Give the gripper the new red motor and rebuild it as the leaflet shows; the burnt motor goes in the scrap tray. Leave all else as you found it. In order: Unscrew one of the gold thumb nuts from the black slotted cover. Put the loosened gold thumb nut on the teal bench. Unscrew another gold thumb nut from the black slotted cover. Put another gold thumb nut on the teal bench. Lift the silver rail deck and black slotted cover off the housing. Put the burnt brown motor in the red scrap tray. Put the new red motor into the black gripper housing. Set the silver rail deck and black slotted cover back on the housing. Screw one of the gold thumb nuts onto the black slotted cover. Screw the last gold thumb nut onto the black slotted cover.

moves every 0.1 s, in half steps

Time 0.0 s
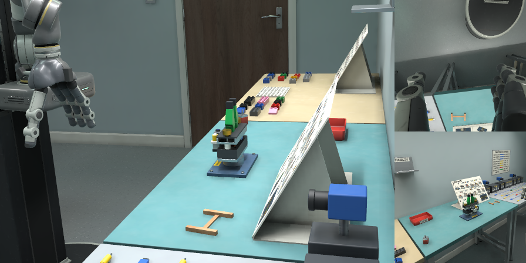C515 R408581568499600499547501588152t500408676i530590678m500590678r470590678e374457643

hold
Ri500503499r500503499
Ri500513494r500513494
Ri500520490r500520490
Ri500528483r500528483
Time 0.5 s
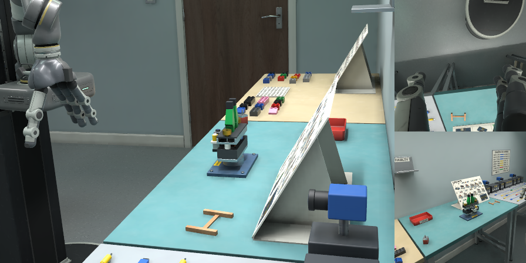C515 R408581568499600499547501588152t500408676i530606671m500590678r470606671e374457644

Ri500522485r500522485
Ri500512491r500512491
Ri500506495r500506495
hold
Rt500501500m500499500
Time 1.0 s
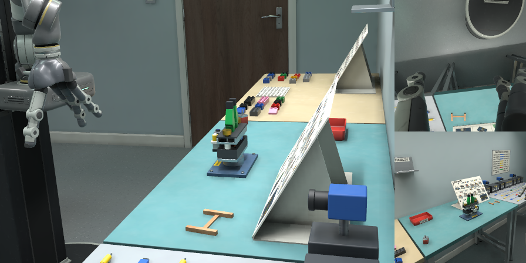C515 R408581568499600499547501588152t500407676i530623658m500590678r470623658e374457644

R511500503500514500500t500509500m500491500
R527502507500534500500t500512500m500488500
R547500512500556500500t500511499m500489499
R560498515500574500500t500509499m500490499
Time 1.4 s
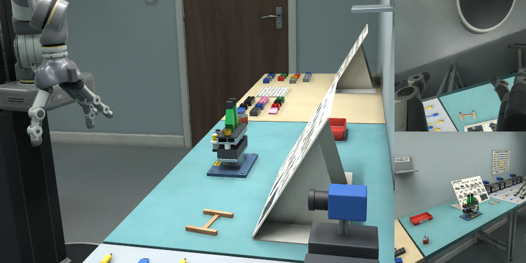C515 R414582569499600500568501574136t500418676i530623658m500578678r470623658e377457644

R563496516500584500500t500508500m500489500
R564496513500586500500t500507500m500488500
R565498512500586500500t500507500m500488500
R568498513500586500500t500507500m500488500
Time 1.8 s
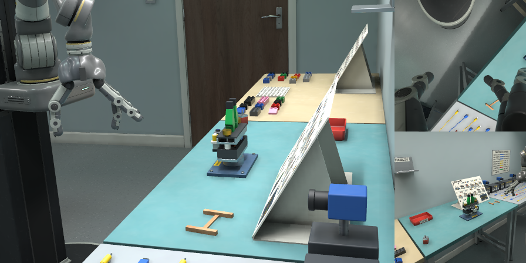C515 R428581573499600500599501516114t500427676i530623658m500564678r470623658e386458645

R569500515500584500500t500507500m500488500
R569500515500584500500t500508500m500488500
R569498515500588500500t500509500m500488500
R567498516500588500500t500510500m500488500
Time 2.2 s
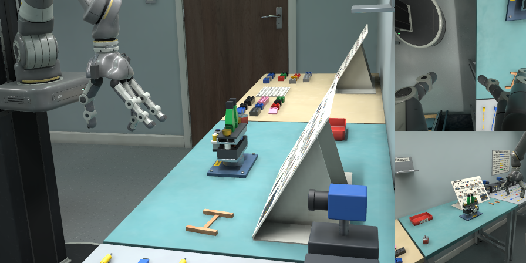C515 R441581576499600501591502459094t500434676i530623658m500552678r470623658e395460645

R565496515499588498500t500510499m500488500
R566498514499590498500t500510500m500488500
R568500513500590500500t500509500m500488500
R573498513500590500500t500510500m500488500
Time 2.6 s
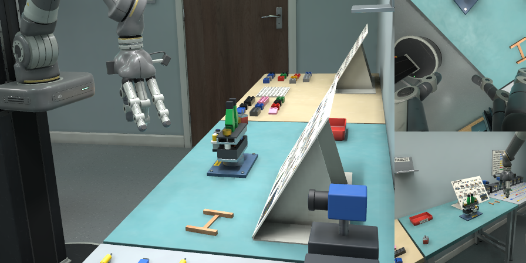C515 R459580581500600502536502407066t500446676i530623658m500536678r470623658e405464647

R571496514498592501500t500511500m500489500
R570496516497592499500t500512500m500495500
R570500516499592498500t500512500m500496500
R569502517500592500500t500512500
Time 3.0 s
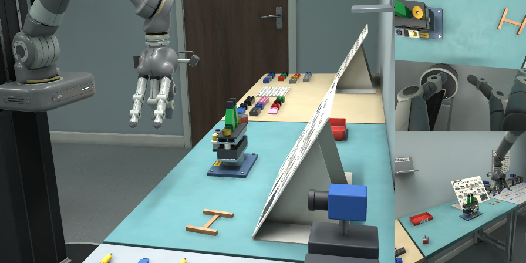C515 R475580584500600501465501406044t500458676i530623658m500526678r470623658e417469651

R569502517500592500500t500512500
R571502518499592498500t500501500m500498500
R570500516499592498500t500508498i500499500m500487496r500499500
R571498514500592500500t500504500i500501499m500501500r500501499
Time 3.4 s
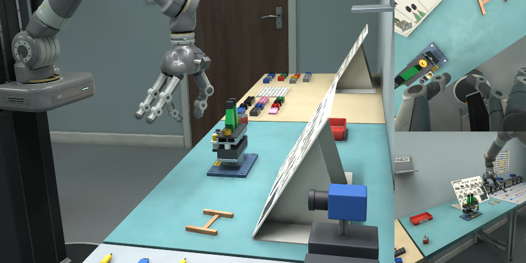C515 R489580587501600501417501445034t500466676i530623658m500524678r470623658e428476655

R571498514500590500500t500505500i500502498m500503501r500502498
R570500516497590499500t500501500m500505501
R565504520497582499500t500509497i500501499m500487495r500501499
R548514523499552498500t500502500i500504496m500501500r500504496
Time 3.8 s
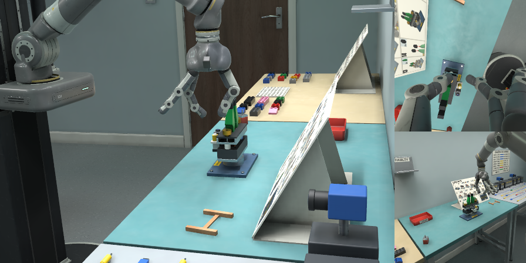C515 R507580591500600500402501519025t500472675i530621660m500521677r470621660e439486660

R530522519500522500500
R512514512
Ri500503497r500503497
hold
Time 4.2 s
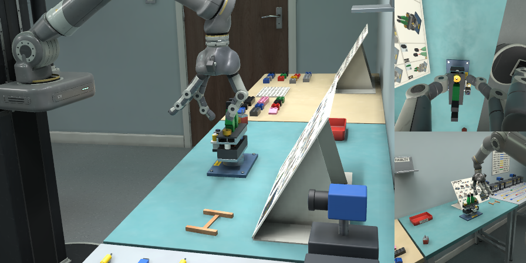C515 R511583594500600500404500528027t500473676i530621661m500524678r470621661e442489661

R500500500
R502504499i500503497r500503497
R499526498
R496548498i500503497r500503497
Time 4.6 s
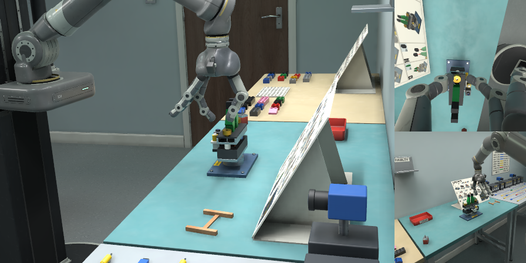C515 R511585594500600500404501528028t500473676i530619662m500524678r470619662e442490661

R491556501i500503497r500503497
R487546505499500498500i500506494r500503497
R485526523i500507494r500503497
R489506537
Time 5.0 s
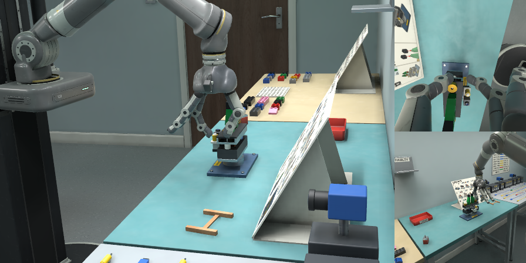C515 R508595595501600500404501528028t500473676i530619662m500524678r470616664e443490662

R505498527i500504497r500505496
R519500521i500503497
R521500532t500504499r500505496
R521500543r500505496e500496512
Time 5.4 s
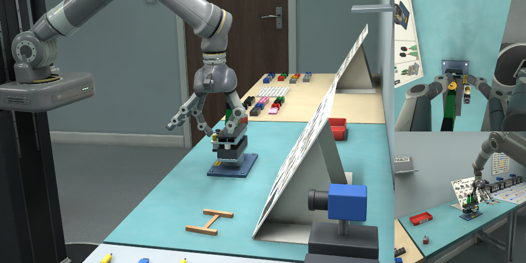C515 R509595597501600498405501530029t500472676i530624658m500524678r470620661e443489665

R549502539r500504496
R573504524t500506499
R545504485r500504496
R509500453t500502500
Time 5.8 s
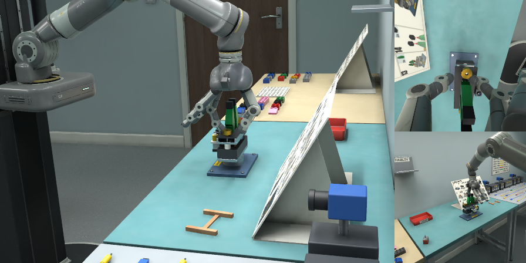C515 R520595602500600500404500528034t500474676i530625657m500532679r470620661e447496663

R510502450t500499500m500492499
R521504457499500498500t500499500m500486498
R512506470m500481497
R485506479m500478496
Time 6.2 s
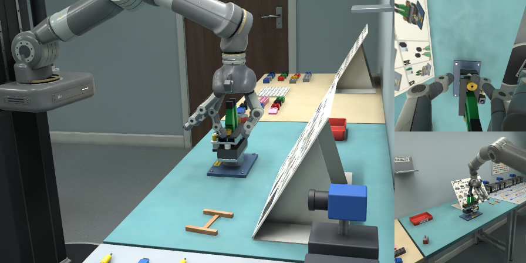C515 R521596593500600500404500529033t500473676i530625657m500530679r470621660e448502656

R448498498m500485496
R420494515m500499500
R438496530m500505501
R473500537m500507502r500505496
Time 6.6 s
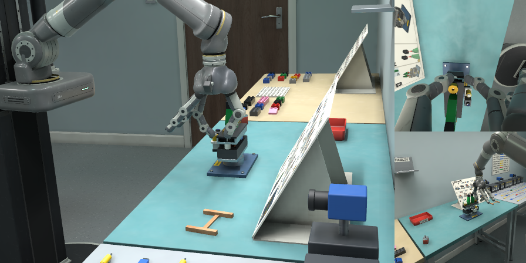C515 R508595595502600500404502529023t500473676i530625657m500520677r470621660e443490661

R507500528
R524500521r500503497
R525500530m500501500
R522500545502496499500
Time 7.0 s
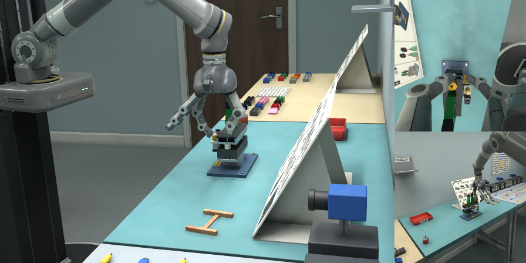C515 R509595597501600499405501530027t500474676i530625657m500524678r470625657e443489664

R541500538
R558500512t500508498
R542500473501498502500t500507499
R510502454t500502500
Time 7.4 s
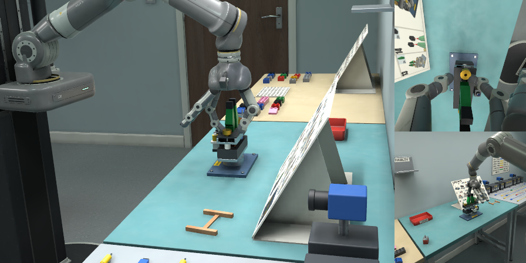C515 R519595602501600500404501528033t500472676i530625657m500529679r470625656e447496663

R508500454m500492499
R525502464m500488498
R517500474m500486497
R492498479m500485497
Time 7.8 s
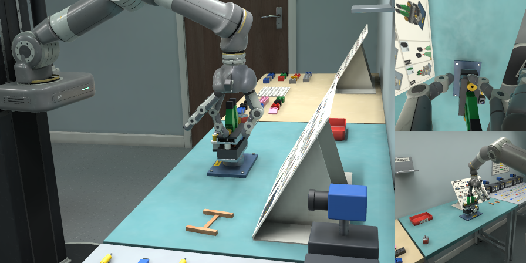C515 R521595592500600500404500528030t500473676i530625657m500527679r470625656e448502656

R453496491m500493498
R421496507m500501500
R429496517m500504501
R467498510m500504501
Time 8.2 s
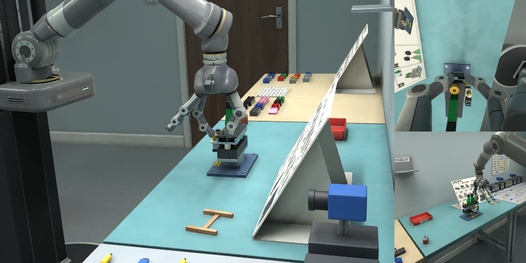C515 R510594592502600500404502528024t500473676i530625657m500521677r470625656e443490660

R494502501m500503501
hold
Rm500501500
R497498511
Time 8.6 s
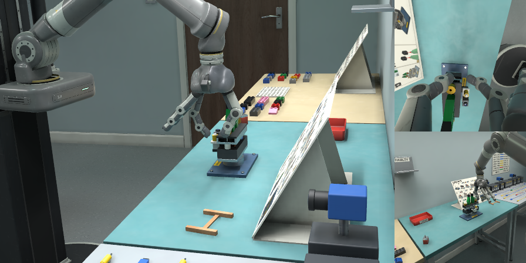C515 R507594593501600500404501528028t500473676i530625657m500524678r470625656e442490660

R495502531
R503500536
R518498522
R527500521
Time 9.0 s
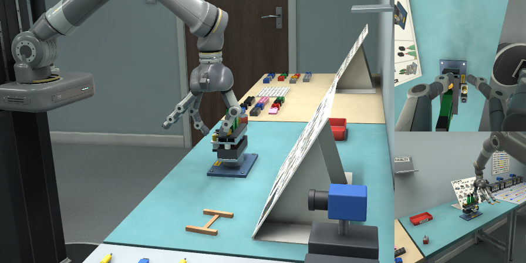C515 R507594597501600499404501529026t500475676i530625657m500525678r470625656e442488664

R523502535
R535502540t500496501
R571506530t500495501
R576514515t500493502
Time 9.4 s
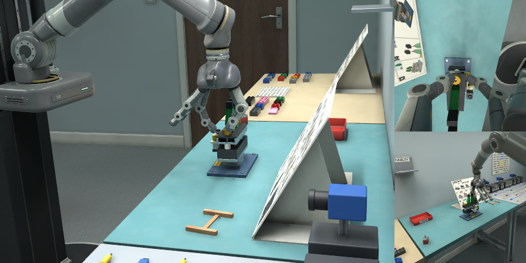C515 R515593600502600499405502530026t500475675i530625657m500525678r470625656e445492664

R531514474
R507500452t500499500m500495499
R517502453t500501500m500488498
R523502468m500485497
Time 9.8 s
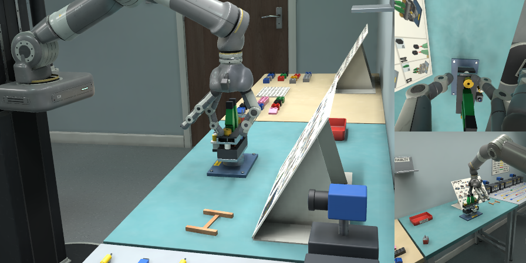C515 R520595594500600500404500529041t500472676i530625657m500536680r470625656e448500658

R503500477499500498500m500483497
R468498489m500486497
R433498505m500497500
R424498522m500503501
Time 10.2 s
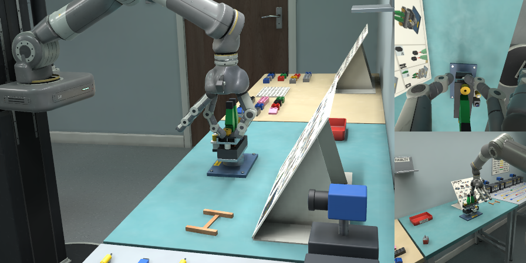C515 R514595592501600499404501529023t500473676i530625657m500519677r470625656e446496658

R449500535m500505501
R485502537m500504501
R514502524
R527502519
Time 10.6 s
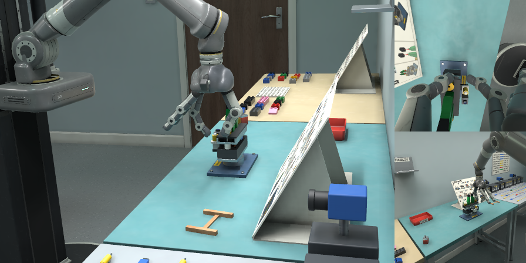C515 R508595597501600499405502530028t500473676i530625657m500524678r470625656e443489664

R526500531m500501500
R525500538t500501499
R547502528503496501500t500505499
R557504498t500509498
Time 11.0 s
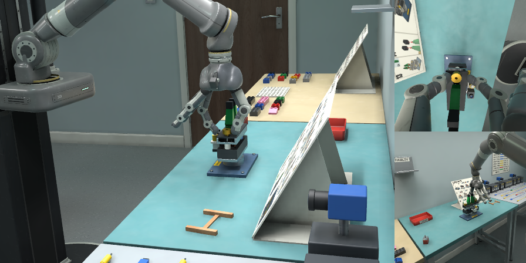C515 R515595602501600499404501529031t500470677i530625657m500525678r470625656e445492665

R533502466t500505499
R510500454t500501500
R518500459m500488498
R527500470t500499500m500485497
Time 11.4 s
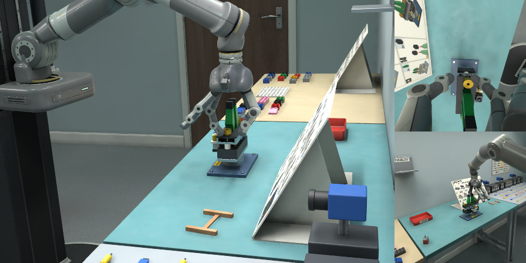C515 R520595594500600499404500528038t500474676i530625657m500535680r470625656e448500658

R509500476m500484496
R478500483m500487496
R439498499m500498499
R419498516m500503501
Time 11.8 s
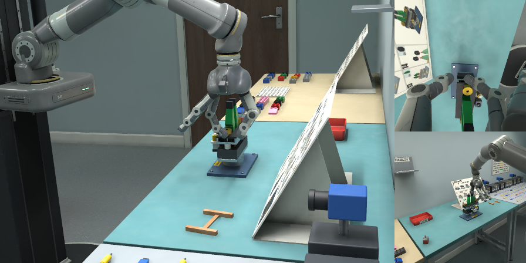C515 R515595591501600500404501528023t500473676i530625657m500519676r470625656e446497657

R443498518m500505502
R480500505
R499502498
Rm500501500
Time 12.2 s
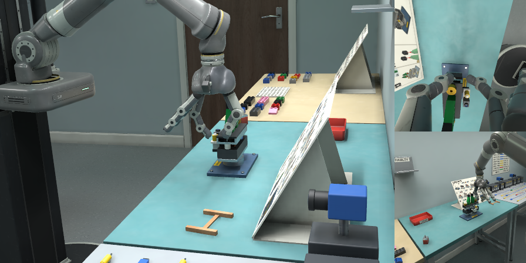C515 R508595593501600499404501528027t500473676i530625657m500524678r470625656e443490661

hold
hold
R497500518e492486507
R495498535
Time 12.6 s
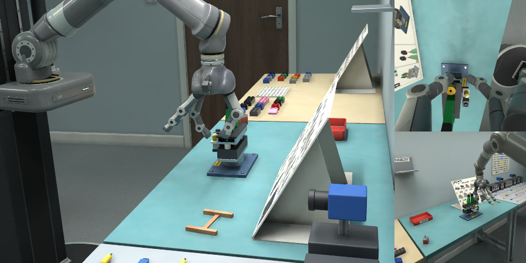C515 R508595593501600499404501528028t500473676i530625657m500524678r470625656e442489661

R510498529
R528500516
R528500528
R519500540t500501500
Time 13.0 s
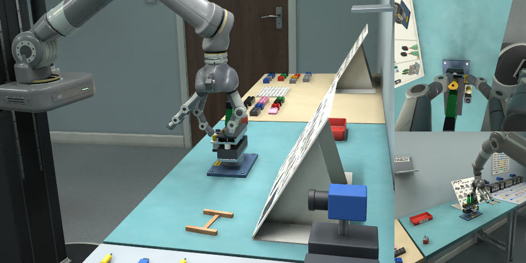C515 R510595597501600499404501529031t500470677i530625657m500524678r470625656e443489663

R536502530
R556502504t500509498
R537500469
R509500455t500502499
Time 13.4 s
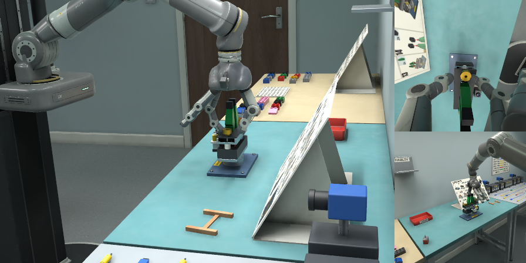C515 R519595600500600500404500529037t500474676i530625657m500534680r470625656e447496662

R512502458m500489498
R527504470t500499500m500487497
R515504477m500486497
R489502486m500487497
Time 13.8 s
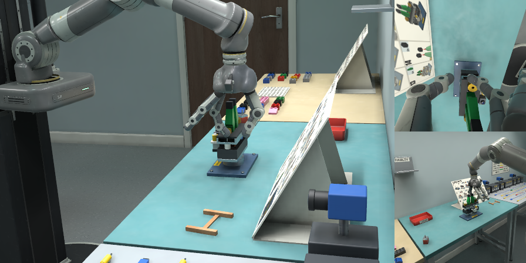C515 R521595593500600499404500528031t500474675i530625657m500528678r470625656e448502656

R450498497m500495499
R423498515m500502501
R436496533m500505501
R470496539
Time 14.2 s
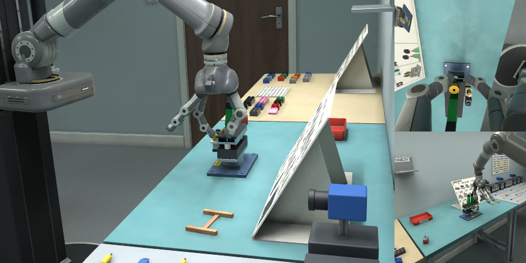C515 R509595595502600499404502528025t500474675i530625657m500522677r470625656e443490661

R503498528
R525502518
R528502528
R518502538t500502500
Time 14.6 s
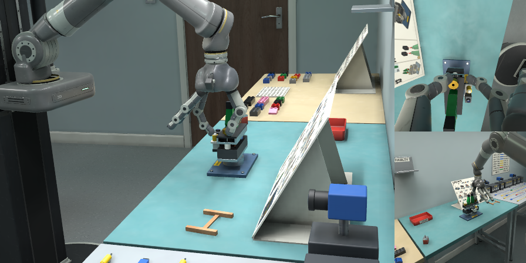C515 R511595598501600499404502529031t500470676i530625657m500524678r470625656e443490663

R531502533
R552502509t500509499
R540502474t500507499
R514504457t500502499
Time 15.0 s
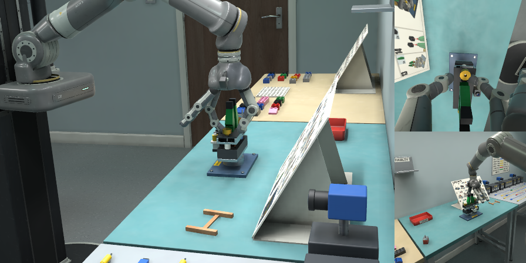C515 R519595601500600500404500528035t500474676i530625657m500532679r470625656e447496662

R512502458m500492499
R527506468t500499500m500488498
R521504476m500485497
R498502480m500483497
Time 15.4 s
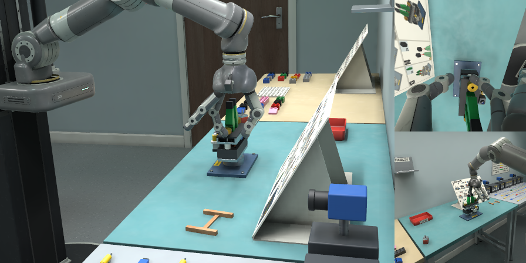C515 R521595593500600499404500528035t500474676i530625657m500532679r470625656e448502656

R458498492t500499500m500488498
R425498507m500500501
R425496526m500505501
R456496540
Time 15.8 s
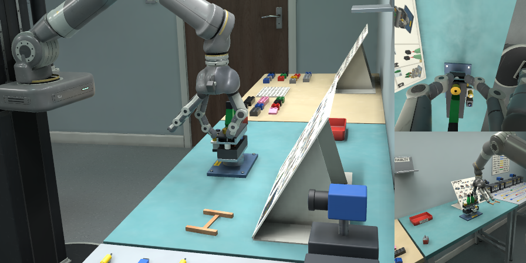C515 R509595594502600499404502528024t500473676i530625657m500521678r470625656e443491661

R491498536
R519500521
R532502523m500501500
R524500537t500501500
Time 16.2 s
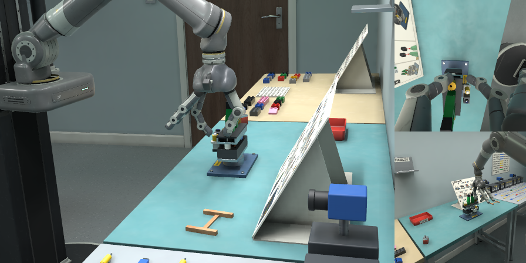C515 R509595597501600498404501530029t500472676i530625657m500524678r470625656e443489663

R528500539t500502500
R552500525t500507499
R555500491t500510498
R523500461t500504499
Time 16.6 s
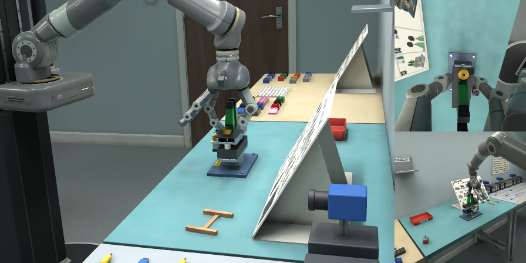C515 R518594602501600499404501528030t500472676i530625657m500526678r470625656e447495663

R506498455t500501499
R522500462t500499500m500488498
R528502472m500486497
R508500479m500484497
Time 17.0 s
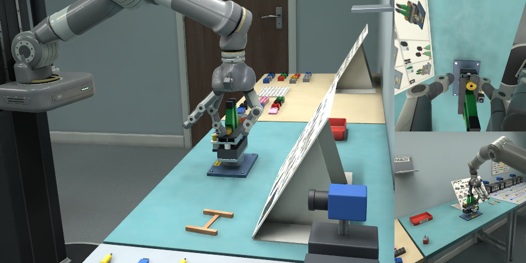C515 R521594593500600499404500528033t500474676i530625657m500530679r470625656e448502656

R473500490m500487497
R435498504m500498500
R425500514m500503501
R454500513m500505501
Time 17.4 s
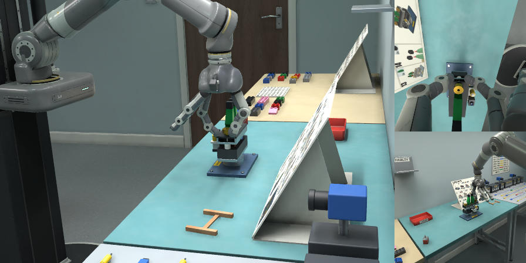C515 R511594593501600500404502528024t500474676i530625657m500521677r470625656e444492660

hold
R502500499
hold
hold
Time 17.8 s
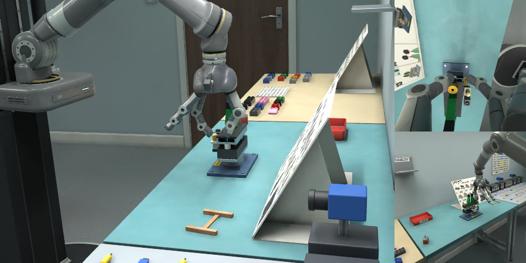C515 R509594594501600499404501528027t500474676i530625657m500524678r470625656e443491661

R495502519
R494504536
R509500532
R528500523
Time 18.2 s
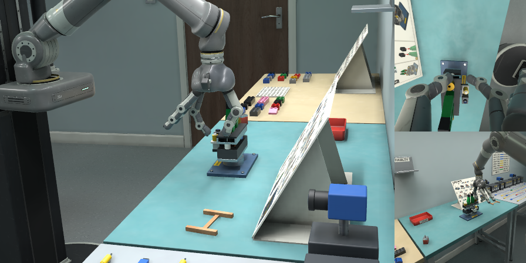C515 R508594597501600498404501529030t500471676i530625657m500524678r470625656e443489664

R529500534
R522500541t500503499
R531502521
R547502486t500507498
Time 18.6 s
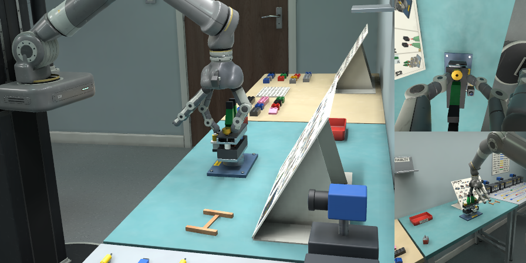C515 R515594603501600499404501528030t500471676i530625657m500524678r470625656e445491665

R535502465t500503499
R508500458t500501500
R513500460t500499500m500489498
R530502473m500486498
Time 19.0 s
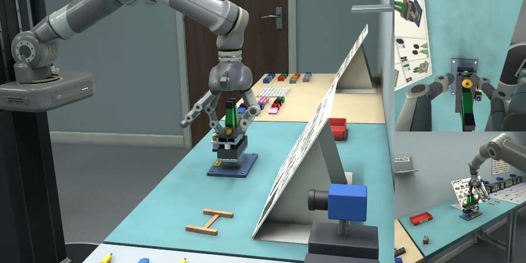C515 R519594595500600499404500528035t500474675i530625657m500532679r470625656e448499658

R518502483m500487498
R487502487m500490498
R449500496m500497499
R420500510m500503500
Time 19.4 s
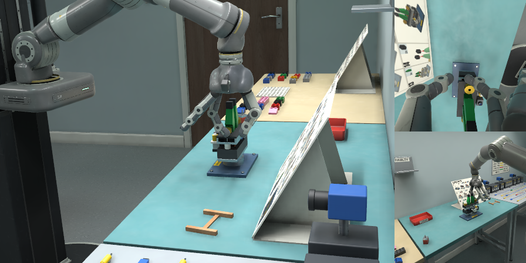C515 R517595592501600500404501528023t500473675i530625657m500520677r470625656e447498657

R434498530m500505501
R467496538
R502498531
R524498516
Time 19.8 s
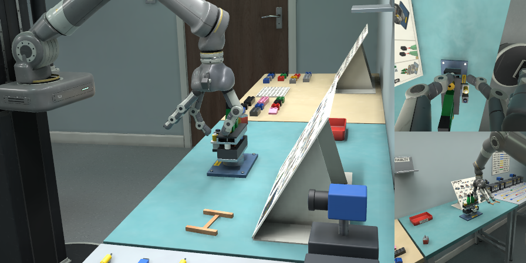C515 R508594597502600499404502529028t500473675i530625657m500524678r470625656e442488664

R528502523e509512499
R521504536t500500501
R530506531
R553506510t500505500
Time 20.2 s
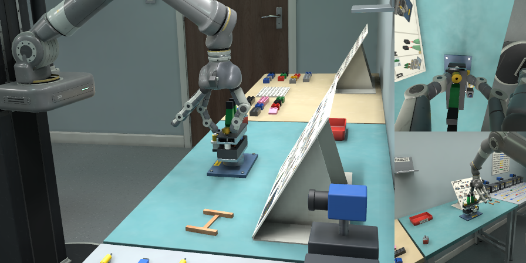C515 R513594601501600499404502529032t500469677i530625657m500524678r470625656e444490665

R544504476
R512500458
R509498455m500492499
R528500465t500500499m500487498
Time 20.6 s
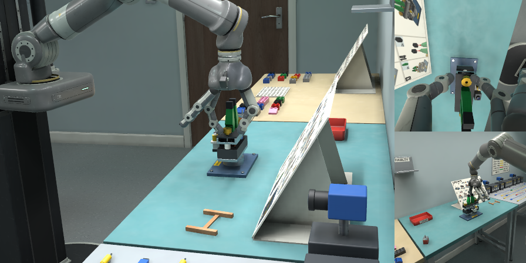C515 R519594595500600499404500528036t500474676i530625657m500533680r470625656e447498659

R524502481m500487497
R498502485t500499500m500488497
R456500489
R423500504m500501500
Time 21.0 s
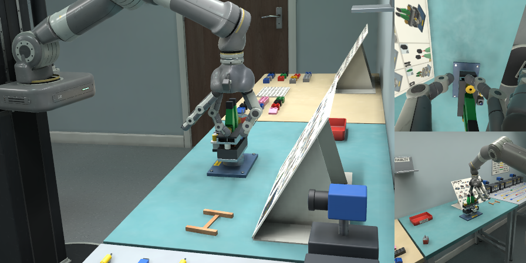C515 R518595591500600500404501528023t500473676i530625657m500520677r470625656e447499656

R427500527m500504501
R459498541m500505501
R493500532m500503501
R520500518
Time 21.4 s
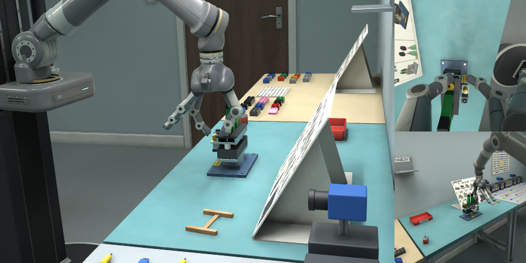C515 R508594597502600499404502528027t500473676i530625657m500524678r470625656e442488663

R529500518
R524502521
R522504522501508502500
R525506515501524502500
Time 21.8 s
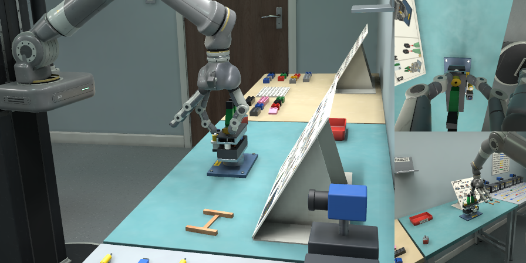C515 R512594599501600499405501532031t500470677i530625657m500524678r470625656e444490664

R523504503500524500500t500502499m500495500
R510502497500512500500
Rm500495500
Rt500501500m500499500
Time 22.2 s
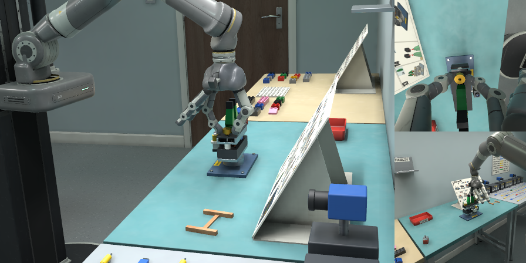C515 R515595600500600499409501542025t500472676i530625657m500521678r470625656e446493664

Rt500504499i500498502m500496498r500498502
Rt500507498i500493506m500490496r500493506
Rt500509497i500493506m500486494r500493506
Ri500492506m500487495r500492506
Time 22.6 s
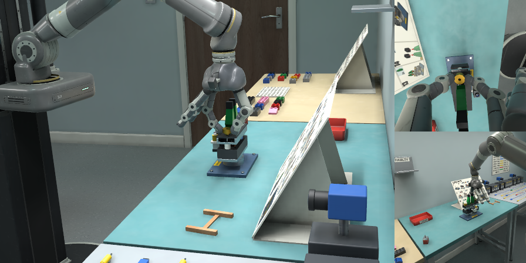C515 R515595600500600499409501542020t500476675i530620661m500519677r470620661e446493664

R502498499500492500500t500507498i500492506m500487496r500492506
R502498499500476500500i500492506r500492506
R502496499502466499500i500492505r500492505
R502496499502462499500i500492505m500486495r500492505
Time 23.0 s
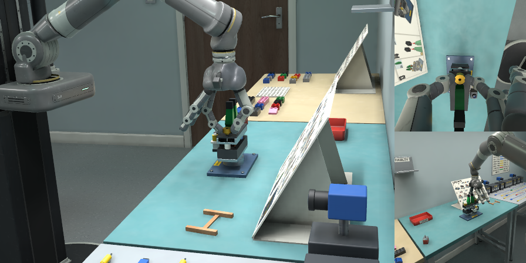C515 R515594600501600500404501528019t500477675i530611668m500519678r470611668e445493663

R502496499500464500500i500492505r500492505
R502496499500468500500i500492505r500492505
R502496499499476498500i500492505r500492505
hold
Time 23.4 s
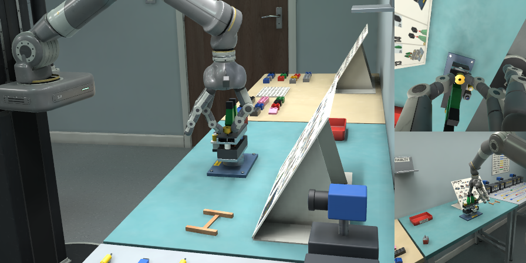C515 R515594600501600500400501504019t500477675i530601674m500519678r470601674e444492661

R500496500500498500500
hold
hold
R503488501
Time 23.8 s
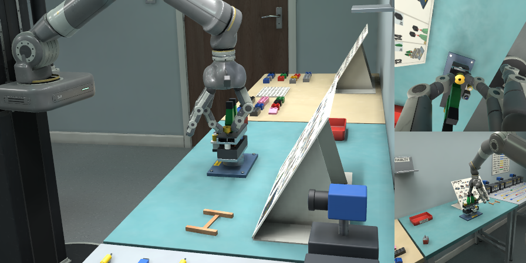C515 R515594600501600500400501503019t500477675i530598676m500519678r470598675e444491661

R501478497
R494476478500508500500
R485486455500516500500t500504499i500500499m500491497
R479520438500524500500t500503499i500501499m500493497
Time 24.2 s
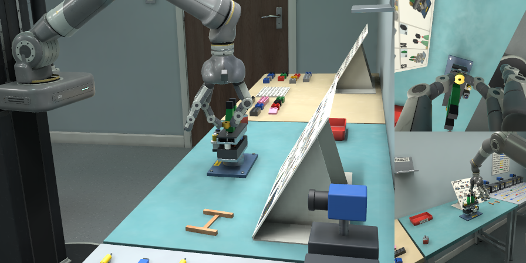C515 R514589595501600499400501509019t500476675i530598676m500518677r470598676e443491659

R478554432500530500500t500501500m500495498r500502499
R481584441500526500500t500502499r500503498
R488596456500518500500t500504499i500499500m500493498r500502498
R495592473499510498500t500505498m500492497r500500499
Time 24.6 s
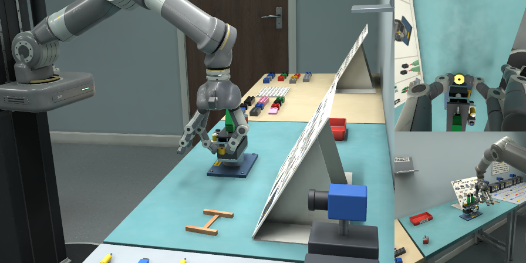C515 R510603583500600500403500526020t500475675i530599675m500518677r470600674e447503651

R501580486t500506498i500498501m500490496r500497501
R500558496t500507498i500498501m500489496r500496502
R500538500t500508498m500488496r500496502
R499528503
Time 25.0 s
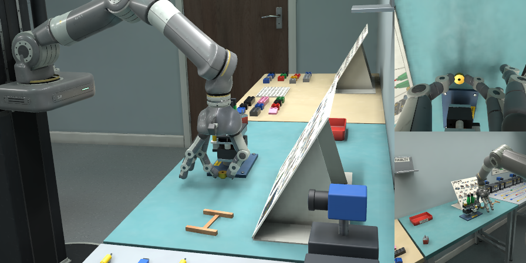C515 R510619580501600500404501529019t500476675i530596676m500518677r470596675e449510648

R499526503t500505499m500492498
R500514500t500501500m500497499r500501500
R500504500t500499500i500501500m500501500
Rt500497500m500502500r500501499
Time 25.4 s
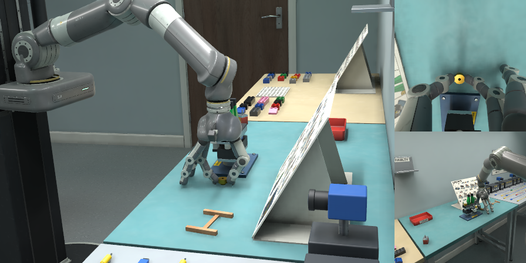C515 R510623580501600499404501529021t500475675i530596676m500519678r470597676e449512648

Rt500496499m500503499
Rt500496500
Ri500499500
Ri500506497m500504500r500507497
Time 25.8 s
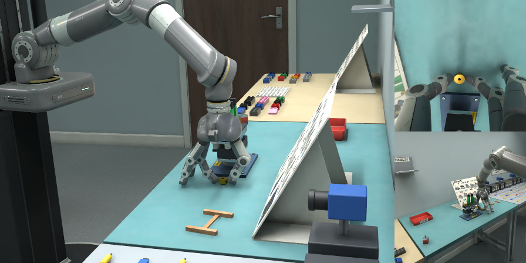C515 R510623580501600499404501528026t500472675i530597676m500522677r470596675e449512648

hold
hold
R498500501
Ri500501499
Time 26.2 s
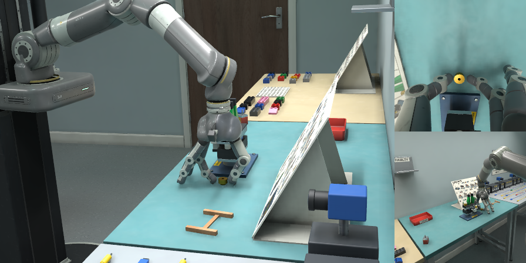C515 R510623580501600499404501528030t500471675i530602673m500525677r470603672e449511648

hold
hold
R501482502
R502460503t500502501i500522484m500500501r500522484
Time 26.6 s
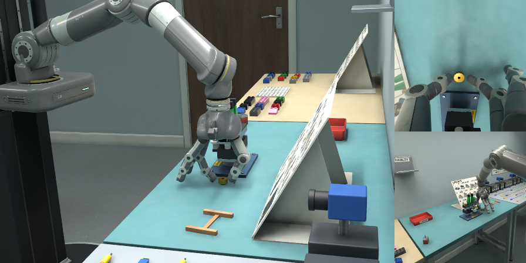C515 R510620581501600499404501528031t500471675i530604672m500525677r470604672e449511648

R507430512t500502500i500521486m500497500r500521486
R514410524i500517487m500499501r500517487
R522402533t500503499i500505496m500496499r500505496
R526406540t500501500i500503498m500501500r500503498
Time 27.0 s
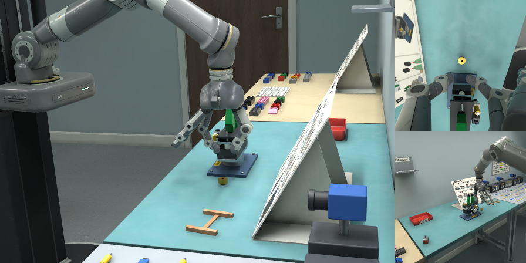C515 R514601587501600499404502528026t500473675i530624658m500523677r470624658e447501653

R528408544
R527408545
R522406545
R520404549
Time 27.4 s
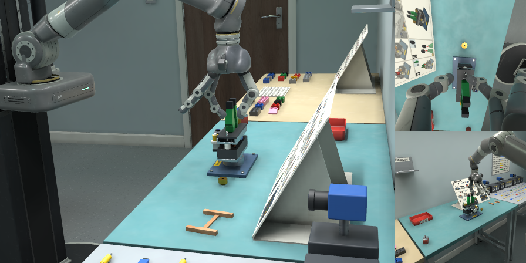C515 R519580597501600499404502529028t500473675i530623658m500524678r470624658e445493660

R523402554
R526406556
R534428568
R535460582
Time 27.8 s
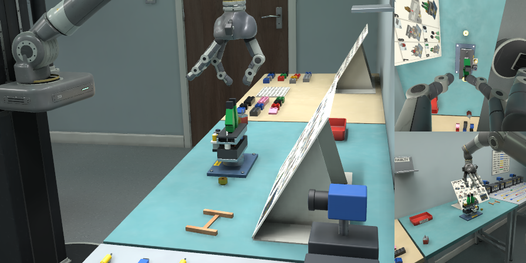C515 R525562611501600499404502529028t500473676i530623658m500524678r470623658e443488667

R527510581
R518554573e505496536
R514580566
R511588566
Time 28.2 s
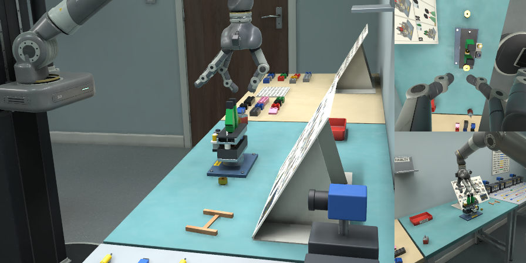C515 R529574627501600499404501529028t500473676i530623658m500524678r470623658e444487676

R507594559
R505592544
R503576521
R501556506
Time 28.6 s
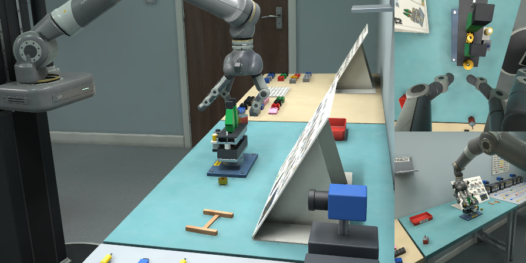C515 R530593635500600499404501528028t500473676i530623658m500524678r470623658e447491681

R503528501
R500508500
hold
hold
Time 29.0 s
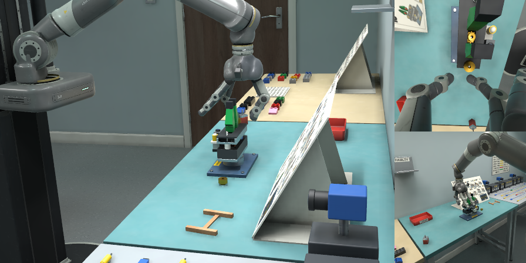C515 R530595635501600499404501528028t500473676i530623658m500524678r470623658e448493681

R505500481
R506502464
R492502470
R476498479
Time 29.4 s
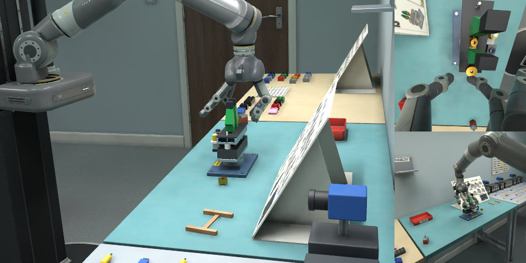C515 R531595632501600500404501529027t500473676i530623658m500524677r470623658e449494679

R478498467m500499501
R480498454m500502501
R454500462m500498500
R438502493m500490498
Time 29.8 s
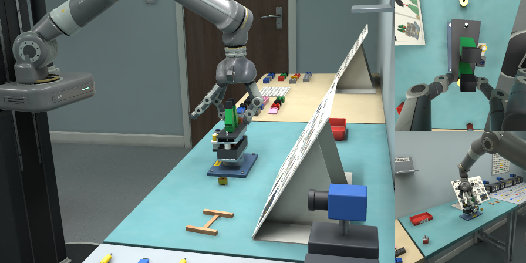C515 R523595626501600500404501529029t500473676i530623658m500526678r470623658e446490678

R457498530m500494499
R484498547
R483500545t500509498m500499500
R469502537t500514497m500501500
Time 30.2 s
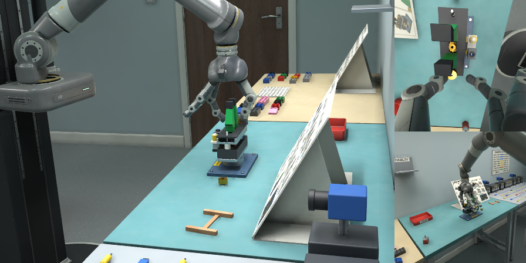C515 R520595632502600499404502529040t500460678i530623658m500523678r470623658e442484683

R478500529t500519496
R505500516t500522496
R554500496t500516496
R585504482t500505499
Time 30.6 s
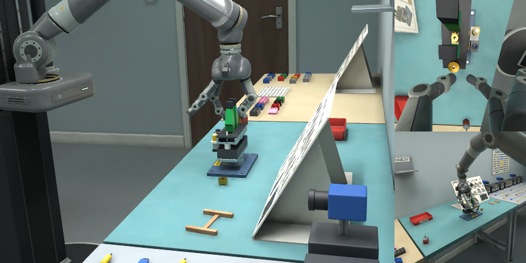C515 R525595636501600499404501528021t500480674i530623658m500524678r470623658e444486684

R564504467t500496501
R525502460t500493502
R492498470
R477498477t500496501
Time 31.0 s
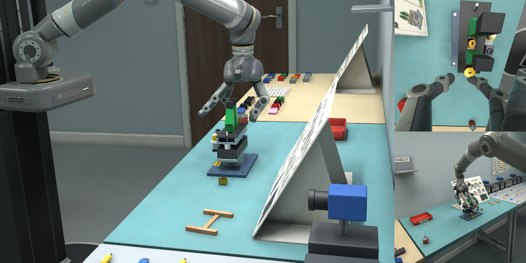C515 R529595632501600500404500529029t500475676i530623658m500527678r470623658e449494679

R481498467
R485500458m500496499
R458500464
R429502474m500495499
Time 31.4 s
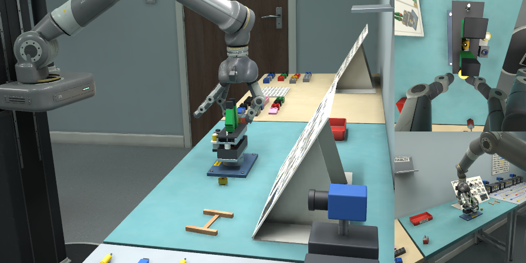C515 R524596630501600501404501529024t500474676i530623658m500521677r470623658e447490679

R442498488
R483498531m500502501
R487500545t500511498
R475498543t500514497
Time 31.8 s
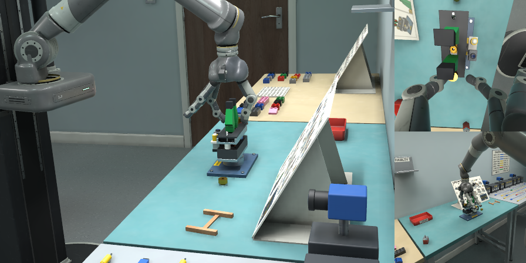C515 R520595631502600499404502529040t500460678i530623658m500523678r470623658e443484682

R480500537t500519496m500501500
R505500527t500523494m500501500
R549500501t500520494
R583502479t500506498
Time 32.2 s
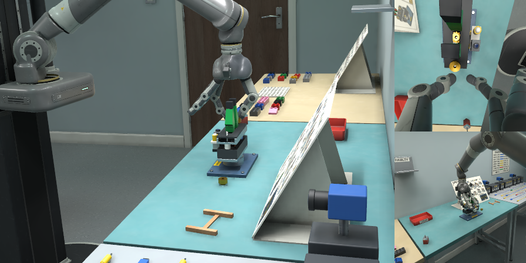C515 R525595636501600499404501528020t500481673i530623658m500524678r470623658e444486685

R565504464t500496502
R526500461t500493503
R491494473t500493502
R473496479t500496501
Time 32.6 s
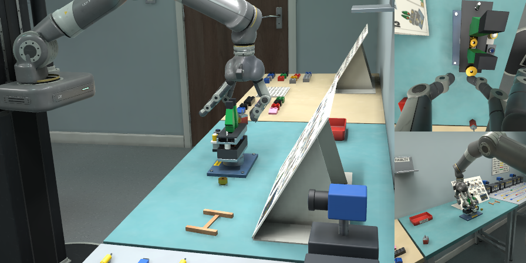C515 R530595632501600500404501529027t500475676i530623658m500525678r470623658e449495679

R473496467
R478496455
R462500471m500493498
R447502506m500489497
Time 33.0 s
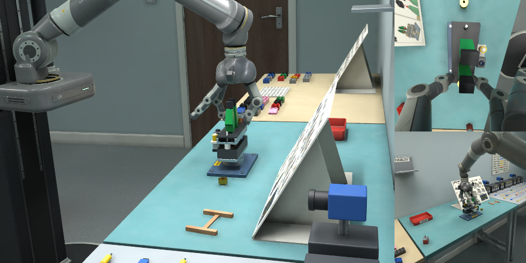C515 R523595626501600500404501529029t500474676i530623658m500526678r470623658e447490678

R463498536m500495499
R491498543m500499500e489480521
R487502545t500507498
R471500538t500511498m500501501
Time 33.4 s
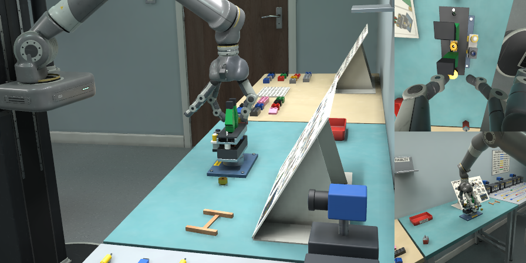C515 R520595634502600499404502528038t500463678i530623658m500524678r470623658e443484683

R480500528t500514497
R506500515t500516496m500501500
R554500496t500512497
R585500482t500502500
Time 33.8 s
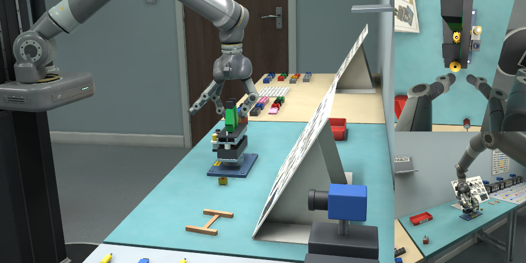C515 R526594636501600499404501528023t500478674i530623658m500525678r470623658e444486684

R561502482t500497501
R521500492t500495501
Rt500496501
hold
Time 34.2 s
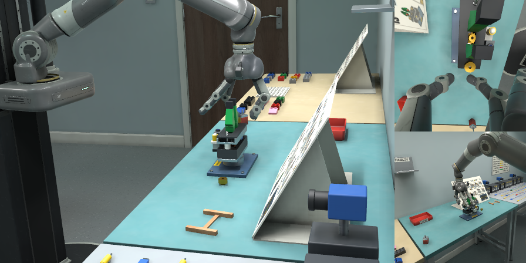C515 R531594634501600499404501528027t500475675i530623658m500525678r470623658e449493681

R502502499
R503500482
R503498466
R490502471
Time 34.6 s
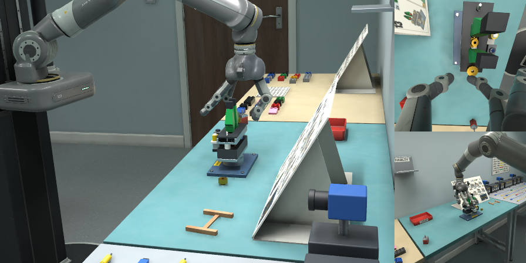C515 R532594632501600500404501529029t500474676i530623658m500526678r470623658e449494679

R473502479
R473502467
R482502455
R465504468m500494499
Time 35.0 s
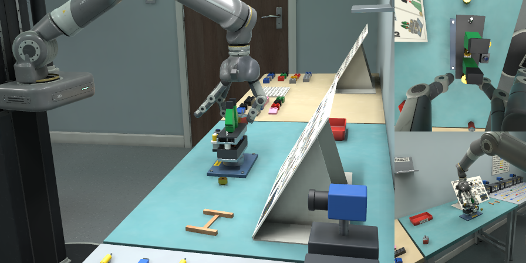C515 R526595626501600500404501529036t500474676i530623658m500533679r470623658e448492677

R442502500m500487498
R457496533m500492499
R488494542m500498500
R488502547t500507498m500501500
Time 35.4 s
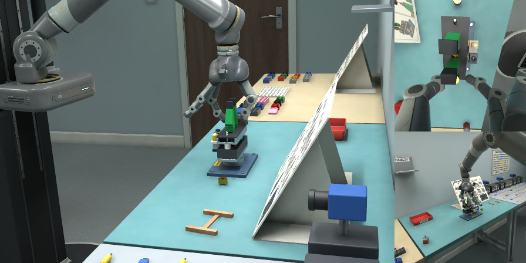C515 R520594630502600499404502529036t500463678i530623658m500522678r470623658e443485681

R472502542t500512497m500502500
R477502532t500516496
R504502519t500519496
R550502498t500515496
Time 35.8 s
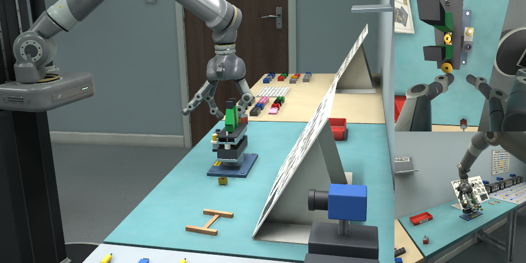C515 R520595637501600499404502528025t500476675i530623658m500524678r470623658e441483685

R585502482t500505499
R570502465t500497501
R533502457t500494502
R495500468
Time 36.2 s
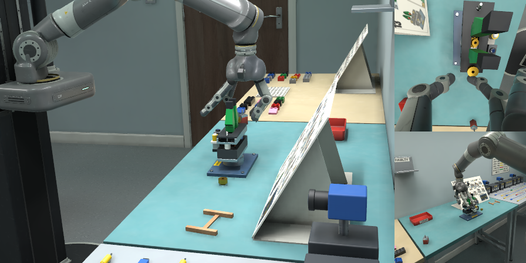C515 R532595632500600500404500529028t500475675i530623658m500527678r470623658e450495679

R473500479
R472500468
R480498454
R467500464m500495499
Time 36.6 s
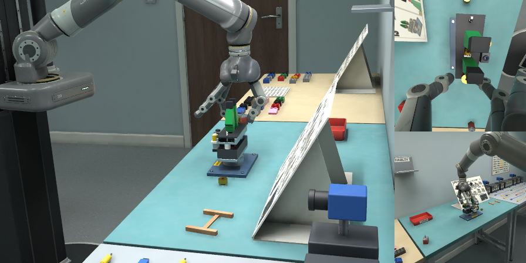C515 R527595626501600500404501529036t500474676i530623658m500533680r470623658e448493678

R446502499m500488498
R458498534m500492498
R487496545m500497500
R489500544m500501500
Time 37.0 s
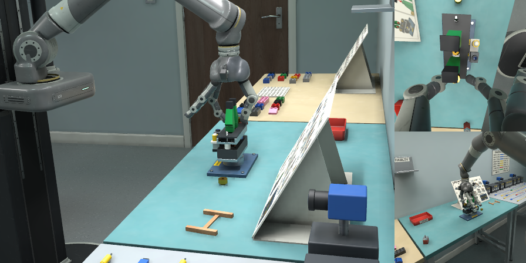C515 R521595631502600499404502529034t500465678i530623658m500522678r470623658e444486682

R470500536t500510498
R476500526t500513497
R500500516t500515496
R543502502t500513497
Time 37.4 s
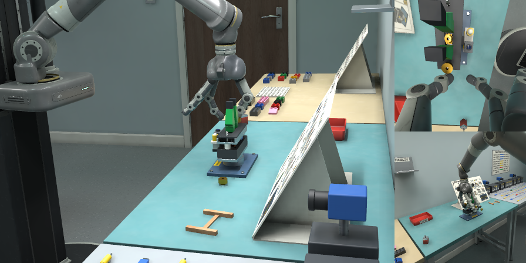C515 R520595637501600499404501528026t500475675i530623658m500524678r470623658e442483686

R581502492t500506498
R566504489t500498501
Rt500495501
hold
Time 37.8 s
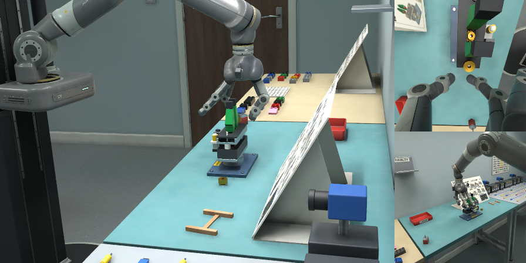C515 R530595635500600499404501528026t500475675i530623658m500524678r470623658e449493682

Rt500497501
R502502499
R506500483
R509498464
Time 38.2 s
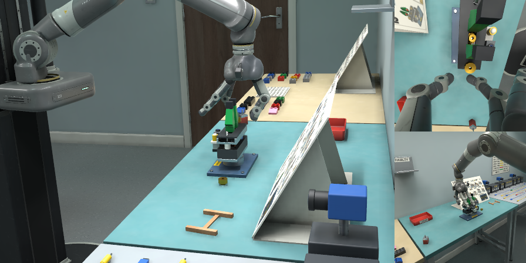C515 R531595633501600499404501529028t500473676i530623658m500524678r470623658e449493681

R495498468
R476498484
R473496474
R484498461
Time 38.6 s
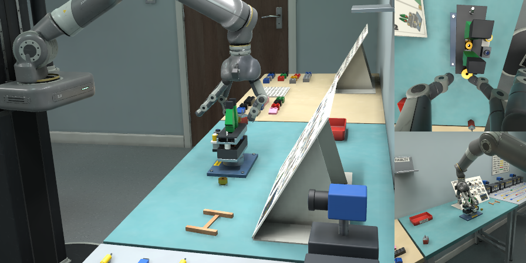C515 R528595631501600500404501529031t500473676i530623658m500528679r470623658e448492680

R469500467
R448498494m500490498e471456506
R458498527m500492499
R487500540m500498500
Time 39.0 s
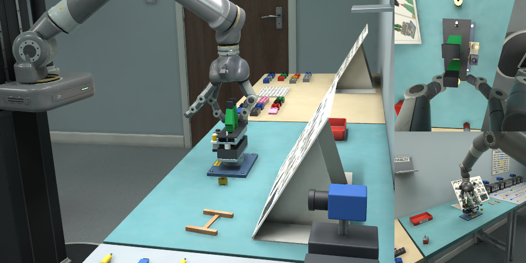C515 R520594628502600499404502529034t500467677i530623658m500524678r470623658e444486680

R488504542t500507498m500501500
R468504536t500510497
R474502527t500513497
R498500515t500515496
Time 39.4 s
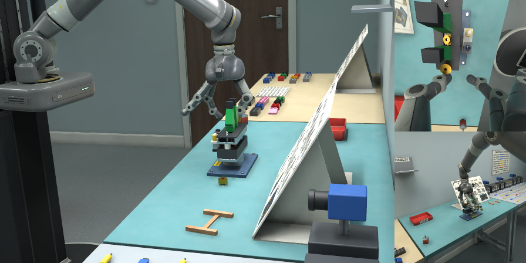C515 R518595637502600499404502528030t500471676i530623658m500525678r470623658e441482685

R544498500t500512497
R581498484t500505499
R571502467t500498501
R534504459t500495502
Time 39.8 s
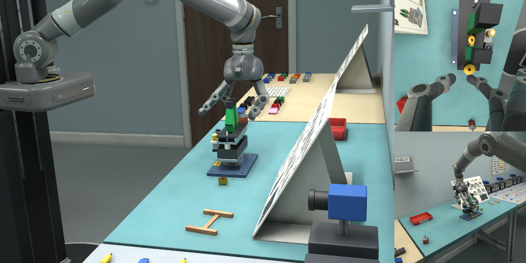C515 R530595633500600499404500528023t500478674i530623658m500525678r470623658e448493681

R498500469
R475498478m500498500
R474498469
R483498456m500496500
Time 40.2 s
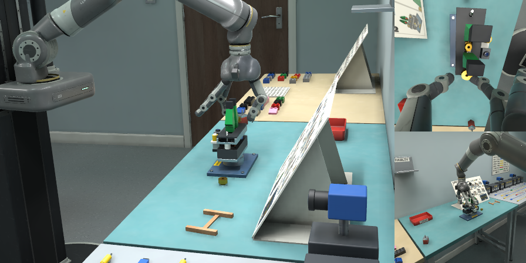C515 R528594629501600500404501529036t500474676i530623658m500533680r470623658e448492679

R467500468
R445502498m500487497
R457498530m500493498
R489496544m500499500
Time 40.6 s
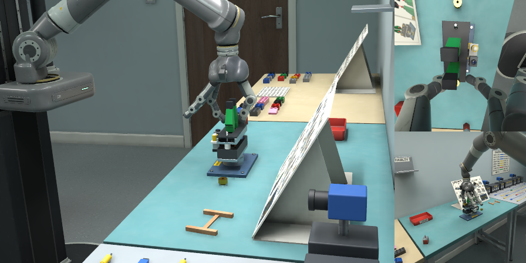C515 R520594628502600499404502529033t500466678i530623658m500522677r470623658e444486680

R491502547m500502500
R472502542t500510498
R477502528t500513497m500502500
R501504513t500515496
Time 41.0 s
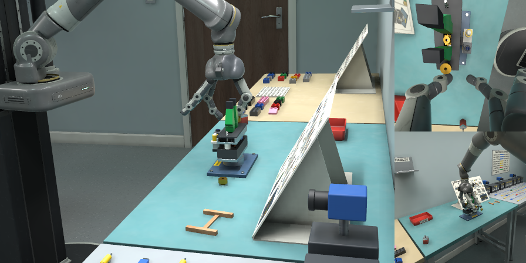C515 R517594636502600499404502528031t500470677i530623658m500524678r470623658e441482685

R548504499t500509497
R583502488t500503499
R565502485t500497501
R524502493
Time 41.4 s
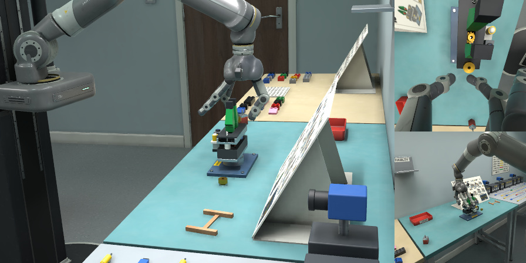C515 R531595634500600499404500528025t500476675i530623658m500525678r470623658e448493682

R502498499t500496501
hold
hold
hold
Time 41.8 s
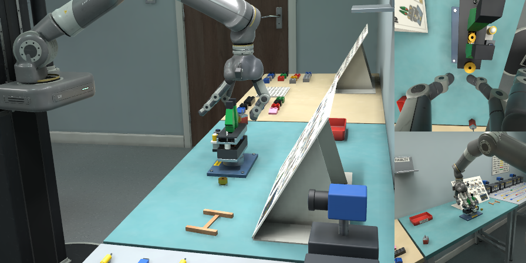C515 R531595635501600499404501528027t500474675i530623658m500525678r470623658e448493681

R503498482
R505498465
R490498471
R474498483
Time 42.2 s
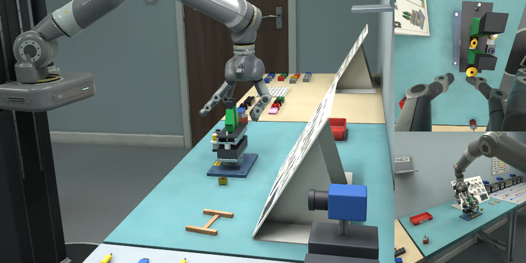C515 R531595632501600500404501529026t500474675i530623658m500523677r470623658e449494679

R473498470
R475498454m500505502
R452498458m500507502
R425496467m500509502
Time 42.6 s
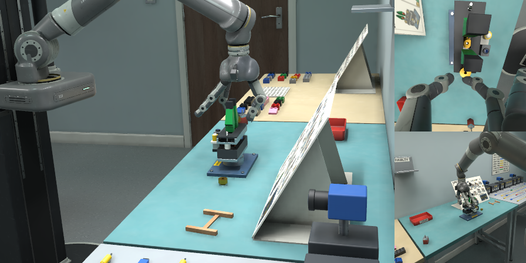C515 R526595632502600501404501529019t500474675i530623658m500516676r470623658e447490680

R436496482m500515504
R478500522t500501500m500507501
R484506544t500507499m500499500
R473506549t500510498
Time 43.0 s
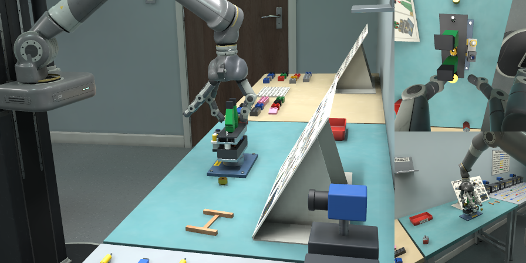C515 R519594632502600499404503529045t500459678i530623658m500527679r470623658e442484682

R481504542502498503500t500516497
R506504529t500522496
R550504503t500519496
R581502484t500505499
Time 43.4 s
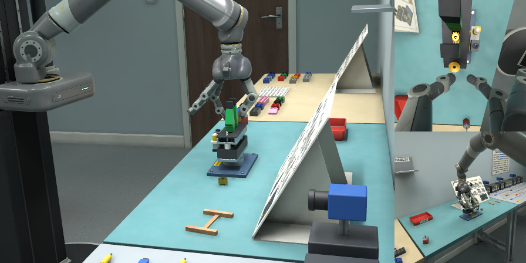C515 R525594636501600499404501528023t500479675i530623658m500525679r470623658e444486685

R561502466t500497501
R523500461t500494501
R491498473t500495501
R474498483
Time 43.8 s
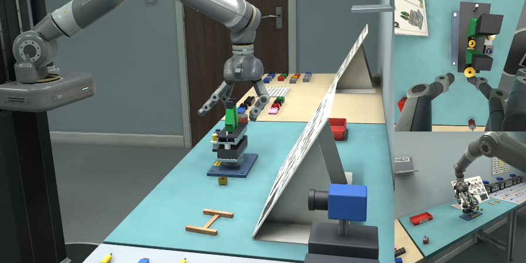C515 R530595632500600500404500528028t500475675i530623658m500526679r470623658e449494679

R476498472m500498499
R483500464
R470500481m500493498e482474492
R451498508m500491498
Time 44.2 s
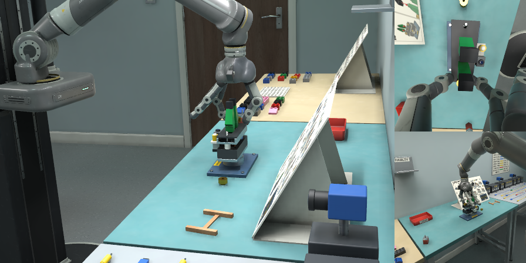C515 R523595626501600500404501528028t500474676i530623658m500525678r470623658e446490677

R464496529m500497499
R490500541m500500501
R484508544t500506499m500501501
R470506539t500509498
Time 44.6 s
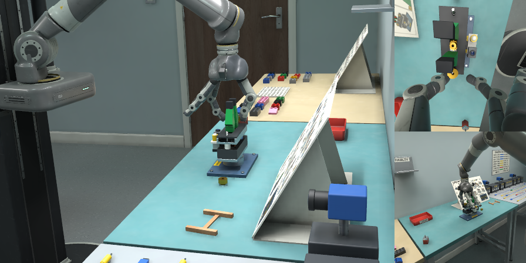C515 R519594635502600500404502528037t500464678i530623658m500524678r470623658e442483682

R478504525t500512498m500501500
R508504514t500513497
R557504501t500507499
R582504489t500500499
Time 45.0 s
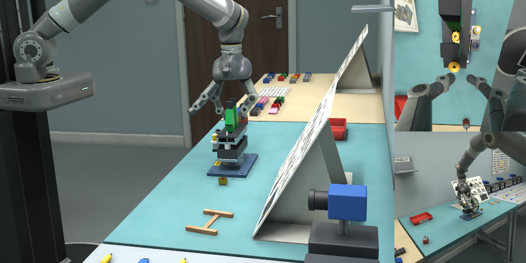C515 R525595637501600499404501528025t500477675i530623658m500525678r470623658e444486684

R559502467t500497501
R524498458
R492496470
R474498483
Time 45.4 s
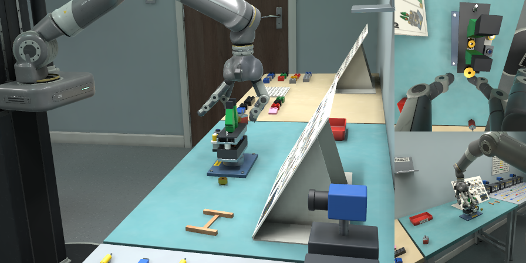C515 R529595631500600500404500528031t500474676i530623658m500528679r470623658e449493679

R474498480m500497499
R486498480499502498500
R486500492500516500500m500494498
R480500502500528500500m500493498
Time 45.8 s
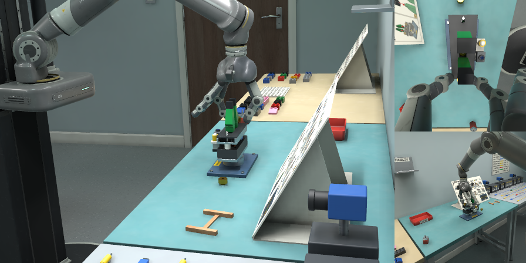C515 R525595628501600500407501537028t500474676i530623658m500525678r470623658e447490679

R486500504500520500500m500494499
R494500501m500499500
Rm500502501
Rt500505500m500497501
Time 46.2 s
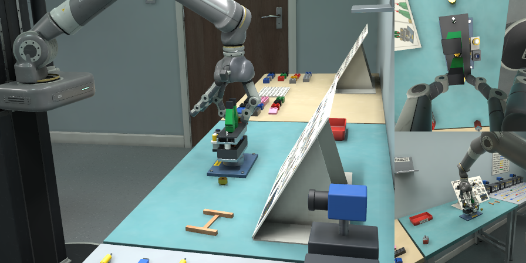C515 R523595629501600500409501542026t500474676i530623658m500523678r470623658e446489680

hold
Rt500506500m500495500
Rt500500499m500494500
Rt500504498i500501499m500494498r500501499
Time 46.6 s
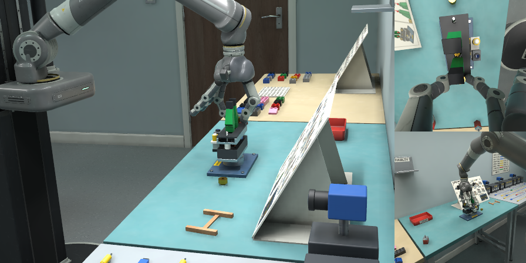C515 R523595629501600500409501542021t500476676i530623658m500520679r470623658e446489680

Rt500508497i500498502m500489496r500497502
R500500500500498500500t500512496i500493506m500485493r500493506
R500500500500484500500i500491507m500486494r500491507
R500498500500470500500i500490507m500486494r500493505
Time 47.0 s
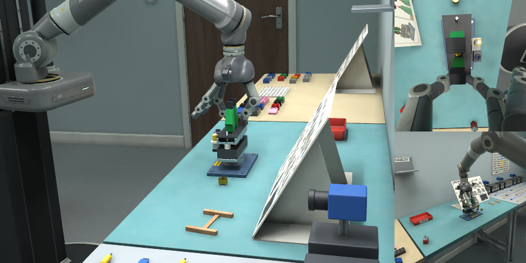C515 R523595629501600500407501537018t500477676i530617664m500519678r470616665e446489680

R500496500500464500500i500492505r500494504
R500494500499464498500i500492505r500493504
R500494500499466498500i500492505r500493505
R500494500500470500500i500492505r500492505
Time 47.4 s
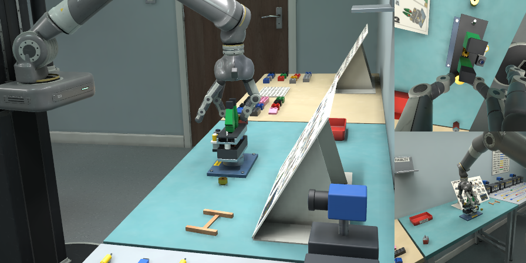C515 R524594629501600499400501507018t500477676i530605671m500519678r470607671e445487678

R499498498501482502500i500492504
Rr500500499
Ri500496502r500500499
Ri500495502r500498501
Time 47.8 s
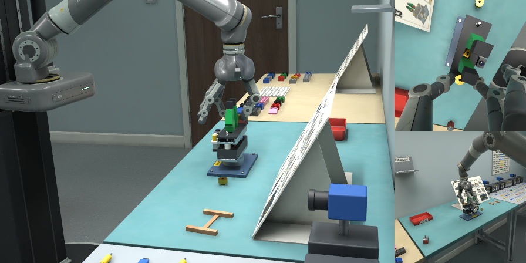C515 R523594629501600500400501502018t500477676i530599675m500519678r470603673e444487677

R500496500r500494503
R500488500
R503478505499502498500
R510482524500508500500r500497501
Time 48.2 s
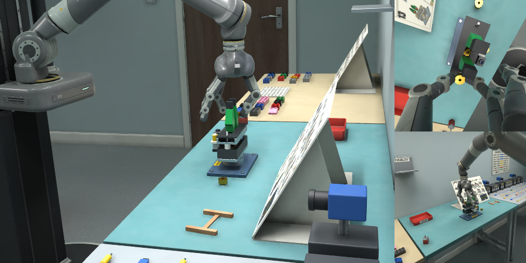C515 R524591630501600500400501504018t500477676i530595676m500519678r470597675e444486677

R520496549500516500500
R527522573500522500500
R527546589500526500500
R522568580498524501500
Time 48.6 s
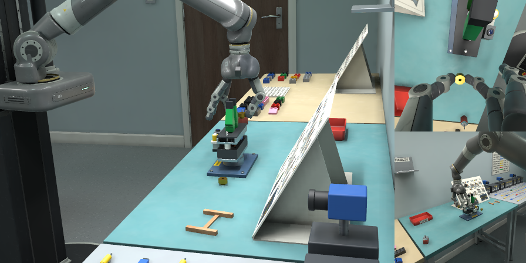C515 R529597646501600500402501521018t500477676i530594676m500519678r470595676e446489686

R518582561500520500500
R510588536502512499500
R504582519
R500562507
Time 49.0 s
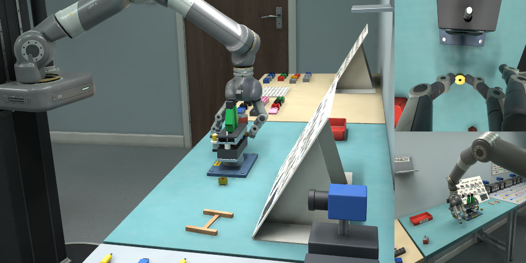C515 R531616654500600500404500528018t500477676i530594676m500519678r470595676e452498691

R497542499499500498500
R497530499
R497526502t500508498m500489496r500499500
R498514501t500503499m500496499r500499500
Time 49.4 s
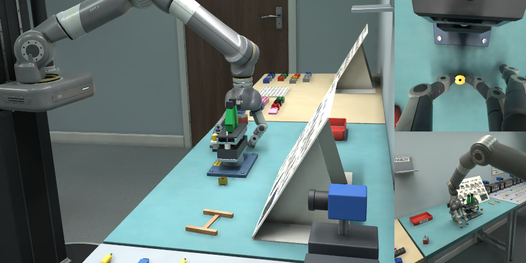C515 R531623654501600499404501529018t500477676i530594676m500519678r470594676e453502691

R500502500t500499500m500501500r500501500
Rt500498500m500502500r500501500
Rt500496500m500503500
Rt500495500m500503500
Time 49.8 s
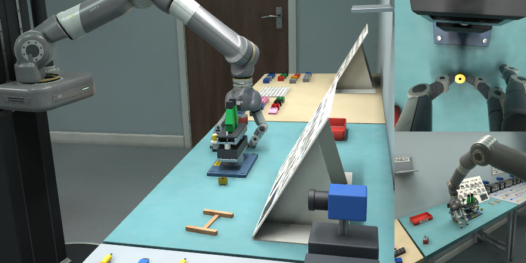C515 R531622654501600499404501528024t500475676i530594676m500522678r470596676e453502691

Rt500495500i500514493m500505500r500514492
Rt500497500i500520489r500519489
Ri500522486r500520488
Ri500516489r500516489
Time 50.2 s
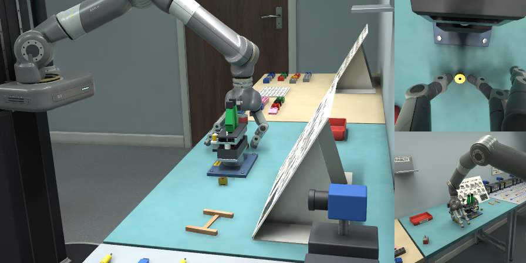C515 R531622654501600499404501528032t500471676i530615665m500527678r470615665e453502691

Ri500511491r500511492
Ri500506495r500507494
Ri500502498
Rr500502498
Ri500505496r500503497
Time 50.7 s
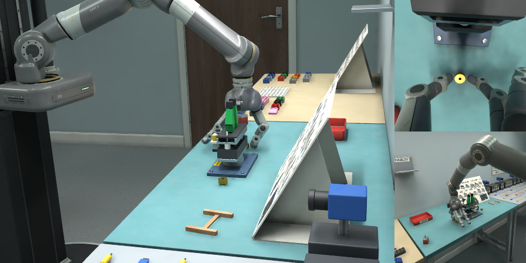C515 R531622654501600499404501528032t500471676i530621661m500527678r470622659e453502691

hold
hold
R500482500r500504496
R500462500500498500500t500496500m500504500
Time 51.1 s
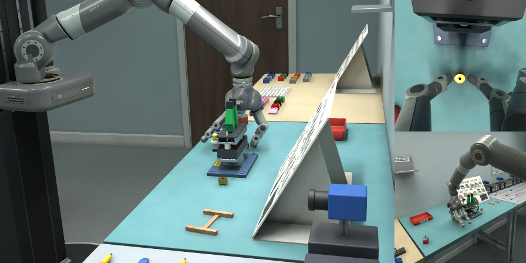C515 R531621654501600499404501528032t500471676i530625657m500527678r470622659e453501691

R493442492500488500500t500488500m500512500
R484430484501474502500t500480500m500520500e475454482
R475426473499456503500t500475500m500525500e468444473
R464432468499444503500t500472500m500527500
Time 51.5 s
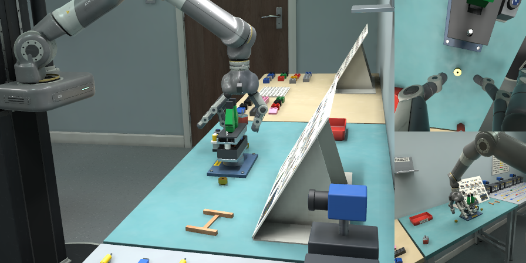C515 R528607650501600499400501508068t500454676i530625657m500545679r470622659e447491688

R462434464499440503500t500472499m500527499
R465436460499438503500t500471499m500527499
R470440462499438503500t500470499m500527499
R476448459499438503500m500520500
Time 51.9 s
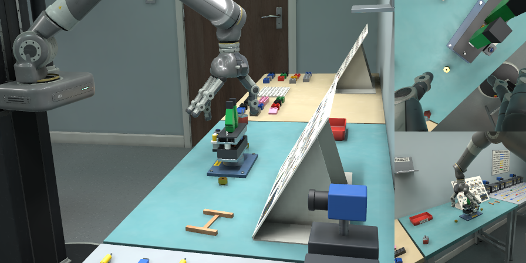C515 R520593643500600499408500462137t500420676i530625657m500580678r470622659e439480682

R481456453499438503500t500486499
R486462445499440503500t500495500m500503500
R498470434499440503500
R507478426499438503500
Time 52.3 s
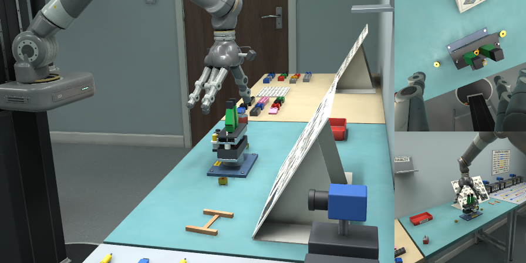C515 R517584631500600498436498423152t500407676i530625657m500591678r470622659e435477673

R511488424499440503500
R512496430499446503500
R507512454500466500500
R505526476500486500500
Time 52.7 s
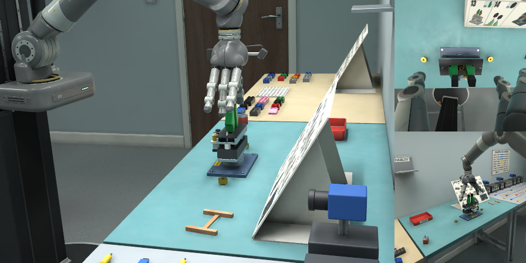C515 R519583617499600497470497405152t500407676i530625657m500591678r470622659e437482663

R500520493
hold
R500500500
R500500500
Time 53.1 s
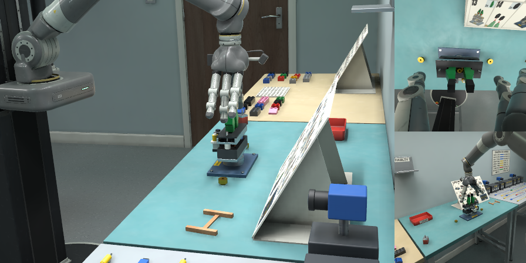C515 R519586616499600497471497404152t500407676i530625657m500591678r470622659e438483662

hold
Ri500495504r500499501
Ri500484512r500491507
Ri500475517r500479514
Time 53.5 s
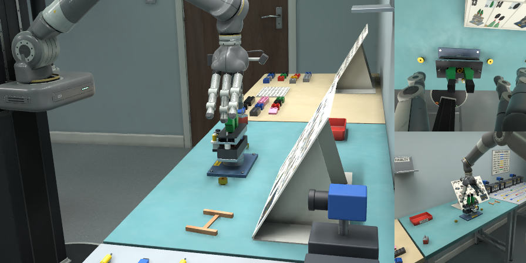C515 R519586616499600497471497404152t500407676i530619662m500591678r470619662e438483662

Ri500472516r500472516
Ri500480511
Ri500489505r500488506
Rr500495502
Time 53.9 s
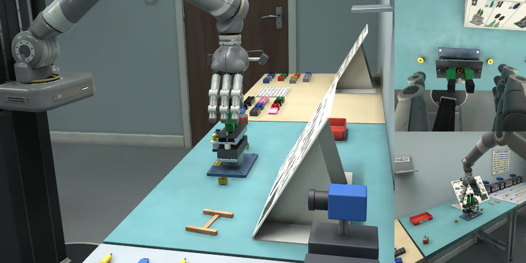C515 R519586616499600497471497404152t500407676i530592678m500591678r470593677e438483662

hold
R500504500r500499500
R500528500
R500554500
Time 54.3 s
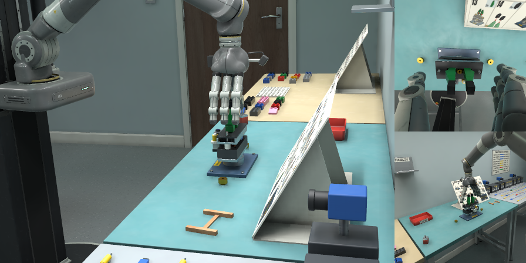C515 R519587616499600497471497404152t500407676i530590678m500591678r470590678e439484662

R500568500
R500566500
R498544501
R498522501
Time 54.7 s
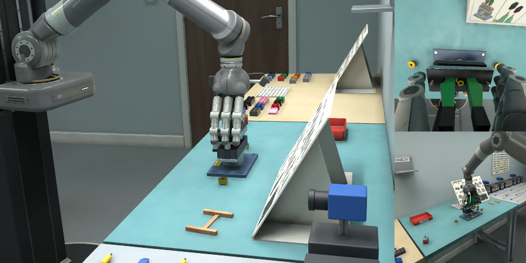C515 R519602616499600497471497404152t500407676i530590678m500591678r470590678e442489661

R500506500
R500502500
hold
Rt500505500i500495500m500495500r500495500
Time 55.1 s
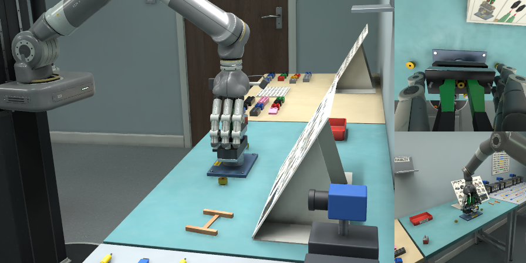C515 R519603616499600497471497404152t500407676i530590678m500591678r470590678e443489661

hold
Ri500495500m500496500r500495500
Rt500503499i500496500m500496500r500496500
Rt500503500i500496500m500496500r500496500
Rt500503500i500496500m500496500r500496500
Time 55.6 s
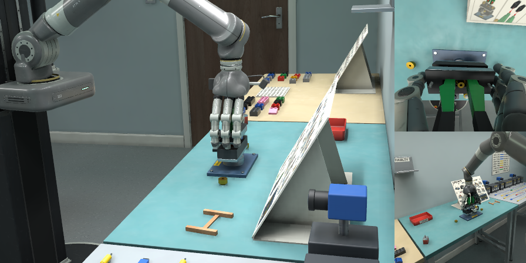C515 R519603616499600497471497404145t500414676i530582679m500583679r470582678e442489661

Rt500503500i500496500m500496500r500496500
Rt500503500i500496500r500496500
Rt500503500i500496500m500496500r500501500
Rt500503500i500501500
Ri500499500m500499500r500498500
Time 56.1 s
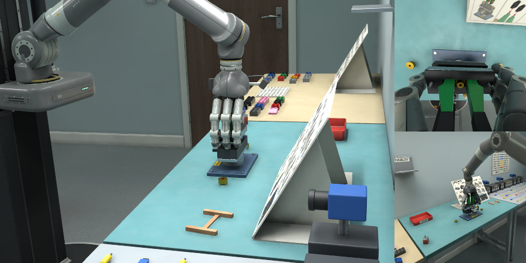C515 R519603616499600497471497404138t500418676i530579678m500579678r470580678e442489661

Rt500510502i500494501m500495501r500492501
Rt500518504i500489502m500490503r500488502
Rt500520504i500489502m500488503r500489502
Rt500521503i500488502m500487502r500488502
hold
hold
Rr500488502
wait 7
R498486501
R498470501
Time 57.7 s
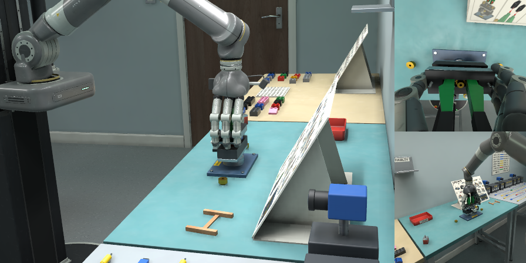C515 R519602616499600497471497404134t500420677i530577678m500578678r470578678e442489661

R498452501
R497440499
R487444489
R473456474
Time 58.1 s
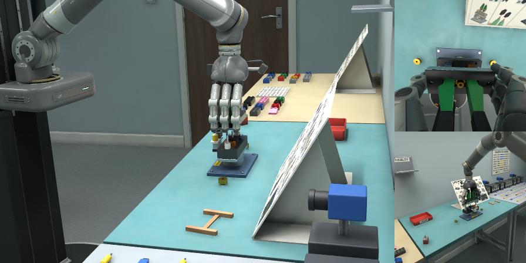C515 R518591615499600497471497404134t500420677i530577678m500578678r470578678e439484662

R451480448500504500500
R432502429
R423514420500504500500
R422514419500506500500
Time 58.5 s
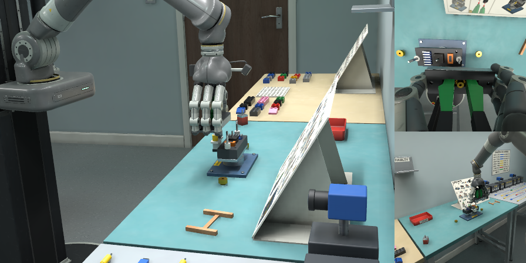C515 R505591601499600497469497405134t500420677i530577678m500578678r470578678e433480656

R422514419500506500500
R423516418500506500500
R425522421500506500500
R426528426501506502500
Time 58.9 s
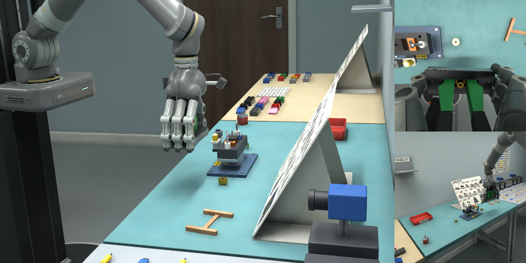C515 R488596583499600497465497407134t500420677i530577678m500578678r470578678e428479647

R427526427500504500500
R429524428500504500500
R428526429498506501500
R427530427498506501500
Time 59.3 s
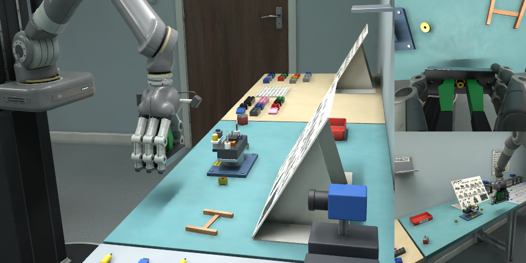C515 R474601568499600498462498408134t500420677i530577678m500578678r470578678e424482638

R427526427500506500500
R430520430
R445516442497504499500
R462512460e480512470
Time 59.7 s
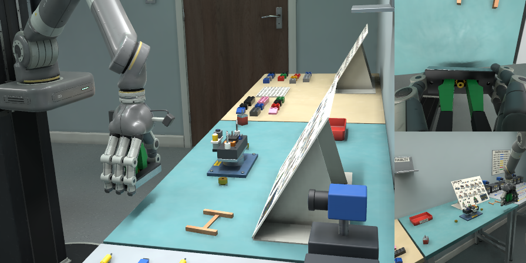C515 R457608551499600498458497409134t500420677i530577678m500578678r470578678e419487628

R483504480e487508482
Re498502497
hold
hold
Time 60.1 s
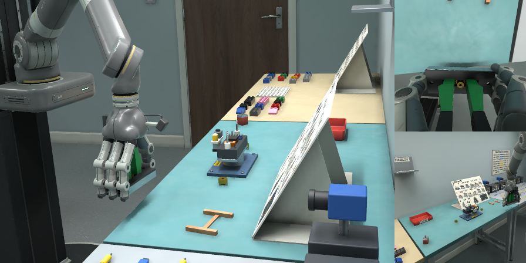C515 R455609548499600497458497409134t500420677i530577678m500578678r470578678e418488626

B501500500
B508500500
B521500500
R502500499 B536500500
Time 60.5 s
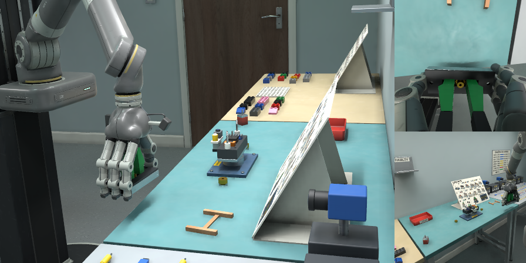C515 R458609547499600497458497410134t500420677i530577678m500578678r470578678e421488624

B547500500
R502498499 B554500500
B556500500
B555500500
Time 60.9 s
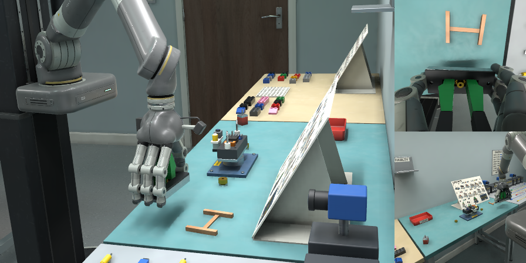C515 R479609536499600497458497409134t500420677i530577678m500578678r470578678e442488613

B549500500
B538500500
B524500500
B510500500
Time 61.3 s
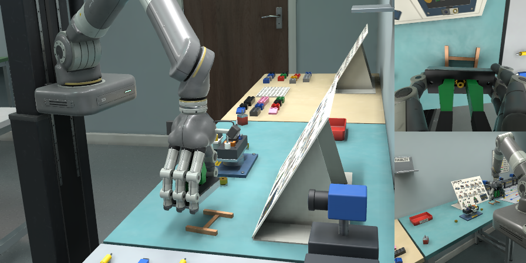C515 R494610528499600497458497409134t500420677i530577678m500578678r470578678e457488605

hold
hold
R512512493 B500500500
R525530483
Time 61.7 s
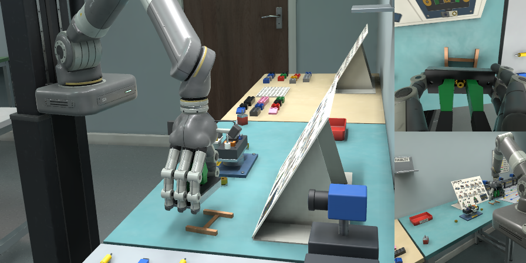C515 R495610527499600497458497410134t500420677i530577678m500578678r470578678e458489604

R525538483
R518534487
R512526493
R507522496
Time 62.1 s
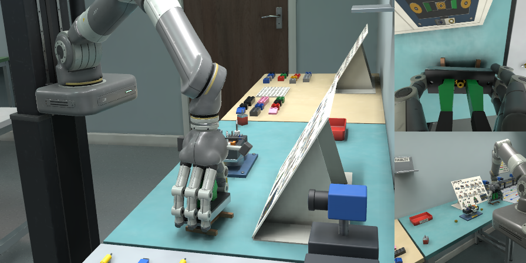C515 R499618524499600497457497410134t500420677i530577678m500578678r470578678e461497600

R502516499
R498512501
hold
R500500500
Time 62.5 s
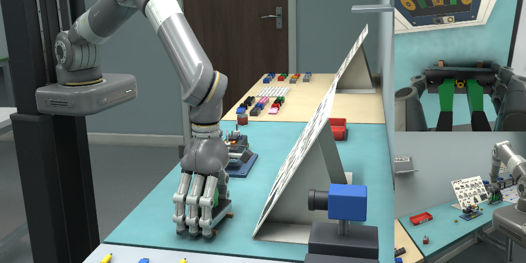C515 R500622524499600497458497409134t500420677i530577678m500578678r470578678e462499599

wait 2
R500498500t500517503i500494501r500494501
Rt500513503i500499501m500491502r500498501
Rt500507503i500513498m500500502r500512498
R498498501500502500500t500496502i500533489m500502502r500529491
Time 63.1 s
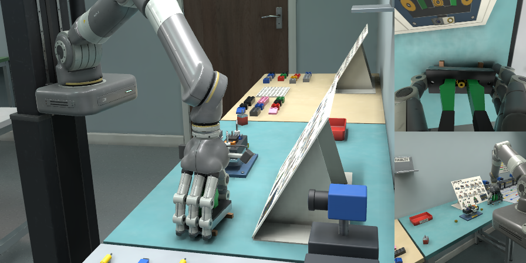C515 R500622524499600497457497410137t500421677i530585678m500581679r470585677e462499599

Rt500490500i500539483m500506501r500540482
R500502500500500500500i500531483m500505500r500528486
R501502502t500495499i500518488m500508498r500516489
Rt500495499m500505499r500509493
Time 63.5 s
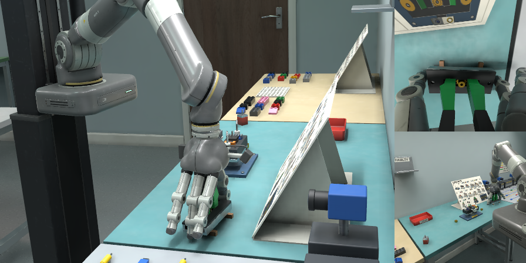C515 R500622524499600497457497410152t500412677i530621660m500587679r470618662e462499599

Rt500495498
R497498502t500497499i500501499
R482488508
R462474518t500504500m500496500
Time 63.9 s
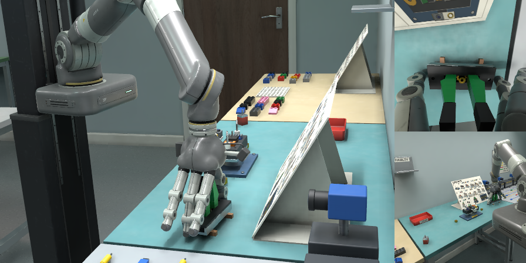C515 R497620525499600497457497410152t500408676i530623658m500590678r470625657e461497600

R449456535t500512500m500488500
R445446553m500489500
R470444571500498500500t500510499m500490499
R499446584501494502500t500508499m500490499
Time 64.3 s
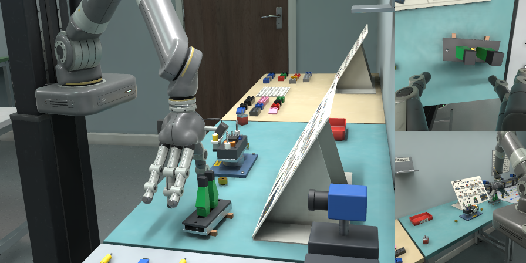C515 R488609538500600496458497409132t500421676i530623658m500576678r470625657e454481609

R519450591t500507500m500489500
R526452591501496502500t500506500m500488500
R528452590499494503500t500507500m500487500
R528454590501494502500t500507500m500488500
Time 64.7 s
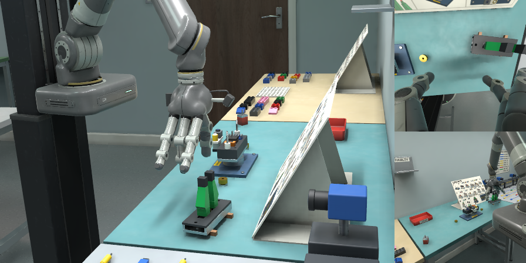C515 R494598558500600495462495408109t500429676i530623658m500561678r470625657e452469625

R533458595501494502500t500508500m500488500
R534460596t500508499m500488500
R538462596501496502500t500509500m500488500
R540466595501494502500t500509500m500488500
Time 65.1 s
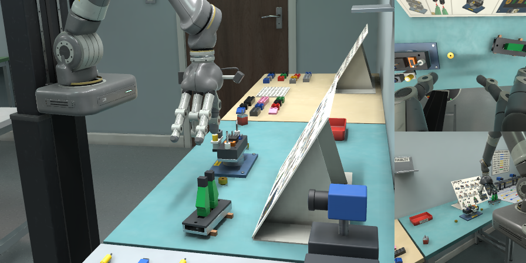C515 R500590577500600495464495407089t500436676i530623658m500548678r470625657e448461639

R542472594501494502500t500510500m500488500
R545474592501494502500t500510500m500488500
R547476591t500510500m500490500
R550480592500496500500t500511500m500495500
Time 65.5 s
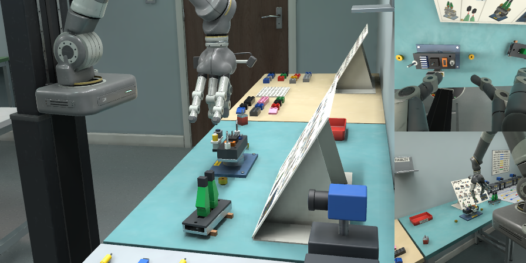C515 R511584600499600494468494405062t500448676i530623658m500533678r470625657e446457649

R549484590500494500500t500512500m500496500
R544492583501494502500t500512500m500498500
R530512554t500512500
R515532529t500502499i500501499m500496499
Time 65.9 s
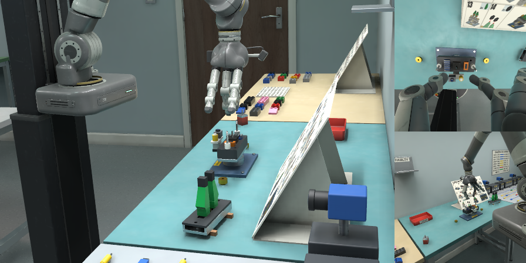C515 R519583614498600494471494404048t500460676i530623658m500531678r470625657e447457654

R506526510t500507498i500499501m500488497r500497502
Rt500502500i500501499m500499500r500499500
Rt500509499i500500499m500492498r500498502
Rt500503501i500502498m500507502r500502498
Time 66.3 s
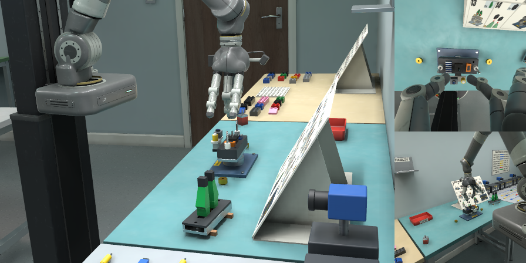C515 R519587616498600494471494404034t500466675i530621660m500524676r470624658e450458654

R499504498m500499501
R497522499t500509501m500498502
R497542499t500510500m500496500
R499548498t500505500m500496500
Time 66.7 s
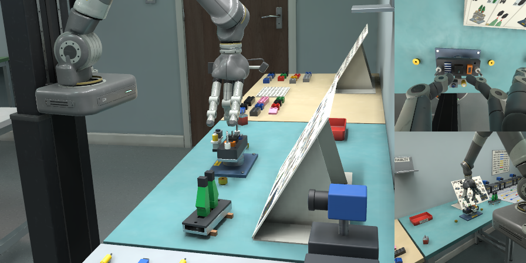C515 R519593615498600495471494404026t500474676i530622660m500523678r470619662e452459654

R502544499m500499500
R498536501499500498500t500505498i500502498m500491497r500504496
R497528499t500503500i500503497m500499500r500506495
R497516499t500507498i500501499m500491497r500504496
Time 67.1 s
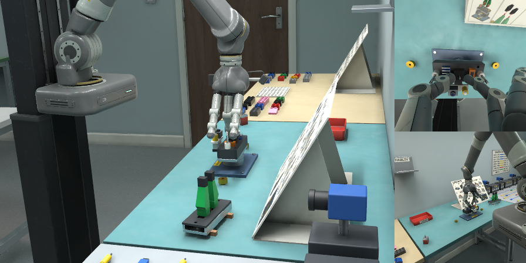C515 R519600615499600494472494404018t500477675i530621660m500518677r470621661e456462652

Rt500500501i500504496m500503502r500505495
Ri500505496m500503501r500504496
Rt500498501r500503497
Rt500503500i500503497m500497500r500505495
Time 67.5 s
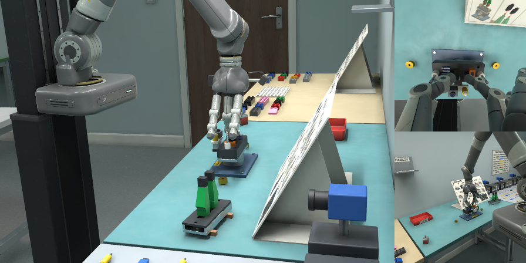C515 R519601615499600494471494404020t500477676i530624657m500520678r470619662e457462652

Rt500505500i500501499m500496500
Rm500496500
Rt500505500m500496500
Rt500505500m500496500
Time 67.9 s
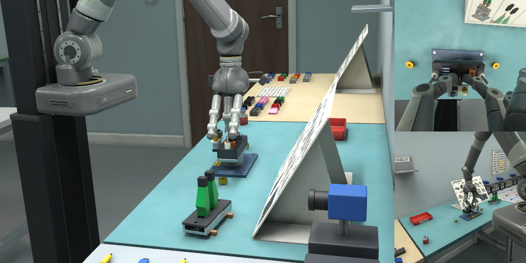C515 R519601615499600494471494404009t500483676i530625657m500515678r470619662e457462652

Rt500505500m500496500
Rt500505500m500496500
Rt500505500m500496500
Rt500499500m500495500
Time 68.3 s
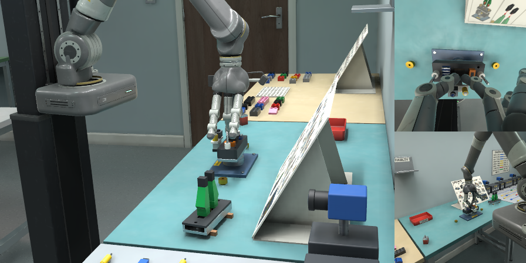C515 R519601615499600494471494404002t500487676i530625657m500512678r470619662e457462652

Rt500503498i500499501m500496498r500505495
Rt500508496i500495504m500488494r500502498
Rt500515493i500493506m500482490r500498502
Rt500515493i500493506m500481490r500495504
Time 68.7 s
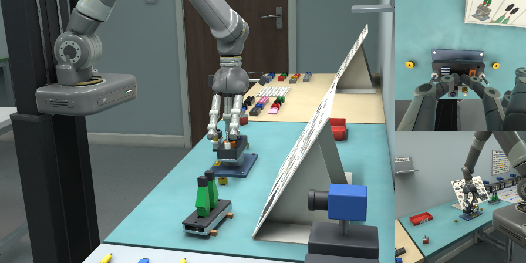C515 R519601615499600494471494404000t500487675i530620661m500510677r470617664e457462652

Rt500514494i500492506m500481491r500494504
Ri500492506r500494504
Ri500492506r500494504
Ri500492505r500492505
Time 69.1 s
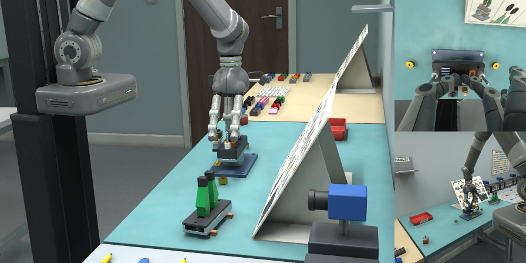C515 R519601615499600494471494404000t500488675i530611668m500510677r470609669e457462652

R499496498i500492505r500492505
R497480499
R496462498i500494503r500496502
R496448498
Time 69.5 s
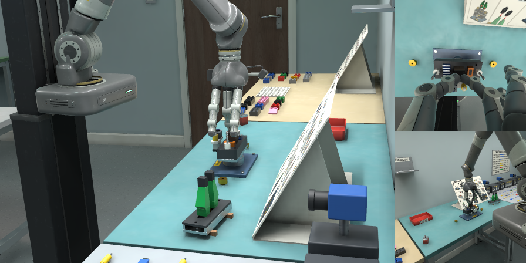C515 R518595615499600494471494404000t500488675i530602673m500510677r470602674e454461653

R500442500i500495502r500497501
R514444508i500495502r500497501
R527452519i500495502r500497501
R554470536r500496502
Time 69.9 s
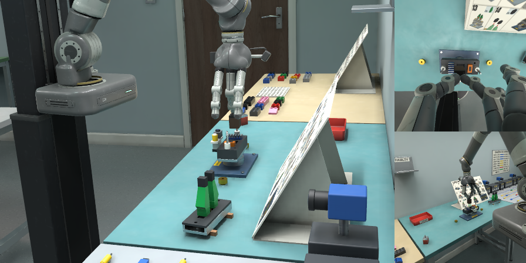C515 R523584618499600494471494404000t500488675i530596675m500510677r470598675e449458655

R576484550
R585496561e547526509
R585502566
R584506567
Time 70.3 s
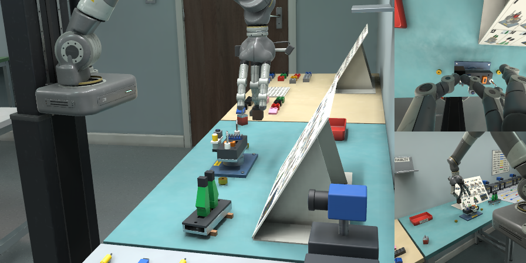C515 R541583631498600494471494404000t500488675i530595676m500510677r470595676e459463658

R582510572
R578516572
R572520571
R572522571
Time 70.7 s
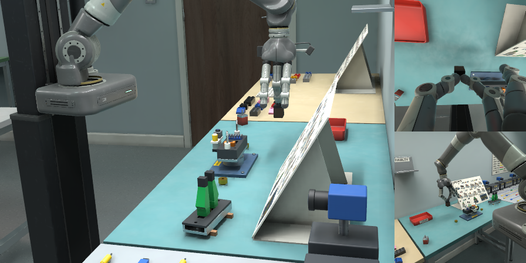C515 R558587648498600494471494404000t500488675i530595676m500510677r470595676e471472664

R575522572
R577522568
R575522565
R574522566
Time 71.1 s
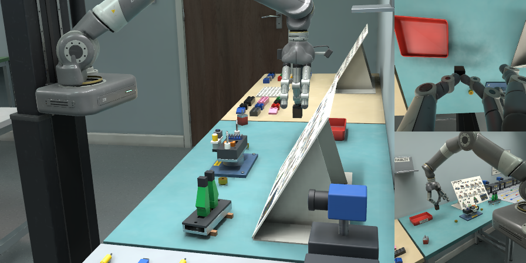C515 R575592663498600494471494404000t500488675i530595676m500510677r470595676e483486670

R570520568
R567518565
R563516560
R553514550
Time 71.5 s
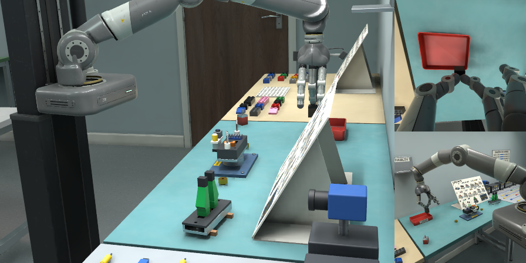C515 R590596677498600494471494404000t500488675i530595676m500510677r470595676e493504676

R541510538
R524502521
R509500507
R501498502
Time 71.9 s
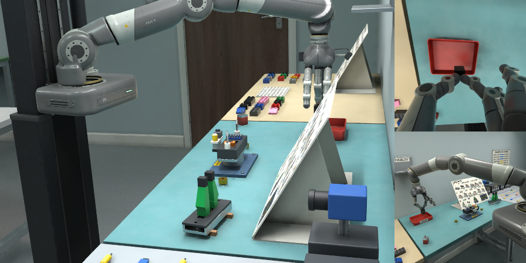C515 R594597681499600494471494404000t500488675i530595676m500510677r470595676e497515678

hold
hold
R498512501
R498532504
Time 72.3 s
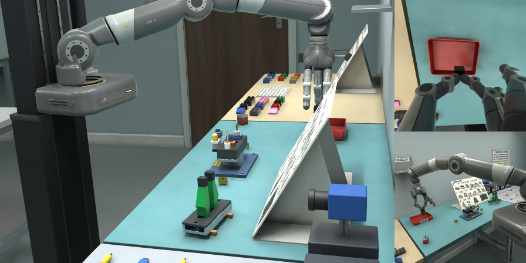C515 R594599682499600494471494404000t500488675i530595676m500510677r470595676e497515678

R497546506
R499548505
R498538504
R497528502
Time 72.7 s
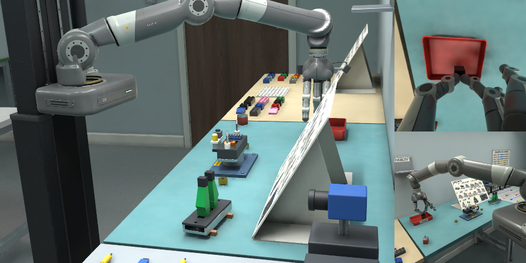C515 R593609683499600494471494404000t500488675i530595676m500510677r470595676e498518679

R498520501
R498516501t500511495m500482491r500499500
R498510501t500505498m500492497
Rt500499500m500501500r500501500
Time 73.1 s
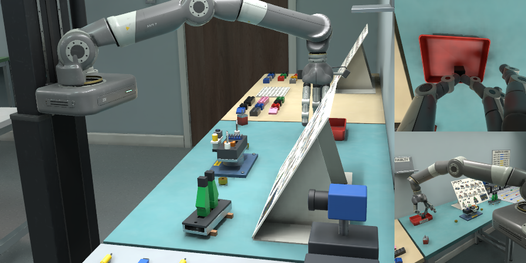C515 R593612683499600494471494404000t500487675i530595676m500511678r470594676e498519679

Rt500498500m500502500r500501500
Rt500497500m500502500
Rt500496500m500503500
Rt500490500i500511494m500509500r500511494
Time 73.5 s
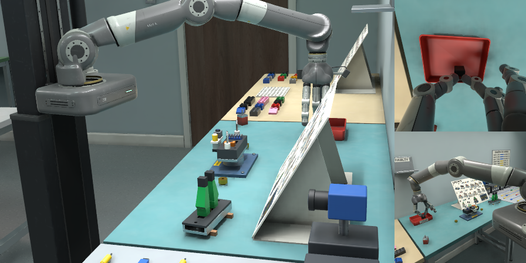C515 R593612683499600494471494404007t500484675i530595676m500514678r470596676e498519679

Rt500489500i500517491m500511500r500517490
Ri500517490r500520487
Ri500515490r500516489
Ri500513490r500513490
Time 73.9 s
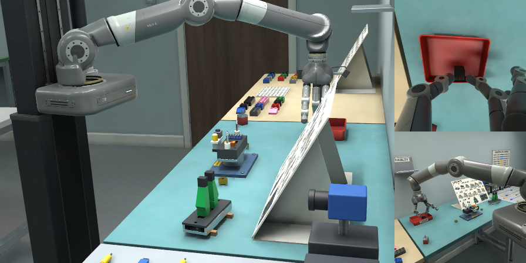C515 R593612683499600494471494404026t500474676i530616664m500524678r470618663e498519679

Ri500510492m500501500
R500500500i500506495r500505496
Ri500503497
Rr500501499
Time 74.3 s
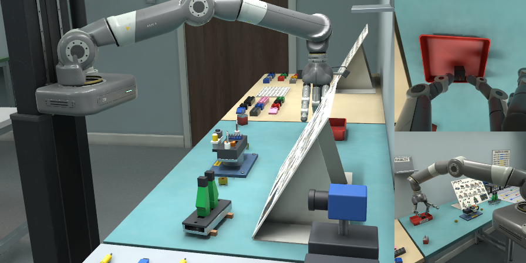C515 R593612683499600494471494404027t500474676i530623658m500524678r470625657e498519679

Ri500501499
hold
Rr500503497
R500488500
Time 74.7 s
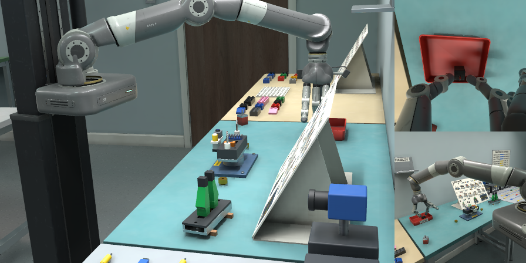C515 R593612683499600494471494404027t500474676i530624657m500524678r470621660e498519679

R498474501t500498500m500502500
R478464518500506500500t500492500m500508500
R452464537500516500500
R431474552500522500500r500504496
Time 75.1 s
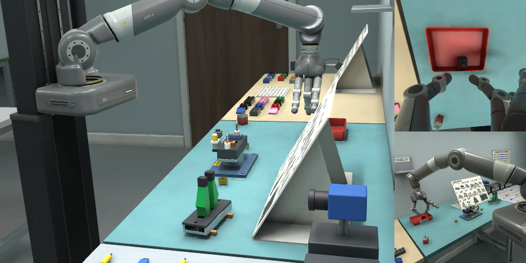C515 R586604689499600495464495407040t500467676i530624657m500531678r470622660e494509682

R418492558498526501500
R412498559498528501500
R412494559501528502500e450432530
R411490562501528502500e449440528
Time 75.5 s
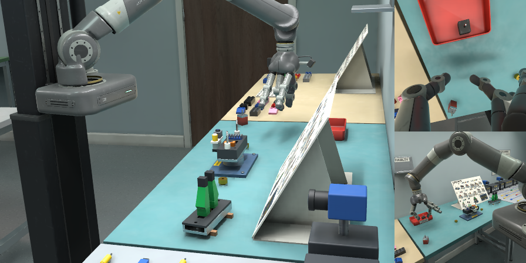C515 R567603701498600495445495417043t500466676i530624657m500532678r470622660e483491689

R412492564499530503500e449448535
R413494565499528503500e450456537
R415498564498528501500e450462534
R416496562498528501500
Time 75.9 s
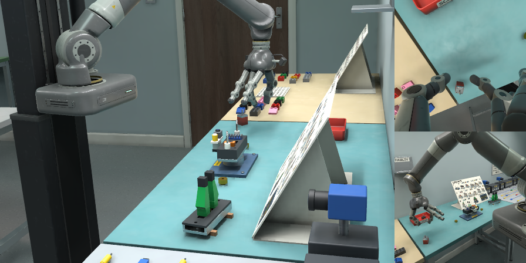C515 R548603716497600495427494431043t500466676i530624657m500532678r470622660e471480697

R416492562501528502500
R427492550501522502500
R449494535499516503500
R473496521499510503500
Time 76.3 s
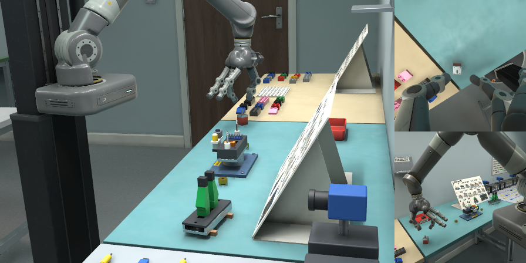C515 R534601725496600496418494444043t500466676i530624657m500532678r470622660e461474702

R491500508
hold
hold
R502518503500498500500t500501500m500499500r500503497
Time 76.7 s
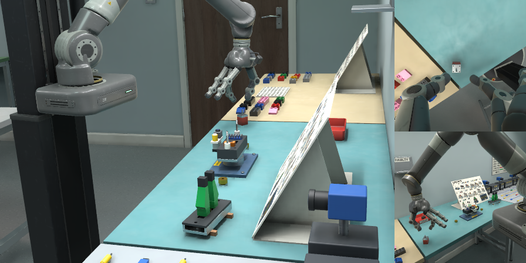C515 R534601726495600496417494444043t500466676i530624657m500532678r470622660e461474702

R502536508500496500500t500509500m500490500
R502542508t500502500i500500501m500497500r500503498
R500540504502498499500t500506499i500497503m500490498r500501499
R500534500t500504500i500500501m500495500r500503497
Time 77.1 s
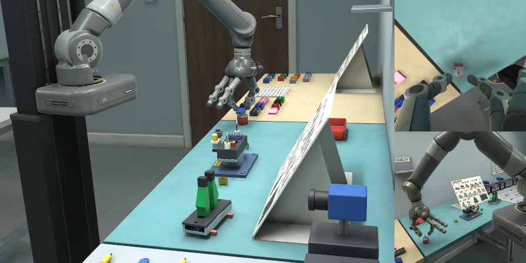C515 R534611727495600496418494442030t500471675i530623658m500524677r470623659e464478705

R502524499
R502512499t500503501i500501499m500498501
Rt500504500
Rt500504499i500500499m500493498r500499501
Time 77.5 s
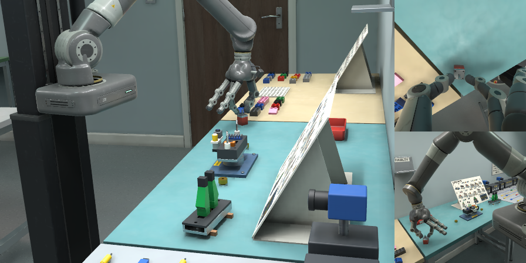C515 R534613727495600496418494442024t500475676i530622659m500521678r470625657e466479705

Rt500502500i500502498m500499500r500501500
Rt500503499i500502498m500495498r500498502
Rt500504501i500505496m500497501r500500499
R501498497m500497501
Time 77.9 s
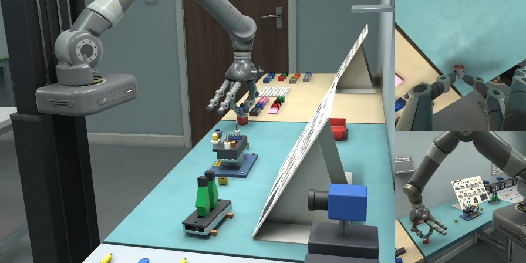C515 R534613727495600497418494442014t500479676i530622659m500516677r470622660e465479705

Rt500503500m500498501r500502498
Rt500505500m500496500
Rt500505500m500495500
Rt500505500
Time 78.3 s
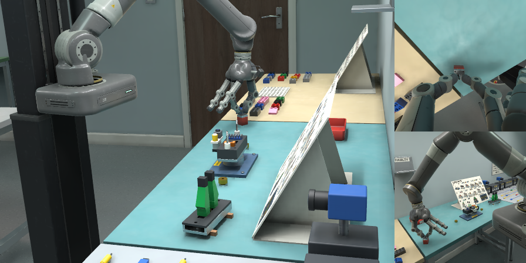C515 R534613727495600497418494442006t500483676i530625657m500512678r470621660e465479705

R500500500t500505500m500495500
Rt500505500m500495500
Rt500503499i500499501m500494498
Rt500508496i500496504m500487493r500499500
Rt500513493i500493506m500480489r500495504
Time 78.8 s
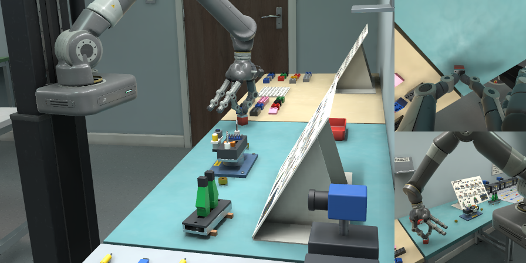C515 R534613727495600496418494442000t500486676i530624658m500509678r470620661e465479705

Ri500492507r500493506
Rt500514494i500492506m500479490r500494504
Ri500492506r500496503
Ri500492506r500496503
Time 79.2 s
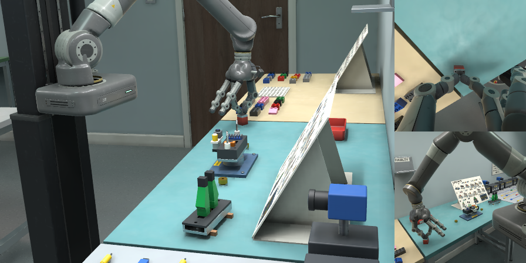C515 R534613727495600496418494442000t500487675i530614666m500509677r470611668e466479705

Ri500492505r500494504
Rt500509497m500486494r500497502
Rt500505498m500491496
R500494500i500495503r500499500
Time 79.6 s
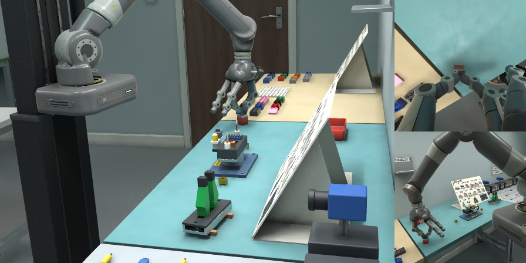C515 R534613727495600497418494442000t500486676i530606671m500509678r470607671e465479705

R500484500i500494503r500499500
R497472488500498500500r500498501
R493460465500494500500i500496502r500495502
R489456439500490500500t500507497i500496502m500489495r500495503
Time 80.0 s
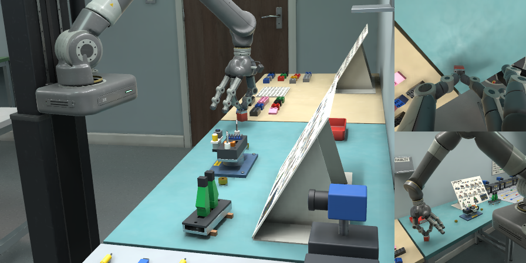C515 R534607724496600496420494441000t500486676i530599674m500509678r470604672e463475702

R486462418500488500500t500509497m500487495r500495502
R484466407498486501500t500510496m500485493r500495502
R486466401498484501500t500511495i500498500m500483492r500497501
R486468401500482500500t500512495m500481491r500496502
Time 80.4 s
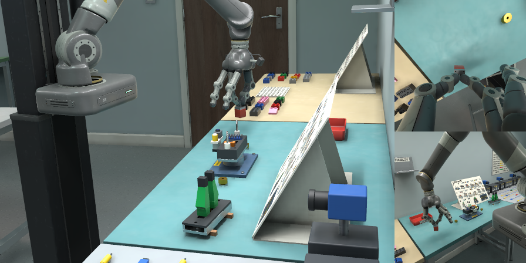C515 R531599704497600496427495432000t500487676i530596676m500509678r470597675e458467692

R483470405501484502500t500514494i500499500m500479490
R481468409499484503500t500513494
R483464408498484501500
R485464404498484501500
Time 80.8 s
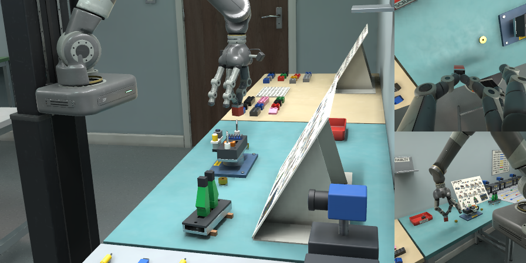C515 R527592683497600496436495423000t500487675i530595676m500509678r470595676e452460681

R488466400498484501500
R489470402498484501500
R484472407498484501500
R484470407500484500500
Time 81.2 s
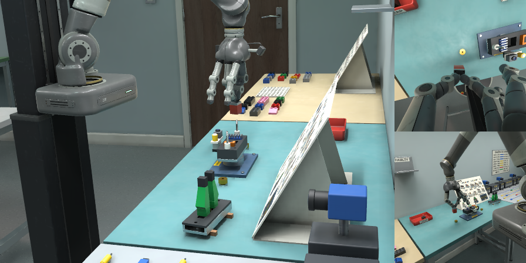C515 R524585662498600495447494416000t500487675i530595676m500509678r470595677e447456672

R482470404500486500500
R484472398498486501500
R486474397498484501500
R488478398500482500500
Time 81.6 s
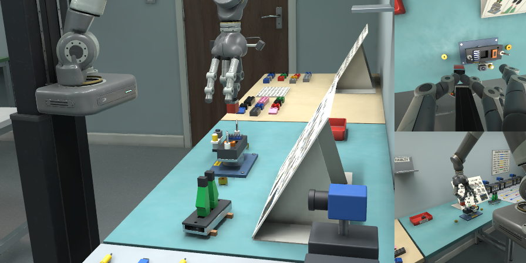C515 R520579639498600495457494410000t500487675i530595676m500509678r470595677e443454665

R488486398500482500500
R492508405498484501500
R497536416498484501500
R499550440498488501500
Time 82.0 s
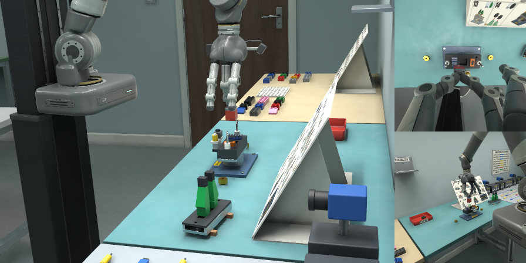C515 R519581619498600495470494405000t500487675i530595676m500509678r470595677e446456658

R497548472
R497536495
R499526503
R501518502
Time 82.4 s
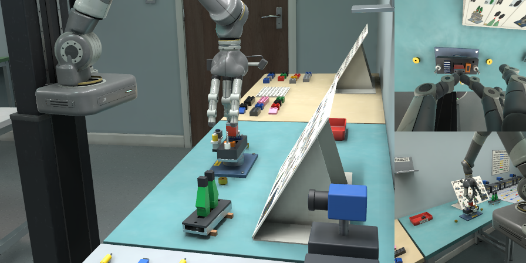C515 R518590615498600494472494404000t500487675i530595676m500509678r470595677e452459656

R502514499
R501512502
R499510503
R499506503
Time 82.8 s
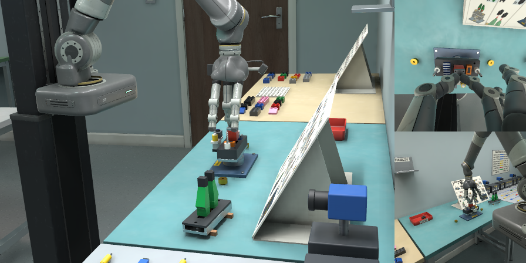C515 R518593615498600494472494404000t500487675i530595676m500509678r470595677e453460656

hold
hold
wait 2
R500500500
R501504502
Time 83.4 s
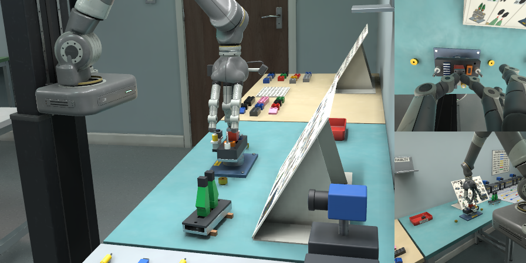C515 R519593615498600494472494404000t500487675i530595676m500509678r470595677e453460656

R499508503
R498510501
R500510500
R500508500
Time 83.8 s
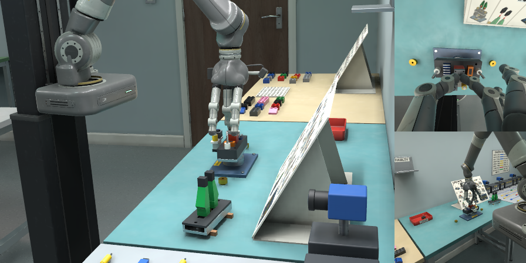C515 R518596615498600494472494404000t500487675i530595676m500509678r470595677e455461656

R501510502
R499510503
R498510501
R498508501
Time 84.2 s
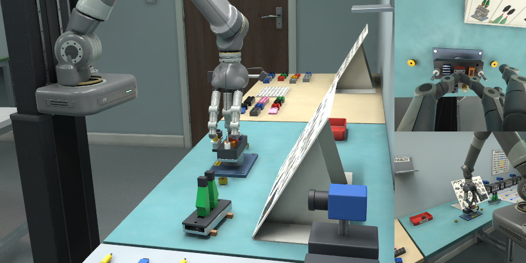C515 R518598616498600494472494404000t500487675i530595676m500509678r470595677e456462656

R500508500
R500508500
R500508500
R498506501
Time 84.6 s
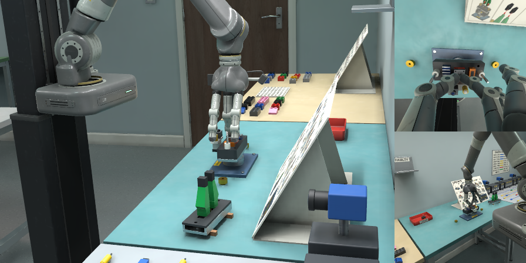C515 R518600616498600494472494404000t500487675i530595676m500509678r470595677e457462655

hold
hold
hold
R500500500t500507497m500489495
Rt500501500m500499500
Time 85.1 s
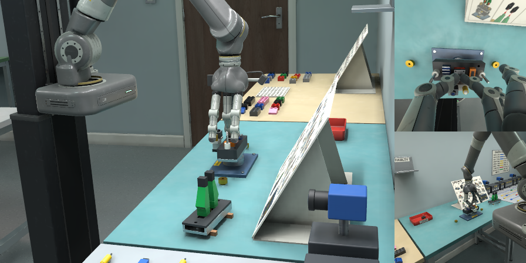C515 R518600616498600494472494404000t500487675i530595676m500509678r470595677e457462655

R499500498t500498500m500501500
Rt500497500m500502500
Rt500496499m500503499
R500500500t500492500i500508496m500509500r500509496
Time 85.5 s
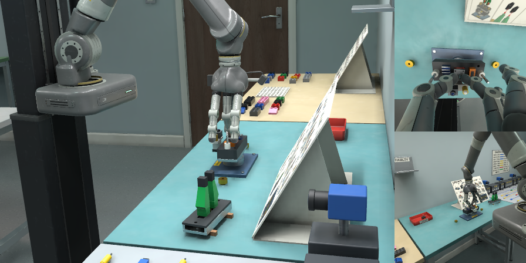C515 R518600616498600494472494404006t500483675i530595676m500512678r470595676e457462655

Rt500490500i500516491m500511500r500517491
Rt500493500i500517490r500521487
Rt500496500i500516490r500518487
Ri500512492
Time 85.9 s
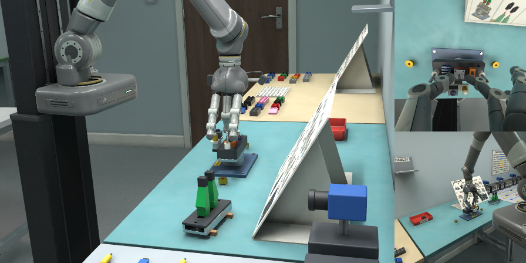C515 R518600616498600494472494404024t500475676i530615665m500522678r470618663e457462655

Ri500510493r500508493
Ri500507494r500505496
Ri500505496r500504497
hold
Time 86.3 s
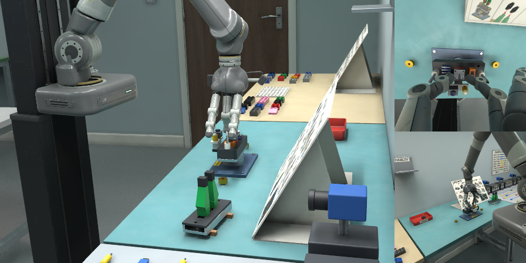C515 R518600616498600494472494404024t500475676i530622660m500523678r470624657e457462655

Ri500504496
Ri500503497
hold
R501482502i500503497
R502452503
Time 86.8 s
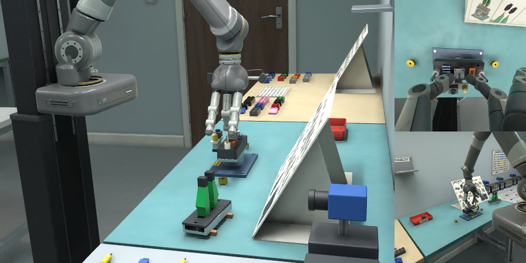C515 R518599616498600494472494404024t500475676i530622659m500523678r470625657e456462655

R492436486t500492500m500509500
R473446458500502500500t500483500m500517500
R459470431500504500500t500476500m500524500
R452494415503504501500t500473500m500527500
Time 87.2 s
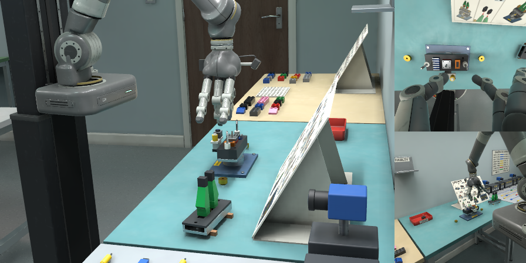C515 R512588605499600494470494405061t500458676i530622659m500542678r470625657e449458654

R450508408503504501500t500471500m500528500
R450514404500506500500t500470500m500528500
R452516403500506500500t500471499m500527499
R454516402500506500500t500470499m500526499
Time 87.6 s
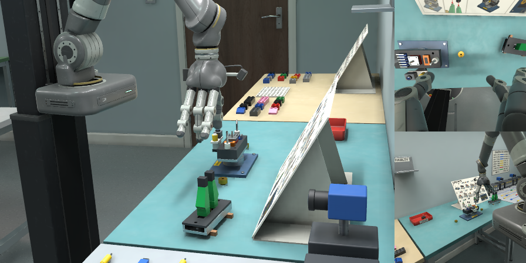C515 R501591584499600495466495406130t500424676i530622659m500577679r470625657e449460645

R460522401500504500500t500481500m500518499
R465530402500504500500t500489500
R471536403500506500500t500496499
R479538406499506498500
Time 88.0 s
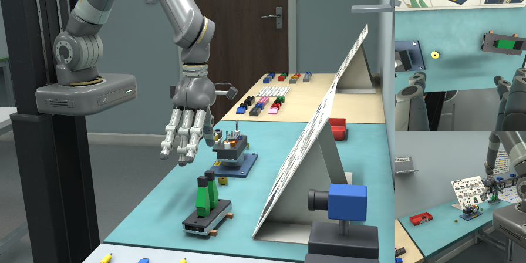C515 R495597565498600496463496407152t500408676i530622659m500590678r470625657e453466632

R482536406499504498500
R482534406499504498500
R481534405499506498500t500499500
R481536402499506498500
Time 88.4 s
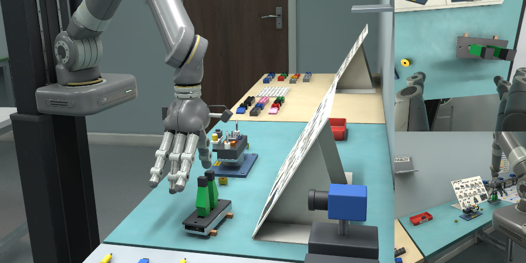C515 R490606541499600497459497409152t500407676i530622659m500590678r470625657e457477617

R485532416499504498500
R489522439
R494512466499502498500
R499504487
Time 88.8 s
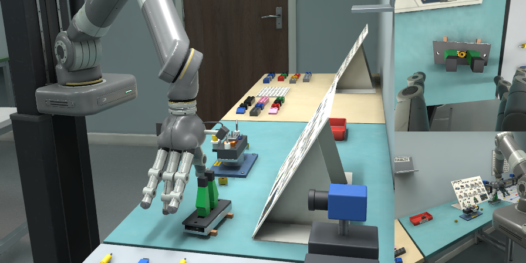C515 R488610529499600498457498410152t500407676i530622659m500590678r470625657e457486607

hold
hold
hold
Ri500502498r500498501
Ri500494504r500491507
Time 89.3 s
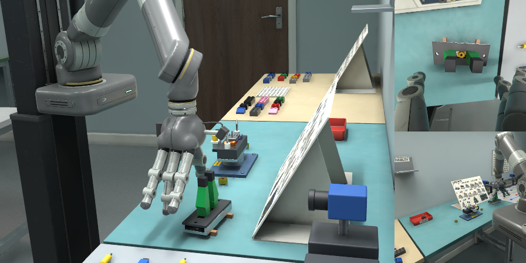C515 R488610529499600497457497410152t500407676i530622659m500590678r470625657e457486607

Ri500483511r500480514
Ri500476515r500472517
Ri500483509r500475514
Ri500493503
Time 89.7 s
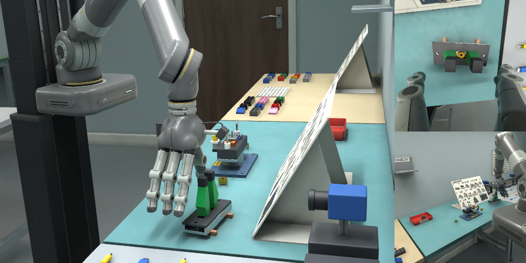C515 R488610529499600497457497410152t500407676i530598676m500590678r470601673e457486607

Ri500501498
Ri500504497
Ri500505496
R507502496i500506496
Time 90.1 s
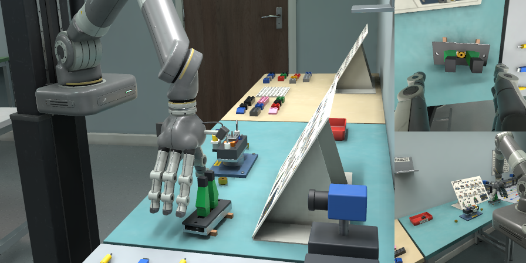C515 R488610529499600497457497410152t500407676i530589681m500590678r470591678e457486607

R521510488i500506496
R537520480i500506496
R553530476i500506496
R546538480i500506496
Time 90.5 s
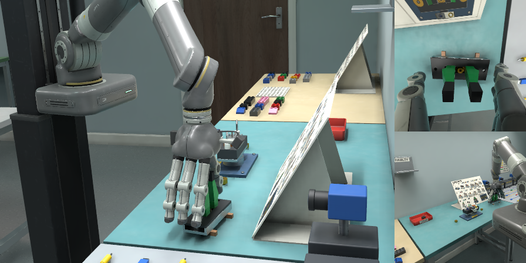C515 R497616524499600498457498410152t500407676i530589681m500590678r470591678e461494603

R524544490i500506496
R505536497i500506496
R499522498i500506496
R499510498i500505496
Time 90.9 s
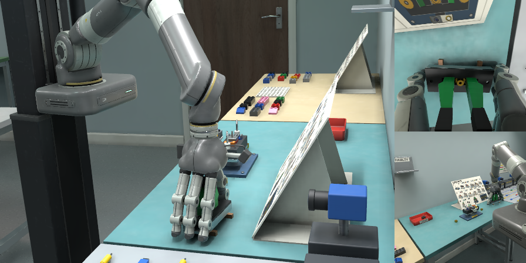C515 R499622523499600497457497410152t500407676i530589681m500590678r470591678e464500601

Ri500504496
Ri500506495
Rt500504500i500496498m500495500r500495500
Rt500505500i500493500m500494500
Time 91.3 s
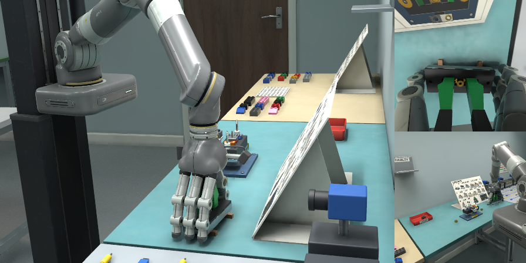C515 R499622523499600497457497410152t500409676i530590677m500587678r470588678e464500601

Ri500492501m500495500r500495500
Rt500504500i500493501m500495500r500495500
Rt500504500i500494501m500495500r500495500
Rt500504500i500494500m500495500r500496500
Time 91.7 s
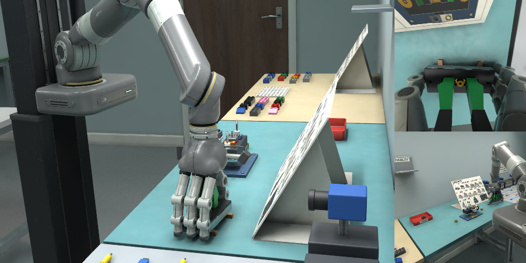C515 R499622523499600497457497410142t500415676i530581678m500580678r470581678e464500601

Rt500503500i500495500m500495500r500496500
Rt500503500i500496500m500495500r500496500
Rt500503500i500501500m500500501r500496500
Rt500499500i500501500m500501500r500496500
Rt500501500i500499500m500498500r500501500
Rt500509502i500494501m500494501r500496501
Rt500518504i500490502m500490502r500492502
Rt500523504i500488502m500487502r500488502
Ri500488502
Ri500487502m500487502r500488502
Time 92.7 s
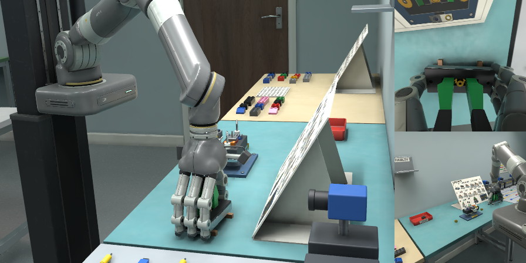C515 R499622523499600497457497410135t500419677i530577678m500577678r470576679e464500601

Rm500487502
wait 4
Rt500511502i500494501m500493501r500494501
Rt500501500i500500501m500500501r500500501
R501498502t500499500i500502500m500502500r500502500
Rt500498500i500503500m500503500r500503500
Rt500496500i500503500m500503500r500503500
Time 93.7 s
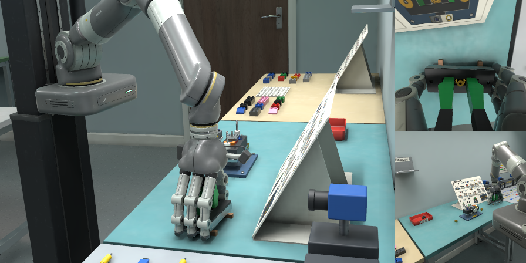C515 R499622523499600497457497410140t500416676i530580678m500580678r470579679e464500601

Rt500493500i500507500m500507500r500507500
Rt500494501i500510500m500510500r500511500
Rt500494500
hold
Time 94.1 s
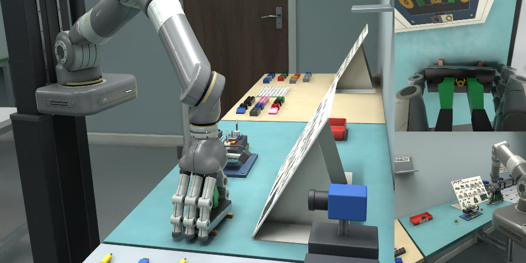C515 R499622523499600497457497410152t500408676i530590678m500590678r470591678e464500601

hold
hold
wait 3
R500478500
R500454500t500504500i500496500m500496500r500496500
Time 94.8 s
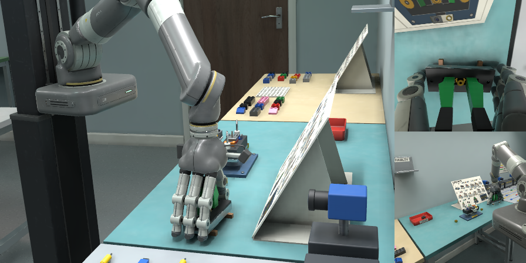C515 R499622524499600497457497410152t500407676i530590678m500591678r470591678e464499601

R500432500500506500500t500512500i500488500m500488500r500488500
R499430503500514500500i500488500m500488500
R501452502500534500500t500510499i500489499m500489499r500490499
R501480502502554499500t500508499i500489499m500489499r500490499
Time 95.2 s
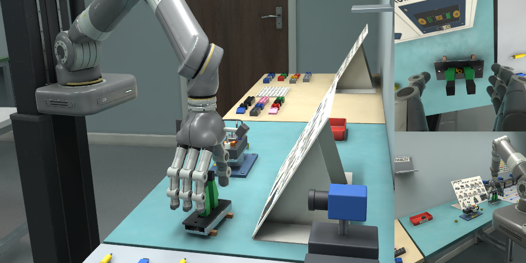C515 R499608524500600497450497414137t500418676i530578678m500578678r470579679e463493606

R502496499502562499500t500507500i500489500m500489500r500490500
R499496498502564499500t500506500i500489500m500489500r500489500
R497496499502564499500t500507500i500494500m500494500r500495500
R500498500499562498500t500508500i500496500m500496500r500496500
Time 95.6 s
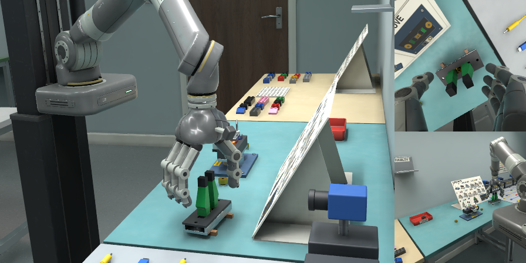C515 R499606523499600499412499452114t500427676i530564678m500564678r470566678e466495607

R502498499499562498500t500508500r500497500
R500498500502562499500t500499500i500497500m500497500
R499500498502562499500t500500499i500499500m500499500
R499502498501562497500m500499500
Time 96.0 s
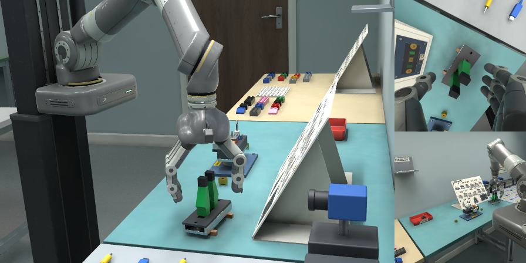C515 R499606522500600499400500499108t500431676i530562678m500562678r470563678e469497609

R501502502499560498500t500505500i500498500m500498500r500498500e509506504
R500504500500556500500i500501500m500501500r500499500
R499512498500540500500m500501500
R498524501502522499500i500501500
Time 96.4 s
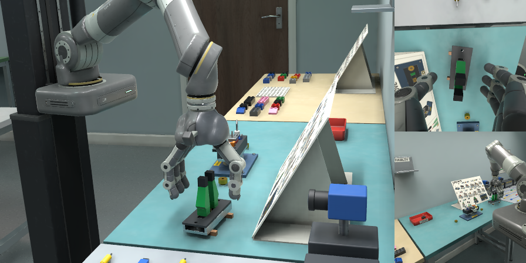C515 R499607522500600499408501539104t500435676i530562678m500562678r470562678e472499610

R499534503500510500500t500501500
R499542503
R501542502
R500534500t500504500i500495500m500495500r500496500
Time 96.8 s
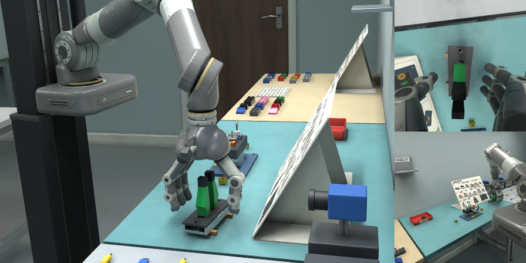C515 R499616522500600499410500543103t500435676i530562678m500562678r470562678e473504608

R500520500t500505500r500495500
Ri500495500m500494500
R500500500i500495500m500495500r500495500
Rt500502500i500495500m500495500r500495500
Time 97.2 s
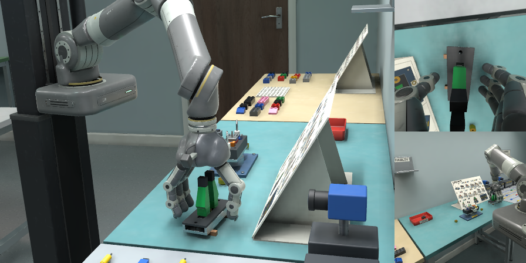C515 R499618522500600499410501543093t500440676i530557678m500556678r470557678e474505608

Rt500502500i500495500m500495500r500495500
Rt500503500i500495500m500495500r500495500
Rt500504500i500495500m500495500r500495500
Rt500504500i500495500m500495500r500495500
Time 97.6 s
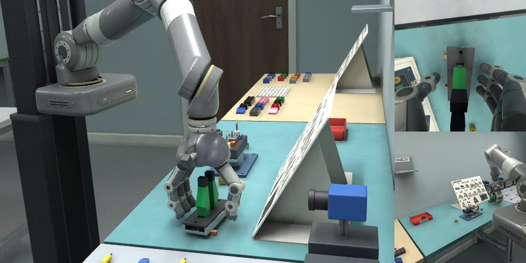C515 R499618522500600499410501543085t500442676i530551678m500551678r470551678e474505608

Rt500504500i500495500m500495500r500495500
Rt500504500i500495500m500495500r500495500
Rt500505500i500495500m500495500r500495500
Rt500505500i500495500m500495500r500495500
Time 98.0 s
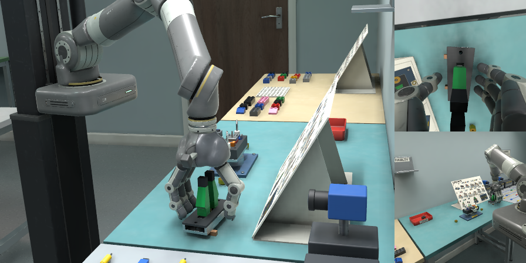C515 R499618522500600499410501543075t500446676i530545678m500545678r470545678e474505608

Rt500505500i500495500m500495500r500495500
Rt500505500i500495500m500495500r500495500
Rt500505500i500495500m500495500r500495500
Rt500505500i500495500m500495500r500495500
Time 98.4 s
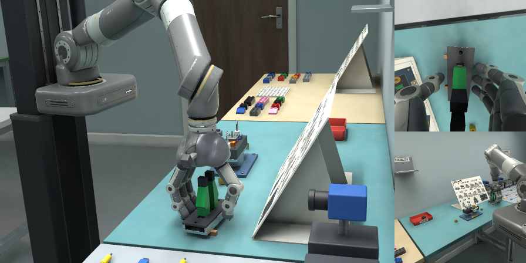C515 R499618522500600499410501543064t500452676i530539678m500539678r470540678e474505608

Rt500505500i500495500m500495500r500495500
Rt500505500i500495500m500495500r500495500
Rt500505500i500495500m500495500r500495500
Rt500505500i500495500m500495500r500495500
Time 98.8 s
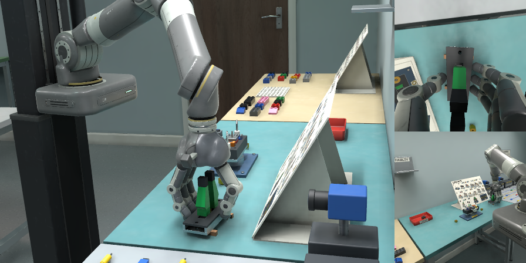C515 R499618522500600499410501543054t500457676i530534678m500534678r470534678e474505608

Rt500501500i500499500m500499500r500499500
Rt500504499r500498499
Rt500507498i500498499m500497499r500497499
Rt500509498i500496499m500496499r500496499
Rt500507499
Rt500508499i500495499m500495499r500494499
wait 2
Rt500504500i500498500m500497500r500497500
Rt500500499i500501500m500501500r500501500
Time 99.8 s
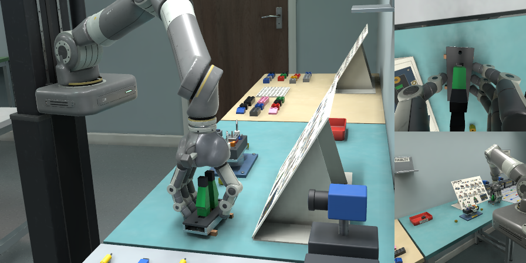C515 R499618522500600499410501543054t500458676i530535678m500535678r470535679e474505608

Rt500499500i500502500m500502500r500502500
Rt500497500i500503500m500503500r500503500
Rt500496500i500504500m500504500r500504500
Rt500492500i500510500m500510500r500510500
Rt500485500i500518500m500518500r500518500
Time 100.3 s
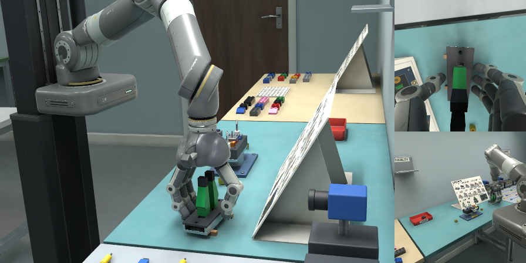C515 R499618522500600499410501543066t500452676i530542678m500542678r470542679e474505608

Rt500478500i500524500m500524500r500523500
Rt500476500i500526500m500526500r500526500
Rt500482499i500519499m500519499r500519499
Rt500490499
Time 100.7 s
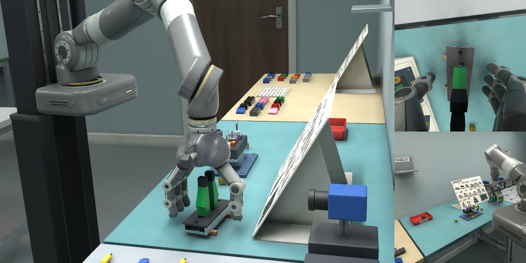C515 R499618522500600499410501543117t500429676i530569678m500569678r470569679e474505608

hold
Rt500498500
Ri500501500m500501500
hold
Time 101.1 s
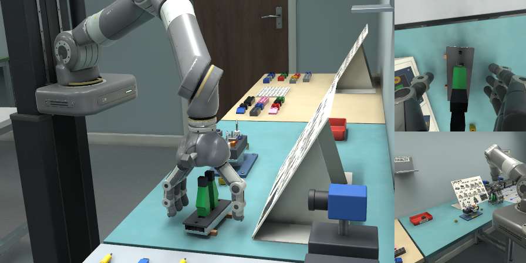C515 R499618522500600499410501543122t500426675i530572678m500572678r470571678e474505608

hold
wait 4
R500474500t500493500i500507500m500507500r500508500
R500450500500498500500t500486501i500514501m500514501r500515501
R498442501500484500500t500487502i500517500m500517500r500517500
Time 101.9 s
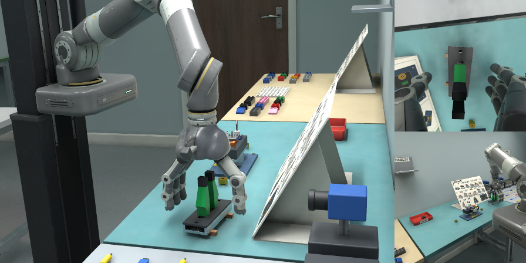C515 R499613522501600499409501542136t500419676i530579678m500579678r470579678e473502609

R498452501500468500500i500511500r500511500
R500472500500450500500t500494500i500505500
R500492500501438502500
R502500499499434503500t500497499
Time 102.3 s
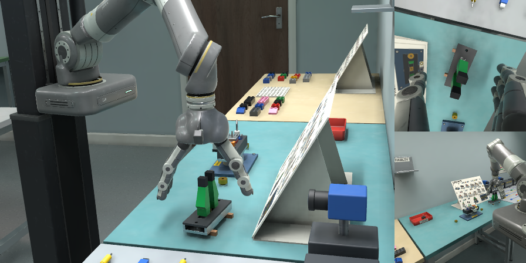C515 R499606523500600499400500508152t500409677i530591678m500591678r470591678e469497609

R502500499499432503500
R500498500499432503500
R500498500499434503500
R501502502501434502500
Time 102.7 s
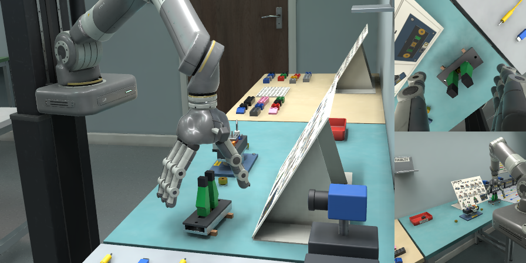C515 R499606523499600498410498456152t500408676i530591678m500591678r470591678e466495607

R501502502500434500500
R500500500500434500500
R498500501499438503500
R500502500499450503500
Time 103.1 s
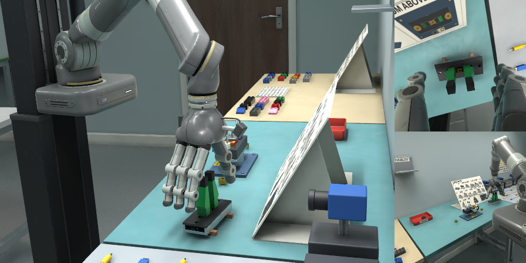C515 R499606524499600498438498421152t500408676i530591678m500590678r470591678e462493605

R500500500500466500500
R499500498500484500500
R500500500500496500500
R501500502
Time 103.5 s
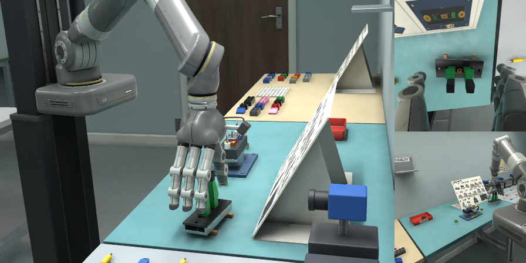C515 R499607523499600497457497410152t500408676i530591678m500590678r470591678e461492605

R498500501500500500500
hold
R500504500
R503524501
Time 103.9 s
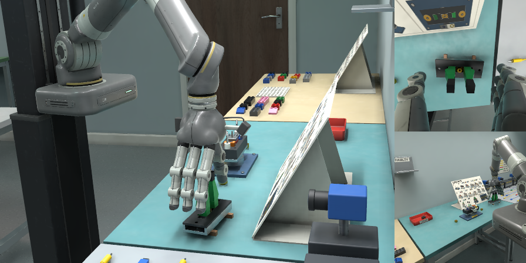C515 R499607524499600497457497410152t500408676i530591678m500590678r470591678e461492604

R501548502
R500560500
R500558500
R502540499
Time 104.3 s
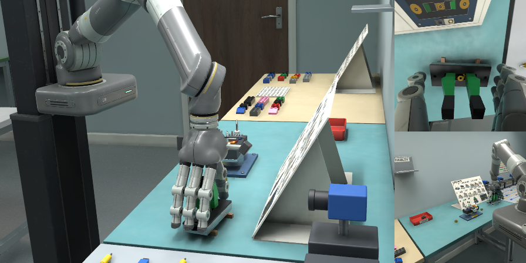C515 R499619524499600497457497410152t500408676i530591678m500590678r470591678e463498602

R503522498
R502508499
hold
hold
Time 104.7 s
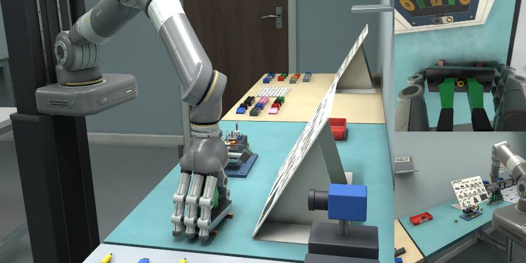C515 R499622523499600497457497410152t500408676i530591678m500590678r470591678e464500601

Rt500504500i500495500m500494500r500495500
hold
Ri500496500m500495500
Rt500503499i500496499m500495499r500496499
Rt500503500i500496500m500495500
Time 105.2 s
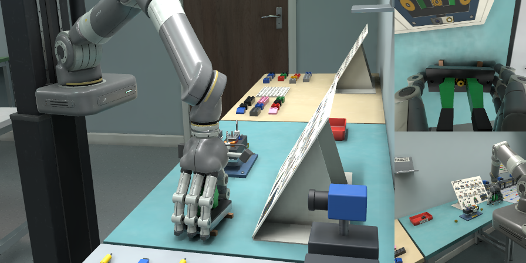C515 R499622523499600497457497410145t500413676i530583678m500581678r470583678e464500601

Rt500503500i500496500m500495500r500496500
Rt500503500i500495500m500494500r500495500
Rt500503499r500495500
Rt500503499i500496500m500500501r500495500
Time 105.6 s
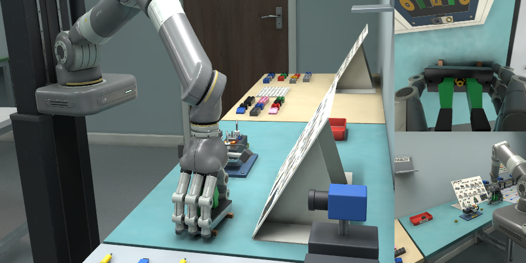C515 R499622523499600497457497410137t500417676i530578678m500577678r470578678e464500601

Rt500498500i500496500m500501501r500499500
Rt500503501i500499500m500496501r500498501
Rt500512503i500495501m500491501r500494501
Rt500521504i500491502m500488501r500490502
Rt500522504i500489502m500487501r500488502
Rt500523504i500488502m500486502r500487502
R498494501t500522503
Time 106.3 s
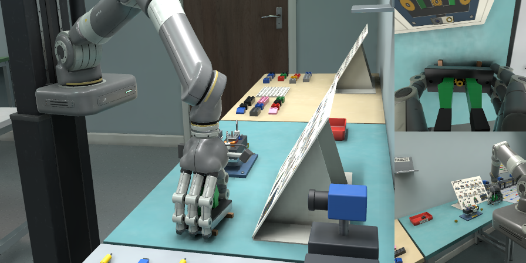C515 R499622523499600497457497410134t500418676i530576678m500576678r470576678e464500601

R498482501
R501470506500498500500
R508460518
R512456544500498500500
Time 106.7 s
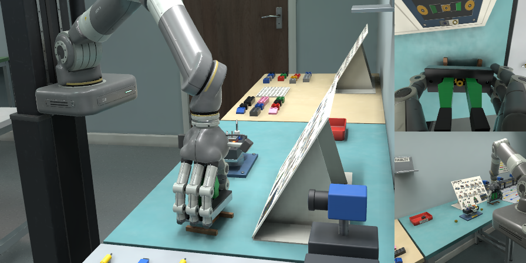C515 R500617525499600497458497409134t500418676i530576678m500576678r470576678e463496603

R513456573500496500500
R514458594500496500500
R517456599500496500500
R520454600501496502500
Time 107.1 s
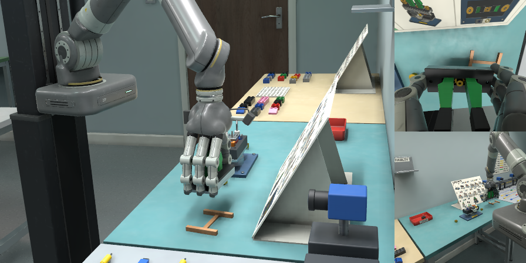C515 R504607547500600496461497408134t500418676i530576678m500576678r470576678e462482617

R519452598501496502500
R521454599501496502500
R521456599501494502500
R522458601503494501500
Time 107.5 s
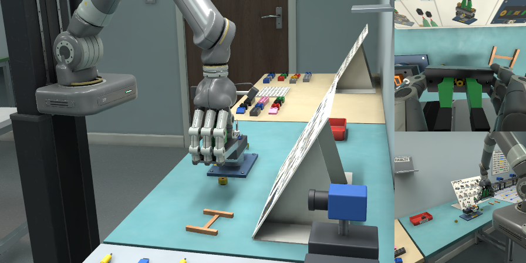C515 R508597569500600496465496407134t500418676i530576678m500576678r470576678e459470632

R523456598503496501500
R524458595501496502500
R524462595501494502500
R522464596
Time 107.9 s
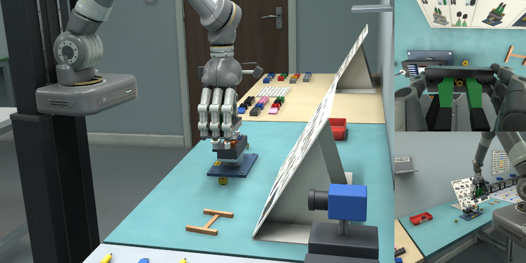C515 R513589590499600496468496405134t500418676i530576678m500576678r470576678e454462645

R523466598503496501500
R523474598503494501500
R526484594
R520502577500496500500
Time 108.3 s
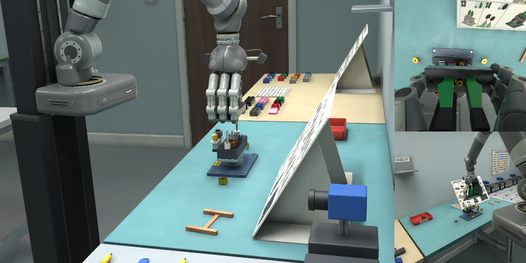C515 R518585611500600497471497404134t500418676i530576678m500576678r470576678e450458654

R511522547
R505530520
R501524506
R500514500
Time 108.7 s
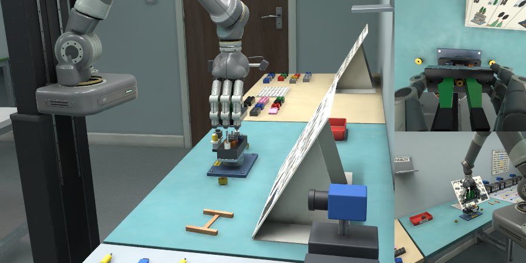C515 R519591616499600497472497404134t500418676i530576678m500576678r470576678e452459656

R497512499
R497510499
R497506499m500485502r500489502
R497502499
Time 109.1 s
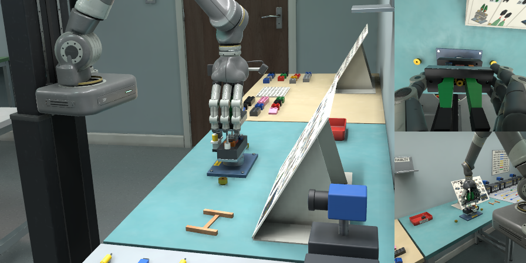C515 R519593616500600497472497404134t500418676i530576678m500575678r470576678e453460656

hold
hold
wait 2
R498498497500502500500
R496500498
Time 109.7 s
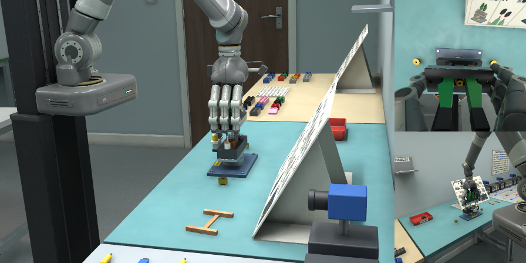C515 R519594615500600497471497404134t500418676i530576678m500575678r470576678e453460655

R497504499
R498506501
R500508500
R498508501
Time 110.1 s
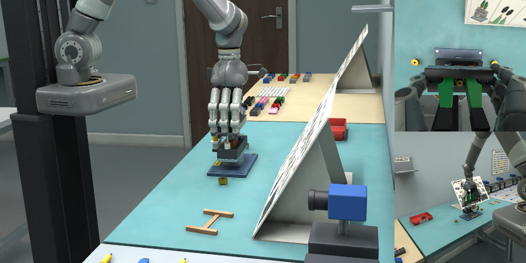C515 R518596615499600497471497404134t500418676i530576678m500575678r470576678e454461655

R498508501
R498508501
R498508501
R498512501
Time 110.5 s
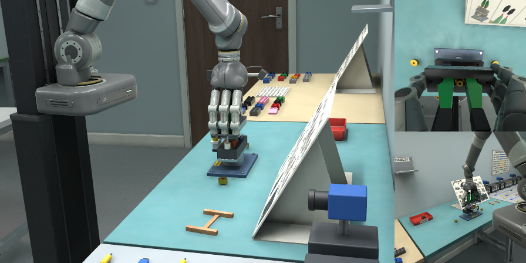C515 R518597615500600497471497404134t500418676i530576678m500575678r470576678e455461655

R500496500
hold
hold
hold
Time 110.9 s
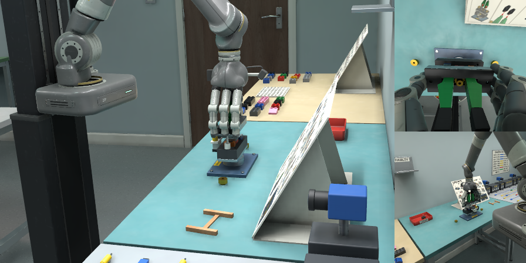C515 R518597615499600497471497404134t500418676i530576678m500575678r470576678e455461655

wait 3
R502498499
hold
R501498502
R499500503
R498498504
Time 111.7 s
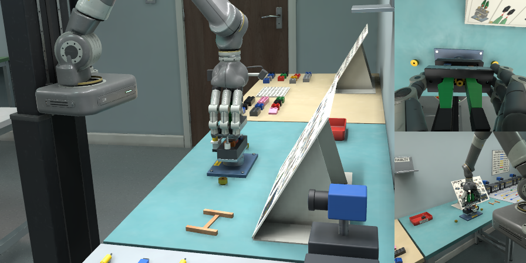C515 R519597615500600497471497404134t500418676i530576678m500575678r470576678e455461655

R496498505
R497500502
R496498500
hold
R496500498
R498500497
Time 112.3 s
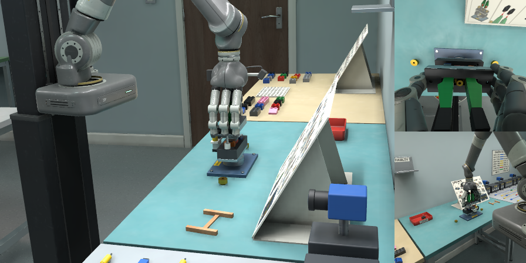C515 R518597615500600497471497404134t500418676i530576678m500575678r470575679e455461655

R501498497
R502498499
hold
R499498503
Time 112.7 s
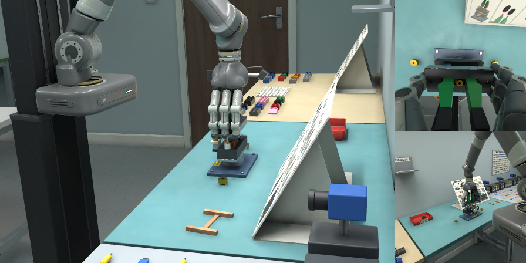C515 R519597615499600497471497404134t500418676i530576678m500575678r470575679e455461655

Ri500489502m500484503r500490501
R498498501
hold
R498500501
hold
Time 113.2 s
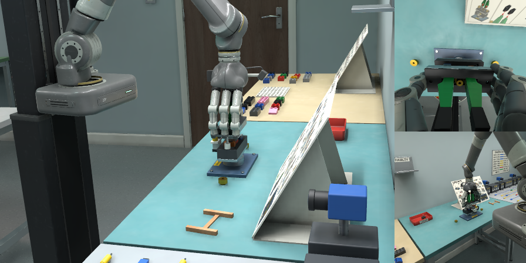C515 R518597615500600497471497404134t500418676i530576679m500575678r470576678e455461655

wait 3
R500496500
R499498498
R499502498
R498506501
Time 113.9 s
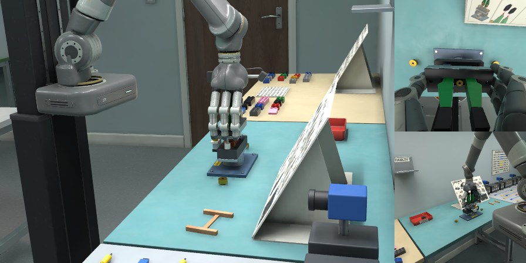C515 R518598615500600497471497404134t500418676i530576679m500575678r470575678e456462655

R500506500
R500504500
R500504500
R500506500
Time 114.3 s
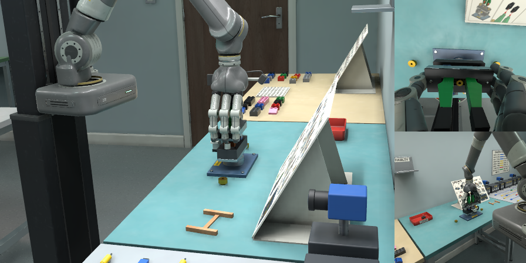C515 R518600615499600497471497404134t500418676i530576679m500575678r470575678e457462655

R502506499
R502506499
hold
hold
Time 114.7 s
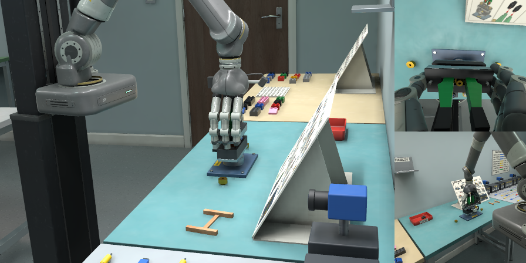C515 R519601615499600497471497404134t500418676i530576679m500575678r470575678e458463654

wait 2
R498496501
R499496503
R499500503
R500504500
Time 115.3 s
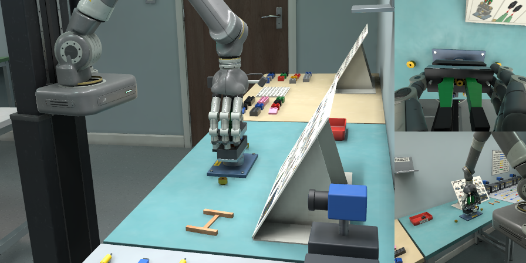C515 R519601615500600497471497404134t500418676i530576679m500575678r470576678e458463654

R499506503
R499504503
hold
R500498500
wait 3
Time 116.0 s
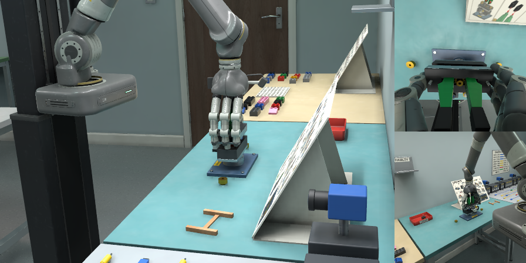C515 R519602615500600497471497404134t500418676i530576678m500575678r470576678e458463654

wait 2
Ri500490501m500483502
hold
R503498501
hold
R502498503
R500498504
R499498505
R498498504
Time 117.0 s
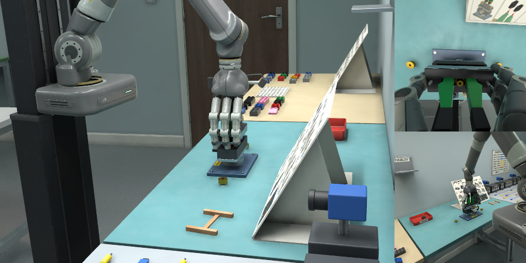C515 R519602615500600497471497404134t500419676i530576678m500575678r470576678e458463654

R497498502
R496498500
R497500499
R499498498
R501498497
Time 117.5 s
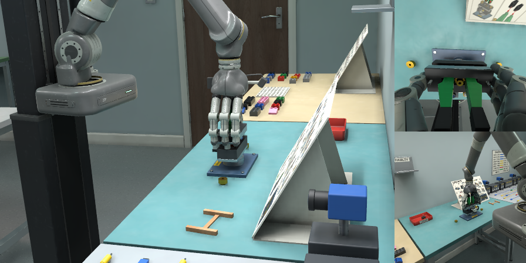C515 R518602615500600497471497404133t500419676i530576678m500575678r470576678e458463654

R503500498
R504498500
R501498502
R499498503
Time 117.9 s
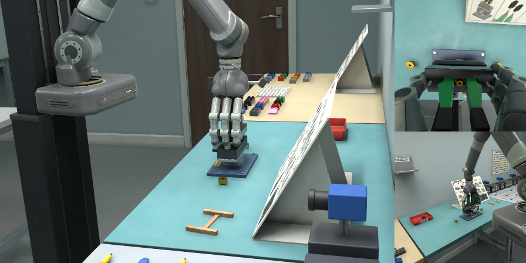C515 R519602615499600497471497404133t500418676i530576678m500575678r470576678e458463654

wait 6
R499500498
hold
R499506498
R497508499
R500496500
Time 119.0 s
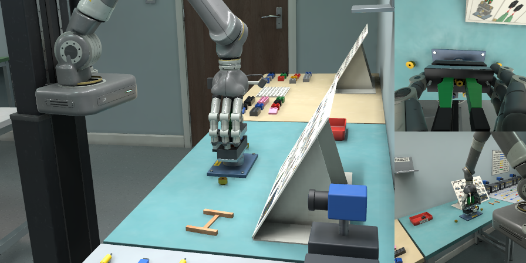C515 R518602615500600497471497404133t500418676i530576678m500575678r470575678e459463654

hold
hold
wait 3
R497500499
R497502499
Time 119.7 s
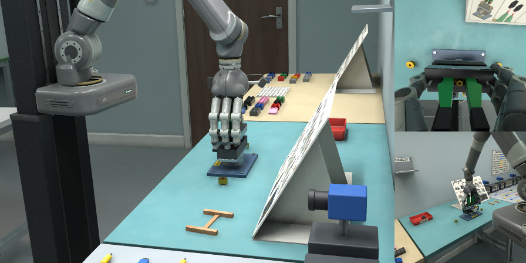C515 R519602615500600497471497404133t500418676i530576678m500575678r470575678e458463654

R499504498
R500504500
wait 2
R500506500t500516503i500495501m500485503r500495501
Rt500508503i500506500m500493503r500509499
Rt500499503i500530492m500504503r500527494
Rt500492501i500541484m500510501r500533490
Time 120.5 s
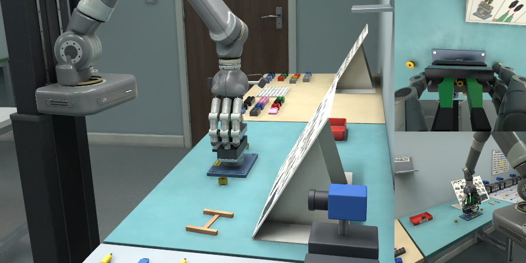C515 R519602615500600497471497404136t500418676i530580678m500577679r470580678e459463654

Rt500492500m500507500r500535483
Rt500496500i500518488m500510498r500523486
Ri500510493r500516488
Rt500497499i500507495r500507494
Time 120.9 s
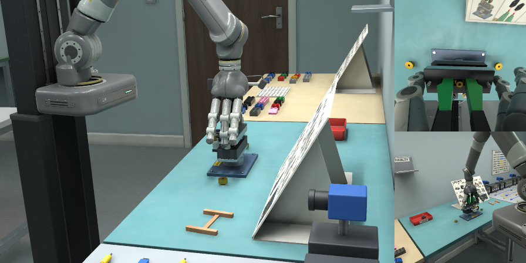C515 R518603615500600497471497404152t500410677i530620661m500589678r470622660e459464654

Rt500497499i500505496
R500492500
R497476499
R499454498i500503497
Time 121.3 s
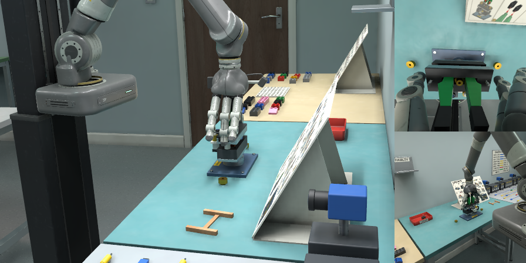C515 R518601615500600497471497404152t500407676i530622659m500590678r470624657e457463654

R502436499
R493440511500512500500t500509500i500503497m500492500
R470462536500534500500t500513500m500488500
R451488559502552499500t500512500m500489500
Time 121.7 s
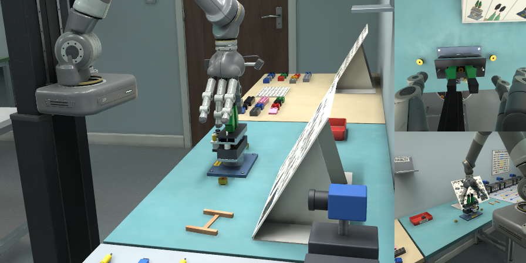C515 R516589619500600497459497409145t500415676i530622660m500583679r470624657e448457658

R443506569502562499500t500509499i500503497m500489499
R457520569503568501500t500508500m500489500
R488526565503568501500t500507500m500489500
R517530560500568500500t500506500m500488500
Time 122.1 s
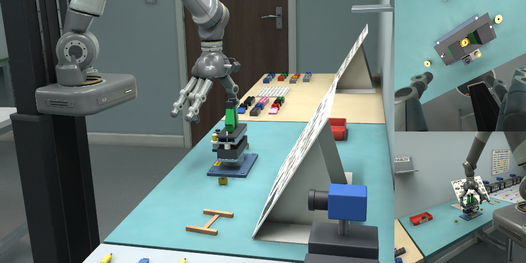C515 R508592633500600498420499440120t500425676i530621660m500569678r470624657e443454665

R535532556502568499500t500507500m500489500
R553534555501568497500t500507500m500489500
R564536553501568497500t500508500m500488500
R570538556502568499500t500509500m500488500
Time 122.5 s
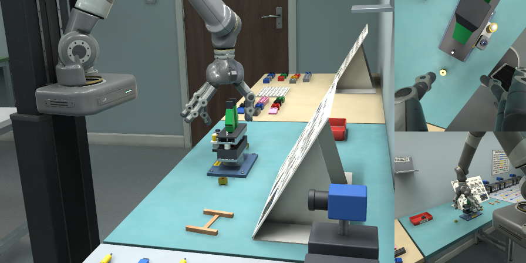C515 R519600645500600499401500489099t500432676i530621660m500555678r470624657e454460673

R569540554501566497500t500509500m500488500
R555544542501552497500t500509500m500488500
R529544522501528497500t500509500m500488500
R512532505501510497500t500509500m500488500
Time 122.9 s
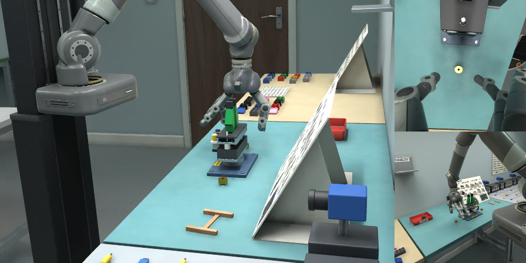C515 R530609654500600499404500528075t500442676i530621660m500541678r470624657e465470682

R502514499t500509500m500495500
Rt500511500m500495500
Rt500511500m500496500
Rt500512500
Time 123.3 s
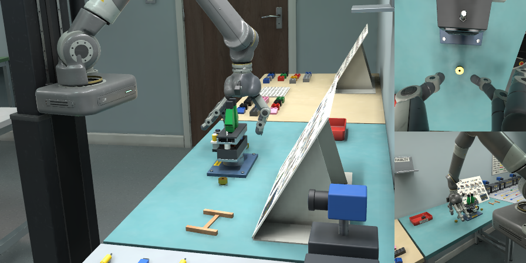C515 R531611654501600499404501528056t500453676i530621660m500533678r470624657e466471682

Rt500512500
Rt500503499m500495499
Rt500508498i500501499m500487497r500495504
R500504500t500506499i500504496m500497500r500501500
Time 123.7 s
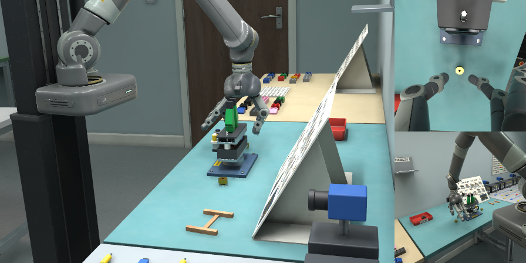C515 R531611654501600499404501528044t500462676i530621660m500529678r470624657e466471682

R500520500t500505500i500504496m500501501r500501499
R500534500t500504500
R500538500t500501500i500504496m500499500
R499536498t500504499i500502498m500493498r500496504
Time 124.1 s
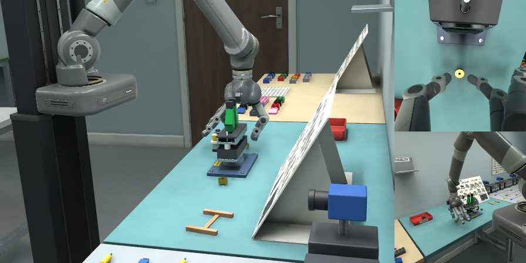C515 R531617654501600499404501528036t500468675i530620661m500527678r470624657e470474682

R499532498t500502500i500505496m500501500r500501500
R500526500
R498512501i500505496
R497502499i500504496
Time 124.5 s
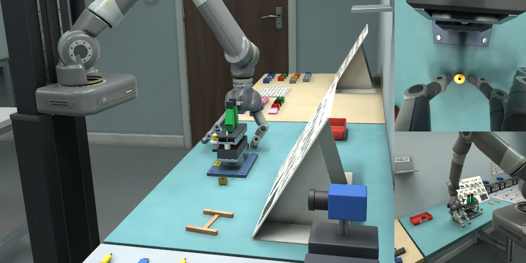C515 R531623654501600499404501528033t500470675i530622659m500526678r470624658e473477682

Rt500504500i500502498m500496500
hold
Rm500495500
Rt500504500m500496500
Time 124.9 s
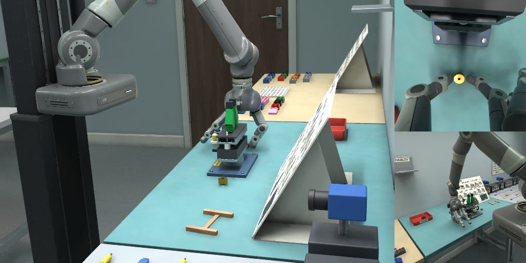C515 R531623654501600499404501528027t500473675i530625657m500523678r470623658e473476682

Rm500496500
Rt500504500m500496500
Rm500496500
Rt500499500m500499499
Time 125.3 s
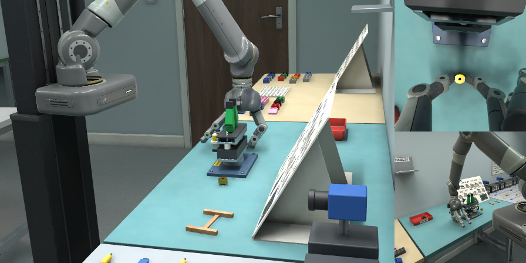C515 R531623654501600499404501528021t500476675i530625657m500520678r470623658e473476682

Rt500503499i500497503m500493497r500499500
Rt500507498i500493506m500488496r500495504
Rt500509497i500493506m500487495r500492506
Rt500509497i500492506r500493505
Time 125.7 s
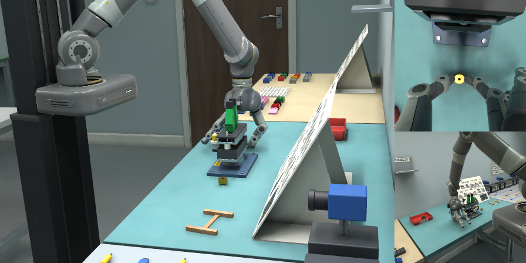C515 R531623654501600499404501528019t500476675i530619662m500518677r470615665e473476682

Rt500509497i500492506m500487496r500495503
Ri500492506r500499501
Ri500492505r500501499
R500496500i500492505m500487495
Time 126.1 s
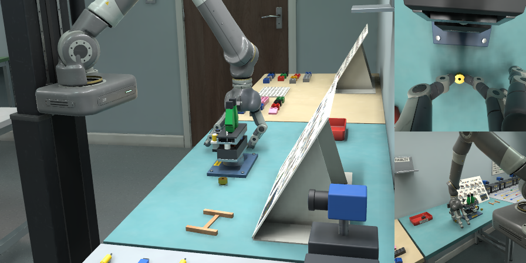C515 R531623654501600499404501528018t500476675i530610669m500518678r470607671e473476682

R500484500i500493504
R500466496i500492504r500503498
R496440486
R494420474i500494503
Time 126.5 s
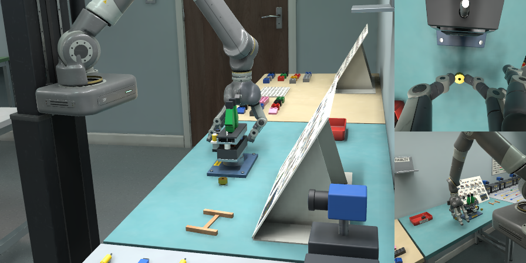C515 R530615653501600499404501528018t500476675i530600674m500518678r470604673e469472681

R487414459i500494503
R484416449
R485418444e455462466
R486428445e461470470
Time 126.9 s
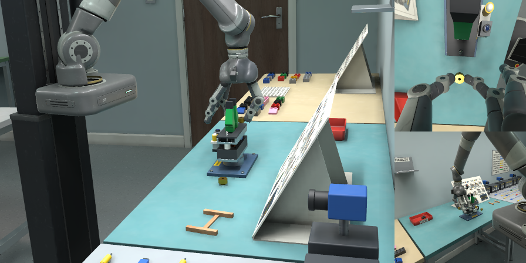C515 R527596642501600499404502528018t500477675i530595676m500518678r470604673e458463676

R488452452
R491478466
R497494483
hold
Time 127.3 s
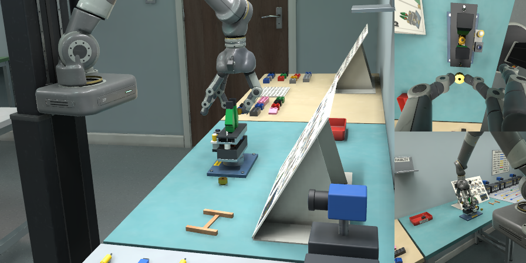C515 R525590634501600499404501528018t500477675i530595676m500518678r470604673e454461673

hold
R495502487
R490504476
R488504472
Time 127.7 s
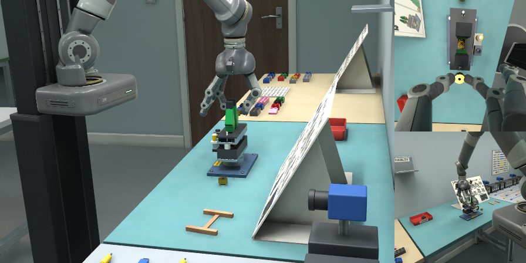C515 R524590632501600499404501528018t500477675i530595676m500518678r470604673e455461672

R489502478
R495502487
R500504496
R502504499
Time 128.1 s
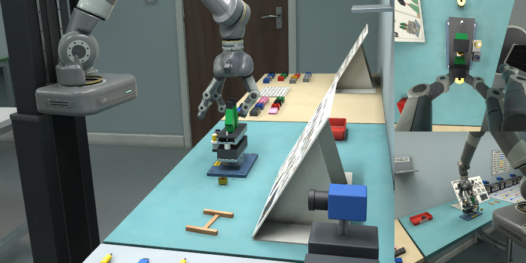C515 R523591629501600499404501528018t500477675i530595676m500518678r470604673e455461670

R500502500
hold
R500500500
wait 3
R499502498
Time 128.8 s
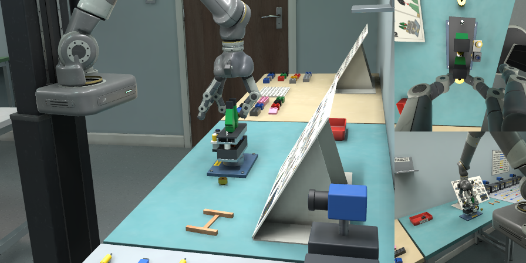C515 R523592629501600499404501528018t500477675i530595676m500518678r470604673e456461670

R501504497
R499506498
R498508501
R498510501
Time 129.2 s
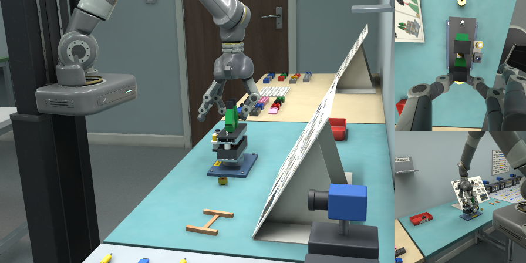C515 R523593628501600499404501528018t500477675i530595676m500518677r470605673e456462670

R500498500
hold
hold
hold
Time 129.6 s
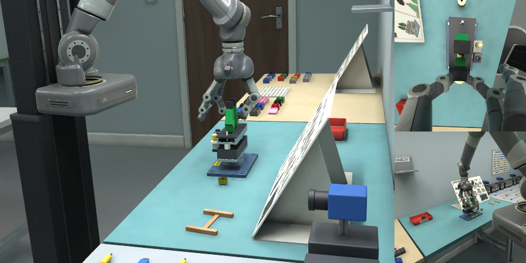C515 R523592628501600499404501528018t500477675i530595676m500518677r470605673e456461670

hold
hold
R498500501
R500502500
R503502501
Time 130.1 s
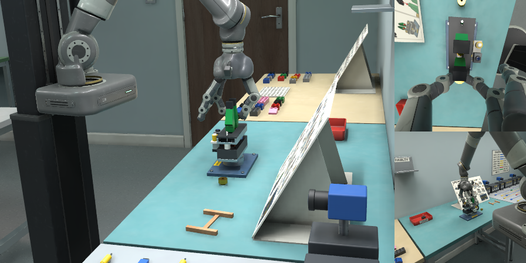C515 R523592628501600499404501528018t500477675i530595676m500518677r470605672e456461670

hold
R502500503
R500500504
R498502504
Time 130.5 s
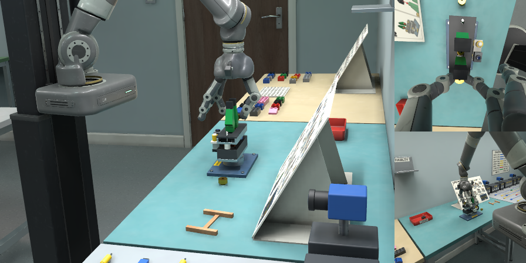C515 R523592629501600499404501528018t500477675i530595676m500518677r470605672e456462671

R496500500
R494500497
R495500496
R498500497
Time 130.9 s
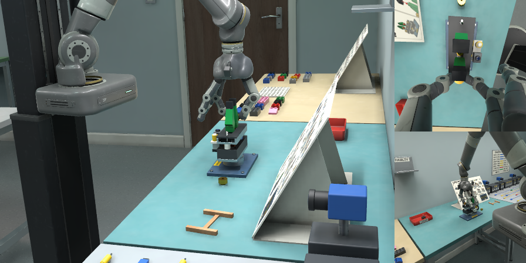C515 R523593629501600499404501528018t500476675i530595676m500518677r470605672e456461670

R498502497
R501502497
R502502499
R503500501
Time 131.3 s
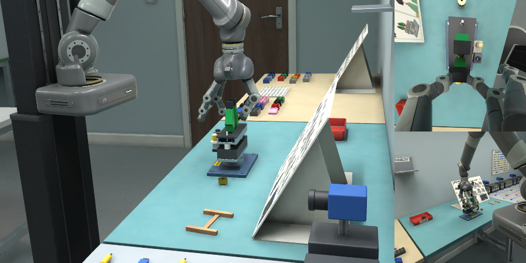C515 R523593628501600499404501528018t500476675i530595676m500518677r470605672e457462670

R501500502
R498500501
hold
R497502499
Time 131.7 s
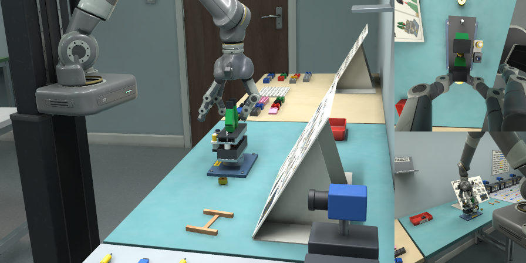C515 R523593628501600499404501528018t500476675i530595676m500518677r470605672e457462670

hold
hold
R500500500
hold
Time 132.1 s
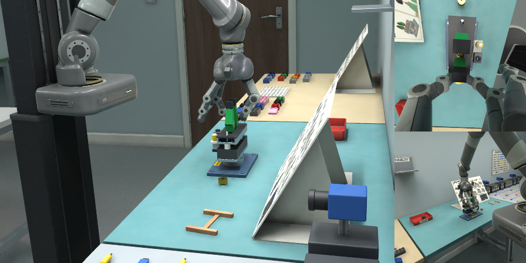C515 R523593628501600499404501528018t500476675i530595676m500518677r470605672e457462670

hold
hold
hold
R498502501
R498506501
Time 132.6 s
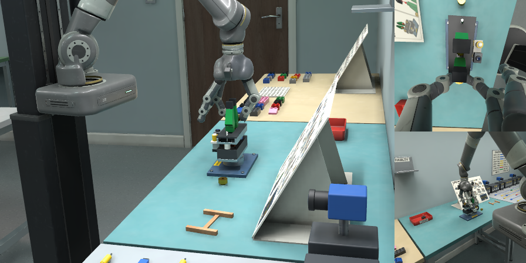C515 R523594629501600499404501528018t500476675i530595676m500518677r470605672e457462670

R498508501
R498506501
hold
Rm500489496
hold
Rt500507498m500492498r500502499
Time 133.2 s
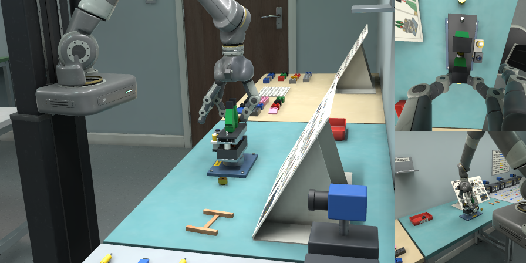C515 R523594629501600499404501528018t500476675i530595676m500517677r470605672e457462670

Rt500502499m500497499r500501499
Rt500499500m500501500r500499500
R499500498t500498500m500502500r500499500
Rt500498500m500503500r500498502
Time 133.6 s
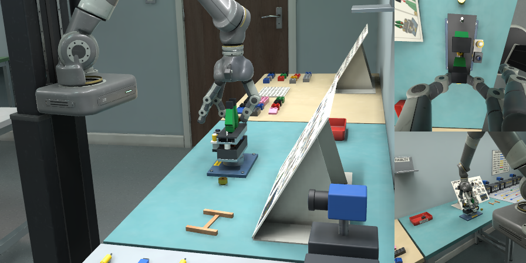C515 R523594629501600499404501528022t500473676i530595676m500519677r470604672e457462670

Rr500497502
Ri500502499m500502500r500499501
R498498501r500501500
R501498497i500505497m500503500r500505497
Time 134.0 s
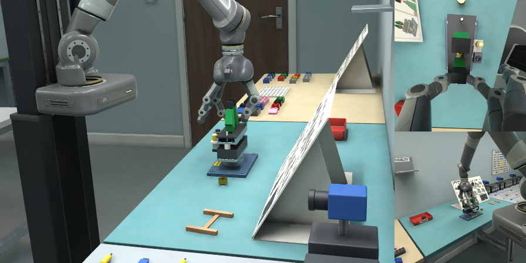C515 R523594629501600499404501528025t500472676i530596676m500521677r470604673e457462670

R511500487i500508496r500507496
R522504482t500501500i500510495r500508494
R525502504i500514492m500501500r500512492
R525498527i500511493
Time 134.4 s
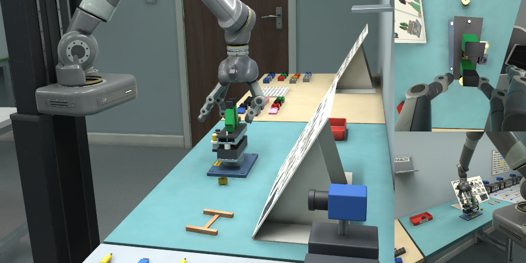C515 R527595628500600499404500528035t500473676i530609669m500531679r470614666e460464670

R535500524m500493499
R542500508m500490498
R528498509m500487497
R502498520m500483496
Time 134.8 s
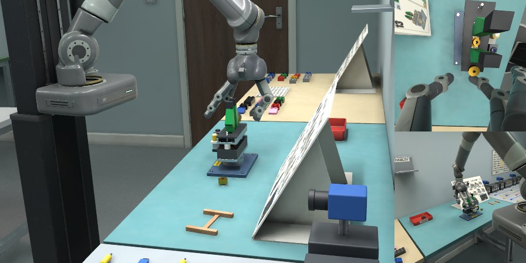C515 R532595632500600499404500529029t500473676i530614665m500526678r470617663e463466672

R455498534m500486497
R422500537i500504497m500498500r500503498
R427498511i500507495m500504501r500505496
R456498480i500508494m500506501r500505495
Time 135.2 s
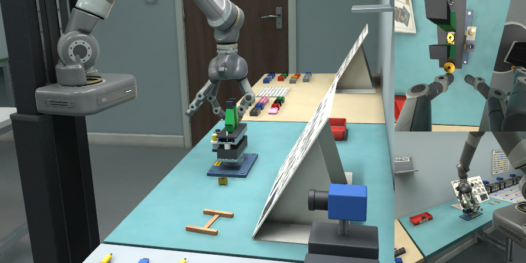C515 R520594637502600499404502528023t500473676i530617663m500520677r470620661e453460674

R494500466i500506495m500505501r500503497
R513502462r500505496
R502504457r500505496
R491502450r500504496
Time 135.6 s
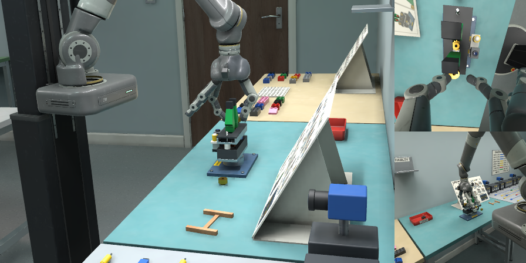C515 R521594633502600499404502526033t500468677i530623658m500524678r470623659e455461672

R511502456t500506499
R541502476t500510498
R549500508500502500500r500504496
R532500527t500502499i500501499
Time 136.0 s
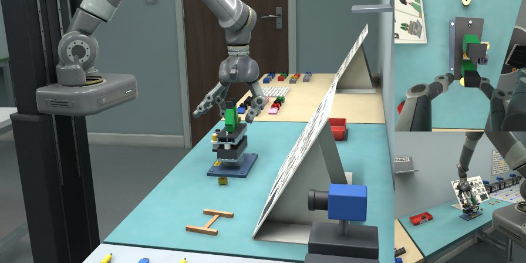C515 R526595627500600499404500528034t500474676i530623658m500531679r470620661e460464670

R535498523m500493499r500505496
R543500509t500499500m500489498
R530500512m500485497
R501500521m500480496
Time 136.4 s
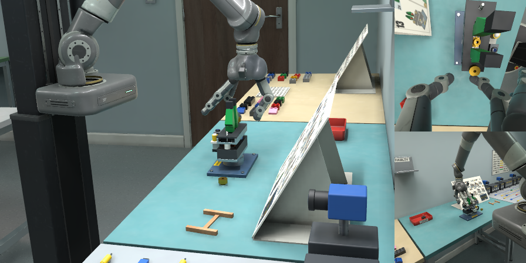C515 R533594632500600499404501529030t500474675i530624657m500527678r470624657e463466673

R449498532m500484496
R416496535m500497500
R426498512m500504501
R457502482m500506502
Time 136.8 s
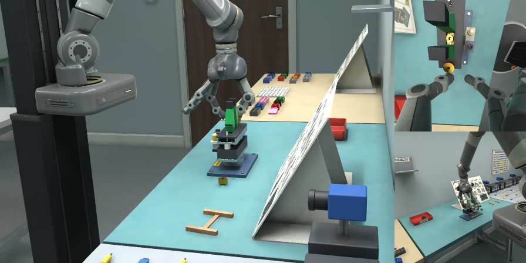C515 R518594636502600499404502528024t500473675i530624657m500521677r470625657e453460674

R493502472m500505501
R511502463
R504502456
R496502449t500497501
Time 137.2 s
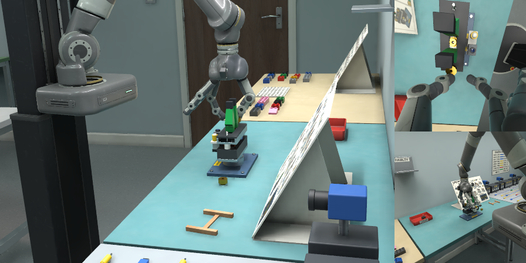C515 R520594635502600501403501526025t500476675i530624657m500525678r470625657e454460672

R517504439t500496502
R542508438t500497502
R544514488
R534502533t500501500
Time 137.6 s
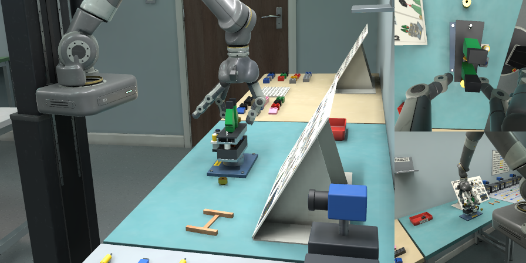C515 R527595626500600500404500528037t500471677i530624657m500532679r470625657e461464670

R535498535m500495499
R543502514m500490498
R532502514m500487497
R503502524m500482497
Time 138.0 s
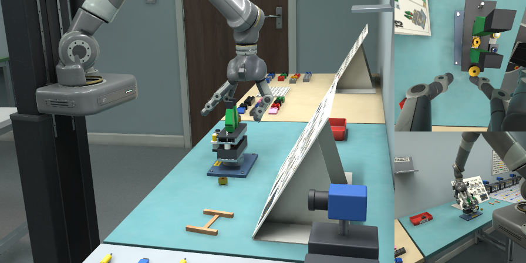C515 R532595632500600499404501529032t500472676i530624657m500527678r470625657e463467673

R453500530m500485497e461472505
R421498531m500498500
R441498521m500503501
Rm500505501
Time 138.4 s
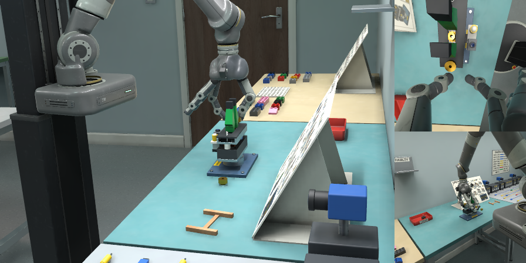C515 R520595638502600499404502528026t500472676i530624657m500522678r470625657e454460674

Rt500501500
Rm500502500
hold
R499500498
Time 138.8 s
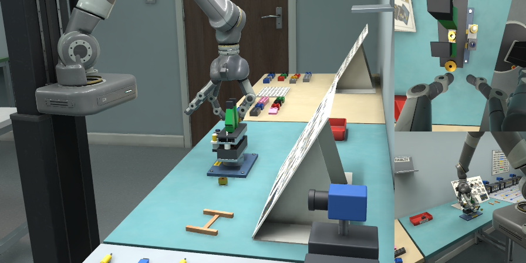C515 R521595638501600499404501528028t500473676i530624657m500524678r470625657e454460674

hold
R499500498
hold
hold
R485500486
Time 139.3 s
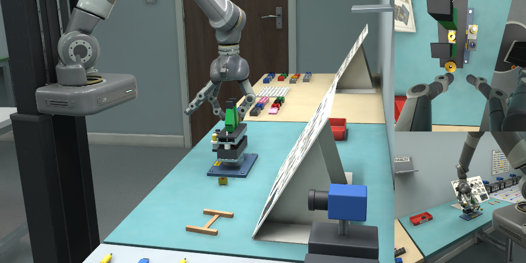C515 R520595637501600499404501528028t500473676i530624657m500524678r470625657e454460674

R474500471
R489498469
R507498461t500502499
R503498450t500502499
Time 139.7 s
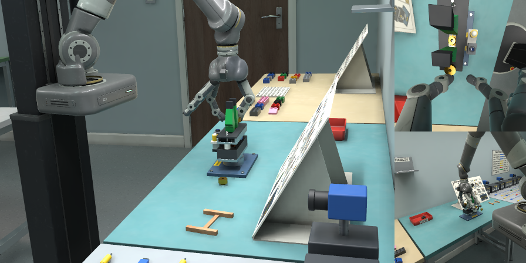C515 R520595634501600500403501526030t500471677i530624657m500524678r470625657e454460672

R492498440
R509500448t500507498
R541502476t500511497
R548504511
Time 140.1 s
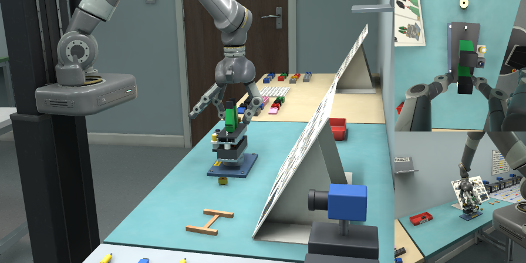C515 R525595625501600500404501528030t500473675i530624657m500526678r470625657e459463669

R531504533t500501500
R534498529
R541498515m500491499
R530500515m500487498
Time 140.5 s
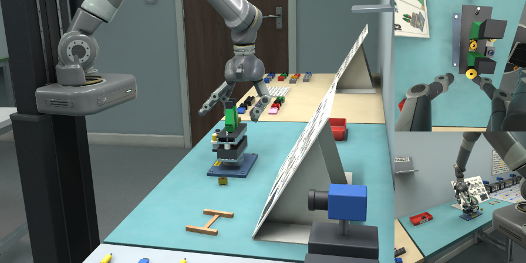C515 R531595631500600500404500529040t500474676i530624657m500537680r470625657e463466672

R502500522m500481496
R456500531m500483496
R422498532m500495498
R429500510m500503501
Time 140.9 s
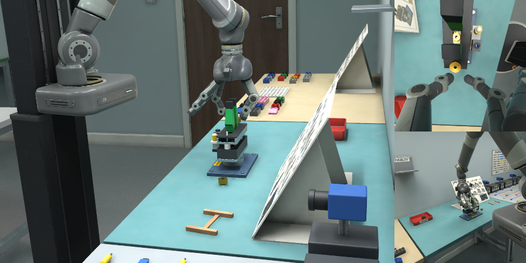C515 R521595637501600499404502528022t500473676i530624657m500519676r470625657e456461674

R458502481m500506501
R493504469
R509502464m500502501
R501500455t500498501
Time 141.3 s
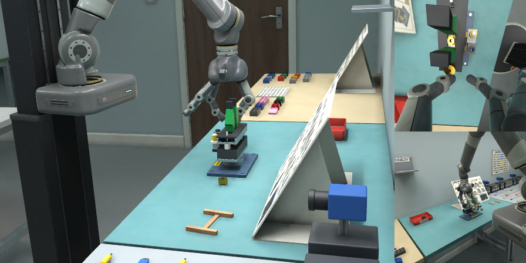C515 R520595635501600500404501526023t500478674i530624657m500524678r470625657e454460673

R493500444t500495502
R517500434t500493502
R546502429t500492502
R542502450t500493502
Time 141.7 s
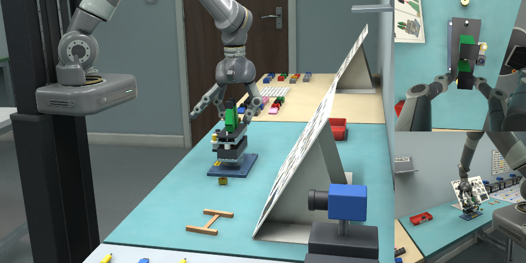C515 R525595625501600500404501527031t500472676i530624657m500526678r470625657e459463671

R531498517t500499500
R535500531t500502499
R544502515m500491498
R532502514m500487497
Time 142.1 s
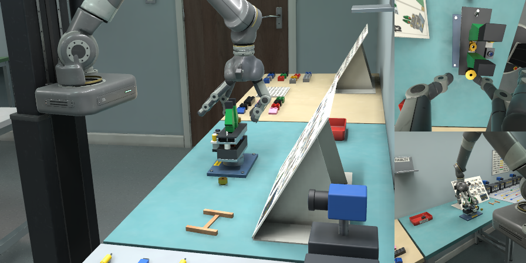C515 R531595630500600500404500529045t500472676i530624657m500540681r470625657e463466672

R506502526t500501500m500479496
R458502532m500479495
R419500527m500493498
R425500503m500502501
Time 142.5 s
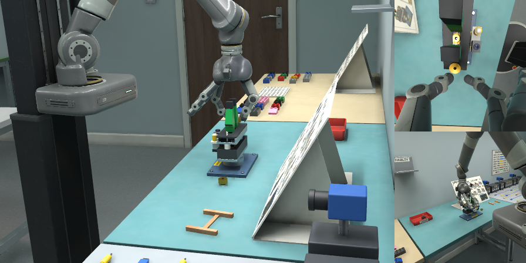C515 R520595636502600499404502529023t500473676i530624657m500519676r470625657e456462675

R460502480m500506502
R495502473
R509502464
R500500453t500502500
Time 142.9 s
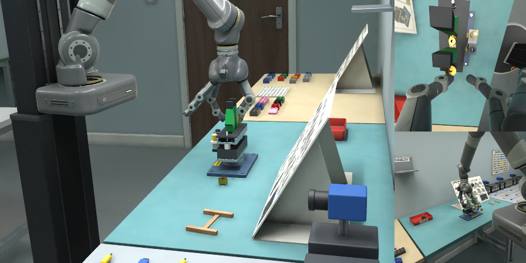C515 R520595635502600500403502526029t500472676i530624657m500524678r470625657e454461673

R492500442
R509500444e523514480
R540500469t500511497e537524488
R550500510t500507498
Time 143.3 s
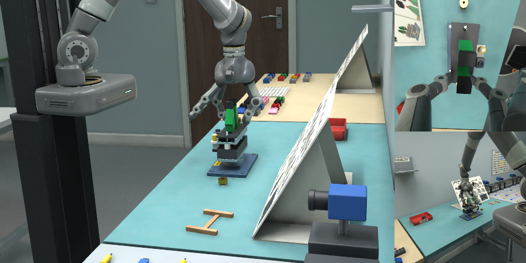C515 R525595625501600500404501528029t500473676i530624657m500526678r470625657e459463669

R536504532t500502499
R535500528t500499500
R542500512m500491498
R529502513m500487497
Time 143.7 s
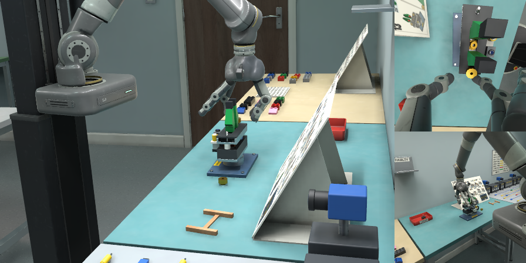C515 R532595631500600500404500529040t500474675i530624657m500537680r470625657e463466672

R502502522m500482496
R457500530m500484496
R426498532m500496499
R443498522m500503501
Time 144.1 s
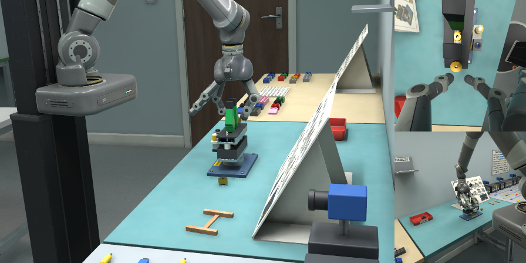C515 R522595637502600499404502528023t500473675i530624657m500520676r470625657e456462674

Rm500505502
hold
hold
hold
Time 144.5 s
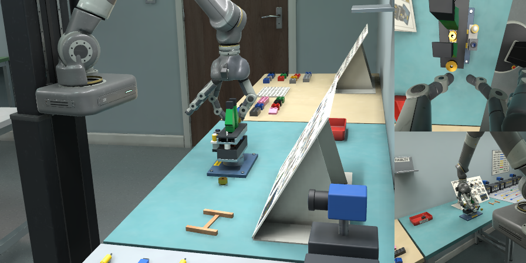C515 R521595637501600499404501528027t500473675i530624657m500524678r470625657e454461675

hold
hold
R501498502
hold
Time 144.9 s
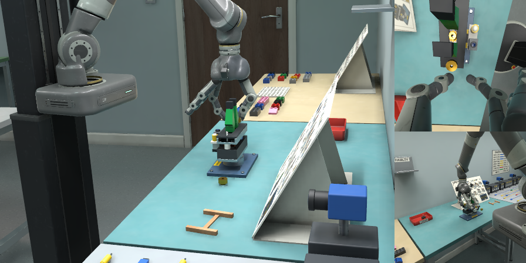C515 R521595638501600499404501528027t500473675i530624657m500524678r470625657e454461675

hold
hold
R484502484
R472504472
R490502471
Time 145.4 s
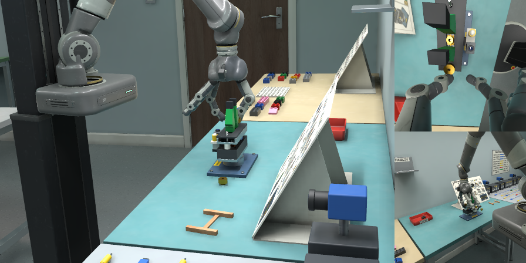C515 R519595636501600500404501528028t500473676i530624657m500524678r470625657e453460673

R506500466
R502500457
R494500446
R512500442t500501500
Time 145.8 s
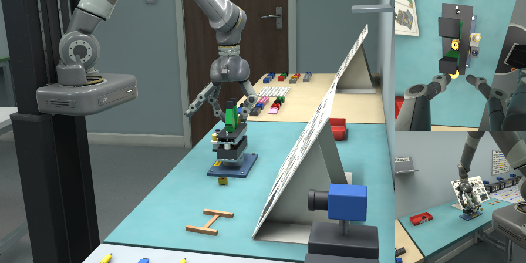C515 R521595633502600500403502526033t500468677i530624657m500524678r470625657e455461671

R539502461t500509499
R548500502t500507499
R531500528t500503500
R534500529t500501500
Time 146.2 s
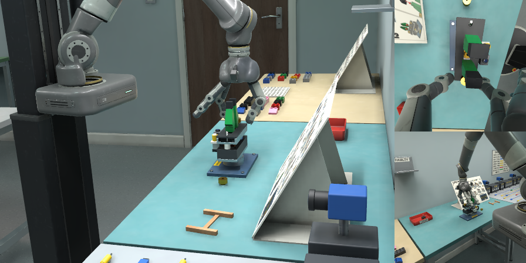C515 R527595628500600500404500528036t500474676i530624657m500533680r470625657e461465671

R542502517t500499500m500489498
R531502517m500485497
R503502524m500479496
R453498530m500482496
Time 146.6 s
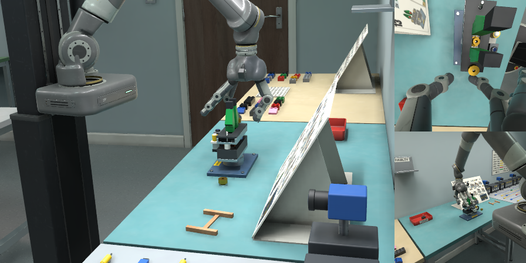C515 R532595633500600499404500529028t500473676i530624657m500525678r470625657e463466674

R418494530m500495499
R425494507m500503501
R458498481m500506502
R493502469m500505501
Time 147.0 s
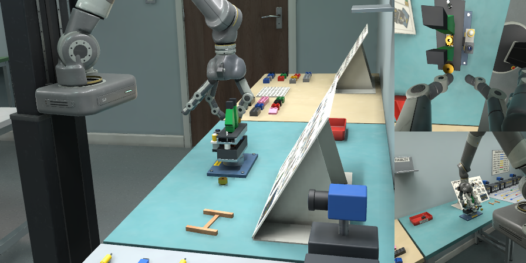C515 R519594636502600500404502528025t500472676i530624657m500521677r470625657e452460674

R508502463t500501500
R501504451
R495504440t500496501
R518504432t500494502
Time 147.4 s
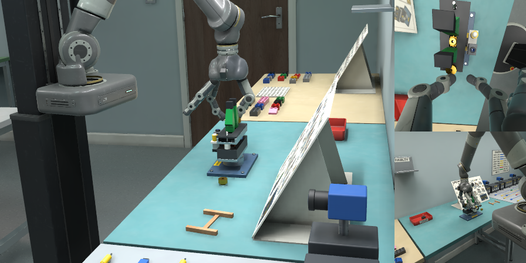C515 R520594635502600501403501525023t500479674i530624657m500525678r470625657e454460672

R546504429t500492502
R541512471t500492503
R535504528t500497501
R534496538t500501500
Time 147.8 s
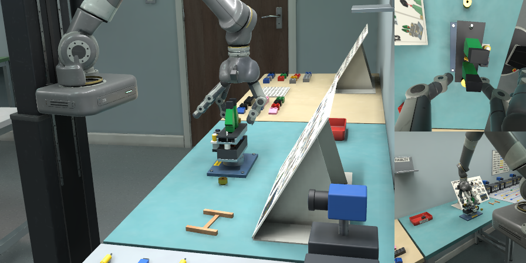C515 R527595627500600500404500528039t500471676i530624657m500534680r470625657e461465671

R543500521m500490498
R531502517m500485497e509506504
R504502526m500480496
R456502531m500483496
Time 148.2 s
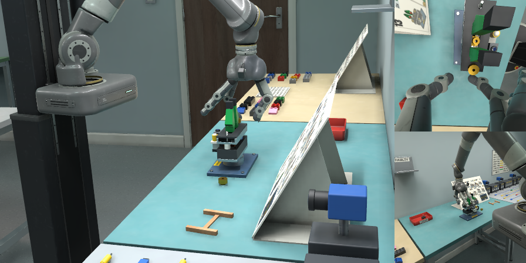C515 R532595632500600499404501529032t500472676i530624657m500528679r470625657e462466674

R420502529m500497500
R427500506m500504501
R457500482
R491502473
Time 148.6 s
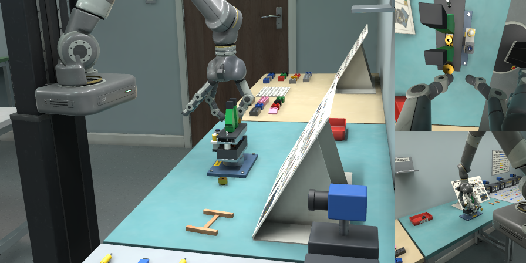C515 R518595636502600500404502528027t500472676i530624657m500523678r470625657e453460673

R510500466
R512500461
R506500455498502501500
R508500454498492501500
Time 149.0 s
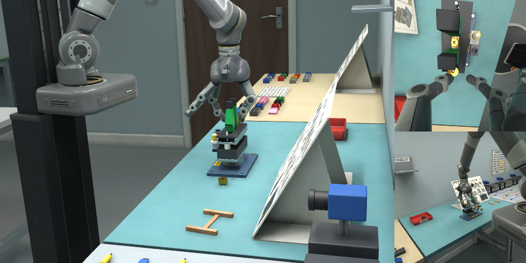C515 R521595633502600500403502526031t500470677i530624657m500524678r470625657e455461672

R511502463498482501500
R510504485498476501500t500505499
R505506501500474500500t500505499
R502504503500484500500
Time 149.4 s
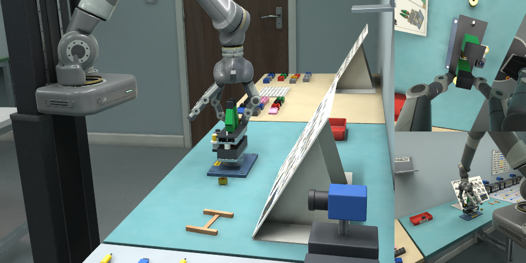C515 R523595628502600500400502509028t500473676i530624657m500524678r470625657e457462669

R500504504501494502500
hold
R499504503t500501500m500497501
Rt500499500m500496500
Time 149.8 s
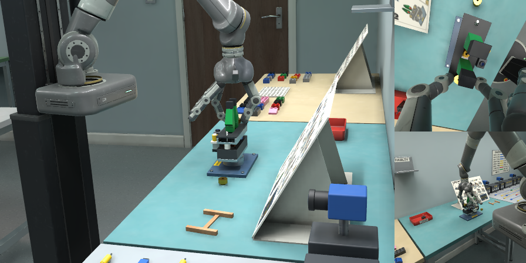C515 R523595629502600500400502506027t500474676i530624657m500524678r470625657e457462669

Rm500496500
R500504500m500495500
Rm500495500
Rm500495500
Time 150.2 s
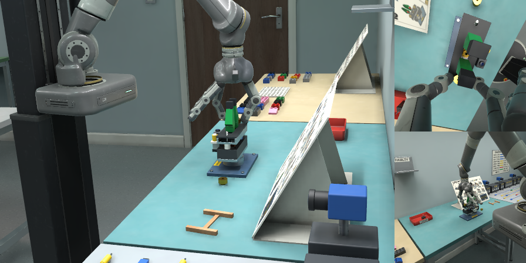C515 R523595629501600500400501506022t500473676i530624657m500518678r470625657e457462669

Rm500495500
Rm500499500
Rt500508498i500497503m500490496r500498502
Rt500515495i500493506m500480491r500494505
Rt500520493i500493506m500473487r500492506
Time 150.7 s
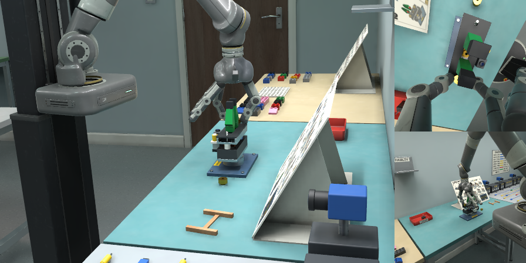C515 R523595629501600500400501506018t500475675i530620661m500516677r470621660e458462669

Rt500518493i500492506m500473487r500492506
Ri500492506m500473487r500492506
Ri500492506r500492505
Ri500492505r500492505
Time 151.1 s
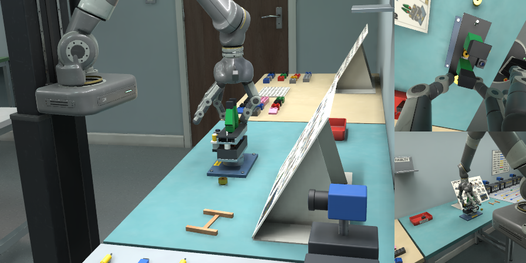C515 R523596629501600500400501506017t500475675i530611668m500516677r470610668e458462669

Ri500492505r500492505
R500502500500504500500i500492505r500492505
R500502500500516500500i500492505r500492505
R501502502500530500500i500494503r500491504
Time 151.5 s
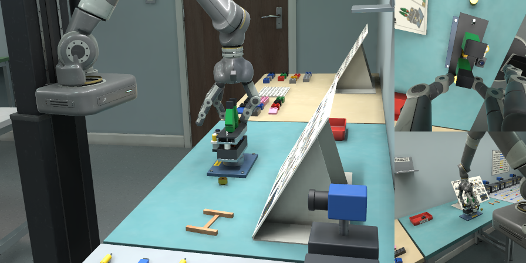C515 R523596629502600500401502514017t500475675i530601674m500516677r470601673e458462669

R501502502498536501500
R501502502500536500500r500495502
R502502499500532500500i500497501
R502502499501524502500
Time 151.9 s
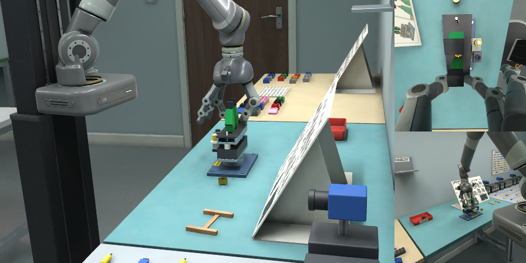C515 R523596629501600499407501538017t500475675i530597675m500516677r470595676e459463672

R502502499500514500500i500496501
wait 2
Rt500513496m500479491
Rt500504499m500493498
R502500499t500499500i500501500m500501500
Rt500498500m500502500
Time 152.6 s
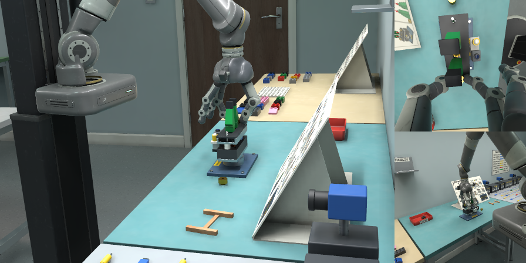C515 R523595629501600499409501541019t500474675i530594676m500517678r470595676e459463673

Rt500497500m500502500
hold
R502500499500498500500
R502500499500484500500
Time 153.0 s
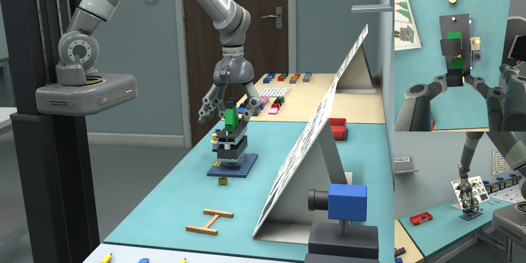C515 R523595628501600499408501539024t500472675i530595676m500519678r470595676e459463673

R503498498500474500500t500502500
R513498487500480500500t500504500
R525498480
R527500498m500496498
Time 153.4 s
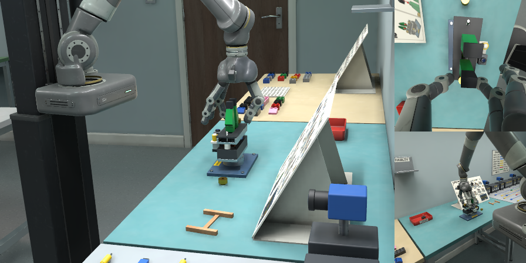C515 R526595627501600500404501528032t500475675i530595676m500530680r470595676e460464671

R526500520m500490497
R533500520m500485496
R542500512m500481495
R533500516m500475494
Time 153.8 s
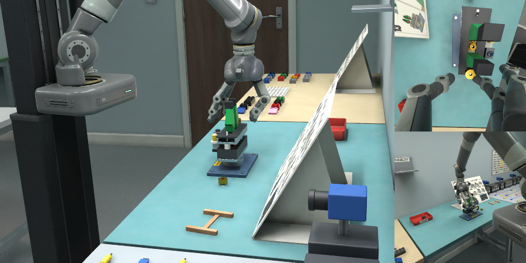C515 R531595630500600500404500528040t500475675i530595676m500539681r470595676e463466673

R509500527m500469492
R464502533m500468491
R420502529i500508496m500497498r500509496
R424498505t500499500i500518490m500511503r500519490
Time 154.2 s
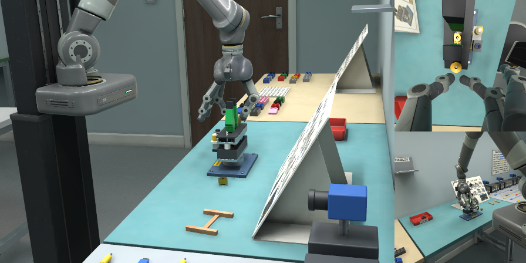C515 R521595636501600499404502528011t500475675i530599674m500510674r470600674e456462675

R454498481t500498501i500520488m500515505r500520488
R492502470i500518488m500511504r500516489
R508506463r500510492
R502506452t500499500
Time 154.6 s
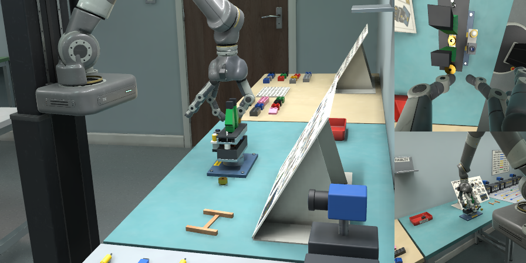C515 R520595635502600500403501526022t500478674i530620661m500523678r470619661e454460673

R494506443
R517504434t500493502m500501500
R544504428t500492503
R543504447t500488504
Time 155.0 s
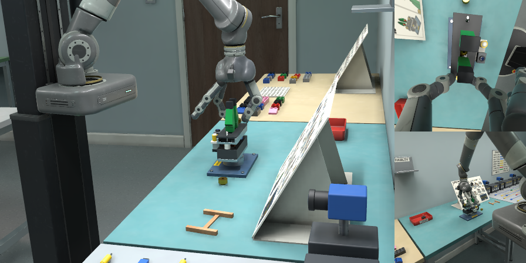C515 R525595626501600499404501527029t500475676i530620661m500527678r470621660e459463672

R527506503501508502500e517512502
R534500529t500499500m500496499
R544502523t500502499m500492498
R533504520499500498500m500486497
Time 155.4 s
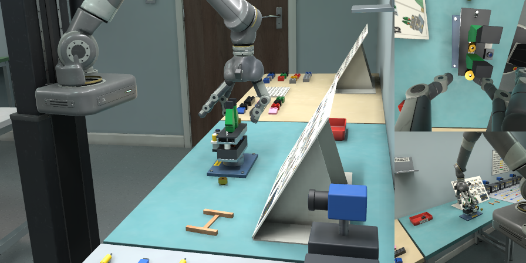C515 R530595630500600499404500529046t500472676i530620660m500541680r470621660e463466672

R508504533m500479496
R465502539501500497500m500476496
R425498531i500501499m500492499r500501499
R429494505i500503498m500502501r500502498
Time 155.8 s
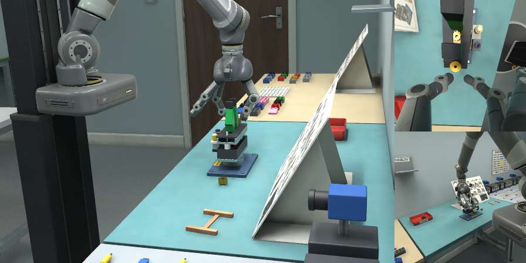C515 R521595637501600500404501528022t500473676i530621660m500518677r470621659e456462675

R458498481i500503497m500506502r500503498
R493502472i500503498r500503498
R510502466
R509500460t500501500
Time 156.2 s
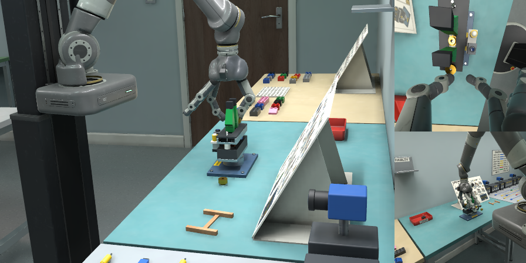C515 R520595635501600500404501526026t500474675i530625657m500524678r470625657e454460673

R505502458498502501500m500501500
R505504458498494501500t500499501
R511506459497482502500
R510508462497476502500t500496502
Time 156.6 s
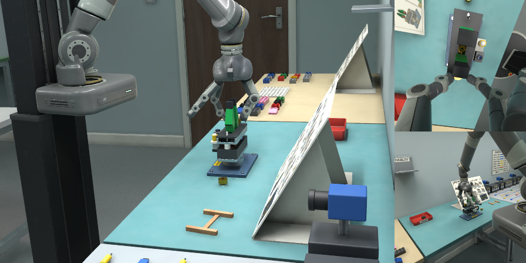C515 R523595629501600499401502515028t500473676i530625657m500524678r470625657e456462671

R503510482501478502500t500499501m500495500
R501504502500486500500t500501500
Rm500494500
R502502503m500494500
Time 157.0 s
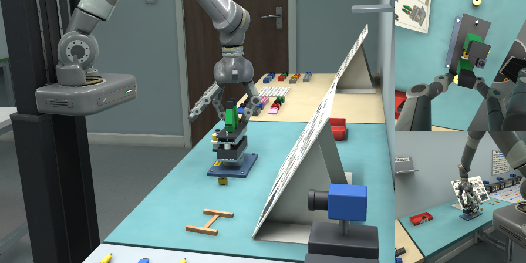C515 R523595629502600500400502507023t500473676i530625657m500519678r470625657e457462669

Rm500494500
Rt500502499m500498499
R501502502t500509497i500497502m500489495r500497502
Rt500516494i500494505m500479490r500494505
R500502500t500520492i500493506m500472486r500493506
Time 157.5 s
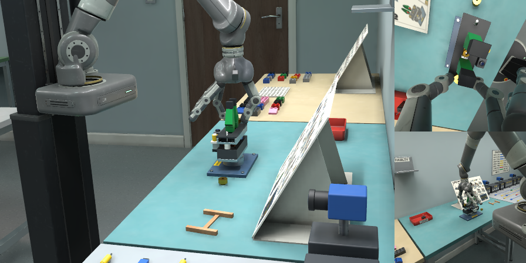C515 R523595629501600500400501507019t500474675i530621660m500517678r470622659e458462669

R500502500500502500500t500519493i500492506r500492506
R501500502500514500500i500492506m500473487r500492506
R499500503500528500500i500492506r500492506
R498500501501536502500i500492505r500492505
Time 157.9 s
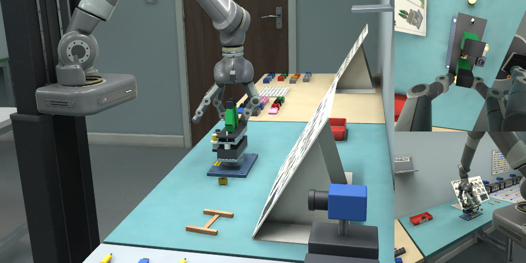C515 R523596629501600499401502517018t500475675i530612667m500517677r470612667e458462670

R500500500501538502500i500492505r500492505
R500500500500532500500i500492505r500492505
R501502502500524500500i500492505r500492505
R501500502500514500500
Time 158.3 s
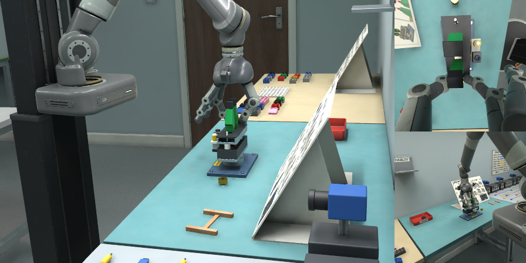C515 R523596628501600499408501539017t500476675i530603673m500517677r470603673e459463673

hold
hold
Rt500513496m500479491
R502500503t500504499m500493498
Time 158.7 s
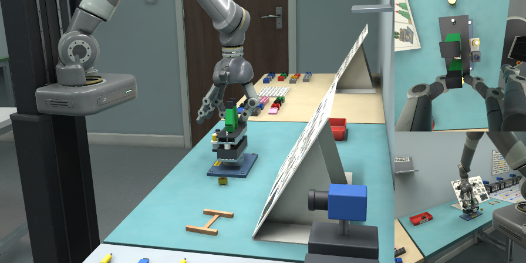C515 R523595628501600499409501541018t500476675i530599675m500517678r470599675e459463673

Rt500499500i500501500m500501500r500501500
Rt500498500m500502500
Rt500497500m500503500
Rt500496500m500504500
R500500500t500492500i500508495m500511500r500509494
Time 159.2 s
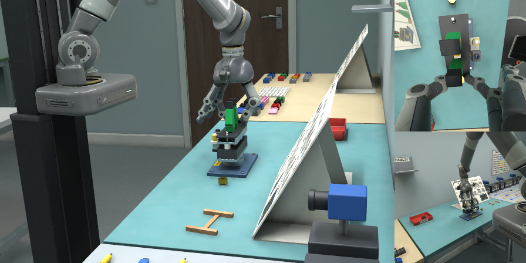C515 R523595628501600499409501541023t500473675i530600675m500520678r470601675e459463673

Rt500491500i500518488m500512500r500510493
Rt500492500i500517488m500510500r500517488
Rt500499500i500510492m500504500r500516488
Rt500503500i500505496m500499500r500513490
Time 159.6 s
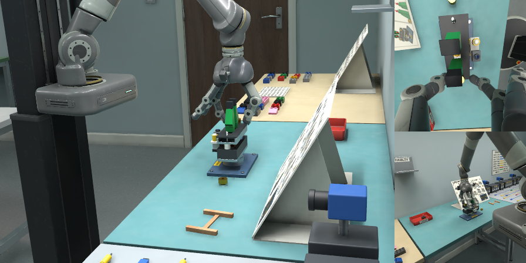C515 R523595629501600499409501541043t500465675i530615665m500531678r470614666e459463673

hold
Ri500506495r500504497
Ri500505496
Ri500505496
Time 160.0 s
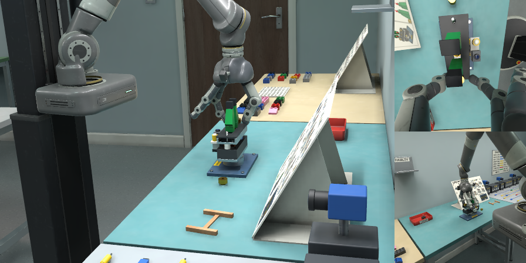C515 R523595628501600499409501541038t500468675i530619662m500530678r470624657e459463673

hold
R500498500i500504496r500501499
R499486503500494500500
R502470503500486500500t500499500m500501500r500502498
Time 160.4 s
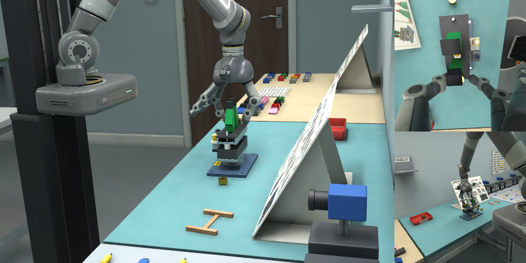C515 R523594629501600499408501540038t500468675i530623658m500530678r470623659e458463673

R503440501500482500500
R503414498500482500500
R505400492
R506396490
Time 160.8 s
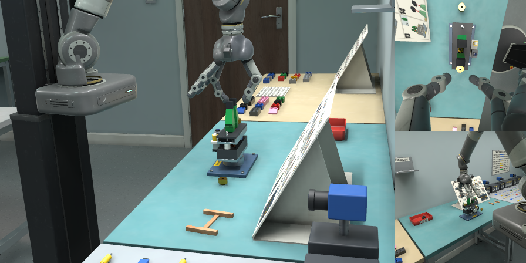C515 R524577628502600499404502529040t500468675i530624657m500531678r470623659e449457672

R511392491r500503497
R512390493
R510392489
R505402481
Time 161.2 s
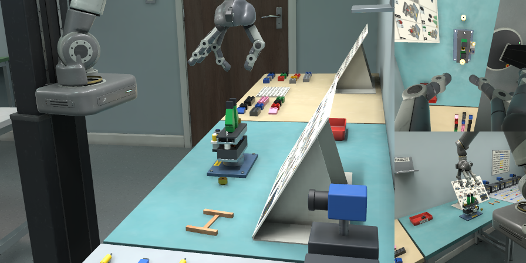C515 R526553626502600499404502529040t500467675i530624657m500531678r470622659e440453670

R494442459
R484490442
R481542437
R480578440
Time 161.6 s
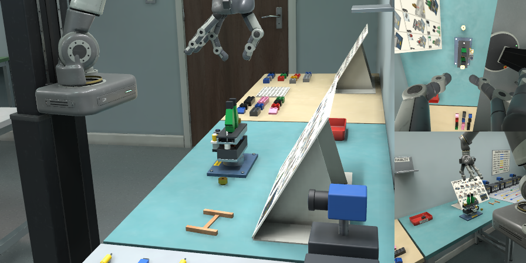C515 R523550615501600500404501529040t500467675i530624657m500531678r470622659e442454667

R482590446
R481590448
R479590449
R479590449
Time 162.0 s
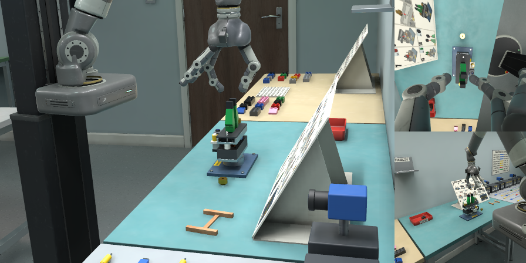C515 R519570604500600500404500529040t500467675i530624657m500531678r470622659e451458663

R477592449
R472592449
R475592445
R481592444
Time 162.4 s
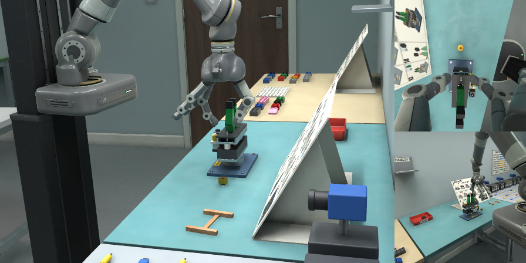C515 R514590592500600500404500529040t500467675i530624657m500531678r470622659e462465656

R482592443
R483588447
R488572463
R493550483
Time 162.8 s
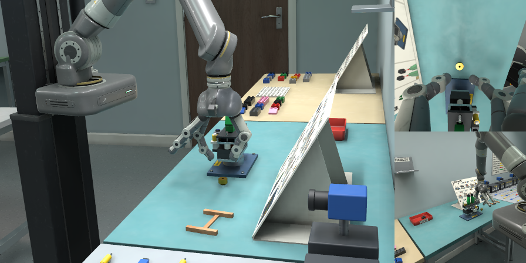C515 R510609581500600500404500529040t500467675i530624657m500531678r470622659e471475646

R498524497
R497508499
hold
hold
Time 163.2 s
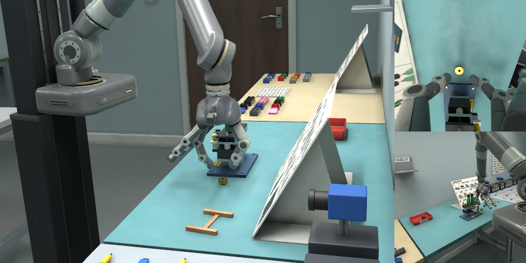C515 R510612581501600500404501529040t500467675i530624657m500531678r470622659e472476645

R501514502t500502500m500497500r500502498
R501530502i500499501
R500536500i500501500
R499534498500498500500t500502500i500499501m500497499
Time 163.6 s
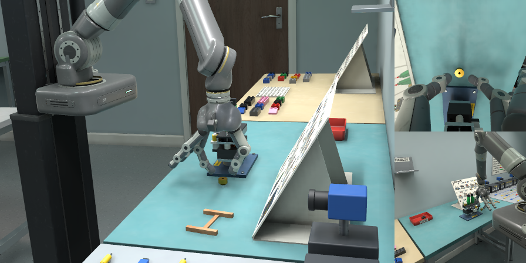C515 R510618581501600500404501529036t500469675i530625657m500528678r470621660e474479644

R497528499t500505499i500494505m500491498r500499500
R497524499t500501500i500499500m500498500r500503497
R500514500t500504499i500502499m500494499r500502498
Rt500498501i500509492m500505502r500505496
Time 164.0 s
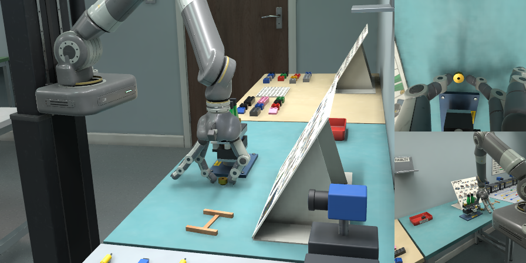C515 R510623581501600500404501528028t500472675i530619662m500523677r470619662e476482642

Ri500505496m500505501r500505496
Rt500502501i500503497m500499501r500506495
Rt500504500
hold
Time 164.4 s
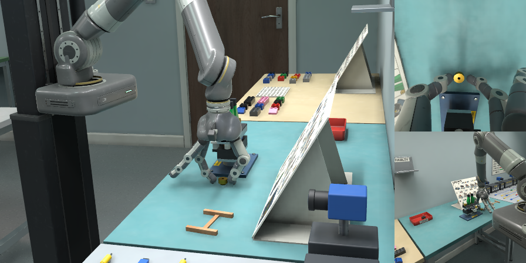C515 R510623581501600500404501528030t500472676i530623659m500525678r470623658e476482642

Rt500505500m500495500
Rm500496500
Rt500504500m500495500
Rt500501500m500498499
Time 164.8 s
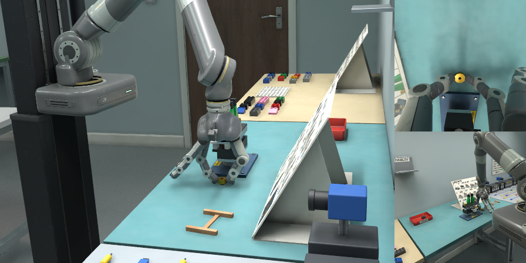C515 R510623581501600500404501528020t500476676i530621661m500520678r470624658e476482642

Rt500504498i500502498m500492497r500499501
Rt500508497i500498502m500487495r500495505
Rt500509497i500494505m500486495r500491508
Rt500509497i500492506m500486495r500492507
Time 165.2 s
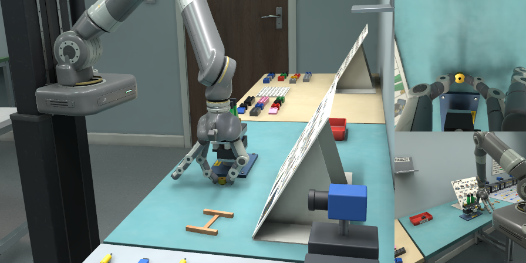C515 R510623581501600500404501528018t500477675i530617664m500518678r470617663e476482642

R500498500i500492506r500492506
R500486500t500509497i500494504r500492505
R500468500i500495503
R500444504
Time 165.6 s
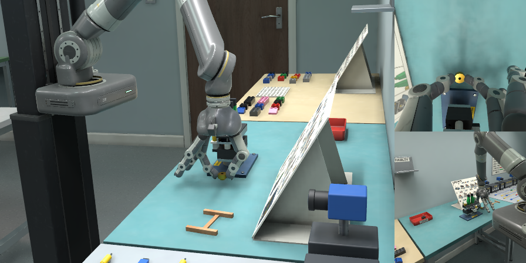C515 R510618581501600499404501528018t500477675i530608670m500518678r470604673e475480643

R502426508i500495503r500503498e468460524
R505416516i500494503e461456528
R502414520
R503416524i500495503
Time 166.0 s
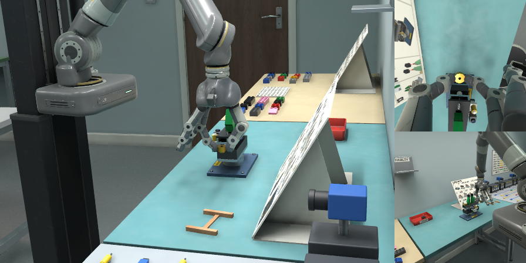C515 R511599585502600499404502528018t500477675i530602673m500518678r470604673e467470649

R504420526i500495503
R506446529
R508474530i500498501
R507492519
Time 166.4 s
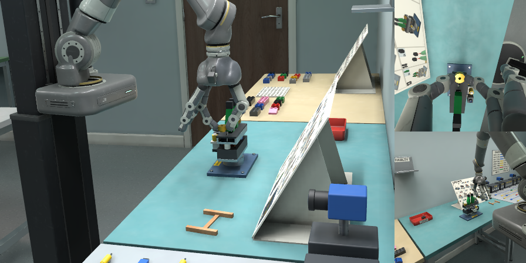C515 R512589591501600499404501528018t500477675i530598676m500518678r470604673e460464655

hold
hold
hold
R505502520
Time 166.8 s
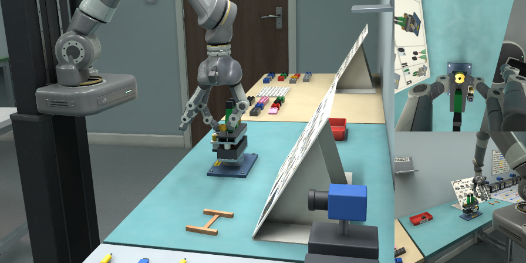C515 R512589591501600499404501528018t500477675i530598675m500518678r470604673e460464656

R511502538
R514502543
R512504537
R507506519
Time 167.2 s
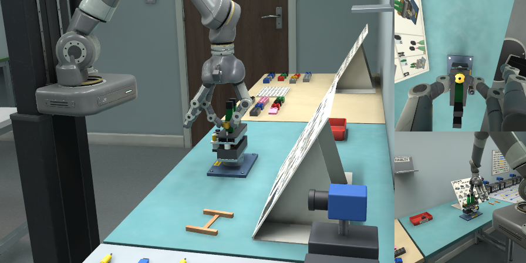C515 R515590600501600499404501528018t500477675i530598675m500518678r470604673e459463660

R501504506
R500504500
R499504498
hold
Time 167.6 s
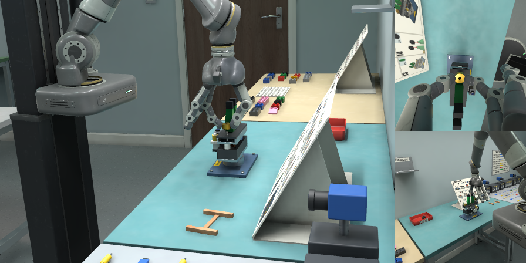C515 R515591600501600499404501528018t500477675i530598675m500518678r470604673e460464660

R500502500
hold
hold
hold
R498500501
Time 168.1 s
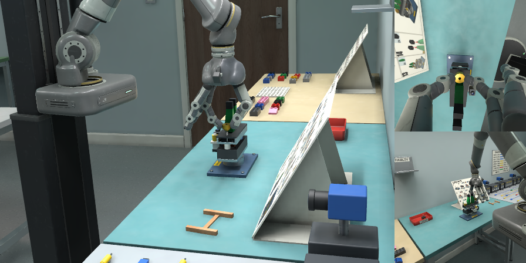C515 R515591600501600500404501528018t500477675i530598675m500518678r470604673e460464660

R498504501
R500506500
R500508500
R500510500
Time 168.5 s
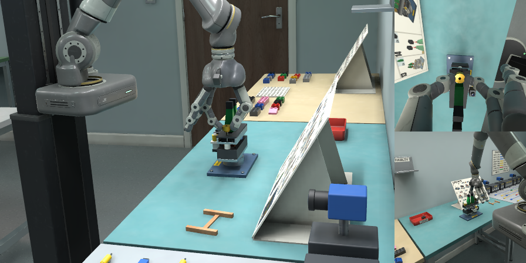C515 R515592600501600499404501528018t500477675i530598675m500518677r470604673e460464660

R500510500
R500498500
hold
hold
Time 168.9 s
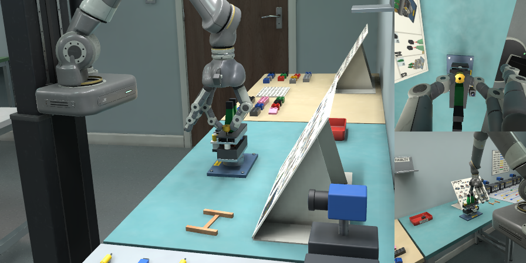C515 R515592600501600500404501528018t500477675i530598675m500519678r470604673e460464660

hold
hold
hold
hold
R502500499
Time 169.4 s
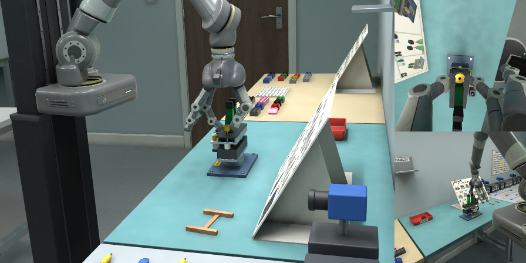C515 R515592600501600500404501528018t500477675i530598675m500519678r470604673e460464660

hold
R501502502
R500502504
R498500504
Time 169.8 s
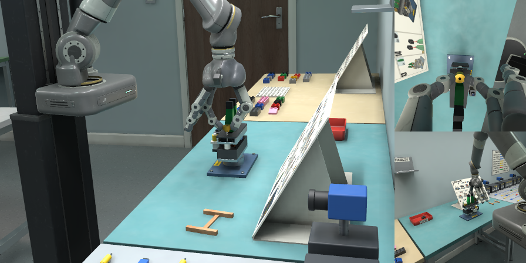C515 R515592600501600499404501528018t500477675i530598675m500519678r470604673e461464660

R497500502
R496500500
R496500498
R497502495
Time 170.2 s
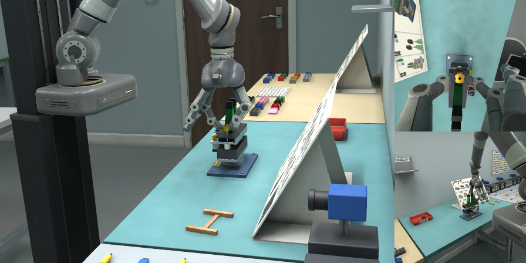C515 R514592600501600500404501528018t500477675i530598675m500518678r470604673e460464660

R500502496
R502502496
hold
R504500500
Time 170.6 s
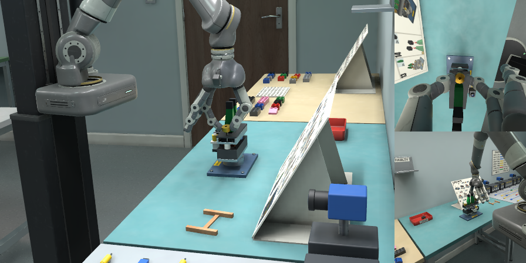C515 R515592600501600500404501528018t500477675i530598675m500519678r470605673e461464660

hold
R501502502
R499500503
hold
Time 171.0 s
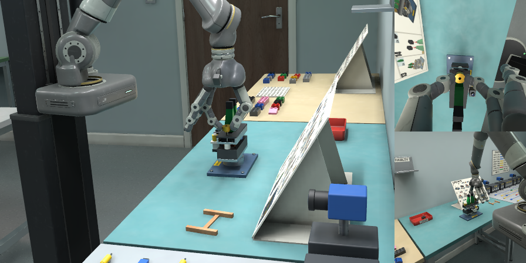C515 R515592600501600500404501528018t500477675i530598675m500519678r470605673e461464660

hold
hold
hold
hold
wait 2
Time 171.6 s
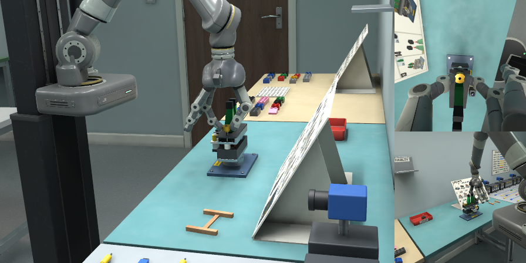C515 R515592600501600500404501528018t500477675i530598675m500519678r470605672e460464660

R500504500
R500508500
R498510501
R500498500
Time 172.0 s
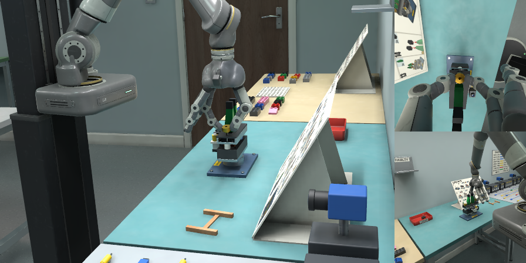C515 R515593600501600500404501528018t500477675i530598675m500518678r470605672e461465660

R501498502
hold
hold
hold
hold
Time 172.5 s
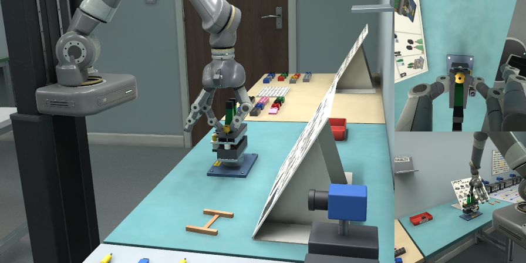C515 R515593600501600500404501528018t500477675i530598675m500519678r470605672e461464660

hold
R502500499
hold
R503500501
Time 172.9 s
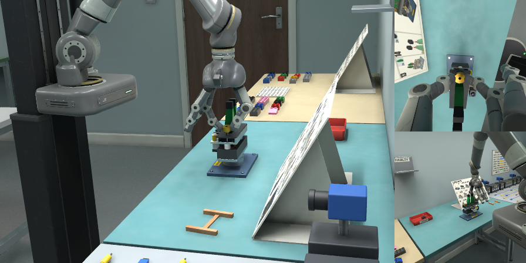C515 R515593600501600500404501528018t500477675i530598675m500519678r470605672e461465660

R501502502
R498502504
hold
R496500500
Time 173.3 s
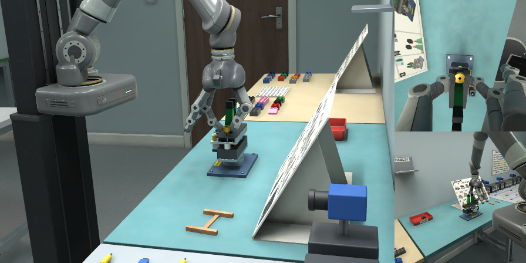C515 R515593601501600500404501528018t500477675i530598675m500519678r470605672e461464660

R496502498
R497502495
hold
R500502496
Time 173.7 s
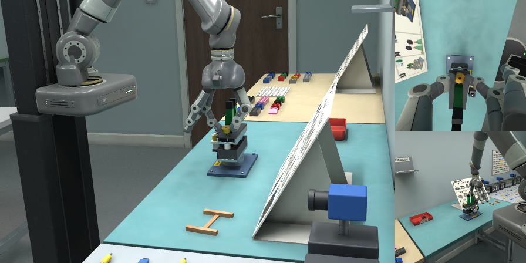C515 R515593600501600500404501528018t500477675i530598675m500518678r470605672e461465660

R502502496
R504500500
R503500501
R499500503
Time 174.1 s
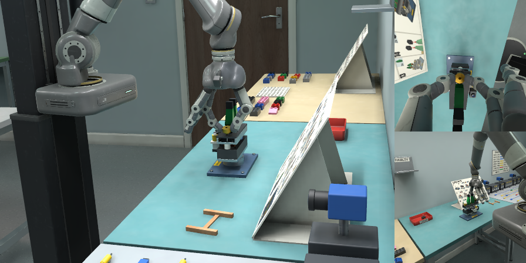C515 R515593600501600500404501528018t500477675i530598675m500519678r470605672e461465660

hold
R498502501
hold
hold
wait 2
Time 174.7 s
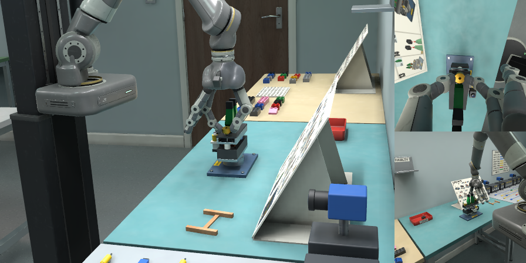C515 R515594600501600500404501528018t500477675i530598675m500518678r470605672e461465660

hold
hold
R499502498
R499506498
R500508500
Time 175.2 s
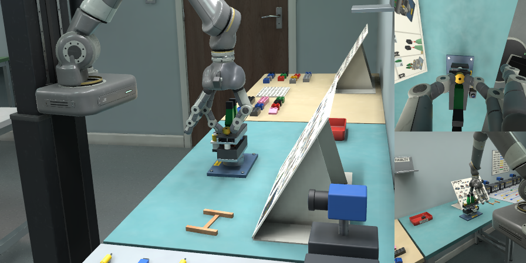C515 R515594600501600500404501528017t500477675i530598675m500518677r470605672e461465660

hold
R499498498
hold
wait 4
Rt500506498m500492497r500502499
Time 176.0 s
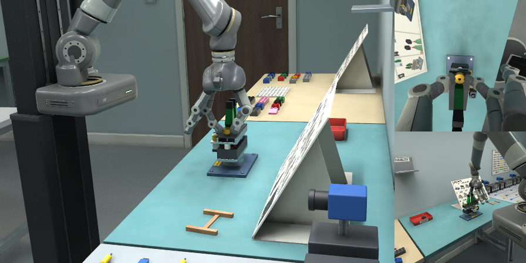C515 R515594600501600500404501528018t500477675i530598675m500518677r470605672e462465660

Rt500501500m500498500r500501500
Rt500499500m500501500
Rt500498500m500502500
Rt500497500m500503500
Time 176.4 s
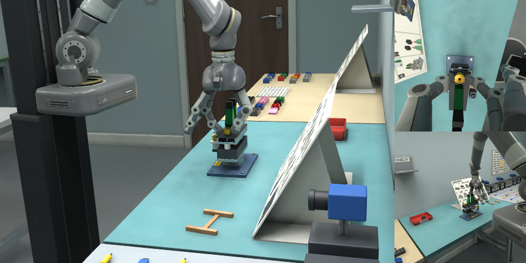C515 R515594600501600499404501528022t500475676i530598675m500520678r470605672e462465660

hold
Ri500502499m500502500r500502499
Rt500500499i500514492m500502500r500508494
Rt500501500i500520487m500502500r500510493
R498496501i500518487m500502500r500515489
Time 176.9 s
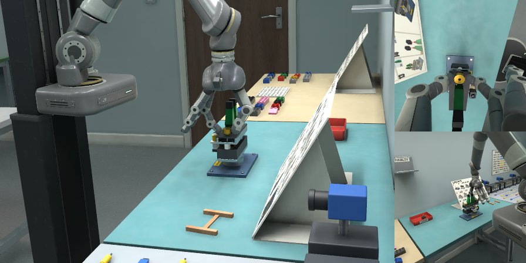C515 R515594600501600500404501528026t500473676i530606671m500523678r470608670e462465660

R495496503t500500501i500513490
R485498514i500508493r500509493
R476500514
R472502496t500503499i500501499r500503497
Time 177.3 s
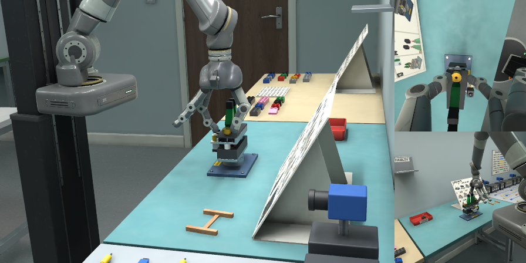C515 R513593601502600499404502528034t500467678i530621661m500524678r470622659e459463661

R468504482i500505496
R459504485t500512497i500505496
R455502494t500515496r500504496
R472502491t500517495
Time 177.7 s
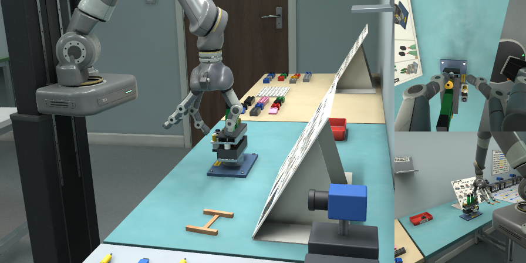C515 R506594597502600499404502529035t500466677i530624658m500524678r470621661e456462659

R509500480t500516495
R558500461t500505499r500505496
R584502464t500497501r500503497
R568504497t500494502i500502498r500504497
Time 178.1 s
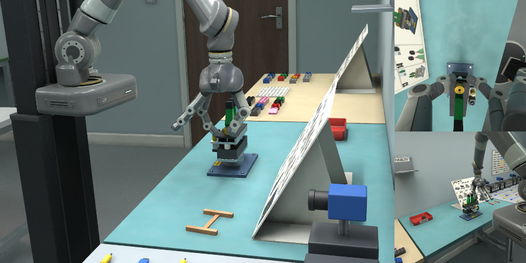C515 R515594591501600500404501528023t500478674i530623659m500524678r470623658e464468656

R535502524t500495502r500501499
R501498530
R486498527
R495498535i500503497r500502498
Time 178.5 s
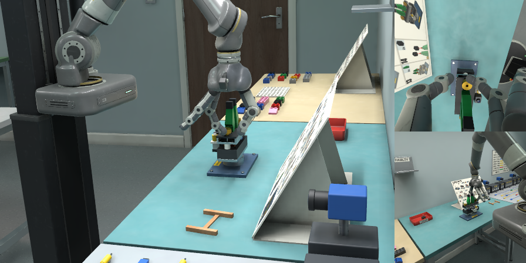C515 R518594595501600499404501528027t500474676i530623659m500524678r470622659e465468658

R500498539m500501500
R478500537m500496499
R451498520m500494499
R452496486
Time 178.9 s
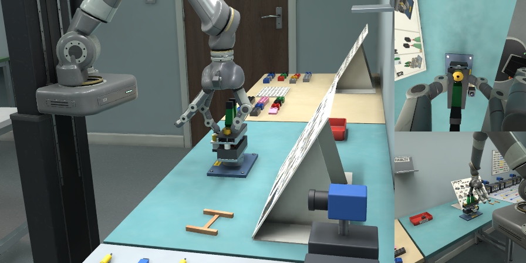C515 R514594602501600499404501528030t500473676i530622659m500526678r470622659e460464661

R464500470m500499500
R457504479t500511497
R455502494t500513497
R474502492t500514497
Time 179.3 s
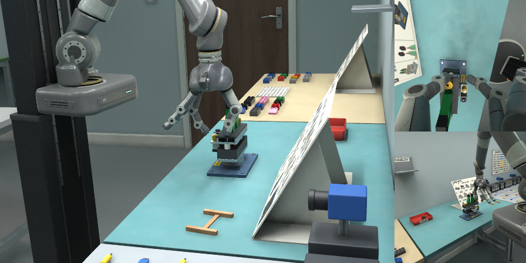C515 R507594597502600499404502528036t500465677i530622659m500524678r470622659e457462659

R513502478t500512497
R560502467t500503499
R581502473t500498501
R567502502t500496501
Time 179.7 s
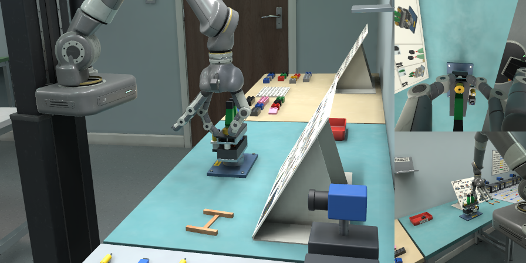C515 R515594592501600500404501528024t500477675i530622659m500524678r470622659e464468656

R537502522
R502500527
R490500529
R501500537
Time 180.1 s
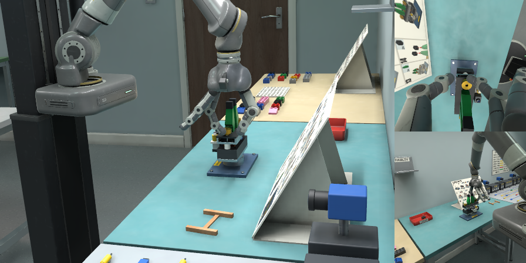C515 R518594595501600499404501528029t500474675i530622659m500526678r470622659e465468658

R505500539
R476500538m500493498
R447498520m500491498
R452498489m500496499
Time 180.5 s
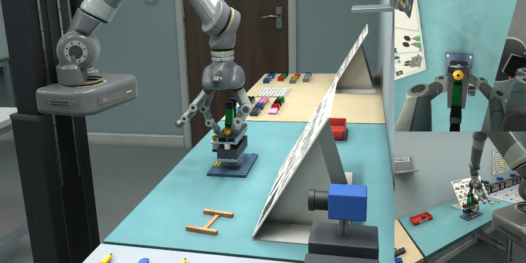C515 R513594603502600499404502528032t500469677i530622659m500525678r470622659e460464662

R464502470m500499500
R456502477t500511498m500501500
R452500493t500513498
R469500491t500516497
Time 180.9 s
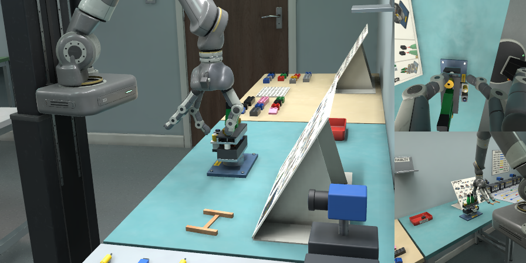C515 R506594597502600499404502529037t500464678i530622659m500524678r470622659e457462659

R507502480t500517496
R558502465t500508498
R582504465t500499500
R552504481t500495501
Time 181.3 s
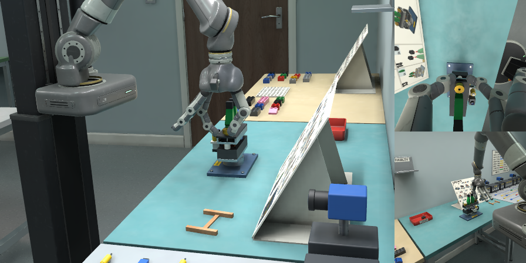C515 R515594592501600500404501528023t500478675i530622659m500525678r470623659e465468656

R516500495
Rt500497501
hold
R505502504
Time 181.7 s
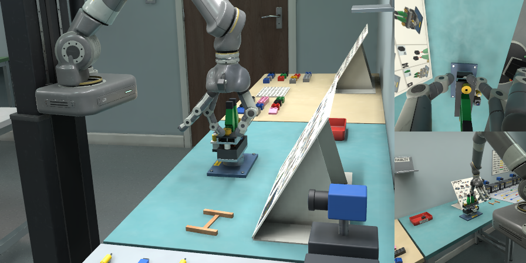C515 R517594591501600500404501528028t500474676i530622659m500525678r470623659e466469656

R515502517
R520502526
R502500527
R489498528
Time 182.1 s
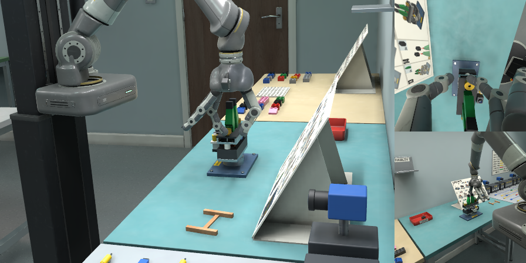C515 R519594594501600499404501528028t500473676i530622659m500525678r470623659e466469658

R498500536e487488510
R505500539m500499500
R478500537m500494499
R449500521m500492499
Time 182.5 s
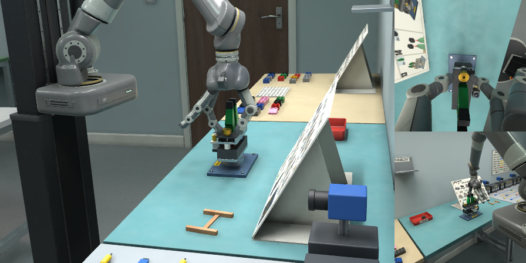C515 R517594601501600499404501528033t500473676i530622659m500530679r470623659e462465661

R454498490
R467502471m500499500
R460504479t500510498
R455502491t500513497m500501500
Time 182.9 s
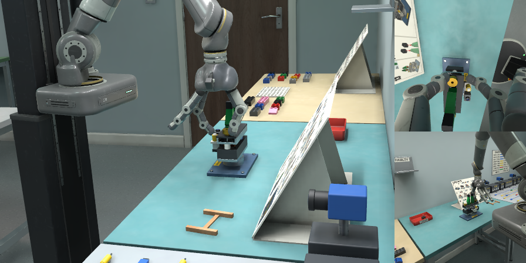C515 R509594598502600499404502528037t500463678i530622659m500524678r470623659e458463659

R470500488t500516496
R506500478t500517496
R555502467t500507498
R581504473t500499501
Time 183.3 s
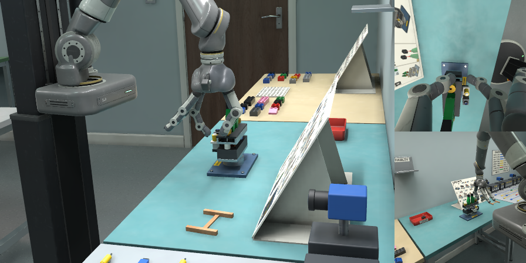C515 R510594593501600500404501528023t500478674i530622659m500524678r470623659e462465657

R567502500t500495501
R536500521
R502498527t500497501
R488500530
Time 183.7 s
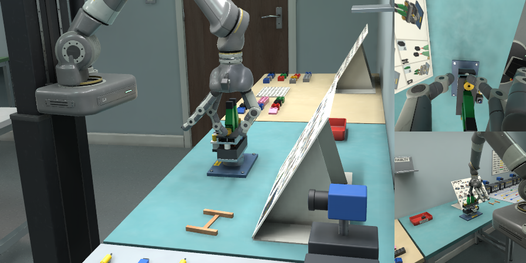C515 R519595594500600499404501528028t500474675i530622659m500525678r470623659e466469658

R499500538
R503500540
R474502534m500493499
R445502517m500492498
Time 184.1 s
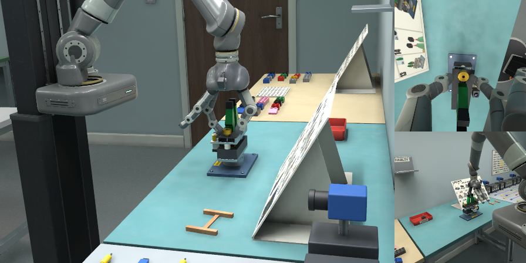C515 R517595601501600499404501528032t500473676i530622659m500529679r470623659e462465661

R452500486m500497499
R466502469
R459504478t500512497m500501500
R456504493501502502500t500514497
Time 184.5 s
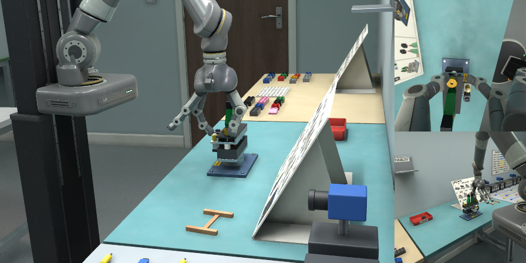C515 R508595598502600499404502528037t500463678i530622659m500524678r470623659e459463659

R473502490t500516496
R509500480t500515496
R557500466t500507498
R580502471t500498500
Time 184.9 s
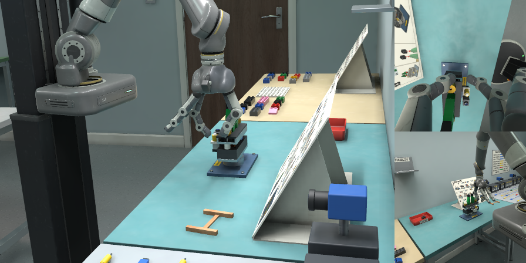C515 R510595593501600499404501529023t500478674i530622659m500524678r470623659e462466657

R566502498t500495501
R536500521
R499498526t500497501
R486500527
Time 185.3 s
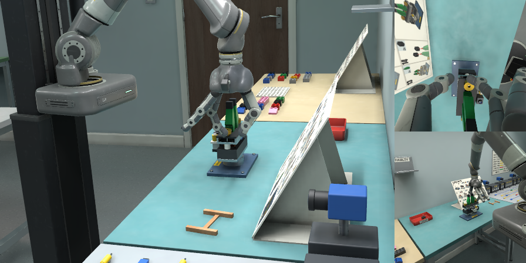C515 R519595594500600499404501528027t500474675i530622659m500525678r470623659e466469658

R497500534t500499501
R504500537m500499500
R479500536
R454500525m500493499
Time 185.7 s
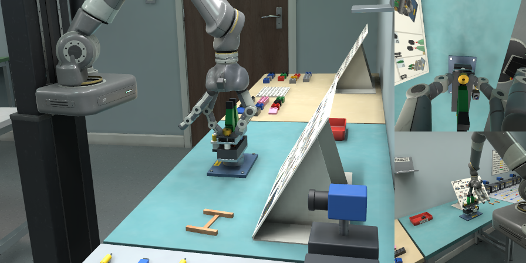C515 R516595601501600499404501528030t500473676i530622659m500526678r470623659e463466661

R456498496m500496500
R464500475m500499500
R459500478t500509498m500501500
R454500490t500513497
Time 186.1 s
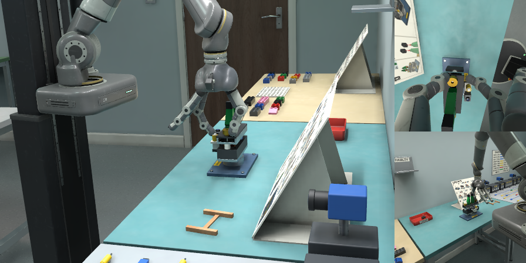C515 R509595598502600499404502528038t500462678i530622659m500523678r470623659e459463660

R471500490t500516496
R503500482t500517496
R551500468t500511497
R573500466t500500501e546536480
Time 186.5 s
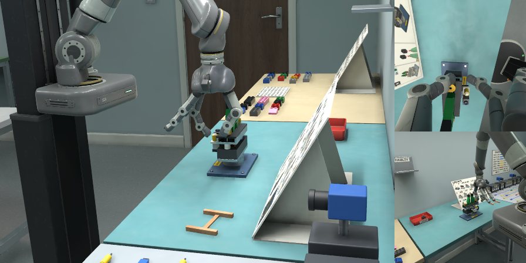C515 R510595594501600499404501529023t500478674i530623659m500525678r470623659e462465658

R547500481t500495501e526522485
R514500496
Rt500496501
hold
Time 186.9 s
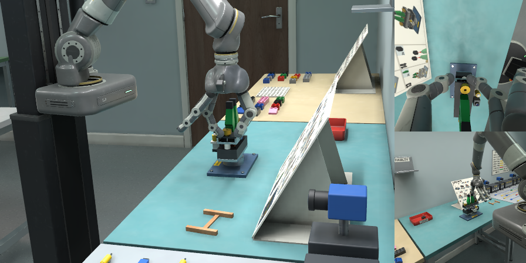C515 R516595591501600500404501529027t500474675i530623659m500525678r470623659e466469656

R505500504
R516500516
R522500526
R506500526
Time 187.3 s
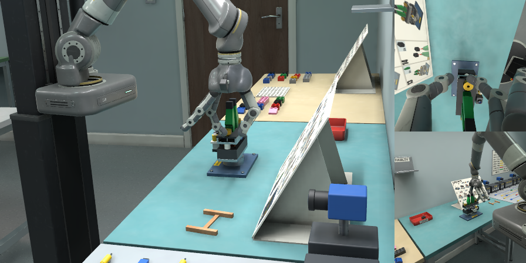C515 R519595594501600499404501528029t500473676i530623659m500526678r470623659e466469657

R491498528
R500498535
R504500537m500496499
R475502533m500492498
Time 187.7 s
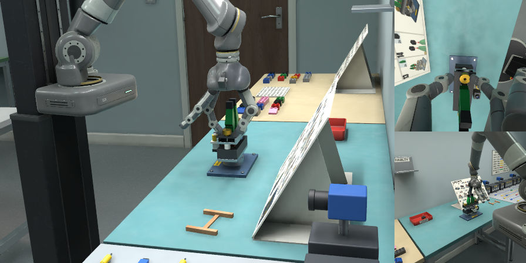C515 R518595600501600499404501528034t500473676i530623659m500531679r470623659e464467660

R446502518m500491498
R452500489m500496499
R464504470t500505499m500500501
R458506476t500512498
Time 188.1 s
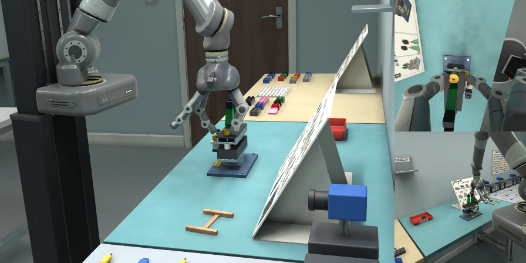C515 R511595599502600499404502528037t500463678i530623659m500523678r470623659e459463660

R457504490t500514497
R473502490t500516496m500501500
R508502479t500516496
R553502464t500507498
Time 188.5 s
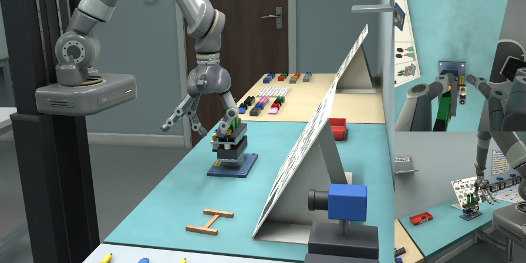C515 R506595595501600499404502529025t500476675i530623659m500524678r470623659e459464658

R577502469t500498501
R566500501t500495502
R536500525
R504498530
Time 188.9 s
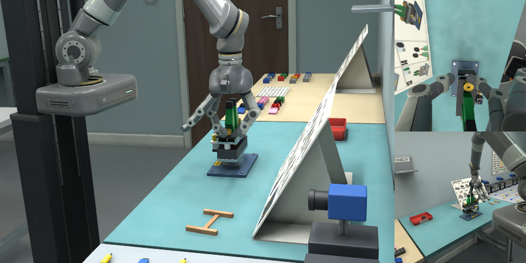C515 R519595594500600499404501528027t500475676i530623659m500525678r470623659e467469657

R491500528t500498500
R503500536
R504502537m500497499
R472500535
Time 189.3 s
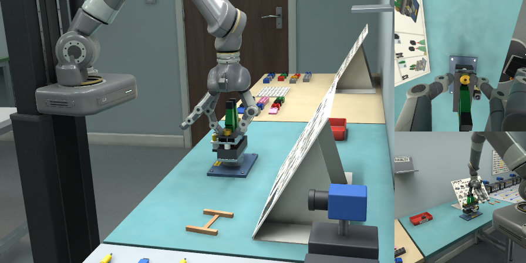C515 R518595599501600499404501528033t500473676i530623659m500530679r470623659e465467661

R448500531m500494498
R454496501
R463500473t500505499m500500501
R456502477t500511498m500501501
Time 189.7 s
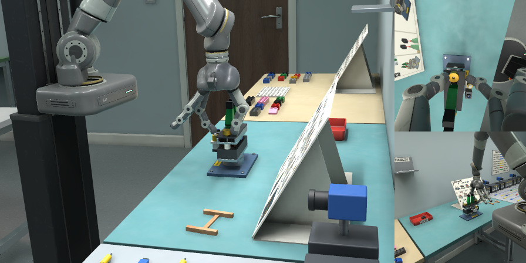C515 R512595601502600499404502528037t500463678i530623659m500523677r470623659e459463661

R452502489t500515497
R470502488t500519496
R501504478t500523495
R548502467t500518495
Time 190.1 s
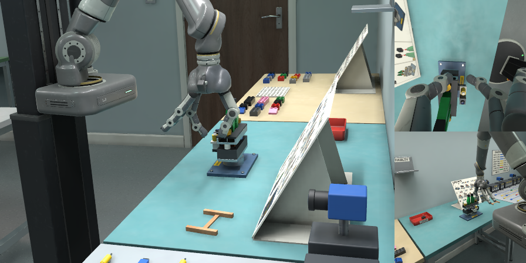C515 R506595596501600499404501529026t500475676i530623659m500524678r470623659e459464658

R574500468t500502500
R564502495t500495502
R538502521t500493502
R506500529t500495501
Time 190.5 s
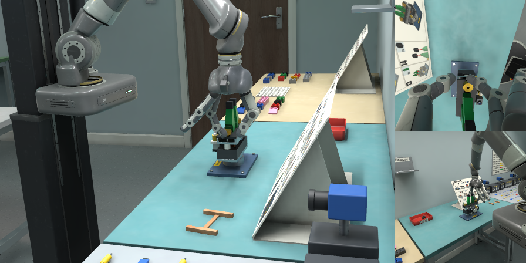C515 R519595593500600500404500529024t500477675i530623659m500524678r470623659e467470658

R486500524
R491500528t500498500
R495498531502498499500m500504500
R491498531502486499500
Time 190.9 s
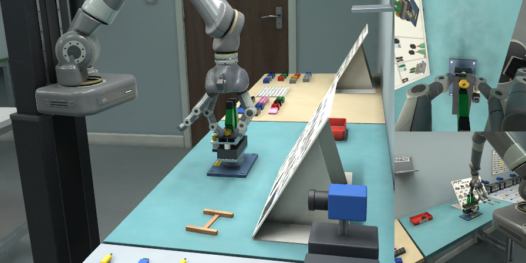C515 R517595596501600499404501528027t500474676i530623659m500524678r470623659e465467660

R482500517502474499500
R485502502501472502500m500499500
R494502497501476502500
R500502500500486500500
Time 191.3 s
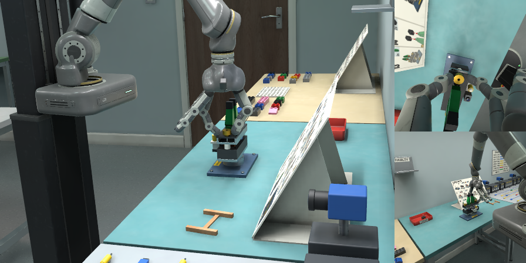C515 R515595600501600499400501508029t500473676i530623659m500525678r470623659e462465659

hold
hold
Rt500504500i500502498m500495500r500502498
hold
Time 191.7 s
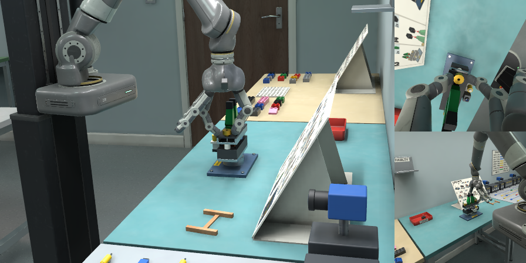C515 R514595600501600499400501506029t500473676i530623659m500525678r470623659e461465659

Rt500504500m500495500
Rt500505500m500495500r500502498
Rm500495500
Rt500505500m500495500
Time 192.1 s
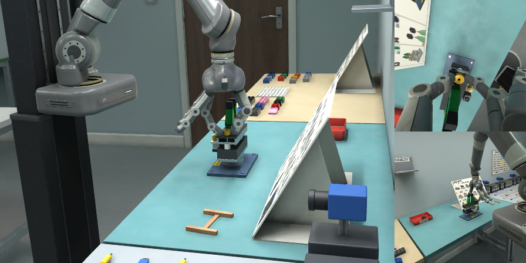C515 R515595600501600499400501506018t500477676i530622659m500518678r470622659e461465659

Rt500500499m500495500
Rt500499500m500494500
Rm500494500
Rt500505499i500502498m500494498
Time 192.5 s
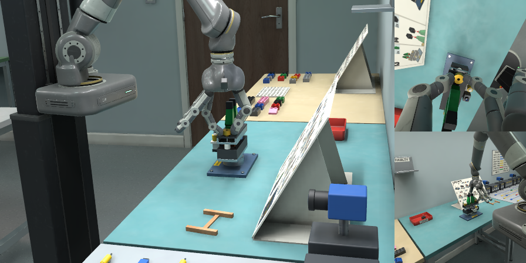C515 R514595600501600499400501506017t500475676i530622659m500515679r470622660e461465659

Rt500514496i500499501m500483492r500499500
Rt500521492i500495504m500474486r500495504
Rt500520492i500492506m500472486r500493506
Ri500492506r500494505
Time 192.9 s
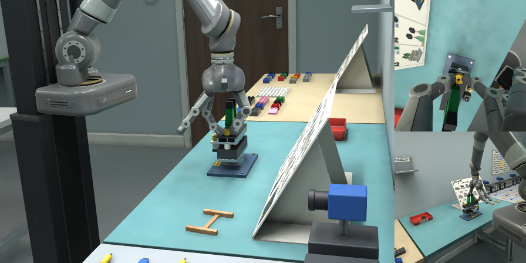C515 R514595600501600499400501506011t500478675i530618663m500513677r470616665e462465659

Ri500492506m500473487r500495503
Ri500492505r500496503
Ri500493505r500498501
hold
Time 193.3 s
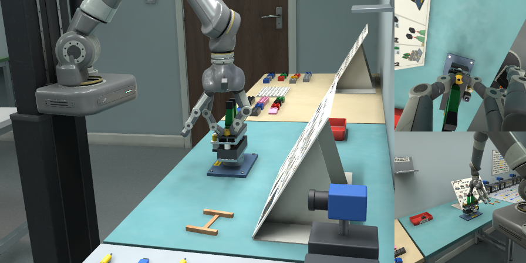C515 R514595600501600499400501506011t500478675i530607670m500512677r470608671e462465659

Ri500496502
Ri500501499r500497502
R500502500500508500500i500502499r500495503
R500502500500524500500i500498501
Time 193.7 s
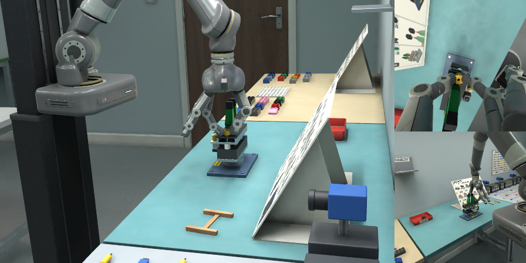C515 R514595600501600499400501507010t500479675i530605672m500512677r470607671e462465659

R500502500500534500500i500497502
R500504500500536500500i500499501r500498501e505504504
R500502500500532500500i500499500m500473486r500498501
R500502500500526500500i500501499r500498501
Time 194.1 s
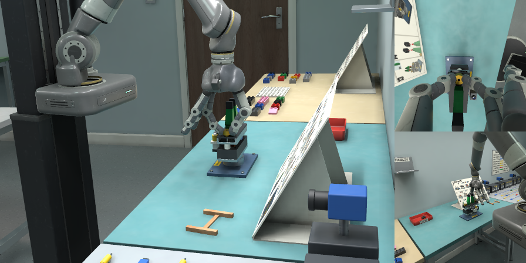C515 R514595600501600499406501534010t500479675i530604672m500513677r470602673e463466661

R500502500500518500500
R500502500500508500500i500497501r500498501
hold
hold
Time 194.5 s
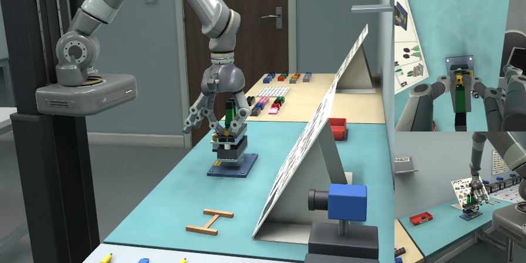C515 R514595600501600499409501541010t500479675i530602673m500513677r470601674e463466662

Ri500495502r500498501
hold
R500504500i500495502
Rr500499500
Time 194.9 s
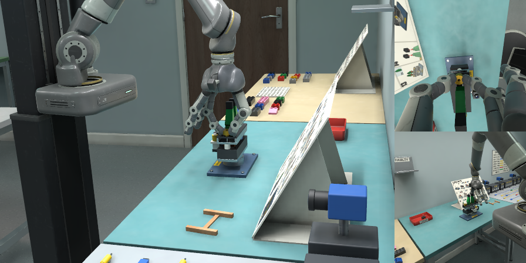C515 R514595600501600499409501541010t500479675i530597675m500513677r470599675e463466661

Rr500499500
R500504500r500498500
Rr500497501
Rr500497501
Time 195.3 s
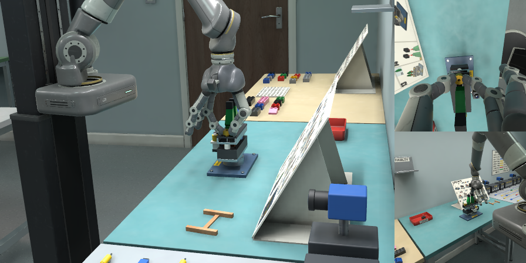C515 R514596600501600499409501541010t500479675i530595676m500513677r470596675e463466661

hold
Rt500514495i500505498m500479490r500505498
R502504499t500504499i500518490m500495497r500518490
Rt500496500i500522487m500509500r500522487
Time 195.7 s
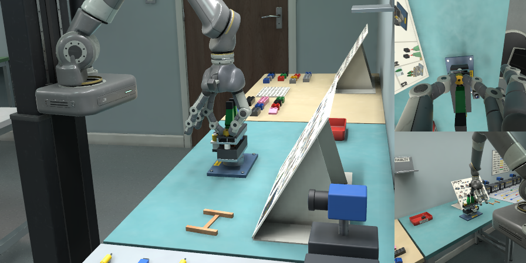C515 R514596600501600499409501541012t500479675i530601673m500514677r470601673e463466661

Rt500494501i500524484m500511501r500523484
Rt500494501i500514489m500510501
Rt500497501i500508493m500504501
R497502499500488500500
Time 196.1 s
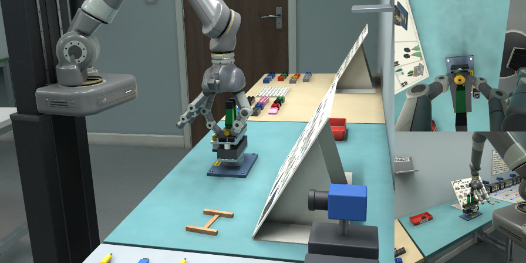C515 R515596600501600499409501541027t500474675i530622659m500524678r470623659e463466661

R497500499500474500500
R487500510500478500500
R476500521
R473500509
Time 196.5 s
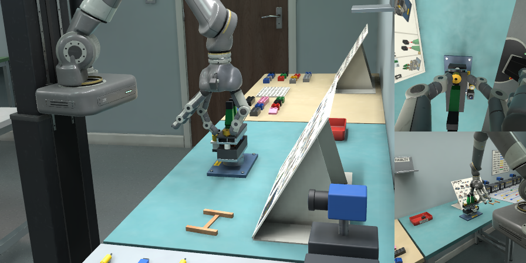C515 R512595601502600499404502528033t500468677i530624657m500525678r470624657e460464661

R476502484501500502500t500505499
R467502480t500510498
R456502489t500512497
R467500492t500513497
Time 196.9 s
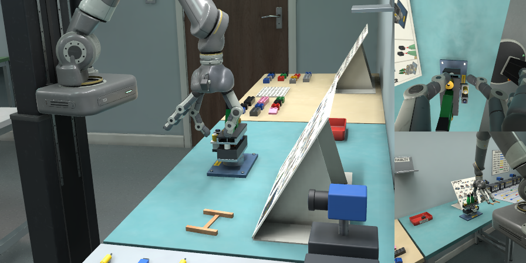C515 R506595598501600498404502529034t500467677i530624657m500525678r470624657e458463659

R496500481
R541500464t500502500
R578502463t500498501
R576502490
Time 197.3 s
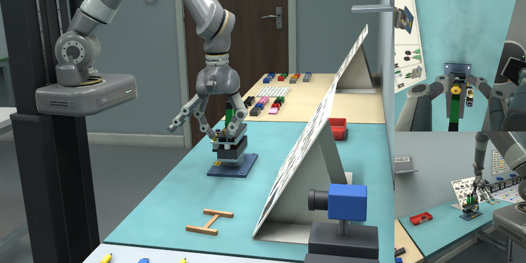C515 R513595592501600499404501528026t500475675i530624657m500525678r470624657e464467656

R550502517
R515500526t500499500
R489502525
R493502532
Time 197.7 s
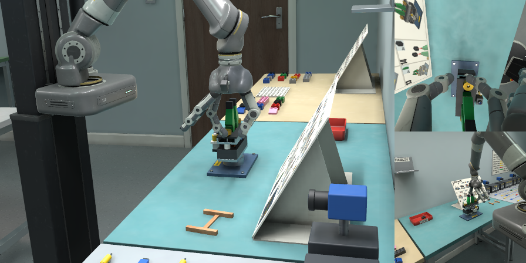C515 R518596594500600499404501528024t500473676i530624657m500521677r470624657e466469658

R507500543
R486500550m500506501
R453500558m500507501
R454500539m500508502
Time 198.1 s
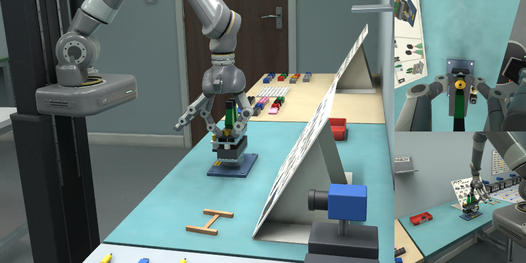C515 R515596597501600498404501527024t500473676i530624657m500520677r470624657e462465661

R472500512m500506501
R471504494m500501500
R457504498t500509498m500499500
R465502495
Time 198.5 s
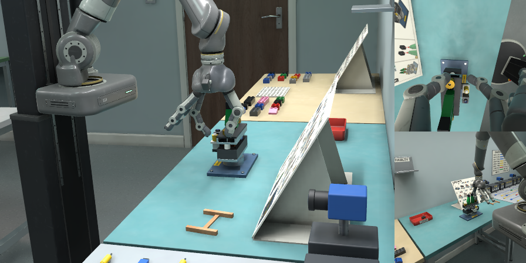C515 R508595598502600498404502529037t500466677i530624657m500526678r470624657e458463660

R493502483t500511498m500499500
R537500471t500510498
R573496466t500503500
R572498488t500499500
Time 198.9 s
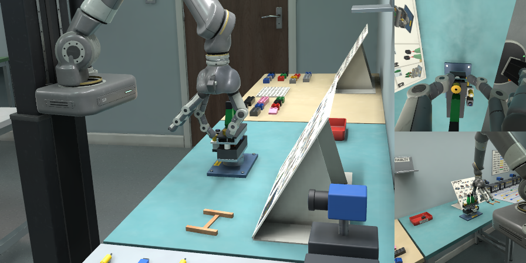C515 R513595592501600499404501528027t500475675i530624657m500525678r470624657e464467657

R550500517
R516500528
R491500524
R490500529
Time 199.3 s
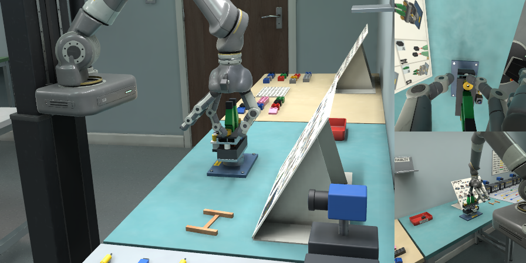C515 R518595594500600499404501528026t500473676i530624657m500522678r470624657e466469659

R494498534
R491498536503492501500
R483500538504480500500m500507501
R485502534504474500500
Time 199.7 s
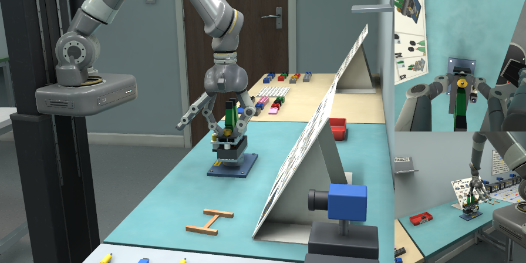C515 R516595599501600500402501520027t500473676i530624657m500524678r470624657e463466660

R491502508500472500500m500503500
R494504494500482500500m500499500
hold
R499500498t500502499i500500501m500496499
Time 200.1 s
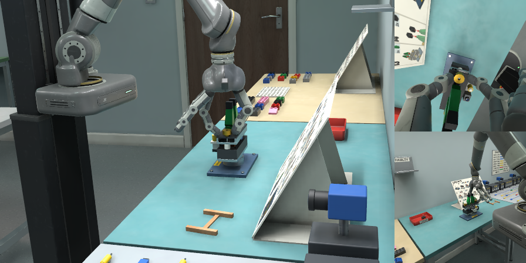C515 R515595600501600499400501506029t500473676i530624657m500525678r470624657e461465659

Rt500507498i500496504m500490497r500495504
Rt500504500i500500501m500495500r500500499
Rt500498501
Rt500501500m500499500r500503498
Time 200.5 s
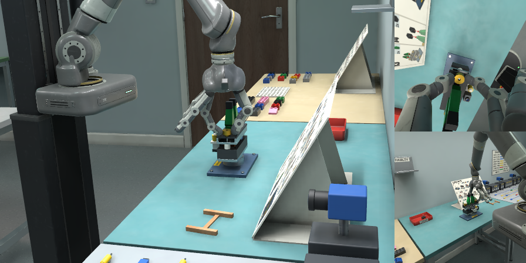C515 R515595600501600499400501506021t500475675i530624658m500520677r470623658e461465659

Rt500510497i500497502m500486495r500499502
Rt500518494i500494505m500476490r500494505
Rt500519493i500492507m500475489r500493506
Rt500514495i500493505m500482493r500492506
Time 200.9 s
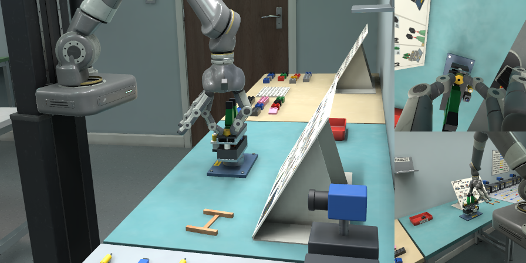C515 R515596600501600499400501506015t500477675i530616665m500515676r470619662e461465659

Rt500508498i500494504m500491497r500492506
R499500503i500495504m500491497r500492506
Rt500510497i500493505m500488496r500492505
Rt500513495i500494504m500483493r500492505
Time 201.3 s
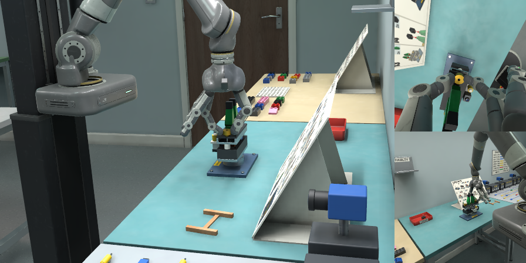C515 R515595600501600499400501506018t500476676i530609670m500517677r470610668e461465659

R499502503500512500500t500516494i500498501m500480491r500492505
R499502503500528500500t500518493i500501499m500477490r500492505
R499502503501536502500t500519492m500474488r500493504
R498504504501536502500
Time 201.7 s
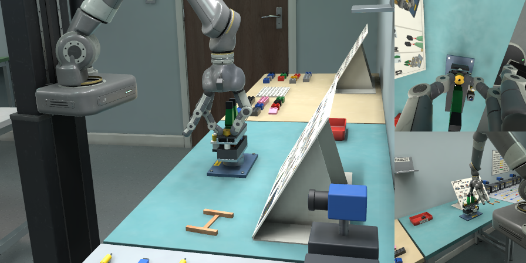C515 R515595599501600499403501523017t500476676i530602674m500517677r470601674e463466660

R498504504500532500500
R501502506502526499500t500517494r500498501
R501502506502516499500m500479490
R502502508500506500500
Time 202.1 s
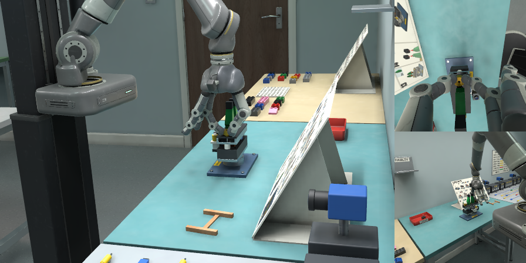C515 R514596598501600499409501541007t500481674i530602674m500512675r470598675e464467662

Rm500478490
hold
hold
R501500502500500500500t500516493r500499500
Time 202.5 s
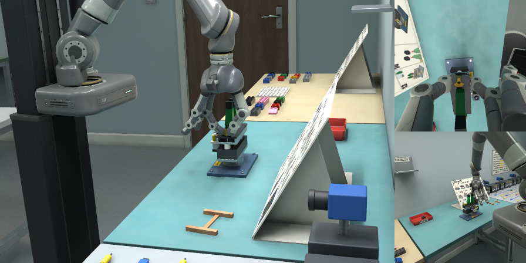C515 R514596598501600499409501541006t500482674i530603674m500510675r470598676e464467662

hold
hold
Rm500478490r500498501
R500500500
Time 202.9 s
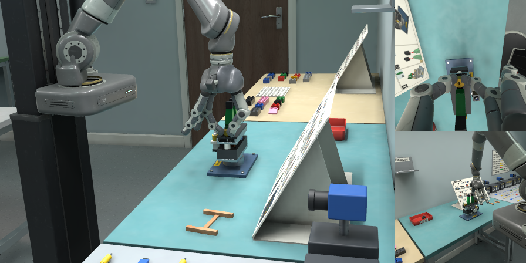C515 R514596598501600498409501541006t500482675i530603674m500511676r470596676e464467662

hold
hold
hold
R500500500
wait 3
Rt500516494m500478489
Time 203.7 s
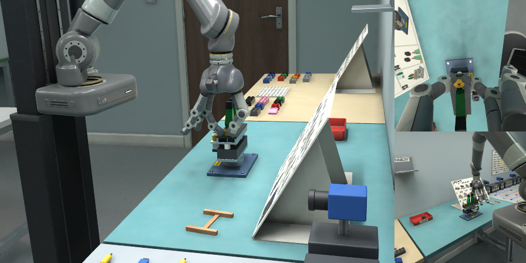C515 R513595597501600499409501541009t500480675i530603674m500512676r470595677e464467661

R502502508t500508498i500502499m500490496
R506504515t500500499i500501500m500500501
R507506517502500499500t500499499m500501500
R506506515t500498499m500502499
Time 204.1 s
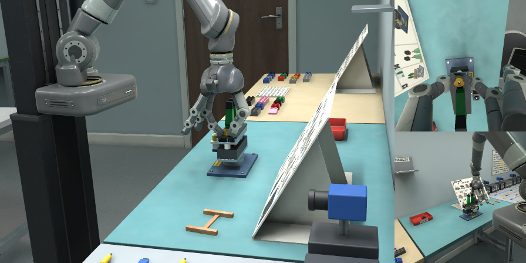C515 R514596598501600499409502542014t500478675i530603674m500515677r470595677e464467662

R505504513t500496500i500503498m500505499r500504498
Rt500496501i500512492m500507501r500517491
Ri500516489m500506501r500517491
Ri500515488m500504501r500516490
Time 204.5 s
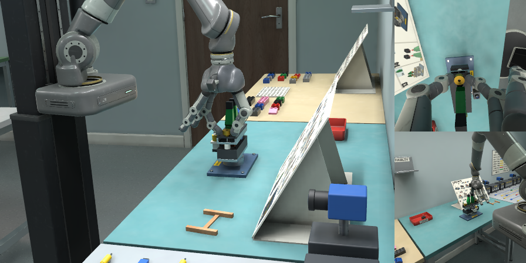C515 R514596599501600499409502542025t500474675i530616665m500522677r470610669e464467662

R501502502501488502500i500510491m500503501r500511492
R500500500501474502500i500505496r500508493
R490500511501476502500i500507494r500508493
R477502523i500508493r500507494
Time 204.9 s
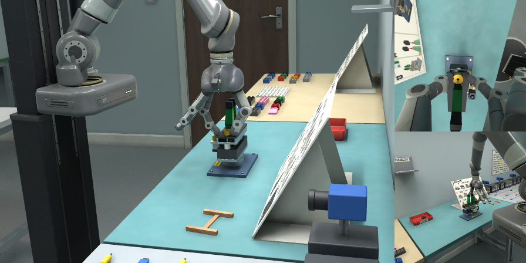C515 R513595601501600499404501529029t500472676i530621660m500524678r470621660e462466661

R471502510500498500500i500505496
R472500480
R464502470t500508499
R452504482t500512498
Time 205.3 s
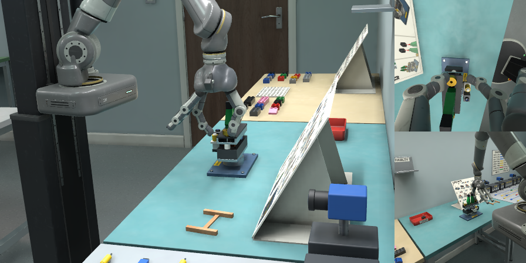C515 R509595598502600499404502528039t500462678i530624657m500524678r470625657e459464661

R464502491
R491502485t500513497
R537500469t500508498
R575500462t500501500
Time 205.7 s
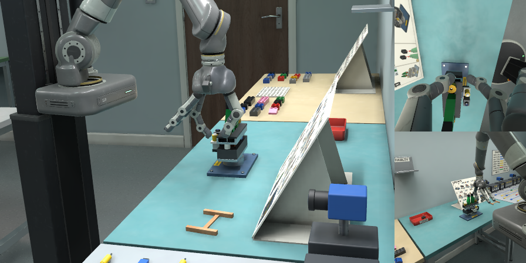C515 R511595593501600499404501529024t500476675i530625657m500524678r470625657e461465658

R577500485t500498500
R552500513
R517498525
R490500522
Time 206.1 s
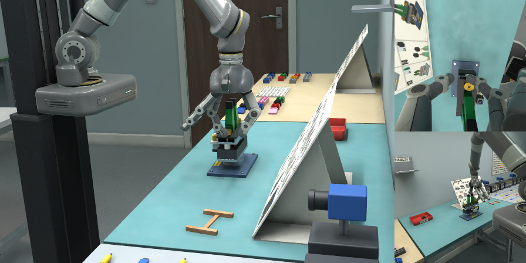C515 R519595594500600499404501528026t500474675i530625657m500523678r470625657e468470658

R493502532t500499500
R507500543
R489500553m500506501
R457500561
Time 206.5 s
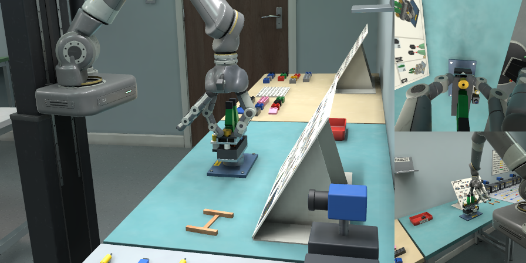C515 R515596597501600498404501528027t500473676i530624657m500523678r470625657e465468661

R454500537
R464502491m500502500
R463506473t500508499m500499500
R450504483t500512498m500499500
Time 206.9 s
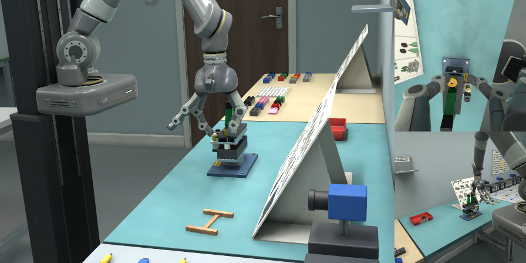C515 R509595598502600499404503528037t500464677i530625657m500525678r470625657e460464661

R463504489t500509498
R485504483t500513497
R531502474t500511498
R571502467t500503500
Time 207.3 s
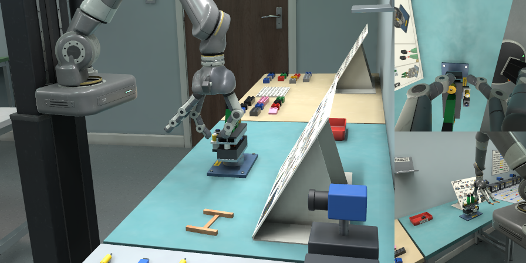C515 R510596593501600499404501529025t500476675i530625657m500525678r470625657e462465658

R575502486t500499500
R550498514t500497501
R516494528
R491496524
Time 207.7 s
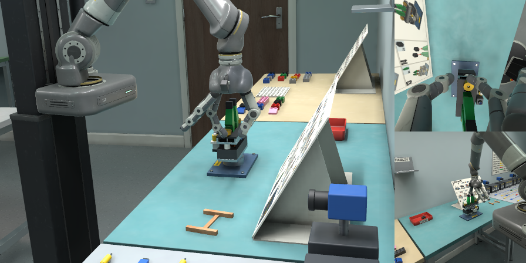C515 R519596594500600499404501528027t500474676i530625657m500524678r470625657e468470659

R490500529t500499500
R497500530
R494502529502492499500
R487502529503480501500
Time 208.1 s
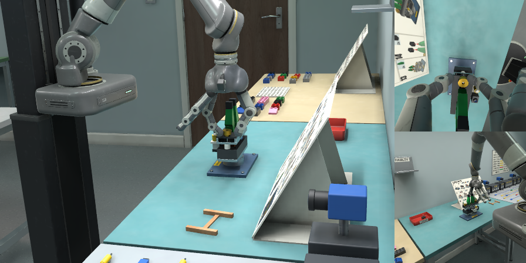C515 R516595598501600499403501523029t500474676i530625657m500526678r470625657e465468660

R485504523503474501500
R494506510500472500500
R497504499500480500500
Rt500502500
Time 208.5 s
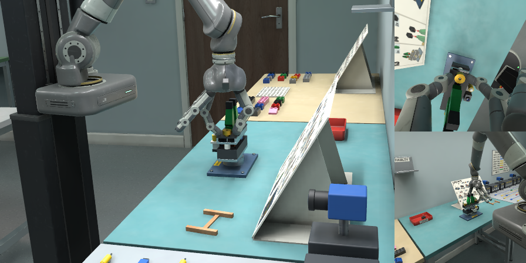C515 R515596600501600499400501506029t500472676i530625657m500525678r470625657e463466660

Rt500501500m500496501
hold
Rm500495500
Rm500494500
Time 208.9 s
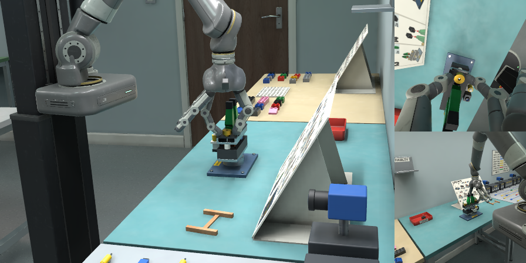C515 R515595600500600499400501506027t500471677i530625657m500522678r470625657e462466660

hold
Rm500495500
Rm500495500
Rm500495500
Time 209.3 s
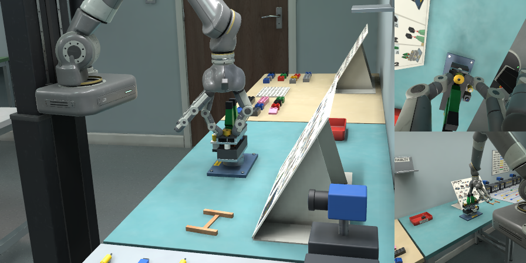C515 R514596600501600499400501506024t500471677i530625657m500518678r470625657e462466660

Rm500495500
Rm500494500
hold
R503506501m500493499
Rm500493499
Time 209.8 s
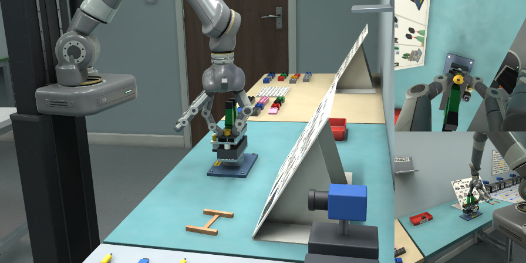C515 R514595600501600499400501506022t500471677i530625657m500516679r470625657e462466660

hold
hold
Rm500493499
hold
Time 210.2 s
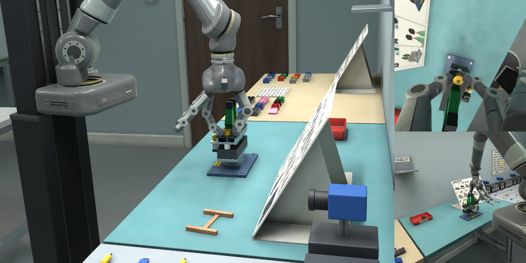C515 R514595599501600499400501506020t500471677i530625657m500514679r470625657e462466659

R504506507
Rm500493499
hold
Rm500497499
Rt500508498i500498501m500490496r500499501
Rt500515495i500495504m500479491r500496504
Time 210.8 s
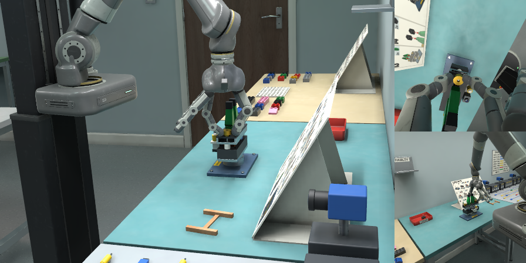C515 R514595599501600499400501506018t500473676i530623658m500514678r470624658e462466659

R504506507t500521492i500493506m500469485r500492507
Ri500493506m500472486r500492507
R506502506t500506498i500499501m500490495r500499501
R504500507t500497501i500505496m500505500r500506495
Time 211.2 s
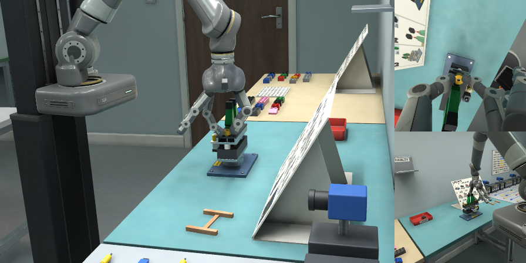C515 R515595600501600499400501506013t500477674i530618663m500513678r470618663e462466660

R505498509t500495501i500506495m500507500
R503496510t500492501m500509500
R501496506t500493501i500502498m500508500
Rt500497501m500506500r500502498
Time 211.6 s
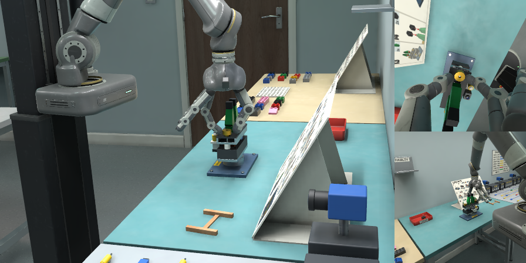C515 R515595602501600499400501506029t500471675i530623658m500523678r470623659e462465660

Rt500501500i500502499m500503500
Rt500503500
Rr500503497
Rr500503497
Ri500501499
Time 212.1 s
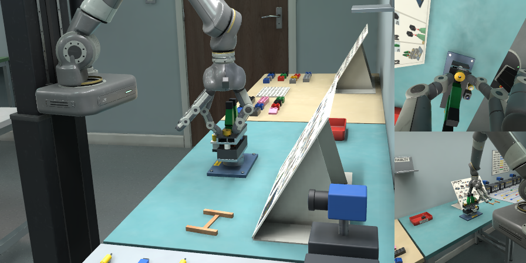C515 R515595601501600499400501506028t500473676i530624658m500525678r470622659e462465660

R500498500
Rr500504496
hold
hold
R500502496
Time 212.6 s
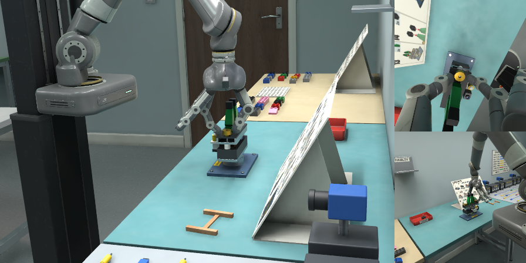C515 R515595601501600499400501506028t500473676i530623658m500525678r470622659e462465660

R498504492
hold
R499504498
hold
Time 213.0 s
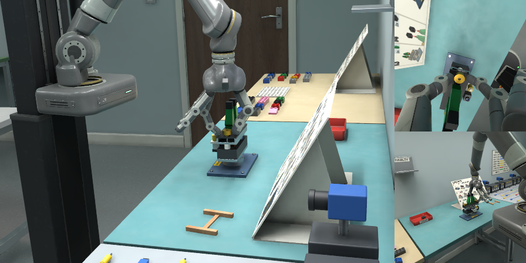C515 R515595600501600499400501506028t500473676i530623658m500525678r470622659e462466660

Rt500504500m500495500r500503498
hold
Rt500504500
Rt500504500m500495500
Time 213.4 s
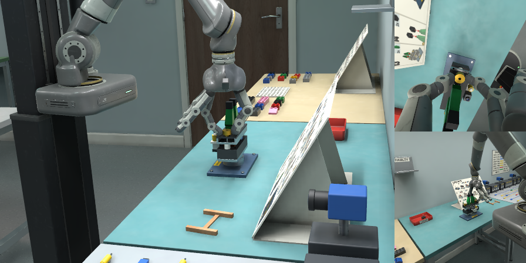C515 R515595600501600499400501506021t500476676i530623658m500521678r470624657e462466660

Rt500504500m500495500
Rt500504500m500495500
Rt500505500m500494500
Rt500499500m500494500
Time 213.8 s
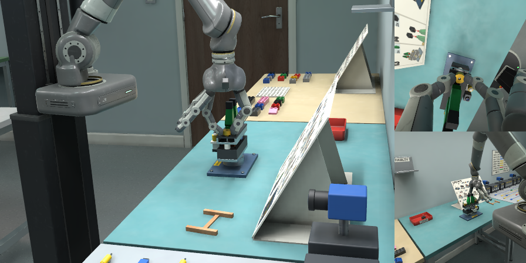C515 R515595600501600499400501506014t500479676i530623658m500516679r470625657e462466660

Rt500499500m500494500
Rt500505498i500501499m500493497r500499501
Rt500514496i500498502m500482492r500494505
Rt500521492i500494505m500473486r500493506
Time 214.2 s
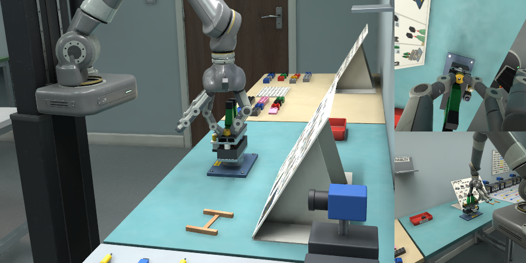C515 R515595600501600499400501506012t500479675i530622660m500515678r470621660e462466660

Rt500520492i500491507m500471485r500492506
Ri500491507r500492506
Ri500494504m500473486r500492506
Ri500497502r500492505
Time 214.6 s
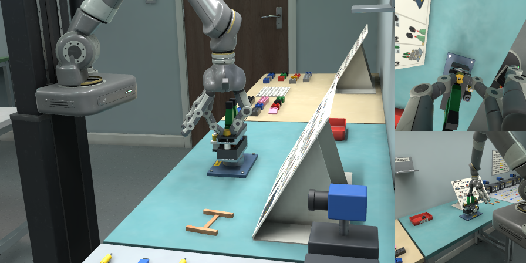C515 R515595600501600499400501506010t500480675i530608670m500514677r470612667e462466660

Rr500492505
Rr500492505
R500502500500502500500r500492505
R498502501500516500500i500502498r500492505
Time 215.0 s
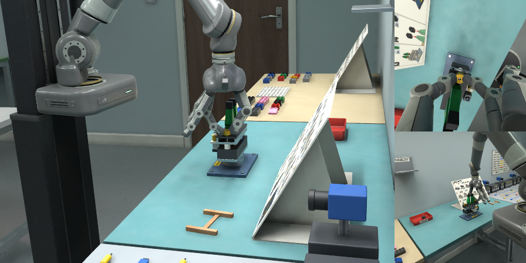C515 R515595600501600499400501508010t500480675i530606672m500514677r470602673e462466660

R497502499500530500500r500493504
R499502498500536500500
R499500498500536500500
R499500498500530500500
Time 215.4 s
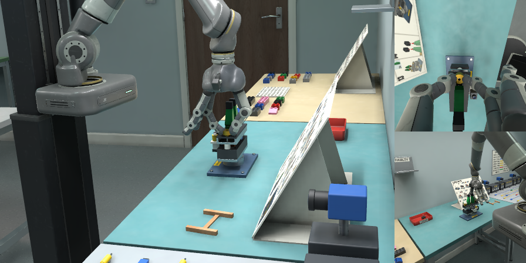C515 R515595600501600499406501534011t500480675i530602674m500514677r470597676e464467662

R499500498500524500500
R499500498500514500500
hold
hold
hold
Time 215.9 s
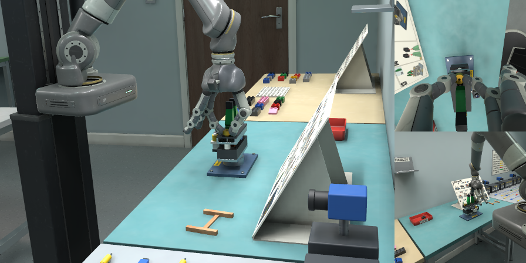C515 R515595600501600499409501541011t500480675i530602674m500514677r470597676e464467663

R500500500t500510496i500503498m500486494
Rt500501500i500501500m500499500
Rt500498500m500501500
Rt500498500m500502500
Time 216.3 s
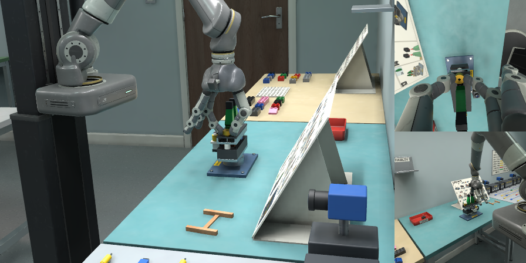C515 R515595600501600499409501541016t500477676i530602674m500516678r470597676e465467663

Rt500497499m500502499
Rt500496500i500507496m500506500r500508496
Rt500496500i500513491m500507500r500516491
Rt500499500i500511492r500520487
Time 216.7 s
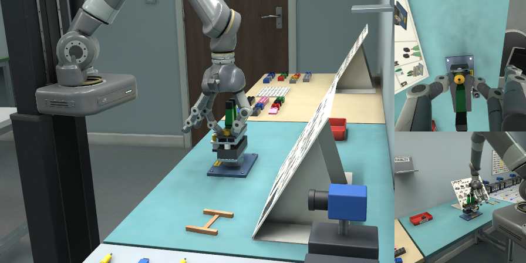C515 R515595600501600499409501541025t500474676i530608670m500522678r470604672e465467663

Ri500510492r500517488
Ri500511491r500512490
R499500498500494500500i500510492r500508493
R499500498500480500500i500507494
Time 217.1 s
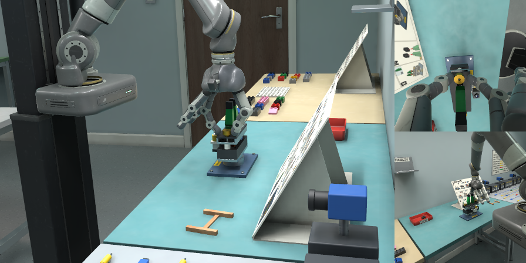C515 R515595600501600499408501540028t500473676i530621660m500525678r470620661e464467663

R500500500500472500500r500505496
R498500501500468500500
R499500503500468500500i500501499r500504496
R501500502500470500500
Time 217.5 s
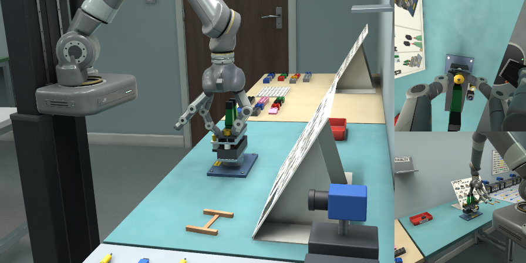C515 R514595600501600499401501517028t500473676i530624657m500525678r470624658e463466661

R500500500500476500500
hold
hold
hold
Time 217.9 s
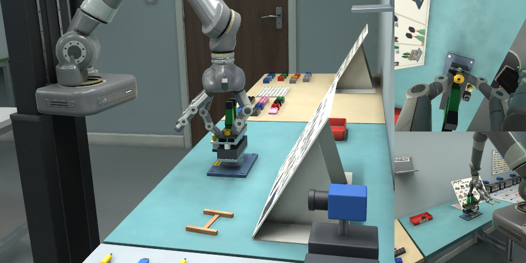C515 R514595600501600500400501506028t500473676i530624657m500525678r470625657e462466660

Rt500504500m500496500
hold
Rt500504500
Rt500499500m500496500
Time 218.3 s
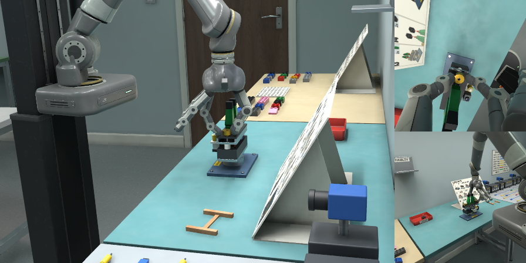C515 R515595600501600499400501507022t500476676i530624657m500521678r470625657e462466660

Rm500496500
hold
Rm500496500
Rm500496500
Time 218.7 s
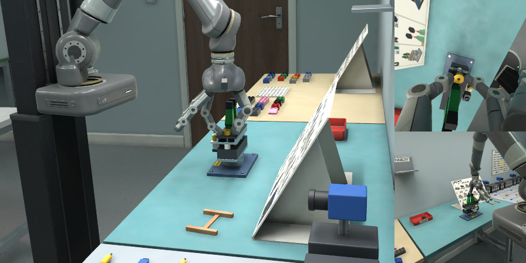C515 R514595600501600499400501507020t500474676i530624657m500517678r470625657e462466660

Rm500496500
Rt500504499i500500501m500496498r500499501
Rt500512497i500496504m500485494r500495505
Rt500518493i500493506m500476488r500493506
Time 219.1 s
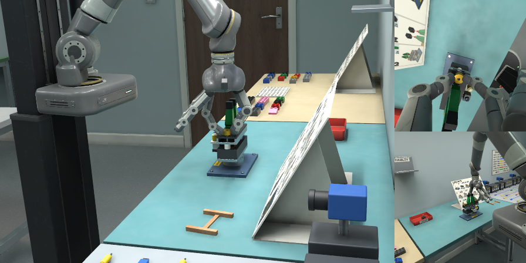C515 R514595600501600499400501507013t500477675i530623659m500513676r470623659e462466660

Rt500518493i500493506m500474488r500493506
Rt500517493i500492506m500475488r500492506
R500500500500508500500i500492506r500492506
R500500500500522500500i500492506r500492506e500500500
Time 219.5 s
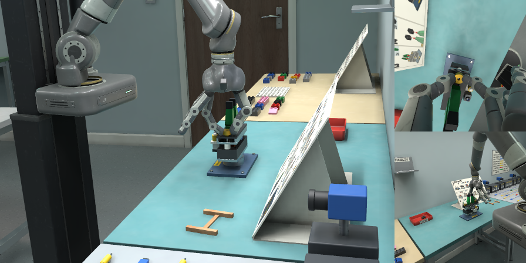C515 R514595600501600500400501509012t500478675i530614665m500513677r470614665e462466660

R500500500500532500500i500492505r500492505
R500500500499536498500i500492505r500492505
R500502500499534498500i500492505r500493504
R500502500502528499500i500492504r500493504
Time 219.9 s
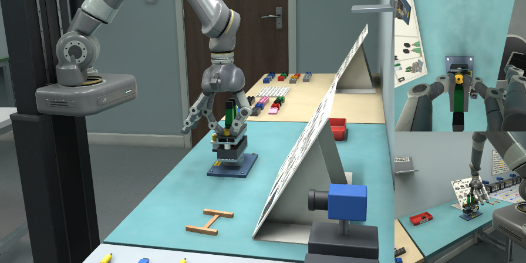C515 R514595600501600499406501534015t500477675i530605672m500515677r470605672e463466662

R500502500500518500500
R500502500500510500500i500496502r500495502
Ri500495502m500472486r500496502
hold
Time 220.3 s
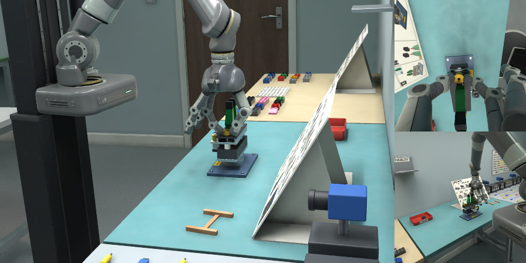C515 R515595600501600499409501541017t500476675i530597675m500516678r470598675e464467662

Rm500471486r500496501
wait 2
R499502498t500510497m500485494r500501500
Rt500500501m500499500r500502500
Rt500499500m500501500
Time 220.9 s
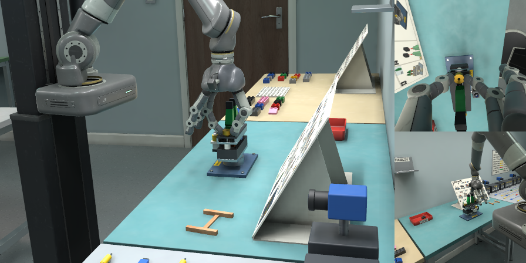C515 R514595600501600499409501541019t500475676i530595676m500517678r470596676e464467662

R499502498t500498500m500502500
Rt500495499i500504498m500506500r500504498
Rt500493500i500515492m500511500r500516491
Rt500496500i500520489r500520488
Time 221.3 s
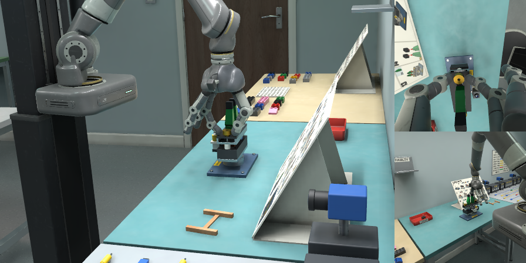C515 R514596600501600499409501542031t500470676i530604672m500524678r470606671e464467662

Ri500519488m500508500r500519487
Ri500515489r500513490
Ri500510492m500502500r500509493
Ri500507494
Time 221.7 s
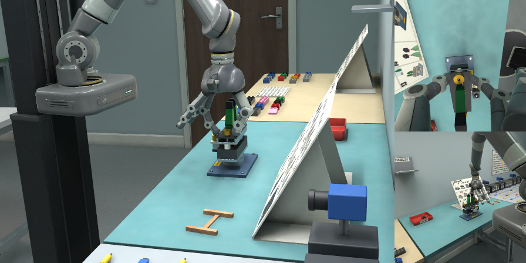C515 R514596600501600499409501542037t500469676i530621660m500530678r470622660e464467662

Rr500503498
R500492500500496500500
R500480500500488500500
R488462488500484500500t500491500m500508500r500502498
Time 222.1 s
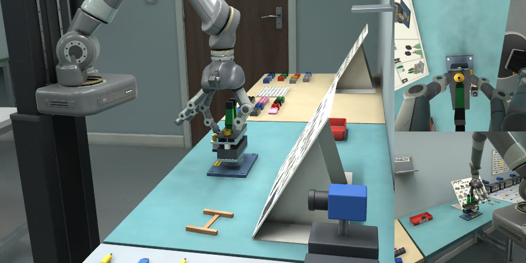C515 R514592600501600499407501536038t500469676i530624657m500530678r470623659e462466662

R468444470500482500500t500482500m500517500
R449436453500486500500t500475500m500524500
R434440444t500472500m500527500
R429444440501498502500t500472500m500527500
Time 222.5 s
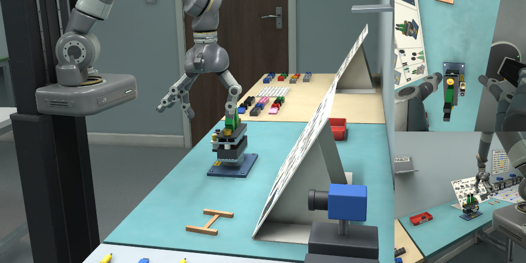C515 R502579589501600499404502529092t500442676i530624657m500557678r470623659e452459659

R432444440t500470500m500527500
R441452447t500471499m500527499
R454464458t500478499m500520499
R472478472t500488500
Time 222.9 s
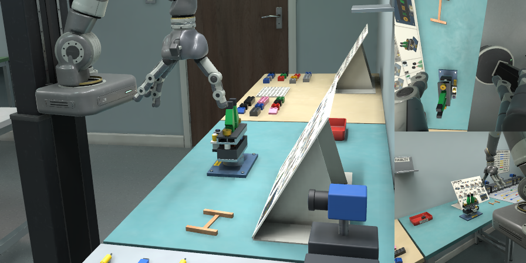C515 R491570579501600500404501528150t500413676i530624657m500587678r470623659e444456655

R489492490t500495500m500504500
Rt500498500
hold
hold
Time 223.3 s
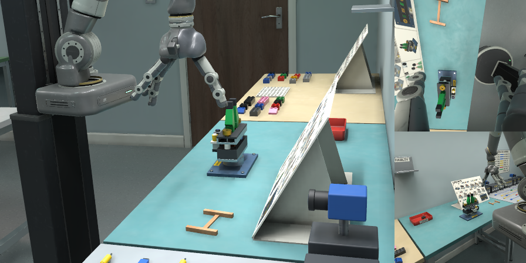C515 R490569578501600500404501528152t500408676i530624657m500591678r470623659e444456654

R499500498
hold
R500500500
hold
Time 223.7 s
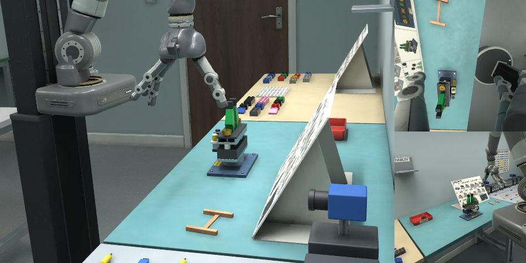C515 R490569578501600500404501528152t500407676i530624657m500591678r470623659e444456654

hold
hold
hold
hold
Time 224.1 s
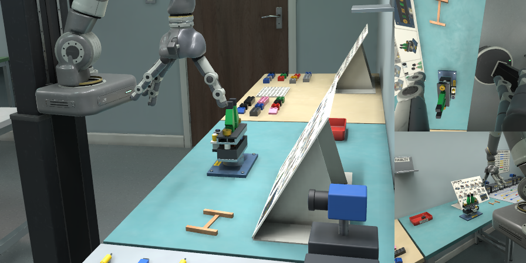C515 R490569578501600500404501528152t500407676i530624657m500591678r470623659e444456654

done
